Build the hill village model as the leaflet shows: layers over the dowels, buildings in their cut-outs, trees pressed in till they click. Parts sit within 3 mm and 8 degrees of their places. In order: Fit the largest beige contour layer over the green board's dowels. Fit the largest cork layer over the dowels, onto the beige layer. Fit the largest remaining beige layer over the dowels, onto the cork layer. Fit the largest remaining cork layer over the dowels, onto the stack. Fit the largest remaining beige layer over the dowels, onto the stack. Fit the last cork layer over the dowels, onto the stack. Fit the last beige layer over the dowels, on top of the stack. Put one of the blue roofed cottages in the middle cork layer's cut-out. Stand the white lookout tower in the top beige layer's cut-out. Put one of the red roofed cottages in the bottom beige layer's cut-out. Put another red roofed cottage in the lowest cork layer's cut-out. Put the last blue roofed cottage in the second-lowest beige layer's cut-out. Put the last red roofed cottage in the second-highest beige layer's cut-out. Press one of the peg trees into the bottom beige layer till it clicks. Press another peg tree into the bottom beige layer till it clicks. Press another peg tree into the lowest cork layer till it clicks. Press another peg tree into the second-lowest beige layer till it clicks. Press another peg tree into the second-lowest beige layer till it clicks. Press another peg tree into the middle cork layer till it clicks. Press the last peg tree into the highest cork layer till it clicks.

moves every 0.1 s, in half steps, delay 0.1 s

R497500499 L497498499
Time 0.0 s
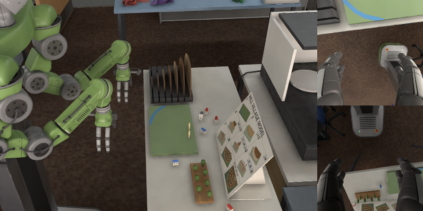C538 R440767537498600497511503599126t518426647i518574647m482574647r482426647e385730495 L454775634500600498490498401126t518574647i518426647m482426647r482574647e394736592

B501503501
B505510505
R500498500 B510519510
B514528514
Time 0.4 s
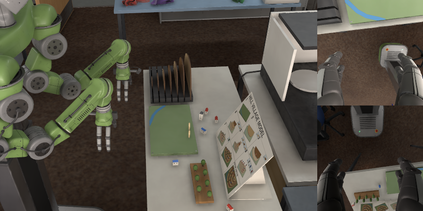C538 R442767542498600498509502600126t518426647i518574647m482574647r482426647e388730499 L454774640500600499492499400126t518574647i518426647m482426647r482574647e396736596

B518538518
B521546522
B524551526
B526556528
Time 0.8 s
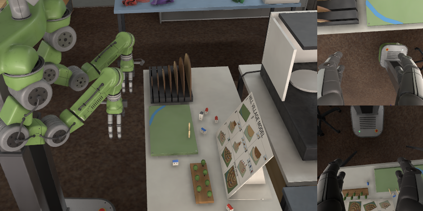C538 R452767564498600497503503600126t518426647i518574647m482574647r482426647e401730518 L458775663500600498498498400126t518574647i518426647m482426647r482574647e402736616

B527559529
B528560530
B527559529
B527557528
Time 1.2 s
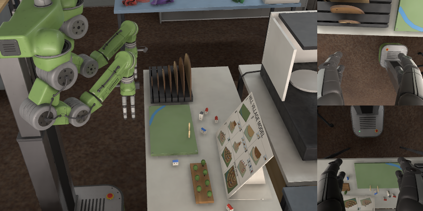C538 R464767597498600497495503600126t518426647i518574647m482574647r482426647e416730546 L461775695500600498506498400126t518574647i518426647m482426647r482574647e409736644

B525554527
B523549525
B520542521
B516533516
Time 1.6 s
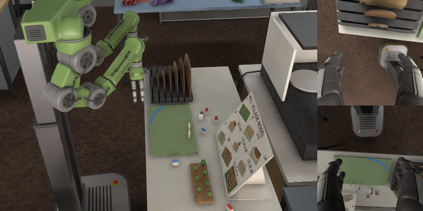C538 R471767625498600496487503599126t518426647i518574647m482574647r482426647e427730570 L461775723500600498514498401126t518574647i518426647m482426647r482574647e413736667

B512524512
B507515508
hold
hold
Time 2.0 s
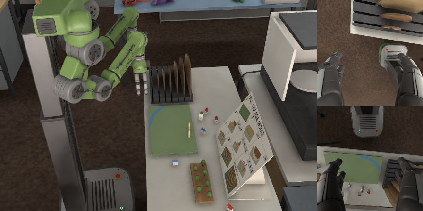C538 R473767634498600497485503599126t518426647i518574647m482574647r482426647e430730578 L460775732500600498516498401126t518574647i518426647m482426647r482574647e414736675

R497498495 L497494495t500499500i500501500m500501500r500499500 B500500500
R502494495500496500500t500506500i500494500m500494500r500506500 L504490498501508497500t500494500i500506500m500506500r500494500
R508488498500492500500t500512500i500489500m500489500r500511500e501496502 L512488501500518496500t500488500i500512500m500512500r500488500e504486503
R513488494500486500500t500511500i500489500m500489500r500511500 L520486499500528496500t500489500i500512500m500512500r500488500
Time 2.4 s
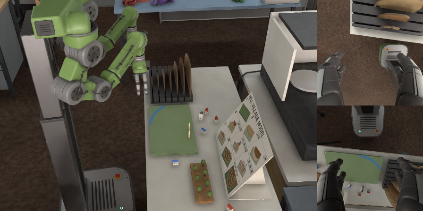C538 R473766633498600497482503598119t518432647i518567647m482567647r482433647e431729579 L461773731502600498510498401119t518567647i518433647m482433647r482567647e414735675

R515488486500480500500t500509499i500489499m500489499r500511499 L526484494501538493500t500491500i500511500m500511500r500489500
R518492478500476500500t500506500i500489500m500489500r500511500 L537482489504550489500t500494500i500511500m500511500r500489500
R521492474500472500500t500505500i500489500m500489500r500511500 L548478483507560488500t500495500i500511500m500511500r500489500
R526492472499466498500t500505500i500495500m500495500r500505500e504494498 L556478482512570488500t500495500i500511500m500511500r500489500
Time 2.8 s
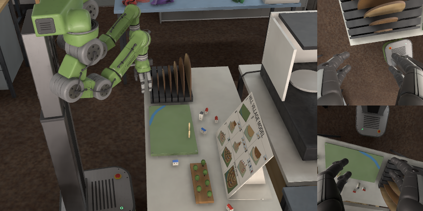C538 R479764629499600497462503592093t518443647i518552647m482552647r482448647e431726578 L471769729509600500468503405092t518556647i518448647m482449647r482552647e416735677

R532494471499460498500t500507500i500496500m500496500r500504500e507502501 L562480481514578488500t500493500i500511500m500511500r500489500e513504505
R538498468500454500500t500508500i500496500m500496500r500504500e508498498 L565484482519582489500t500492500i500511500m500511500r500489500
R541498466500450500500t500504501i500486500m500486500r500514500e510494497 L565484484521584488500t500491500i500512500m500512500r500488500
R544502463500446500500t500498500i500499500m500499500r500501500e511498499 L565486482523586489500t500491500i500512500m500512500r500488500
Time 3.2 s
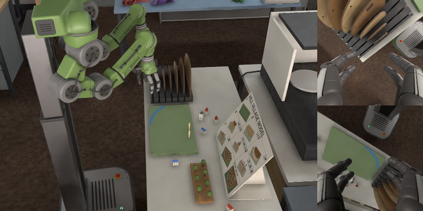C538 R487764623500600497436502577080t518451647i518547647m482547647r482453647e433726578 L483766727517598505425516436072t518548647i518460647m482460647r482540647e419738678

R547500459499444498500t500501500i500501500m500501500r500499500e513498500 L561484484527586491500t500491500i500512500m500512500r500488500
R548502457499440498500e515498499 L558486487530584492500t500492500i500512500m500512500r500488500
R548504457499440498500e519504502 L555486489531584491500t500489500i500512500m500512500r500488500e513514505
R549502458501440497500 L555488489532584493500t500488500i500506500m500506500r500494500
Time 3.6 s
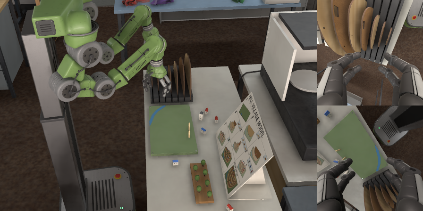C538 R499764615501600497410502543080t518451647i518547647m482547647r482453647e437726578 L496763725528595511404528497046t518537647i518474647m482474647r482526647e424743679

R546502457499440498500e511498499 L555490489533584495500t500488500i500505500m500505500r500495500e524524508
R545506456499440498500 L553490490533582495500t500497499i500503499m500503499r500497499
R548508457500440500500 L551490491533582495500t500492497i500515495m500515495r500485495
R550508456499440498500 L547490492534584497500t500497500i500501500m500501500r500499500
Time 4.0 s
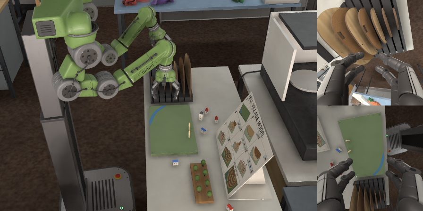C538 R511766607502600499400502499080t518452647i518547647m482547647r482453647e441724578 L509761723539591514423524559029t518526646i518482646m482482646r482518646e429747681

R550508456499440498500 L546488493535586499500t500497501
R548510457499440498500 L544490494533584499500t500498501
R548510457501440497500 L544494494530584501500
R549510458501440497500 L541494498528586502500t500498500
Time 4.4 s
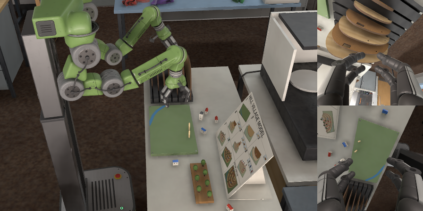C538 R522768599503600500410502456080t518452647i518547647m482547647r482453647e448722578 L520760723546589508474505596026t518522646i518480647m482480647r482520647e435747685

R550510460499440498500 L538492499526586503500r500501500
R547512459499440498500 L536492500525586506500
R544514458501442497500 L535496503521586507500
R542516459501446497500 L535496503518588509500
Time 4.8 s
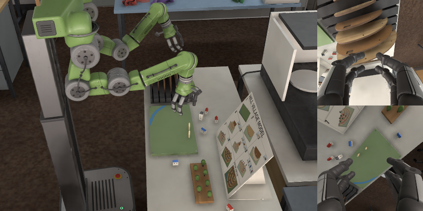C538 R534772591503600502442503418080t518452647i518547647m482547647r482453647e455720576 L530759723541591492545487588025t518521647i518480647m482480647r482521647e445742691

R540516463499450498500 L532496502516588510500
R535516467499456498500 L529498504512584512500
R532514469499460498500 L528500506509580513500
R528512475499466498500 L525500506505572515500
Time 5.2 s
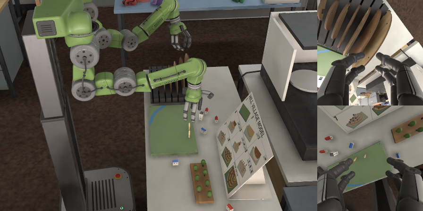C538 R541775585502600502468503405080t518452647i518547647m482547647r482453647e462718575 L536759723526595480585487551025t518521647i518480647m482480647r482521647e459730699

R523512480501470497500 L521502503504562513500
R518512482502476499500 L519504502501550511500
R513512485500480500500 L513506500500540509500
R508512489499486498500 L509506500501528506500
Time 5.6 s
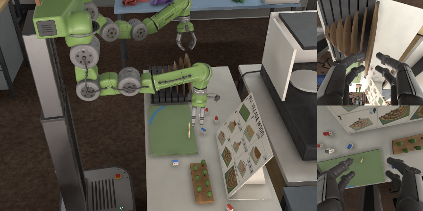C538 R545778582501600503488503401080t518452647i518547647m482547647r482453647e466718574 L540761724506596474599497510025t518521647i518480647m482480647r482521647e470719703

R505512491499492498500 L504508500502516504500
R502506495 L501506497500508500500
R499502498500498500500 L498502496500504500500
L496498497
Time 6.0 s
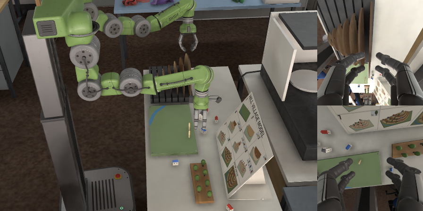C538 R546780581502600503491503400080t518452647i518547647m482547647r482453647e467719574 L541763724503596473600498504025t518521647i518480647m482480647r482521647e473716704

hold
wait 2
R496498497
L494496496
R495498498
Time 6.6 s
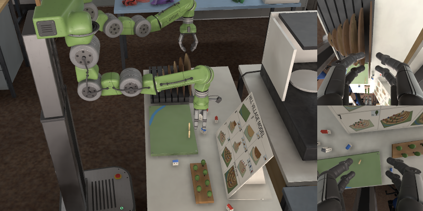C538 R546780581502600503491503400080t518452647i518547647m482547647r482453647e467719574 L541763724503596473600498504025t518521647i518480647m482480647r482521647e472716704

L494496496
hold
hold
L496522497
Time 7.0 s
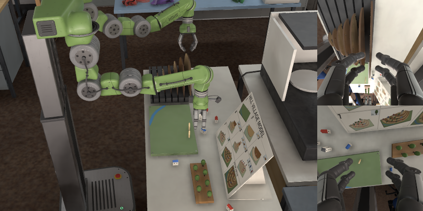C538 R546780581502600503491503400080t518452647i518547647m482547647r482453647e467719574 L541762723503596473600498504025t518521647i518480647m482480647r482521647e472717703

L497546495
L498554496500502500500
L497548499
L496528500
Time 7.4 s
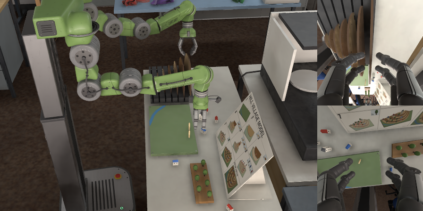C538 R546780581502600503491503400080t518452647i518547647m482547647r482453647e467719574 L541773723502596473600498503025t518521647i518480647m482480647r482521647e472720703

L495510498
L496498497
hold
Lt500497500i500503500m500503500r500497500
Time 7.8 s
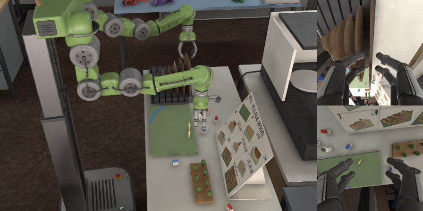C538 R546780581502600503491503400080t518452647i518547647m482547647r482453647e467719574 L541774723503596473600498503025t518521647i518480647m482480647r482521647e471721703

Lt500495500i500505500m500505500r500495500
Lt500495500i500505500m500505500r500495500
Lt500495500i500505500m500505500r500495500
Lt500495500i500505500m500505500r500495500
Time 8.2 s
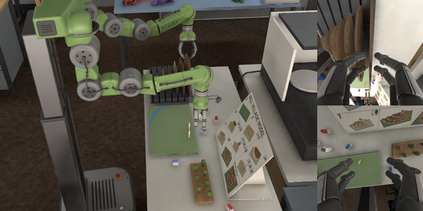C538 R546780581502600503491503400080t518452647i518547647m482547647r482453647e467719574 L541774723503596473600498503016t518516647i518484647m482484647r482517647e471721703

Lt500495500i500505500m500505500r500495500
Lt500495500i500506500m500506500r500495500
Lt500495500i500506500m500506500r500495500
Lt500495500i500506500m500506500r500495500
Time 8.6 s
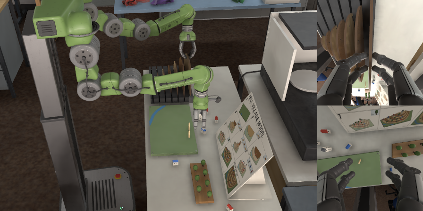C538 R546780581502600503491503400080t518452647i518547647m482547647r482453647e467719574 L541774723503596473600498503005t518510647i518490647m482490647r482511647e471721703

Lt500499499i500502499m500502499r500499499
Lt500488493i500518490m500518490r500482491
Lt500476486i500533478m500533478r500467479
L496492497t500469480i500542468m500542468r500458469
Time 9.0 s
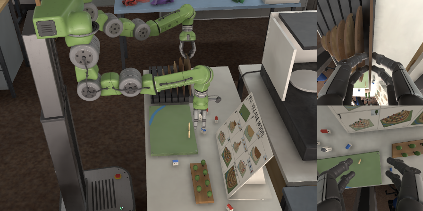C538 R546780581502600503491503400080t518452647i518547647m482547647r482453647e467719574 L541775723503596473600498503001t518509646i518492646m482492646r482509646e471721703

L496470497i500541469m500540469
L496446495r500460470
R496498497 L492426484m500541469
L490424465500500496500
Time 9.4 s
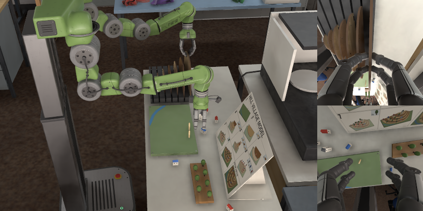C538 R546780581502600503491503400080t518452647i518547647m482547647r482453647e467719574 L541767723503596474600498504000t518507646i518492646m482493646r482508646e471719702

L493444435499500494500
L493472408498500492500
L493488394498500492500
L494492392498500492500
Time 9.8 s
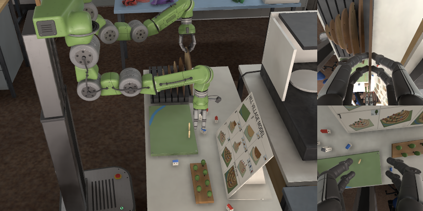C538 R546780581502600503491503400080t518452647i518547647m482547647r482453647e467719574 L539758708509596474600492504000t518507646i518492646m482493646r482508646e466723693

L493492390498500492500
L490492389498500492500
L489492392497500490500
L487492393499502489500
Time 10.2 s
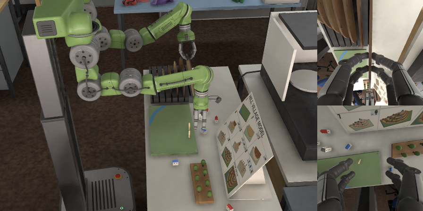C538 R546780581502600503491503400080t518452647i518547647m482547647r482453647e467719574 L539757685515596475599485504000t518507646i518492646m482493646r482508646e460730681

L484494394499502489500
L479498397497500486500
L466504403498500479500
L453508409500500473500
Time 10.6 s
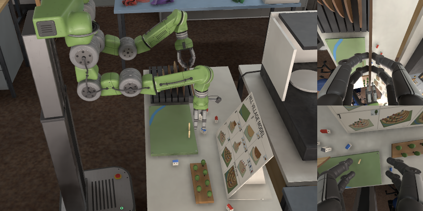C538 R546780581502600503491503400080t518452647i518547647m482547647r482453647e467719574 L534757660527593475596473504000t518507646i518492646m482493646r482508646e451738671

L439512416500500469500
L429514423499502465500
L426514427498502463500
R498498501 L430514430499500462500
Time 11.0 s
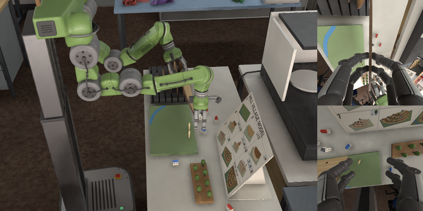C538 R546780581502600503491503400080t518452647i518547647m482547647r482453647e467719574 L521759643549583476586450503000t518507646i518492646m482493646r482508646e429752666

L435518436499500462500
L441524444499500462500
L449530456499500462500
L456536466499500462500
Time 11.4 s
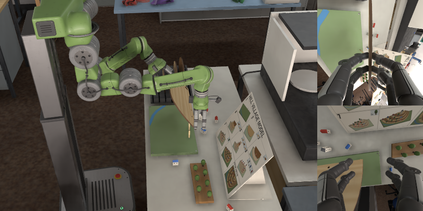C538 R546780581502600503491503400080t518452647i518547647m482547647r482453647e467718574 L510763631568570477572431503000t518507646i518492646m482493646r482508646e403759670

L464542476499500461500
R497500504 L469546482499500461500
R496510515 L474548488499500461500
R493520530 L480552490499500461500
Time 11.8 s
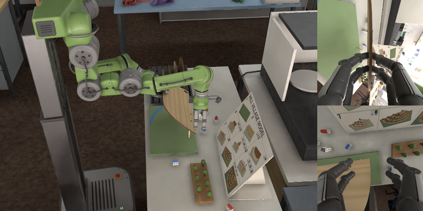C538 R546780582502600503491503400080t518452647i518547647m482547647r482453647e467719574 L503773626586546478548412502000t518507646i518492646m482493646r482508646e387757683

R490532547 L480554492499500461500e479484544
R487540560 L479554493498500463500
R487540564501500497500 L479552493499500465500
R488540562 L481552494500500464500
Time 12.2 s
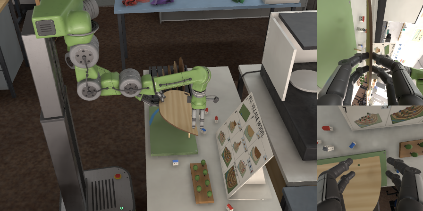C538 R543788594502600503491503400080t518452647i518547647m482547647r482453647e466723578 L499785625595523478524403503000t518508646i518493646m482493646r482508646e385755690

R490534552 L480550492499500462500
R491528540 L480550490499500461500
R494516523502502499500 L481540489499502465500
R497504508 L485526492498502474500
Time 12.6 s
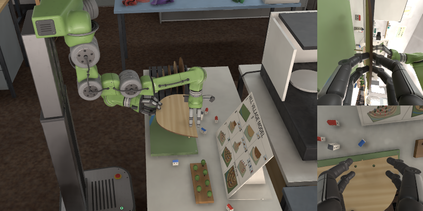C538 R542795603502600503490503401080t518452647i518547647m482547647r482453647e465726581 L495795623597498478498400502000t518508646i518493646m482493646r482508646e392758688

L488514495498500483500i500540470m500540470
R497498499 L493506495
L496502497500500496500
hold
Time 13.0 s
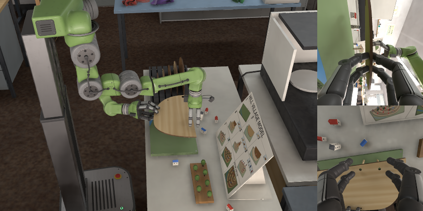C538 R542795603503600503490503401080t518452647i518547647m482547647r482453647e465726581 L493797622597491477491400502000t518508646i518493646m482493646r482508646e394759686

hold
hold
hold
L498498501
L499500503
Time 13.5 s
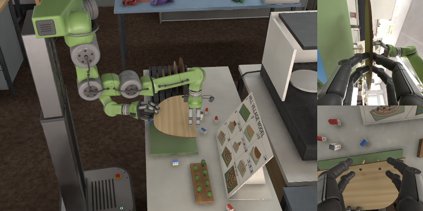C538 R542795603502600503490503401080t518452647i518547647m482547647r482453647e465726581 L494797622597490477491400502000t518508646i518493646m482493646r482508646e394759686

L499500503499500498500
hold
hold
R496512500 L497510499500502500500
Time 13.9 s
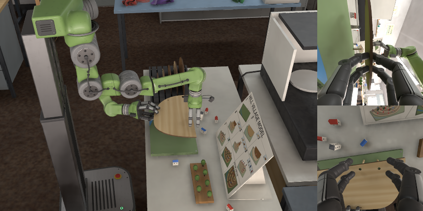C538 R542795603502600503490503401080t518452647i518547647m482547647r482453647e465726581 L494798622597490477490400503000t518508646i518493646m482493646r482508646e394759686

R494524501 L496520502501502502500
R496532500498500501500 L496518502
R499532498 L497510499
R497528499 L499508498
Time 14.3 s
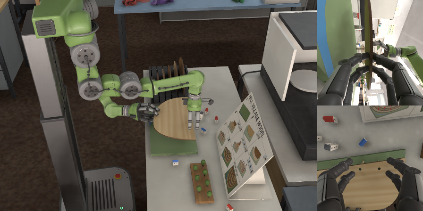C538 R542801603502600502490502401080t518452647i518547647m482547647r482453647e466728581 L493801623597491476492400502000t518508646i518493646m482493646r482508646e395759685

R497522499 L499508498
R497520499 L497508499
R498516501 L497506499
R496518500r500499500 L496506500
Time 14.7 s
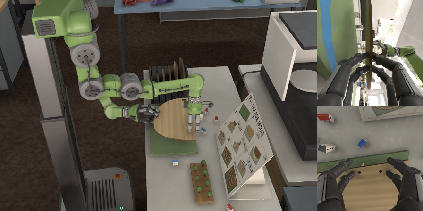C538 R542804603502600503490503401080t518452647i518547647m482549646r482453646e466729582 L493803622597491477491400502000t518508646i518493646m482493646r482508646e396760683

hold
R496516497
R496516497r500498501 L498500501
R496512497
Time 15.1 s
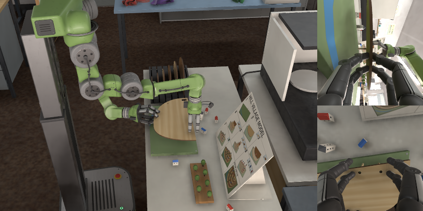C538 R542804603501600503490503401080t518452647i518547647m482549646r482453646e467729582 L493804622597491477491400502000t518508646i518493646m482493646r482508646e396760683

R496492497r500497501
R496470497m500498501 L498498501
R497454499r500499501 L498488501
R496452500m500499500r500501500 L497478499
R494468501m500501500 L496476500
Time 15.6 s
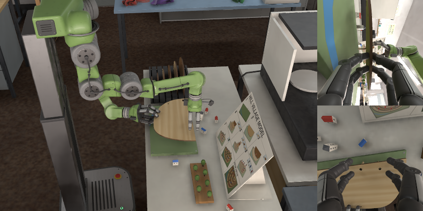C538 R542798603502600503490503401079t518452647i518547647m482547647r482450647e465727581 L494803622597491476492400502000t518508646i518493646m482493646r482508646e395759684

R496482502 L496476500
L496478502
L495482503t500470480i500540471m500539471r500459468
L495488503499500498500
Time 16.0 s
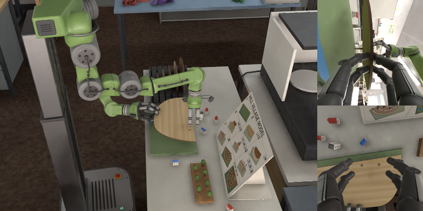C538 R541795603502600503490503401079t518452647i518547647m482548647r482452647e465726581 L494798622597492476492400502000t518508646i518493645m482493645r482508646e394759686

L492492502
L492494502
hold
hold
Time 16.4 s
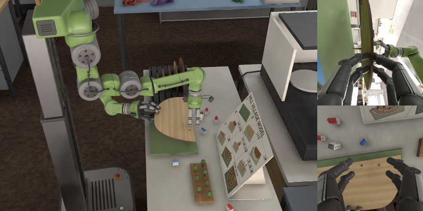C538 R541795603502600502490503401079t518452647i518547647m482548647r482452647e465726581 L494797622597492476492400502000t518508646i518493645m482493645r482508646e393759687

hold
hold
R496496502
R495496503
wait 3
L492486502i500539472m500539472
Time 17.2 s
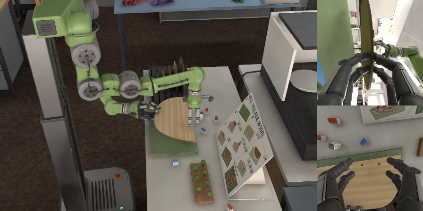C538 R541795603502600502490503401079t518452647i518547647m482548647r482452647e464726581 L494797622597492476492400502000t518508646i518493645m482493645r482508646e393759687

L492476502
L491472504
L490474503
L488480503
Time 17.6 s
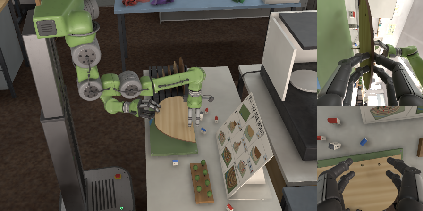C538 R542795603502600503490503401079t518452647i518547647m482548647r482452647e464726581 L495793622597493476493400502000t518508646i518493645m482493645r482509647e392758688

L490492503
hold
Lt500469479i500538473m500538473r500458466
hold
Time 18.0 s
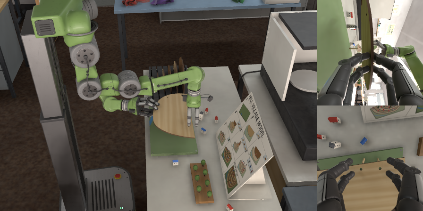C538 R541795603502600502490503401079t518452647i518547647m482548647r482452647e465726581 L493792622597492476492400502000t518508646i518493645m482493645r482509646e392758689

hold
hold
L496496500
L496498500
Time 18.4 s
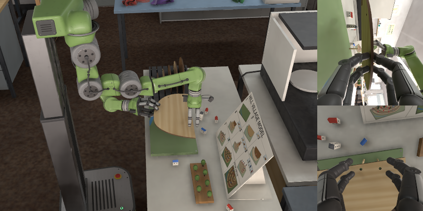C538 R541795603502600502490503401079t518452647i518547647m482548647r482452647e465726581 L494792622597492476492400502000t518508646i518493645m482493645r482508646e392758689

L498510501498500492500
L500522500496500487500
L499526498495500485500
L498520496496502487500
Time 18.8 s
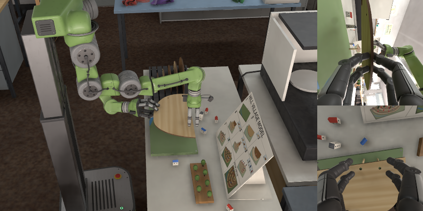C538 R541795603502600502490503401079t518452647i518547647m482548647r482452647e465726581 L494795622596484477485401505000t518508646i518493645m482493645r482508646e395759685

L497514499498502492500
L497506499500500496500
hold
hold
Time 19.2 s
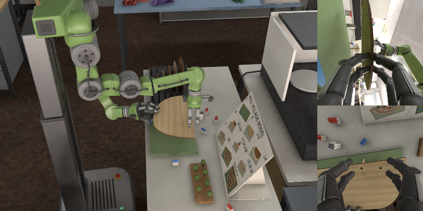C538 R541795603502600502490503401079t518452647i518547647m482548647r482452647e465726581 L493797622595480476481402505000t518508646i518493645m482493645r482508646e396760683

L498498501
hold
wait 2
R501512497 L497512499t500469478i500538474m500538474
R504526498501498497500 L498524501
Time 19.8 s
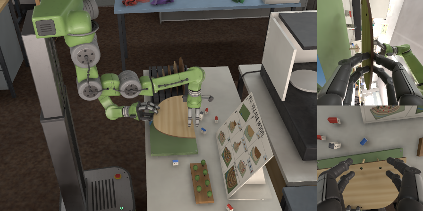C538 R541795603502600502490503401079t518452647i518547647m482548647r482452647e465727581 L493798622595481476481402505000t518508646i518493645m482493645r482508646e397760682

R502532499 L498520501
R500532500 L498512501
R497528499 L497508499
R497522499 L497508499
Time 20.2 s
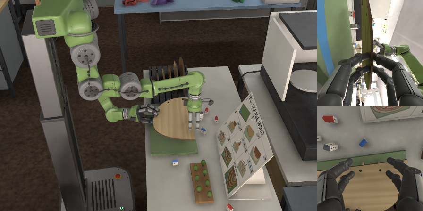C538 R542802603503600503491503400079t518452647i518547647m482548647r482452647e465730581 L493802622595481476481402505000t518508646i518493645m482493645r482508646e398761680

R497518499 L498508501e502508499
R497516499 L498506501e502506499
hold
Rm500499500
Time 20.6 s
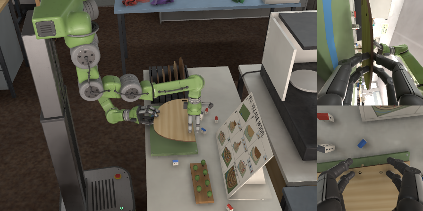C538 R542806603503600503491503400079t518452647i518547647m482549647r482452647e465731581 L494804622595481476481402505000t518508646i518493645m482493645r482508646e399761679

R498502501500500500500 L496500502
Li500538475r500458465
hold
Lt500475485i500530483m500530483r500465476
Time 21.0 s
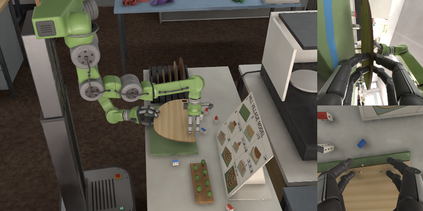C538 R542806603502600503491503400079t518452647i518547647m482549647r482452647e466731581 L494804622595481476482402505000t518508646i518493645m482493645r482508646e399761679

Rm500498500 L496492502t500491496i500511496m500511496r500487494
L496486502498498501500t500501500i500500501m500500501r500501500
L498486501502498508500t500501500i500499500m500499500
R497504499 L501492502503500516500t500501499i500499499m500499499r500501499
R500506500m500498500 L503496501505500524500t500502500i500499499m500499499r500502500
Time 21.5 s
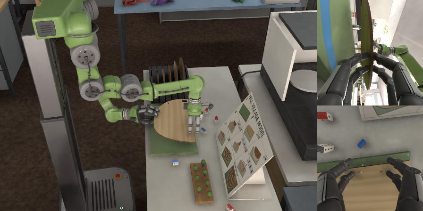C538 R542806603502600503491503400079t518452647i518547647m482549646r482452647e466731581 L493802622596486477486401504005t518510647i518490647m482490647r482510647e396761683

R500510500 L504500498508500530500t500506500i500496499m500495499r500506500
R498516501 L504504498510500533500t500510500i500489500m500489500r500510500
R497522499 L504508498510500535500t500508500i500488500m500488500
R497518499 L501508497509500536500t500505500i500490500m500489500
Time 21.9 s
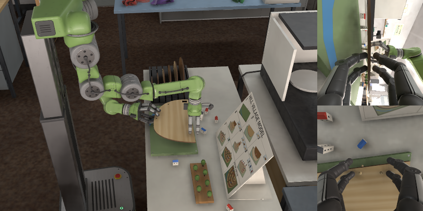C538 R542809603502600503491503400079t518452647i518547647m482548646r482452647e466732582 L495804622596513477512401497023t518519646i518480646m482480646r482518646e391759688

R500512500 L501504497509500536500i500494500
R497508499m500500501 L501504497510502535500m500498500
R496508500m500501500 L502504499510502535500m500502500
R496508500 L502506499510500535500i500502500m500504500
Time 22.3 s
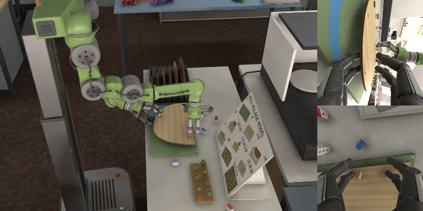C538 R542811603502600503491503400079t518452647i518547647m482547647r482452647e466733582 L496806622590538478537408491032t518521646i518473647m482474646r482521646e389758688

R498508501 L501508497510500535500i500503500m500505500
R500508500 L503508496509502536500i500505500m500505500
R500506500 L503508496509502536500m500505500
R497504499 L501506497508500530500
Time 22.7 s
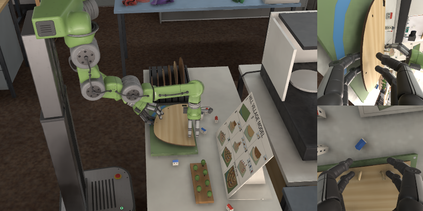C538 R542813603502600503491503400079t518452647i518547647m482548646r482452647e467733582 L496808622579558481557419486029t518521646i518476647m482478647r482521646e391759683

R497504499 L499504498506500522500i500503500
L491502500503500512500
R497500499 L482500504i500501500
R497504499 L478500506
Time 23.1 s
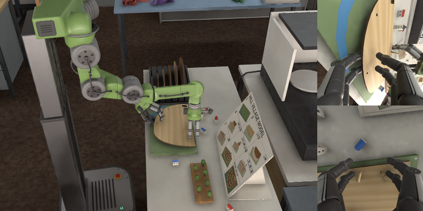C538 R542814603502600503491503400079t518452647i518547647m482548646r482452647e466734582 L495809622570569483567427483026t518521646i518479647m482480647r482521646e392759682

R497506499 L478500506
R498508501 L479500503
R498508501 L481496503
L482476504m500499500
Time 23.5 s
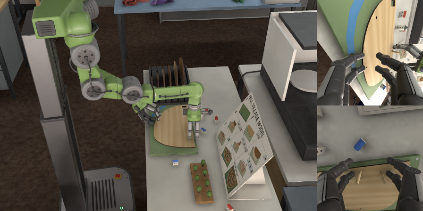C538 R542815603502600503491503400079t518452647i518547647m482548646r482452647e467734582 L491809623570569483567427483026t518521646i518479647m482481647r482521646e390758684

R499498498 L487452509m500498500
R498480496 L495432527498500505500
R498456496 L505422547499498512500
R498436492 L519428566496496515500
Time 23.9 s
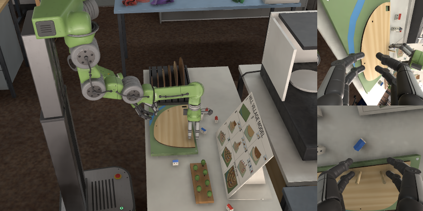C538 R542813603503600503491503400079t518452647i518547647m482548646r482452647e466733581 L490798627568571482569429484026t518521646i518479647m482479647r482521646e386756685

R498426483 L532442578495496518500
R503426465e498466487 L540446585496496520500e506506462
R508434452 L542448586496496520500e555512440
R510440448e506484490 L546448584497496521500e583512451
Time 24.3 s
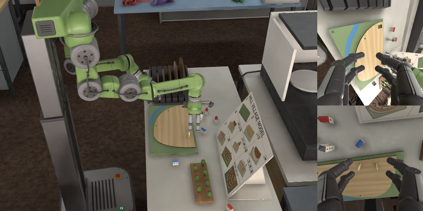C538 R542798598503600503491503400079t518452647i518547647m482548646r482452647e465727579 L496786644559578481578438488026t518521646i518479647m482479647r482521646e389757672

R509444446 L546448584497496521500
R509442446 L544446585497494521500
R506446448 L541448589497494521500
R504452458 L542450591498494523500
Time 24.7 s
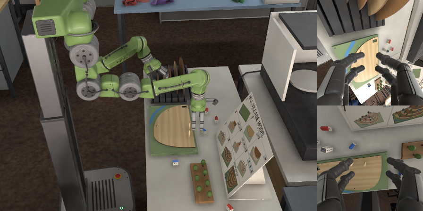C538 R545785585503600503491504400079t518452647i518547647m482548646r482452647e466724575 L506774664546586480587452493026t518521646i518479647m482479647r482521646e411757669

R504460467 L542456591498496523500
R502476481 L545464592498496523500
L547474595495494522500
L547482597495494522500
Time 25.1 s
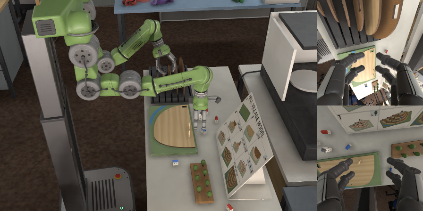C538 R546779580503600503491503400079t518452647i518547647m482548646r482452647e467721573 L514767682533592478594465496026t518521646i518479647m482479647r482521646e433748677

L545488596497494521500
L542494595498494523500
L540500596496494524500
L539502594497496521500
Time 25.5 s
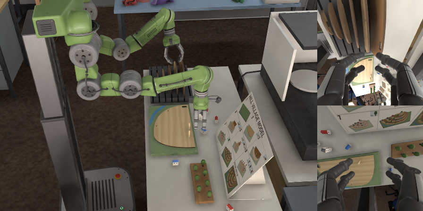C538 R546779581503600503491503400079t518452647i518547647m482548646r482452647e467721573 L524766703517595475598482501026t518521646i518479647m482479647r482521646e451735690

L538504591498496519500
L531508572499496516500
L519512548499496512500
L507508523
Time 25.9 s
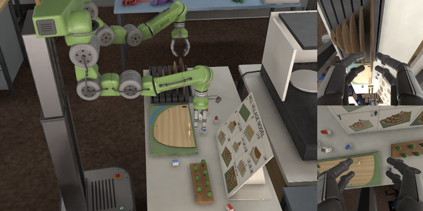C538 R546779581503600503491503400079t518452647i518547647m482548646r482452647e467721573 L531768720504596472600497503026t518521646i518479647m482479647r482521646e464724701

L500502504
hold
hold
hold
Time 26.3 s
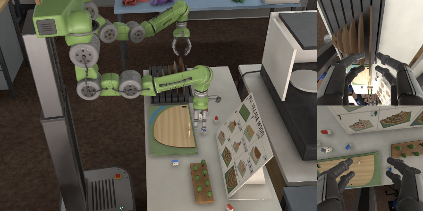C538 R546779581503600503491503400079t518452647i518547647m482548646r482452647e467721573 L532769722503596472600498504026t518521646i518479647m482479647r482521646e465724701

hold
R500500500 L498500496
R501500497
hold
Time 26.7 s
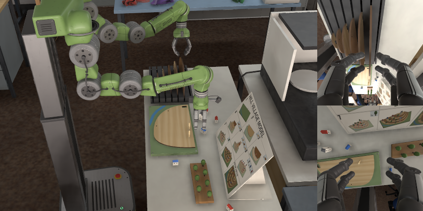C538 R546780581502600503491503400079t518452647i518547647m482548646r482452647e467721573 L532769722503596472600498504026t518521646i518479647m482479647r482521646e464724701

hold
hold
L498520496
L498544496501500502500
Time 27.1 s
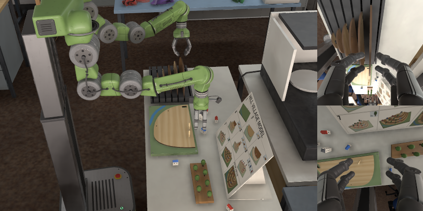C538 R546779580503600503491503400079t518452647i518547647m482548646r482452647e467721573 L532769722504596473600497504026t518521646i518479647m482479647r482521646e464725701

L498550496
L496542497
L496524497
hold
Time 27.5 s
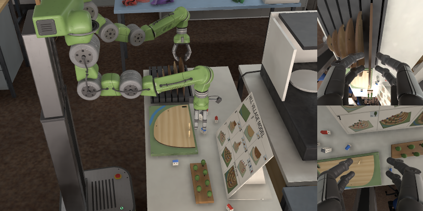C538 R546780580503600503491503400079t518452647i518547647m482548646r482452647e467721573 L532779722502596473600499504026t518521646i518479647m482479647r482521646e464728700

L497496499502500499500
hold
Lt500498500i500503500m500503500r500498500
Lt500495500i500505500m500505500r500495500
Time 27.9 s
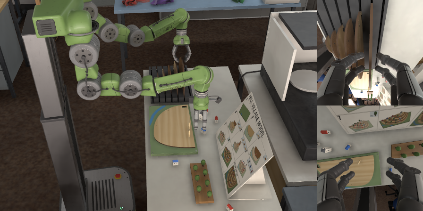C538 R546779580503600503491503400079t518452647i518547647m482548646r482452647e467721573 L532780722502596473600499504026t518521646i518479647m482479647r482521646e464729700

Li500505500m500505500
Lt500495500i500505500m500505500r500495500
L496498497t500495500i500505500m500505500r500495500
Lt500495500i500505500m500505500r500495500
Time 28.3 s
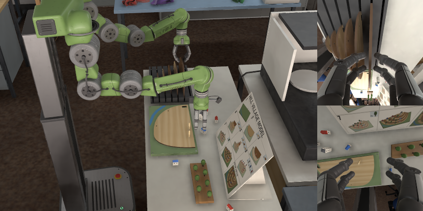C538 R546779580503600503491503400079t518452647i518547647m482548646r482452647e467721573 L532780722502596473600499504014t518515646i518485647m482485647r482515646e464729700

Lt500495500i500505500m500505500r500495500
Lt500495500i500505500m500505500r500495500
Lt500495500i500505500m500505500r500495500
Lt500501500i500501500m500503500r500495500
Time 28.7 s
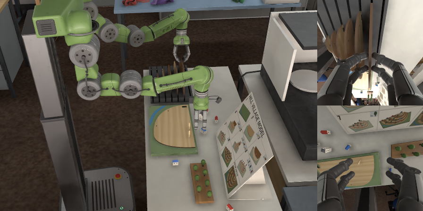C538 R546779580503600503491503400079t518452647i518547647m482548646r482452647e467721573 L532780722502596473600499504004t518509647i518490647m482490647r482510647e464729700

Lt500494497i500510496m500509496r500492496
Lt500482490i500526485m500526485r500475486
Lt500472482i500539472m500539472r500462472
Lt500470480i500541468m500541468r500460469
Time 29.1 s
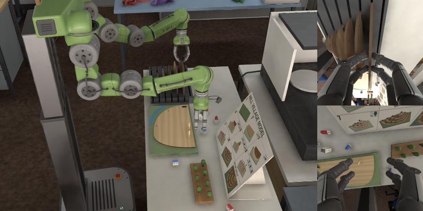C538 R546779580503600503491503400079t518452647i518547647m482548646r482452647e467721573 L532780722502596473600499504000t518508646i518492646m482492646r482508646e464729700

L497492499t500471481i500541469m500540469
L496468497m500540470r500461471
L496442495
L494426483500500496500
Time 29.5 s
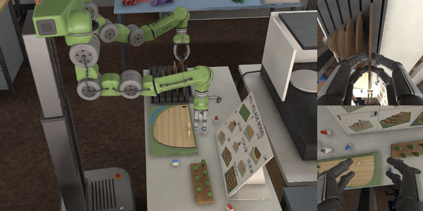C538 R546779580503600503491503400079t518452647i518547647m482548646r482452647e467721573 L532774722503596474600498504000t518507645i518492646m482492646r482507645e464727700

L491426464499500494500
L490448434499500494500
L489474405498500492500
L490490389499502489500
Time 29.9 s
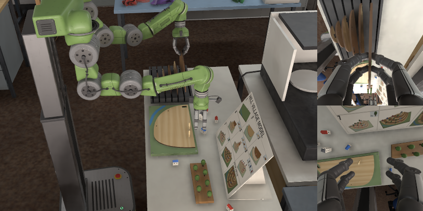C538 R546779580503600503491503400079t518452647i518547647m482548646r482452647e467721573 L531763709509596474600492504000t518507645i518492646m482492646r482507645e459727693

L492494388499500489500
L491496386499500489500
L491498386498500487500
L489498387497502486500
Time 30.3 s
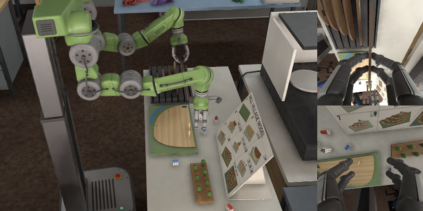C538 R546780580503600503491503400079t518452647i518547647m482548646r482452647e467721573 L530762685518595475598483504000t518507645i518492646m482492646r482507645e451734681

L486498389497502484500
L479502392499500480500
L470508394500500473500
L462512396500500469500
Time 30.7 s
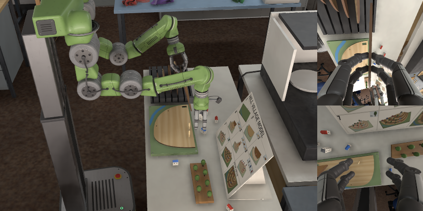C538 R546780580502600503491503400079t518452647i518547647m482548646r482452647e467721573 L526763662532592475595468504000t518507645i518492646m482492646r482507645e440744671

L456514397499502465500
L455516399499502462500
L454518402499500462500
L453520409499500462500
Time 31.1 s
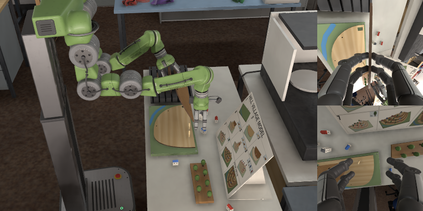C538 R546779580503600503491503400079t518452647i518547647m482548646r482452647e467721573 L517766637557578476581442503000t518507645i518492646m482492646r482507645e418754666

L455524417499500461500
L461532434499500461500
R497502504 L466540452499502461500
R495510518 L469546468500502460500
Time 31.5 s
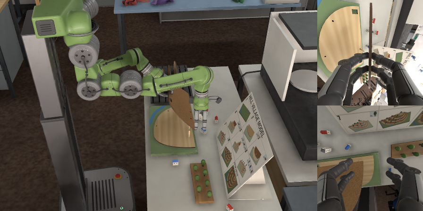C538 R546780580503600503491503400079t518452647i518547647m482548646r482452647e467721573 L510772625575562477564423502000t518507645i518492646m482492646r482507645e399758673

R492522533 L472550478500500460500
R489534550 L475554485499500461500
R486540562500502500500 L476556492499500461500
R485542565 L478556495499500462500e485490532
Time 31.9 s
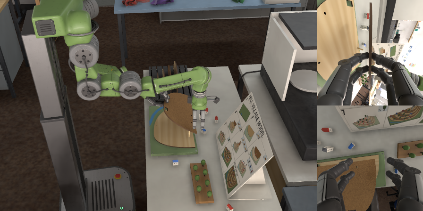C538 R544787590502600503490503401079t518452647i518547647m482548646r482452647e466725577 L505782622589539477540408501000t518507645i518492646m482492646r482507645e389757683

R486540562 L480554492500500464500
R489532550 L480554492500500464500
R490526538 L479552493501500462500
R494514523 L480542492501502466500
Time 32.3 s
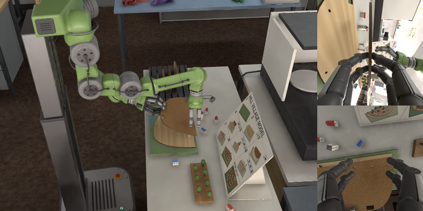C538 R542794601502600502490503401079t518452647i518547647m482548646r482452647e465728581 L501794620596515478515401500000t518507645i518492646m482492646r482507645e391757686

R495506509 L486528489498502474500
L491516491498502483500
L494508496500500491500
L497502499500500496500
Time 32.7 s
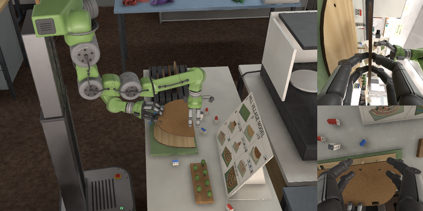C538 R542795602502600503490503401079t518452647i518547647m482548646r482452647e465728581 L499798619597502477502400500000t518507645i518492646m482492646r482507645e395758684

hold
hold
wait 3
L496498502
hold
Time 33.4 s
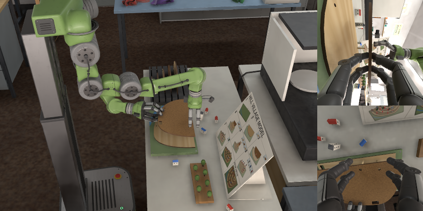C538 R542795602502600503490503401079t518452647i518547647m482548646r482452647e465728581 L499798619597501477502400500000t518507645i518492646m482492646r482507645e395758684

L498498501
hold
hold
R499512503 L499504498502500504500
R498524505499500498500 L501510497501498506500
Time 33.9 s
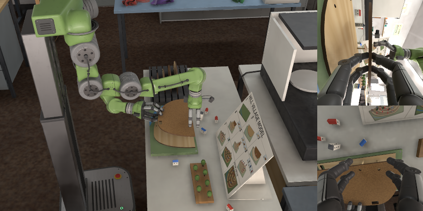C538 R542797603502600503490503401079t518452647i518547647m482548646r482452647e465729581 L499799619597503477503400500000t518507645i518492646m482492646r482507645e394758684

R497530504 L502512499500498504500
R497530499 L502510499
R497528499 L500510500
R498524501 L497508499
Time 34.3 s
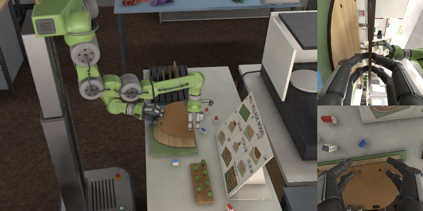C538 R542803603503600502490503401079t518452647i518547647m482548646r482452647e465731581 L500801619597505478505400500000t518507645i518492646m482492646r482507645e395759683

R498520501 L497508499
R497516499 L497510499
R497510499
hold
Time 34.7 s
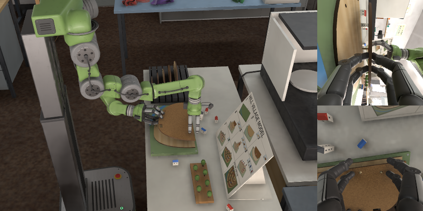C538 R542806603503600503490503401079t518452647i518547647m482548646r482452647e465732581 L499803619597505477505400500000t518507645i518492646m482492646r482507645e396759682

hold
L498496501500500500500t500485493i500523488m500523488r500477488
R497504499r500501500 L498496501501500502500t500501500i500501500m500501500r500499500
R497510499 L500500500503500510500i500499500m500499500r500501500
R497516499m500500501 L503504501504500518500t500501500i500499500m500499500r500501500
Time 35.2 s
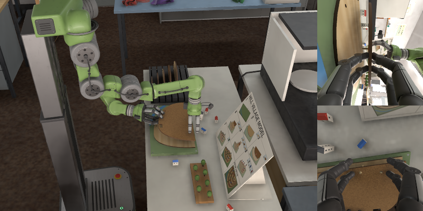C538 R542806603503600503490503401079t518452647i518547647m482548646r482452646e466732581 L499803619597507477507400499002t518509646i518491647m482491646r482509646e395759683

R497520499 L504506500508500525500t500501499i500499499m500499499r500501499
R497520499m500499501 L506506499510500533500t500502499i500499499m500499499r500502499
R497520499 L506506499509500536500t500509500i500491500m500491500r500510500
R497518499 L505504497509500536500t500510501i500488500m500488500r500511501
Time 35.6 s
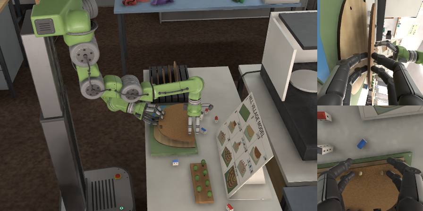C538 R542808603503600503490503401079t518452647i518547647m482549647r482452646e466733582 L500805619594527478527404494007t518511645i518488646m482488646r482511645e393758684

R496516500 L505504497511500537500t500508501i500488500m500488500
R495510498 L503506496511500537500i500494500
R496506497m500499500 L503506496510500538500i500500501m500499500
R497504499 L503506496510502538500i500502500m500502500
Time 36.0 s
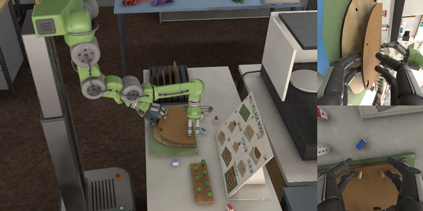C538 R542812603503600502490503401079t518452647i518547647m482548647r482453647e466734582 L502807618581555482554417488028t518520646i518477647m482477646r482521646e395758680

R498502501r500499500 L502506495508502530500m500502501
R498502501 L498502496506502522500m500502501
L491500500504500513500
L484498503i500501500m500501500
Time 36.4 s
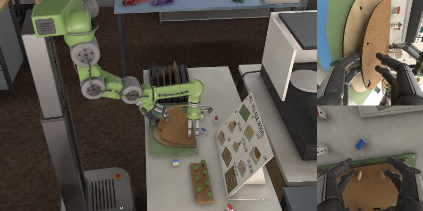C538 R542812603503600502490503401079t518452647i518547647m482548647r482452647e466734582 L502808618571568483566427483027t518520646i518478647m482478647r482521647e398759676

R498502501 L478500504
R497506499 L477500507
R497510499 L478500506
R497510499 L482494504
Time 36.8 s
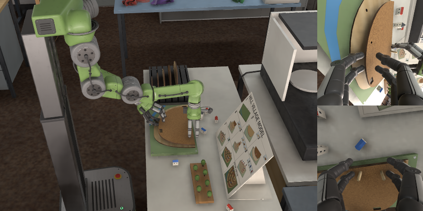C538 R542813603503600502490503401079t518452647i518547647m482548647r482452647e466735582 L498808619571569484567428483026t518520646i518478647m482479647r482521647e396758679

R498506501 L482472504
R498500501 L483448511498500501500
R498482501m500500499 L492432533497498508500
R497460499m500500499 L503426556497498512500
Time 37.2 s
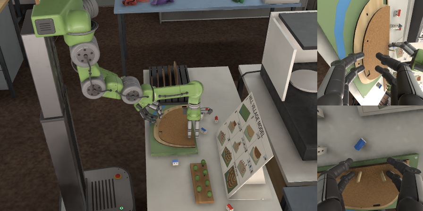C538 R541814603503600502490503401079t518452647i518547647m482548647r482452646e466734582 L494801621570570484568428484026t518520646i518479647m482479647r482521647e392756681

R499438494m500501500 L517432576497496517500
R501428488 L527444587496496520500
R505424478m500500501 L532450593495496522500
R508428467 L535454594496494524500
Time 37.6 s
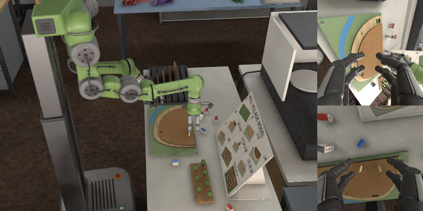C538 R542800602504600503490503401079t518452647i518547647m482549646r482452647e464730580 L498788638560578482577437488026t518520646i518479647m482479647r482521647e391756673

R512432461 L538452595498494523500
R511436459 L538454595498494523500
R507444465 L538456600496496524500
R505456473 L537460602496496524500
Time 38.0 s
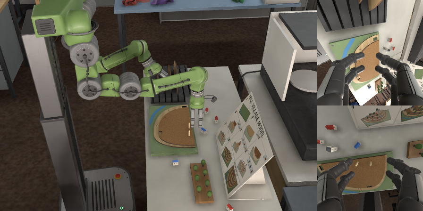C538 R544787593504600503490503401079t518452647i518547647m482548647r482452647e466725578 L506778658547586481587451492026t518520646i518479647m482479647r482521647e409755668

R500474487 L536464605496494524500
L533470609496494524500
R497498499 L533478609497494526500
L533486609497494526500
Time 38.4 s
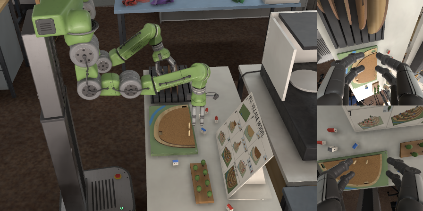C538 R545782591503600503490503401079t518452647i518547647m482548647r482452647e466723577 L513772680532592479594467497026t518520646i518479647m482479647r482521647e430747675

L530494606496494524500
L527498605496494524500
L526500603498496523500
L524500599498496523500
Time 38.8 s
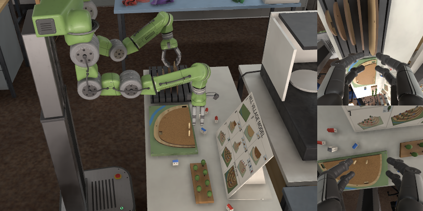C538 R545782591503600502490503401079t518452647i518547647m482548647r482452647e466723577 L519771703515596476599485501026t518520646i518479647m482479647r482521647e447736688

L520506582498496519500
L515512557499496512500
L506510526
L500502504
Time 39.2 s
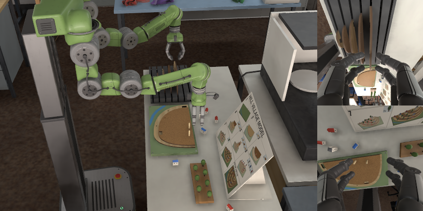C538 R545782591503600502490503401079t518452647i518547647m482548647r482452647e466723577 L523774719503596473600498504026t518520646i518479647m482479647r482521647e456729697

R496498497
hold
hold
hold
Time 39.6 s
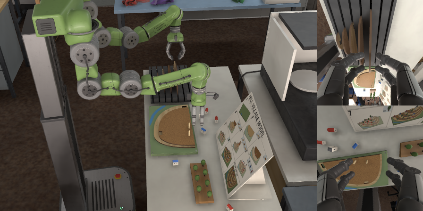C538 R545782591503600502490503401079t518452647i518547647m482548647r482452647e466723577 L523774719504597474600497504026t518520646i518479647m482479647r482521647e456729697

hold
hold
L498498496
hold
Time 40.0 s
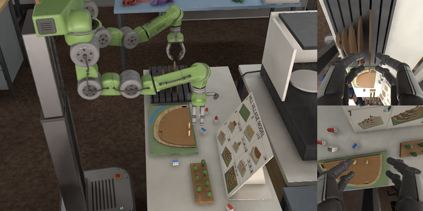C538 R545782591503600502490503401079t518452647i518547647m482548647r482452647e466723577 L523774719504597474600497504026t518520646i518479647m482479647r482521647e456730697

hold
hold
L496520502501500502500
L496544506500500504500
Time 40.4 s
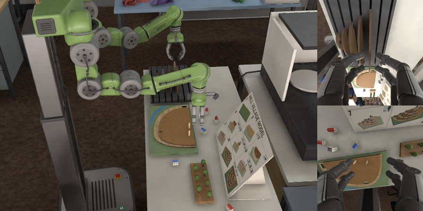C538 R545782591503600502490503401079t518452647i518547647m482548647r482452647e466723577 L523774719504597475600497504026t518520646i518479647m482479647r482521647e456730697

L496552506
L495544504
L496524500502500499500
L497506499
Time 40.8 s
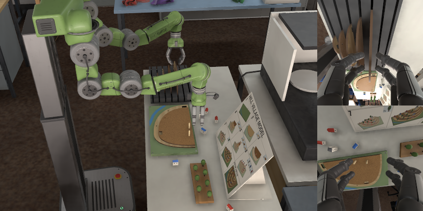C538 R545782591503600502490503401079t518452647i518547647m482548647r482452647e466723577 L523785720501597474600500504026t518520646i518479647m482479647r482521647e456734697

hold
hold
hold
hold
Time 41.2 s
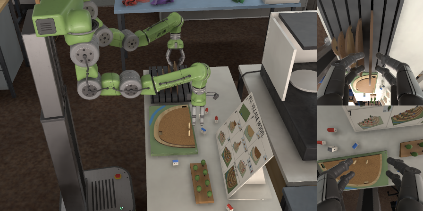C538 R545782591503600502490503401079t518452647i518547647m482548647r482452647e466723577 L523785720502597475600499504026t518520646i518479647m482479647r482521647e456734697

Lt500496500i500505500m500505500r500495500
hold
Lt500496500i500505500m500505500r500495500
Lt500496500i500505500m500506500r500495500
Lt500496500i500505500m500506500r500495500
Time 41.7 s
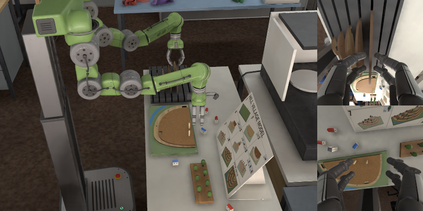C538 R545782591503600502490503401079t518452647i518547647m482548647r482452647e466723577 L523785720502597475600499504015t518516646i518484647m482485647r482515647e456734697

Lt500496500i500505500m500506500r500495500
Lt500496500i500505500m500506500r500495500
Lt500496500i500505500m500506500r500495500
Lt500496501i500505500m500506500r500495500
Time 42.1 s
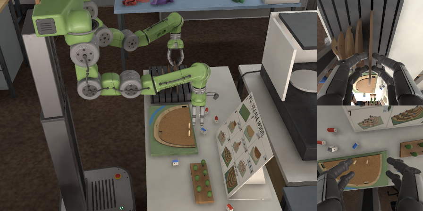C538 R545782591503600502490503401079t518452647i518547647m482548647r482452647e466723577 L523785720502597475600499504005t518511646i518490647m482491647r482510647e456734697

Lt500501500i500506500m500501499r500500499
L496484497t500494497i500510495m500512494r500489495
L496458497t500482490i500526485m500528484r500472485
L495432489501500497500t500471482i500537472m500539471r500459471
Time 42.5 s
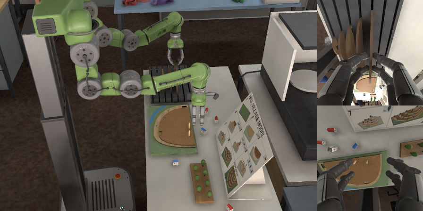C538 R545782591503600502490503401079t518452647i518547647m482548647r482452647e466723577 L523781720502597475600499504001t518510646i518493646m482493647r482510647e456732697

L493420472499500494500t500470481i500539470m500541469r500457468
L492434446500500491500m500541468
L494460414499500489500m500541469
L494484392498502487500r500459469
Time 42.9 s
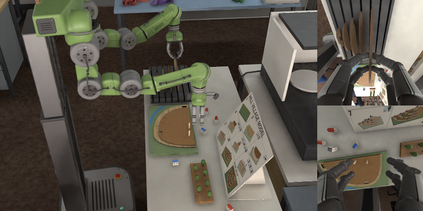C538 R545782591503600502490503401079t518452647i518547647m482548647r482452647e466723577 L522768707510596476599491504000t518508645i518493646m482493646r482508646e451730691

L492494384499502485500
L490498385499500485500
L491498386498500483500
L489500387497500481500
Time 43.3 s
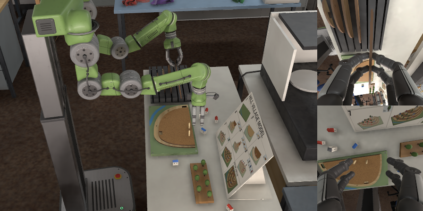C538 R545782591503600502490503401079t518452647i518547647m482548647r482452647e466723577 L521767686520595476598480504000t518508645i518493646m482493646r482508646e441738679

L485502387498502479500
L483504388498502474500
L483510388498500470500
L484512390499500467500
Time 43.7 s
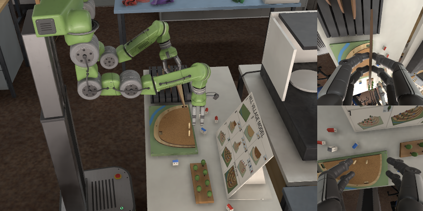C538 R545782591503600502490503401079t518452647i518547647m482548647r482452647e466723577 L519768662537590477593462503000t518508645i518493646m482493646r482508646e427748670

L483512393499500467500
L483512393499502467500
L483512393499502467500
L483518397499500465500
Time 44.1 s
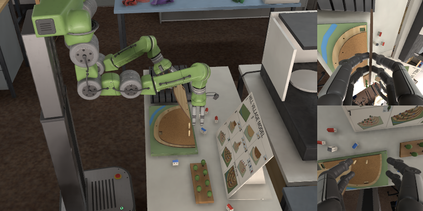C538 R545782591503600502490503401079t518452647i518547647m482548647r482452647e466723577 L516771638557579477581442502000t518508645i518493646m482493646r482508646e412754667

L482528409499500462500
L477536426500500460500
L476540447500500460500
R495506509 L478544464500502460500
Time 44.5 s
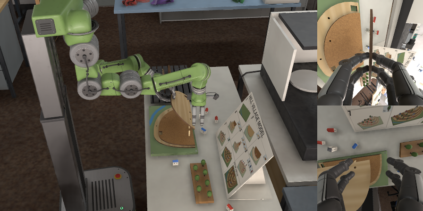C538 R545782591503600502490503401079t518452647i518547647m482548647r482452647e466723577 L513777622577560479562422502000t518508645i518493646m482493646r482508646e400756673

R493518521 L479548475499502458500
R489532532 L477550485499500458500
R487542542500500500500 L477552489500500460500
R485546543 L480552490501502462500
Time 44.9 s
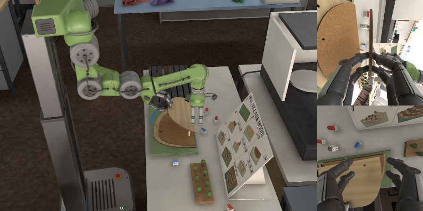C538 R543789597503600502490503401079t518452647i518547647m482548647r482452647e466726579 L509787618591536479537407501000t518508645i518493646m482493646r482508646e394757680

R490534534 L482550491502502463500
R494522523502500499500 L482546491501502466500
R495510512 L485536492499500471500
L489522492498500479500
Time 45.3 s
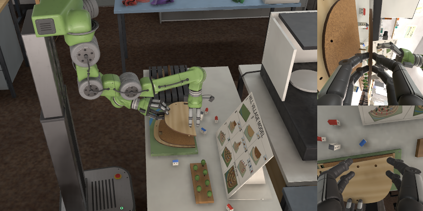C538 R542794602503600503490503401079t518452647i518547647m482548647r482452647e465729581 L505797616597514479514401499000t518508645i518493646m482493646r482508646e396759681

L493508495500502487500
L497502499501502493500
L498500501
hold
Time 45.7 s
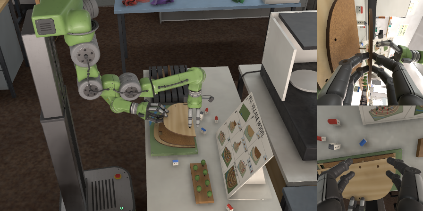C538 R542794602503600503490503401079t518452647i518547647m482548647r482452647e465729581 L505798616597508478508400499000t518508645i518493646m482493646r482508646e397759680

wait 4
L498498501
R496498502
hold
L498498501
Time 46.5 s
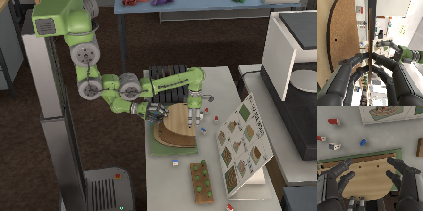C538 R542794603503600503490503401079t518452647i518547647m482548647r482452647e465729581 L505798616597508478508400499000t518508645i518493646m482493646r482508646e397759680

hold
R499500498
R499508498 L497502499497502499500
R498516501 L495506498
R496522502 L497506499497502499500
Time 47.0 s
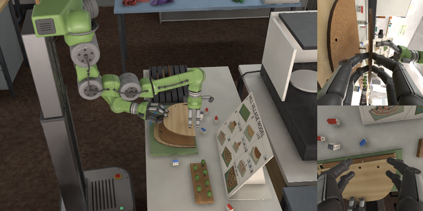C538 R542796602503600503490503401079t518452647i518547647m482548647r482452647e465730581 L505799616597508477508400500000t518508645i518493646m482493646r482508646e397759680

R496524502 L499504498
R498524501 L500504500
R498524501500500500500 L498506501
R498522501 L498508501
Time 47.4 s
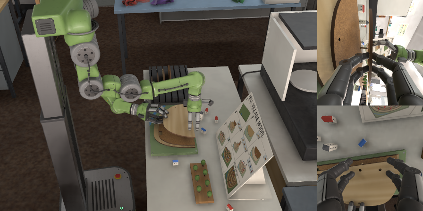C538 R542802603502600503490503401079t518452647i518547647m482548647r482452647e465732581 L505800616597508476508400501000t518508645i518493646m482493646r482508646e397759680

R498520501 L498508501m500540470r500458468
R498518501 L497508499
R498516501 L497508499
R497510499
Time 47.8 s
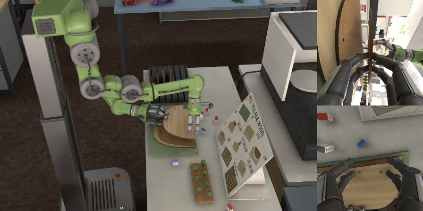C538 R542805603502600503490503401079t518452647i518547647m482549647r482452646e466733581 L505802615597507476508400501000t518508645i518493646m482493646r482508646e398760679

R497506499m500499500
hold
Rr500501500
R497506499 Lt500480489i500528483m500529483r500470482
Lt500495498i500507497m500508497r500492497
L498498501501500502500t500501500i500499500m500499500r500501500
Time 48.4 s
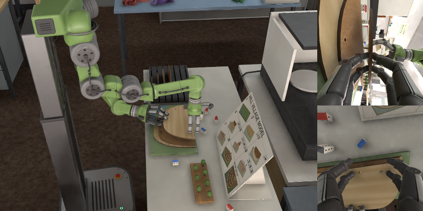C538 R542806603502600503490503401079t518452647i518547647m482549646r482452646e466733581 L505802615597508476508400501001t518509646i518492646m482492647r482509647e398760679

R497508499r500501501 L500500500503500510500t500501500i500499500m500499500r500501500
R497512499 L503504501507500519500t500502499i500499499m500499499r500501499
R497514499m500498501 L504504500509500527500t500502499i500499499m500499499r500502499
R496516500 L506502499510500533500t500507500i500492499m500492499r500508499
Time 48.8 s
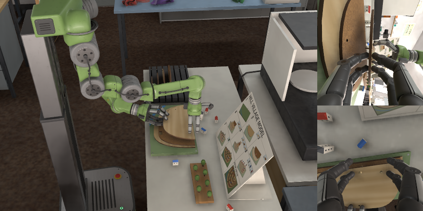C538 R542806603502600503490503401079t518452647i518547647m482549646r482452647e466733581 L505804616594524477524403496007t518512645i518489646m482489646r482511646e396759680

R495518498 L505502497510500535500t500509501i500487500m500487499r500511500
R496516497 L505502496510500535500i500487500m500487500r500509501
R495512498m500498500 L505504496510500535500i500490501m500490500
R497504499 L503504496510502535500i500496500
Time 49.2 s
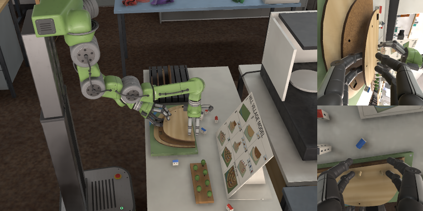C538 R542809603502600503490503401079t518452647i518547647m482547647r482452647e466734581 L507805615587545479544411490027t518520646i518477646m482476646r482521647e397759678

R497504499 L501508497511502537500m500498500
R497504499m500501500 L501508497510502535500i500499500
L501506497507502528500i500500501m500499501
R500502500 L497502499505500520500m500499501
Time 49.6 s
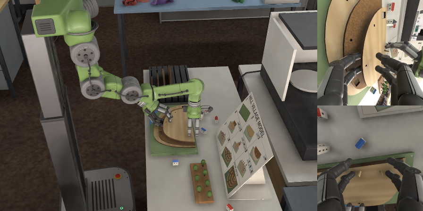C538 R541810603502600503490503401079t518452647i518547647m482547647r482452647e465734581 L508806615573566482564424484028t518521646i518477646m482476646r482521647e402758673

L490500503i500501501m500500501
R498500501 L482498504
R496504500 L477498507i500502500m500502500
R496508500 L477498507i500502500m500502500
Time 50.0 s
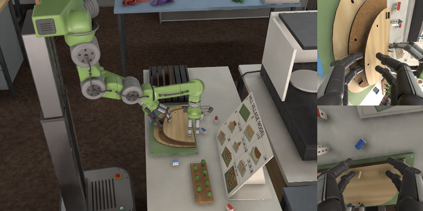C538 R542811603502600503490503401079t518452647i518547647m482548647r482452647e466734581 L505807616570569483567428483028t518521646i518477647m482477647r482521647e401758674

R498512501 L480500505
R498512501 L483492502
L483470502i500501499m500501500
R497500499r500499500 L483448511499500503500
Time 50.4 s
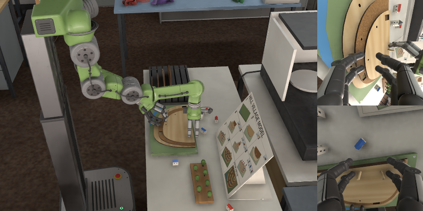C538 R542812603502600503490503401079t518452647i518547647m482548647r482453647e466735581 L501804616571569483567427483026t518521646i518479647m482478647r482521647e398757677

R497482499 L489432537499498507500
R497460499 L498432563498496514500
R498438496 L508446585496496520500
R498428487 L516458597497496521500
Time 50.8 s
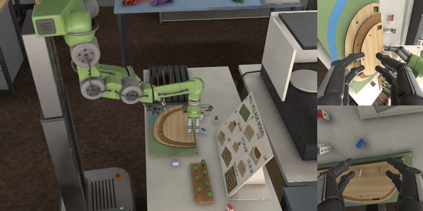C538 R541805602503600503490503401079t518452647i518547647m482548647r482452647e465733581 L500791629564575483574434486025t518521646i518479646m482479647r482521647e394755676

R504428476 L518462600498494523500
R510428466 L521460601496494524500
R512432461 L523460602496494524500
R512438461 L523462602498494523500
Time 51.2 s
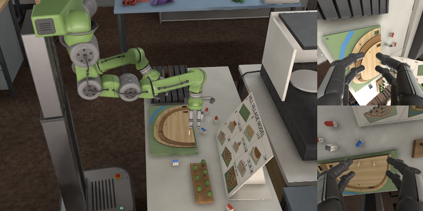C538 R543790596503600503490503401079t518452647i518547647m482548647r482452647e465728579 L504783650551584482584447491025t518521646i518479646m482479647r482521647e399754669

R507450468 L522466605498494523500
R501464475 L521470606496494524500
R498482487 L517478607497494526500
L517482607499494525500
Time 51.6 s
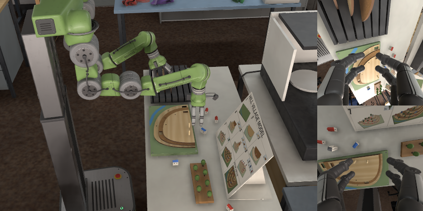C538 R544782591503600503490503401079t518452647i518547647m482548647r482452647e466724577 L508778672537591480592462495025t518521646i518479646m482479647r482521647e416751670

R500498500 L517488607499494525500
L519492607497494526500
L517498607496494524500
L513500609498494523500
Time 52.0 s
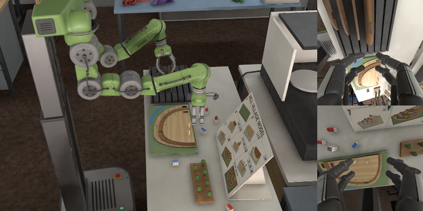C538 R545782591502600503490503401079t518452647i518547647m482548647r482452647e466724577 L512777698518596478598481500025t518521646i518479646m482479647r482521647e433744679

R496498500 L511500608498494523500
L511502599498494523500
L508510576500496518500
L504514549501498511500
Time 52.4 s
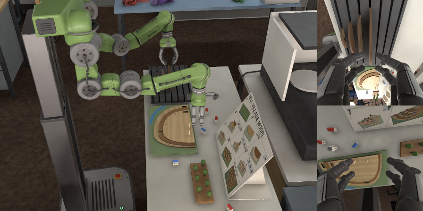C538 R544782591502600503490503401079t518452647i518547647m482548647r482452647e466724577 L514778716505597476600496504025t518521646i518479646m482479647r482521647e446734691

L500508522
hold
hold
L498498496
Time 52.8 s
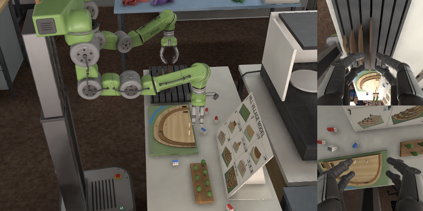C538 R544782591502600503490503401079t518452647i518547647m482548647r482452647e466724577 L514779719503597476600497504025t518521646i518479646m482479647r482521647e448734693

hold
hold
L499500498
L499500498
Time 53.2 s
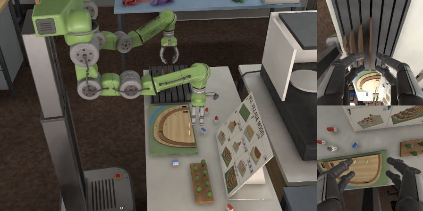C538 R544782591502600503490503401079t518452647i518547647m482548647r482452647e466724577 L514780719504597477600497504025t518521646i518479646m482479647r482521647e448734693

L499500498
hold
hold
L498520496499500503500
L497542495500500504500
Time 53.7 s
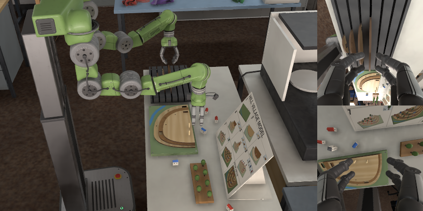C538 R544782591502600503490503401079t518452647i518547647m482548647r482452647e466724577 L514780719503597477600497504025t518521646i518479646m482479647r482521647e448735693

L497550495
L498542496
L498524496
hold
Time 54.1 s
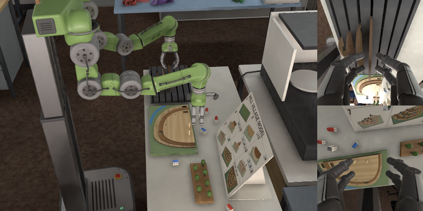C538 R545782591502600503490503401079t518452647i518547647m482548647r482452647e466724577 L514790718501597476600500504025t518521646i518479646m482479647r482521647e448738693

L497498499
hold
Lt500498500i500502500m500503500r500497500
Lt500496500i500504500m500505500r500495500
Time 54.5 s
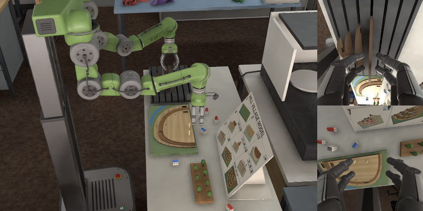C538 R544782591502600503490503401079t518452647i518547647m482548647r482452647e466724577 L514790718502597476600499504025t518520646i518479646m482479647r482521647e448739693

Lt500496500m500505500r500495500
Lt500496500i500504500m500505500r500494500
Lt500496500i500504500m500505500r500494500
Lt500496501i500504501m500505500r500494500
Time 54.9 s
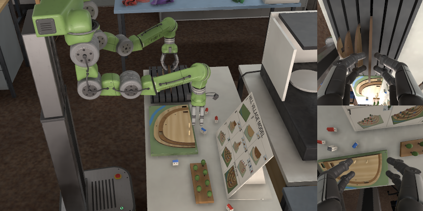C538 R544782591502600503490503401079t518452647i518547647m482548647r482452647e466724577 L514791718502597477600499504016t518516646i518484646m482485647r482515647e448739693

Lt500496501i500504501m500505500r500494500
Lt500495500i500505500m500505500r500494500
Lt500494500i500506500m500506500r500494500
Lt500494500i500506500m500501500r500499500
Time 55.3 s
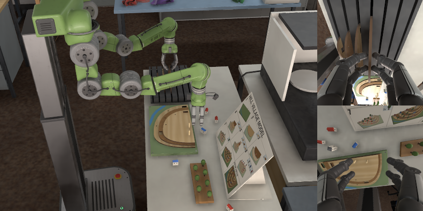C538 R544782591502600503490503401079t518452647i518547647m482548647r482452647e466724577 L514790718502597477600499504006t518510647i518489647m482489647r482509647e448739693

L497494499t500499499i500502499m500503498r500497498
L496472497t500488493i500518490m500520489r500480489
L496446495499500498500t500477485i500533478m500535478r500465477
L494428483500500496500t500470480i500541469m500543468r500457467
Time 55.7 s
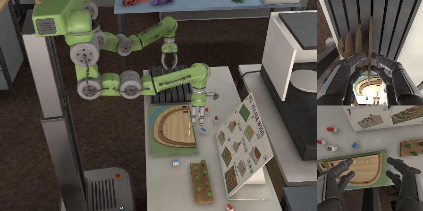C538 R544782591502600503490503401079t518452647i518547647m482548647r482452647e466724577 L514787718502597477600499504001t518508646i518491646m482491646r482508646e448737693

L492424466500500491500r500458468
L492444433500500487500m500542469
L493470403499500485500
L493486390500500482500
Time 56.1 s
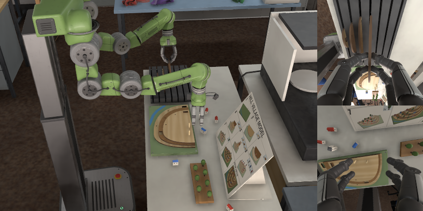C538 R544782591502600503490503401079t518452647i518547647m482548647r482452647e466724577 L513774708510597477599491504000t518507645i518491646m482492646r482507646e441736685

L495492389499500480500
L496496391498502479500
L498498392498502479500
L502502390499500476500
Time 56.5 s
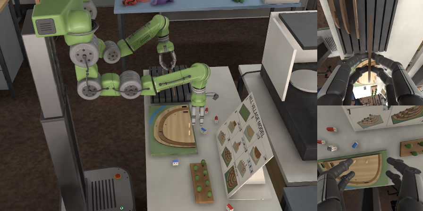C538 R544782591502600503490503401079t518452647i518547647m482548647r482452647e466724577 L513772684524595478597476504000t518507645i518491646m482492646r482507646e429743675

L504504389498500474500
L505506391498500474500
L505508393498500474500
L506508395500500473500
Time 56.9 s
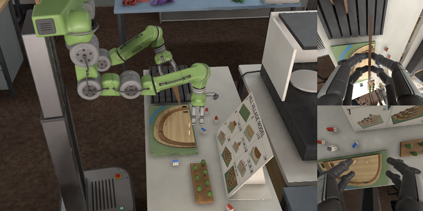C538 R544782591502600503490503401079t518452647i518547647m482548647r482452647e466724577 L515773661541589479591459504000t518507645i518491646m482492646r482507646e418750669

L505508393500502473500
L507508392500502473500
L507510392498500472500
L506514395498500470500
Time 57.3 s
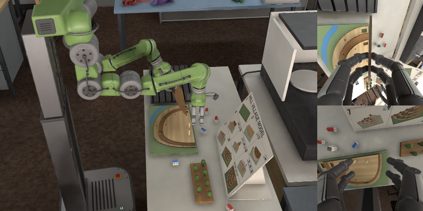C538 R544782591502600503490503401079t518452647i518547647m482548647r482452647e466724577 L517775638557580480582442503000t518506645i518491646m482492646r482507646e411753667

L503518401499500467500
L494526420500500464500
R498500501 L487536442501500462500
R495512513 L483542461501502462500
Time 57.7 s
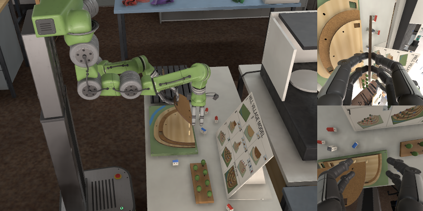C538 R544782591502600503490503401079t518452647i518547647m482548647r482452647e466724577 L518780618577561481563422502000t518506645i518491646m482492646r482507646e406756670

R494528528 L481544474500502460500
R491542540 L480548483500500460500
R490548547 L480550487501500462500
R489542541 L481550489503502461500
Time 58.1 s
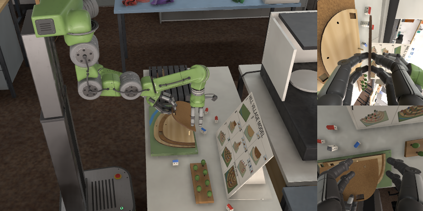C538 R543791598502600503490503401079t518452647i518547647m482548647r482452647e466728580 L514789613591538482539408501000t518506645i518491646m482492646r482507646e400758675

R490530529 L482548491504502462500
R494514514 L484538490501502470500
L488524490500502478500
R497498499 L493512495500502487500
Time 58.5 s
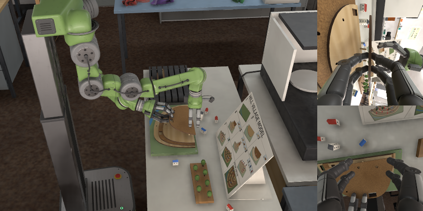C538 R542795602502600503490503401079t518452647i518547647m482548647r482452647e465730581 L511797611596520481520402499000t518506645i518491646m482492646r482507646e401760676

L496504497498500492500
L498500501500500496500
hold
L497498504500500500500
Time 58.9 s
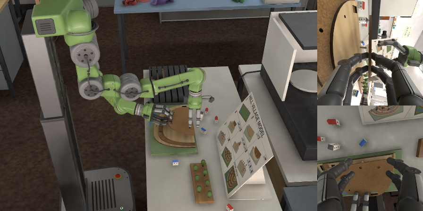C538 R542795602502600503490503401079t518452647i518547647m482548647r482452647e465730581 L511798611597514480514401498000t518506645i518491646m482492646r482507646e402760675

L498498501
hold
hold
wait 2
L496498502
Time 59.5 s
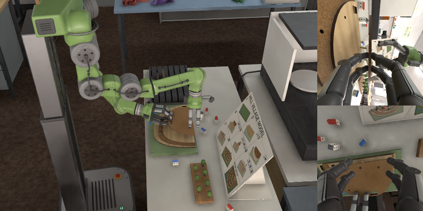C538 R542795602502600503490503401079t518452647i518547647m482548647r482452647e465730581 L511798611597515480515401499000t518506645i518491646m482492646r482507646e401760675

hold
hold
hold
R498512501 L497500499501500502500
R497524504 L497502499502502504500
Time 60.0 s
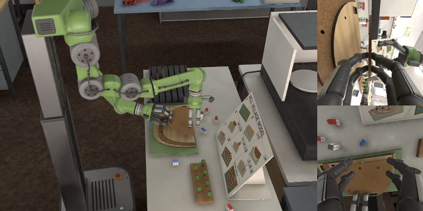C538 R542795602502600503490503401079t518452647i518547647m482548647r482452647e465730581 L511798611597515480515401499000t518506645i518491646m482492646r482507646e401760676

R497532504 L499506498
R499532503 L500508500
R498528501 L500508500
R498522501 L498508501
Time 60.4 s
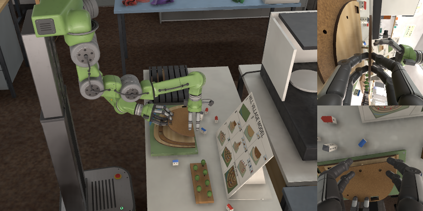C538 R542802603502600503490503401079t518452647i518547647m482548647r482452647e466732581 L511800611597516480516401498000t518506645i518491646m482492646r482507646e402760675

R498518501 L496508500
R498516501 L496506500
R496514500 L496504502
Rm500499500r500499500
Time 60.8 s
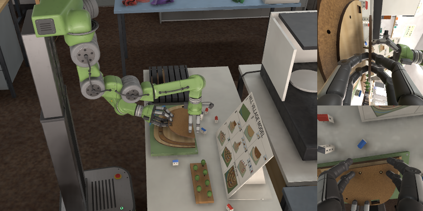C538 R542805603502600503490503401079t518452647i518547647m482549646r482453647e466733581 L511801611597516480516401498000t518506645i518491646m482492646r482507646e402760675

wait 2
Lt500485492i500523487m500524487r500477487
L496496502499500503500t500501500i500501500m500501500r500499500
L498498501503500510500i500499500m500499500r500501500
Rm500499501 L500502500505498520500t500501500i500499500m500499500r500501500
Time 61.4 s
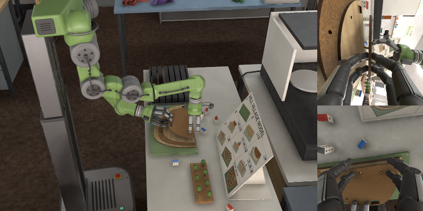C538 R542805603502600503490503401079t518452647i518547647m482549646r482452646e466733581 L511801611596520480519402497003t518509646i518490647m482490647r482509647e402760675

L504502500507498528500t500501499i500499499m500499499r500501499
L506502499508500534500t500502499i500499499m500499499r500502499
R496508500m500498500 L506502499510502538500t500510501i500492500m500492500r500511500
R496510500 L505504497510502539500t500511501i500488500m500489500r500513500
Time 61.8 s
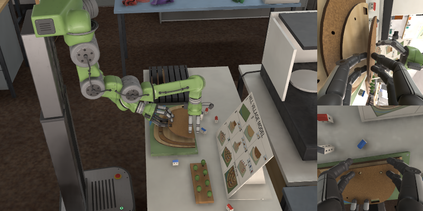C538 R542806603502600503490503401079t518452647i518547647m482548647r482452646e466733581 L512803611590539482538408493007t518510645i518488646m482488646r482510646e402759674

R496512500 L505504496510500538500i500488500m500488500r500510501
R496510500 L505504496510500538500i500494500m500494500r500504500
R497504499m500501500 L503504496509502531500i500499500m500499500
Rm500501500 L498502496505502524500i500502500m500502500
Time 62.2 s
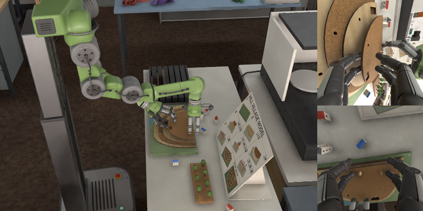C538 R542808603502600503490503401079t518452647i518547647m482547647r482452647e466734581 L513804611576563485561422487029t518520646i518476646m482476646r482521646e408758669

L489500501503500514500m500503500
R498498501 L482498504m500502500
R498504501 L480500505
R498510501 L480500505
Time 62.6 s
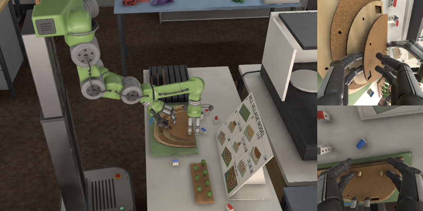C538 R542808603502600503490503401079t518452647i518547647m482548647r482452647e466734581 L511805611571569485568428485027t518521646i518478646m482479646r482521646e407757669

R498514501 L480500505i500501500
R498516501 L481494503
L481472503
R497500499 L482450509
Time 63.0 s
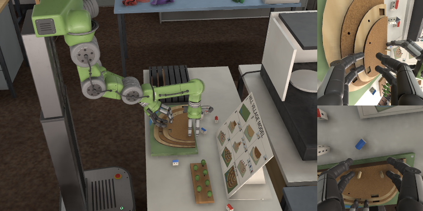C538 R542811603502600503490503401079t518452647i518547647m482548646r482452647e466735581 L507804612571569485568428485026t518521646i518478646m482479646r482521646e405757671

R497480499 L487440537500498509500
R497456499r500501500 L494438565497496517500
R501434497 L505452587497496521500
R501424493e501468497 L513468600497496526500e502500486
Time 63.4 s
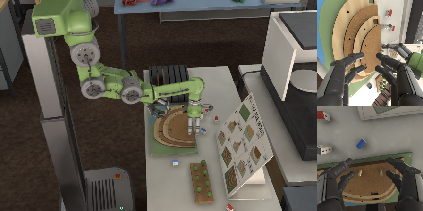C538 R542803603503600503490503401079t518452647i518547647m482548646r482452647e465733581 L506791624564576485575435488026t518521646i518479646m482479646r482521646e401755673

R506420486e504478498 L517476607496494529500e516500479
R510424480 L518476609496494529500
R513438480 L519476607496494529500
R510454484 L518476605498494528500
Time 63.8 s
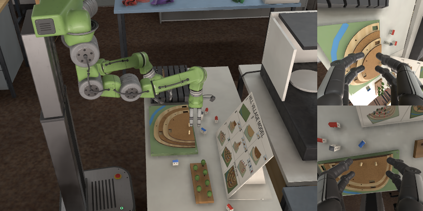C538 R544789599503600503490503401079t518452647i518547647m482548646r482452647e467728580 L508787644550585484586449492026t518521646i518479646m482479646r482521646e407754669

R505472491 L514478607498494528500
L509480609497494526500
L503484610496494524500
R498498501 L498488610498494523500
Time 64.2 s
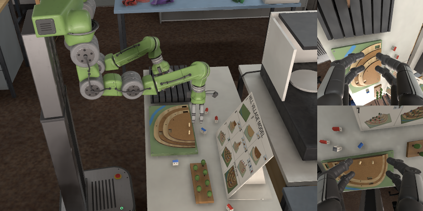C538 R545784598503600503490503401079t518452647i518547647m482548646r482452647e467726580 L511783666533593483594466497026t518521646i518479646m482479646r482521646e419750670

L494494610498496523500
L491498609498496523500
L488498608499496521500
L484498608500496518500
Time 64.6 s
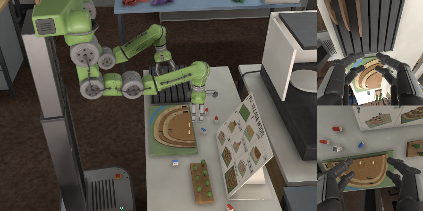C538 R545784598502600503490503401079t518452647i518547647m482548646r482452647e468726580 L509782690518596481598482500026t518521646i518479646m482479646r482521646e430745677

L481498607500496518500
L481500603498496519500
L487506582498496514500
L491514558500498509500
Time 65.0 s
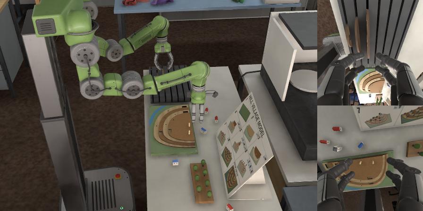C538 R545784598502600503490503401079t518452647i518547647m482548646r482452647e468726580 L505783712506597479600495503026t518521646i518479646m482479646r482521646e438739687

L494510528
hold
L498498496503500501500
L498498496
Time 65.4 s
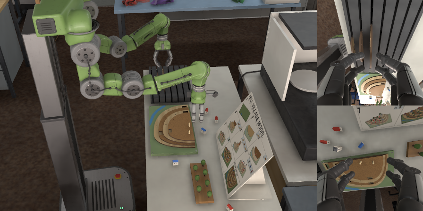C538 R545784598502600503490503401079t518452647i518547647m482548646r482452647e468726580 L504784718503598479600498504026t518521646i518479646m482479646r482521646e440739689

hold
hold
hold
hold
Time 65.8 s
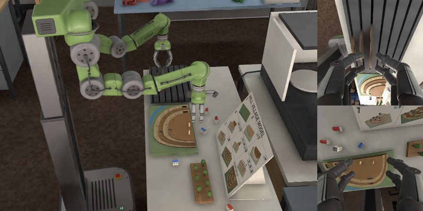C538 R545784598502600503490503401079t518452647i518547647m482548646r482452647e468726580 L505785718503598479600498504026t518521646i518479646m482479646r482521646e440739689

L498498496
hold
hold
hold
L499522498501500502500
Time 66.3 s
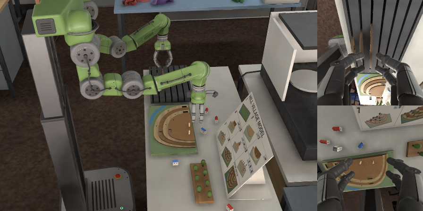C538 R545784598502600503490503401079t518452647i518547647m482548646r482452647e468726580 L505784717503598479600498504026t518521646i518479646m482479646r482521646e440739689

L501546497500500504500
L503552496
L502546499
L497528499
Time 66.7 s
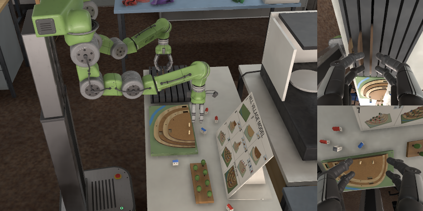C538 R545784598502600503490503401079t518452647i518547647m482548646r482452647e468726580 L505794717500598479600500504026t518521646i518479646m482479646r482521646e440743689

hold
hold
hold
hold
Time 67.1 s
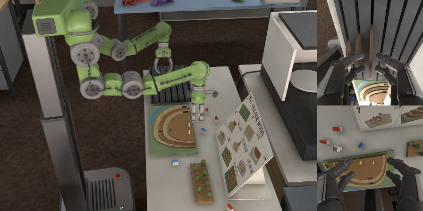C538 R545784598502600503490503401079t518452647i518547647m482548646r482452647e468726580 L505796717501598479600500504026t518521646i518479646m482479646r482521646e440743689

hold
Lt500496500i500504500m500505500r500496500
hold
Lt500496500r500496500
Lt500496500i500504500m500505500r500496500
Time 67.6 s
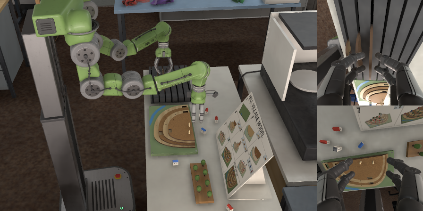C538 R545784598502600503490503401079t518452647i518547647m482548646r482452647e468726580 L505796717501598479600500504019t518517646i518482646m482483646r482517646e440743689

Lt500496500i500504500m500505500r500496500
L499498498t500496500m500505500r500496500
Lt500496500i500504500m500505500r500496500
Lt500496500i500504500m500505500r500496500
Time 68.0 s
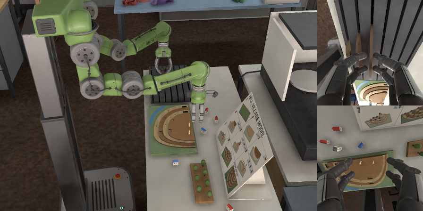C538 R545784598502600503490503401079t518452647i518547647m482548646r482452647e468726580 L505796717501598479600500504011t518512646i518486646m482488647r482513646e440743689

Lt500496500i500504500m500505500r500496500
Lt500498500i500504500m500505500r500496500
L497484499t500501500i500504500m500500499r500495500
L497462499i500504500m500500499r500501500
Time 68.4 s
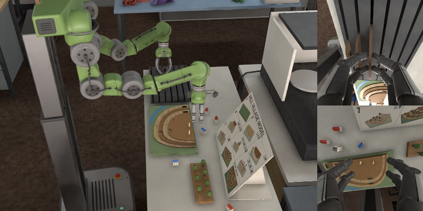C538 R545784598502600503490503401079t518452647i518547647m482548646r482452647e468726580 L505796717501598479600500504004t518510647i518490646m482491648r482510647e440743689

L498438492500500496500t500494498i500506498m500510496r500492497
L497422479500500491500t500482491i500523487m500527486r500475486
L495430453500500487500t500472483i500536474m500539473r500461473
L491454422499500480500t500470480i500540469m500542468r500457467
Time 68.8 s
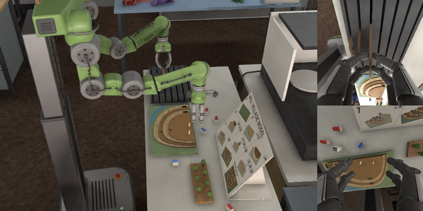C538 R545784598502600503490503401079t518452647i518547647m482548646r482452647e468726580 L505782714506598480600495504000t518508646i518492646m482493646r482509647e437739686

L492478397499502476500t500471482m500541469r500458469
L497488390500500473500i500539471
L506496390498500474500
L514500393498500477500
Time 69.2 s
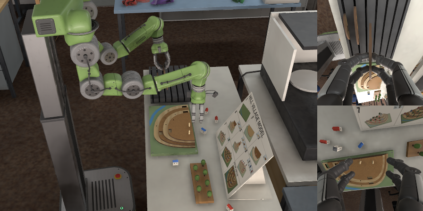C538 R545784598502600503490503401079t518452647i518547647m482548646r482452647e468726580 L505777693523595481597477504000t518507645i518492645m482493646r482508646e423746675

L518504396498502479500
L520506395498502479500
L520506395500500478500
Re500482500 L521504396500500478500e471526485
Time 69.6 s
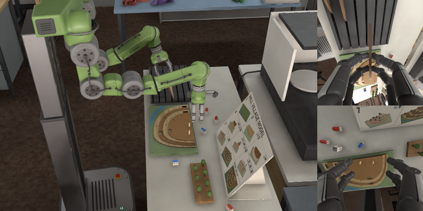C538 R545784598502600503490503401079t518452647i518547647m482548646r482452647e468726580 L510778671538591481593462503000t518507645i518492645m482493646r482508646e415750669

L519504397498500477500e476522492
L520504395498500477500
L518506396500500478500
L520506395500502478500
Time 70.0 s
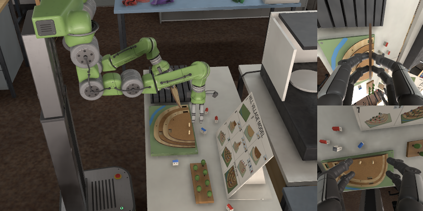C538 R545784598502600503490503401079t518452647i518547647m482548646r482452647e468724580 L515779649552584482585448503000t518507645i518492645m482493646r482508646e411754668

L520508395500502478500
L521506394499500476500
L520510399498500474500
L511518408500502469500
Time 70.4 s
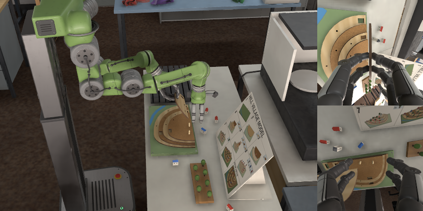C538 R545784598502600503490503401079t518452647i518547647m482548646r482452647e468724580 L521781625566573483574433503000t518507645i518492645m482493646r482508646e412756666

L502526426500502464500
L493534445501500462500
R494510505 L489540463501500462500
R488530517 L487542473503502461500
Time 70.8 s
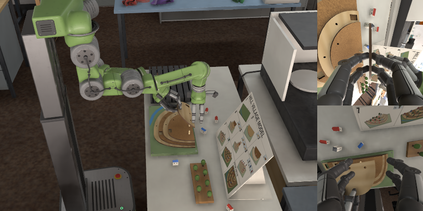C538 R545785598502600503490503401079t518452647i518547647m482548646r482452647e467724580 L521787612583554484555416501000t518507645i518492645m482493646r482508646e408758668

R485546523 L485542478503502461500
R482546522 L483544484503502461500
R486534516 L483540488502504468500
R490516507 L486530489501504475500
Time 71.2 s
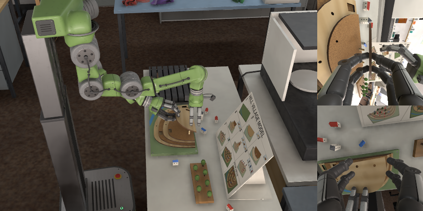C538 R542794602502600503490503401079t518452647i518547647m482548646r482452647e465729581 L519795609593533484533406499000t518507645i518492645m482493646r482508646e405760671

L489518492501502484500
L496508495500500491500
L499502498500500496500
hold
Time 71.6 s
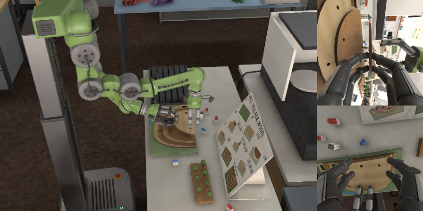C538 R541795603502600503490503401079t518452647i518547647m482548646r482452647e465729581 L517798607596523483524403498000t518507645i518492645m482493646r482508646e406761670

Lt500472482m500541468
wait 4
L496498502
hold
hold
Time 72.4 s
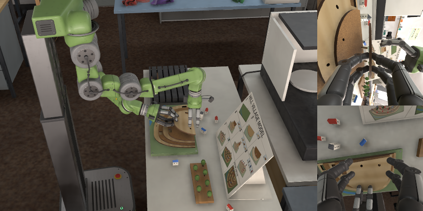C538 R542795603502600503490503401079t518452647i518547647m482548646r482452647e465729581 L517798607596523483523403498000t518507645i518492645m482493646r482508646e406761671

hold
R498504501499498498500 L495500504501504497500
R498512501 L492502506503506496500
R498518501 L494502505503504496500
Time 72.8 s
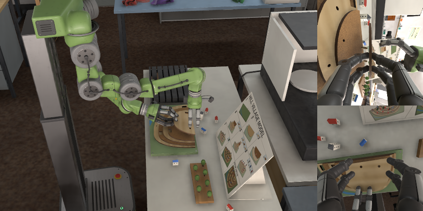C538 R542796603503600503491503400079t518452647i518547647m482548646r482452647e465730581 L516799608596523481522403496000t518508645i518492645m482493646r482508646e405761672

R500522500
R500524500 L498502501
R497526499 L498506501
R498524501 L497508499
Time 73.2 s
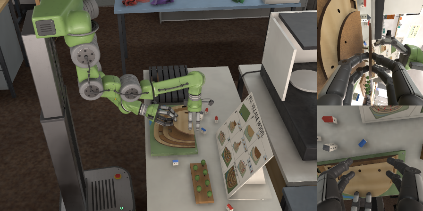C538 R542801603503600502491503400079t518452647i518547647m482548646r482452647e465732581 L516799608596522481521402496000t518508645i518492645m482493646r482508646e405761672

R498522501 L497508499
R498516501 L497508499
R497514499 L498506501
R495512498
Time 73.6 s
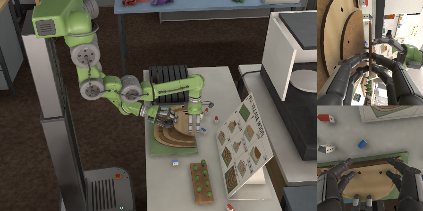C538 R542805603503600503491503400079t518452647i518547647m482549646r482453646e465733581 L517801608596522481521402496000t518507645i518492645m482493646r482508646e405761671

Rr500499501
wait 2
Rr500499500 L496496502t500485492i500522488m500524486r500476487
Rm500499501 Lt500501500i500501500m500501500r500499500
L496498502502500508500i500499500m500499500r500501500
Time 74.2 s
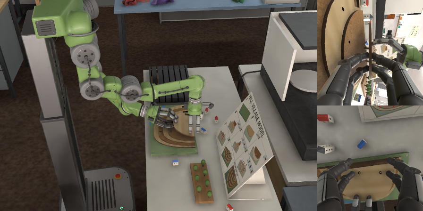C538 R542805603503600503491503400079t518452647i518547647m482548646r482452647e465733581 L517801608596522481521402496000t518508645i518492646m482493646r482509646e405761671

R494506501 L501500502504498518500t500501500i500499500m500499500r500501500
L505500502506498526500t500501499i500499499m500499499r500501499
L506500499507500532500t500502499i500498499m500499499r500502499
L505500497508500534500t500510501i500491500m500490500r500509500
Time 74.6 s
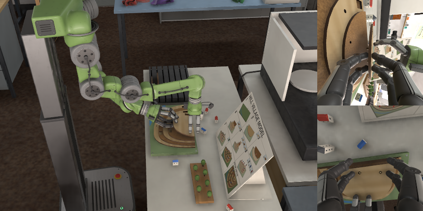C538 R542805603503600502491503400079t518452647i518547647m482548647r482452647e465733581 L517802608592536483535407493005t518510645i518489646m482490646r482511646e406760670

L505500497509500536500t500510501i500488500m500486500r500510500
L504502498507502537500i500491501m500486500
R496504500m500499500 L503504496506502535500m500495500
Rr500499500 L503502496507500528500m500500501
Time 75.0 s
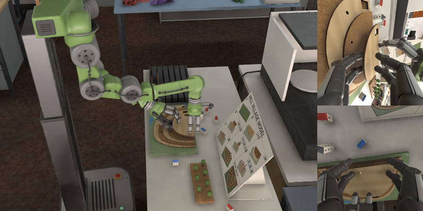C538 R542806603503600502491503400079t518452647i518547647m482548647r482452647e465733581 L519803608579559484558419488026t518520646i518478646m482477646r482520646e411759666

R498502501 L499502498505500520500i500499500
L492500502502500513500i500501500m500501500
Rr500501500 L482498504
R498504501m500501500 L478498504
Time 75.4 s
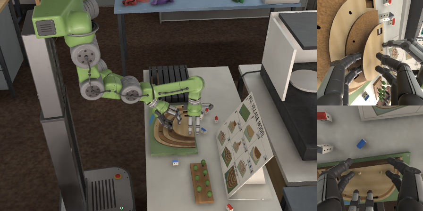C538 R542807603503600503491503400079t518452647i518547647m482547647r482451647e465733581 L518804608571569486568428486027t518521646i518478647m482478647r482521646e413758665

R497510499 L478498504
R496516500 L480500505
R498516501 L482496504
L481474503
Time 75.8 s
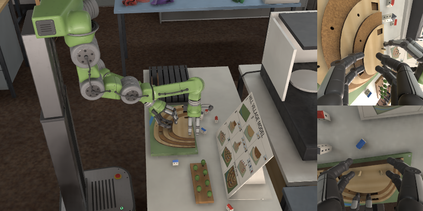C538 R542809603503600503491503400079t518452647i518547647m482548647r482452647e465734581 L513803609571569486568428486026t518521646i518478647m482479646r482521646e410758667

R498500501 L480452510
R497484499m500499500r500499500 L483440537499498507500
R499460498 L485446570497496517500
R503438496 L491462591496496524500
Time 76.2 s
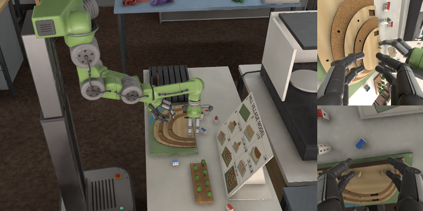C538 R542807603503600503491503400079t518452647i518547647m482548647r482452647e465733581 L510794614569571486570430487026t518521646i518479647m482479646r482521646e406756670

R502430495 L498478606498496528500
R505426488 L504484612498494528500
R507430483 L505486611496494529500
R509442482 L505488611496494529500e532496489
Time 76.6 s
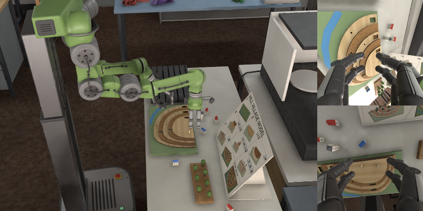C538 R543791600504600503491503400079t518452647i518547647m482548647r482452647e466728580 L509789639552584485584447492026t518521646i518479647m482479646r482521646e405754669

R508458485 L503490610498494528500e543498492
R504476489 L499492612498494528500
R500490496 L495494612498494528500
L488496613499496525500
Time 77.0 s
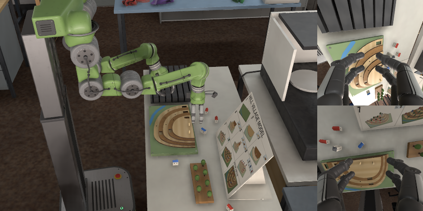C538 R545785598503600503491503400079t518452647i518547647m482548647r482452647e467725580 L509788660537592484592462496026t518521646i518479647m482479646r482521646e414753669

L481496612498496523500
L476498610497494521500
L474500611499494521500
L473500609499496521500
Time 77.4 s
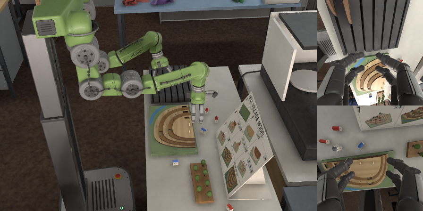C538 R545785598503600503491503400079t518452647i518547647m482548647r482452647e467725580 L505788683522596483597477500026t518521646i518479647m482479646r482521646e422750673

L472500607499498521500
L472498607500496518500
L475498604500496518500
L478508582500498513500
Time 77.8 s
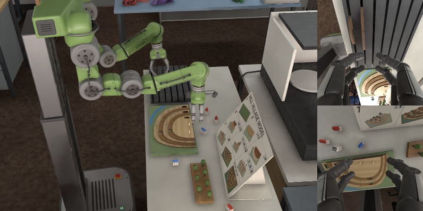C538 R545785598503600503491503400079t518452647i518547647m482548647r482452647e467725580 L499788706510598481600491503026t518521646i518479647m482479646r482521646e430745681

L482514558500498509500
L487510529501498506500
hold
hold
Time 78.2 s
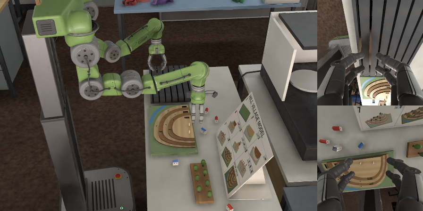C538 R545785598503600502491503400079t518452647i518547647m482548647r482452647e467725580 L496790716503598480600497504026t518521646i518479647m482479646r482521646e432744685

hold
hold
hold
L500500500
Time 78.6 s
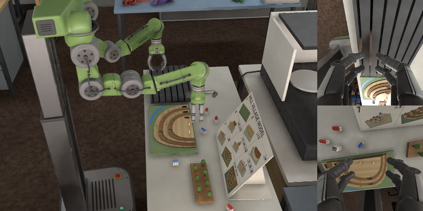C538 R545785598503600503491503400079t518452647i518547647m482548647r482452647e467725580 L496790716503598481600497504026t518521646i518479647m482479646r482521646e432744685

L499500498
hold
hold
hold
L501522497501500502500
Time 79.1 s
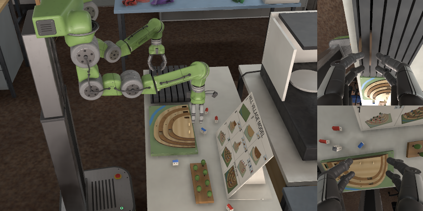C538 R545785598503600503491503400079t518452647i518547647m482548647r482452647e467725580 L496790716503598481600497504026t518521646i518479647m482479646r482521646e432744685

L503546496500500504500
L502554499500500504500
L500546500501500502500
L500528500
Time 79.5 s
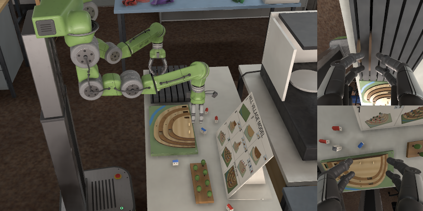C538 R545785598503600503491503400079t518452647i518547647m482548647r482452647e467725580 L497799716500598480600500504026t518521646i518479647m482479646r482521646e433747685

hold
L499498498502500499500
hold
Lt500498500i500503500m500502500r500498500
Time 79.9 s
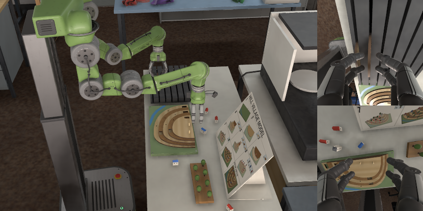C538 R545785598503600503491503400079t518452647i518547647m482548647r482452647e467725580 L497802716500598481600500503026t518521646i518479647m482479646r482521646e433748685

L497498499t500496500i500505500m500505500r500496500
Li500505500
Lt500496500i500505500m500505500r500496500
Lt500496500i500505500m500505500r500496500
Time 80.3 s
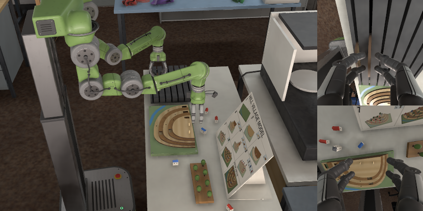C538 R545785598503600502491503400079t518452647i518547647m482548647r482452647e467725580 L497802716500598481600500503018t518517646i518483647m482483646r482518646e433748685

Lt500496500i500505500m500505500r500496500
Lt500496500i500505500m500505500r500496500
Lt500496500i500505500m500505500r500496500
Lt500496500i500505500m500505500r500496500
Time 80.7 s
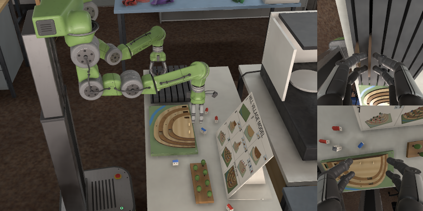C538 R545785598503600503491503400079t518452647i518547647m482548647r482452647e467725580 L497802716500598481600500503006t518511646i518489647m482489647r482513646e433748685

Lt500496500i500505500m500505500r500496500
L499494498t500501501i500501500m500501500r500496501
L496470497499500498500t500501500i500500499r500495500
L497444495500500496500t500493497i500511495m500511495r500491496
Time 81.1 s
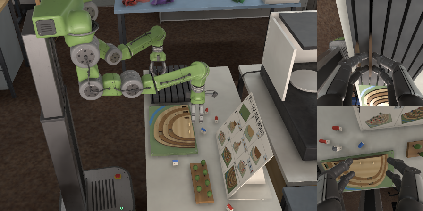C538 R545785598503600502491503400079t518452647i518547647m482548647r482452647e467725580 L497801716500598481600500503004t518511647i518490648m482490647r482511647e433747685

L501426484501500493500t500481490i500528484m500528484r500475485
L508424467501500488500t500472482i500541471m500540471r500462472
L525446437499500480500t500470480i500542468m500542468r500460469
L539474412498500474500t500471481i500541469m500541469r500461470
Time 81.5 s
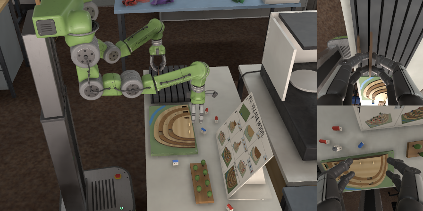C538 R545785598503600502491503400079t518452647i518547647m482548647r482452647e467725580 L500785709511598482599490504000t518508645i518493646m482493646r482508645e429744681

L545488400500500473500r500461471
L541492397500500473500t500472482
L533498395499500476500
L525502392499500476500
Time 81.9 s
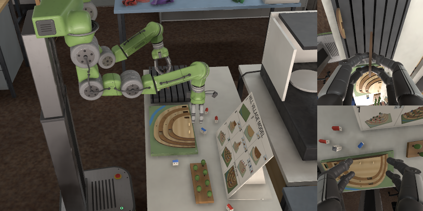C538 R545785598503600502491503400079t518452647i518547647m482548647r482452647e467725580 L508783690527595483596474504000t518508645i518493646m482493646r482508645e423749673

L519502388500502478500
L517500389498502479500
L522502391498500479500
L525506392498500479500
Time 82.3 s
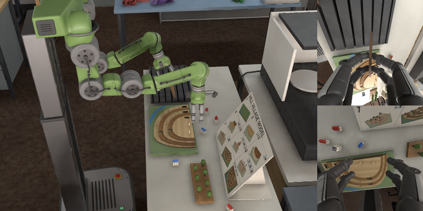C538 R545785598503600502491503400079t518452647i518547647m482548647r482452647e467725580 L513783667541590483591459503000t518508645i518493646m482493646r482508645e415752669

L525506392500500478500
L524504390499500476500
L521502394500502478500
L520502395498502479500
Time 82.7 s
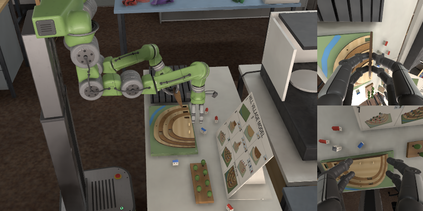C538 R545785598503600502491503400079t518452647i518547647m482548647r482452647e467725580 L520784644554582484584445503000t518508645i518493646m482493646r482508645e413754667

L521504394498500479500
L519506393499500476500
L513514400501500470500
R496502502 L508524412501502466500
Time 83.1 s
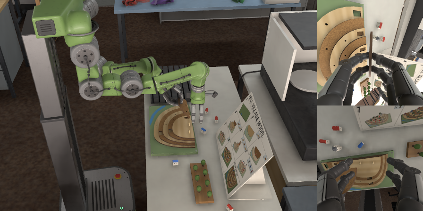C538 R545785598503600503491503400079t518452647i518547647m482548647r482452647e467725580 L525786619569571485572430502000t518508645i518493646m482493646r482508645e415756664

R490518512 L501534433502502463500r500462472
R485536519 L492538453503502461500
R482542522501502502500 L487542469504502458500
R483538520 L486542476505504460500
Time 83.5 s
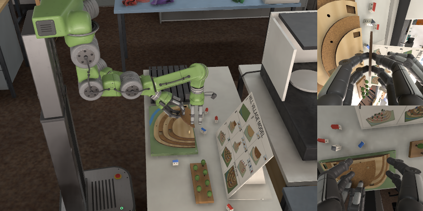C538 R543791601502600503490503401079t518452647i518547647m482548647r482452647e466728581 L525793608586550486550413499000t518508645i518493646m482493646r482508645e412759665

R490522512 L489536483505504469500
L490528489502502477500
L492514493500502487500
L494506496
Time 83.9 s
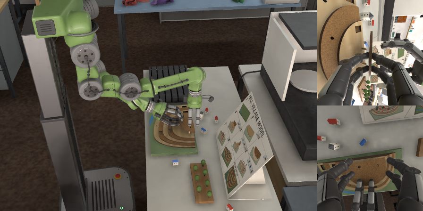C538 R542794602502600503490503401079t518452647i518547647m482548647r482452647e465730581 L523798605593535486535406496000t518508645i518493646m482493646r482508645e411760666

L497502499499500498500
hold
hold
hold
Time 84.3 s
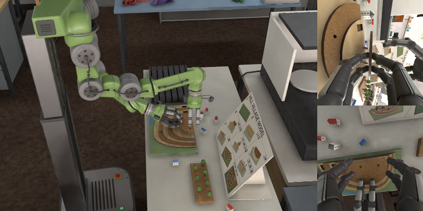C538 R542794602502600503490503401079t518452647i518547647m482548647r482452647e465730581 L523799605593534485534406497000t518508645i518493646m482493646r482508645e411760666

hold
hold
L496498502
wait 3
R499514503 L499500503497504504500
R499528503499500498500 L499500503495508504500i500541468r500462473
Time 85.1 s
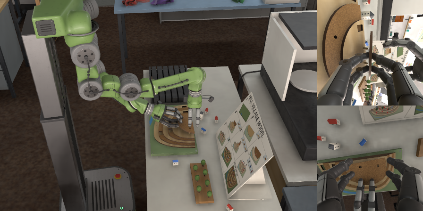C538 R542795602502600503490503401079t518452647i518547647m482548647r482452647e465730581 L523799605593534485534406497000t518508645i518493646m482493646r482508645e410760666

R498534501 L499502503497506504500
R500534500 L498506501
R499530498 L498508501
R499522498 L497508499
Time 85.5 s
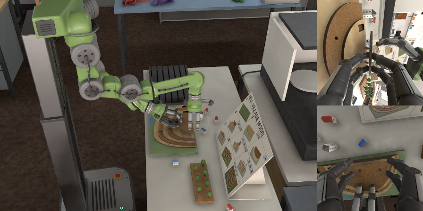C538 R542802603503600502490503401079t518452647i518547647m482548647r482452647e465733581 L523800605591536481536407497000t518508645i518493646m482493646r482508645e410760667

R498516501 L499506498
R496514502
R494512501
hold
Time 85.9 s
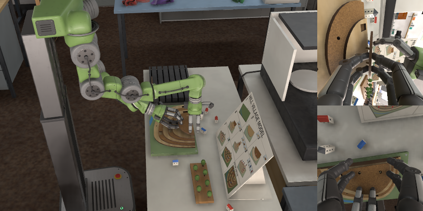C538 R543805602503600503490503401079t518452647i518547647m482549646r482452646e465733581 L523802605591536481536407497000t518508645i518493646m482493646r482508645e410760666

hold
Lt500485492i500524487m500524487r500479489
L496494502498500501500t500501500i500501500m500501500r500499500
Rm500498501 L498492501502500508500i500499500m500499500r500501500
Rr500499501 L501492502505500515500t500501500i500499500m500499500r500501500
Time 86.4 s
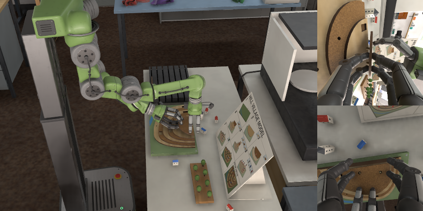C538 R543805602503600503490503401079t518452647i518547647m482549646r482452646e465733581 L523801605590538481539408497003t518510646i518491647m482491647r482510646e410760666

L504494500510500524500t500501499i500499499m500499499r500501499
Rm500497501 L506498499510500531500t500502500i500499499m500499499r500502500
Rm500497500 L507500496511502532500t500509500i500490499m500490499r500509500
L507502496511502532500t500509501i500487500m500487500r500510501
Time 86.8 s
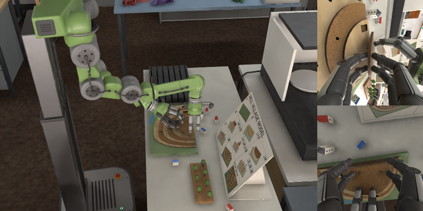C538 R542805602503600502490503401079t518452647i518547647m482549647r482452647e465733581 L524801605582554484554416491007t518511645i518489646m482489646r482511646e415758663

L505502497509500527500t500508501i500487500m500490501
Rr500499500 L501502497507500519500i500491500m500496501
L492500502503500512500i500497499
L482500504i500502500
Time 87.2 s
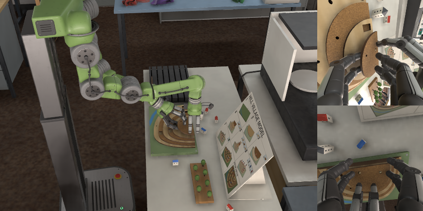C538 R542805602503600503490503401079t518452647i518547647m482548647r482452647e465734581 L525802604572568487567427486029t518520646i518475646m482478647r482520647e419756660

R496506502 L478498506m500502499
R496512502 L478498506i500503501
R496516502 L480498505m500501500
R498518501 L480496505
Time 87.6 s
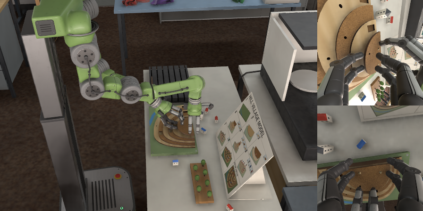C538 R542807602503600503490503401079t518452647i518547647m482547647r482452647e465734581 L521802605571569487568428486027t518521647i518478647m482479646r482520647e416757662

Rm500501500 L481474503
R497502499 L481452507e488502508
R497480499m500501500e498488501 L483444533500498509500e490500512
R496452502500498500500r500501500 L487452564500496518500e491498513
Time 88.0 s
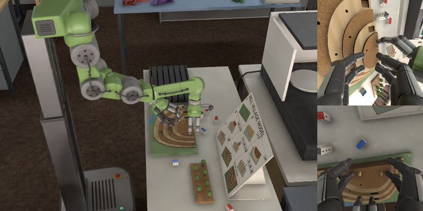C538 R542808603503600503490503401079t518452647i518547647m482547647r482451647e465734581 L517795607571570487568428487026t518521647i518479647m482479647r482520647e413757664

R497426504500496500500m500501500r500501500 L493468586501494524500
R495418503498494501500 L495492598501492529500
R495410503500490500500 L498502606502492530500
R495412503500486500500 L497504608502492530500
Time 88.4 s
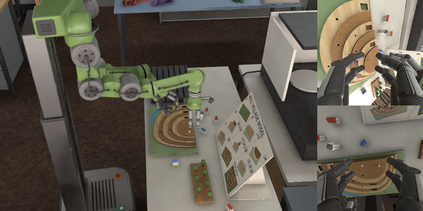C538 R542792603503600503493503400079t518452647i518547647m482548647r482452647e464727581 L515791625557581489581442490026t518521647i518479647m482479647r482520647e413756666

R496426502498488501500 L497504608502492530500
R497442504499490503500 L496502606502492530500
R499466503 L494502605502492530500
R498488501 L490502603502492528500
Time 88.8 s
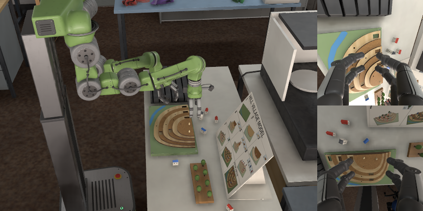C538 R541778604503600503502503400079t518452647i518547647m482548647r482452647e465722582 L514792648539592492592461494026t518521647i518479647m482479647r482520647e418753667

L484502604502494526500
L475500604502494523500
L467500601501494520500
L461502597502496517500
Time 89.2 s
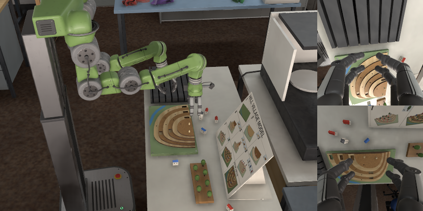C538 R541778604502600503502503400079t518452647i518547647m482548647r482452647e465721582 L510793670522597493597478498026t518521647i518479647m482479647r482520647e422751670

L455500595503496514500
L452500593502496513500
L450500593502496513500
L450502593502498513500
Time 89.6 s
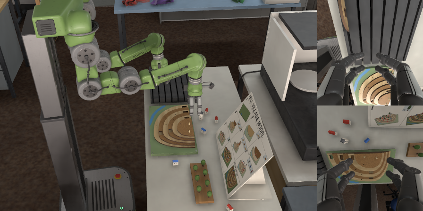C538 R541778604502600503502503400079t518452647i518547647m482548647r482452647e465721582 L499793693512599493599488501026t518521647i518479647m482479647r482520647e421750673

L452502593502498513500
L454502587503498510500
L462510568502498508500
L471516545502498508500
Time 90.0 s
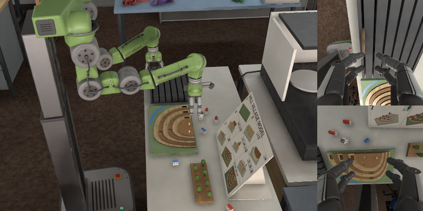C538 R541778604502600503502503400079t518452647i518547647m482548647r482452647e465721582 L490794709505600494600495502026t518521647i518479647m482479647r482520647e422749676

L485510523
L495502507
hold
hold
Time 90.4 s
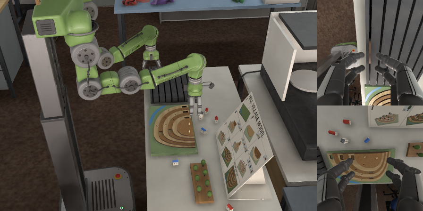C538 R541778604502600503502503400079t518452647i518547647m482548647r482452647e465721582 L487796714502600494600498503026t518521647i518479647m482479647r482520647e422749677

hold
hold
L499498498
L498498496
hold
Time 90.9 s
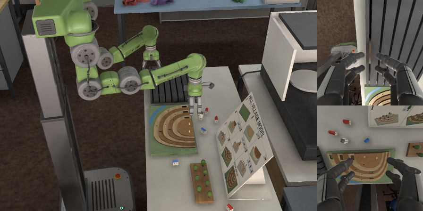C538 R541778604502600503502503400079t518452647i518547647m482548647r482452647e465721582 L487796714502600494600498503026t518521647i518479647m482479647r482520647e422749677

hold
hold
L498522501499500503500
L496544502501500506500
L496552502501500506500
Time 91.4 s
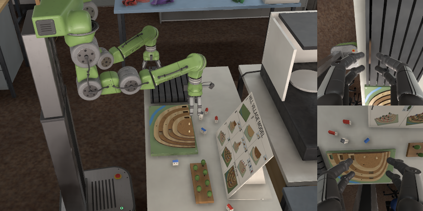C538 R541778604502600503502503400079t518452647i518547647m482548647r482452647e465721582 L487799714501600494600499503026t518521647i518479647m482479647r482520647e423751677

L498546501
L500528500
hold
hold
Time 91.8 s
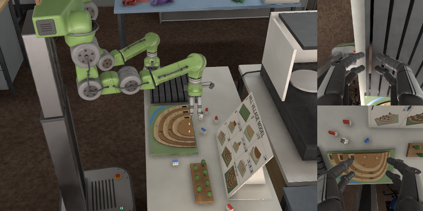C538 R541778604502600503502503400079t518452647i518547647m482548647r482452647e465721582 L487807714499600494600502503026t518521647i518479647m482479647r482520647e423752678

hold
Rt500497500i500504500m500503500r500497500 Lt500497500i500503500m500503500r500497500
Rt500492500i500509500m500509500r500491500 Lt500495500i500505500m500506500r500495500
Rt500487500i500514500m500514500r500486500 Lt500495500i500505500r500495500
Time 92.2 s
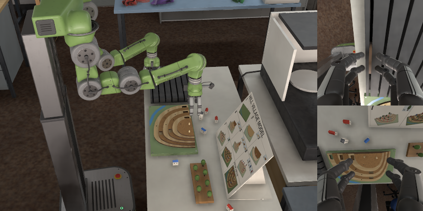C538 R541778604502600503502503400083t518450647i518549647m482549647r482451647e465721582 L487807714499600494600501503024t518519647i518480647m482480647r482519647e423752677

Lt500495500i500505500m500506500r500495500
Lt500495500i500505500m500506500r500495500
Lt500495500i500506500m500506500r500495500
Lt500495500i500506500m500506500r500495500
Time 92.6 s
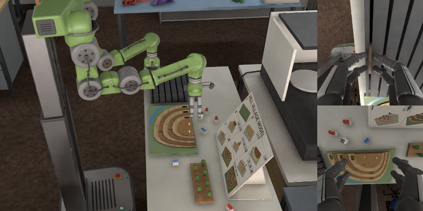C538 R541778604502600503502503400107t518439647i518562647m482562647r482438647e465721582 L487807714499600494600501503011t518513647i518486647m482487647r482513647e423752677

Lt500495500i500506500m500506500r500495500
Lt500495500i500506500m500506500r500495500
Lt500495498i500508497m500509496r500492497
Lt500483491i500525486m500526485r500475486
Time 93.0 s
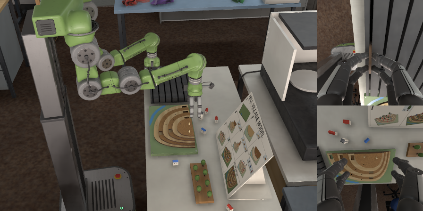C538 R541778604502600503502503400107t518438647i518562647m482562647r482438647e465721582 L487807714499600494600501503003t518509647i518491648m482491648r482510647e423752677

Lt500473482i500538472m500539471r500462473
L497494499t500470480i500541468m500542467r500459468
L497472499r500460469
L499446498500500496500i500540469r500460470
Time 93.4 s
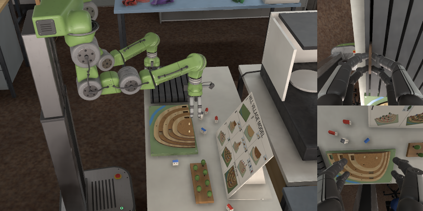C538 R541778604502600503502503400107t518438647i518562647m482562647r482438647e465721582 L487805714499600494600501503000t518507646i518492646m482493646r482508646e423752677

L507428488500500491500
L520424472500500487500t500472481
L544444449499500485500
L563470429499500480500
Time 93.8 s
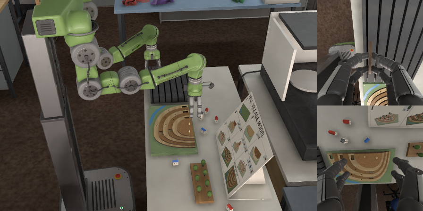C538 R541778604502600503502503400107t518438647i518562647m482562647r482438647e465721582 L492791709508600495600492503000t518507646i518492646m482493646r482508646e422748676

L571486418500500478500
L566492416499500476500
L555492408500500473500
L543494401500500469500
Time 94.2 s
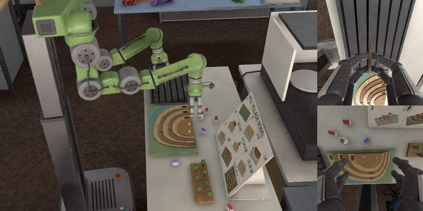C538 R541778604502600503502503400107t518438647i518562647m482562647r482438647e465721582 L507789691525597496597475503000t518507646i518492646m482493646r482508646e421750672

L530498394499500467500
L524498390499500465500
L522500389500500464500
L521502392500500464500
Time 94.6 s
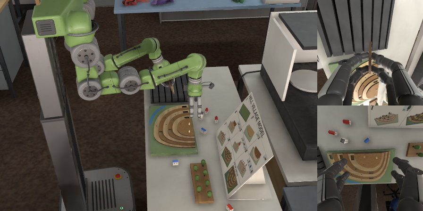C538 R541778604502600503502503400107t518438647i518562647m482562647r482438647e465721582 L515788665550587497587450503000t518507646i518492646m482493646r482508646e411754668

L522504391500500464500
L522504391500500464500
L522504391500502464500
L521504394500502464500
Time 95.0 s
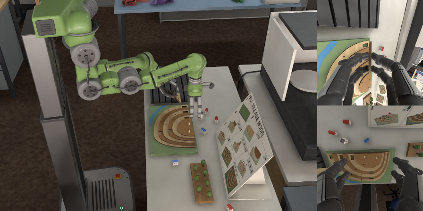C538 R541778604502600503502503400107t518438647i518562647m482562647r482438647e465721582 L520788645567574498574433502000t518507646i518492646m482493646r482508646e406756669

L521504394500500464500
L521504392500500464500
L521504392500502464500
L520506395499502462500
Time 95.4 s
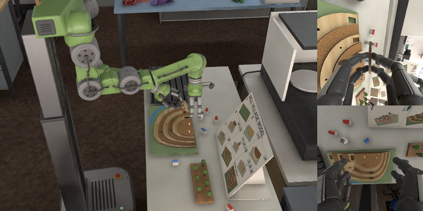C538 R541778604502600503502503400107t518438647i518562647m482562647r482438647e465721582 L525789623583555499555417501000t518507646i518492646m482493646r482508646e410758667

L514508411499502462500
R498502501 L506510430500502460500
R500518500 L502512450500502460500
R500534500499498498500 L499516462500502460500
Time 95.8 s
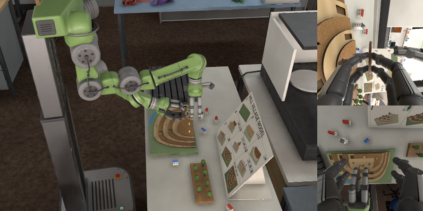C538 R541779604502600503502503400107t518438647i518562647m482562647r482438647e465722582 L528790607595530499530405501000t518507646i518492646m482493646r482508646e415759662

R499540498 L498520472501502462500
R499534498 L496520478502502463500
R499520498502500499500 L495516485500502469500
L496510491500502478500
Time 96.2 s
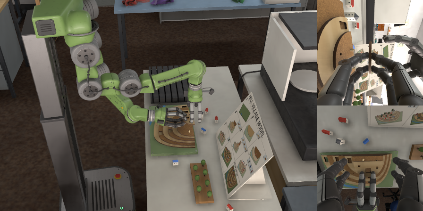C538 R542787603502600503503503400107t518438647i518562647m482562647r482438647e465726581 L528794602600504498504400499000t518507646i518492646m482493646r482508646e419760656

L496504495500500487500
L496500497499500494500
hold
hold
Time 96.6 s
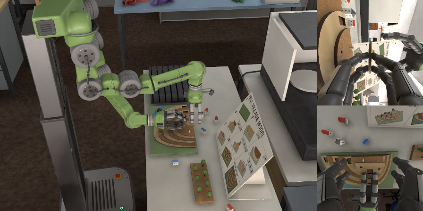C538 R541787603503600503503503400107t518438647i518562647m482562647r482438647e465726581 L527795601600498498498400499000t518507646i518492646m482493646r482508646e421759654

hold
hold
hold
L497500504
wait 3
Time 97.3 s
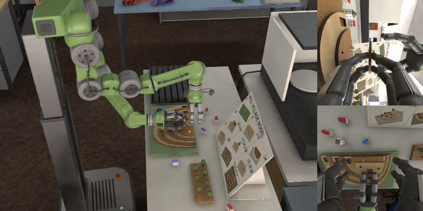C538 R541787603503600503503503400107t518438647i518562647m482562647r482438647e465726581 L527795601600498498498400499000t518507646i518492646m482493646r482508646e420759654

R496518500498502496500 L498498501
R493536499497502495500
R491542500
R496532500498500496500
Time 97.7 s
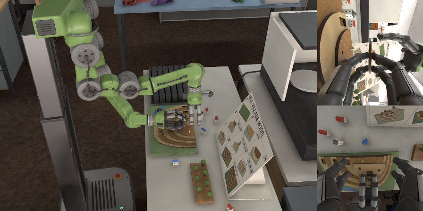C538 R541792603505600502502502400107t518438647i518562647m482562647r482438647e463729581 L527795601600498498498400499000t518507646i518492646m482493646r482508646e420759654

R496522500
hold
R496502502
hold
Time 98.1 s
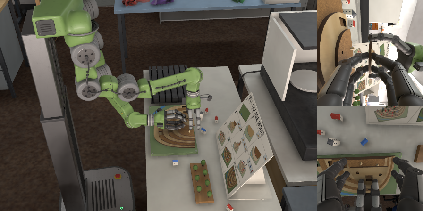C538 R541796603506600501502501400107t518438647i518562647m482562647r482438647e462731581 L527795601600498498498400499000t518507646i518492646m482493646r482508646e420759654

hold
hold
R501498502t500507500i500495500m500495500r500505500
R502496504t500512500i500490500m500489500r500510500
Rt500511500i500489500m500488500r500511500
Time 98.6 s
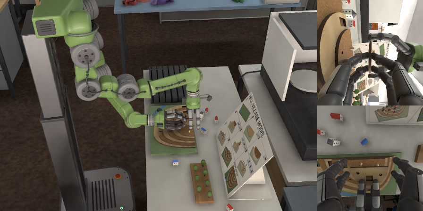C538 R541796603506600501502501400101t518442647i518559647m482559647r482440647e462730581 L527795601600498498498400499000t518507646i518492646m482493646r482508646e420759654

Rt500507500i500489500m500488500r500511500
Ri500490500m500490500r500504500
Rt500503500i500496500m500501500r500499500
Rt500505500i500496500m500501500
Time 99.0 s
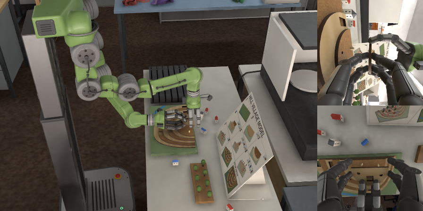C538 R541796603506600501502501400078t518451647i518546647m482550646r482447647e462730581 L527795601600498498498400499000t518507646i518492646m482493646r482508646e420759654

Rt500498500i500495500m500494501r500507501
Rt500508499i500479497m500476498r500524499
Rt500521497i500463491m500459493r500542494
Rt500531494i500456485m500447485r500554487
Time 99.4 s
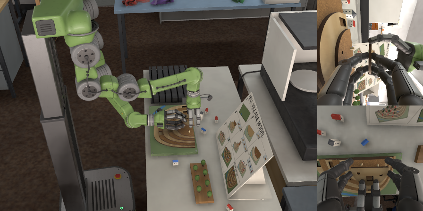C538 R541796603506600501502501400060t518457647i518533646m482549647r482448647e462730581 L527795601600498498498400499000t518507646i518492646m482493646r482508646e420759654

Rt500495500i500517502m500494500r500509500 Lt500473482i500541468m500542467r500461471
R498498501m500493500r500510500
Rm500491500r500512500
Ri500514501m500489500r500514499 Lt500476486i500536475m500537474r500465477
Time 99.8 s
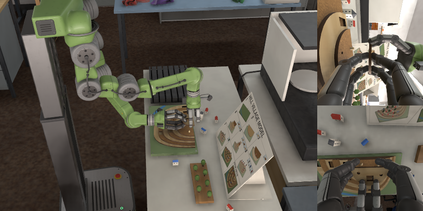C538 R541796603506600501502501400059t518460646i518535646m482550646r482448647e462730581 L527795601600498498498400499000t518507646i518492646m482493646r482508646e420759654

Rm500487500r500516499 Lt500489495i500517492m500517492r500484493
Rm500486500r500518499 Lt500501500i500500501m500500501r500500501
Rm500485499r500519499 Li500499500m500499500r500501500
Rm500483499r500520498 Lt500501499i500499499m500499499r500501499
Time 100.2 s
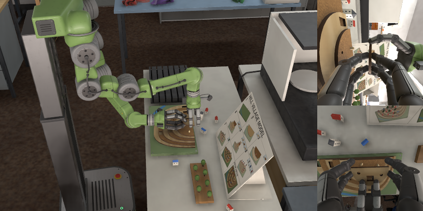C538 R541796603506600501502501400069t518457646i518542647m482550646r482449646e462730581 L527795601600498498498400499003t518509646i518491647m482491648r482509647e420759654

Rm500482499r500522498 Lt500501499i500499499m500499499r500501499
Rm500480499r500523498 Lt500504499i500496499m500496499r500504499
Rm500479499r500524498 Lt500512500i500489499m500488499r500511500
Rm500477499r500525498 Lt500510501i500490500
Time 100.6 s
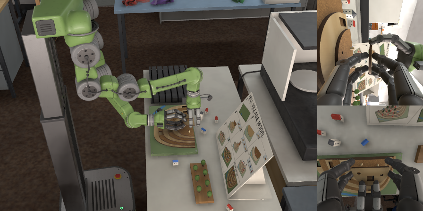C538 R541796603506600501502501400069t518457646i518542647m482551646r482450646e462730581 L527795601600498498498400499013t518515645i518486646m482486646r482514646e420759654

Rm500475498r500526498 Lm500492500r500507501
Rm500474498r500528498 L496498502
Rm500473498r500529497 L480498501
Rm500471497r500530497 L461500501
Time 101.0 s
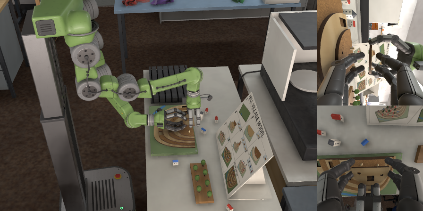C538 R541796603506600501502501400069t518457646i518542647m482551646r482450646e462730581 L526795601600498498498400499026t518521646i518479646m482479646r482521647e419760655

Rm500470497r500531497 L451496504501500506500
Rm500468496r500532496 L451488504500500518500
Rm500467496r500533496 L462482503501498529500
Rm500466496r500535496 L473480500501498533500
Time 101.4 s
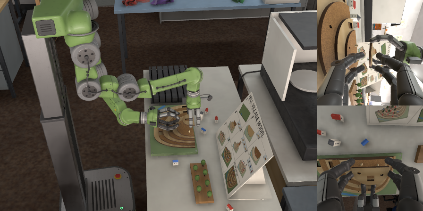C538 R541796603506600501502501400069t518457646i518542647m482551646r482451646e462730581 L517793602599511499511401499026t518521646i518479646m482479646r482521647e412761662

R498508501501500502500m500464495 L479480497501500535500
R500520500m500463495r500537495 L479482499501500535500
R500528500502500504500m500462494r500538494 L482484500502500530500
R498530501m500460494r500539494 L487488500500500522500
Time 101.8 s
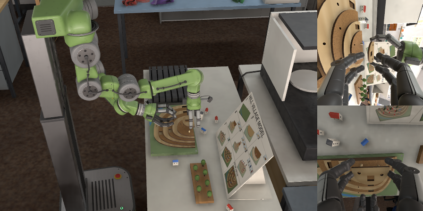C538 R541800603503600502502502400069t518457646i518542647m482551646r482451646e464731581 L512790602593536498536407498026t518521646i518479646m482479646r482521647e410760665

R498526501501500502500m500459493r500540493 L491492500500500513500
R499520503501498502500m500458493r500541493
R498514501m500457492r500542492
R498508501m500456491r500543492
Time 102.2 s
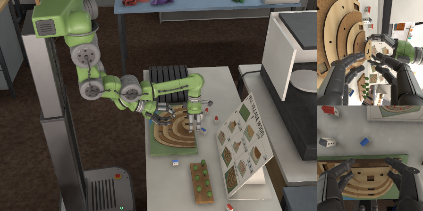C538 R541805604502600502503502400069t518457646i518542647m482550646r482451646e465732582 L511790602592540499540408498026t518521646i518479646m482479646r482521647e410759665

Rm500454491r500544491
hold
Rr500545491
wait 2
R496500502501500502500
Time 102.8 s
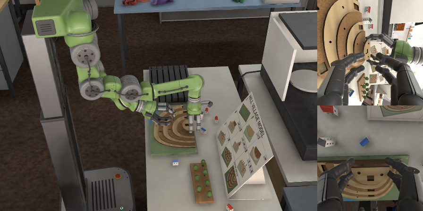C538 R541805604502600503503503400069t518457646i518542647m482550646r482451646e465733582 L512790602592540499540408498026t518521646i518479646m482479646r482521647e410759665

R494504501501500506500
R494506501
R496506502
R498504501
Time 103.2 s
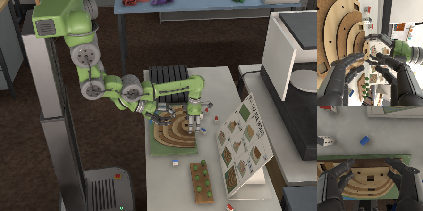C538 R540806604499600503502503400069t518457646i518542647m482550646r482451646e466732582 L512790602592540499540408498026t518521646i518479646m482479646r482521647e410759665

R498504501
R498506501
R498504501
R498504501
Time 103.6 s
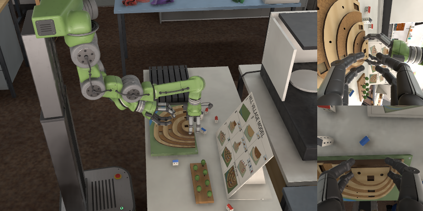C538 R540807604499600503502503400069t518457646i518542647m482550646r482451646e466733582 L511790601592540499540408498026t518521646i518479646m482479646r482521647e410759665

hold
hold
hold
hold
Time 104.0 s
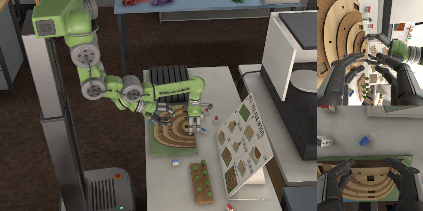C538 R540808604499600503502503400069t518457646i518542647m482550646r482451646e467733582 L512790601592540499540408498026t518521646i518479646m482479646r482521647e410759665

R496498502t500495500i500506500m500458493r500540493 L500490527499494507500
Rt500489500i500511500m500463496r500535496 L503480556498488514500
Rt500484500i500516500m500469499r500529499 L506472581499484521500e490500516
Rt500486500i500515500m500473501r500525501 L510468598500480527500e492500511
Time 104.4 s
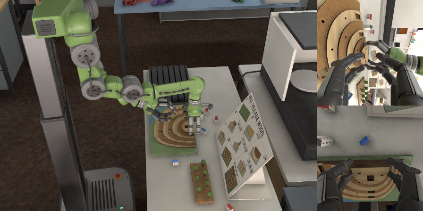C538 R540808604499600503502503400095t518444646i518555647m482551647r482451647e466733582 L513786615586551506551414503026t518521646i518479646m482479646r482521647e408759668

Rm500475501r500522501 L509466605501478529500e497496504
Rm500476501r500520501 L509464605501478529500e503492496
Ri500501500m500478501r500517501 L509464605500476527500e513494489
Rm500480501r500515501 L510466607501476529500
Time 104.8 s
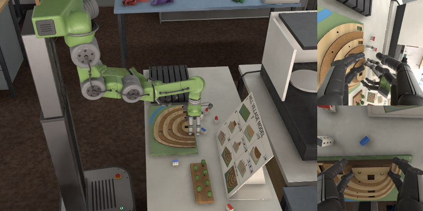C538 R540808604499600503502503400107t518438646i518562647m482552649r482451649e466733582 L514780635574565517564424512026t518521646i518479646m482479646r482521647e408758668

Rm500482501r500512501 L512468606501476529500
Rm500484501r500510501 L513470607501476529500
Rm500486500r500508500 L510468607500478527500
Rm500488500r500505500 L508462607499480525500
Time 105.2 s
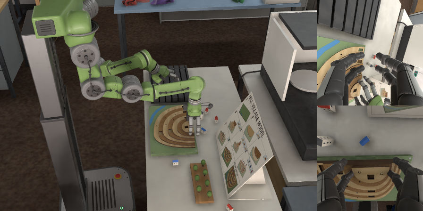C538 R540807604499600503502503400107t518438646i518562647m482552649r482450649e466733582 L516774657556579526576439523026t518521646i518479646m482479646r482521647e416756665

Rm500491500r500503500 L503462606500482522500
Rm500493500r500501500 L501460606499484521500
Rm500495500r500499500 L499462607498486519500
Rm500497500r500497499 L497462608498488514500
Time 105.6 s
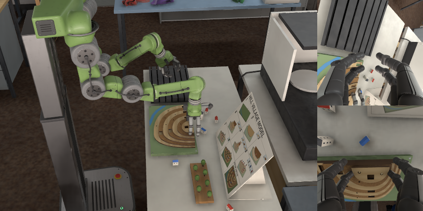C538 R540808604499600503503503400107t518438646i518562647m482552649r482449649e466733582 L517766680540587530581451533026t518521646i518479646m482479646r482521647e426751667

Rm500498500r500495499 L493464608496492511500
Rm500500499r500493499 L487466609495494509500
Rm500502499r500493499 L485466610497496508500
Rm500503499r500494499 L484464608496496506500
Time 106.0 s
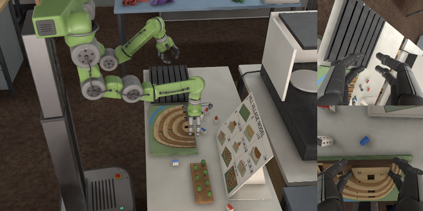C538 R540808604499600503503503400107t518438646i518562647m482554648r482443648e466733582 L514759703532590528583459538026t518521646i518479646m482479646r482521647e432747673

Rm500504500r500495499 L487464606495496504500e536476542
Rm500505500r500497499 L489464605495496504500e540474550
Rm500505500 L487466605496496506500e534466552
Rm500504499 L484468604496496506500
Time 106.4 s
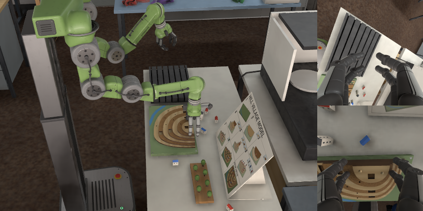C538 R540808604499600503502503400107t518438646i518562647m482559647r482438647e466733582 L512752726528593525583464542026t518521646i518479646m482479646r482521647e439740684

Rm500503499 L486468603495498504500
L487466605495498504500
L486464603495496504500
L486464598495496504500
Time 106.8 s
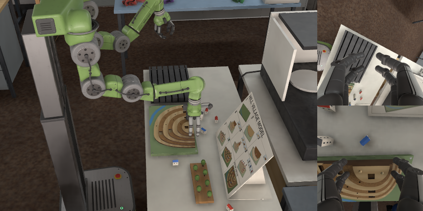C538 R540808604499600503502503400107t518438646i518562647m482562647r482438647e466732582 L509746749524595521584469545026t518521646i518479646m482479646r482521647e445731697

L489466583497498504500
L491474560499498503500
L494486529
hold
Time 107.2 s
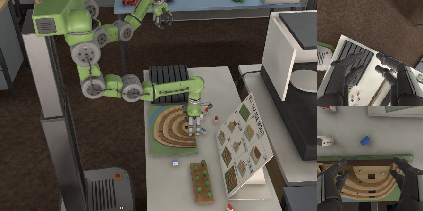C538 R540808604499600503502503400107t518438646i518562647m482562647r482438647e466732582 L507741763521596519584473547026t518521646i518479646m482479646r482521647e448723707

hold
hold
L498498496500500500500
hold
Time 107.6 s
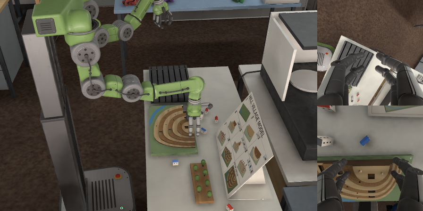C538 R540808604499600503502503400107t518438646i518562647m482562647r482438647e466732582 L507741763521596519584472547026t518521646i518479646m482479646r482521647e448724707

R499488498
R499466498
R499456498500508504500
R496462497500520513500
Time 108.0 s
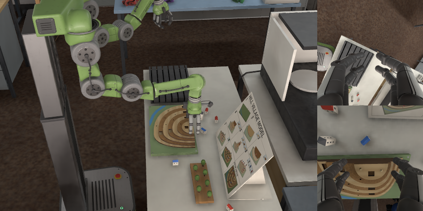C538 R540803604498600503500503400107t518438646i518562647m482562647r482438647e466730582 L507741763521596519584472547026t518521646i518479646m482479646r482521647e448724707

R496472495497534521500
R493478495496546529500
R493478495493558532500
R490478494490568534500
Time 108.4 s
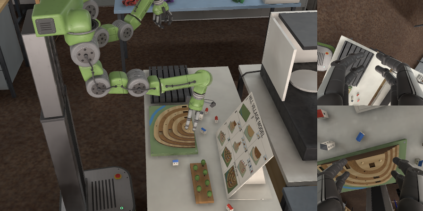C538 R539798603480598503468497405107t518438646i518562647m482562647r482438647e476724583 L507741763521596519584472547026t518521646i518479646m482479646r482521647e448724707

R487478495487574533500
R485476492485578529500 L496496497
R484476490483580524500
R483476488480582519500
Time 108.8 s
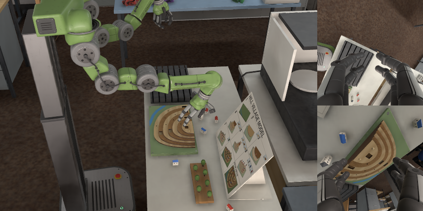C538 R536793601463592510424476439107t518438646i518562647m482562647r482438647e484720581 L507741763521596519584472547026t518521646i518479646m482479646r482521647e448723707

R484476490478584515500
R482476491479584508500
R480476492479584502500
R479478493479584494500
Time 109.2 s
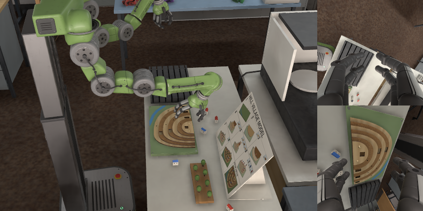C538 R533788598467593518406466500107t518438646i518562647m482562647r482438647e477725577 L507741763521596519584472547026t518521646i518479646m482479646r482521647e448723707

R479478493480584487500
R479480493482582482500
R479482494486580476500
R482486495489576472500
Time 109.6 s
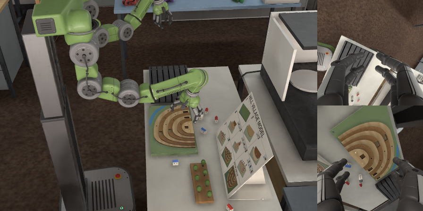C538 R529783595496598518425485564107t518438646i518562647m482562647r482438647e459738575 L507741763521596519584472547026t518521646i518479646m482479646r482521647e448723707

R485488496493568472500
R485490496497560470500
R486494498498550474500
R488496497500540478500
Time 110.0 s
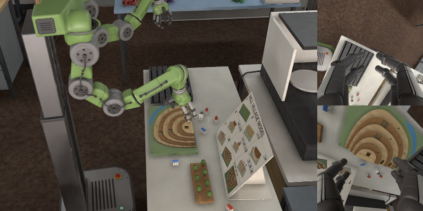C538 R526782595520597513453498588107t518438646i518562647m482562647r482438647e443748574 L507741763521596519584472547026t518521646i518479646m482479646r482521647e448723707

R490498498501528484500
R495502498501518488500
R497502499501510493500
R497502499501506497500
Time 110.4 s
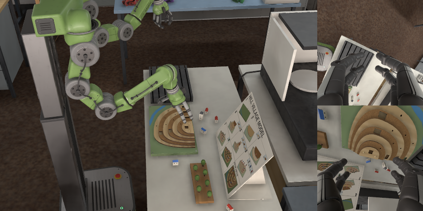C538 R526782594531595509468501595107t518438646i518562647m482562647r482438647e436751574 L507741763521596519584472547026t518521646i518479646m482479646r482521647e448723707

hold
hold
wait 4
R500500496
hold
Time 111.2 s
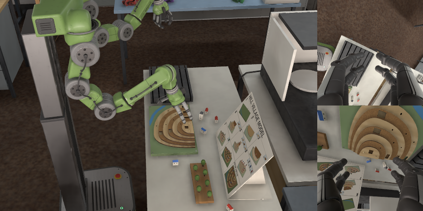C538 R526782594531595509469501595107t518438646i518562647m482562647r482438647e436751574 L507741763521596519584472547026t518521646i518479646m482479646r482521647e448723707

hold
hold
R495498489499492498500t500506500i500495500m500494500r500506500
R491496478499484498500t500512500i500489500m500489500r500511500
R489500463500474500500t500512500i500489500m500488500r500512500
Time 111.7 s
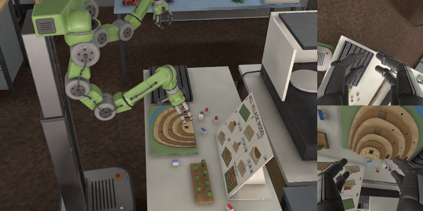C538 R525782593531594510465502594102t518441646i518559647m482559647r482441646e435751573 L507741763521596519584472547026t518521646i518479646m482479646r482521647e448723707

R487508451500462500500i500489500m500488500r500512500
R484516436500452500500t500504500i500488500m500488500r500512500
R483522424500442500500t500503500i500488500m500488500r500512500
R482528418500436500500t500505500i500488500m500488500r500512500
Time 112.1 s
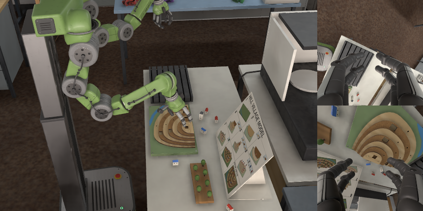C538 R523784582527594519439502579077t518452646i518545647m482544646r482456646e434750571 L507741763521596519584472547026t518521646i518479646m482479646r482521647e448723707

R480534414498432501500t500508500i500488500m500488500r500512500
R478538415497430499500t500509500i500488500m500489500r500511500
R479540417497432499500t500510500i500495500m500495500r500505500
R485540427497440499500t500512500i500495500m500496500r500504500
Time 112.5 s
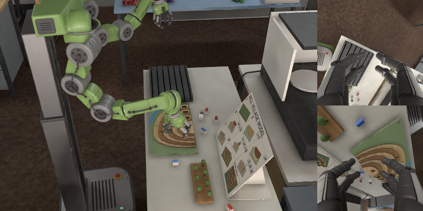C538 R520793564513594530406502534052t518462646i518530647m482530647r482470647e439748567 L507741763521596519584472547026t518521646i518479646m482479646r482521647e448723707

R486542440497448499500t500503500i500494499m500495499r500505499
R490544452497458499500t500512497i500478494m500478494r500522494
R490544462500468500500t500503500i500499500m500499500r500501500
R491540478500482500500t500510499i500491498m500491498r500509498
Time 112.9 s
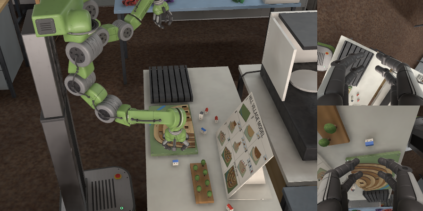C538 R518802554503594533400502502027t518474645i518517644m482517644r482483644e444746563 L507741763521596519584472547026t518521646i518479646m482479646r482521647e448723707

R494530492497494499500t500499502i500510503m500510503r500490503
R497518499
R498508501
Ri500504500
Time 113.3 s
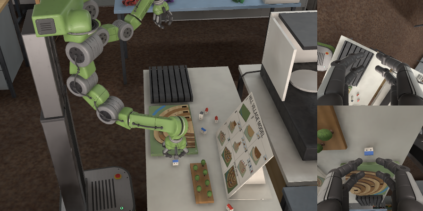C538 R517807553502595532400502500035t518474647i518525647m482525646r482475646e444747563 L507741763521596519584472547026t518521646i518479646m482479646r482521647e448723707

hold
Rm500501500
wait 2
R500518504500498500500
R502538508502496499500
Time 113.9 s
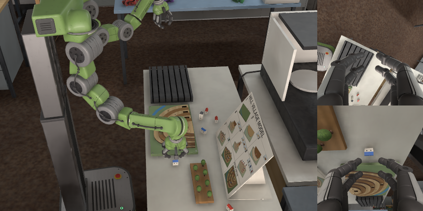C538 R517807553502595532400502500038t518473647i518527646m482527647r482473647e444748563 L507741763521596519584472547026t518521646i518479646m482479646r482521647e448723707

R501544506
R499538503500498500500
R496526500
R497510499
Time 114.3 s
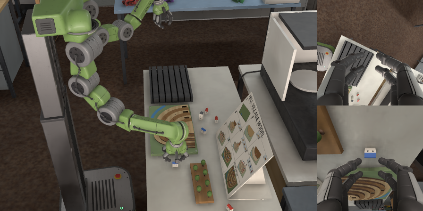C538 R517816554501594533400502497038t518473647i518528646m482527647r482473647e445749563 L507741763521596519584472547026t518521646i518479646m482479646r482521647e448723707

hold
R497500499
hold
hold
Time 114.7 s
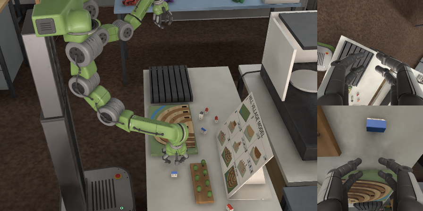C538 R517817554501595533400502497038t518473647i518528646m482527647r482473647e445750563 L507741763521596519584472547026t518521646i518479646m482479646r482521647e448723707

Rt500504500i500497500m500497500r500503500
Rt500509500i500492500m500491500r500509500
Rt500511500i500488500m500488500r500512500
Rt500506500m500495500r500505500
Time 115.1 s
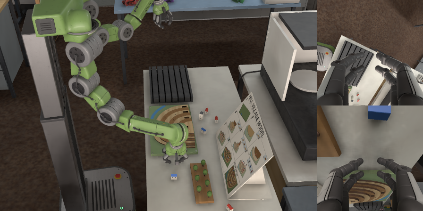C538 R517817554501595533400502497024t518481647i518521647m482520647r482480647e445750563 L507741763521596519584472547026t518521646i518479646m482479646r482521647e448723707

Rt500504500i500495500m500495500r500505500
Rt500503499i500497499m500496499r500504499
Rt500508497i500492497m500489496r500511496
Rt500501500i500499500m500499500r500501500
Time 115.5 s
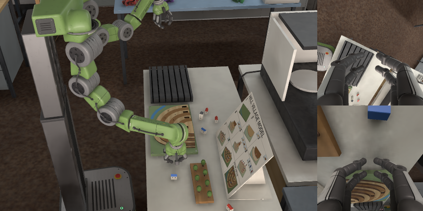C538 R517817554501595533400502497011t518487646i518514646m482514646r482487646e445750563 L507741763521596519584472547026t518521646i518479646m482479646r482521647e448723707

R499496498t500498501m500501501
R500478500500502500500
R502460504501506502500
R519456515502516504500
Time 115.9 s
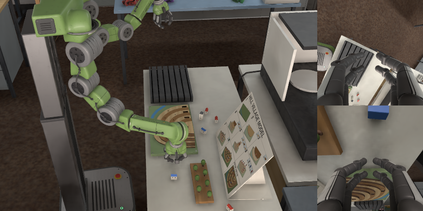C538 R518813555501595533400502499013t518485647i518515646m482514647r482485647e445749563 L507741763521596519584472547026t518521646i518479646m482479646r482521647e448723707

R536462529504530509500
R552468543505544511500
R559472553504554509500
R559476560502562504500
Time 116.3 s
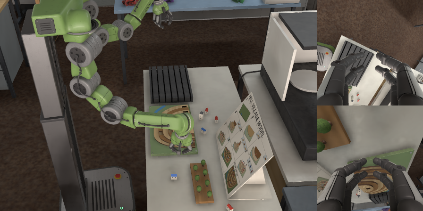C538 R529806564507594534406494534013t518485647i518515646m482514647r482485647e450748563 L508741763521596519584472547026t518521646i518479646m482479646r482521647e448723707

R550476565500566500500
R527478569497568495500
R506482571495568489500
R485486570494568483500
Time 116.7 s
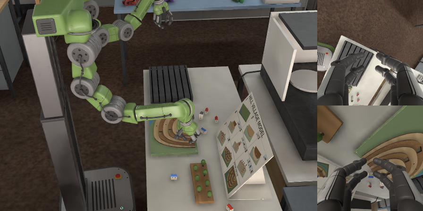C538 R535802576522594524429498571013t518485647i518515646m482514647r482485647e443751569 L508741763521596519584472547026t518521646i518479646m482479646r482521647e448723707

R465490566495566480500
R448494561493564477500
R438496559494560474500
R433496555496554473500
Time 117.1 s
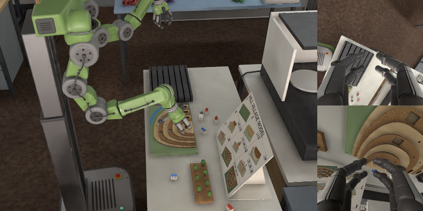C538 R525800589544590503470512595013t518485647i518515646m482514647r482485647e422754570 L507741763521596519584472547026t518521646i518479646m482479646r482521647e448723707

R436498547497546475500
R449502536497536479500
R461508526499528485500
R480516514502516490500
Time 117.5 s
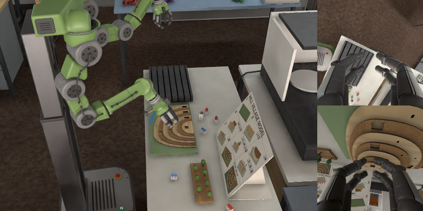C538 R513800597557581486502516599013t518485647i518515646m482514647r482485647e414754563 L507741763521596519584472547026t518521646i518479646m482479646r482521647e448723707

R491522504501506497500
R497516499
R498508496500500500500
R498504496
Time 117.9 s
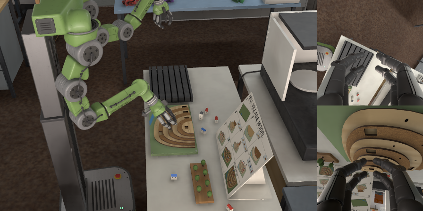C538 R513803597557580485503516599013t518485647i518515646m482514647r482485647e413755562 L507741763521596519584472547026t518521646i518479646m482479646r482521647e448723707

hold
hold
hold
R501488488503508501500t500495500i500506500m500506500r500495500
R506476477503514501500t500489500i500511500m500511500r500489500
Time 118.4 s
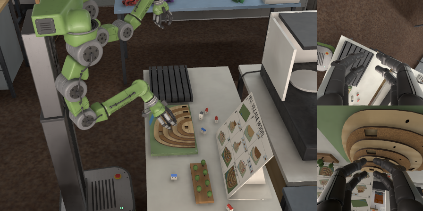C538 R513803597557581485504516599014t518485647i518515646m482515647r482485647e413755563 L507741763521596519584472547026t518521646i518479646m482479646r482521647e448723707

R512476461502524504500t500489500i500512500m500512500r500488500
R518478446503534505500
R526482430505546506500
R530488416506554508500
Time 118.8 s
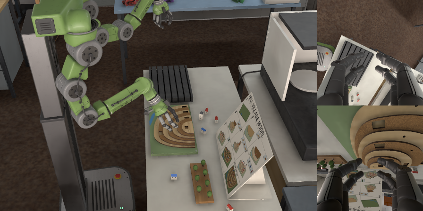C538 R515798588551583476523514596037t518473647i518527646m482526647r482473647e417755567 L507741763521596519584472547026t518521646i518479646m482479646r482521647e448723707

R530490407508560507500
R525492401511566508500
R516494396512568505500
R508496394512568505500
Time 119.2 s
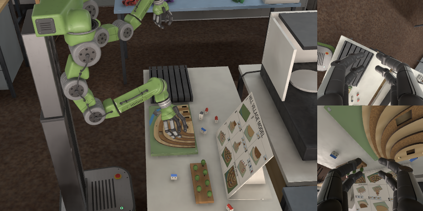C538 R520797569532587463562510578038t518473647i518528646m482527647r482472647e428754572 L507741763521596519584472547026t518521646i518479646m482479646r482521647e448723707

R499500394511568504500
R489502392512568501500
R479506392511566499500
R470508397511564499500
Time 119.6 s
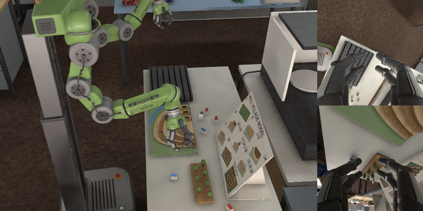C538 R518797548511592461592505539038t518473647i518528646m482527647r482472647e436754571 L507741763521596519584472547026t518521646i518479646m482479646r482521647e448723707

R467512409511558499500e519492484
R469516424508548498500e513494485
R473524440505538497500e509500487
R481528456504528498500e506506490
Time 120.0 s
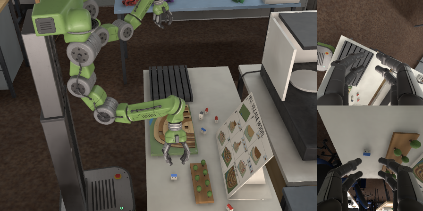C538 R511801531498594467600503501038t518473647i518528646m482527647r482472647e439753568 L507741763521596519584472547026t518521646i518479646m482479646r482521647e448723707

R490528476501516497500e504504494
R496526491
R497518499
R497508499500500500500
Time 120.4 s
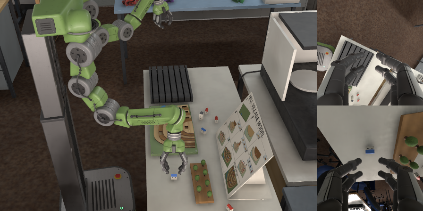C538 R510807527496595468600502491038t518473647i518528646m482527647r482472647e439754567 L507741763521596519584472547026t518521646i518479646m482479646r482521647e448723707

R497502499
R499500498
hold
hold
hold
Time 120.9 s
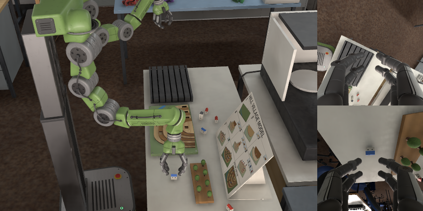C538 R510807527495595468600502491038t518473647i518528646m482527647r482472647e439754567 L507741763521596519584472547026t518521646i518479646m482479646r482521647e448723707

R500520496500498500500
R501540493
R500546496500498500500
R499538498
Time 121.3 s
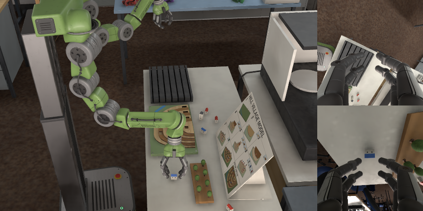C538 R510814526495595468600502492038t518473647i518528646m482527647r482472647e440755567 L507741763521596519584472547026t518521646i518479646m482479646r482521647e448723707

R499524498
R499512498
hold
hold
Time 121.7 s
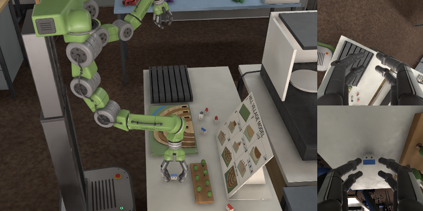C538 R510818526496595468600502492038t518473647i518528646m482527647r482472647e440755567 L507741763521596519584472547026t518521646i518479646m482479646r482521647e448723707

hold
Rt500506500i500495500m500494500r500506500
Rt500512500i500489500m500489500r500511500
Ri500488500m500488500r500512500
Ri500495500m500495500r500506500
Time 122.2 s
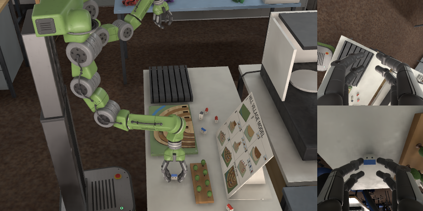C538 R511817526496595468600502492022t518482647i518521647m482517647r482483647e440755567 L507741763521596519584472547026t518521646i518479646m482479646r482521647e448723707

Rt500506498i500493498m500493498r500507498
Rt500517492i500477490m500480490r500520490
Rt500524488i500466483m500470484r500530484
Rt500520490i500470485m500480489r500520489
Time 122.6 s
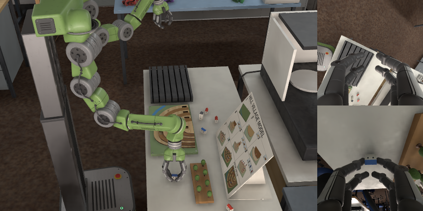C538 R510818526496595468600502492020t518484646i518520647m482505642r482495642e440755567 L507741763521596519584472547026t518521646i518479646m482479646r482521647e448723707

R498488501t500518492i500473488m500488494r500512494
R499468503500498500500t500517493i500474489m500489495r500510495
R505458515498490501500t500516493i500475489m500490495
R514460538495476503500r500509495
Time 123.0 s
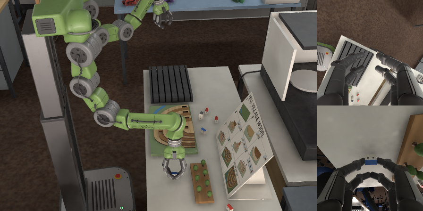C538 R511812527497595467600502496020t518484646i518520646m482506642r482495642e439755567 L507741763521596519584472547026t518521646i518479646m482479646r482521647e448723707

R521468561493462504500t500515493i500476490m500491496r500509496
R525472579493450504500i500477490m500492496r500508496
R527476591490442503500
R527478600487438502500
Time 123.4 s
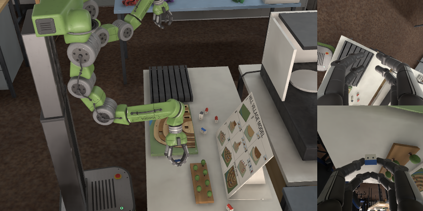C538 R517805545509592461593506535020t518484646i518520646m482506642r482494642e436754570 L507741763521596519584472547026t518521646i518479646m482479646r482521647e448723707

R520480604487436500500t500516493i500475489m500490495r500510495
R511482604488434499500
R499484603490432498500
R489484601489432496500
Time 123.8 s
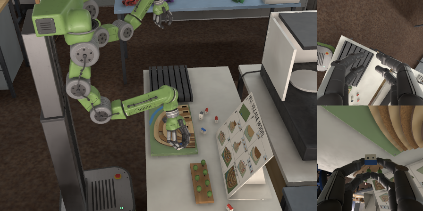C538 R520802563526588461570510570020t518484646i518520646m482506642r482494642e429755572 L507741763521596519584472547026t518521646i518479646m482479646r482521647e448723707

R479488599490434494500
R471492599491434491500
R466496595494438492500
R467500583494444492500
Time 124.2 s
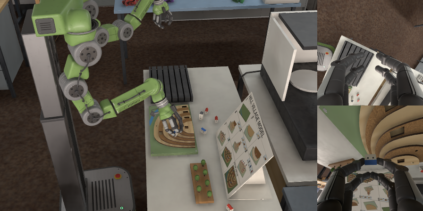C538 R517799584547583471531514594020t518484646i518520646m482506642r482494642e419755568 L507741763521596519584472547026t518521646i518479646m482479646r482521647e448723707

R471504568496454493500
R477506553499464494500
R484510537500474496500
R491518518
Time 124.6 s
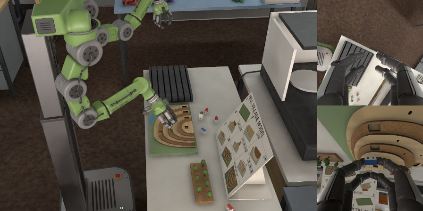C538 R513800597557580483505517598020t518484646i518520646m482506642r482494642e414754563 L507741763521596519584472547026t518521646i518479646m482479646r482521647e448723707

R495518504502496499500
R497512499
hold
hold
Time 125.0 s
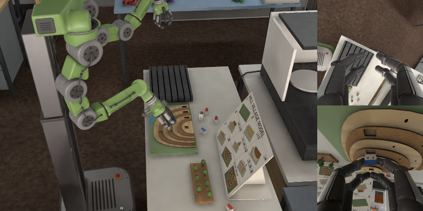C538 R513803598558580485503516599020t518484646i518520646m482506642r482494642e413755562 L507741763521596519584472547026t518521646i518479646m482479646r482521647e448723707

hold
hold
R498508496
R499518494499500498500
R499516494
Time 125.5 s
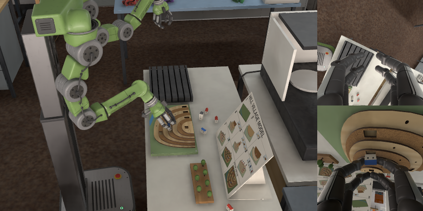C538 R513806597558580485504516599020t518484646i518520646m482506642r482494642e413755562 L507741763521596519584472547026t518521646i518479646m482479646r482521647e448723707

R498508496
R496502497501500502500
R496500497503498505500
R497502499504498509500t500517493i500476489m500489495r500511495
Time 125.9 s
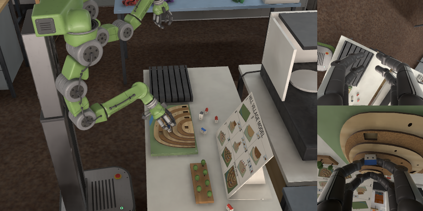C538 R513806597556581486502515599017t518484646i518518646m482505642r482495641e413755562 L507741763521596519584472547026t518521646i518479646m482479646r482521647e448723707

R497502499508500512500
R501504497509500518500t500517493i500477490m500490495r500510495
R504504494511498522500t500516494i500478491m500491496r500509496
R505506493512498525500t500516494i500479492m500492497r500508497
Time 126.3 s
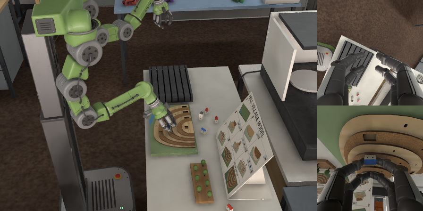C538 R513807597547588491500510600019t518483647i518519646m482506642r482494642e415755565 L507741763521596519584472547026t518521646i518479646m482479646r482521647e448723707

R507506492512498525500t500515494i500480492m500493497r500507497
R505506493510498520500t500514495i500481493m500494498r500506498
R505504496505500511500t500513495i500483494m500496498r500504498
Rt500512495i500484494m500497498r500503498
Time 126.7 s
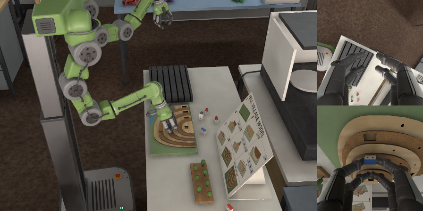C538 R514809597534594498499503600020t518483647i518519646m482506643r482494643e420755569 L507741763521596519584472547026t518521646i518479646m482479646r482521647e448723707

R498500496501500502500t500511496i500485495m500498499r500502499
hold
Ri500484494
Rt500509497i500487496
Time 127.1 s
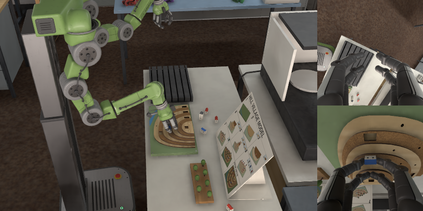C538 R514809597534594498499502600020t518483647i518520647m482507643r482493643e421755569 L507741763521596519584472547026t518521646i518479646m482479646r482521647e448723707

Rt500503499i500496499m500499500r500501500
Rt500499500i500501500m500501500r500499500
Rt500499500i500501500
Rt500498500i500501500m500502500r500498500
Rt500497500i500502500m500503500r500497500
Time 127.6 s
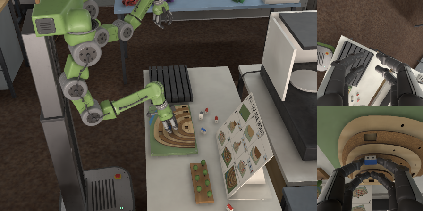C538 R514809597533594498499502600025t518481647i518522647m482508643r482492643e421755569 L507741763521596519584472547026t518521646i518479646m482479646r482521647e448723707

Rt500495500i500505500m500509501r500491501
Rt500492499i500510499m500515502r500485502
Ri500508500m500515503r500485503
Ri500504500m500511502r500489502
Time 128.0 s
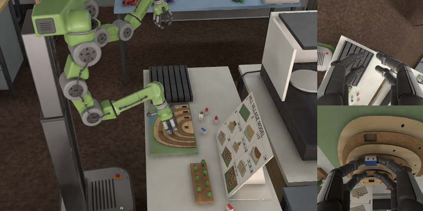C538 R514809597533594498499502600040t518474646i518530647m482521645r482479645e421755569 L507741763521596519584472547026t518521646i518479646m482479646r482521647e448723707

Ri500499500
Ri500497500m500503501r500497501
R499494498
R499476498
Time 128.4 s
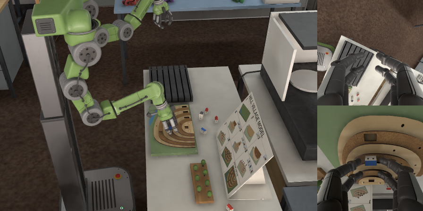C538 R514808597534594498499502600040t518472646i518528647m482527647r482473647e421755569 L507741763521596519584472547026t518521646i518479646m482479646r482521647e448723707

R499450498
R499416498
R499390498
R501372497
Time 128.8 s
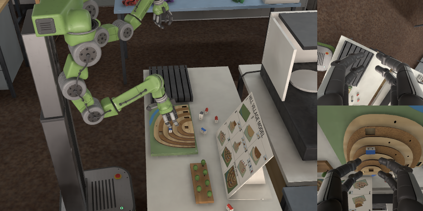C538 R514793597534594498498502600039t518472646i518528647m482527647r482473647e423753570 L507741763521596519584472547026t518521646i518479646m482479646r482521647e448723707

R502364495
R500362496
R501366497
R498384501
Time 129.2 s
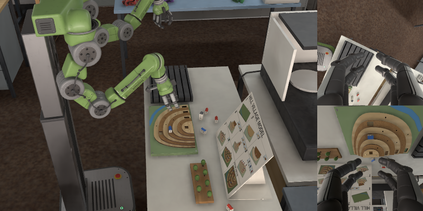C538 R514764596534594499498502600039t518472646i518528647m482527647r482473647e432744574 L507741763521596519584472547026t518521646i518479646m482479646r482521647e448723707

R494406501
R496434500
R499460498
R498478496
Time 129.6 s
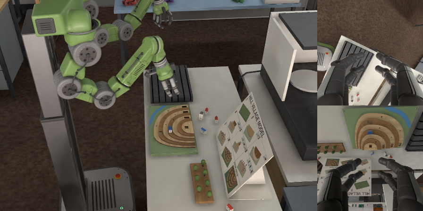C538 R514748597534594498499502600039t518472646i518528647m482527647r482473647e436735576 L507741763521596519584472547026t518521646i518479646m482479646r482521647e448723707

R498490496
hold
R499498498
hold
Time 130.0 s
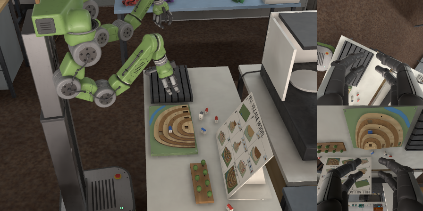C538 R514748597534594498499502600039t518472646i518528647m482527647r482473647e436734576 L507741763521596519584472547026t518521646i518479646m482479646r482521647e448723707

hold
Re487486495
R498506496 L498504496
R498516496e492506497 L498514496e503518501
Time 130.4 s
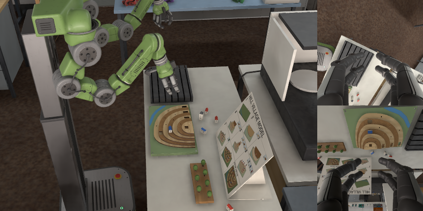C538 R514748597533594498499503600039t518472646i518528647m482527647r482473647e436734575 L507741763521596519584472547026t518521646i518479646m482479646r482521647e448724707

R499528498e492518497 L497526499e503528501
R497536499e495530498 L497536499e500534500
R497536499e497534499 L499534498e502534499
R498532496e500534500 L498532496e502532499
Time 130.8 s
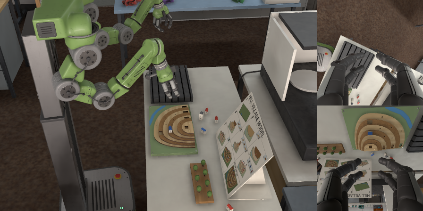C538 R514756597533594498499502600039t518472646i518528647m482527647r482473647e434739575 L507749763521596519584472547026t518521646i518479646m482479646r482521647e448731707

R498530496e500532500 L498528496e502530499
R498528496e503530501 L498526496e502528499
R499528498e503530501 L498526496e503528501
R499528498e503530501 L498528496e503530501
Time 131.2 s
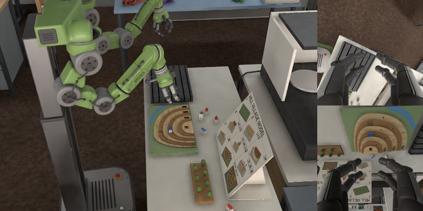C538 R514762597534594498499502600039t518472646i518528647m482527647r482473647e435746575 L507755763521596519584472547026t518521646i518479646m482479646r482521647e448737707

R497530499e500532500 L497530499e501532502
R496530497e500532500 L497528499e501530502
R498530496e500530500 L499526498e503530501
R498528496e503530501 L498526496e502528499
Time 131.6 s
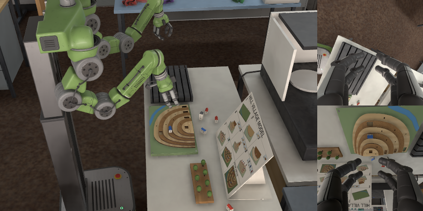C538 R514768597534594498499502600039t518472646i518528647m482527647r482473647e434752575 L507762763521596519584472547026t518521646i518479646m482479646r482521647e448744707

R499528498e503530501 L498526496e502528499
R499528498e500528500 L498526496e503530501
R499528498e503530501 L499528498e503530501
R496530497e500532500 L497530499e500530500
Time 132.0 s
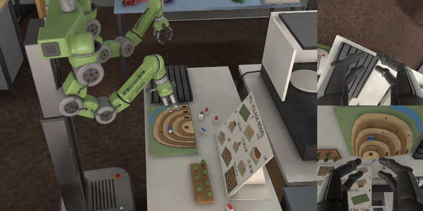C538 R514775597534594498499502600039t518472646i518528647m482527647r482473647e435759575 L507768763521596519584472547026t518521646i518479646m482479646r482521647e448750707

R496530497e500530500 L497528499e500530500
R499528498e500528500 L498526496e503530501
R499528498e503530501 L498526496e502530499
R499530498e503532501 L499528498e503530501
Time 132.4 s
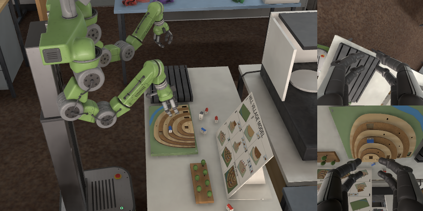C538 R514781597534594498499502600039t518472646i518528647m482527647r482473647e434765575 L507774763521596519584472547026t518521646i518479646m482479646r482521647e448757707

R499530498e500532500 L497528499e503530501
R499528498e500530500 L497528499e500530500
R496526497e500530500 L496526497e502528499
R496528497e503532501 L498526496e502528499
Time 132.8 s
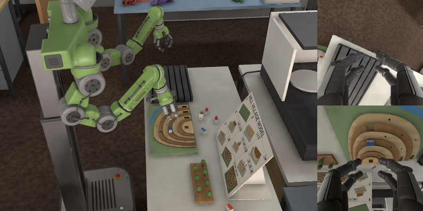C538 R514788597534594498499502600039t518472646i518528647m482527647r482473647e435772575 L507782763521596519584472547026t518521646i518479646m482479646r482521647e448763707

R499530498e500530500 L499526498e503530501
R499526498e503528501 L499526498e503528501
R499518498e503522501 L499518498e503522501
Re503512501 Le503512501
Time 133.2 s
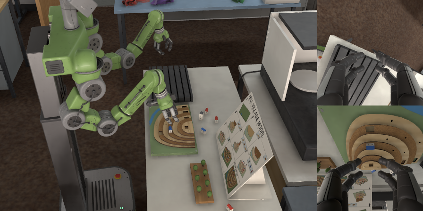C538 R514793597534594498499502600039t518472646i518528647m482527647r482473647e435777575 L507786763521596519584473547026t518521646i518479646m482479646r482521647e448769707

Re503504501 Le503504501
R496500497
hold
hold
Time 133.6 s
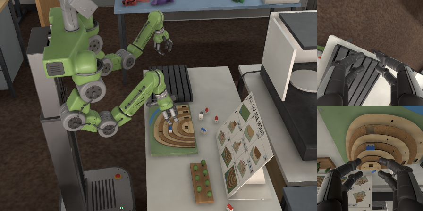C538 R514793597534594498499502600039t518472646i518528647m482527647r482473647e435778575 L507786763521596519584472547026t518521646i518479646m482479646r482521647e448769707

R511486508500504500500i500499500m500499500r500501500
R528472520500510500500t500501501m500500499r500500499
R558474541500520500500m500500499r500500499
R584486562500528500500m500501500r500499500e587468551
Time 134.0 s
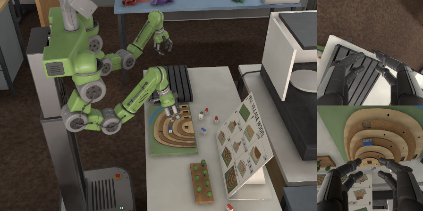C538 R520789601533594495507503600038t518473647i518527647m482527646r482473646e443774579 L507786763521596519584472547026t518521646i518479646m482479646r482521647e448769707

R600498576502532499500m500500501r500500501e597470562
R607508581502534499500
R606520580502536499500
R602526572503534496500 L496496497
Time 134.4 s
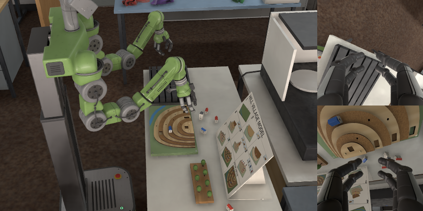C538 R542791618528595487532504595037t518473647i518527647m482527647r482473647e465767594 L508787763521596519584472547026t518521646i518479646m482479646r482521647e448769707

R583536560503526496500
R561540543505518496500
R533538522505510496500
R510532506
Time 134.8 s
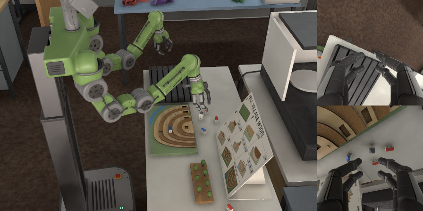C538 R555800629527595483546503589037t518473647i518527647m482527647r482473647e477765602 L507787763521596519584472547026t518521646i518479646m482479646r482521647e448769707

R499522498
R498510496
R498504496
hold
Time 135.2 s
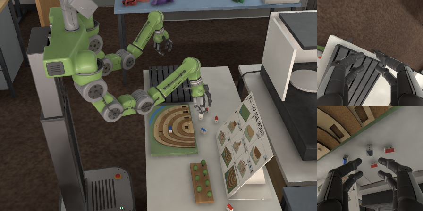C538 R556803629528595484546502589037t518473647i518527647m482527647r482473647e476767602 L507786763521596519584472547026t518521646i518479646m482479646r482521647e448769707

hold
hold
R498522496500502500500
R498544496
R498550496
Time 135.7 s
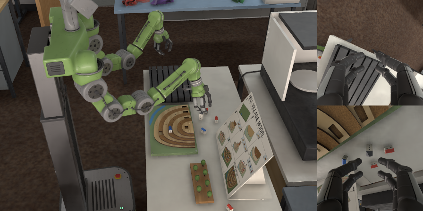C538 R555806629527595484546502589037t518473647i518527647m482527647r482473647e475770602 L507786763521596519584472547026t518521646i518479646m482479646r482521647e448769707

R498540496499500498500
R498526496
R496512497
hold
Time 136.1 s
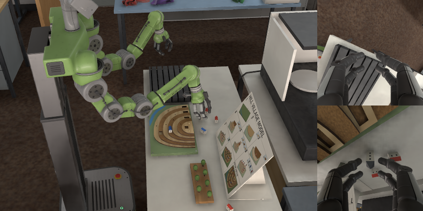C538 R556814628528595483546502589037t518473647i518527647m482527647r482473647e474773601 L507787763521596519584472547026t518521646i518479646m482479646r482521647e448769707

hold
hold
Rt500507500i500494500m500493500r500507500
Rt500513500i500489500m500488500r500512500
Rt500514500i500488500m500487500r500513500
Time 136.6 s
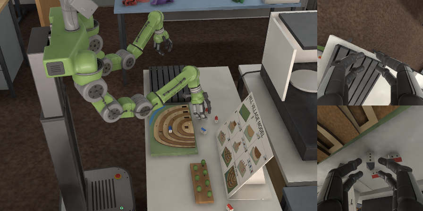C538 R555814628528594483546502589026t518480647i518522647m482521647r482479647e474773601 L507787763521596519584472547026t518521646i518479646m482479646r482521647e448769707

Rt500507500i500489500m500494500r500506500
Rt501504499i500494499m500494499r500506499
Rt501508496i500491496m500491496r500509496
Rt500518492i500479490m500478490r500522490
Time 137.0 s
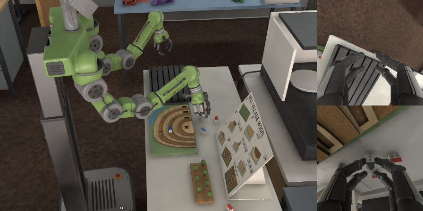C538 R555814628528594483546502589014t518486648i518516647m482513647r482487647e474773601 L507786763521596519584472547026t518521646i518479646m482479646r482521647e448769707

Rt500524488i500469483m500472484r500528484
Rt500522489i500470484m500479488r500521488
Ri500470485m500480489r500520489
R499488498t500519490i500472486m500482490r500518490
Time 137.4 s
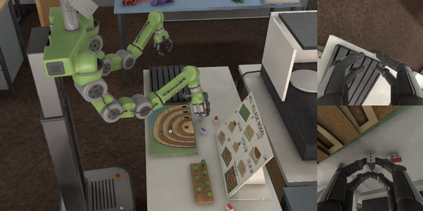C538 R555814628528594483546502589011t519488646i518516646m482505643r482495643e474773601 L507787763521596519584472547026t518521646i518479646m482479646r482521647e448769707

R499470498t500519491i500473487m500483491r500517491
R488450486497494499500t500518492i500474488m500484492r500516492
R469438464489482496500
R450436442483470493500t500517492
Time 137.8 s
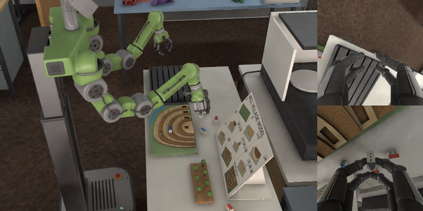C538 R553805625531594482541504591012t519488647i518516647m482505643r482495643e472772600 L507787763521596519584473547026t518521646i518479646m482479646r482521647e448769707

R434442428480462490500i501476488m500485492r500515492
R426452421477458489500t500516492i501477489m500486493r500513493
R427464420477460489500t500515493i501477490m500487494e410524444 Le503502501
R435478427480464487500i501478490r500512494
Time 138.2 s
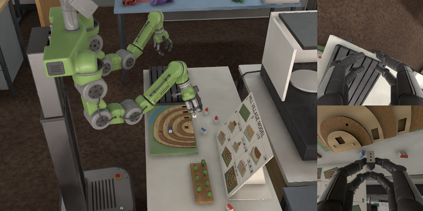C538 R542795611543588480517514598012t519488647i518516646m482505643r482495643e455777589 L507786763521596519584472547026t518521646i518479646m482479646r482521647e448769707

R449490441484470490500i501478490
R465504459488480495500
R483518479i501478491m500488494
R494522492497498499500i501479491
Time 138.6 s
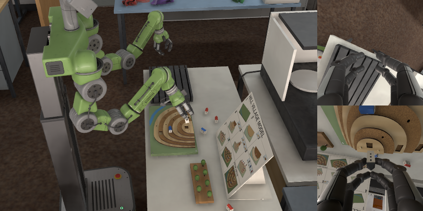C538 R533793600553583481499522598012t519488647i518516647m482506644r482495643e443782581 L507786763521596519584472547026t518521646i518479646m482479646r482521647e448769707

R498514496i501479491
Rt499514494i501479491r500511494
R496500497i501479491
Ri501479491
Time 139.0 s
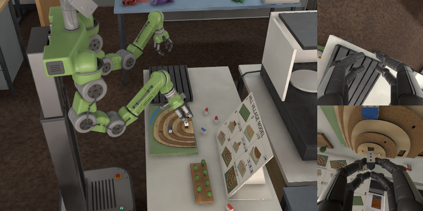C538 R533796600553583481499523597012t518488647i518516647m482506644r482495643e442783581 L507787763521596519584472547026t518521646i518479646m482479646r482521647e448770707

Rt500514494i501479491r500511495
Ri501479491m500489495
Ri501479491
Ri501480491
R500504496i501480491e506514504
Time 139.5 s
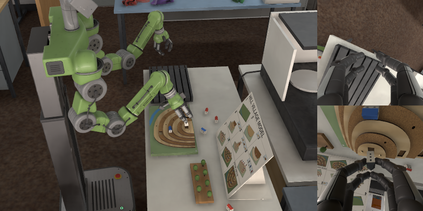C538 R533796600553583481499523597012t518488647i518516647m482506644r482494644e442783581 L507787763521596519584472547026t518521646i518479646m482479646r482521647e448770707

R499512494503500501500t500513494i501480491m500490495r500510495e503518501
R499514494504500500500i501480492e498514496
R499510494i501480492e496504495
R498508496503500501500t500514494i501480491r500511495
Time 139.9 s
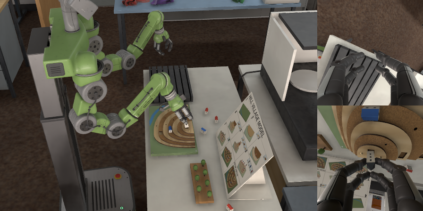C538 R533798599553583482499521598012t518488647i518516647m482506644r482494644e442786580 L507786763521596519584472547026t518521646i518479646m482479646r482521647e449770707

R498502496504500503500i501480491m500489495
R499500498505502506500i501480491
R497498499508502507500i501480491
R499500498510502511500t500513494i501480491m500490495
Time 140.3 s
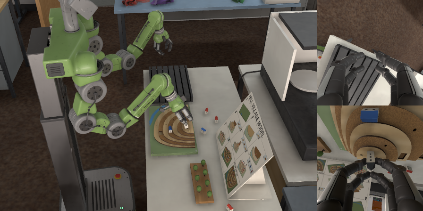C538 R533799599549586485499517598012t518488647i518516647m482506644r482494644e443785580 L507787763521596519584472547026t518521646i518479646m482479646r482521647e448770707

R503502492514502515500i501480491r500510495
R507504488518502518500i501480491
R509506487519502520500i501480491
R508506489517500516500t501514494i501479491m500489494r500511494
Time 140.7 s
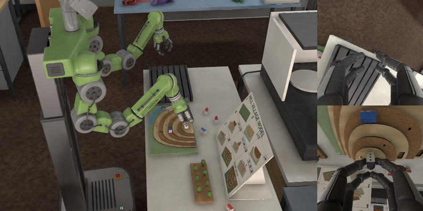C538 R534801598536593496499504600012t518488647i518516647m482506644r482494644e449782580 L507786763521596519584472547026t518521646i518479646m482479646r482521647e448770707

R505506491512500512500i501479491
R501504493i501479491
Rt500514494i501479491
R498502496501500502500i501479490m500488494r500512494
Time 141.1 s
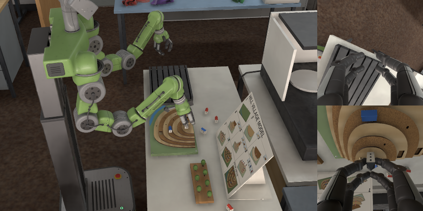C538 R535801597533595500499500600012t518488647i518516647m482505644r482494643e451781579 L507787763521596519584472547026t518521646i518479646m482479646r482521647e448770707

Rt500515493i501478490
Ri501478490
Rt500508497i501489496m500494497r500506497
Rt500500501i500500501m500499500r500501500
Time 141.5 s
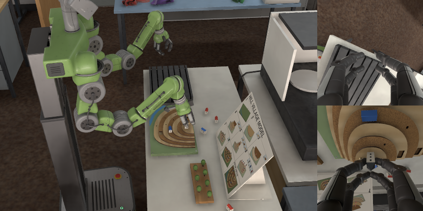C538 R535802597532595500499500600012t518488647i518516646m482506644r482494644e452781579 L507787763521596519584472547026t518521646i518479646m482479646r482521647e448770707

R496502497499500498500t500499500i500501500m500501500r500499500
Rt500498500i500501500m500501500r500499500
R499500498t500498499i500501499m500502499r500498499
Rt500497500i500502500m500503500r500497500
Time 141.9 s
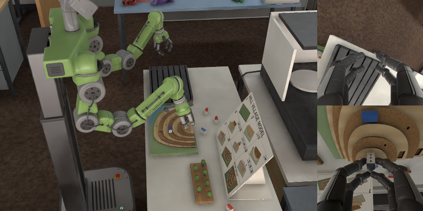C538 R535802597532595500499500600017t518485647i518519647m482508644r482492644e451781579 L507786763521596519584472547026t518521646i518479646m482479646r482521647e448770707

Rt500492500i500508500m500511502r500489502
Rt500488500i500512500m500517503r500483503
Ri500508500m500516502r500485502
Ri500503500r500490501
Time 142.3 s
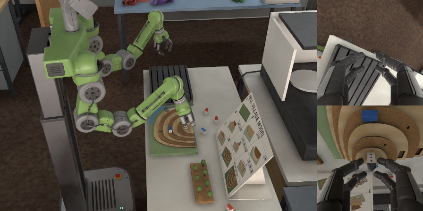C538 R535802597532595500499500600038t518474647i518528647m482522646r482478646e451781579 L507786763521596519584472547026t518521646i518479646m482479646r482521647e448770707

hold
hold
R499486498r500498501
R498464501
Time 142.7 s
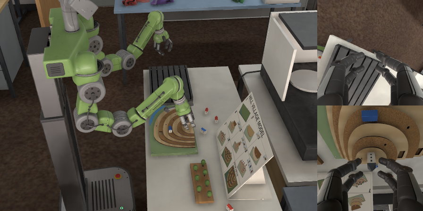C538 R535800597532595500499500600039t518473647i518528647m482527646r482473647e452781579 L507787763521596519584472547026t518521646i518479646m482479646r482521647e448770707

R507442514500502500500m500501500r500499500
R525428537500508500500
R545438565500514500500
R563466592500518500500
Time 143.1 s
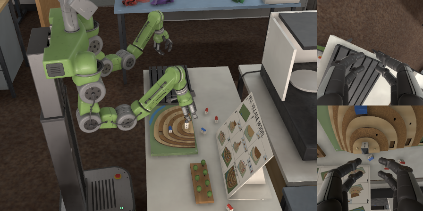C538 R540788605532595498505501600039t518473647i518528647m482527646r482473647e461771585 L507786763521596519584472547026t518521646i518479646m482479646r482521647e448770707

R572498605500520500500
R572522607499520498500
R568538603499520498500
R565550597501520497500
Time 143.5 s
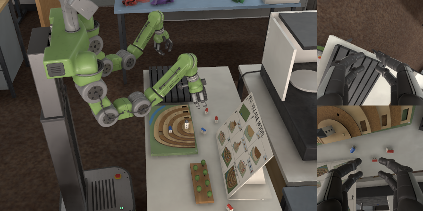C538 R555792628530595491520503598039t518473647i518528647m482527646r482473647e476765600 L507787763521596519584472547026t518521646i518479646m482479646r482521647e448770707

R557556584503516496500
R542556562503512496500
R525550537
R510540515503502496500
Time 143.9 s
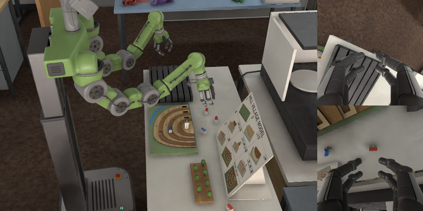C538 R565804643529595488530503595039t518473647i518528647m482527646r482473647e483761609 L507787763521596519584472547026t518521646i518479646m482479646r482521647e448770707

R503530501
R500518496
hold
hold
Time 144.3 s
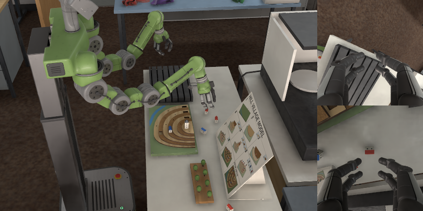C538 R565807643530595488530502595039t518473647i518528647m482527646r482473647e483763609 L507786763521596519584472547026t518521646i518479646m482479646r482521647e448770707

hold
hold
R498518496
R498538496501502497500
R496544497
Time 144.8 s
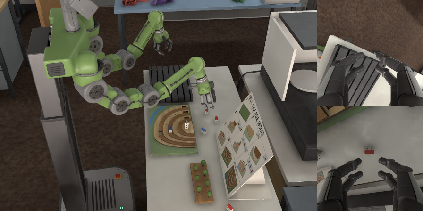C538 R565810642530595488530502595039t518473647i518528647m482527646r482473647e482765609 L507786763521596519584472547026t518521646i518479646m482479646r482521647e448770707

R497536499500502500500
R497522499
R496508497
R496502497
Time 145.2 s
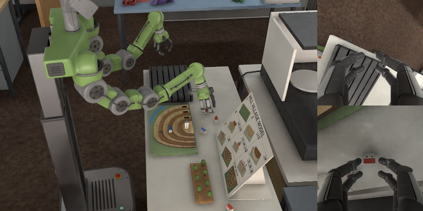C538 R565817643530595488531502595039t518473647i518528647m482527646r482473647e482767609 L507787763521596519584472547026t518521646i518479646m482479646r482521647e448770707

hold
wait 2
Rt500506500i500494500m500495500r500506500
Rt500512500i500488500m500489500r500511500
Rt500511500i500488500m500489500r500512500
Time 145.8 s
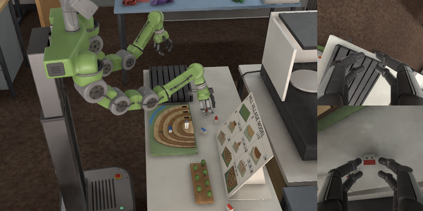C538 R565817643530595488531502595033t518476647i518525647m482525646r482475647e482767609 L507787763521596519584472547026t518521646i518479646m482479646r482521647e448770707

Rt500506500i500494500m500496500r500505500
Rt500501499i500499499m500496500r500504500
Rt500513495i500482493m500486495r500514494
Rt500522490i500469485m500473487r500527486
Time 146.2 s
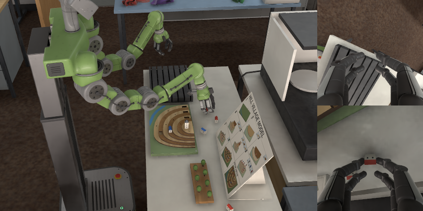C538 R565817643530595488531502595023t518481647i518520647m482517646r482484647e482767609 L507787763521596519584472547026t518521646i518479646m482479646r482521647e448770707

Rt500525488i500465482m500472485r500528484
Rt500522489i500468484m500484491r500516491
Rt500520492i500470487m500487494r500513494
R498486496t500518493i500472488m500488495r500511495
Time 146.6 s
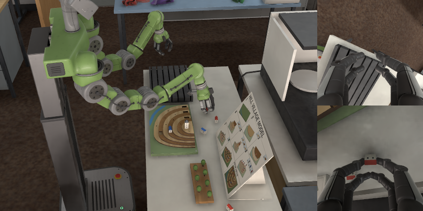C538 R565817643530595488531502595019t518484646i518519647m482506642r482495641e482767609 L507787763521596519584472547026t518521646i518479646m482479646r482521647e448770707

R496468497500498500500i500473489m500489495
R491458500501488502500t500517493i500475490m500491496r500509496
R481460503500474504500t500515494i500477491m500493497r500507497
R473466504498462505500t500514495i500479492m500495498r500505498
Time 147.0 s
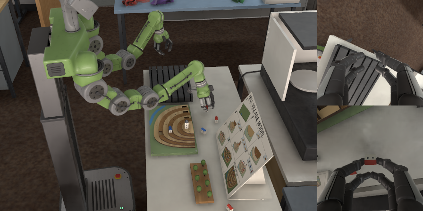C538 R564811643530595490525502597020t518483647i518519647m482506643r482495642e481766608 L507787763521596519584472547026t518521646i518479646m482479646r482521647e448770707

R467470510495450507500t500513495i500481493m500496498r500504498
R462474514494442510500t500512496i500482494m500497499r500503499
R459478516494436510500t500511496i500483494m500498499r500502499
R457484517493434508500i500484494m500499499
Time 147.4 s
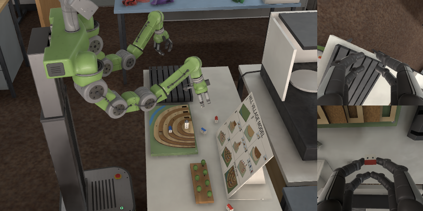C538 R557804646527596499480506598020t518483647i518519647m482507643r482494643e478766606 L507787763521596519584472547026t518521646i518479646m482479646r482521647e448770707

R459486516491432509500t500510496i500485495r500501500
R459488516490432507500m500499499
R459490516489432505500m500499500
R456494515489432505500t500511496i500484494m500498499r500502499
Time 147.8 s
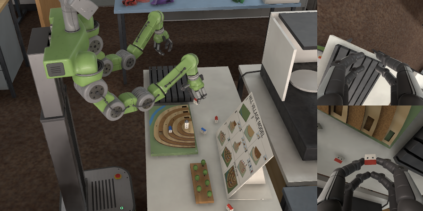C538 R550802649522597504440510579021t518483647i518520647m482508643r482494643e475765606 L507787763521596519584472547026t518521646i518479646m482479646r482521647e448770707

R459494516488432503500i500483494m500497499
R459498516487432502500
R456500515489434501500
R458504514490438498500
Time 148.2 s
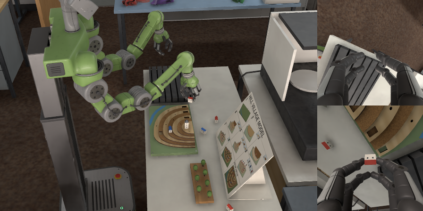C538 R541802654518598506407515534020t518483647i518519647m482507643r482494643e471764607 L507787763521596519584472547026t518521646i518479646m482479646r482521647e448770707

R463508511490446498500
R469512510493454499500
R475518508495464498500
R484524503497476499500
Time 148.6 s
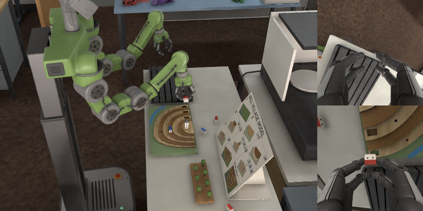C538 R536804658517598506401517502020t518483647i518519647m482507643r482494643e467766607 L507787763521596519584472547026t518521646i518479646m482479646r482521647e448770707

R492528502e491500495 Le503502501
R497522499500498500500
R497512499
R496506497
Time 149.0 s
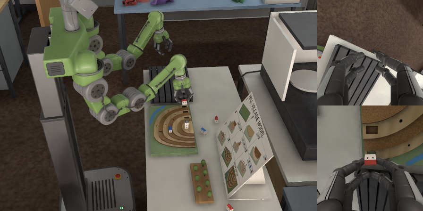C538 R534809658517598506402517494020t518483647i518519647m482507643r482494643e466766606 L507787763521596519584472547026t518521646i518479646m482479646r482521647e449770707

hold
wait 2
R499498498
R499500498
R501508497
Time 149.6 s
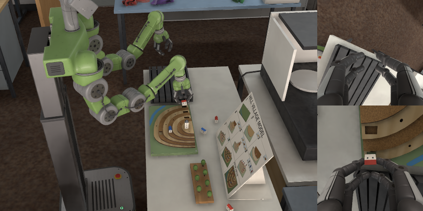C538 R534809658517598506402518494020t518483647i518519647m482507643r482494643e466766606 L507787763521596519584472547026t518521646i518479646m482479646r482521647e449770707

R501514497
R501512497
R499506498
R497502499503502501500
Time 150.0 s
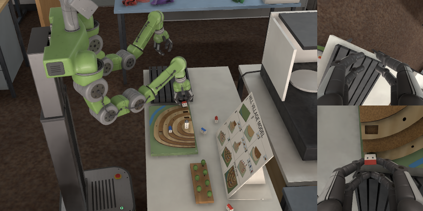C538 R535812658517598506402517494020t518483647i518519647m482507643r482494643e466768606 L507787763521596519584472547026t518521646i518479646m482479646r482521647e449770707

R495500498505502502500
R496498497509502505500
R497496499512502505500
R500498496518502509500
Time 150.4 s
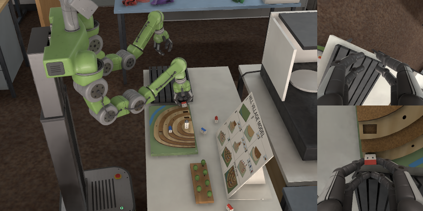C538 R534812659515598511401515496020t518483647i518519647m482507643r482494643e466769604 L507787763521596519584472547026t518521646i518479646m482479646r482521647e449770707

R500500491521502512500
R502502490523500515500
R504502489523500515500
R505502491519502511500
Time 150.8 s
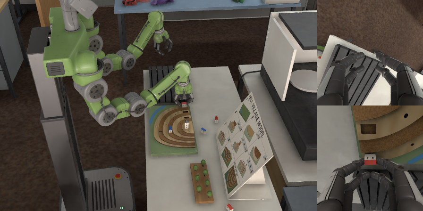C538 R535813658506597525400506499020t518483647i518519647m482507643r482494643e469771600 L507786763521596519584472547026t518521646i518479646m482479646r482521647e449770707

R503504492512500505500
R502504495505500502500
R501500497503500501500
hold
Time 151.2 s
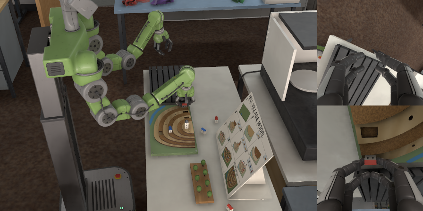C538 R535814658502595532400502500020t518483647i518520647m482507643r482494643e469772598 L507786763521596519584472547026t518521646i518479646m482479646r482521647e448770707

hold
Rt500508497i500488496m500499499r500501499
Rt500503499i500496499m500499500r500501500
Rt500499500i500501500m500501500r500499500
Rt500498500i500501500m500501500
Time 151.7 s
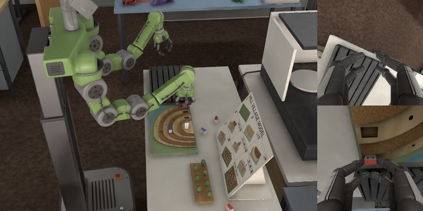C538 R535814658502595532400502500024t518481647i518522647m482508643r482493643e469772598 L507787763521596519584472547026t518521646i518479646m482479646r482521647e449770707

Rt500498500i500501500m500502500r500498500
Rt500498500i500502500m500503500r500497500
Rt500495500i500505500m500508501r500491501
Rt500492499i500510499m500514502r500484502
Ri500507500m500514503r500485503
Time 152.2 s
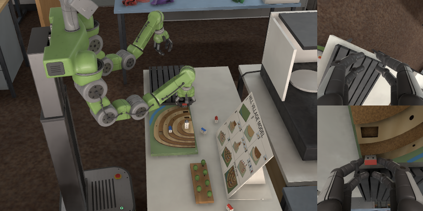C538 R535814658502595533400502499037t518475647i518528647m482518644r482482644e469772598 L507787763521596519584472547026t518521646i518479646m482479646r482521647e449770707

Ri500503499m500511502r500489502
Ri500498500r500494502
Rm500503501
R498496496m500502501
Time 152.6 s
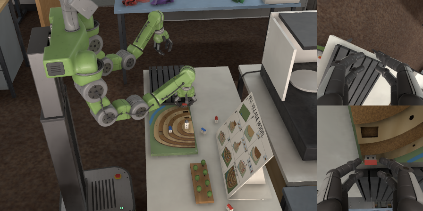C538 R535814658502595533400502499039t518472646i518528647m482526646r482474647e469772598 L507787763521596519584472547026t518521646i518479646m482479646r482521647e448770707

R498482496r500499500
R498464496
R497444499
R498432501
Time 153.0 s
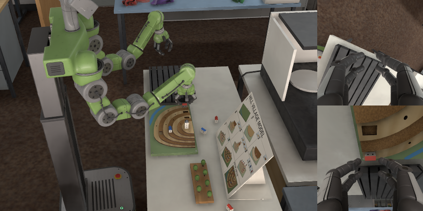C538 R535807658502594533400502500039t518472646i518528647m482527647r482473647e470769598 L507787763521596519584472547026t518521646i518479646m482479646r482521647e448770707

R497430499
R496440497
R498460496
R498478496
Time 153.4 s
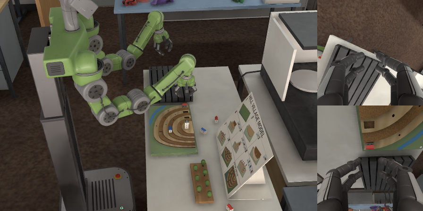C538 R535795658502594533400502500039t518472646i518528647m482527647r482473647e472763599 L507787763521596519584472547026t518521646i518479646m482479646r482521647e448770707

R499488498
hold
hold
hold
R498498496 B498497504
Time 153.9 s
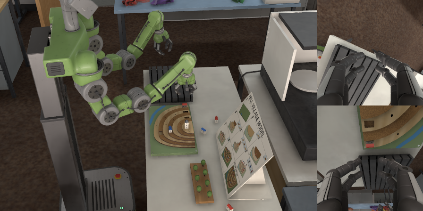C538 R535794658502595533400502499039t518472646i518528647m482527647r482473647e472762600 L507787763521596519584472547026t518521646i518479646m482479646r482521647e448770707

B492490515
B485479532
B478468547
B472459559
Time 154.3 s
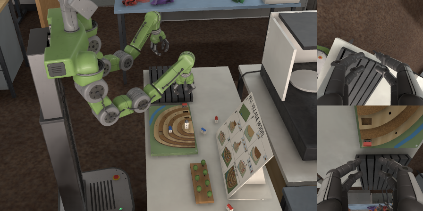C538 R529794661499595532400502493039t518472646i518527647m482527647r482473647e469762597 L495787764519596520581473552026t518521646i518479646m482479646r482521647e436770702

B469454566
B468452569
B470454567
B473459561
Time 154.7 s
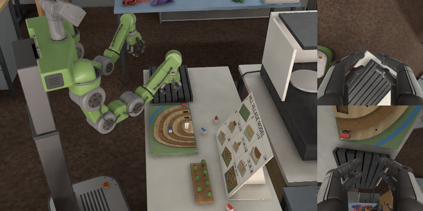C538 R506793662493595532404502471039t518472646i518528647m482527647r482473647e463762590 L450786756515596524567472568026t518521646i518479646m482479646r482521647e410770686

B477467550
B483477535
B491488518
hold
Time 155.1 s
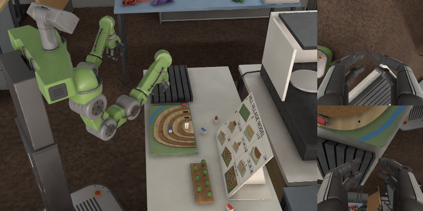C538 R496793662489594531408502461039t518472646i518528647m482527647r482473647e460762586 L430786749512596526560472575026t518521646i518479646m482479646r482521647e397770676

hold
hold
hold
hold
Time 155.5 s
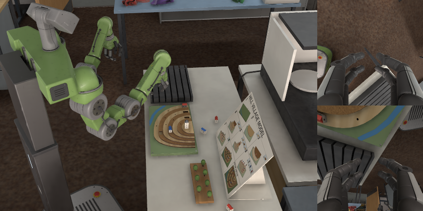C538 R496794664489595530408502461039t518472646i518528647m482527647r482473647e460762585 L430787750512596525560473576026t518521646i518479646m482479646r482521647e396770676

hold
hold
hold
hold
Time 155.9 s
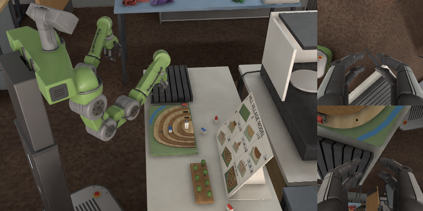C538 R495793663489595531408502461039t518472646i518528647m482527647r482473647e460762585 L429786749512596526560472575026t518521646i518479646m482479646r482521647e396770675

R501498497
R509488491502508499500
R520480486503516501500
R535480481504528503500
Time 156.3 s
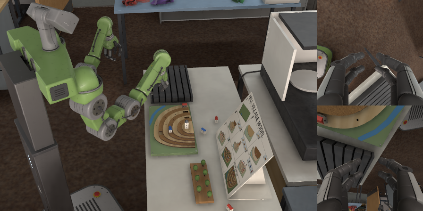C538 R497792662490594532406502465039t518472646i518528647m482527647r482473647e460762585 L429787750512596525560472575026t518521646i518479646m482479646r482521647e396770675

R552484475505538502500
R566492467507550501500
R578496460507558501500
R587500455508566498500
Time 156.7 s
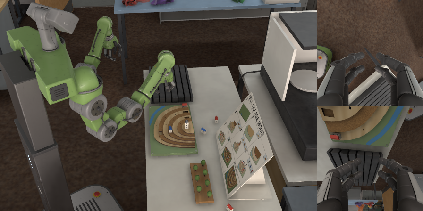C538 R509790657500593537400501495039t518472646i518528647m482527647r482473647e464765580 L429787750512596525560472575026t518521646i518479646m482479646r482521647e396770675

R592502455510570497500
R592504457509572496500
R593504459509572496500
R592508457508572494500
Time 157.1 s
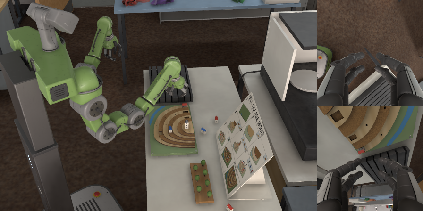C538 R529790647521590538411501545039t518472646i518527647m482527647r482473647e467770577 L429786749512596526560472575026t518521646i518479646m482479646r482521647e396770676

R594514456505572493500
R592516457505572493500
R593516459506570490500
R595518458504570489500
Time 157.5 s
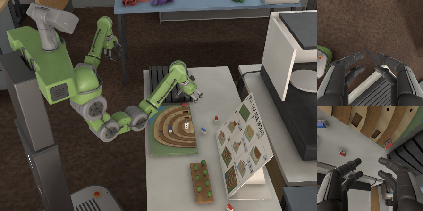C538 R550793637541587525446501584039t518472646i518527647m482527647r482473647e471771577 L429786749512596526560472575026t518521646i518479646m482479646r482521647e396770676

R595520458502570490500
R586520462502564490500
R574522468502556490500
R557526476500546491500
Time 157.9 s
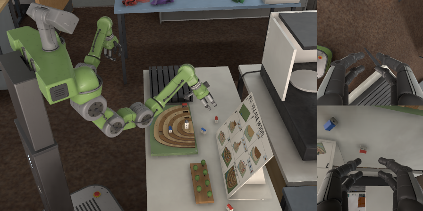C538 R571799627554584501497501600039t518472646i518527647m482527647r482473647e478767581 L429787750512596526560472575026t518521646i518479646m482479646r482521647e396770675

R542528482499534494500
R521528488498518496500
R505526493499506498500
R498518496499502498500
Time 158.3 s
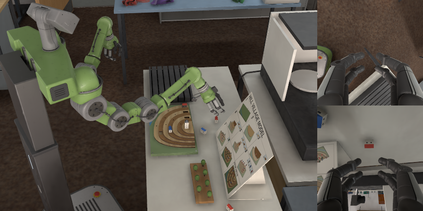C538 R576805625556582491514501599039t518472646i518527647m482527647r482473647e481765583 L429787750512596526560472575026t518521646i518479646m482479646r482521647e396770675

R497510499
hold
hold
hold
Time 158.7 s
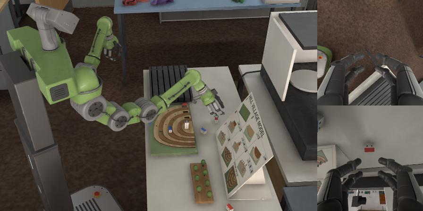C538 R576806625556582490514502599039t518472646i518527647m482527647r482473647e480765584 L429787749512596526560472575026t518521646i518479646m482479646r482521647e396770675

R498518496502500499500
R497536495
R497544495
R498536496
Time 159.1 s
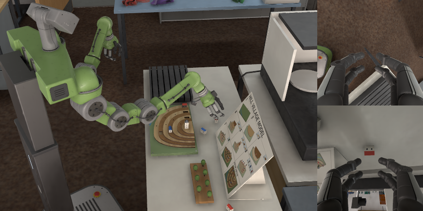C538 R576812625557582491514501599039t518472646i518527647m482527647r482473647e480767583 L429786749512596526560472575026t518521646i518479646m482479646r482521647e396770675

R496524497
R496510497
R499502498
hold
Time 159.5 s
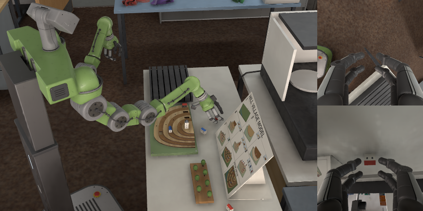C538 R576816625557582491514501599039t518472646i518527647m482527647r482473647e479769583 L429787750512596526560472575026t518521646i518479646m482479646r482521647e396770675

hold
hold
Rt500505501i500494500m500494500r500506500
Rt500510501i500488500m500488500r500511500
Rt500511500r500511500
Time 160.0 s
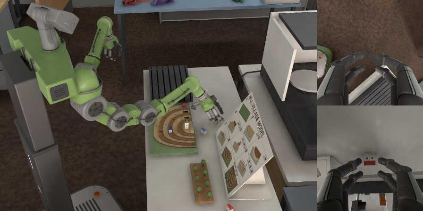C538 R576816625557582491514501599030t518477647i518523647m482523647r482477647e479768583 L429787750512596526560472575026t518521646i518479646m482479646r482521647e396770675

Rt500505498i500492498m500492498r500507498
Rt500515494i500478491m500479491r500521492
Rt500525488i500464480m500467481r500533482
Rt500530484i500459474m500465477r500535477
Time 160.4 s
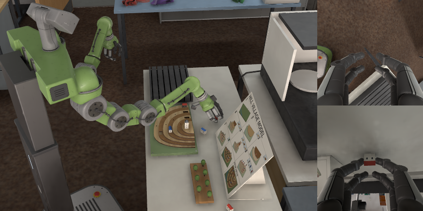C538 R576816625557582491514501599020t518482646i518518646m482505642r482494642e479768583 L429787749512596526560472575026t518521646i518479646m482479646r482521647e396770675

Rt500529485i500460475m500474483r500526483
R498486496t500528486i500460477m500475485r500525484
R496464495i500461478m500476486r500524485
R480444490499500498500t500527487i500462479m500477486r500524486
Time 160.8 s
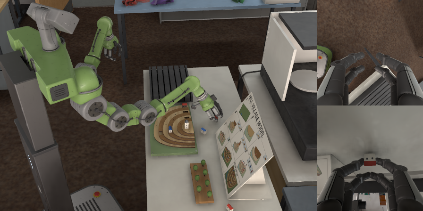C538 R576813625557582491514501599019t518482646i518517646m482504641r482495642e479768583 L429787750512596526560472575026t518521646i518479646m482479646r482521647e396770675

R450432480498498496500t500526488i500463480m500478487r500523487
R422428472495496494500r500522487
R400432464491496491500t501525489i500464481m500479488
R387442460490496489500t501524489i500465482m500480488r500521488
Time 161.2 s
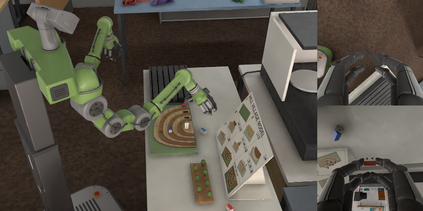C538 R561798619561579491511503599019t518482646i518518646m482505642r482495642e468776578 L429787749512596525560473576026t518521646i518479646m482479646r482521647e396770675

R381454458490496489500t500523489i500466482m500481489r500520488
R379464457490496489500t500522490i500467484m500482490r500519490
R375472454490496489500i500468484r500518490e412528447 Le503502501
R371482450489496487500t500521491m500483491
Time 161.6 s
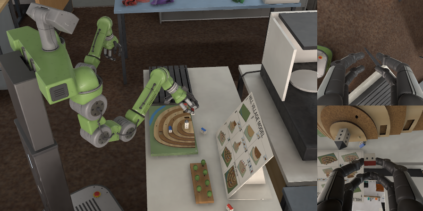C538 R536789610569572490507508599019t519482646i518518646m482505642r482494642e450784568 L429787750512596525560473576026t518521646i518479646m482479646r482521647e396770676

R371494450489496487500i500469485r500517491
R373514451492496488500m500484491
R382532455492496488500
R406552463491496491500
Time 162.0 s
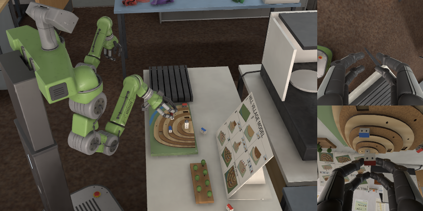C538 R509791600576564489504512599019t518482646i518518646m482505642r482494642e432790550 L429786749512596525560472576026t518521646i518479646m482479646r482521647e397770676

R440566478t500520492i500470486m500485492r500516492
R470566488497500499500
R488550495
R496532495i500471487r500515492
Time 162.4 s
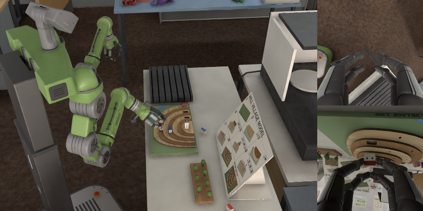C538 R501804597578562488503515599019t518482646i518518646m482505642r482494643e427794539 L429787749512596525560472575026t518521646i518479646m482479646r482521647e397770676

R498516496t500519492i500472487m500487493r500514492
R498506496t500518492i500473488m500487494r500513493
Ri500474488m500488494
Rt500517493r500512494
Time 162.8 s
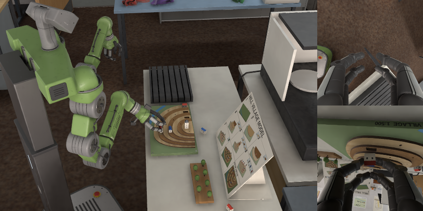C538 R501805597577562488503515599020t518482646i518518646m482505642r482494643e426794539 L429787749512596526560472575026t518521646i518479646m482479646r482521647e397770676

Rm500488494
Ri500474489
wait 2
R495508498500498496500e499518498
R490516498500498491500e497520490
R492514497e497510488
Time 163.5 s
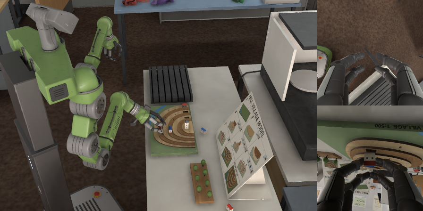C538 R500807597579560489503515599020t518482646i518518647m482505642r482494643e426797537 L429787749512596525560472576026t518521646i518479646m482479646r482521647e397771676

R496506497i501475489m500489494r500511494
R497504499502500504500
R498500501503498505500
R498500501504498509500
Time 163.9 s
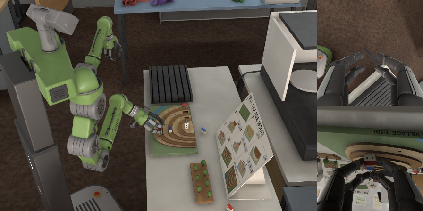C538 R500808598579561490502514599020t518482646i518518647m482505642r482494643e426797537 L429786749512596526560472575026t518521646i518479646m482479646r482521647e397771676

R499500498506498513500
R503502496508498516500
R506502495511498522500i501474489r500511495
R508504494514498524500
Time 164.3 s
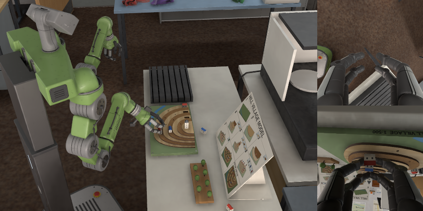C538 R500809597571570494499509600020t518482646i518518647m482505642r482494642e426796538 L429786749512596526560472575026t518521646i518479646m482479646r482521647e397771676

R510506493514498524500t500518493i501474488m500488494r500512494
R508506494510500520500
R505504496506500513500
hold
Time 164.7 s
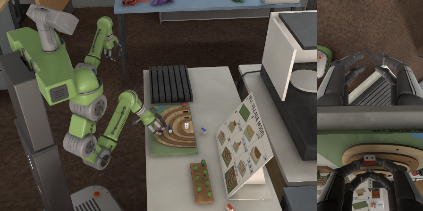C538 R501811597560580501498501600020t518482647i518518646m482505642r482494643e427796540 L429787749512596526560472575026t518521646i518479646m482479646r482521647e397771676

R498500496t500517493i501475489m500489495r500512494
hold
hold
Rt500509497i501487495m500494497r500506497
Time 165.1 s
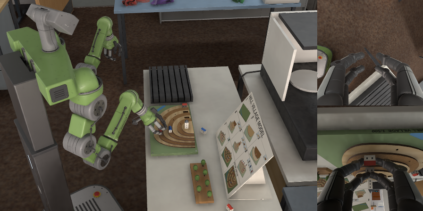C538 R501811597560580501498501600020t518482647i518518646m482505642r482494643e427796540 L429787749512596526560472575026t518521646i518479646m482479646r482521647e397771676

Rt501500500i500499500m500499500r500501500
Rt500499500i500501500m500501500r500499500
Rt500498500i500501500m500501500r500499500
Rt500498500i500501500m500502500r500498500
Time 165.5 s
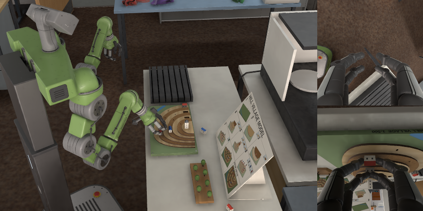C538 R501811597560580501498501600024t518480647i518520647m482507643r482492643e427796540 L429786749512596526560472575026t518521646i518479646m482479646r482521647e397771676

Rt500498500i500502500m500503500r500498500
Rt500493500i500508500m500514502r500486502
Rm500516503r500484503
Rt500496500i500505500m500515503r500485503
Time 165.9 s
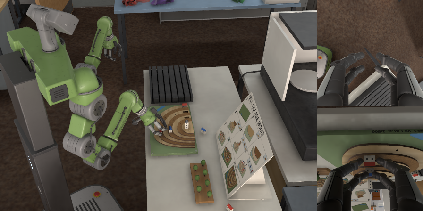C538 R501811597560580501498501600036t518473647i518526647m482517645r482482645e427796540 L429786749512596526560472575026t518521646i518479646m482479646r482521647e397771676

Rm500509502
Rm500505501
Rr500498500
R501488497m500502500
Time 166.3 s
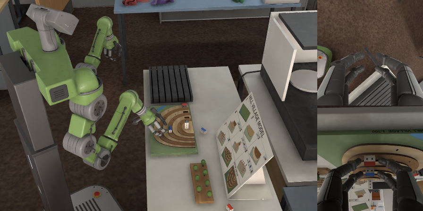C538 R501811597560580501498501600039t518472647i518527647m482526646r482474647e427796540 L429786749512596526560472575026t518521646i518479646m482479646r482521647e397771676

R501470497r500499500
R513446500499496503500r500499500
R532422502500490509500
R563418507497482517500
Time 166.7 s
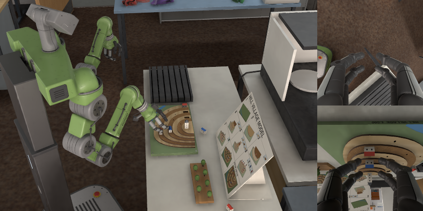C538 R504800597558582503494501600038t518472647i518527647m482527646r482473647e431792546 L429786749512596526560472575026t518521646i518479646m482479646r482521647e397771676

R592432511495472527500
R613452513493464532500
R622472512492460533500
R623488511489460532500
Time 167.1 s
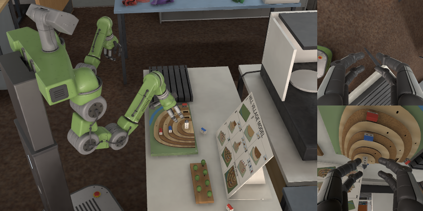C538 R526790601536593509470502595038t518472647i518527647m482527646r482473647e454777560 L429787750512596526559472575026t518521646i518479646m482479646r482521647e397771676

R618504514488460530500
R612518514487462529500
R603536514485464525500
R584552512486470518500
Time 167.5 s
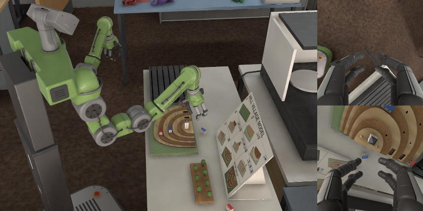C538 R550794604511599505444502583038t518472647i518527647m482527646r482473647e480759568 L429786749512596526560472575026t518521646i518479646m482479646r482521647e397771676

R555562509492480511500
R529560504495490504500
R509548500
R500532500
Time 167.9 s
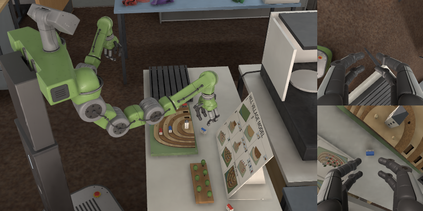C538 R559805605504600501436502577038t518472647i518527647m482527646r482473647e488757571 L429786749512596526560472575026t518521646i518479646m482479646r482521647e397771676

R497520499
R497510499
hold
hold
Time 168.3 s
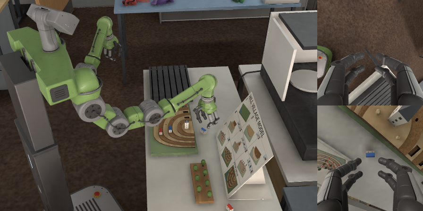C538 R559808605505600501437502577038t518472647i518527647m482527646r482473647e487759571 L429787749512596526560472575026t518521646i518479646m482479646r482521647e397771676

hold
hold
R496520497
R495540498
R495544498
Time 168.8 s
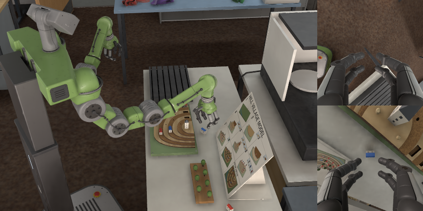C538 R558812605505600501437503577038t518472647i518527647m482527646r482473647e487762571 L429786749512596526560472575026t518521646i518479646m482479646r482521647e397771676

R497534499
R499522498
R498510496
R498502496
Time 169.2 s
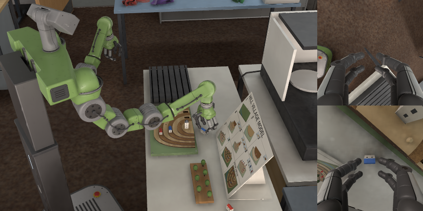C538 R558818605505600501437502577038t518472647i518527647m482527646r482473647e486764570 L429786749512596526560472575026t518521646i518479646m482479646r482521647e397771676

hold
hold
Rt500507499i500493499m500495500r500506500
Rt500512499i500488499m500489500r500511500
Rt500511500i500489500m500489500r500511500
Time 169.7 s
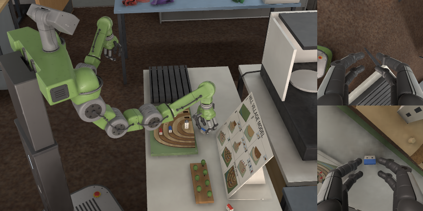C538 R558818605505600501437502577023t518481646i518520647m482521647r482479647e486764570 L429787749512596526560472575026t518521646i518479646m482479646r482521647e397771676

Rt500504499i500494498m500494498r500506498
Rt500514494i500478491m500481492r500520491
Rt500525487i500464479m500468482r500532481
Rt500529484i500460475m500467479r500533479
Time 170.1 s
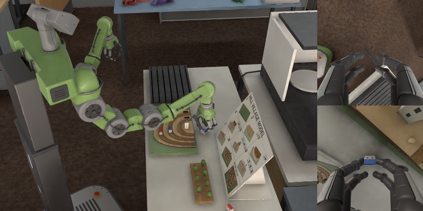C538 R558818605505600501437502577019t518482646i518518646m482506641r482495640e486764570 L429787749512596526560472575026t518521646i518479646m482479646r482521647e397771676

Rm500476484r500524484
R499486498t500531484i500458475m500474484r500526484
R497464499t500531484i500457474
R487448511502490495500
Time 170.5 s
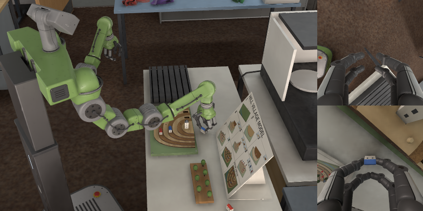C538 R558815605506600501437503577019t518483646i518518646m482506641r482496640e486763570 L429786749512596526560472575026t518521646i518479646m482479646r482521647e397771676

R471444527502476490500
R458446547505462487500t500530484i500458475r500525484
R448450563506450484500t500529485i500459476m500475484r500524485e461498515 Le503502501
R440460574509442482500
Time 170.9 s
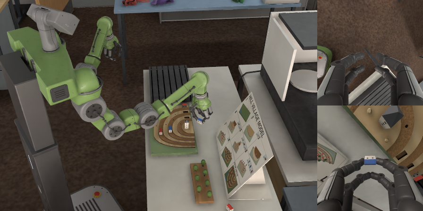C538 R551803615514599507419508558019t518483646i518518646m482505641r482496641e479763573 L429786749512596526560472575026t518521646i518479646m482479646r482521647e397771676

R436470578514438482500t500528486i500460478m500476486r500523486
R438482573514440484500
R445490565514446487500
R455502553513456491500t500527486i500461478m500477486r500522486
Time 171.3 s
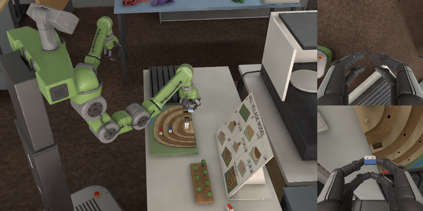C538 R539799633520595524403515520019t518483646i518518646m482505641r482496641e470768574 L429787750512596526560472575026t518521646i518479646m482479646r482521647e397771676

R467514543511466495500t500526487i500462479m500478487r500522487
R479524526507478496500t500525488m500479488r500521488
R489528510504488500500i500463480
R497522499r500520488
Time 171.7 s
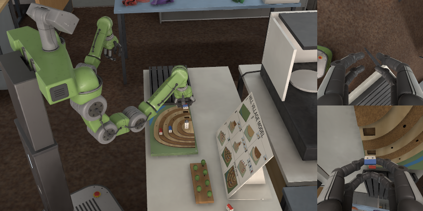C538 R535804641517593532401517502019t518483646i518518646m482506642r482495641e467771574 L429787750512596526560472575026t518521646i518479646m482479646r482521647e397771676

R500514496502500499500m500480488
hold
Rt500524488i500464481
Rt500524489r500519489
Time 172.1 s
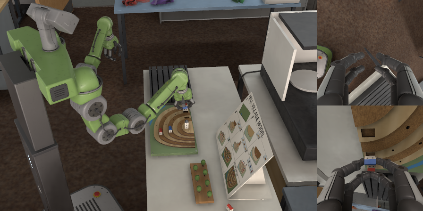C538 R535805641518593533402518503019t518483646i518518646m482506642r482495641e467773573 L429787749512596526560472575026t518521646i518479646m482479646r482521647e397771676

hold
hold
R502510499500502500500
R504518500i500465482m500481489
R504516498498502501500r500518490
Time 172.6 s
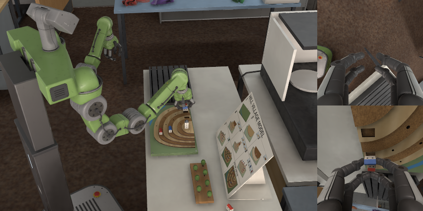C538 R535807641518593532402517504019t518483646i518518646m482506642r482495641e467773574 L429786749512596526560472575026t518521646i518479646m482479646r482521647e397771676

R501508497t500524489i500466483m500482490
R499504498498500501500t500523489
R498502496495500503500
R498500496491498504500
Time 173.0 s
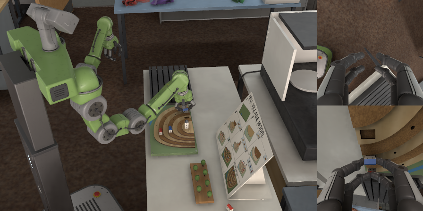C538 R535809641517594530401516504019t518483646i518518646m482506642r482495641e468773574 L429786749512596526560472575026t518521646i518479646m482479646r482521647e397771676

R496500497489498505500
R500502500484498508500
R502504504478498511500
R504506507475498512500
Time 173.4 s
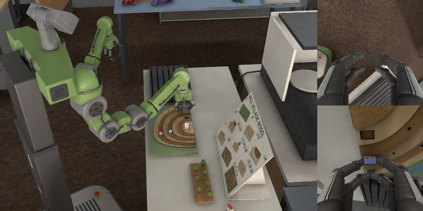C538 R535810641511598519401511500019t518483646i518518646m482506642r482495641e471767579 L429786749512596526559472575026t518521646i518479646m482479646r482521647e397771676

R504506507475500512500
R503504505482500509500
R502504504489500505500
hold
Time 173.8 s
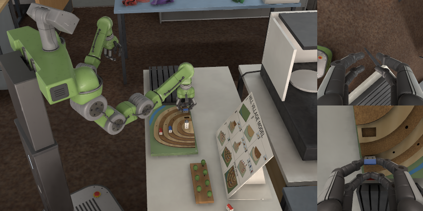C538 R536811642504600505400504499019t518483646i518518646m482506642r482495641e477758587 L429787750512596526560472575026t518521646i518479646m482479646r482521647e397771676

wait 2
Rt500518493i500474489m500486493r500513493
Rt500506498i500490497m500495498r500505498
Rt500499500i500500501m500501500r500499500
Rt500499500i500501500r500499500
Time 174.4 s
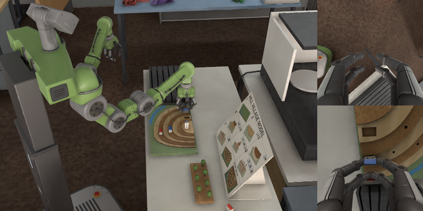C538 R536811642503600504400503499022t518481646i518520647m482507643r482494642e477757587 L429786749512596526560472575026t518521646i518479646m482479646r482521647e397771676

Rt500499500i500502500m500501500r500499500
Rt500498500m500502500r500498500
Rt500494500i500505500m500508501r500492501
Rt500492500i500507500m500514503r500485503
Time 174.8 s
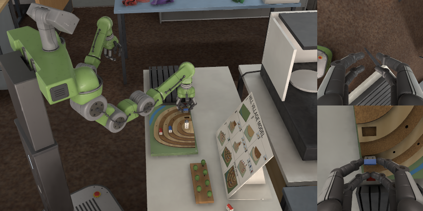C538 R536812642503600504400503499027t518478646i518522647m482510643r482491642e477757587 L429787750512596526560472575026t518521646i518479646m482479646r482521647e397771676

Rt500495500i500506500m500514503r500485503
Ri500502500m500511503r500488503
R498494496m500507501r500493502
R498476496m500504501
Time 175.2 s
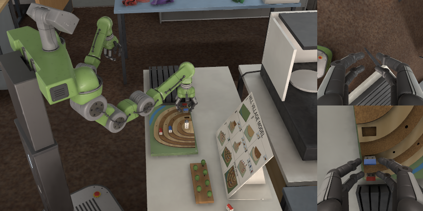C538 R536811642503600504400504499038t518473646i518527647m482524646r482476646e476757587 L429787750512596526560472575026t518521646i518479646m482479646r482521647e397771676

R500452491
R507432463503506501500r500499500
R513424431503514501500r500499500
R522432400504520500500
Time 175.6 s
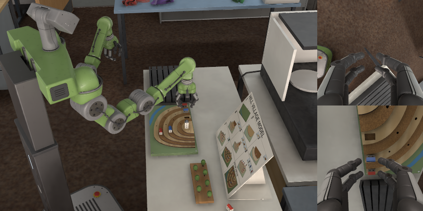C538 R538797633504600506400504506037t518473646i518527647m482526647r482474646e477754583 L429787750512596525560472575026t518521646i518479646m482479646r482521647e397771676

R528448379505524502500
R533466368505528502500
R537476362505528502500
R535484363504528500500
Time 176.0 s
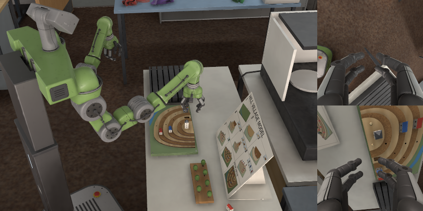C538 R545790605506599511403503525037t518473646i518527647m482526647r482474646e477754568 L429786749512596525560472575026t518521646i518479646m482479646r482521647e397771676

R532486366506528499500
R530488365506528499500
R530490361504528500500
R531496363504528498500
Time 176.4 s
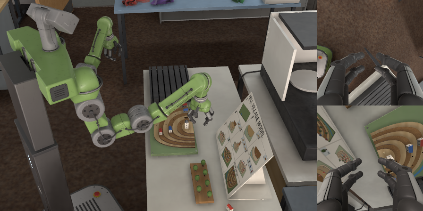C538 R551788580509599514409502542037t518473646i518527647m482526647r482474646e476756553 L429786749512596525560472575026t518521646i518479646m482479646r482521647e397771676

R533500363505530497500
R532504366505530497500
R531506367505528496500
R530510365505528496500
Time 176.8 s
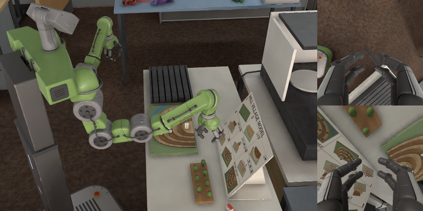C538 R559789548515598516422502563037t518473646i518527647m482526647r482474646e478758541 L429786749512596526560472575026t518521646i518479646m482479646r482521647e397771676

R530510365505528496500
R530514365505528496500
R530518365504528494500
R528522366504528494500
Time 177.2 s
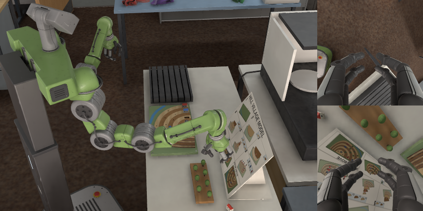C538 R565792522520597516435501576037t518473646i518527647m482526647r482474646e482760528 L429786749512596526560472575026t518521646i518479646m482479646r482521647e397771676

R526524371501528493500
R525528374501528493500
R524532381503526492500
R521536403501522493500
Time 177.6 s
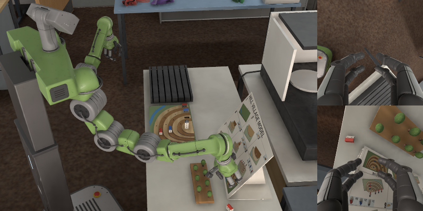C538 R570798495527595514451501587037t518473646i518527647m482526647r482474646e486761515 L429786749512596526560472575026t518521646i518479646m482479646r482521647e397771676

R516540428500518496500
R507540461
R501532488
R498520501
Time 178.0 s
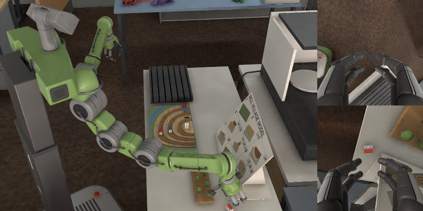C538 R573807485529595513458501591037t518473646i518527647m482526647r482474646e486762511 L430786749512596526560472575026t518521646i518479646m482479646r482521647e397771676

R497508504
Re494492505
hold
R496500502
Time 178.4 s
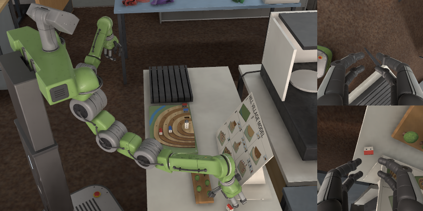C538 R573808485529595512458501591037t518473646i518527647m482526647r482474646e486762511 L429786749512596526560472575026t518521646i518479646m482479646r482521647e397771676

hold
hold
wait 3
R496496502
hold
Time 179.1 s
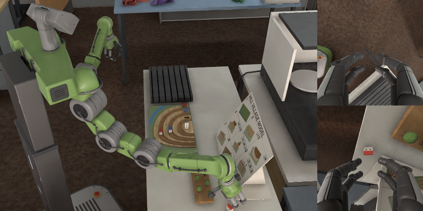C538 R573808485529595512458502591037t518473646i518527647m482526647r482474646e486763511 L429786749512596526560472575026t518521646i518479646m482479646r482521647e397771676

hold
hold
R499518498501498497500t500501500i500497500m500498500r500502500
R500536496501496497500t500507498i500489497m500489497r500511497
R499542494t500502500i500497500m500497500r500503500
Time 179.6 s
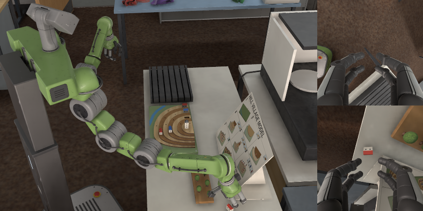C538 R573811485530595513457501590035t518474646i518525647m482525647r482474646e485764511 L429786749512596526560472575026t518521646i518479646m482479646r482521647e397771676

R501534497499498498500i500502501m500502501r500499501
R500522500i500505501
R498508501
R497500499m500501500
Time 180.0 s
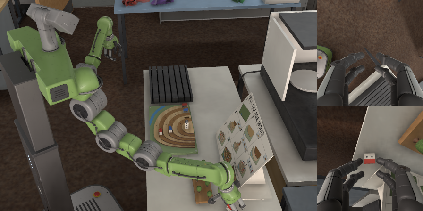C538 R573817485530594513456502590032t518476646i518524647m482524647r482476647e485766511 L430786749512596526560472575026t518521646i518479646m482479646r482521647e397771676

Rr500499500
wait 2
Rt500505501i500495501m500494500r500506500
Rt500510501i500490501r500506500
Rt500505500i500495500r500506500
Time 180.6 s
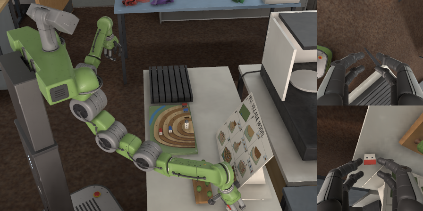C538 R573817484531594513456502590029t518478647i518523647m482522647r482478647e485766511 L429786749512596526560472575026t518521646i518479646m482479646r482521647e397771676

Rt500505500i500494500m500494500r500506500
Rt500508497i500489496m500491497r500509497
Rt500519492i500474489m500477490r500522490
Rt500526486i500463479m500469482r500531482
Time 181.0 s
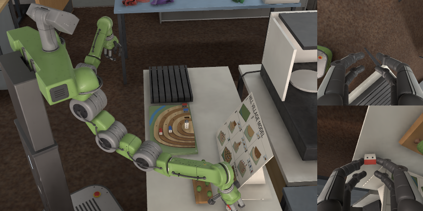C538 R573817484531594513456502590021t518482647i518519647m482514645r482487645e485766511 L429786749512596526560472575026t518521646i518479646m482479646r482521647e397771676

Rt500522489i500468483m500480489r500520489
Rt501519491i500472486m500489494r500512494
Rt501517493i500473488m500490496r500510496
R498486501m500491496
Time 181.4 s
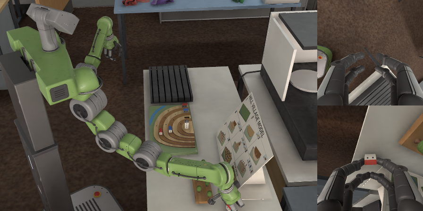C538 R573817484531594513456502590019t518483646i518519647m482505641r482495642e485766511 L429786749512596526560472575026t518521646i518479646m482479646r482521647e397771676

R497462504t500517493i500474488r500510495
R491440522498494501500i500475489r500509495
R483428555497486504500t500516493i500476489m500492496r500508496
R474428588495478504500t500515494i500477490m500493497r500507497
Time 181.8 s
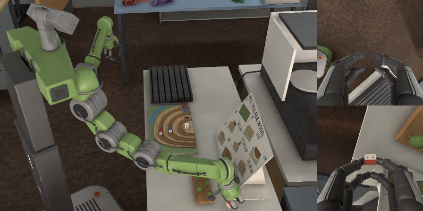C538 R572809488530595513453503588020t519483647i518519647m482506642r482494642e485764514 L430786749512596526560472575026t518521646i518479646m482479646r482521647e397771676

R468436612494474505500
R466448626494470505500r500506497
R464458631493468504500i501478491m500494497
R461464635493468504500
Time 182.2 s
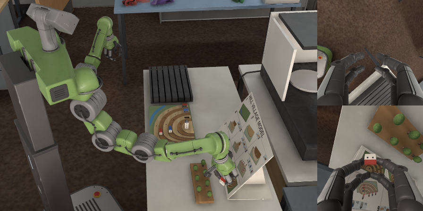C538 R566796512525596513437506578020t519483647i518519647m482506642r482494642e481764526 L429786749512596526560472575026t518521646i518479646m482479646r482521647e397771676

R461470635494468505500t500514494i501479491r500506497
R460474633494468505500i501479491
R460476631493468504500i501479491m500495497
R461478630492468502500i501478491m500494497
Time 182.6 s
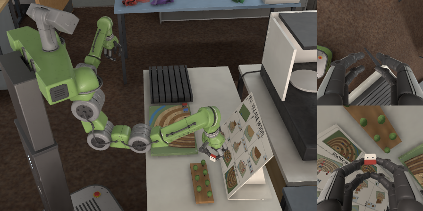C538 R558790540521597512421509561020t519483647i518519647m482506642r482494642e476762539 L429786749512596526560472575026t518521646i518479646m482479646r482521647e397771676

R463480629492468502500
R464484631492468502500t499516494i501476490m500492497r500507497
R463488634492468502500i501476489m500492496r500508496
R463492634494468501500i501476489
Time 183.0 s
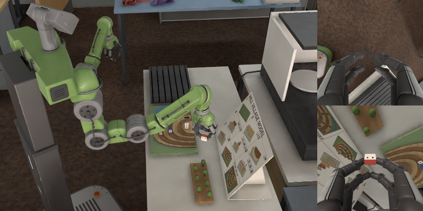C538 R551786568518598510409512541020t518483647i518519647m482506642r482494642e472759551 L429786749512596526560472575026t518521646i518479646m482479646r482521647e397771676

R463496634493468499500i501477490r500507496
R461502635493470499500i501478491m500493497r500507497
R460508633494470496500
R460522631494470496500
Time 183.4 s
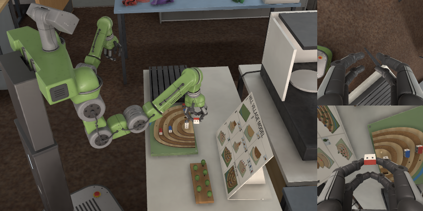C538 R543786598516598507403515518020t518483647i518519647m482506642r482494642e471758564 L429786749512596526560472575026t518521646i518479646m482479646r482521647e397771676

R464534627494470496500t501515494i501479491m500494497r500506497
R470548608496474497500
R480558577499482498500i501479491
R490558543501490497500t500515494i501479491
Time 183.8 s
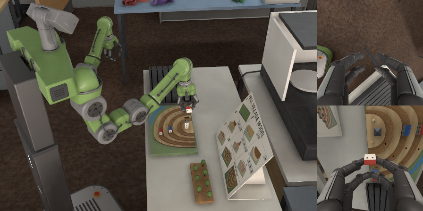C538 R536794624517598506401517497020t519482647i518519647m482506642r482494642e470761576 L429787750512596526560472575026t518521646i518479646m482479646r482521647e397771676

R495546513i501479491
R499530498502500499500i501479491
R500514496i501479491
R500504496i501479491
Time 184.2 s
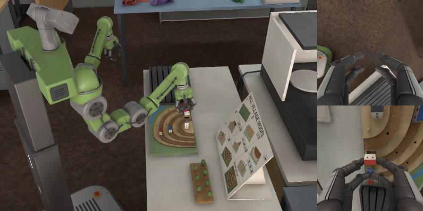C538 R536803628517598506402518494020t518482647i518519647m482506642r482494642e469766577 L429786749512596526560472575026t518521646i518479646m482479646r482521647e397771676

R498502496i501479491
Ri501479491
Ri501479491
Ri502479492
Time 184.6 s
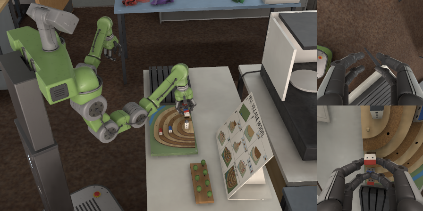C538 R536803628517598506402518494020t518482647i518519647m482506642r482494642e469766576 L429787750512596526560472575026t518521646i518479646m482479646r482521647e397771676

Ri502479492
Ri502479491
Ri502479491
Ri502479491
R500498496i502479491
Ri502479492
R500500496i502479492
Ri502479491
Ri502479491
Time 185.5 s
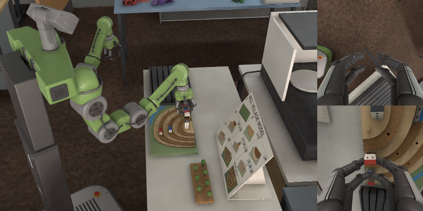C538 R536803627517598506402518494020t518482647i518519647m482506642r482494642e469766576 L429787749512596526560472575026t518521646i518479646m482479646r482521647e397771676

Ri502479491
R501506497502498499500i502479492
R501516497503498496500i502479492
R499516498i502479492
R499508498502500499500i502479491
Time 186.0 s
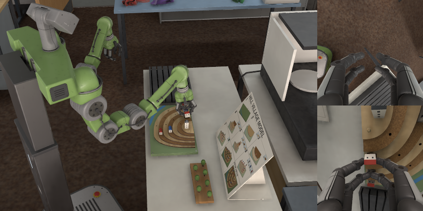C538 R536806628519598507402519494020t518482647i518519647m482506642r482494642e468768576 L429787749512596526560472575026t518521646i518479646m482479646r482521647e397771676

R499502498505500502500i502479491
R496500497508502503500i502479492
R496500497509502505500i502479492
R496498497511502508500i502479492
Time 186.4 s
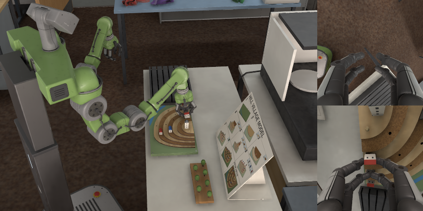C538 R536807628516598512401517496020t518482647i518519647m482506642r482494642e468770574 L429787749512596526560472575026t518521646i518479646m482479646r482521647e397771676

R500498496516502510500i502479492
R503500492521502512500t500516494i502478491m500493497r500507497
R505502488524500513500t500513495i503482493m500496498r500505498
R506502486525500515500t500512496i503483494m500497499r500504499
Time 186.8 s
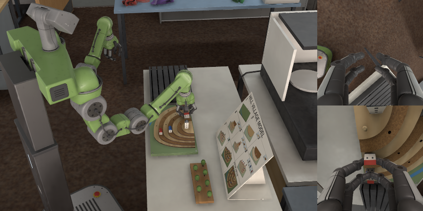C538 R536807628509596525400509498016t518484647i518516646m482505642r482495642e470772570 L429787749512596526560472575026t518521646i518479646m482479646r482521647e397771676

R505502488519500511500t500512496i503485495m500498500r500503500
R503502492510500506500t500510496i503486495m500499500r500501500
R500502496506500504500t500508497i503489496m500501501r500498501
Rt500507497i503491497m500503501r500496501
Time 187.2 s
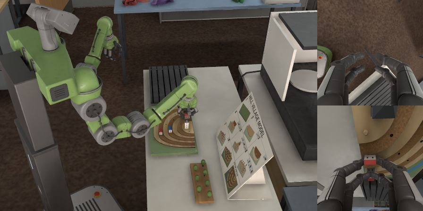C538 R536808627503594534400503499017t518484647i518517647m482507643r482493643e472773567 L429786749512596526560472575026t518521646i518479646m482479646r482521647e397771676

R498500496500500500500t500506498i503493498m500504502r500495502
Rt500506498i503493498m500505501
Rt500507498i503491498m500502501r500499501
Rt500506498i502492498m500499500r500501500
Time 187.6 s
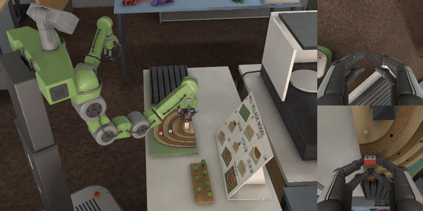C538 R536808627503594534400503499021t518482647i518519647m482511645r482490645e472773567 L429787749512596526560472575026t518521646i518479646m482479646r482521647e397771676

R499502498t500503499i501497499
R499502498t500500499i500499500m500499500r500500499
Rt500499500i500501500m500501500r500498500
Rt500499500i500501500m500503500r500497500
Rt500498500i500502500m500504500r500496500
Rt500495500i500506500m500508501r500492501
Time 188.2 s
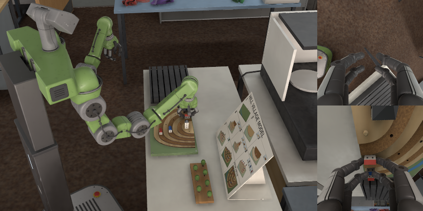C538 R536808627503594534400503499024t518480648i518520647m482512644r482488644e472773567 L429787749512596526560472575026t518521646i518479646m482479646r482521647e397771676

Rt500493499i500510499m500512501r500488501
Rt500495499i500510499m500511501r500489501
Rt500498499i500509499m500508501r500492501
R499494498i500506500r500496501
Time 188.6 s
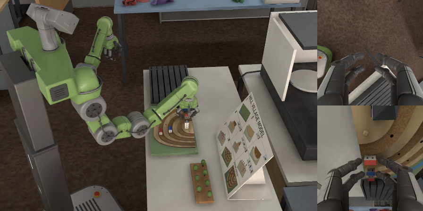C538 R536808627503594534400503499039t518473647i518529646m482524646r482476646e472773567 L429787749512596526560472575026t518521646i518479646m482479646r482521647e397771676

R498476496
R500452491500502500500i500498501
R505430469500512500500i500495500
R510420439500522500500i500494500
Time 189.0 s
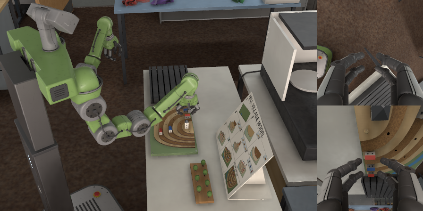C538 R537799624504594534400504503040t518474646i518530646m482525646r482474646e472770567 L429787750512596525560472575026t518521646i518479646m482479646r482521647e397771676

R519432406500532500500i500496500
R525452383499542503500
R526470371499546503500
R524480368499548503500
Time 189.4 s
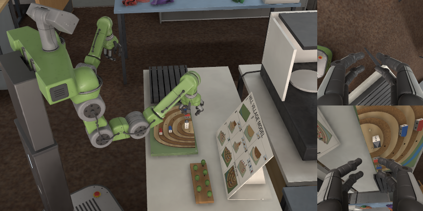C538 R542788601513594532405503531036t518474646i518526646m482525646r482474646e471768557 L429786749512596525560472575026t518521646i518479646m482479646r482521647e397771676

R524490368498548501500e484494450 Le503502501
R524498368496548502500e486498453
R526508367497550504500e493508454
R526518367499550503500e495514458
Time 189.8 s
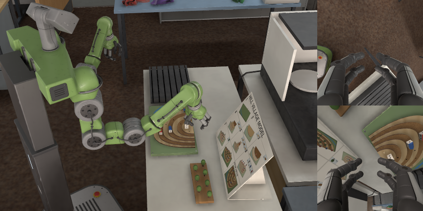C538 R547787572522594525422502562036t518474646i518526646m482525646r482474646e468768547 L429786749512596525560472575026t518521646i518479646m482479646r482521647e397771676

R524528372498546501500
R520536381498544501500
R512544407498536501500
R509548436498524501500
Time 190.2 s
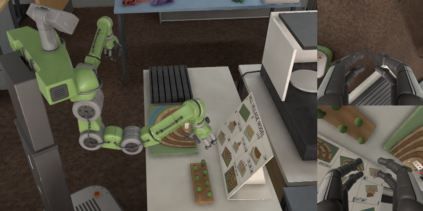C538 R551796546528595516446501584036t518474646i518526646m482525646r482474646e467774539 L429786749512596526560472575026t518521646i518479646m482479646r482521647e397771676

R501544466498512501500
R498536487
R496524497
R498510501
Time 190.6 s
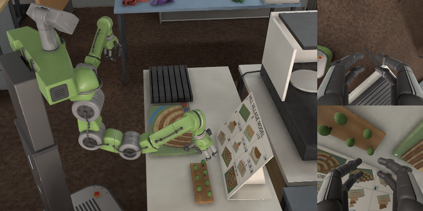C538 R551803543528595515449502586036t518474646i518526646m482525646r482474646e465778538 L429786749512596526560472575026t518521646i518479646m482479646r482521647e397771676

R498502501
hold
hold
hold
R498518501
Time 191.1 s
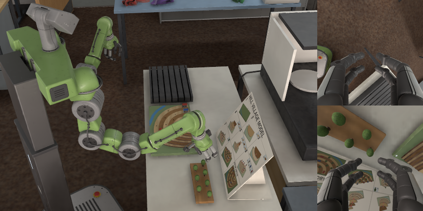C538 R551803544528595515449502586036t518474646i518526646m482525646r482474646e465778538 L429786749512596526560472575026t518521646i518479646m482479646r482521647e397771676

R499536503501500497500
R498540501
R497530499
R497520499
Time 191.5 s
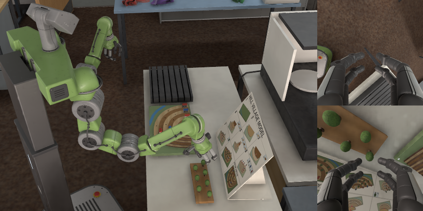C538 R551810544529594515449502586036t518474646i518526646m482525646r482474646e463782539 L429786749512596526560472575026t518521646i518479646m482479646r482521647e397771676

hold
R499502498
hold
hold
hold
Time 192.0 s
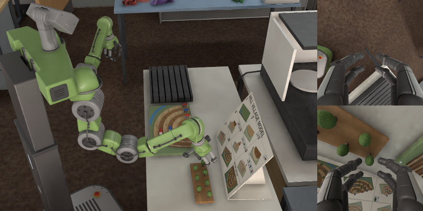C538 R551812544529594515449502586036t518474646i518526646m482525646r482475646e462783539 L429786749512596526560472575026t518521646i518479646m482479646r482521647e397771676

Rt500505500i500495500m500495500r500505500
Rt500510500i500490500m500490500r500511500
Rt500511500i500489500m500489500r500512500
Rt500502499i500496499m500497499r500504499
Rt500512495i500482493m500482493r500518493
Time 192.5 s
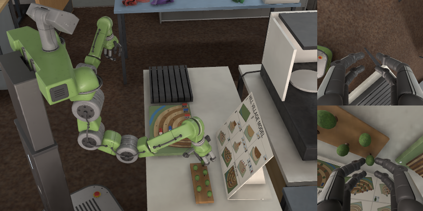C538 R551812544529594515449502586019t518483646i518518647m482516646r482485646e462783539 L429786749512596526560472575026t518521646i518479646m482479646r482521647e397771676

Rt500523489i500467483m500469483r500531483
Rt500531483i500460474m500462475r500538474
Ri500461475m500471480r500529480
Ri500460475m500471481r500529480
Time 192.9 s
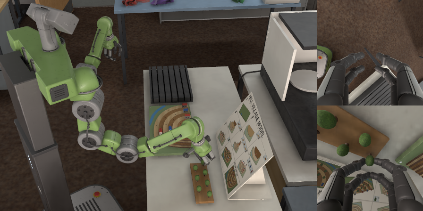C538 R551812544529594515449502586014t518485645i518515645m482505641r482495641e462783539 L429786749512596526560472575026t518521646i518479646m482479646r482521647e397771676

hold
R498486501t500529484
R495464504
R489448528500504500500
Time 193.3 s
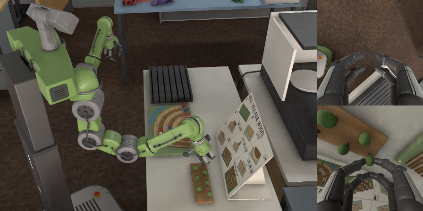C538 R551808545529594515449502586014t518485645i518515645m482505641r482495641e463782539 L429786749512596526560472575026t518521646i518479646m482479646r482521647e397771676

R479444566498508501500
R466446599498510501500
R453452614500512500500
R442462618501512502500
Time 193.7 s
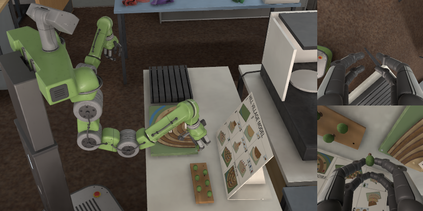C538 R543796566531594512457503590014t518485645i518515645m482505641r482495641e461779546 L429787749512596526560472575026t518521646i518479646m482479646r482521647e397771676

R431472614501512502500
R421482608503510501500
R411488601503510501500e451492526 Le501502502
R407496597501510502500
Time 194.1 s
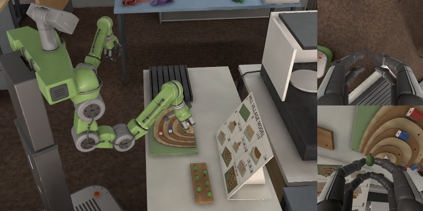C538 R525792589532594509464503593014t518485645i518515645m482505641r482495641e452778553 L429786749512596526559472576026t518521646i518479646m482479646r482521647e397771676

R403502594501510502500
R400512591501510502500
R399520585501508502500
R414534569501506502500
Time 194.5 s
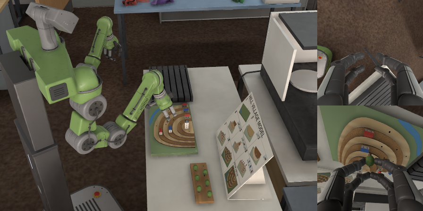C538 R506795606532594507470503595014t518485645i518515645m482505641r482495641e443779557 L429787749512596526559472576026t518521646i518479646m482479646r482521647e397771676

R437546549501506502500
R462550527
R485542510
R496530502
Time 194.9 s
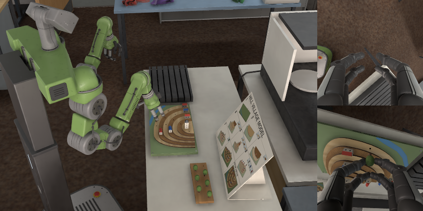C538 R497805614532595506473503596014t518485645i518515645m482505641r482495641e439785558 L429787749512596526560472575026t518521646i518479646m482479646r482521647e397771676

R499516498
hold
R501500497502500499500
hold
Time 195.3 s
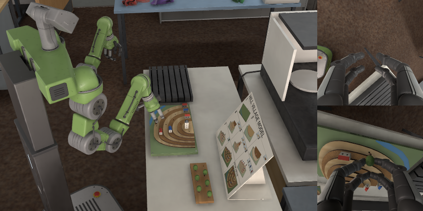C538 R497807614532595507473502596014t518485645i518515645m482505641r482495641e439787557 L429787749512596526560472575026t518521646i518479646m482479646r482521647e397771676

hold
hold
R500502496502500499500
R502506495504500498500
R502506495
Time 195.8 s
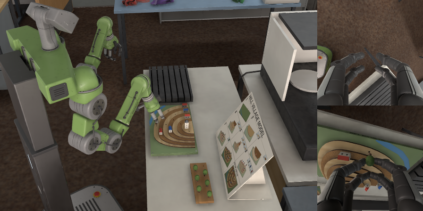C538 R497808614533594508473501596014t518485645i518515645m482505641r482495641e438788556 L429787749512596526560472575026t518521646i518479646m482479646r482521647e397771676

R501506497
R499506498e504514505
R499508498e503514505
Re501508502
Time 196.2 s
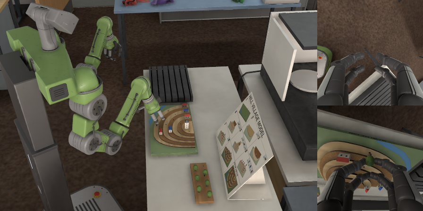C538 R497809614533594508473501596014t518485645i518515645m482505641r482495641e439790557 L429787749512596525560472575026t518521646i518479646m482479646r482521647e397772677

hold
hold
R501508497
R501512497
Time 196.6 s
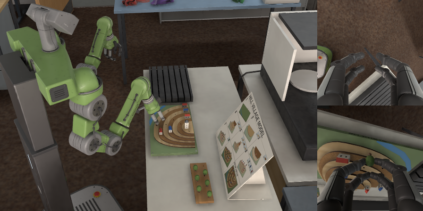C538 R497810614533594508473501596014t518485645i518515645m482505641r482495641e438791556 L429786749512596526560472575026t518521646i518479646m482479646r482521647e397772677

R499508498
R499506498
hold
hold
R499500498
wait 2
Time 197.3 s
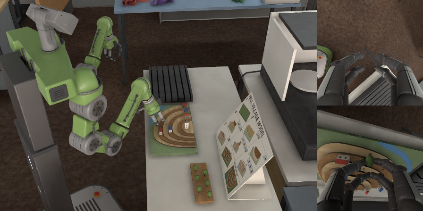C538 R497810613532594508473501596014t518485645i518515645m482505641r482495641e438791556 L429787749512596526560472575026t518521646i518479646m482479646r482521647e397772677

hold
R499498498
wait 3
Rt500521490i500470484m500478487r500522487
Rt500506498i500490497m500493497r500507497
Rt500499500i500501500m500501500r500499500
Rt500499500i500501500m500501500
Rt500499500i500502500m500501500r500499500
Rt500499500i500502500m500502500r500499500
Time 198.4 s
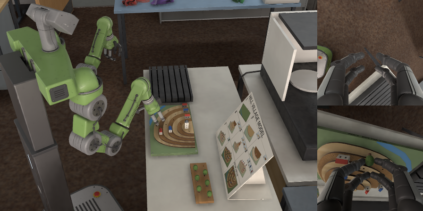C538 R497810614533594508473501596019t518482646i518518646m482507642r482493642e438791556 L429787749512596526560472575026t518521646i518479646m482479646r482521647e397772677

Rt500494500i500506500m500509501r500491501
Rt500490500i500508500m500514502r500486502
Rt500493500m500514503r500485503
Rt500497501i500504501m500510503r500489503
R500496496m500506502
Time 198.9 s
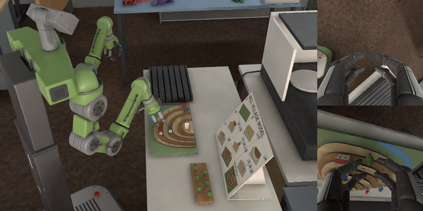C538 R497810614533594508473501596035t518474646i518525646m482521645r482479645e438791556 L429787749512596526560472575026t518521646i518479646m482479646r482521647e397772677

R501478497m500504501r500497501
R509460491
R535452463500496500500r500499500
R561456433500494500500e517468485 Le501502502
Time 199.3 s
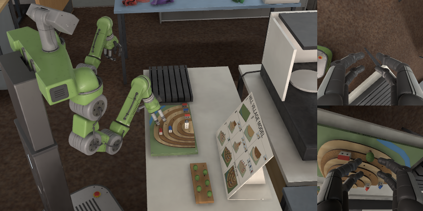C538 R501804611532594509472501596036t518474647i518526647m482525646r482475646e440787557 L429787750512596525560472575026t518521646i518479646m482479646r482521647e397772677

R576466414500492500500
R580474405500490500500r500499500
R580480396500490500500
R580482390497490499500
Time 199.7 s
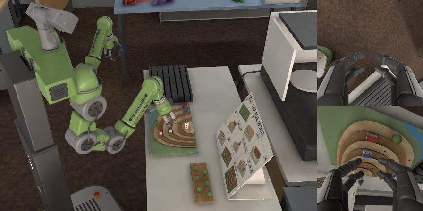C538 R516798594531594511466500594036t518474647i518526647m482526646r482474646e445783552 L429786749512596526559472575026t518521646i518479646m482479646r482521647e397772677

R576482387497490499500
R568482384499490498500
R560486377499490498500
R551494373497490499500
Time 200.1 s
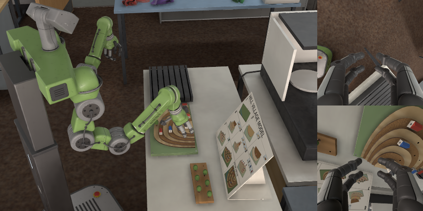C538 R533794567530594514458500591036t518474647i518526647m482526646r482474646e453779546 L429787749512596526560472575026t518521646i518479646m482479646r482521647e397772677

R541504371497488499500
R529512377497488499500
R519522397497492499500
R511530423498494501500
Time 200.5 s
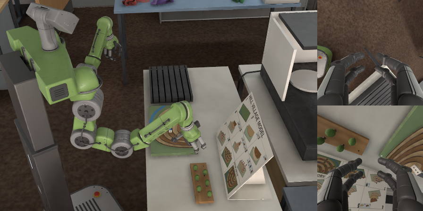C538 R540796544529595515451501587036t518474647i518526647m482526646r482474646e457777538 L429786749512596526560472575026t518521646i518479646m482479646r482521647e397772677

R507532459
R501528484499500498500
R498518496
R497508499
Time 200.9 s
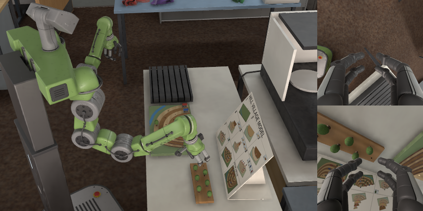C538 R542803536529595515449501586036t518474647i518526647m482526646r482474646e457780536 L429786749512596526560472575026t518521646i518479646m482479646r482521647e397772677

hold
R500500500
hold
hold
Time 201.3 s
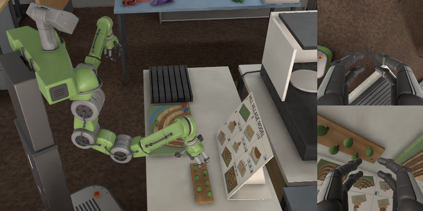C538 R542803536529595515449502586036t518474647i518526647m482526646r482474646e457780536 L429786749512596526560472575026t518521646i518479646m482479646r482521647e397772677

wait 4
R497500499
hold
hold
R499500498
R499516498
R496532497
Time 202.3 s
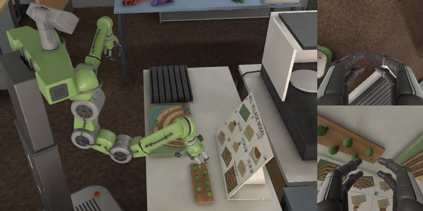C538 R542805536529595515449502586036t518474647i518526647m482526646r482474646e456781536 L429786749512596526560472575026t518521646i518479646m482479646r482521647e397772677

R496536497
R496530497
R498518496
R499508498
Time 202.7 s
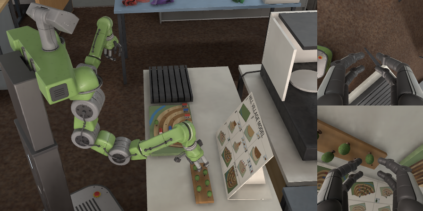C538 R542811536529595515449502586036t518474647i518526647m482526646r482474646e454784537 L429786749512596526560472575026t518521646i518479646m482479646r482521647e397772677

hold
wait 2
Rt500506500i500494500m500495500r500505500
Rt500512500i500489500m500490500r500511500
Rt500512500i500488500m500489500r500511500
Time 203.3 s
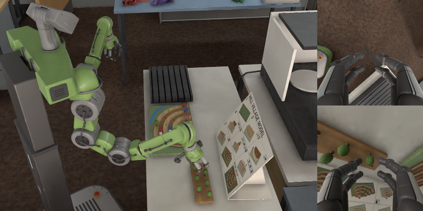C538 R542811536529595515449502586030t518477647i518523647m482524646r482476646e454784537 L429786749512596526560472575026t518521646i518479646m482479646r482521647e397772677

Rt500506500i500495500m500494500r500506500
Rt500501499i500500499m500496500r500505500
Rt500508497i500490496m500493497r500507497
Rt500519492i500473488m500478490r500522490
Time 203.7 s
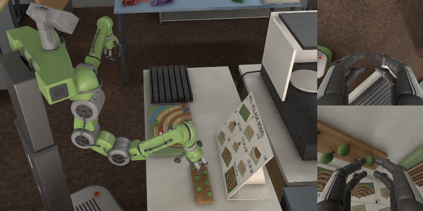C538 R542811536529595515449502586018t518484647i518518647m482515646r482485646e454784537 L429786749512596526560472575026t518521646i518479646m482479646r482521647e397772677

Rt500527486i500461478m500467480r500533480
Rt500528484i500460476m500472482r500528482
Rt500527486i500463479m500477486r500524485
R498488501t500525487i500465481m500479488r500521487
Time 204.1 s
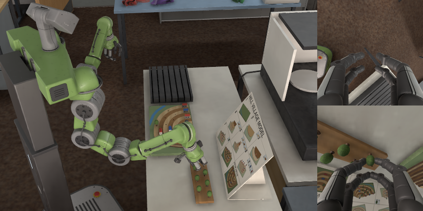C538 R542811536529595515449502586014t518486646i518516646m482505642r482495642e454784537 L429786749512596526560472575026t518521646i518479646m482479646r482521647e397772677

R497468504t500523489i500466483m500480489r500520489
R492450524i500467483m500481490r500519489
R483440557500502500500t500522489i500468484m500482490r500518490
R475444590500506500500
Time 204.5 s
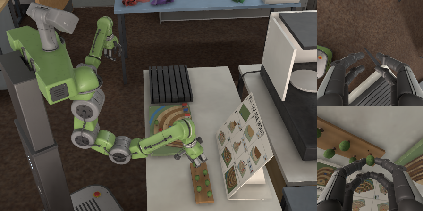C538 R541804540529595515449502586014t518486646i518516646m482505642r482495642e455781538 L429786749512596526560472575026t518521646i518479646m482479646r482521647e397772677

R471452610500508500500t500521490i500469485m500483491r500517491
R469464618501508502500i500470485m500484491r500516491
R468472620501508502500t500520491i500470486
R469478622501508502500i500471486m500485492r500516492
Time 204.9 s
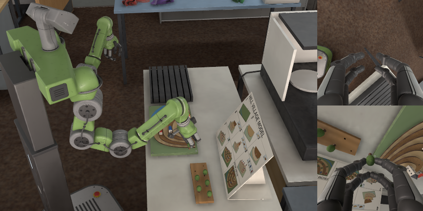C538 R534795563530595513455502589014t518486646i518516646m482505642r482495642e453779546 L429786749512596526560472575026t518521646i518479646m482479646r482521647e397772677

R469482624502508499500
R469486627502508499500
R469490627503508501500t500519491i500472487m500486493r500515492
R467492628503508501500r500514492
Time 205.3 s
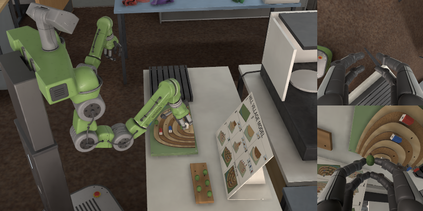C538 R527791590531595510461503592014t518486647i518516646m482505642r482495643e454777557 L429786749512596526560472575026t518521646i518479646m482479646r482521647e397772677

R465494629503508501500i500473488m500487493r500514493
R464498627502508499500t500518492r500513493
R466504626502508499500
R468514620502508499500
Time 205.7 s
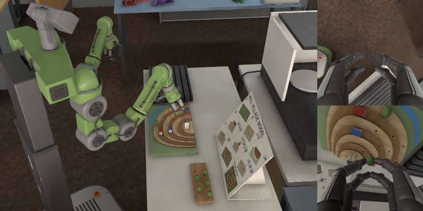C538 R520791618531595508467503594014t518486647i518516647m482505642r482495643e456775572 L429787749512596526560472575026t518521646i518479646m482479646r482521647e397772677

R470526615503506501500
R475540595503506501500
R483550566
R491552536i500474489m500488494
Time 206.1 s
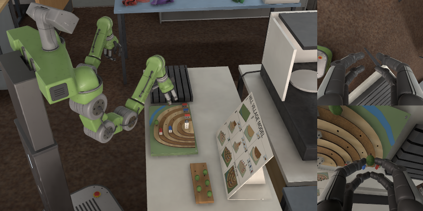C538 R513799643531595506472503596014t518486647i518516647m482505642r482495643e456776584 L429787750512596526560472575026t518521646i518479646m482479646r482521647e397772677

R497542512504500498500
R502528499
R502514495t500517492r500512494
R503506496i500475488
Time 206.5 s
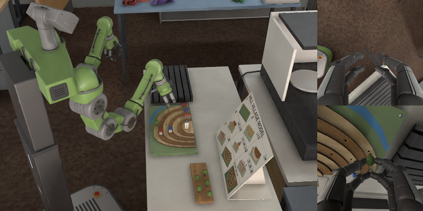C538 R513806645532595507473502596014t518486647i518517647m482505643r482495643e455780583 L429786749512596526560472575026t518521646i518479646m482479646r482521647e397772677

R501502497
Rm500489494
hold
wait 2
Rt500518492i500474488m500488494
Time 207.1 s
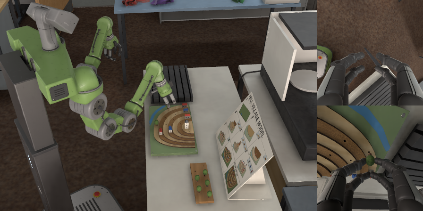C538 R513807645532595507472502596014t518486647i518516647m482506643r482495643e455780583 L429787750512596526560472575026t518521646i518479646m482479646r482521647e397772677

R500498496
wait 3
R504502494501500502500
R507506492500500504500
R505508493502500504500
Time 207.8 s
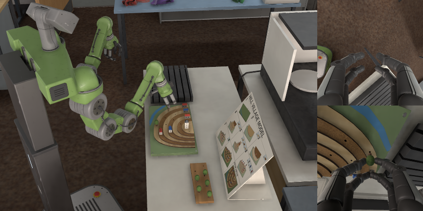C538 R514807644530595507473501596014t518486647i518516647m482506643r482495643e456780583 L429787750512596526560472575026t518521646i518479646m482479646r482521647e397772677

R501508497
R499508498
R499508498500500500500
hold
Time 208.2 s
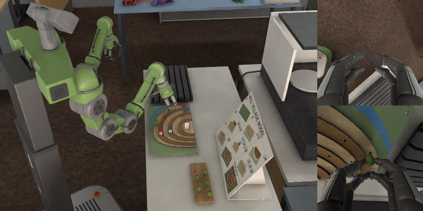C538 R514809644530595508473500596014t518486647i518516647m482506643r482495643e456781582 L429786749512596526560472575026t518521646i518479646m482479646r482521647e397772677

hold
hold
R499500498503500501500
R499494498
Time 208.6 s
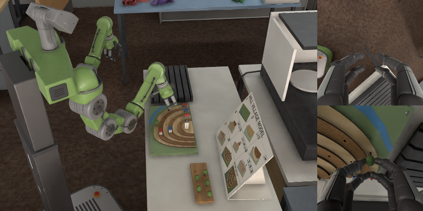C538 R514809644529595509473500596014t518486647i518516647m482506643r482495643e456781582 L429787749512596526560472575026t518521646i518479646m482479646r482521647e397772677

R499492498
R496492497502500499500
R496496497
hold
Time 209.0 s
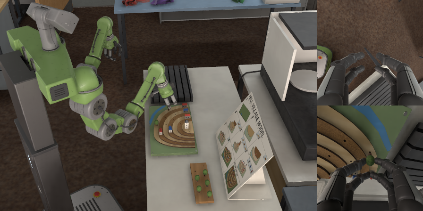C538 R514808644529595509473499596014t518486647i518516647m482506643r482495643e456781582 L429787750512596526560472575026t518521646i518479646m482479646r482521647e397772677

hold
hold
R499500498499500498500
R499504498497500499500
R499508498
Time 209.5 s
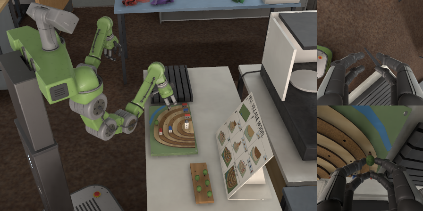C538 R514808644530595509473500596014t518486647i518516647m482506643r482495643e455781582 L429787750512596526560472575026t518521646i518479646m482479646r482521647e397772677

R499510498
hold
hold
hold
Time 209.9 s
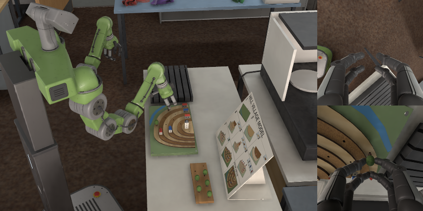C538 R514809644530595509473500596014t518486647i518516647m482506643r482495643e455781582 L429786749512596526560472575026t518521646i518479646m482479646r482521647e397772677

R500502496
R499496494503500501500
hold
R498496496
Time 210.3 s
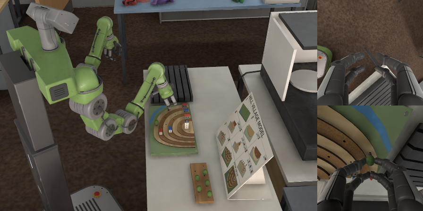C538 R514809644529595509473499596014t518486647i518516647m482506643r482495643e455781582 L429787750512596525560472575026t518521646i518479646m482479646r482521647e397772677

hold
R498496496
hold
hold
R500500500498500501500
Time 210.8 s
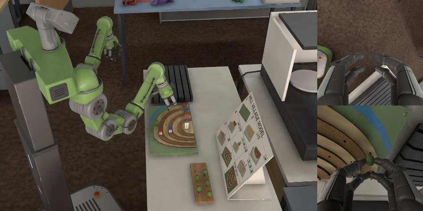C538 R514808644530595510473499596014t518486647i518516647m482506643r482495643e455781582 L429787750512596526560472575026t518521646i518479646m482479646r482521647e397772677

R500502500496500500500
R500504500
R499508498
hold
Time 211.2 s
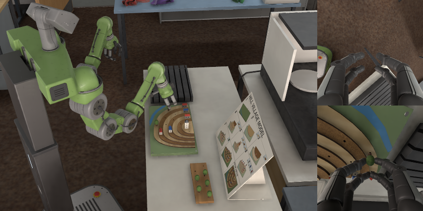C538 R514809644530595508473501596014t518486647i518516647m482506643r482495643e456781583 L429787750512596526560472575026t518521646i518479646m482479646r482521647e397772677

hold
hold
R501506497
R501510497
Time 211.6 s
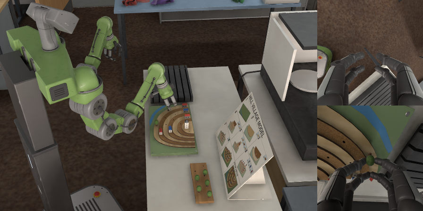C538 R514810644529595508473501596014t518486647i518516647m482506643r482495643e455781582 L429787749512596526560472575026t518521646i518479646m482479646r482521647e397772677

hold
hold
hold
R501500497
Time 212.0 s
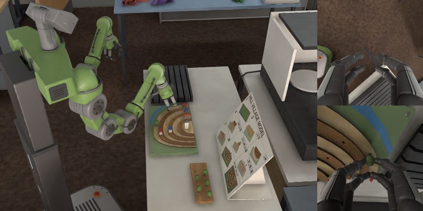C538 R514810644529595508472501596014t518486647i518516647m482506643r482495643e456781582 L429786749512596526559472575026t518521646i518479646m482479646r482521647e397772677

hold
hold
hold
R499498498
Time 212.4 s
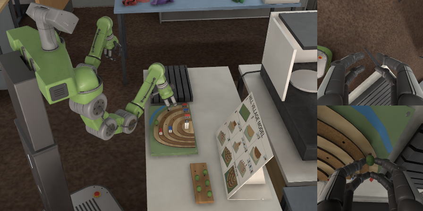C538 R514810644529595508473501596014t518486647i518516647m482506643r482495643e456781582 L429787750512596526560472575026t518521646i518479646m482479646r482521647e397772677

hold
hold
hold
hold
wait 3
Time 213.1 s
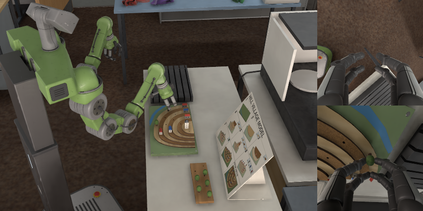C538 R514810644529595508473501596016t518485647i518517647m482506643r482494643e455781582 L429787749512596526560472575026t518521646i518479646m482479646r482521647e397772677

hold
Rt500511496i500484494m500493497r500508497
Rt500502499i500497499m500499499r500501499
Rt500499500i500501500m500501500r500499500
Rt500499500i500501500m500501500r500499500
Rt500499500i500502500m500502500r500498500
Rt500498500i500502500m500502500r500498500
Rt500493499i500507499m500510501r500490501
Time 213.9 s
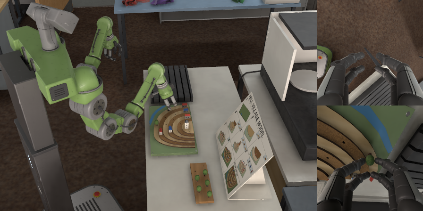C538 R514810645529595508473501596021t518482647i518519647m482509643r482491643e455781582 L429787750512596526560472575026t518521646i518479646m482479646r482521647e397772677

Rt500491500i500508500m500514503r500485503
Rt500493500i500506500m500514503r500486503
Rt500497500m500510502r500490502
hold
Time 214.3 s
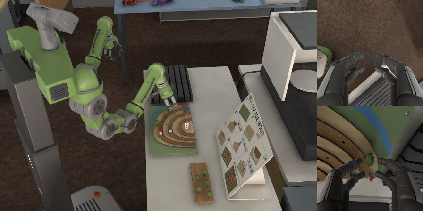C538 R514810645530595508473501596036t518474647i518526647m482523646r482477646e455781582 L429787750512596526560472575026t518521646i518479646m482479646r482521647e397772677

hold
R498492496
R498478496r500499500
R504460485500498500500
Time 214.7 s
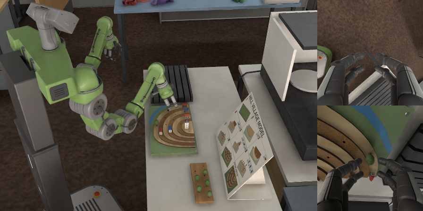C538 R514808644529595508473501596036t518474647i518526647m482525646r482475646e456780583 L429787750512596526560472575026t518521646i518479646m482479646r482521647e397772677

R513446454500496500500
R522442422500496500500
R532448397500494500500
R539458385500494500500
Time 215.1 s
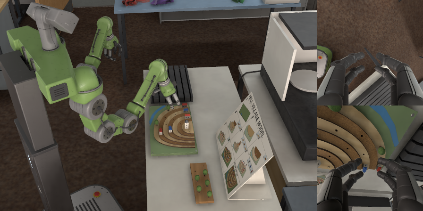C538 R518797630530595509469500595036t518474647i518526647m482525646r482475646e457778576 L429787750512596525560472575026t518521646i518479646m482479646r482521647e397772677

R540468378500494500500
R540474373497492499500
R540478373497492499500
R540482376498492501500
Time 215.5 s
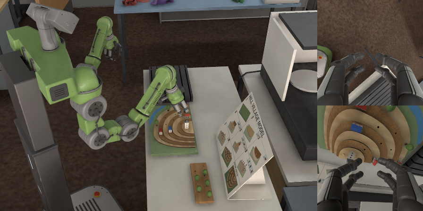C538 R527791605530595511464500593036t518474647i518526647m482525646r482475646e459777563 L429787749512596525560472575026t518521646i518479646m482479646r482521647e397772677

R540488378498494501500
R539492379497494499500
R537494375499492498500
R535494371499492498500
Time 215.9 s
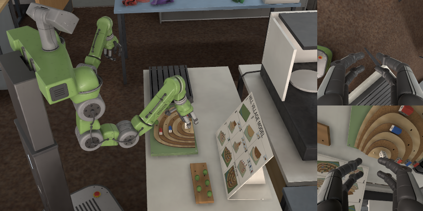C538 R536789579529595513458501591036t518474647i518526647m482525646r482474646e460776552 L429787749512596525560472575026t518521646i518479646m482479646r482521647e397772677

R537496371497494499500
R538500372497494499500
R538506377499492498500
R538516381499492498500
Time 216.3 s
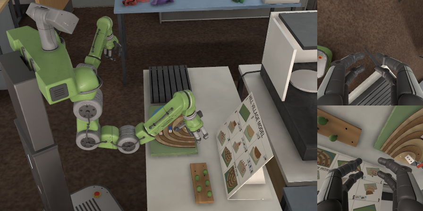C538 R544789552529595514453501588036t518474647i518526647m482525646r482474646e464774542 L429786749512596526560472575026t518521646i518479646m482479646r482521647e397772677

R536526387499494498500
R530536398499496498500
R520546423499496498500
R510548453
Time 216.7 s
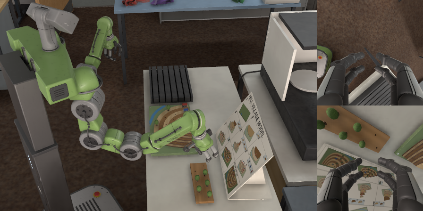C538 R551797532528595516449501586036t518474647i518526647m482525646r482474646e468776533 L429786749512596526560472575026t518521646i518479646m482479646r482521647e397772677

R503540479
R499528494
R497516499
Re485472505
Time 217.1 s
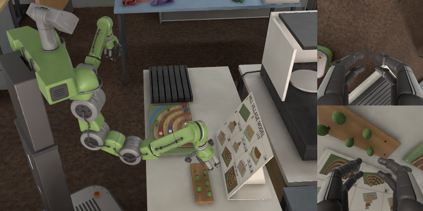C538 R552803529529594516449502586036t518474647i518526647m482525646r482474646e467779532 L429786749512596526560472575026t518521646i518479646m482479646r482521647e397772677

R498500501
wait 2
Re487466502
Re487466502
hold
R496500502
Re486468503
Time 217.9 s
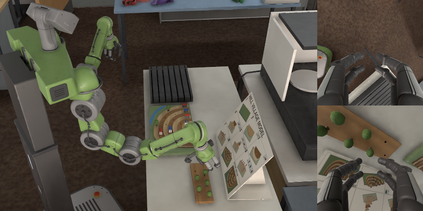C538 R552804529529594515449502586036t518474647i518526647m482525646r482474646e467780533 L429786749512596526560472575026t518521646i518479646m482479646r482521647e397772677

hold
Re488466503
Re488466503
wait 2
R499514498
R499532498498500501500
R499536498
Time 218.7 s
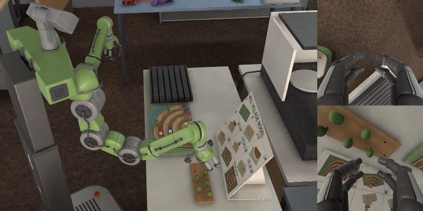C538 R552806529529595515449502586036t518474647i518526647m482525646r482474646e466781533 L429786749512596526560472575026t518521646i518479646m482479646r482521647e397772677

R497530499
R497518499
R497508499
hold
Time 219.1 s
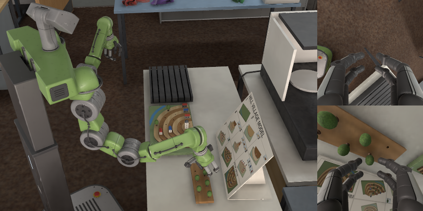C538 R552812529528595515449502586036t518474647i518526647m482525646r482474646e465783533 L429786749512596526560472575026t518521646i518479646m482479646r482521647e397772677

hold
Rt500506500i500494500m500495500r500505500
Rt500512500i500489500m500490500r500511500
Rt500512500i500488500m500489500r500511500
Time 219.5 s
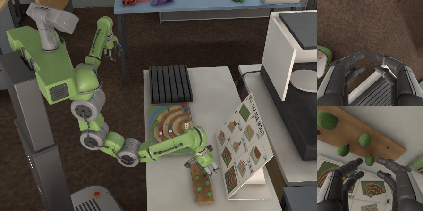C538 R552812529529595515449502586021t518482647i518519647m482519646r482481647e465783533 L429786749512596526560472575026t518521646i518479646m482479646r482521647e397772677

Rt500504499i500495498m500496499r500505499
Rt500513494i500480491m500482492r500518492
Rt500524487i500465480m500469482r500531482
Rt500531482i500459474m500463476r500537476
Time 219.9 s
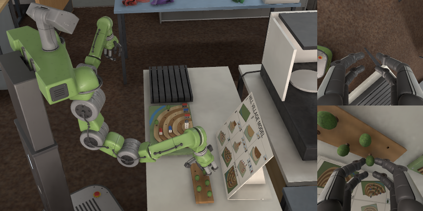C538 R552812529529595515449502586015t518485646i518516645m482506641r482495641e465783533 L429786749512596526560472575026t518521646i518479646m482479646r482521647e397772677

Rm500472482r500528482
Ri500459474m500472481r500528481
Rm500472482
R498486501
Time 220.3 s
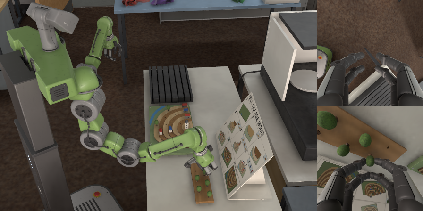C538 R552812529529595515449502586014t518486645i518515645m482505641r482495641e465783533 L429786749512596526560472575026t518521646i518479646m482479646r482521647e397772677

R497462504
R490446525
R473442562
R458446596
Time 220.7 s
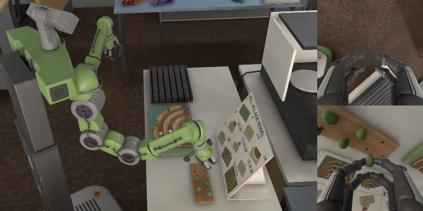C538 R548801538529595514449503586014t518486645i518515645m482505641r482495641e465780535 L429786749512596526560472575026t518521646i518479646m482479646r482521647e397772677

R449458614
R444470623e463488543 Le501502502
R443476626
R443480626
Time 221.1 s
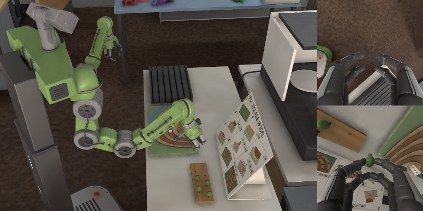C538 R538795561529595514449503586014t518486645i518515645m482505641r482495641e457778544 L429786749512596526560472575026t518521646i518479646m482479646r482521647e397772677

R443484626
R443488628
R443492628
R444500627
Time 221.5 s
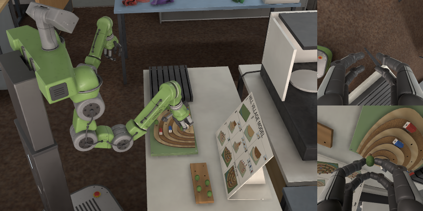C538 R526792588529595514449503586014t518486645i518515645m482505641r482495641e453778553 L429786749512596526560472575026t518521646i518479646m482479646r482521647e397772677

R444506627
R446512627
R447516624
R453524610
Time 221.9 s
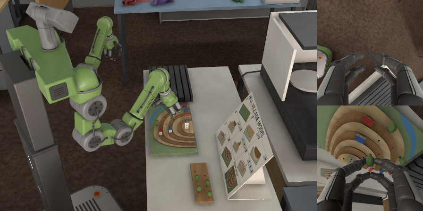C538 R514795616529595514449503586014t518486645i518515645m482505641r482495641e452780565 L429786749512596526560472575026t518521646i518479646m482479646r482521647e397772677

R463538587
R475542554
R490538520
R498528501
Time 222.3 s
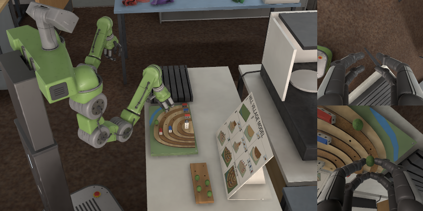C538 R509803629529595514449503586014t518486645i518515645m482505641r482495641e450784570 L429787750512596526560472575026t518521646i518479646m482479646r482521647e397772677

R500516496
hold
hold
hold
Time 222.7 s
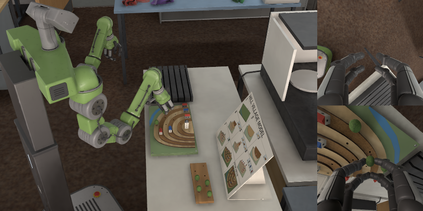C538 R509805629529595514449502586014t518486645i518515645m482505641r482495641e450785569 L429787749512596526560472575026t518521646i518479646m482479646r482521647e397772677

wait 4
R500500496
hold
hold
R501498497
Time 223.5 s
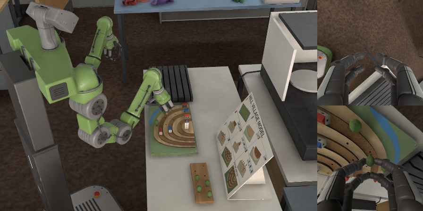C538 R509805629529595515449502586014t518486645i518515645m482505641r482495641e450785569 L429787749512596526560472575026t518521646i518479646m482479646r482521647e397772677

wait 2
R499504498
R501508497
R501508497
R501506497
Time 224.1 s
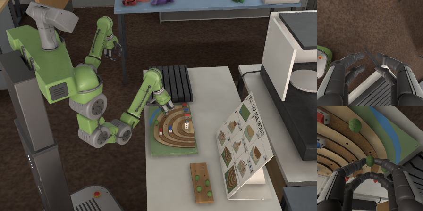C538 R509806629529595514449502586014t518486645i518515645m482505641r482495641e450786569 L429787749512596526560472575026t518521646i518479646m482479646r482521647e397772677

R499506498
R499508498
hold
hold
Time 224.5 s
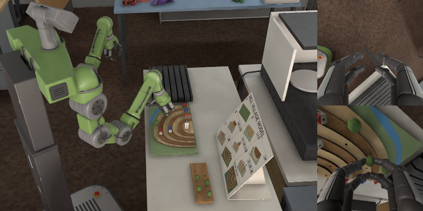C538 R509808629529595515449502586013t519486645i518516645m482505641r482495641e450787569 L429787749512596526560472575026t518521646i518479646m482479646r482521647e397772677

hold
R498506496
R499512498
R499510498
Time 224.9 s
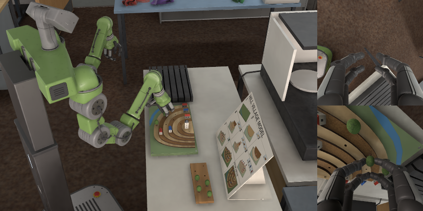C538 R509809629529595515449502586013t519486645i518516645m482505641r482495641e449787568 L429787749512596526560472575026t518521646i518479646m482479646r482521647e397772677

hold
hold
R501500497
hold
hold
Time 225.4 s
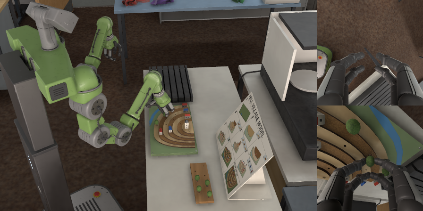C538 R509809629528595515449502586013t519486645i518516645m482505641r482495641e449787569 L429787749512596526560472575026t518521646i518479646m482479646r482521647e397772677

hold
R499498498
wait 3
Rt500529484i500461477m500473482r500527482
Rt500515494i500479492m500486493r500514493
Rt500499500i500499500m500499500r500501500
Ri500501500m500501500r500499500
R501500497t500499500i500501500m500501500
Rt500499499i500501499m500501499r500499499
Rt500497500i500502500m500502500r500498500
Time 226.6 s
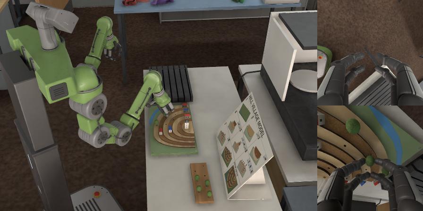C538 R509809629529595515449502586019t519483646i518518646m482507642r482493642e449787569 L429787750512596526560472575026t518521646i518479646m482479646r482521647e397772677

Rt500491500i500509500m500513502r500488502
Rt500492501i500510501m500515504r500485504
Ri500506501m500514504r500486504
Rm500509502r500491502
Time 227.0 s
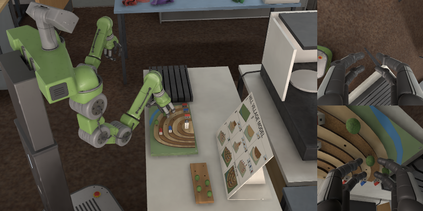C538 R509809629529595515449502586036t519475646i518527646m482521645r482479645e449787568 L429787749512596526560472575026t518521646i518479646m482479646r482521647e397772677

R498488496i500499500m500505501r500495501
R500470496
R507452474
R518442442
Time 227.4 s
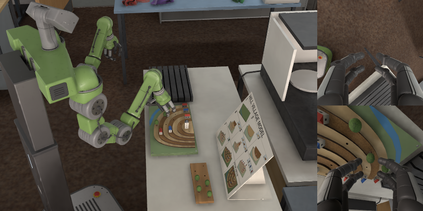C538 R510803627529595515449502586036t519474647i518526646m482525646r482475646e450785569 L429787750512596525560472575026t518521646i518479646m482479646r482521647e397772677

R528446411
R532460388
R535472376
R537480371
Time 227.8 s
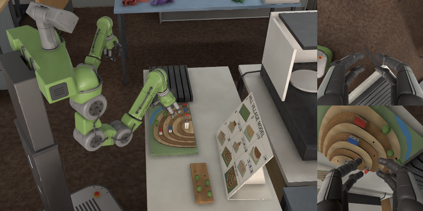C538 R518794602529595516449502586036t519474647i518526646m482525646r482475646e451781559 L429786749512596525560472575026t518521646i518479646m482479646r482521647e397772677

R538488372
R536494373
R537496375
R539496374
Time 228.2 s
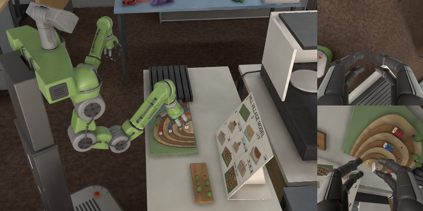C538 R525792579529595516449501586036t519474647i518526646m482525646r482475646e450780549 L429787749512596525560472575026t518521646i518479646m482479646r482521647e397772677

R540500373
R540500372
R537504371
R535506371
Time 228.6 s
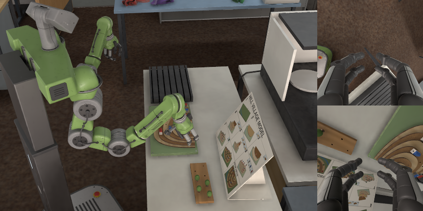C538 R533792553528595516448501586036t519474647i518526646m482525646r482475646e454777541 L429786749512596526560472575026t518521646i518479646m482479646r482521647e397772677

R532512375
R532516380
R528522397
R523526420
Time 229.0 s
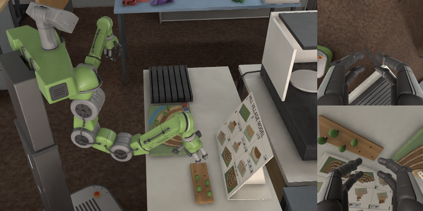C538 R541796528528595516448501586035t519474647i518526646m482525646r482475646e459776533 L429786749512596526560472575026t518521646i518479646m482479646r482521647e397772677

R516528450
R506530477
R501524493
R497512499
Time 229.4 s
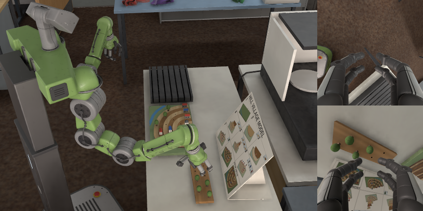C538 R543802521528595515449502586035t519474647i518526646m482525646r482475646e461779531 L429786749512596526560472575026t518521646i518479646m482479646r482521647e397772677

R498504501
hold
hold
hold
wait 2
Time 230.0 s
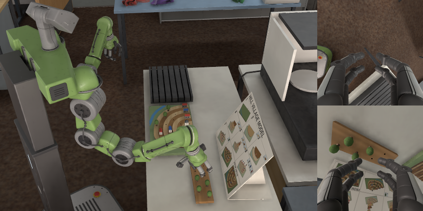C538 R543803521529595515449502586035t519474647i518526646m482525646r482475646e460780531 L429786749512596526560472575026t518521646i518479646m482479646r482521647e397772677

R497498499
hold
Re480470505
R498500501
hold
R497504499
R496520495502500499500
R495536494
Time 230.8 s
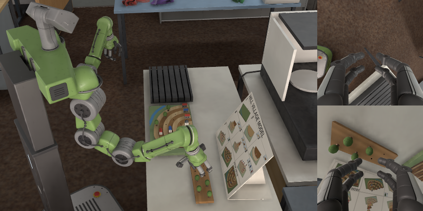C538 R543805522529595515449502586035t519474647i518526646m482525646r482475646e459781531 L429786749512596526560472575026t518521646i518479646m482479646r482521647e397772677

R496540495
R497532499
R497520499
R497510499
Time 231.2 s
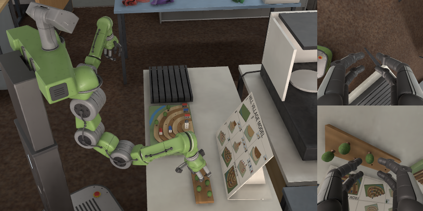C538 R542812521529595515449502586035t519474647i518526646m482525646r482475646e457785531 L429786749512596526560472575026t518521646i518479646m482479646r482521647e397772677

hold
hold
hold
Rt500506500i500494500m500495500r500505500
Rt500512500i500489500m500489500r500511500
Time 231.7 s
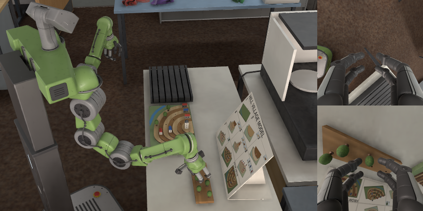C538 R542812521529595515449502586033t519475647i518525646m482525646r482475646e457785532 L429786749512596526560472575026t518521646i518479646m482479646r482521647e397772677

Rt500512500i500488500m500489500r500511500
Rt500503499i500495499m500495499r500505499
Rt500513494i500480491m500481492r500519492
Rt500524487i500465480m500468482r500532482
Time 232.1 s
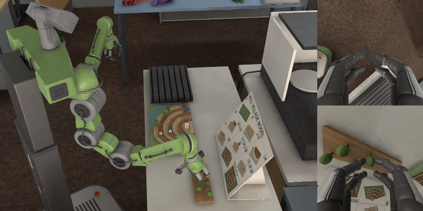C538 R542812521529595515449502586015t519484646i518516646m482507642r482493643e457785532 L429786749512596526560472575026t518521646i518479646m482479646r482521647e397772677

Rt500530483i500459474m500464476r500536476
Rm500472481r500528481
Rt500531482i500459474m500471480r500529480
Rt500530483m500471481
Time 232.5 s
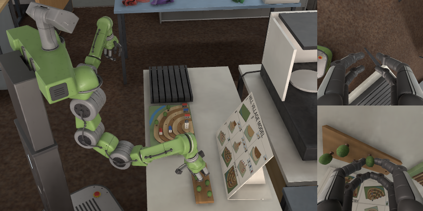C538 R542812521529595515449502586014t519485645i518515645m482505641r482495641e457785532 L429786749512596526560472575026t518521646i518479646m482479646r482521647e397772677

R498486501
R497466504
R488454526500498500500
R476452561500494500500
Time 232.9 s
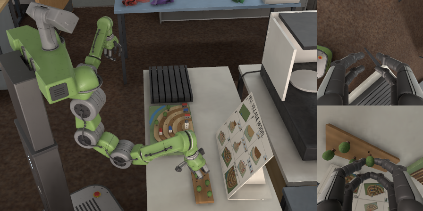C538 R541806523529594515448502586014t519485645i518515645m482505641r482495641e458783532 L429786749512596526560472575026t518521646i518479646m482479646r482521647e397772677

R464456591500492500500
R457462608500492500500e466484535 Le501502502
R457470617500490500500e462482536 Le501504502
R458474619503490501500
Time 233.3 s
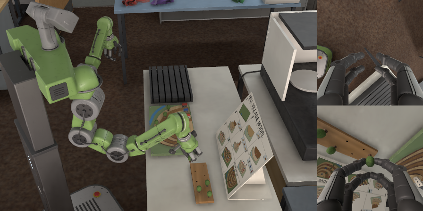C538 R533798545529594516443503582014t519485645i518515645m482505641r482495641e451780539 L429786749512596526559472575026t518521646i518479646m482479646r482521647e397772677

R457478621503490501500
R457482621501490502500
R456486619501488502500
R456490619503488501500
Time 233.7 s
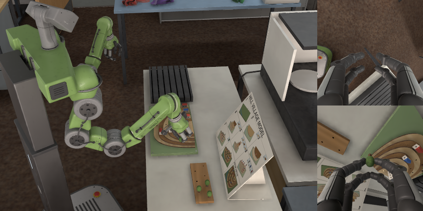C538 R524794571527595518438503578014t519485645i518515645m482505641r482495641e447779545 L429786749512596526560472575026t518521646i518479646m482479646r482521647e397773677

R456494619503490501500
R456498619503490501500
R458506619503490501500
R460516618503490501500
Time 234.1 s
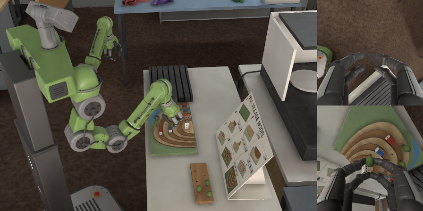C538 R515794597526595520432503574014t519485645i518515645m482505641r482495641e447780553 L429786749512596526560472575026t518521646i518479646m482479646r482521647e397773677

R466526599502490499500
R473534571
R482536540503496501500
R492532515
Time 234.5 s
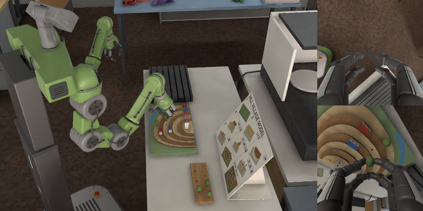C538 R509801614525595521429503570014t519485645i518515645m482505641r482495641e447784558 L429787750512596526560472575026t518521646i518479646m482479646r482521647e397773677

R498522501
R501510497
R501504497
hold
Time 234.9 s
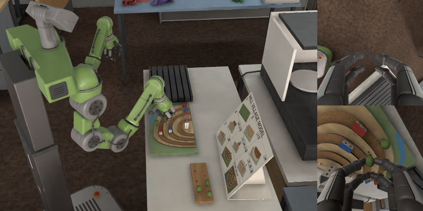C538 R509804614524594522429502570014t519485645i518515645m482505641r482495641e446786558 L429786749512596526560472575026t518521646i518479646m482479646r482521647e397773677

hold
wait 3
R500500496
hold
R500498496
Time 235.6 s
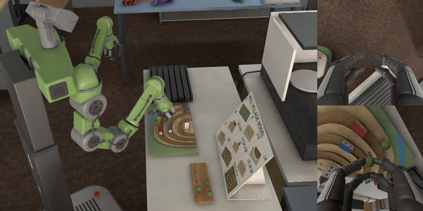C538 R509804614524594522429502570014t519485645i518515645m482505641r482495641e446786558 L429787749512596526560472575026t518521646i518479646m482479646r482521647e397773677

hold
hold
R501504497502500499500
R503508496504500500500
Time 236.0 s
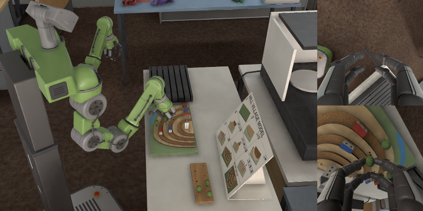C538 R510805614524594523429501570014t519485645i518515645m482505641r482495641e446787558 L429787749512596526560472575026t518521646i518479646m482479646r482521647e397773677

R502506495504500500500
R500506496
R499506498
R499508498
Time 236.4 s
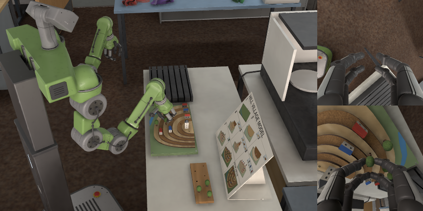C538 R510806614524594524429500570014t519485645i518515645m482505641r482495641e446788557 L429786749512596526560472575026t518521646i518479646m482479646r482521647e397773677

R499506498
hold
hold
hold
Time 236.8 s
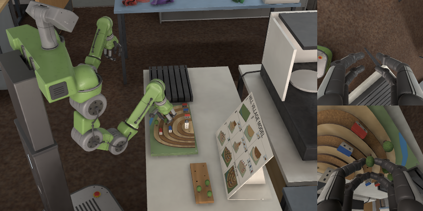C538 R510807614524594524429500570013t519486645i518515645m482505641r482495641e445788557 L429787749512596526560472575026t518521646i518479646m482479646r482521647e397773677

R498504496
R498510496
hold
hold
hold
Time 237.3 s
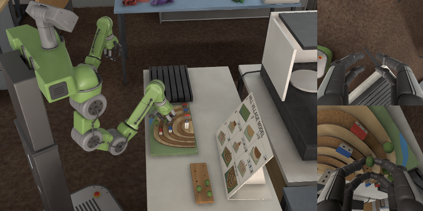C538 R510808614524594524428501570013t519486645i518515645m482505641r482495641e445789556 L429787750512596526559472575026t518521646i518479646m482479646r482521647e397773677

Rt500516493i500477490m500484492r500516492
Rt500499500i500499500m500499500r500501500
Ri500501500m500501500r500499500
Rt500499500i500501500
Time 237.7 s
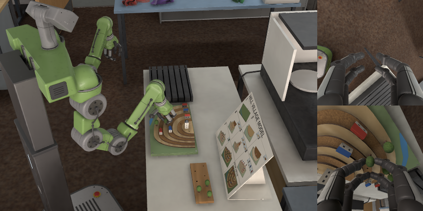C538 R510808614524594524428500570016t519484646i518517646m482506643r482494643e445789556 L429787749512596526560472575026t518521646i518479646m482479646r482521647e397773677

Rt500499500i500501500m500501499r500499499
Rt500498500i500501500m500502500r500498500
R499500498t500490500i500508500m500513502r500488502
Rt500491500i500510500m500515503r500486503
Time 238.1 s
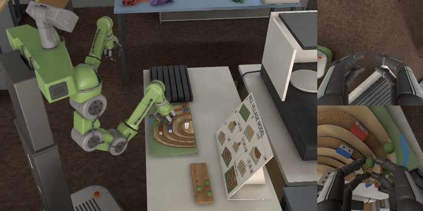C538 R510808614524594524429500570021t519482646i518519646m482508642r482491642e445789556 L429787749512596526560472575026t518521646i518479646m482479646r482521647e397773677

Rt500494500i500507500m500514503r500486503
Rt500499501i500502501m500509503r500491503
R500486496t500500501
R502464495m500503501r500497501
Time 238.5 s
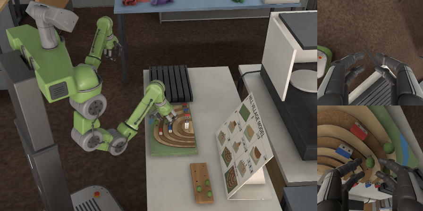C538 R510807614524594524429500570036t519474647i518527647m482524646r482476646e445789556 L429787749512596526560472575026t518521646i518479646m482479646r482521647e397773677

R510452471500502500500i500499500
R527452431500504500500
R542460399500508500500
R549470382498510501500
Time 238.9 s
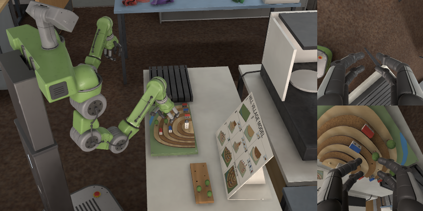C538 R515798602525594524431500572036t519474647i518526647m482526647r482474647e447784553 L429787750512596525560472575026t518521646i518479646m482479646r482521647e397773677

R554478373497510499500
R557484370497510499500
R555490371498510501500
R554492369498510501500
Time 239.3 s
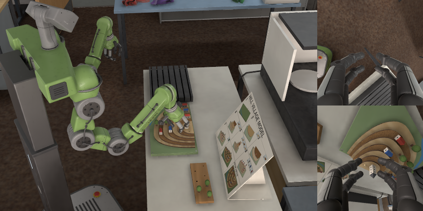C538 R527794575526594522436500577036t519474647i518526647m482526647r482474647e450780546 L429786749512596525560472575026t518521646i518479646m482479646r482521647e397773677

R553494372497510499500
R550498371497510499500
R550498371497510499500
R551500368497510499500
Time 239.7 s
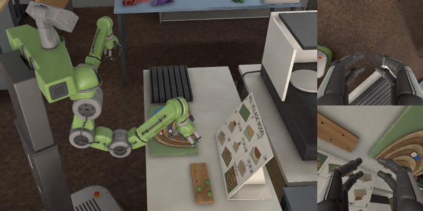C538 R536794552527594520440500580036t519474647i518526647m482526647r482474647e457777539 L429786749512596526560472575026t518521646i518479646m482479646r482521647e397773677

R554504369497510499500
R555510375497510499500
R549516387497510499500
R539522407497508499500
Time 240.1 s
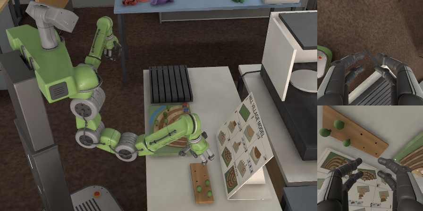C538 R549796523528595517446501584036t519474647i518526647m482526647r482474647e467774530 L429786749512596526560472575026t518521646i518479646m482479646r482521647e397773677

R526526436496506497500
R512528470
R503524492
R497514499
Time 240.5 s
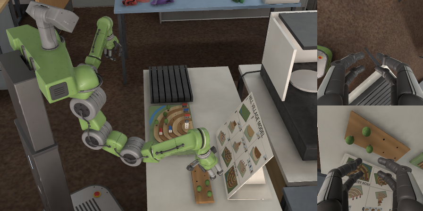C538 R553801514529595515448502586036t519474647i518526647m482526647r482474647e469776526 L429786749512596526560472575026t518521646i518479646m482479646r482521647e397773677

R497506499
hold
hold
hold
Re492474502
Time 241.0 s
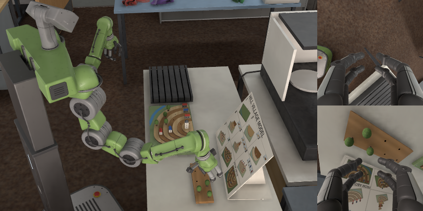C538 R553802514529594515449502586036t519474647i518526647m482526647r482474647e469776527 L429786749512596526560472575026t518521646i518479646m482479646r482521647e397773677

Re492474502
hold
R497502499
R497520499
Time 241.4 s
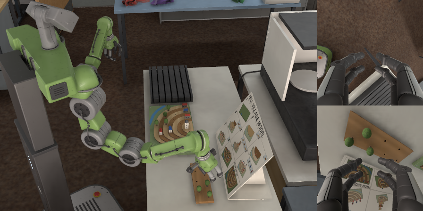C538 R553803514529594515449502586036t519474647i518526647m482526647r482474647e468776527 L429786749512596526560472575026t518521646i518479646m482479646r482521647e397773677

R497536499501500502500
R499540498
R499534498
R497522499
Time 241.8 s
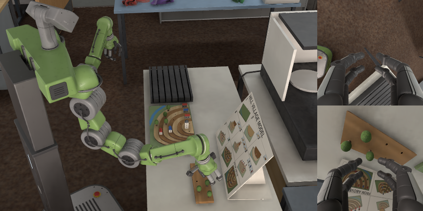C538 R553810514528595515449502586036t519474647i518526647m482526647r482474647e467779527 L429786749512596526560472575026t518521646i518479646m482479646r482521647e397773677

R496510500
R497502499
Re491484504
Re495484503
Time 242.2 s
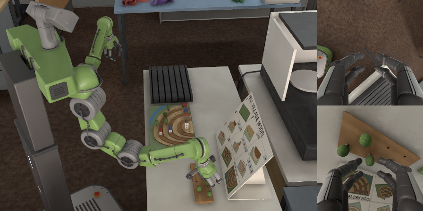C538 R553812514528595515449502586036t519474647i518526647m482526647r482474647e466779527 L429786749512596526560472575026t518521646i518479646m482479646r482521647e397773677

hold
hold
hold
hold
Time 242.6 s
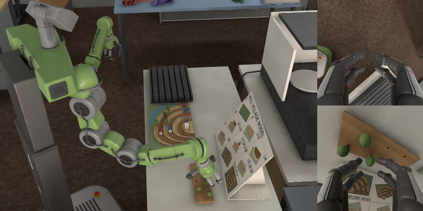C538 R553812514528595515449502586036t519474647i518526647m482526647r482474647e466778528 L429786749512596526560472575026t518521646i518479646m482479646r482521647e397772677

R498498501
hold
R498498501
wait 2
Rt500503500i500497500m500497500r500503500
Rt500509500i500491500m500491500r500508500
Rt500512500i500488500m500488500r500512500
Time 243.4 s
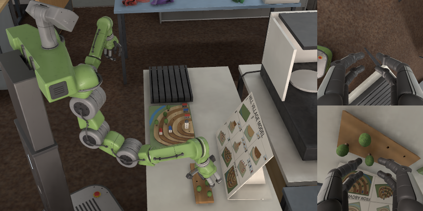C538 R553812514528595515449502586029t519478647i518523647m482523647r482477647e465778528 L429786749512596526560472575026t518521646i518479646m482479646r482521647e397772677

Rt500503499i500495499m500495499r500505499
Rt500513494i500480492m500481492r500519492
Rt500524488i500466481m500468482r500532482
Rt500532482i500459473m500461474r500539474
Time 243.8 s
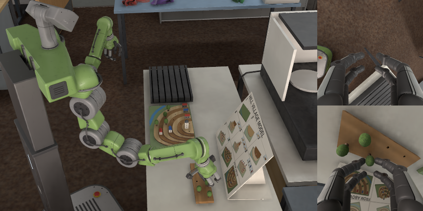C538 R553812514528595515449502586015t519484646i518516646m482508643r482491643e465778528 L429786749512596526560472575026t518521646i518479646m482479646r482521647e397772677

Rt500530483i500460474m500471481r500529481
R497496499t500530483i500459474
R499476503500502500500
R499456512
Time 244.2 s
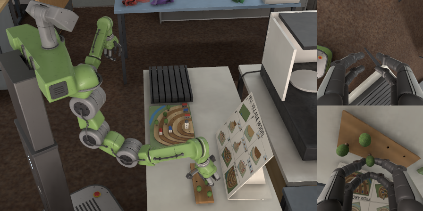C538 R553812514528595515449502586014t519486645i518515645m482505641r482495641e466777528 L429786749512596526560472575026t518521646i518479646m482479646r482521647e397772677

R490444543500502500500
R479444579500504500500
R470446604500508500500
R468450616500508500500
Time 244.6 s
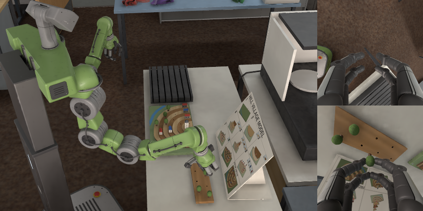C538 R550800526529595514451502587014t519486645i518515645m482505641r482495641e464775533 L429786749512596526560472575026t518521646i518479646m482479646r482521647e397772677

R468454620501508502500
R469458622501506502500
R469462624503506501500
R469468624503508501500
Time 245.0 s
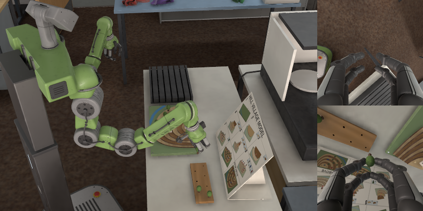C538 R543791552530595512456503590014t519486645i518515645m482505641r482495641e460773543 L429786749512596526560472575026t518521646i518479646m482479646r482521647e397772677

R469470627501508502500
R466474630501508502500
R467478628502508499500
R467482623502508499500
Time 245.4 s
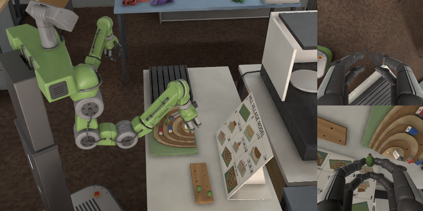C538 R535784583531595509463503593014t519486645i518515645m482505641r482495641e459771554 L429786749512596526560472575026t518521646i518479646m482479646r482521647e397772677

R467488623503506501500
R469494624503506501500
R472506625502508499500
R474518624502508499500
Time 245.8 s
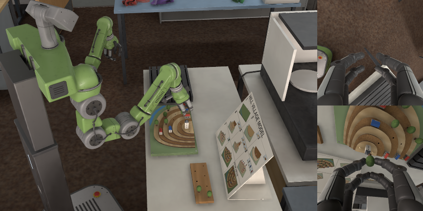C538 R529783606531595508468502595014t519486645i518515645m482505641r482495641e461769567 L429786749512596526560472575026t518521646i518479646m482479646r482521647e397772677

R472538616502506499500
R473554600502506499500
R479566566
R489566532
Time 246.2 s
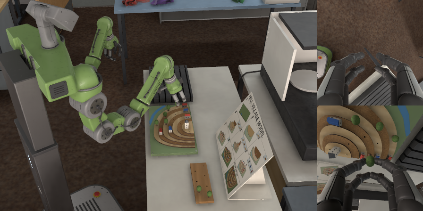C538 R523794631532595506474503596014t519486645i518515645m482505641r482495641e460774579 L429787750512596526560472575026t518521646i518479646m482479646r482521647e397772677

R498556510503500501500
R503538501
R501522497
R498510496
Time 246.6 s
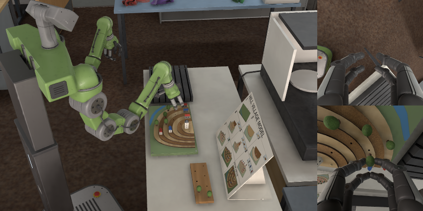C538 R523803633531595506474503596013t519486645i518515645m482505641r482495641e459778578 L429786749512596526560472575026t518521646i518479646m482479646r482521647e397772677

hold
hold
hold
hold
hold
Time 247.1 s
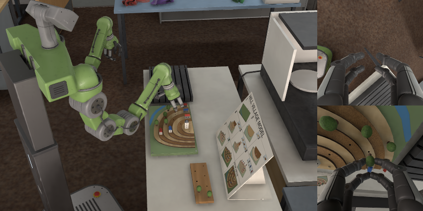C538 R523804633531595507473502596013t519486645i518515645m482505641r482495641e458779578 L429787750512596526560472575026t518521646i518479646m482479646r482521647e397772677

R502500495
hold
hold
Re490474489
Re490474489
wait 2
R497502495504500498500
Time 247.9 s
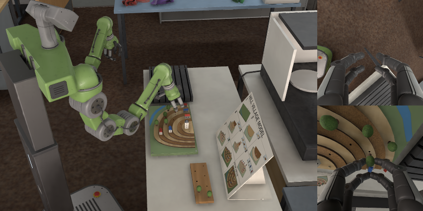C538 R523804633531595506473502596013t519486645i518515645m482505641r482495641e458779577 L429787750512596526560472575026t518521646i518479646m482479646r482521647e397772677

R498504492506500499500
R499506494506500499500
R500504496
R499508498
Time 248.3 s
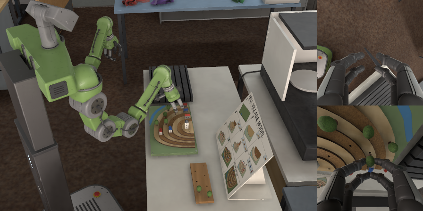C538 R523805632532594510474499596013t519486645i518515645m482505641r482495641e457781575 L429787749512596526560472575026t518521646i518479646m482479646r482521647e397772677

R499510498
hold
hold
hold
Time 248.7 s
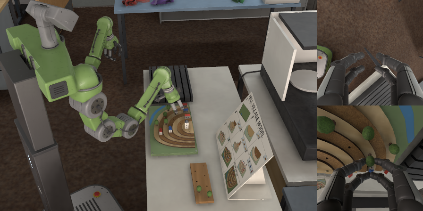C538 R523807633532594510473499596013t519486645i518515645m482505641r482495641e457781575 L429787750512596526560472575026t518521646i518479646m482479646r482521647e397772677

R501504497
R501510497
R499508498
hold
hold
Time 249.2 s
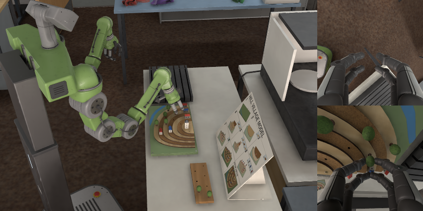C538 R523808633532594510474499596013t519486645i518516645m482505641r482495641e457782575 L429787749512596526560472575026t518521646i518479646m482479646r482521647e397772677

R499498498
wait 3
Rt500518492i500473487m500481490r500518490
Rt500503499i500495499m500496499r500504499
Rt500499500i500501500m500501500r500499500
Rt500499500i500501500
Rt500499499i500501499m500501499r500499499
R501500497t500498500i500502500m500502500r500498500
Rt500492500i500508500m500511502r500489502
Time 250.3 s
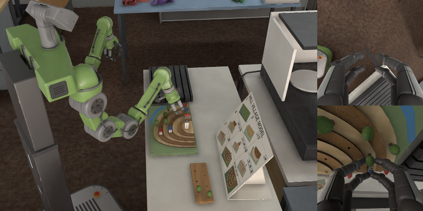C538 R523808633532594510473499596020t519482645i518518646m482508642r482492642e457782575 L429787750512596526560472575026t518521646i518479646m482479646r482521647e397772677

Rt500490500i500509500m500515503r500486503
Rt500494501i500506501m500514504r500486504
Rm500510503r500491503
R498492496r500494502
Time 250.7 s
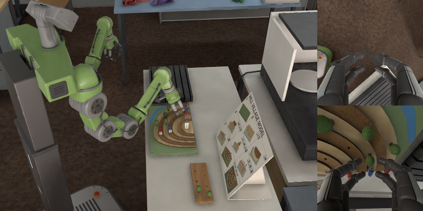C538 R523808633532594510473499596036t519474646i518526647m482523646r482477646e457782575 L429787750512596526560472575026t518521646i518479646m482479646r482521647e397772677

R498472496
R501450484m500502500
R508434456500498500500
R511432423498496501500
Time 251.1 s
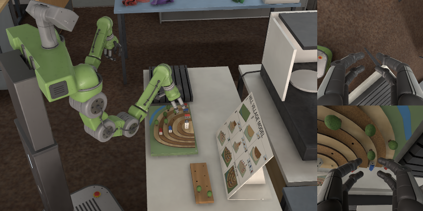C538 R524799629532594510473499596036t519474647i518526647m482526647r482475647e458779575 L429787750512596525560472575026t518521646i518479646m482479646r482521647e397772677

R513444395498494501500
R515460377498492501500e492484439 Le501502502
R516474370498492501500
R517482367498492501500
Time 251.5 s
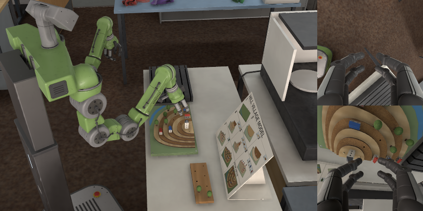C538 R528789602532594512467499594036t519474647i518526647m482526647r482475647e457776562 L429786749512596526560472575026t518521646i518479646m482479646r482521647e397772677

R520490363496492502500
R522492362496492500500
R520496363497494499500
R517498362498494501500
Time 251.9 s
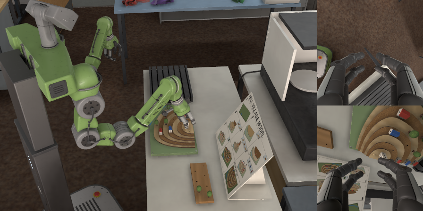C538 R532788577531594513462500592036t519474647i518526647m482526647r482475647e455775550 L429787749512596525560472575026t518521646i518479646m482479646r482521647e397773677

R515502363496492502500
R515504363496492500500
R515508363497494499500
R517510362498494501500
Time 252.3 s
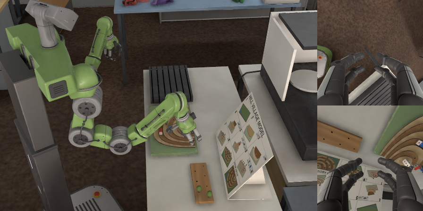C538 R536788548530594514457501590036t519474647i518526647m482526647r482475647e455774540 L429786749512596525560472575026t518521646i518479646m482479646r482521647e397773677

R519510362498492501500
R521514365497492499500
R521522370497494499500
R519532384497494499500
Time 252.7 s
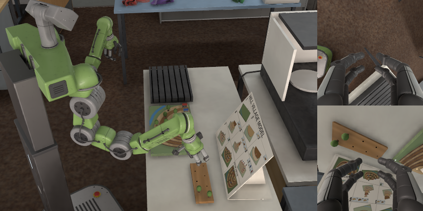C538 R541793517529595515451501587036t519474647i518526647m482526647r482475647e460771530 L429786749512596526560472575026t518521646i518479646m482479646r482521647e397773677

R513540409497496499500
R509542440497498499500
R504536471
R501526493
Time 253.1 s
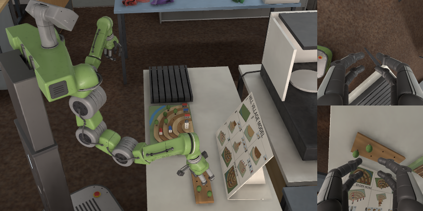C538 R543800506528595515449502586036t519474647i518526647m482526647r482475647e462774525 L429786749512596526560472575026t518521646i518479646m482479646r482521647e397773677

R500514500
R498506501
hold
hold
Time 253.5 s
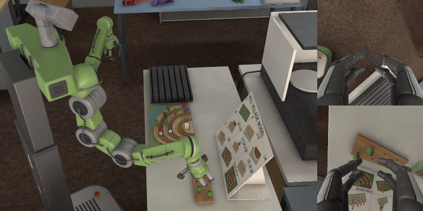C538 R543802506529595514449502586036t519474647i518526647m482526647r482475647e461775525 L429786749512596526560472575026t518521646i518479646m482479646r482521647e397773677

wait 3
R498498501
hold
hold
R496518502
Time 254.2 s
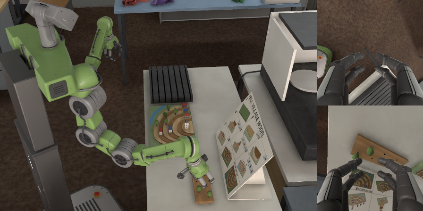C538 R543802506529595514449502586036t519474647i518526647m482526647r482475647e461775525 L429786749512596526560472575026t518521646i518479646m482479646r482521647e397773677

R495538504
R497542504
R498536501
R498522501
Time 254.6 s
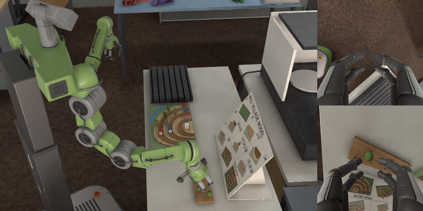C538 R543810507529595514449502586036t519474647i518526647m482526647r482475647e459779526 L429786749512596526560472575026t518521646i518479646m482479646r482521647e397773677

R498512501
hold
hold
hold
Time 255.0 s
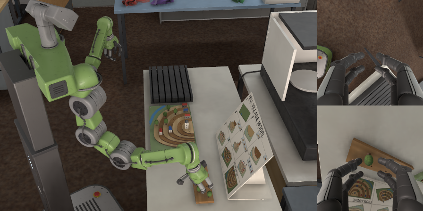C538 R543812507529595514449502586036t519474647i518526647m482526647r482475647e459780527 L429786749512596526560472575026t518521646i518479646m482479646r482521647e397773677

R496498497t500506500i500494500m500494500r500506500
Rt500511500i500488500m500489500r500511500
Rt500512500i500487500m500488500r500512500
R497500499t500504499i500493498m500494498r500506498
Rt500513494i500480491m500481492r500519492
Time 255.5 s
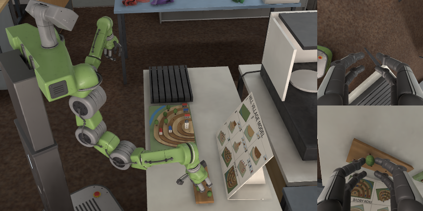C538 R543812507529595514449502586017t519483647i518517647m482515646r482485646e459780527 L429786749512596526560472575026t518521646i518479646m482479646r482521647e397773677

Rt500524487i500466480m500469482r500532482
Rt500530483i500461475m500465478r500535477
R497494499i500460474r500528480
R497476504t499531483i500459474m500470480r500529480
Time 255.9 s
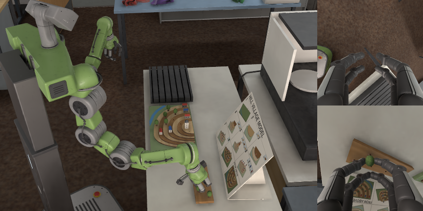C538 R543811507529595514449502586014t519485645i518515645m482505642r482496642e459780527 L429786749512596526560472575026t518521646i518479646m482479646r482521647e397773677

R495458513
R488450548500502500500
R481454585500504500500
R478460609501506502500
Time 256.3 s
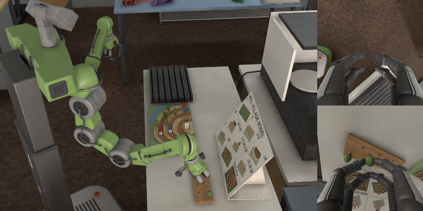C538 R540803516529595514451503587014t518485645i518515645m482505642r482495642e457778530 L429786749512596526560472575026t518521646i518479646m482479646r482521647e397773677

R477464621503508501500
R476470623503508501500
R475476621503508501500
R476480623500508500500e483496537
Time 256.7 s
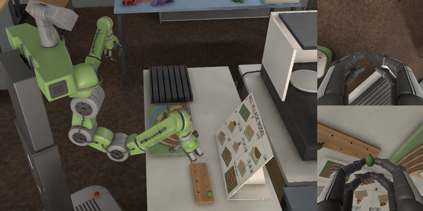C538 R535796546530595512457502590014t518485645i518515645m482505642r482495642e452779539 L429786749512596526560472575026t518521646i518479646m482479646r482521647e397773677

R475482626500508500500
R473482627503508501500
R474484629503508501500
R475488630503508501500
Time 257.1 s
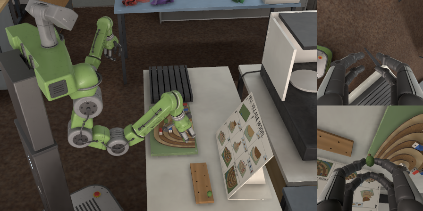C538 R530793570531595510462503593013t518485645i518515645m482505642r482495642e451778547 L429786749512596526560472575026t518521646i518479646m482479646r482521647e397772677

R475492635503508501500
R477496629502508499500
R476500628502508499500
R476508623503506501500
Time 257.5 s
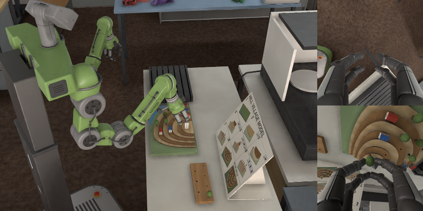C538 R524792598531595507469503595013t518486645i518515646m482505642r482495642e453777559 L429787749512596526560472575026t518521646i518479646m482479646r482521647e397772677

R477514616503506501500t501529484i499459475m500472481
R481524594502506499500i499459475
R487534564502504499500i499459475
R493534532i499459475
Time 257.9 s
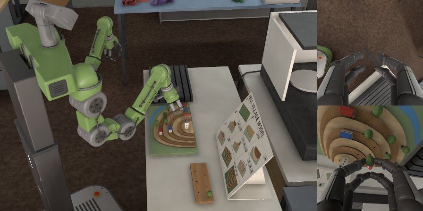C538 R520797619532595506473503596014t519486645i518515646m482505642r482496642e455778569 L429787750512596526560472575026t518521646i518479646m482479646r482521647e397772677

R497530508i499459475
R498520496i499459475
R500510496i499459475
Ri499459475r500528481
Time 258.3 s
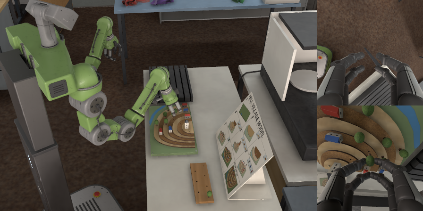C538 R519802621532595507473502596014t519486645i518515646m482505642r482496642e454781569 L429786749512596526560472575026t518521646i518479646m482479646r482521647e397772677

Ri499459475
Ri499459475
Ri499459475
Ri499459475
Ri499459475
Ri499459475
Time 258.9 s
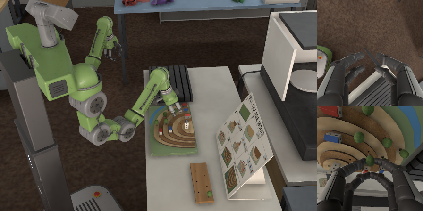C538 R520802621532595507473502596014t519486645i518515646m482505642r482495642e454781569 L429787749512596526560472575026t518521646i518479646m482479646r482521647e397772677

Ri499459475
R500498496i499459475
Ri499459475
Ri499459475e491482491
Ri499459475
R498500496i499459475
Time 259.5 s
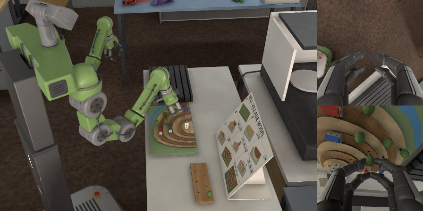C538 R520802620532595507473502596014t519486645i518515646m482505642r482495642e453780568 L429787750512596526560472575026t518521646i518479646m482479646r482521647e397772677

Ri499459475
R500502496503500501500i499459475
R503506492506500504500i499459475
R503508492506500504500i499459475
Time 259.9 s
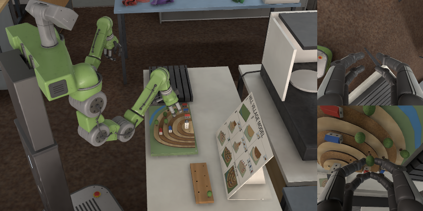C538 R520803620531595508473501596014t519486645i518515646m482505642r482495642e453780567 L429787750512596526560472575026t518521646i518479646m482479646r482521647e397772677

R501508493i499459475
R498508496i499459475
R499508498i499459475
R499508498i499459475
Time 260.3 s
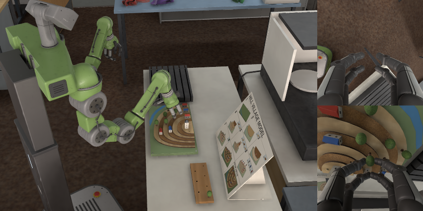C538 R520805619530595510473499596014t519486645i518515646m482505642r482495642e453782566 L429787749512596526560472575026t518521646i518479646m482479646r482521647e397772677

Ri499459475
Ri499459475
Ri499459475e499490498
Ri499459475
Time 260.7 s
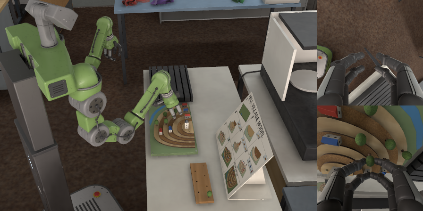C538 R520805619530595510473498596014t519486645i518515646m482505642r482495642e453781566 L429786749512596526560472575026t518521646i518479646m482479646r482521647e397772677

Ri499459475
Ri498462476m500473482
R498500496t500526486i498463478m500474484r500526484
R498506496t500525486i498464478m500475484r500525484
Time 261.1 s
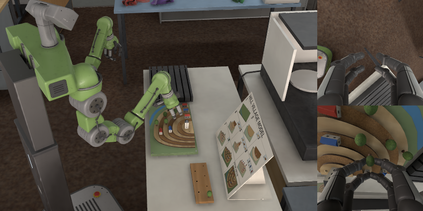C538 R520806619530595510473499596011t519487645i518514646m482505642r482496642e453781566 L429787750512596526560472575026t518521646i518479646m482479646r482521647e397772677

R499508498t500525487i498464479m500475484r500525484
R499506498t500524488i498465480m500476485r500524485
Rt500523488i498466481m500477486r500523486
Ri498466481
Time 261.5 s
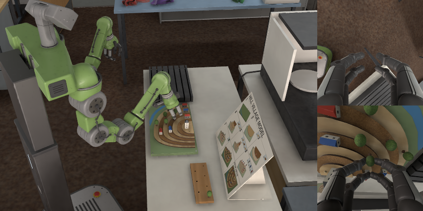C538 R520806619530595510473499596013t519486646i518515646m482505642r482495642e453782566 L429786749512596526560472575026t518521646i518479646m482479646r482521647e397772677

Rt500523488i498467482m500478487r500522487
R499500498i498466482
Ri498466482
Ri498466482
R499500498i498466482
R499498498i498466482
Ri499466481m500479487
Ri499466481
Rt499523489i499466481
Rt500517493i499475489m500484492r500516492
Rt500505498i500492498m500495498r500505498
Rt501500500i500501500m500501500r500499500
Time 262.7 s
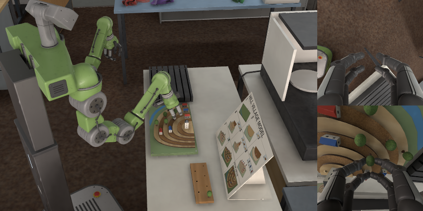C538 R520806620530595510473499596017t519484646i518518647m482507643r482493643e453781566 L429787749512596526560472575026t518521646i518479646m482479646r482521647e397772677

Rt500499500i500501500
Rt500499499i500501499m500501499r500499499
Rt500498499i500502499m500502499r500498499
Rt500494500i500506500m500509501r500491501
Rt499490501i500509500m500514503r500485503
Rt499493500i500506500m500514503r500485503
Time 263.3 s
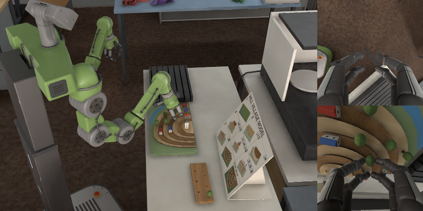C538 R520806620530595510473499596026t519480646i518521646m482512643r482488643e453782566 L429787750512596526560472575026t518521646i518479646m482479646r482521647e397772677

Rt499496500m500510502r500489502
Rm500506501r500494501
Rm500504501r500497501
R498496496
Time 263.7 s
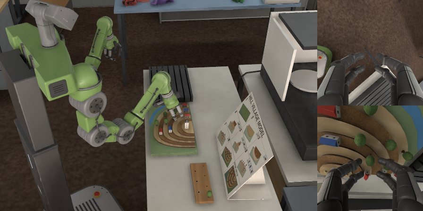C538 R520806620530595510473499596036t518474646i518526646m482524646r482475646e453782566 L429787749512596526560472575026t518521646i518479646m482479646r482521647e397772677

R498480496
R502460490
R509444464
R518436431
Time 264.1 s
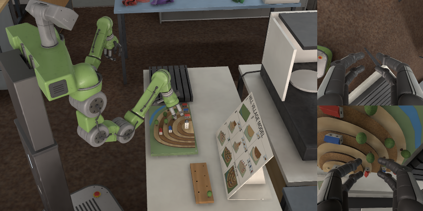C538 R520800618530595510473499596036t518474646i518526646m482526646r482474646e454778566 L429787750512596526560472575026t518521646i518479646m482479646r482521647e397772677

R527444400
R531462380
R534478370498502501500
R536488369
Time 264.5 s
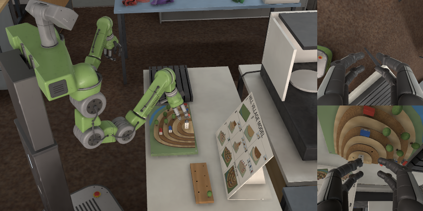C538 R526790597530595511473498596036t518474646i518526646m482526646r482474646e455775557 L429787749512596525560472575026t518521646i518479646m482479646r482521647e397772677

R533492372497500499500
R531496373
R531498371
R531500367497502499500
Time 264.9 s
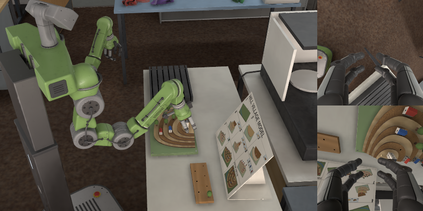C538 R534789567530595510473499596036t518474646i518526646m482526646r482474646e455774547 L429787749512596525560472575026t518521646i518479646m482479646r482521647e397772677

R529504368
R528508371
R531510371496500500500
R533510372
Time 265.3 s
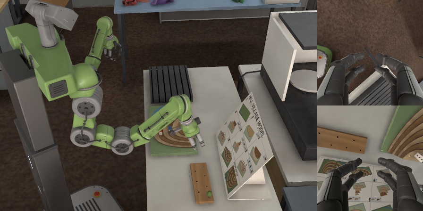C538 R541790539530595509473500596036t518474646i518526646m482526646r482474646e459773538 L429786749512596526560472575026t518521646i518479646m482479646r482521647e397772677

R533512372
R531514376
R531520380498502496500
R530526392
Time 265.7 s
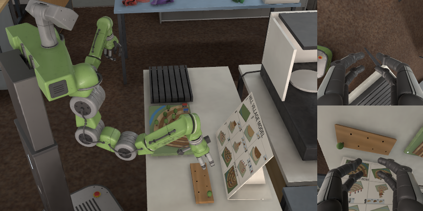C538 R548793516530595509473500596036t518474646i518526646m482526646r482474646e466772528 L429786749512596526560472575026t518521646i518479646m482479646r482521647e397772677

R522530409
R514532433497500499500
R507532465
R504526489
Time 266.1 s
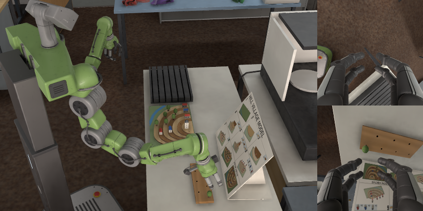C538 R553801498531595508473501596036t518474646i518526646m482526646r482474646e469772522 L429786749512596526560472575026t518521646i518479646m482479646r482521647e397772677

R500516500
R498506501
hold
hold
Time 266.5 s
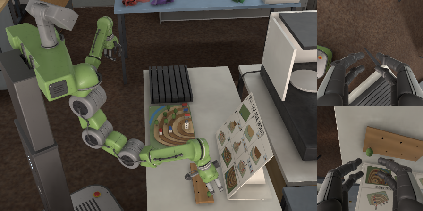C538 R553803498531595507473501596036t518474646i518526646m482526646r482474646e468774522 L429786749512596526560472575026t518521646i518479646m482479646r482521647e397772677

Re493490504
hold
hold
hold
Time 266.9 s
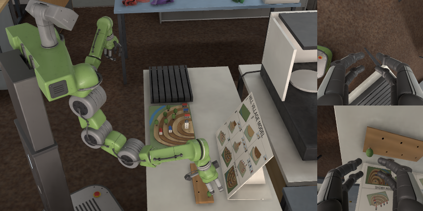C538 R553803498531595507473501596036t518474646i518526646m482526646r482474646e468773522 L429786749512596526560472575026t518521646i518479646m482479646r482521647e397772677

hold
hold
R498498501
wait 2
R498502501
R500518500499500498500
R502536499
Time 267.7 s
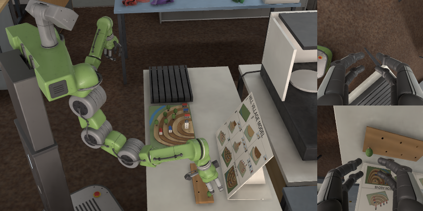C538 R553804498531595507473502596036t518474646i518526646m482526646r482474646e468774523 L429786749512596526560472575026t518521646i518479646m482479646r482521647e397772677

R502540499
R500532500
R497518499
R497508499
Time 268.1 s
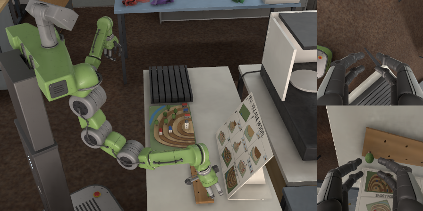C538 R553811498532595507473502596036t518474646i518526646m482526646r482474646e466777523 L429786749512596526560472575026t518521646i518479646m482479646r482521647e397772677

hold
hold
hold
Rt500505500i500495500m500495500r500505500
Rt500510500i500489500m500489500r500511500
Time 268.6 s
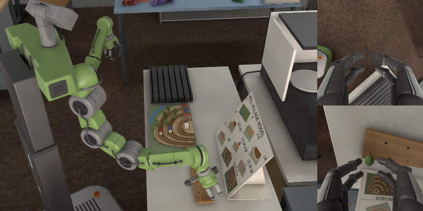C538 R553812498532595507473502596034t518475646i518525646m482525646r482475647e466777523 L429786749512596526560472575026t518521646i518479646m482479646r482521647e397772677

Rt500511500i500489500m500489500r500512500
Rt500502500i500496499m500496499r500504499
Rt500512496i500482493m500482493r500518493
Rt500523488i500467482m500469482r500531482
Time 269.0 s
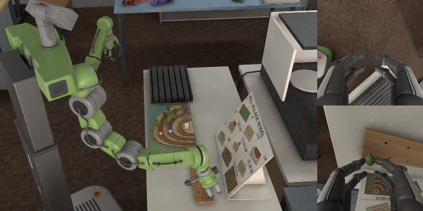C538 R553812498532595507473502596017t518483646i518516646m482513645r482487645e466777523 L429786749512596526560472575026t518521646i518479646m482479646r482521647e397772677

Rt500531482i500459474m500462475r500538474
Ri500461475m500471480r500529480
Rt500530483i500460474m500471481r500530480
Ri500459474
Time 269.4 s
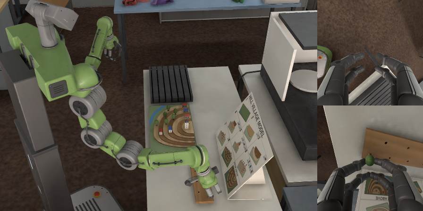C538 R553812498532595507473502596013t518486645i518515645m482505641r482495641e466777523 L429786749512596526560472575026t518521646i518479646m482479646r482521647e397772677

R499486503t501529484
R496464506500498500500
R490446529500490500500
R482438567500478500500
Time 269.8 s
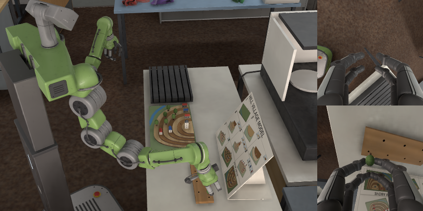C538 R552804503532595508468502595013t519486645i518515645m482505641r482496642e467775524 L430786749512596526560472575026t518521646i518479646m482479646r482521647e397772677

R474438597500466500500
R470440617500460500500
R469444627501458502500
R468450629501456502500
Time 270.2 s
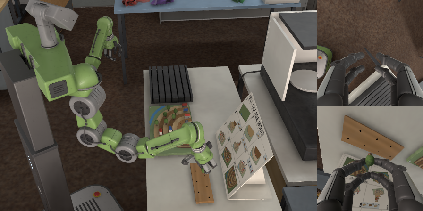C538 R547793525529595515446503584013t519486645i518515645m482505641r482496642e464771531 L429786749512596526560472575026t518521646i518479646m482479646r482521647e397772677

R468454629501454502500
R467458628503454501500
R469462629503454501500
R471466632501454502500
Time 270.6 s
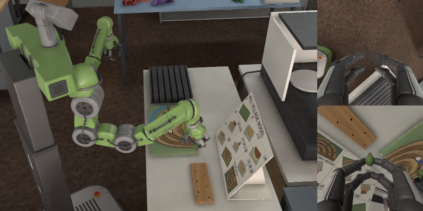C538 R541784553523595523422503562013t519486645i518515645m482505641r482496642e462765540 L429786749512596526560472575026t518521646i518479646m482479646r482521647e397772677

R472474634501454502500
R468482634503454501500
R465490633503454501500
R465498633503454501500
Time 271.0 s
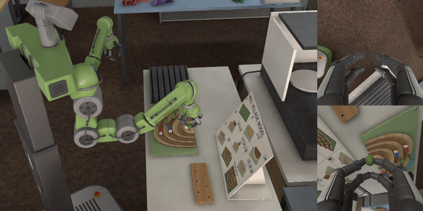C538 R535780582513595529406503533013t519486645i518515645m482505641r482496642e462760549 L429786749512596526560472575026t518521646i518479646m482479646r482521647e397772677

R466514630503456501500
R469534624502458499500
R475554599502466499500
R484568563502478499500
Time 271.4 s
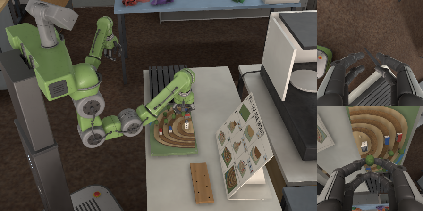C538 R529787609503595531400502504013t519486645i518515645m482505641r482496642e465763559 L429787750512596526560472575026t518521646i518479646m482479646r482521647e397772677

R492566529503488501500
R496552506
R499534498t499529484i501459474m500470480
R500518496i501459474
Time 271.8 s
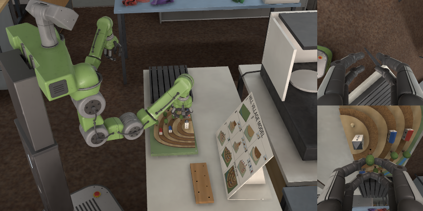C538 R528799613501595532400501499013t519486645i518515645m482505641r482496642e464770560 L429786749512596526560472575026t518521646i518479646m482479646r482521647e397772677

Ri501459474e486478494
Ri501459474e488474493
Ri501459474e488476495
Ri501459474
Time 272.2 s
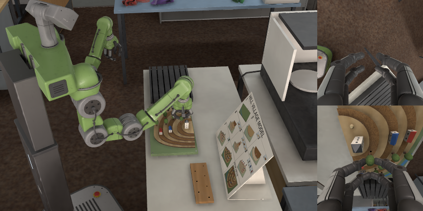C538 R528800613501595532400502499013t518486645i518515645m482505642r482496642e464770560 L429787749512596526560472575026t518521646i518479646m482479646r482521647e397772677

Ri501459474
Ri501459474e491480495
Ri501459474e491480495
Ri501459474e491480495
Ri501459474e491480495
R498500496i501459474
Ri501459474
Ri501459474
Ri501459474
Ri501459474
Ri501459474e491480495
R496502497i501459474
R495504498i501459474
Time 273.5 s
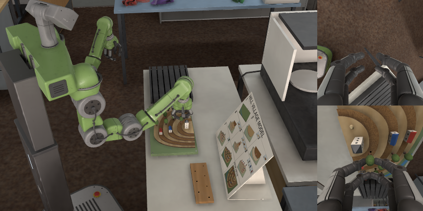C538 R528800613501595532400502499013t518486645i518515645m482505642r482496642e463769559 L429787749512596526560472575026t518521646i518479646m482479646r482521647e397772677

R495506498i501459474
R498506496i501459474
R498508496i501459474
R499508498
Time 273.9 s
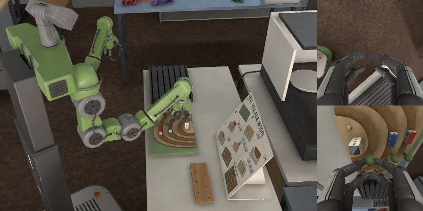C538 R527801613501595532400502499013t518486645i518515645m482505642r482496642e462770559 L429787749512596526560472575026t518521646i518479646m482479646r482521647e397772677

R499504498
hold
hold
R500494500498500501500
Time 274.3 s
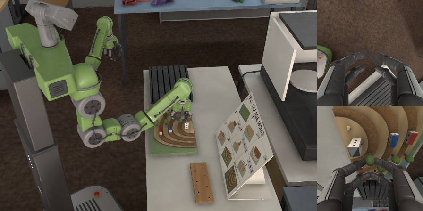C538 R527802613501595532400502499013t518486645i518515645m482505642r482496642e462770559 L429787749512596526560472575026t518521646i518479646m482479646r482521647e397772677

R500488500496500500500
R501490502495500498500
R499496503494500501500
R498498501496500500500
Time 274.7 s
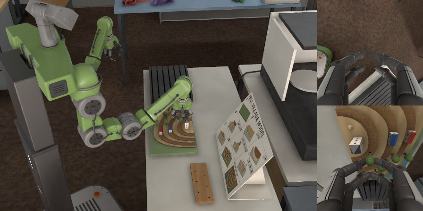C538 R527801613502596529400502499013t518486645i518515645m482505642r482496642e463768560 L429787749512596526560472575026t518521646i518479646m482479646r482521647e397772677

Re501484502
hold
R498498496500500500500
hold
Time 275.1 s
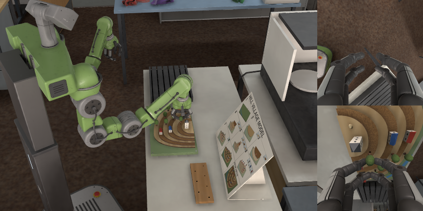C538 R527800613501596527400502499013t518486645i518515645m482505642r482496642e463767561 L429787749512596526560472575026t518521646i518479646m482479646r482521647e397772677

hold
R500500496506500504500
R500500496512500505500
R500502496511500504500
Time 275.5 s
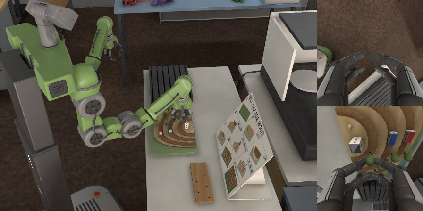C538 R527800613499595531400500499013t518486645i518515645m482505642r482496642e463767560 L429787750512596526560472575026t518521646i518479646m482479646r482521647e397772677

R500506496
R498508496
R499508498
hold
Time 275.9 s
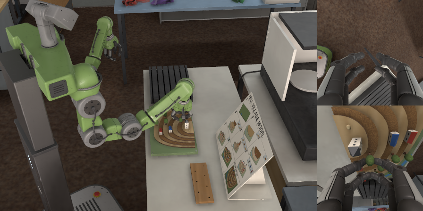C538 R527802613499594533400499499013t518486645i518515645m482505642r482496642e463769559 L429786749512596526560472575026t518521646i518479646m482479646r482521647e397772677

R499500498
hold
hold
R499506498
R499512498
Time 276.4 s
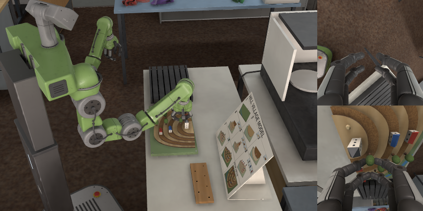C538 R527803613499594533400499499013t518486645i518515645m482505642r482496642e463769559 L429786749512596526560472575026t518521646i518479646m482479646r482521647e397772677

hold
hold
hold
R501500497
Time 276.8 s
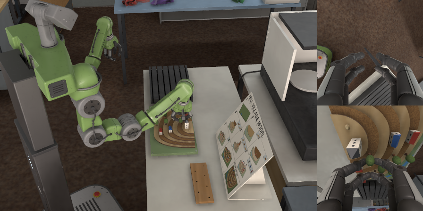C538 R527803613499594533400500499013t518486645i518515645m482505642r482496642e463769559 L429787749512596526560472575026t518521646i518479646m482479646r482521647e397772677

hold
hold
hold
R499498498
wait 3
Rt500527485i501460475m500472481r500528480
Rt500514494i500479491m500485492r500515492
Rt500499500i500499500m500499500r500501500
Ri500501500m500501500r500499500
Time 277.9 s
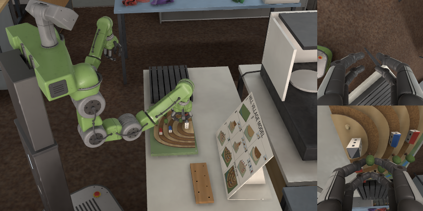C538 R527803613499594533400499499015t518485645i518516646m482506642r482495642e463769559 L429787749512596526560472575026t518521646i518479646m482479646r482521647e397772677

Rt500499500i500501500m500501500r500499500
Rt500499499i500501499m500501499r500499499
Rt500497500i500502500m500502500r500498500
Rt500490500i500508500m500513502r500487502
Rt500491501i500509500m500515503r500485503
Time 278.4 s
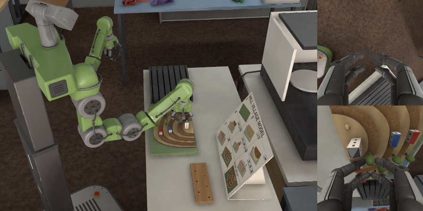C538 R527803614499594533400499499021t518482645i518519646m482509642r482492643e463769559 L429787749512596526560472575026t518521646i518479646m482479646r482521647e397772677

Rt500495501i500506500m500514503r500486503
Rm500508502r500491502
R500486496i500500501m500505502
R500466496r500497501
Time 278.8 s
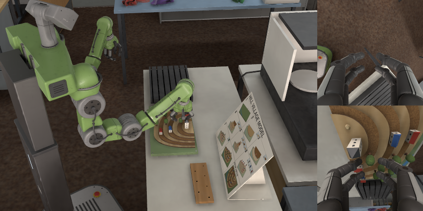C538 R527803613499594533400499499035t518475646i518526646m482524646r482476646e463769559 L429787749512596526560472575026t518521646i518479646m482479646r482521647e397772677

R499446498497508499500
R500432504491522500500t501499500
R500428509487538500500
R502432513482548500500
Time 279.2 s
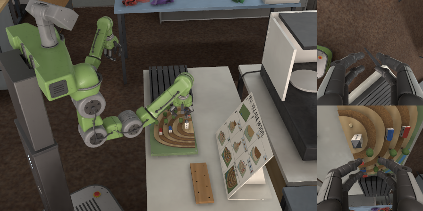C538 R528791614503596529400500510035t518474646i518526647m482526647r482474647e464762562 L429786749512596526560472575026t518521646i518479646m482479646r482521647e397772677

R503444514483550502500
R506456513486544503500
R505474506488532503500
R504488503492520502500
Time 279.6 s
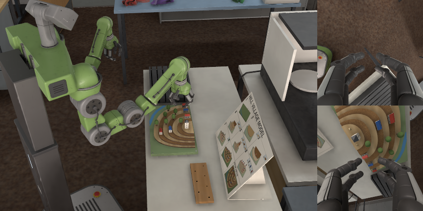C538 R528780615509599515410502544036t519474646i518526647m482526647r482474647e466753568 L429787750512596526560472575026t518521646i518479646m482479646r482521647e397772677

R500498500496512500500
Re495476498
Re494476496
Re494474496
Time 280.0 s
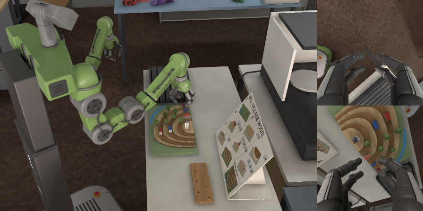C538 R528780615510599512413503549036t519474646i518526647m482526647r482474647e466752569 L429787749512596526560472575026t518521646i518479646m482479646r482521647e397772677

Re494474496
Re494474496
Re496474495
Re496474495
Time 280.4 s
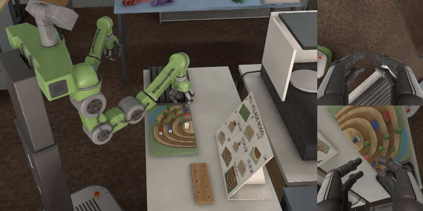C538 R528780615510599512413503549036t519474646i518526647m482526647r482474647e466753568 L429787750512596526560472575026t518521646i518479646m482479646r482521647e397772677

hold
hold
hold
hold
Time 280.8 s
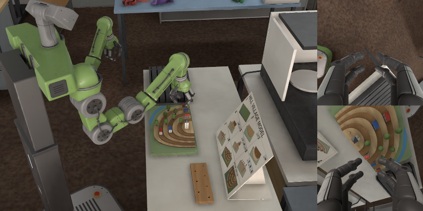C538 R528780615510599512413503549036t519474646i518526647m482526647r482474647e466753568 L429787750512596526560472575026t518521646i518479646m482479646r482521647e397772677

done
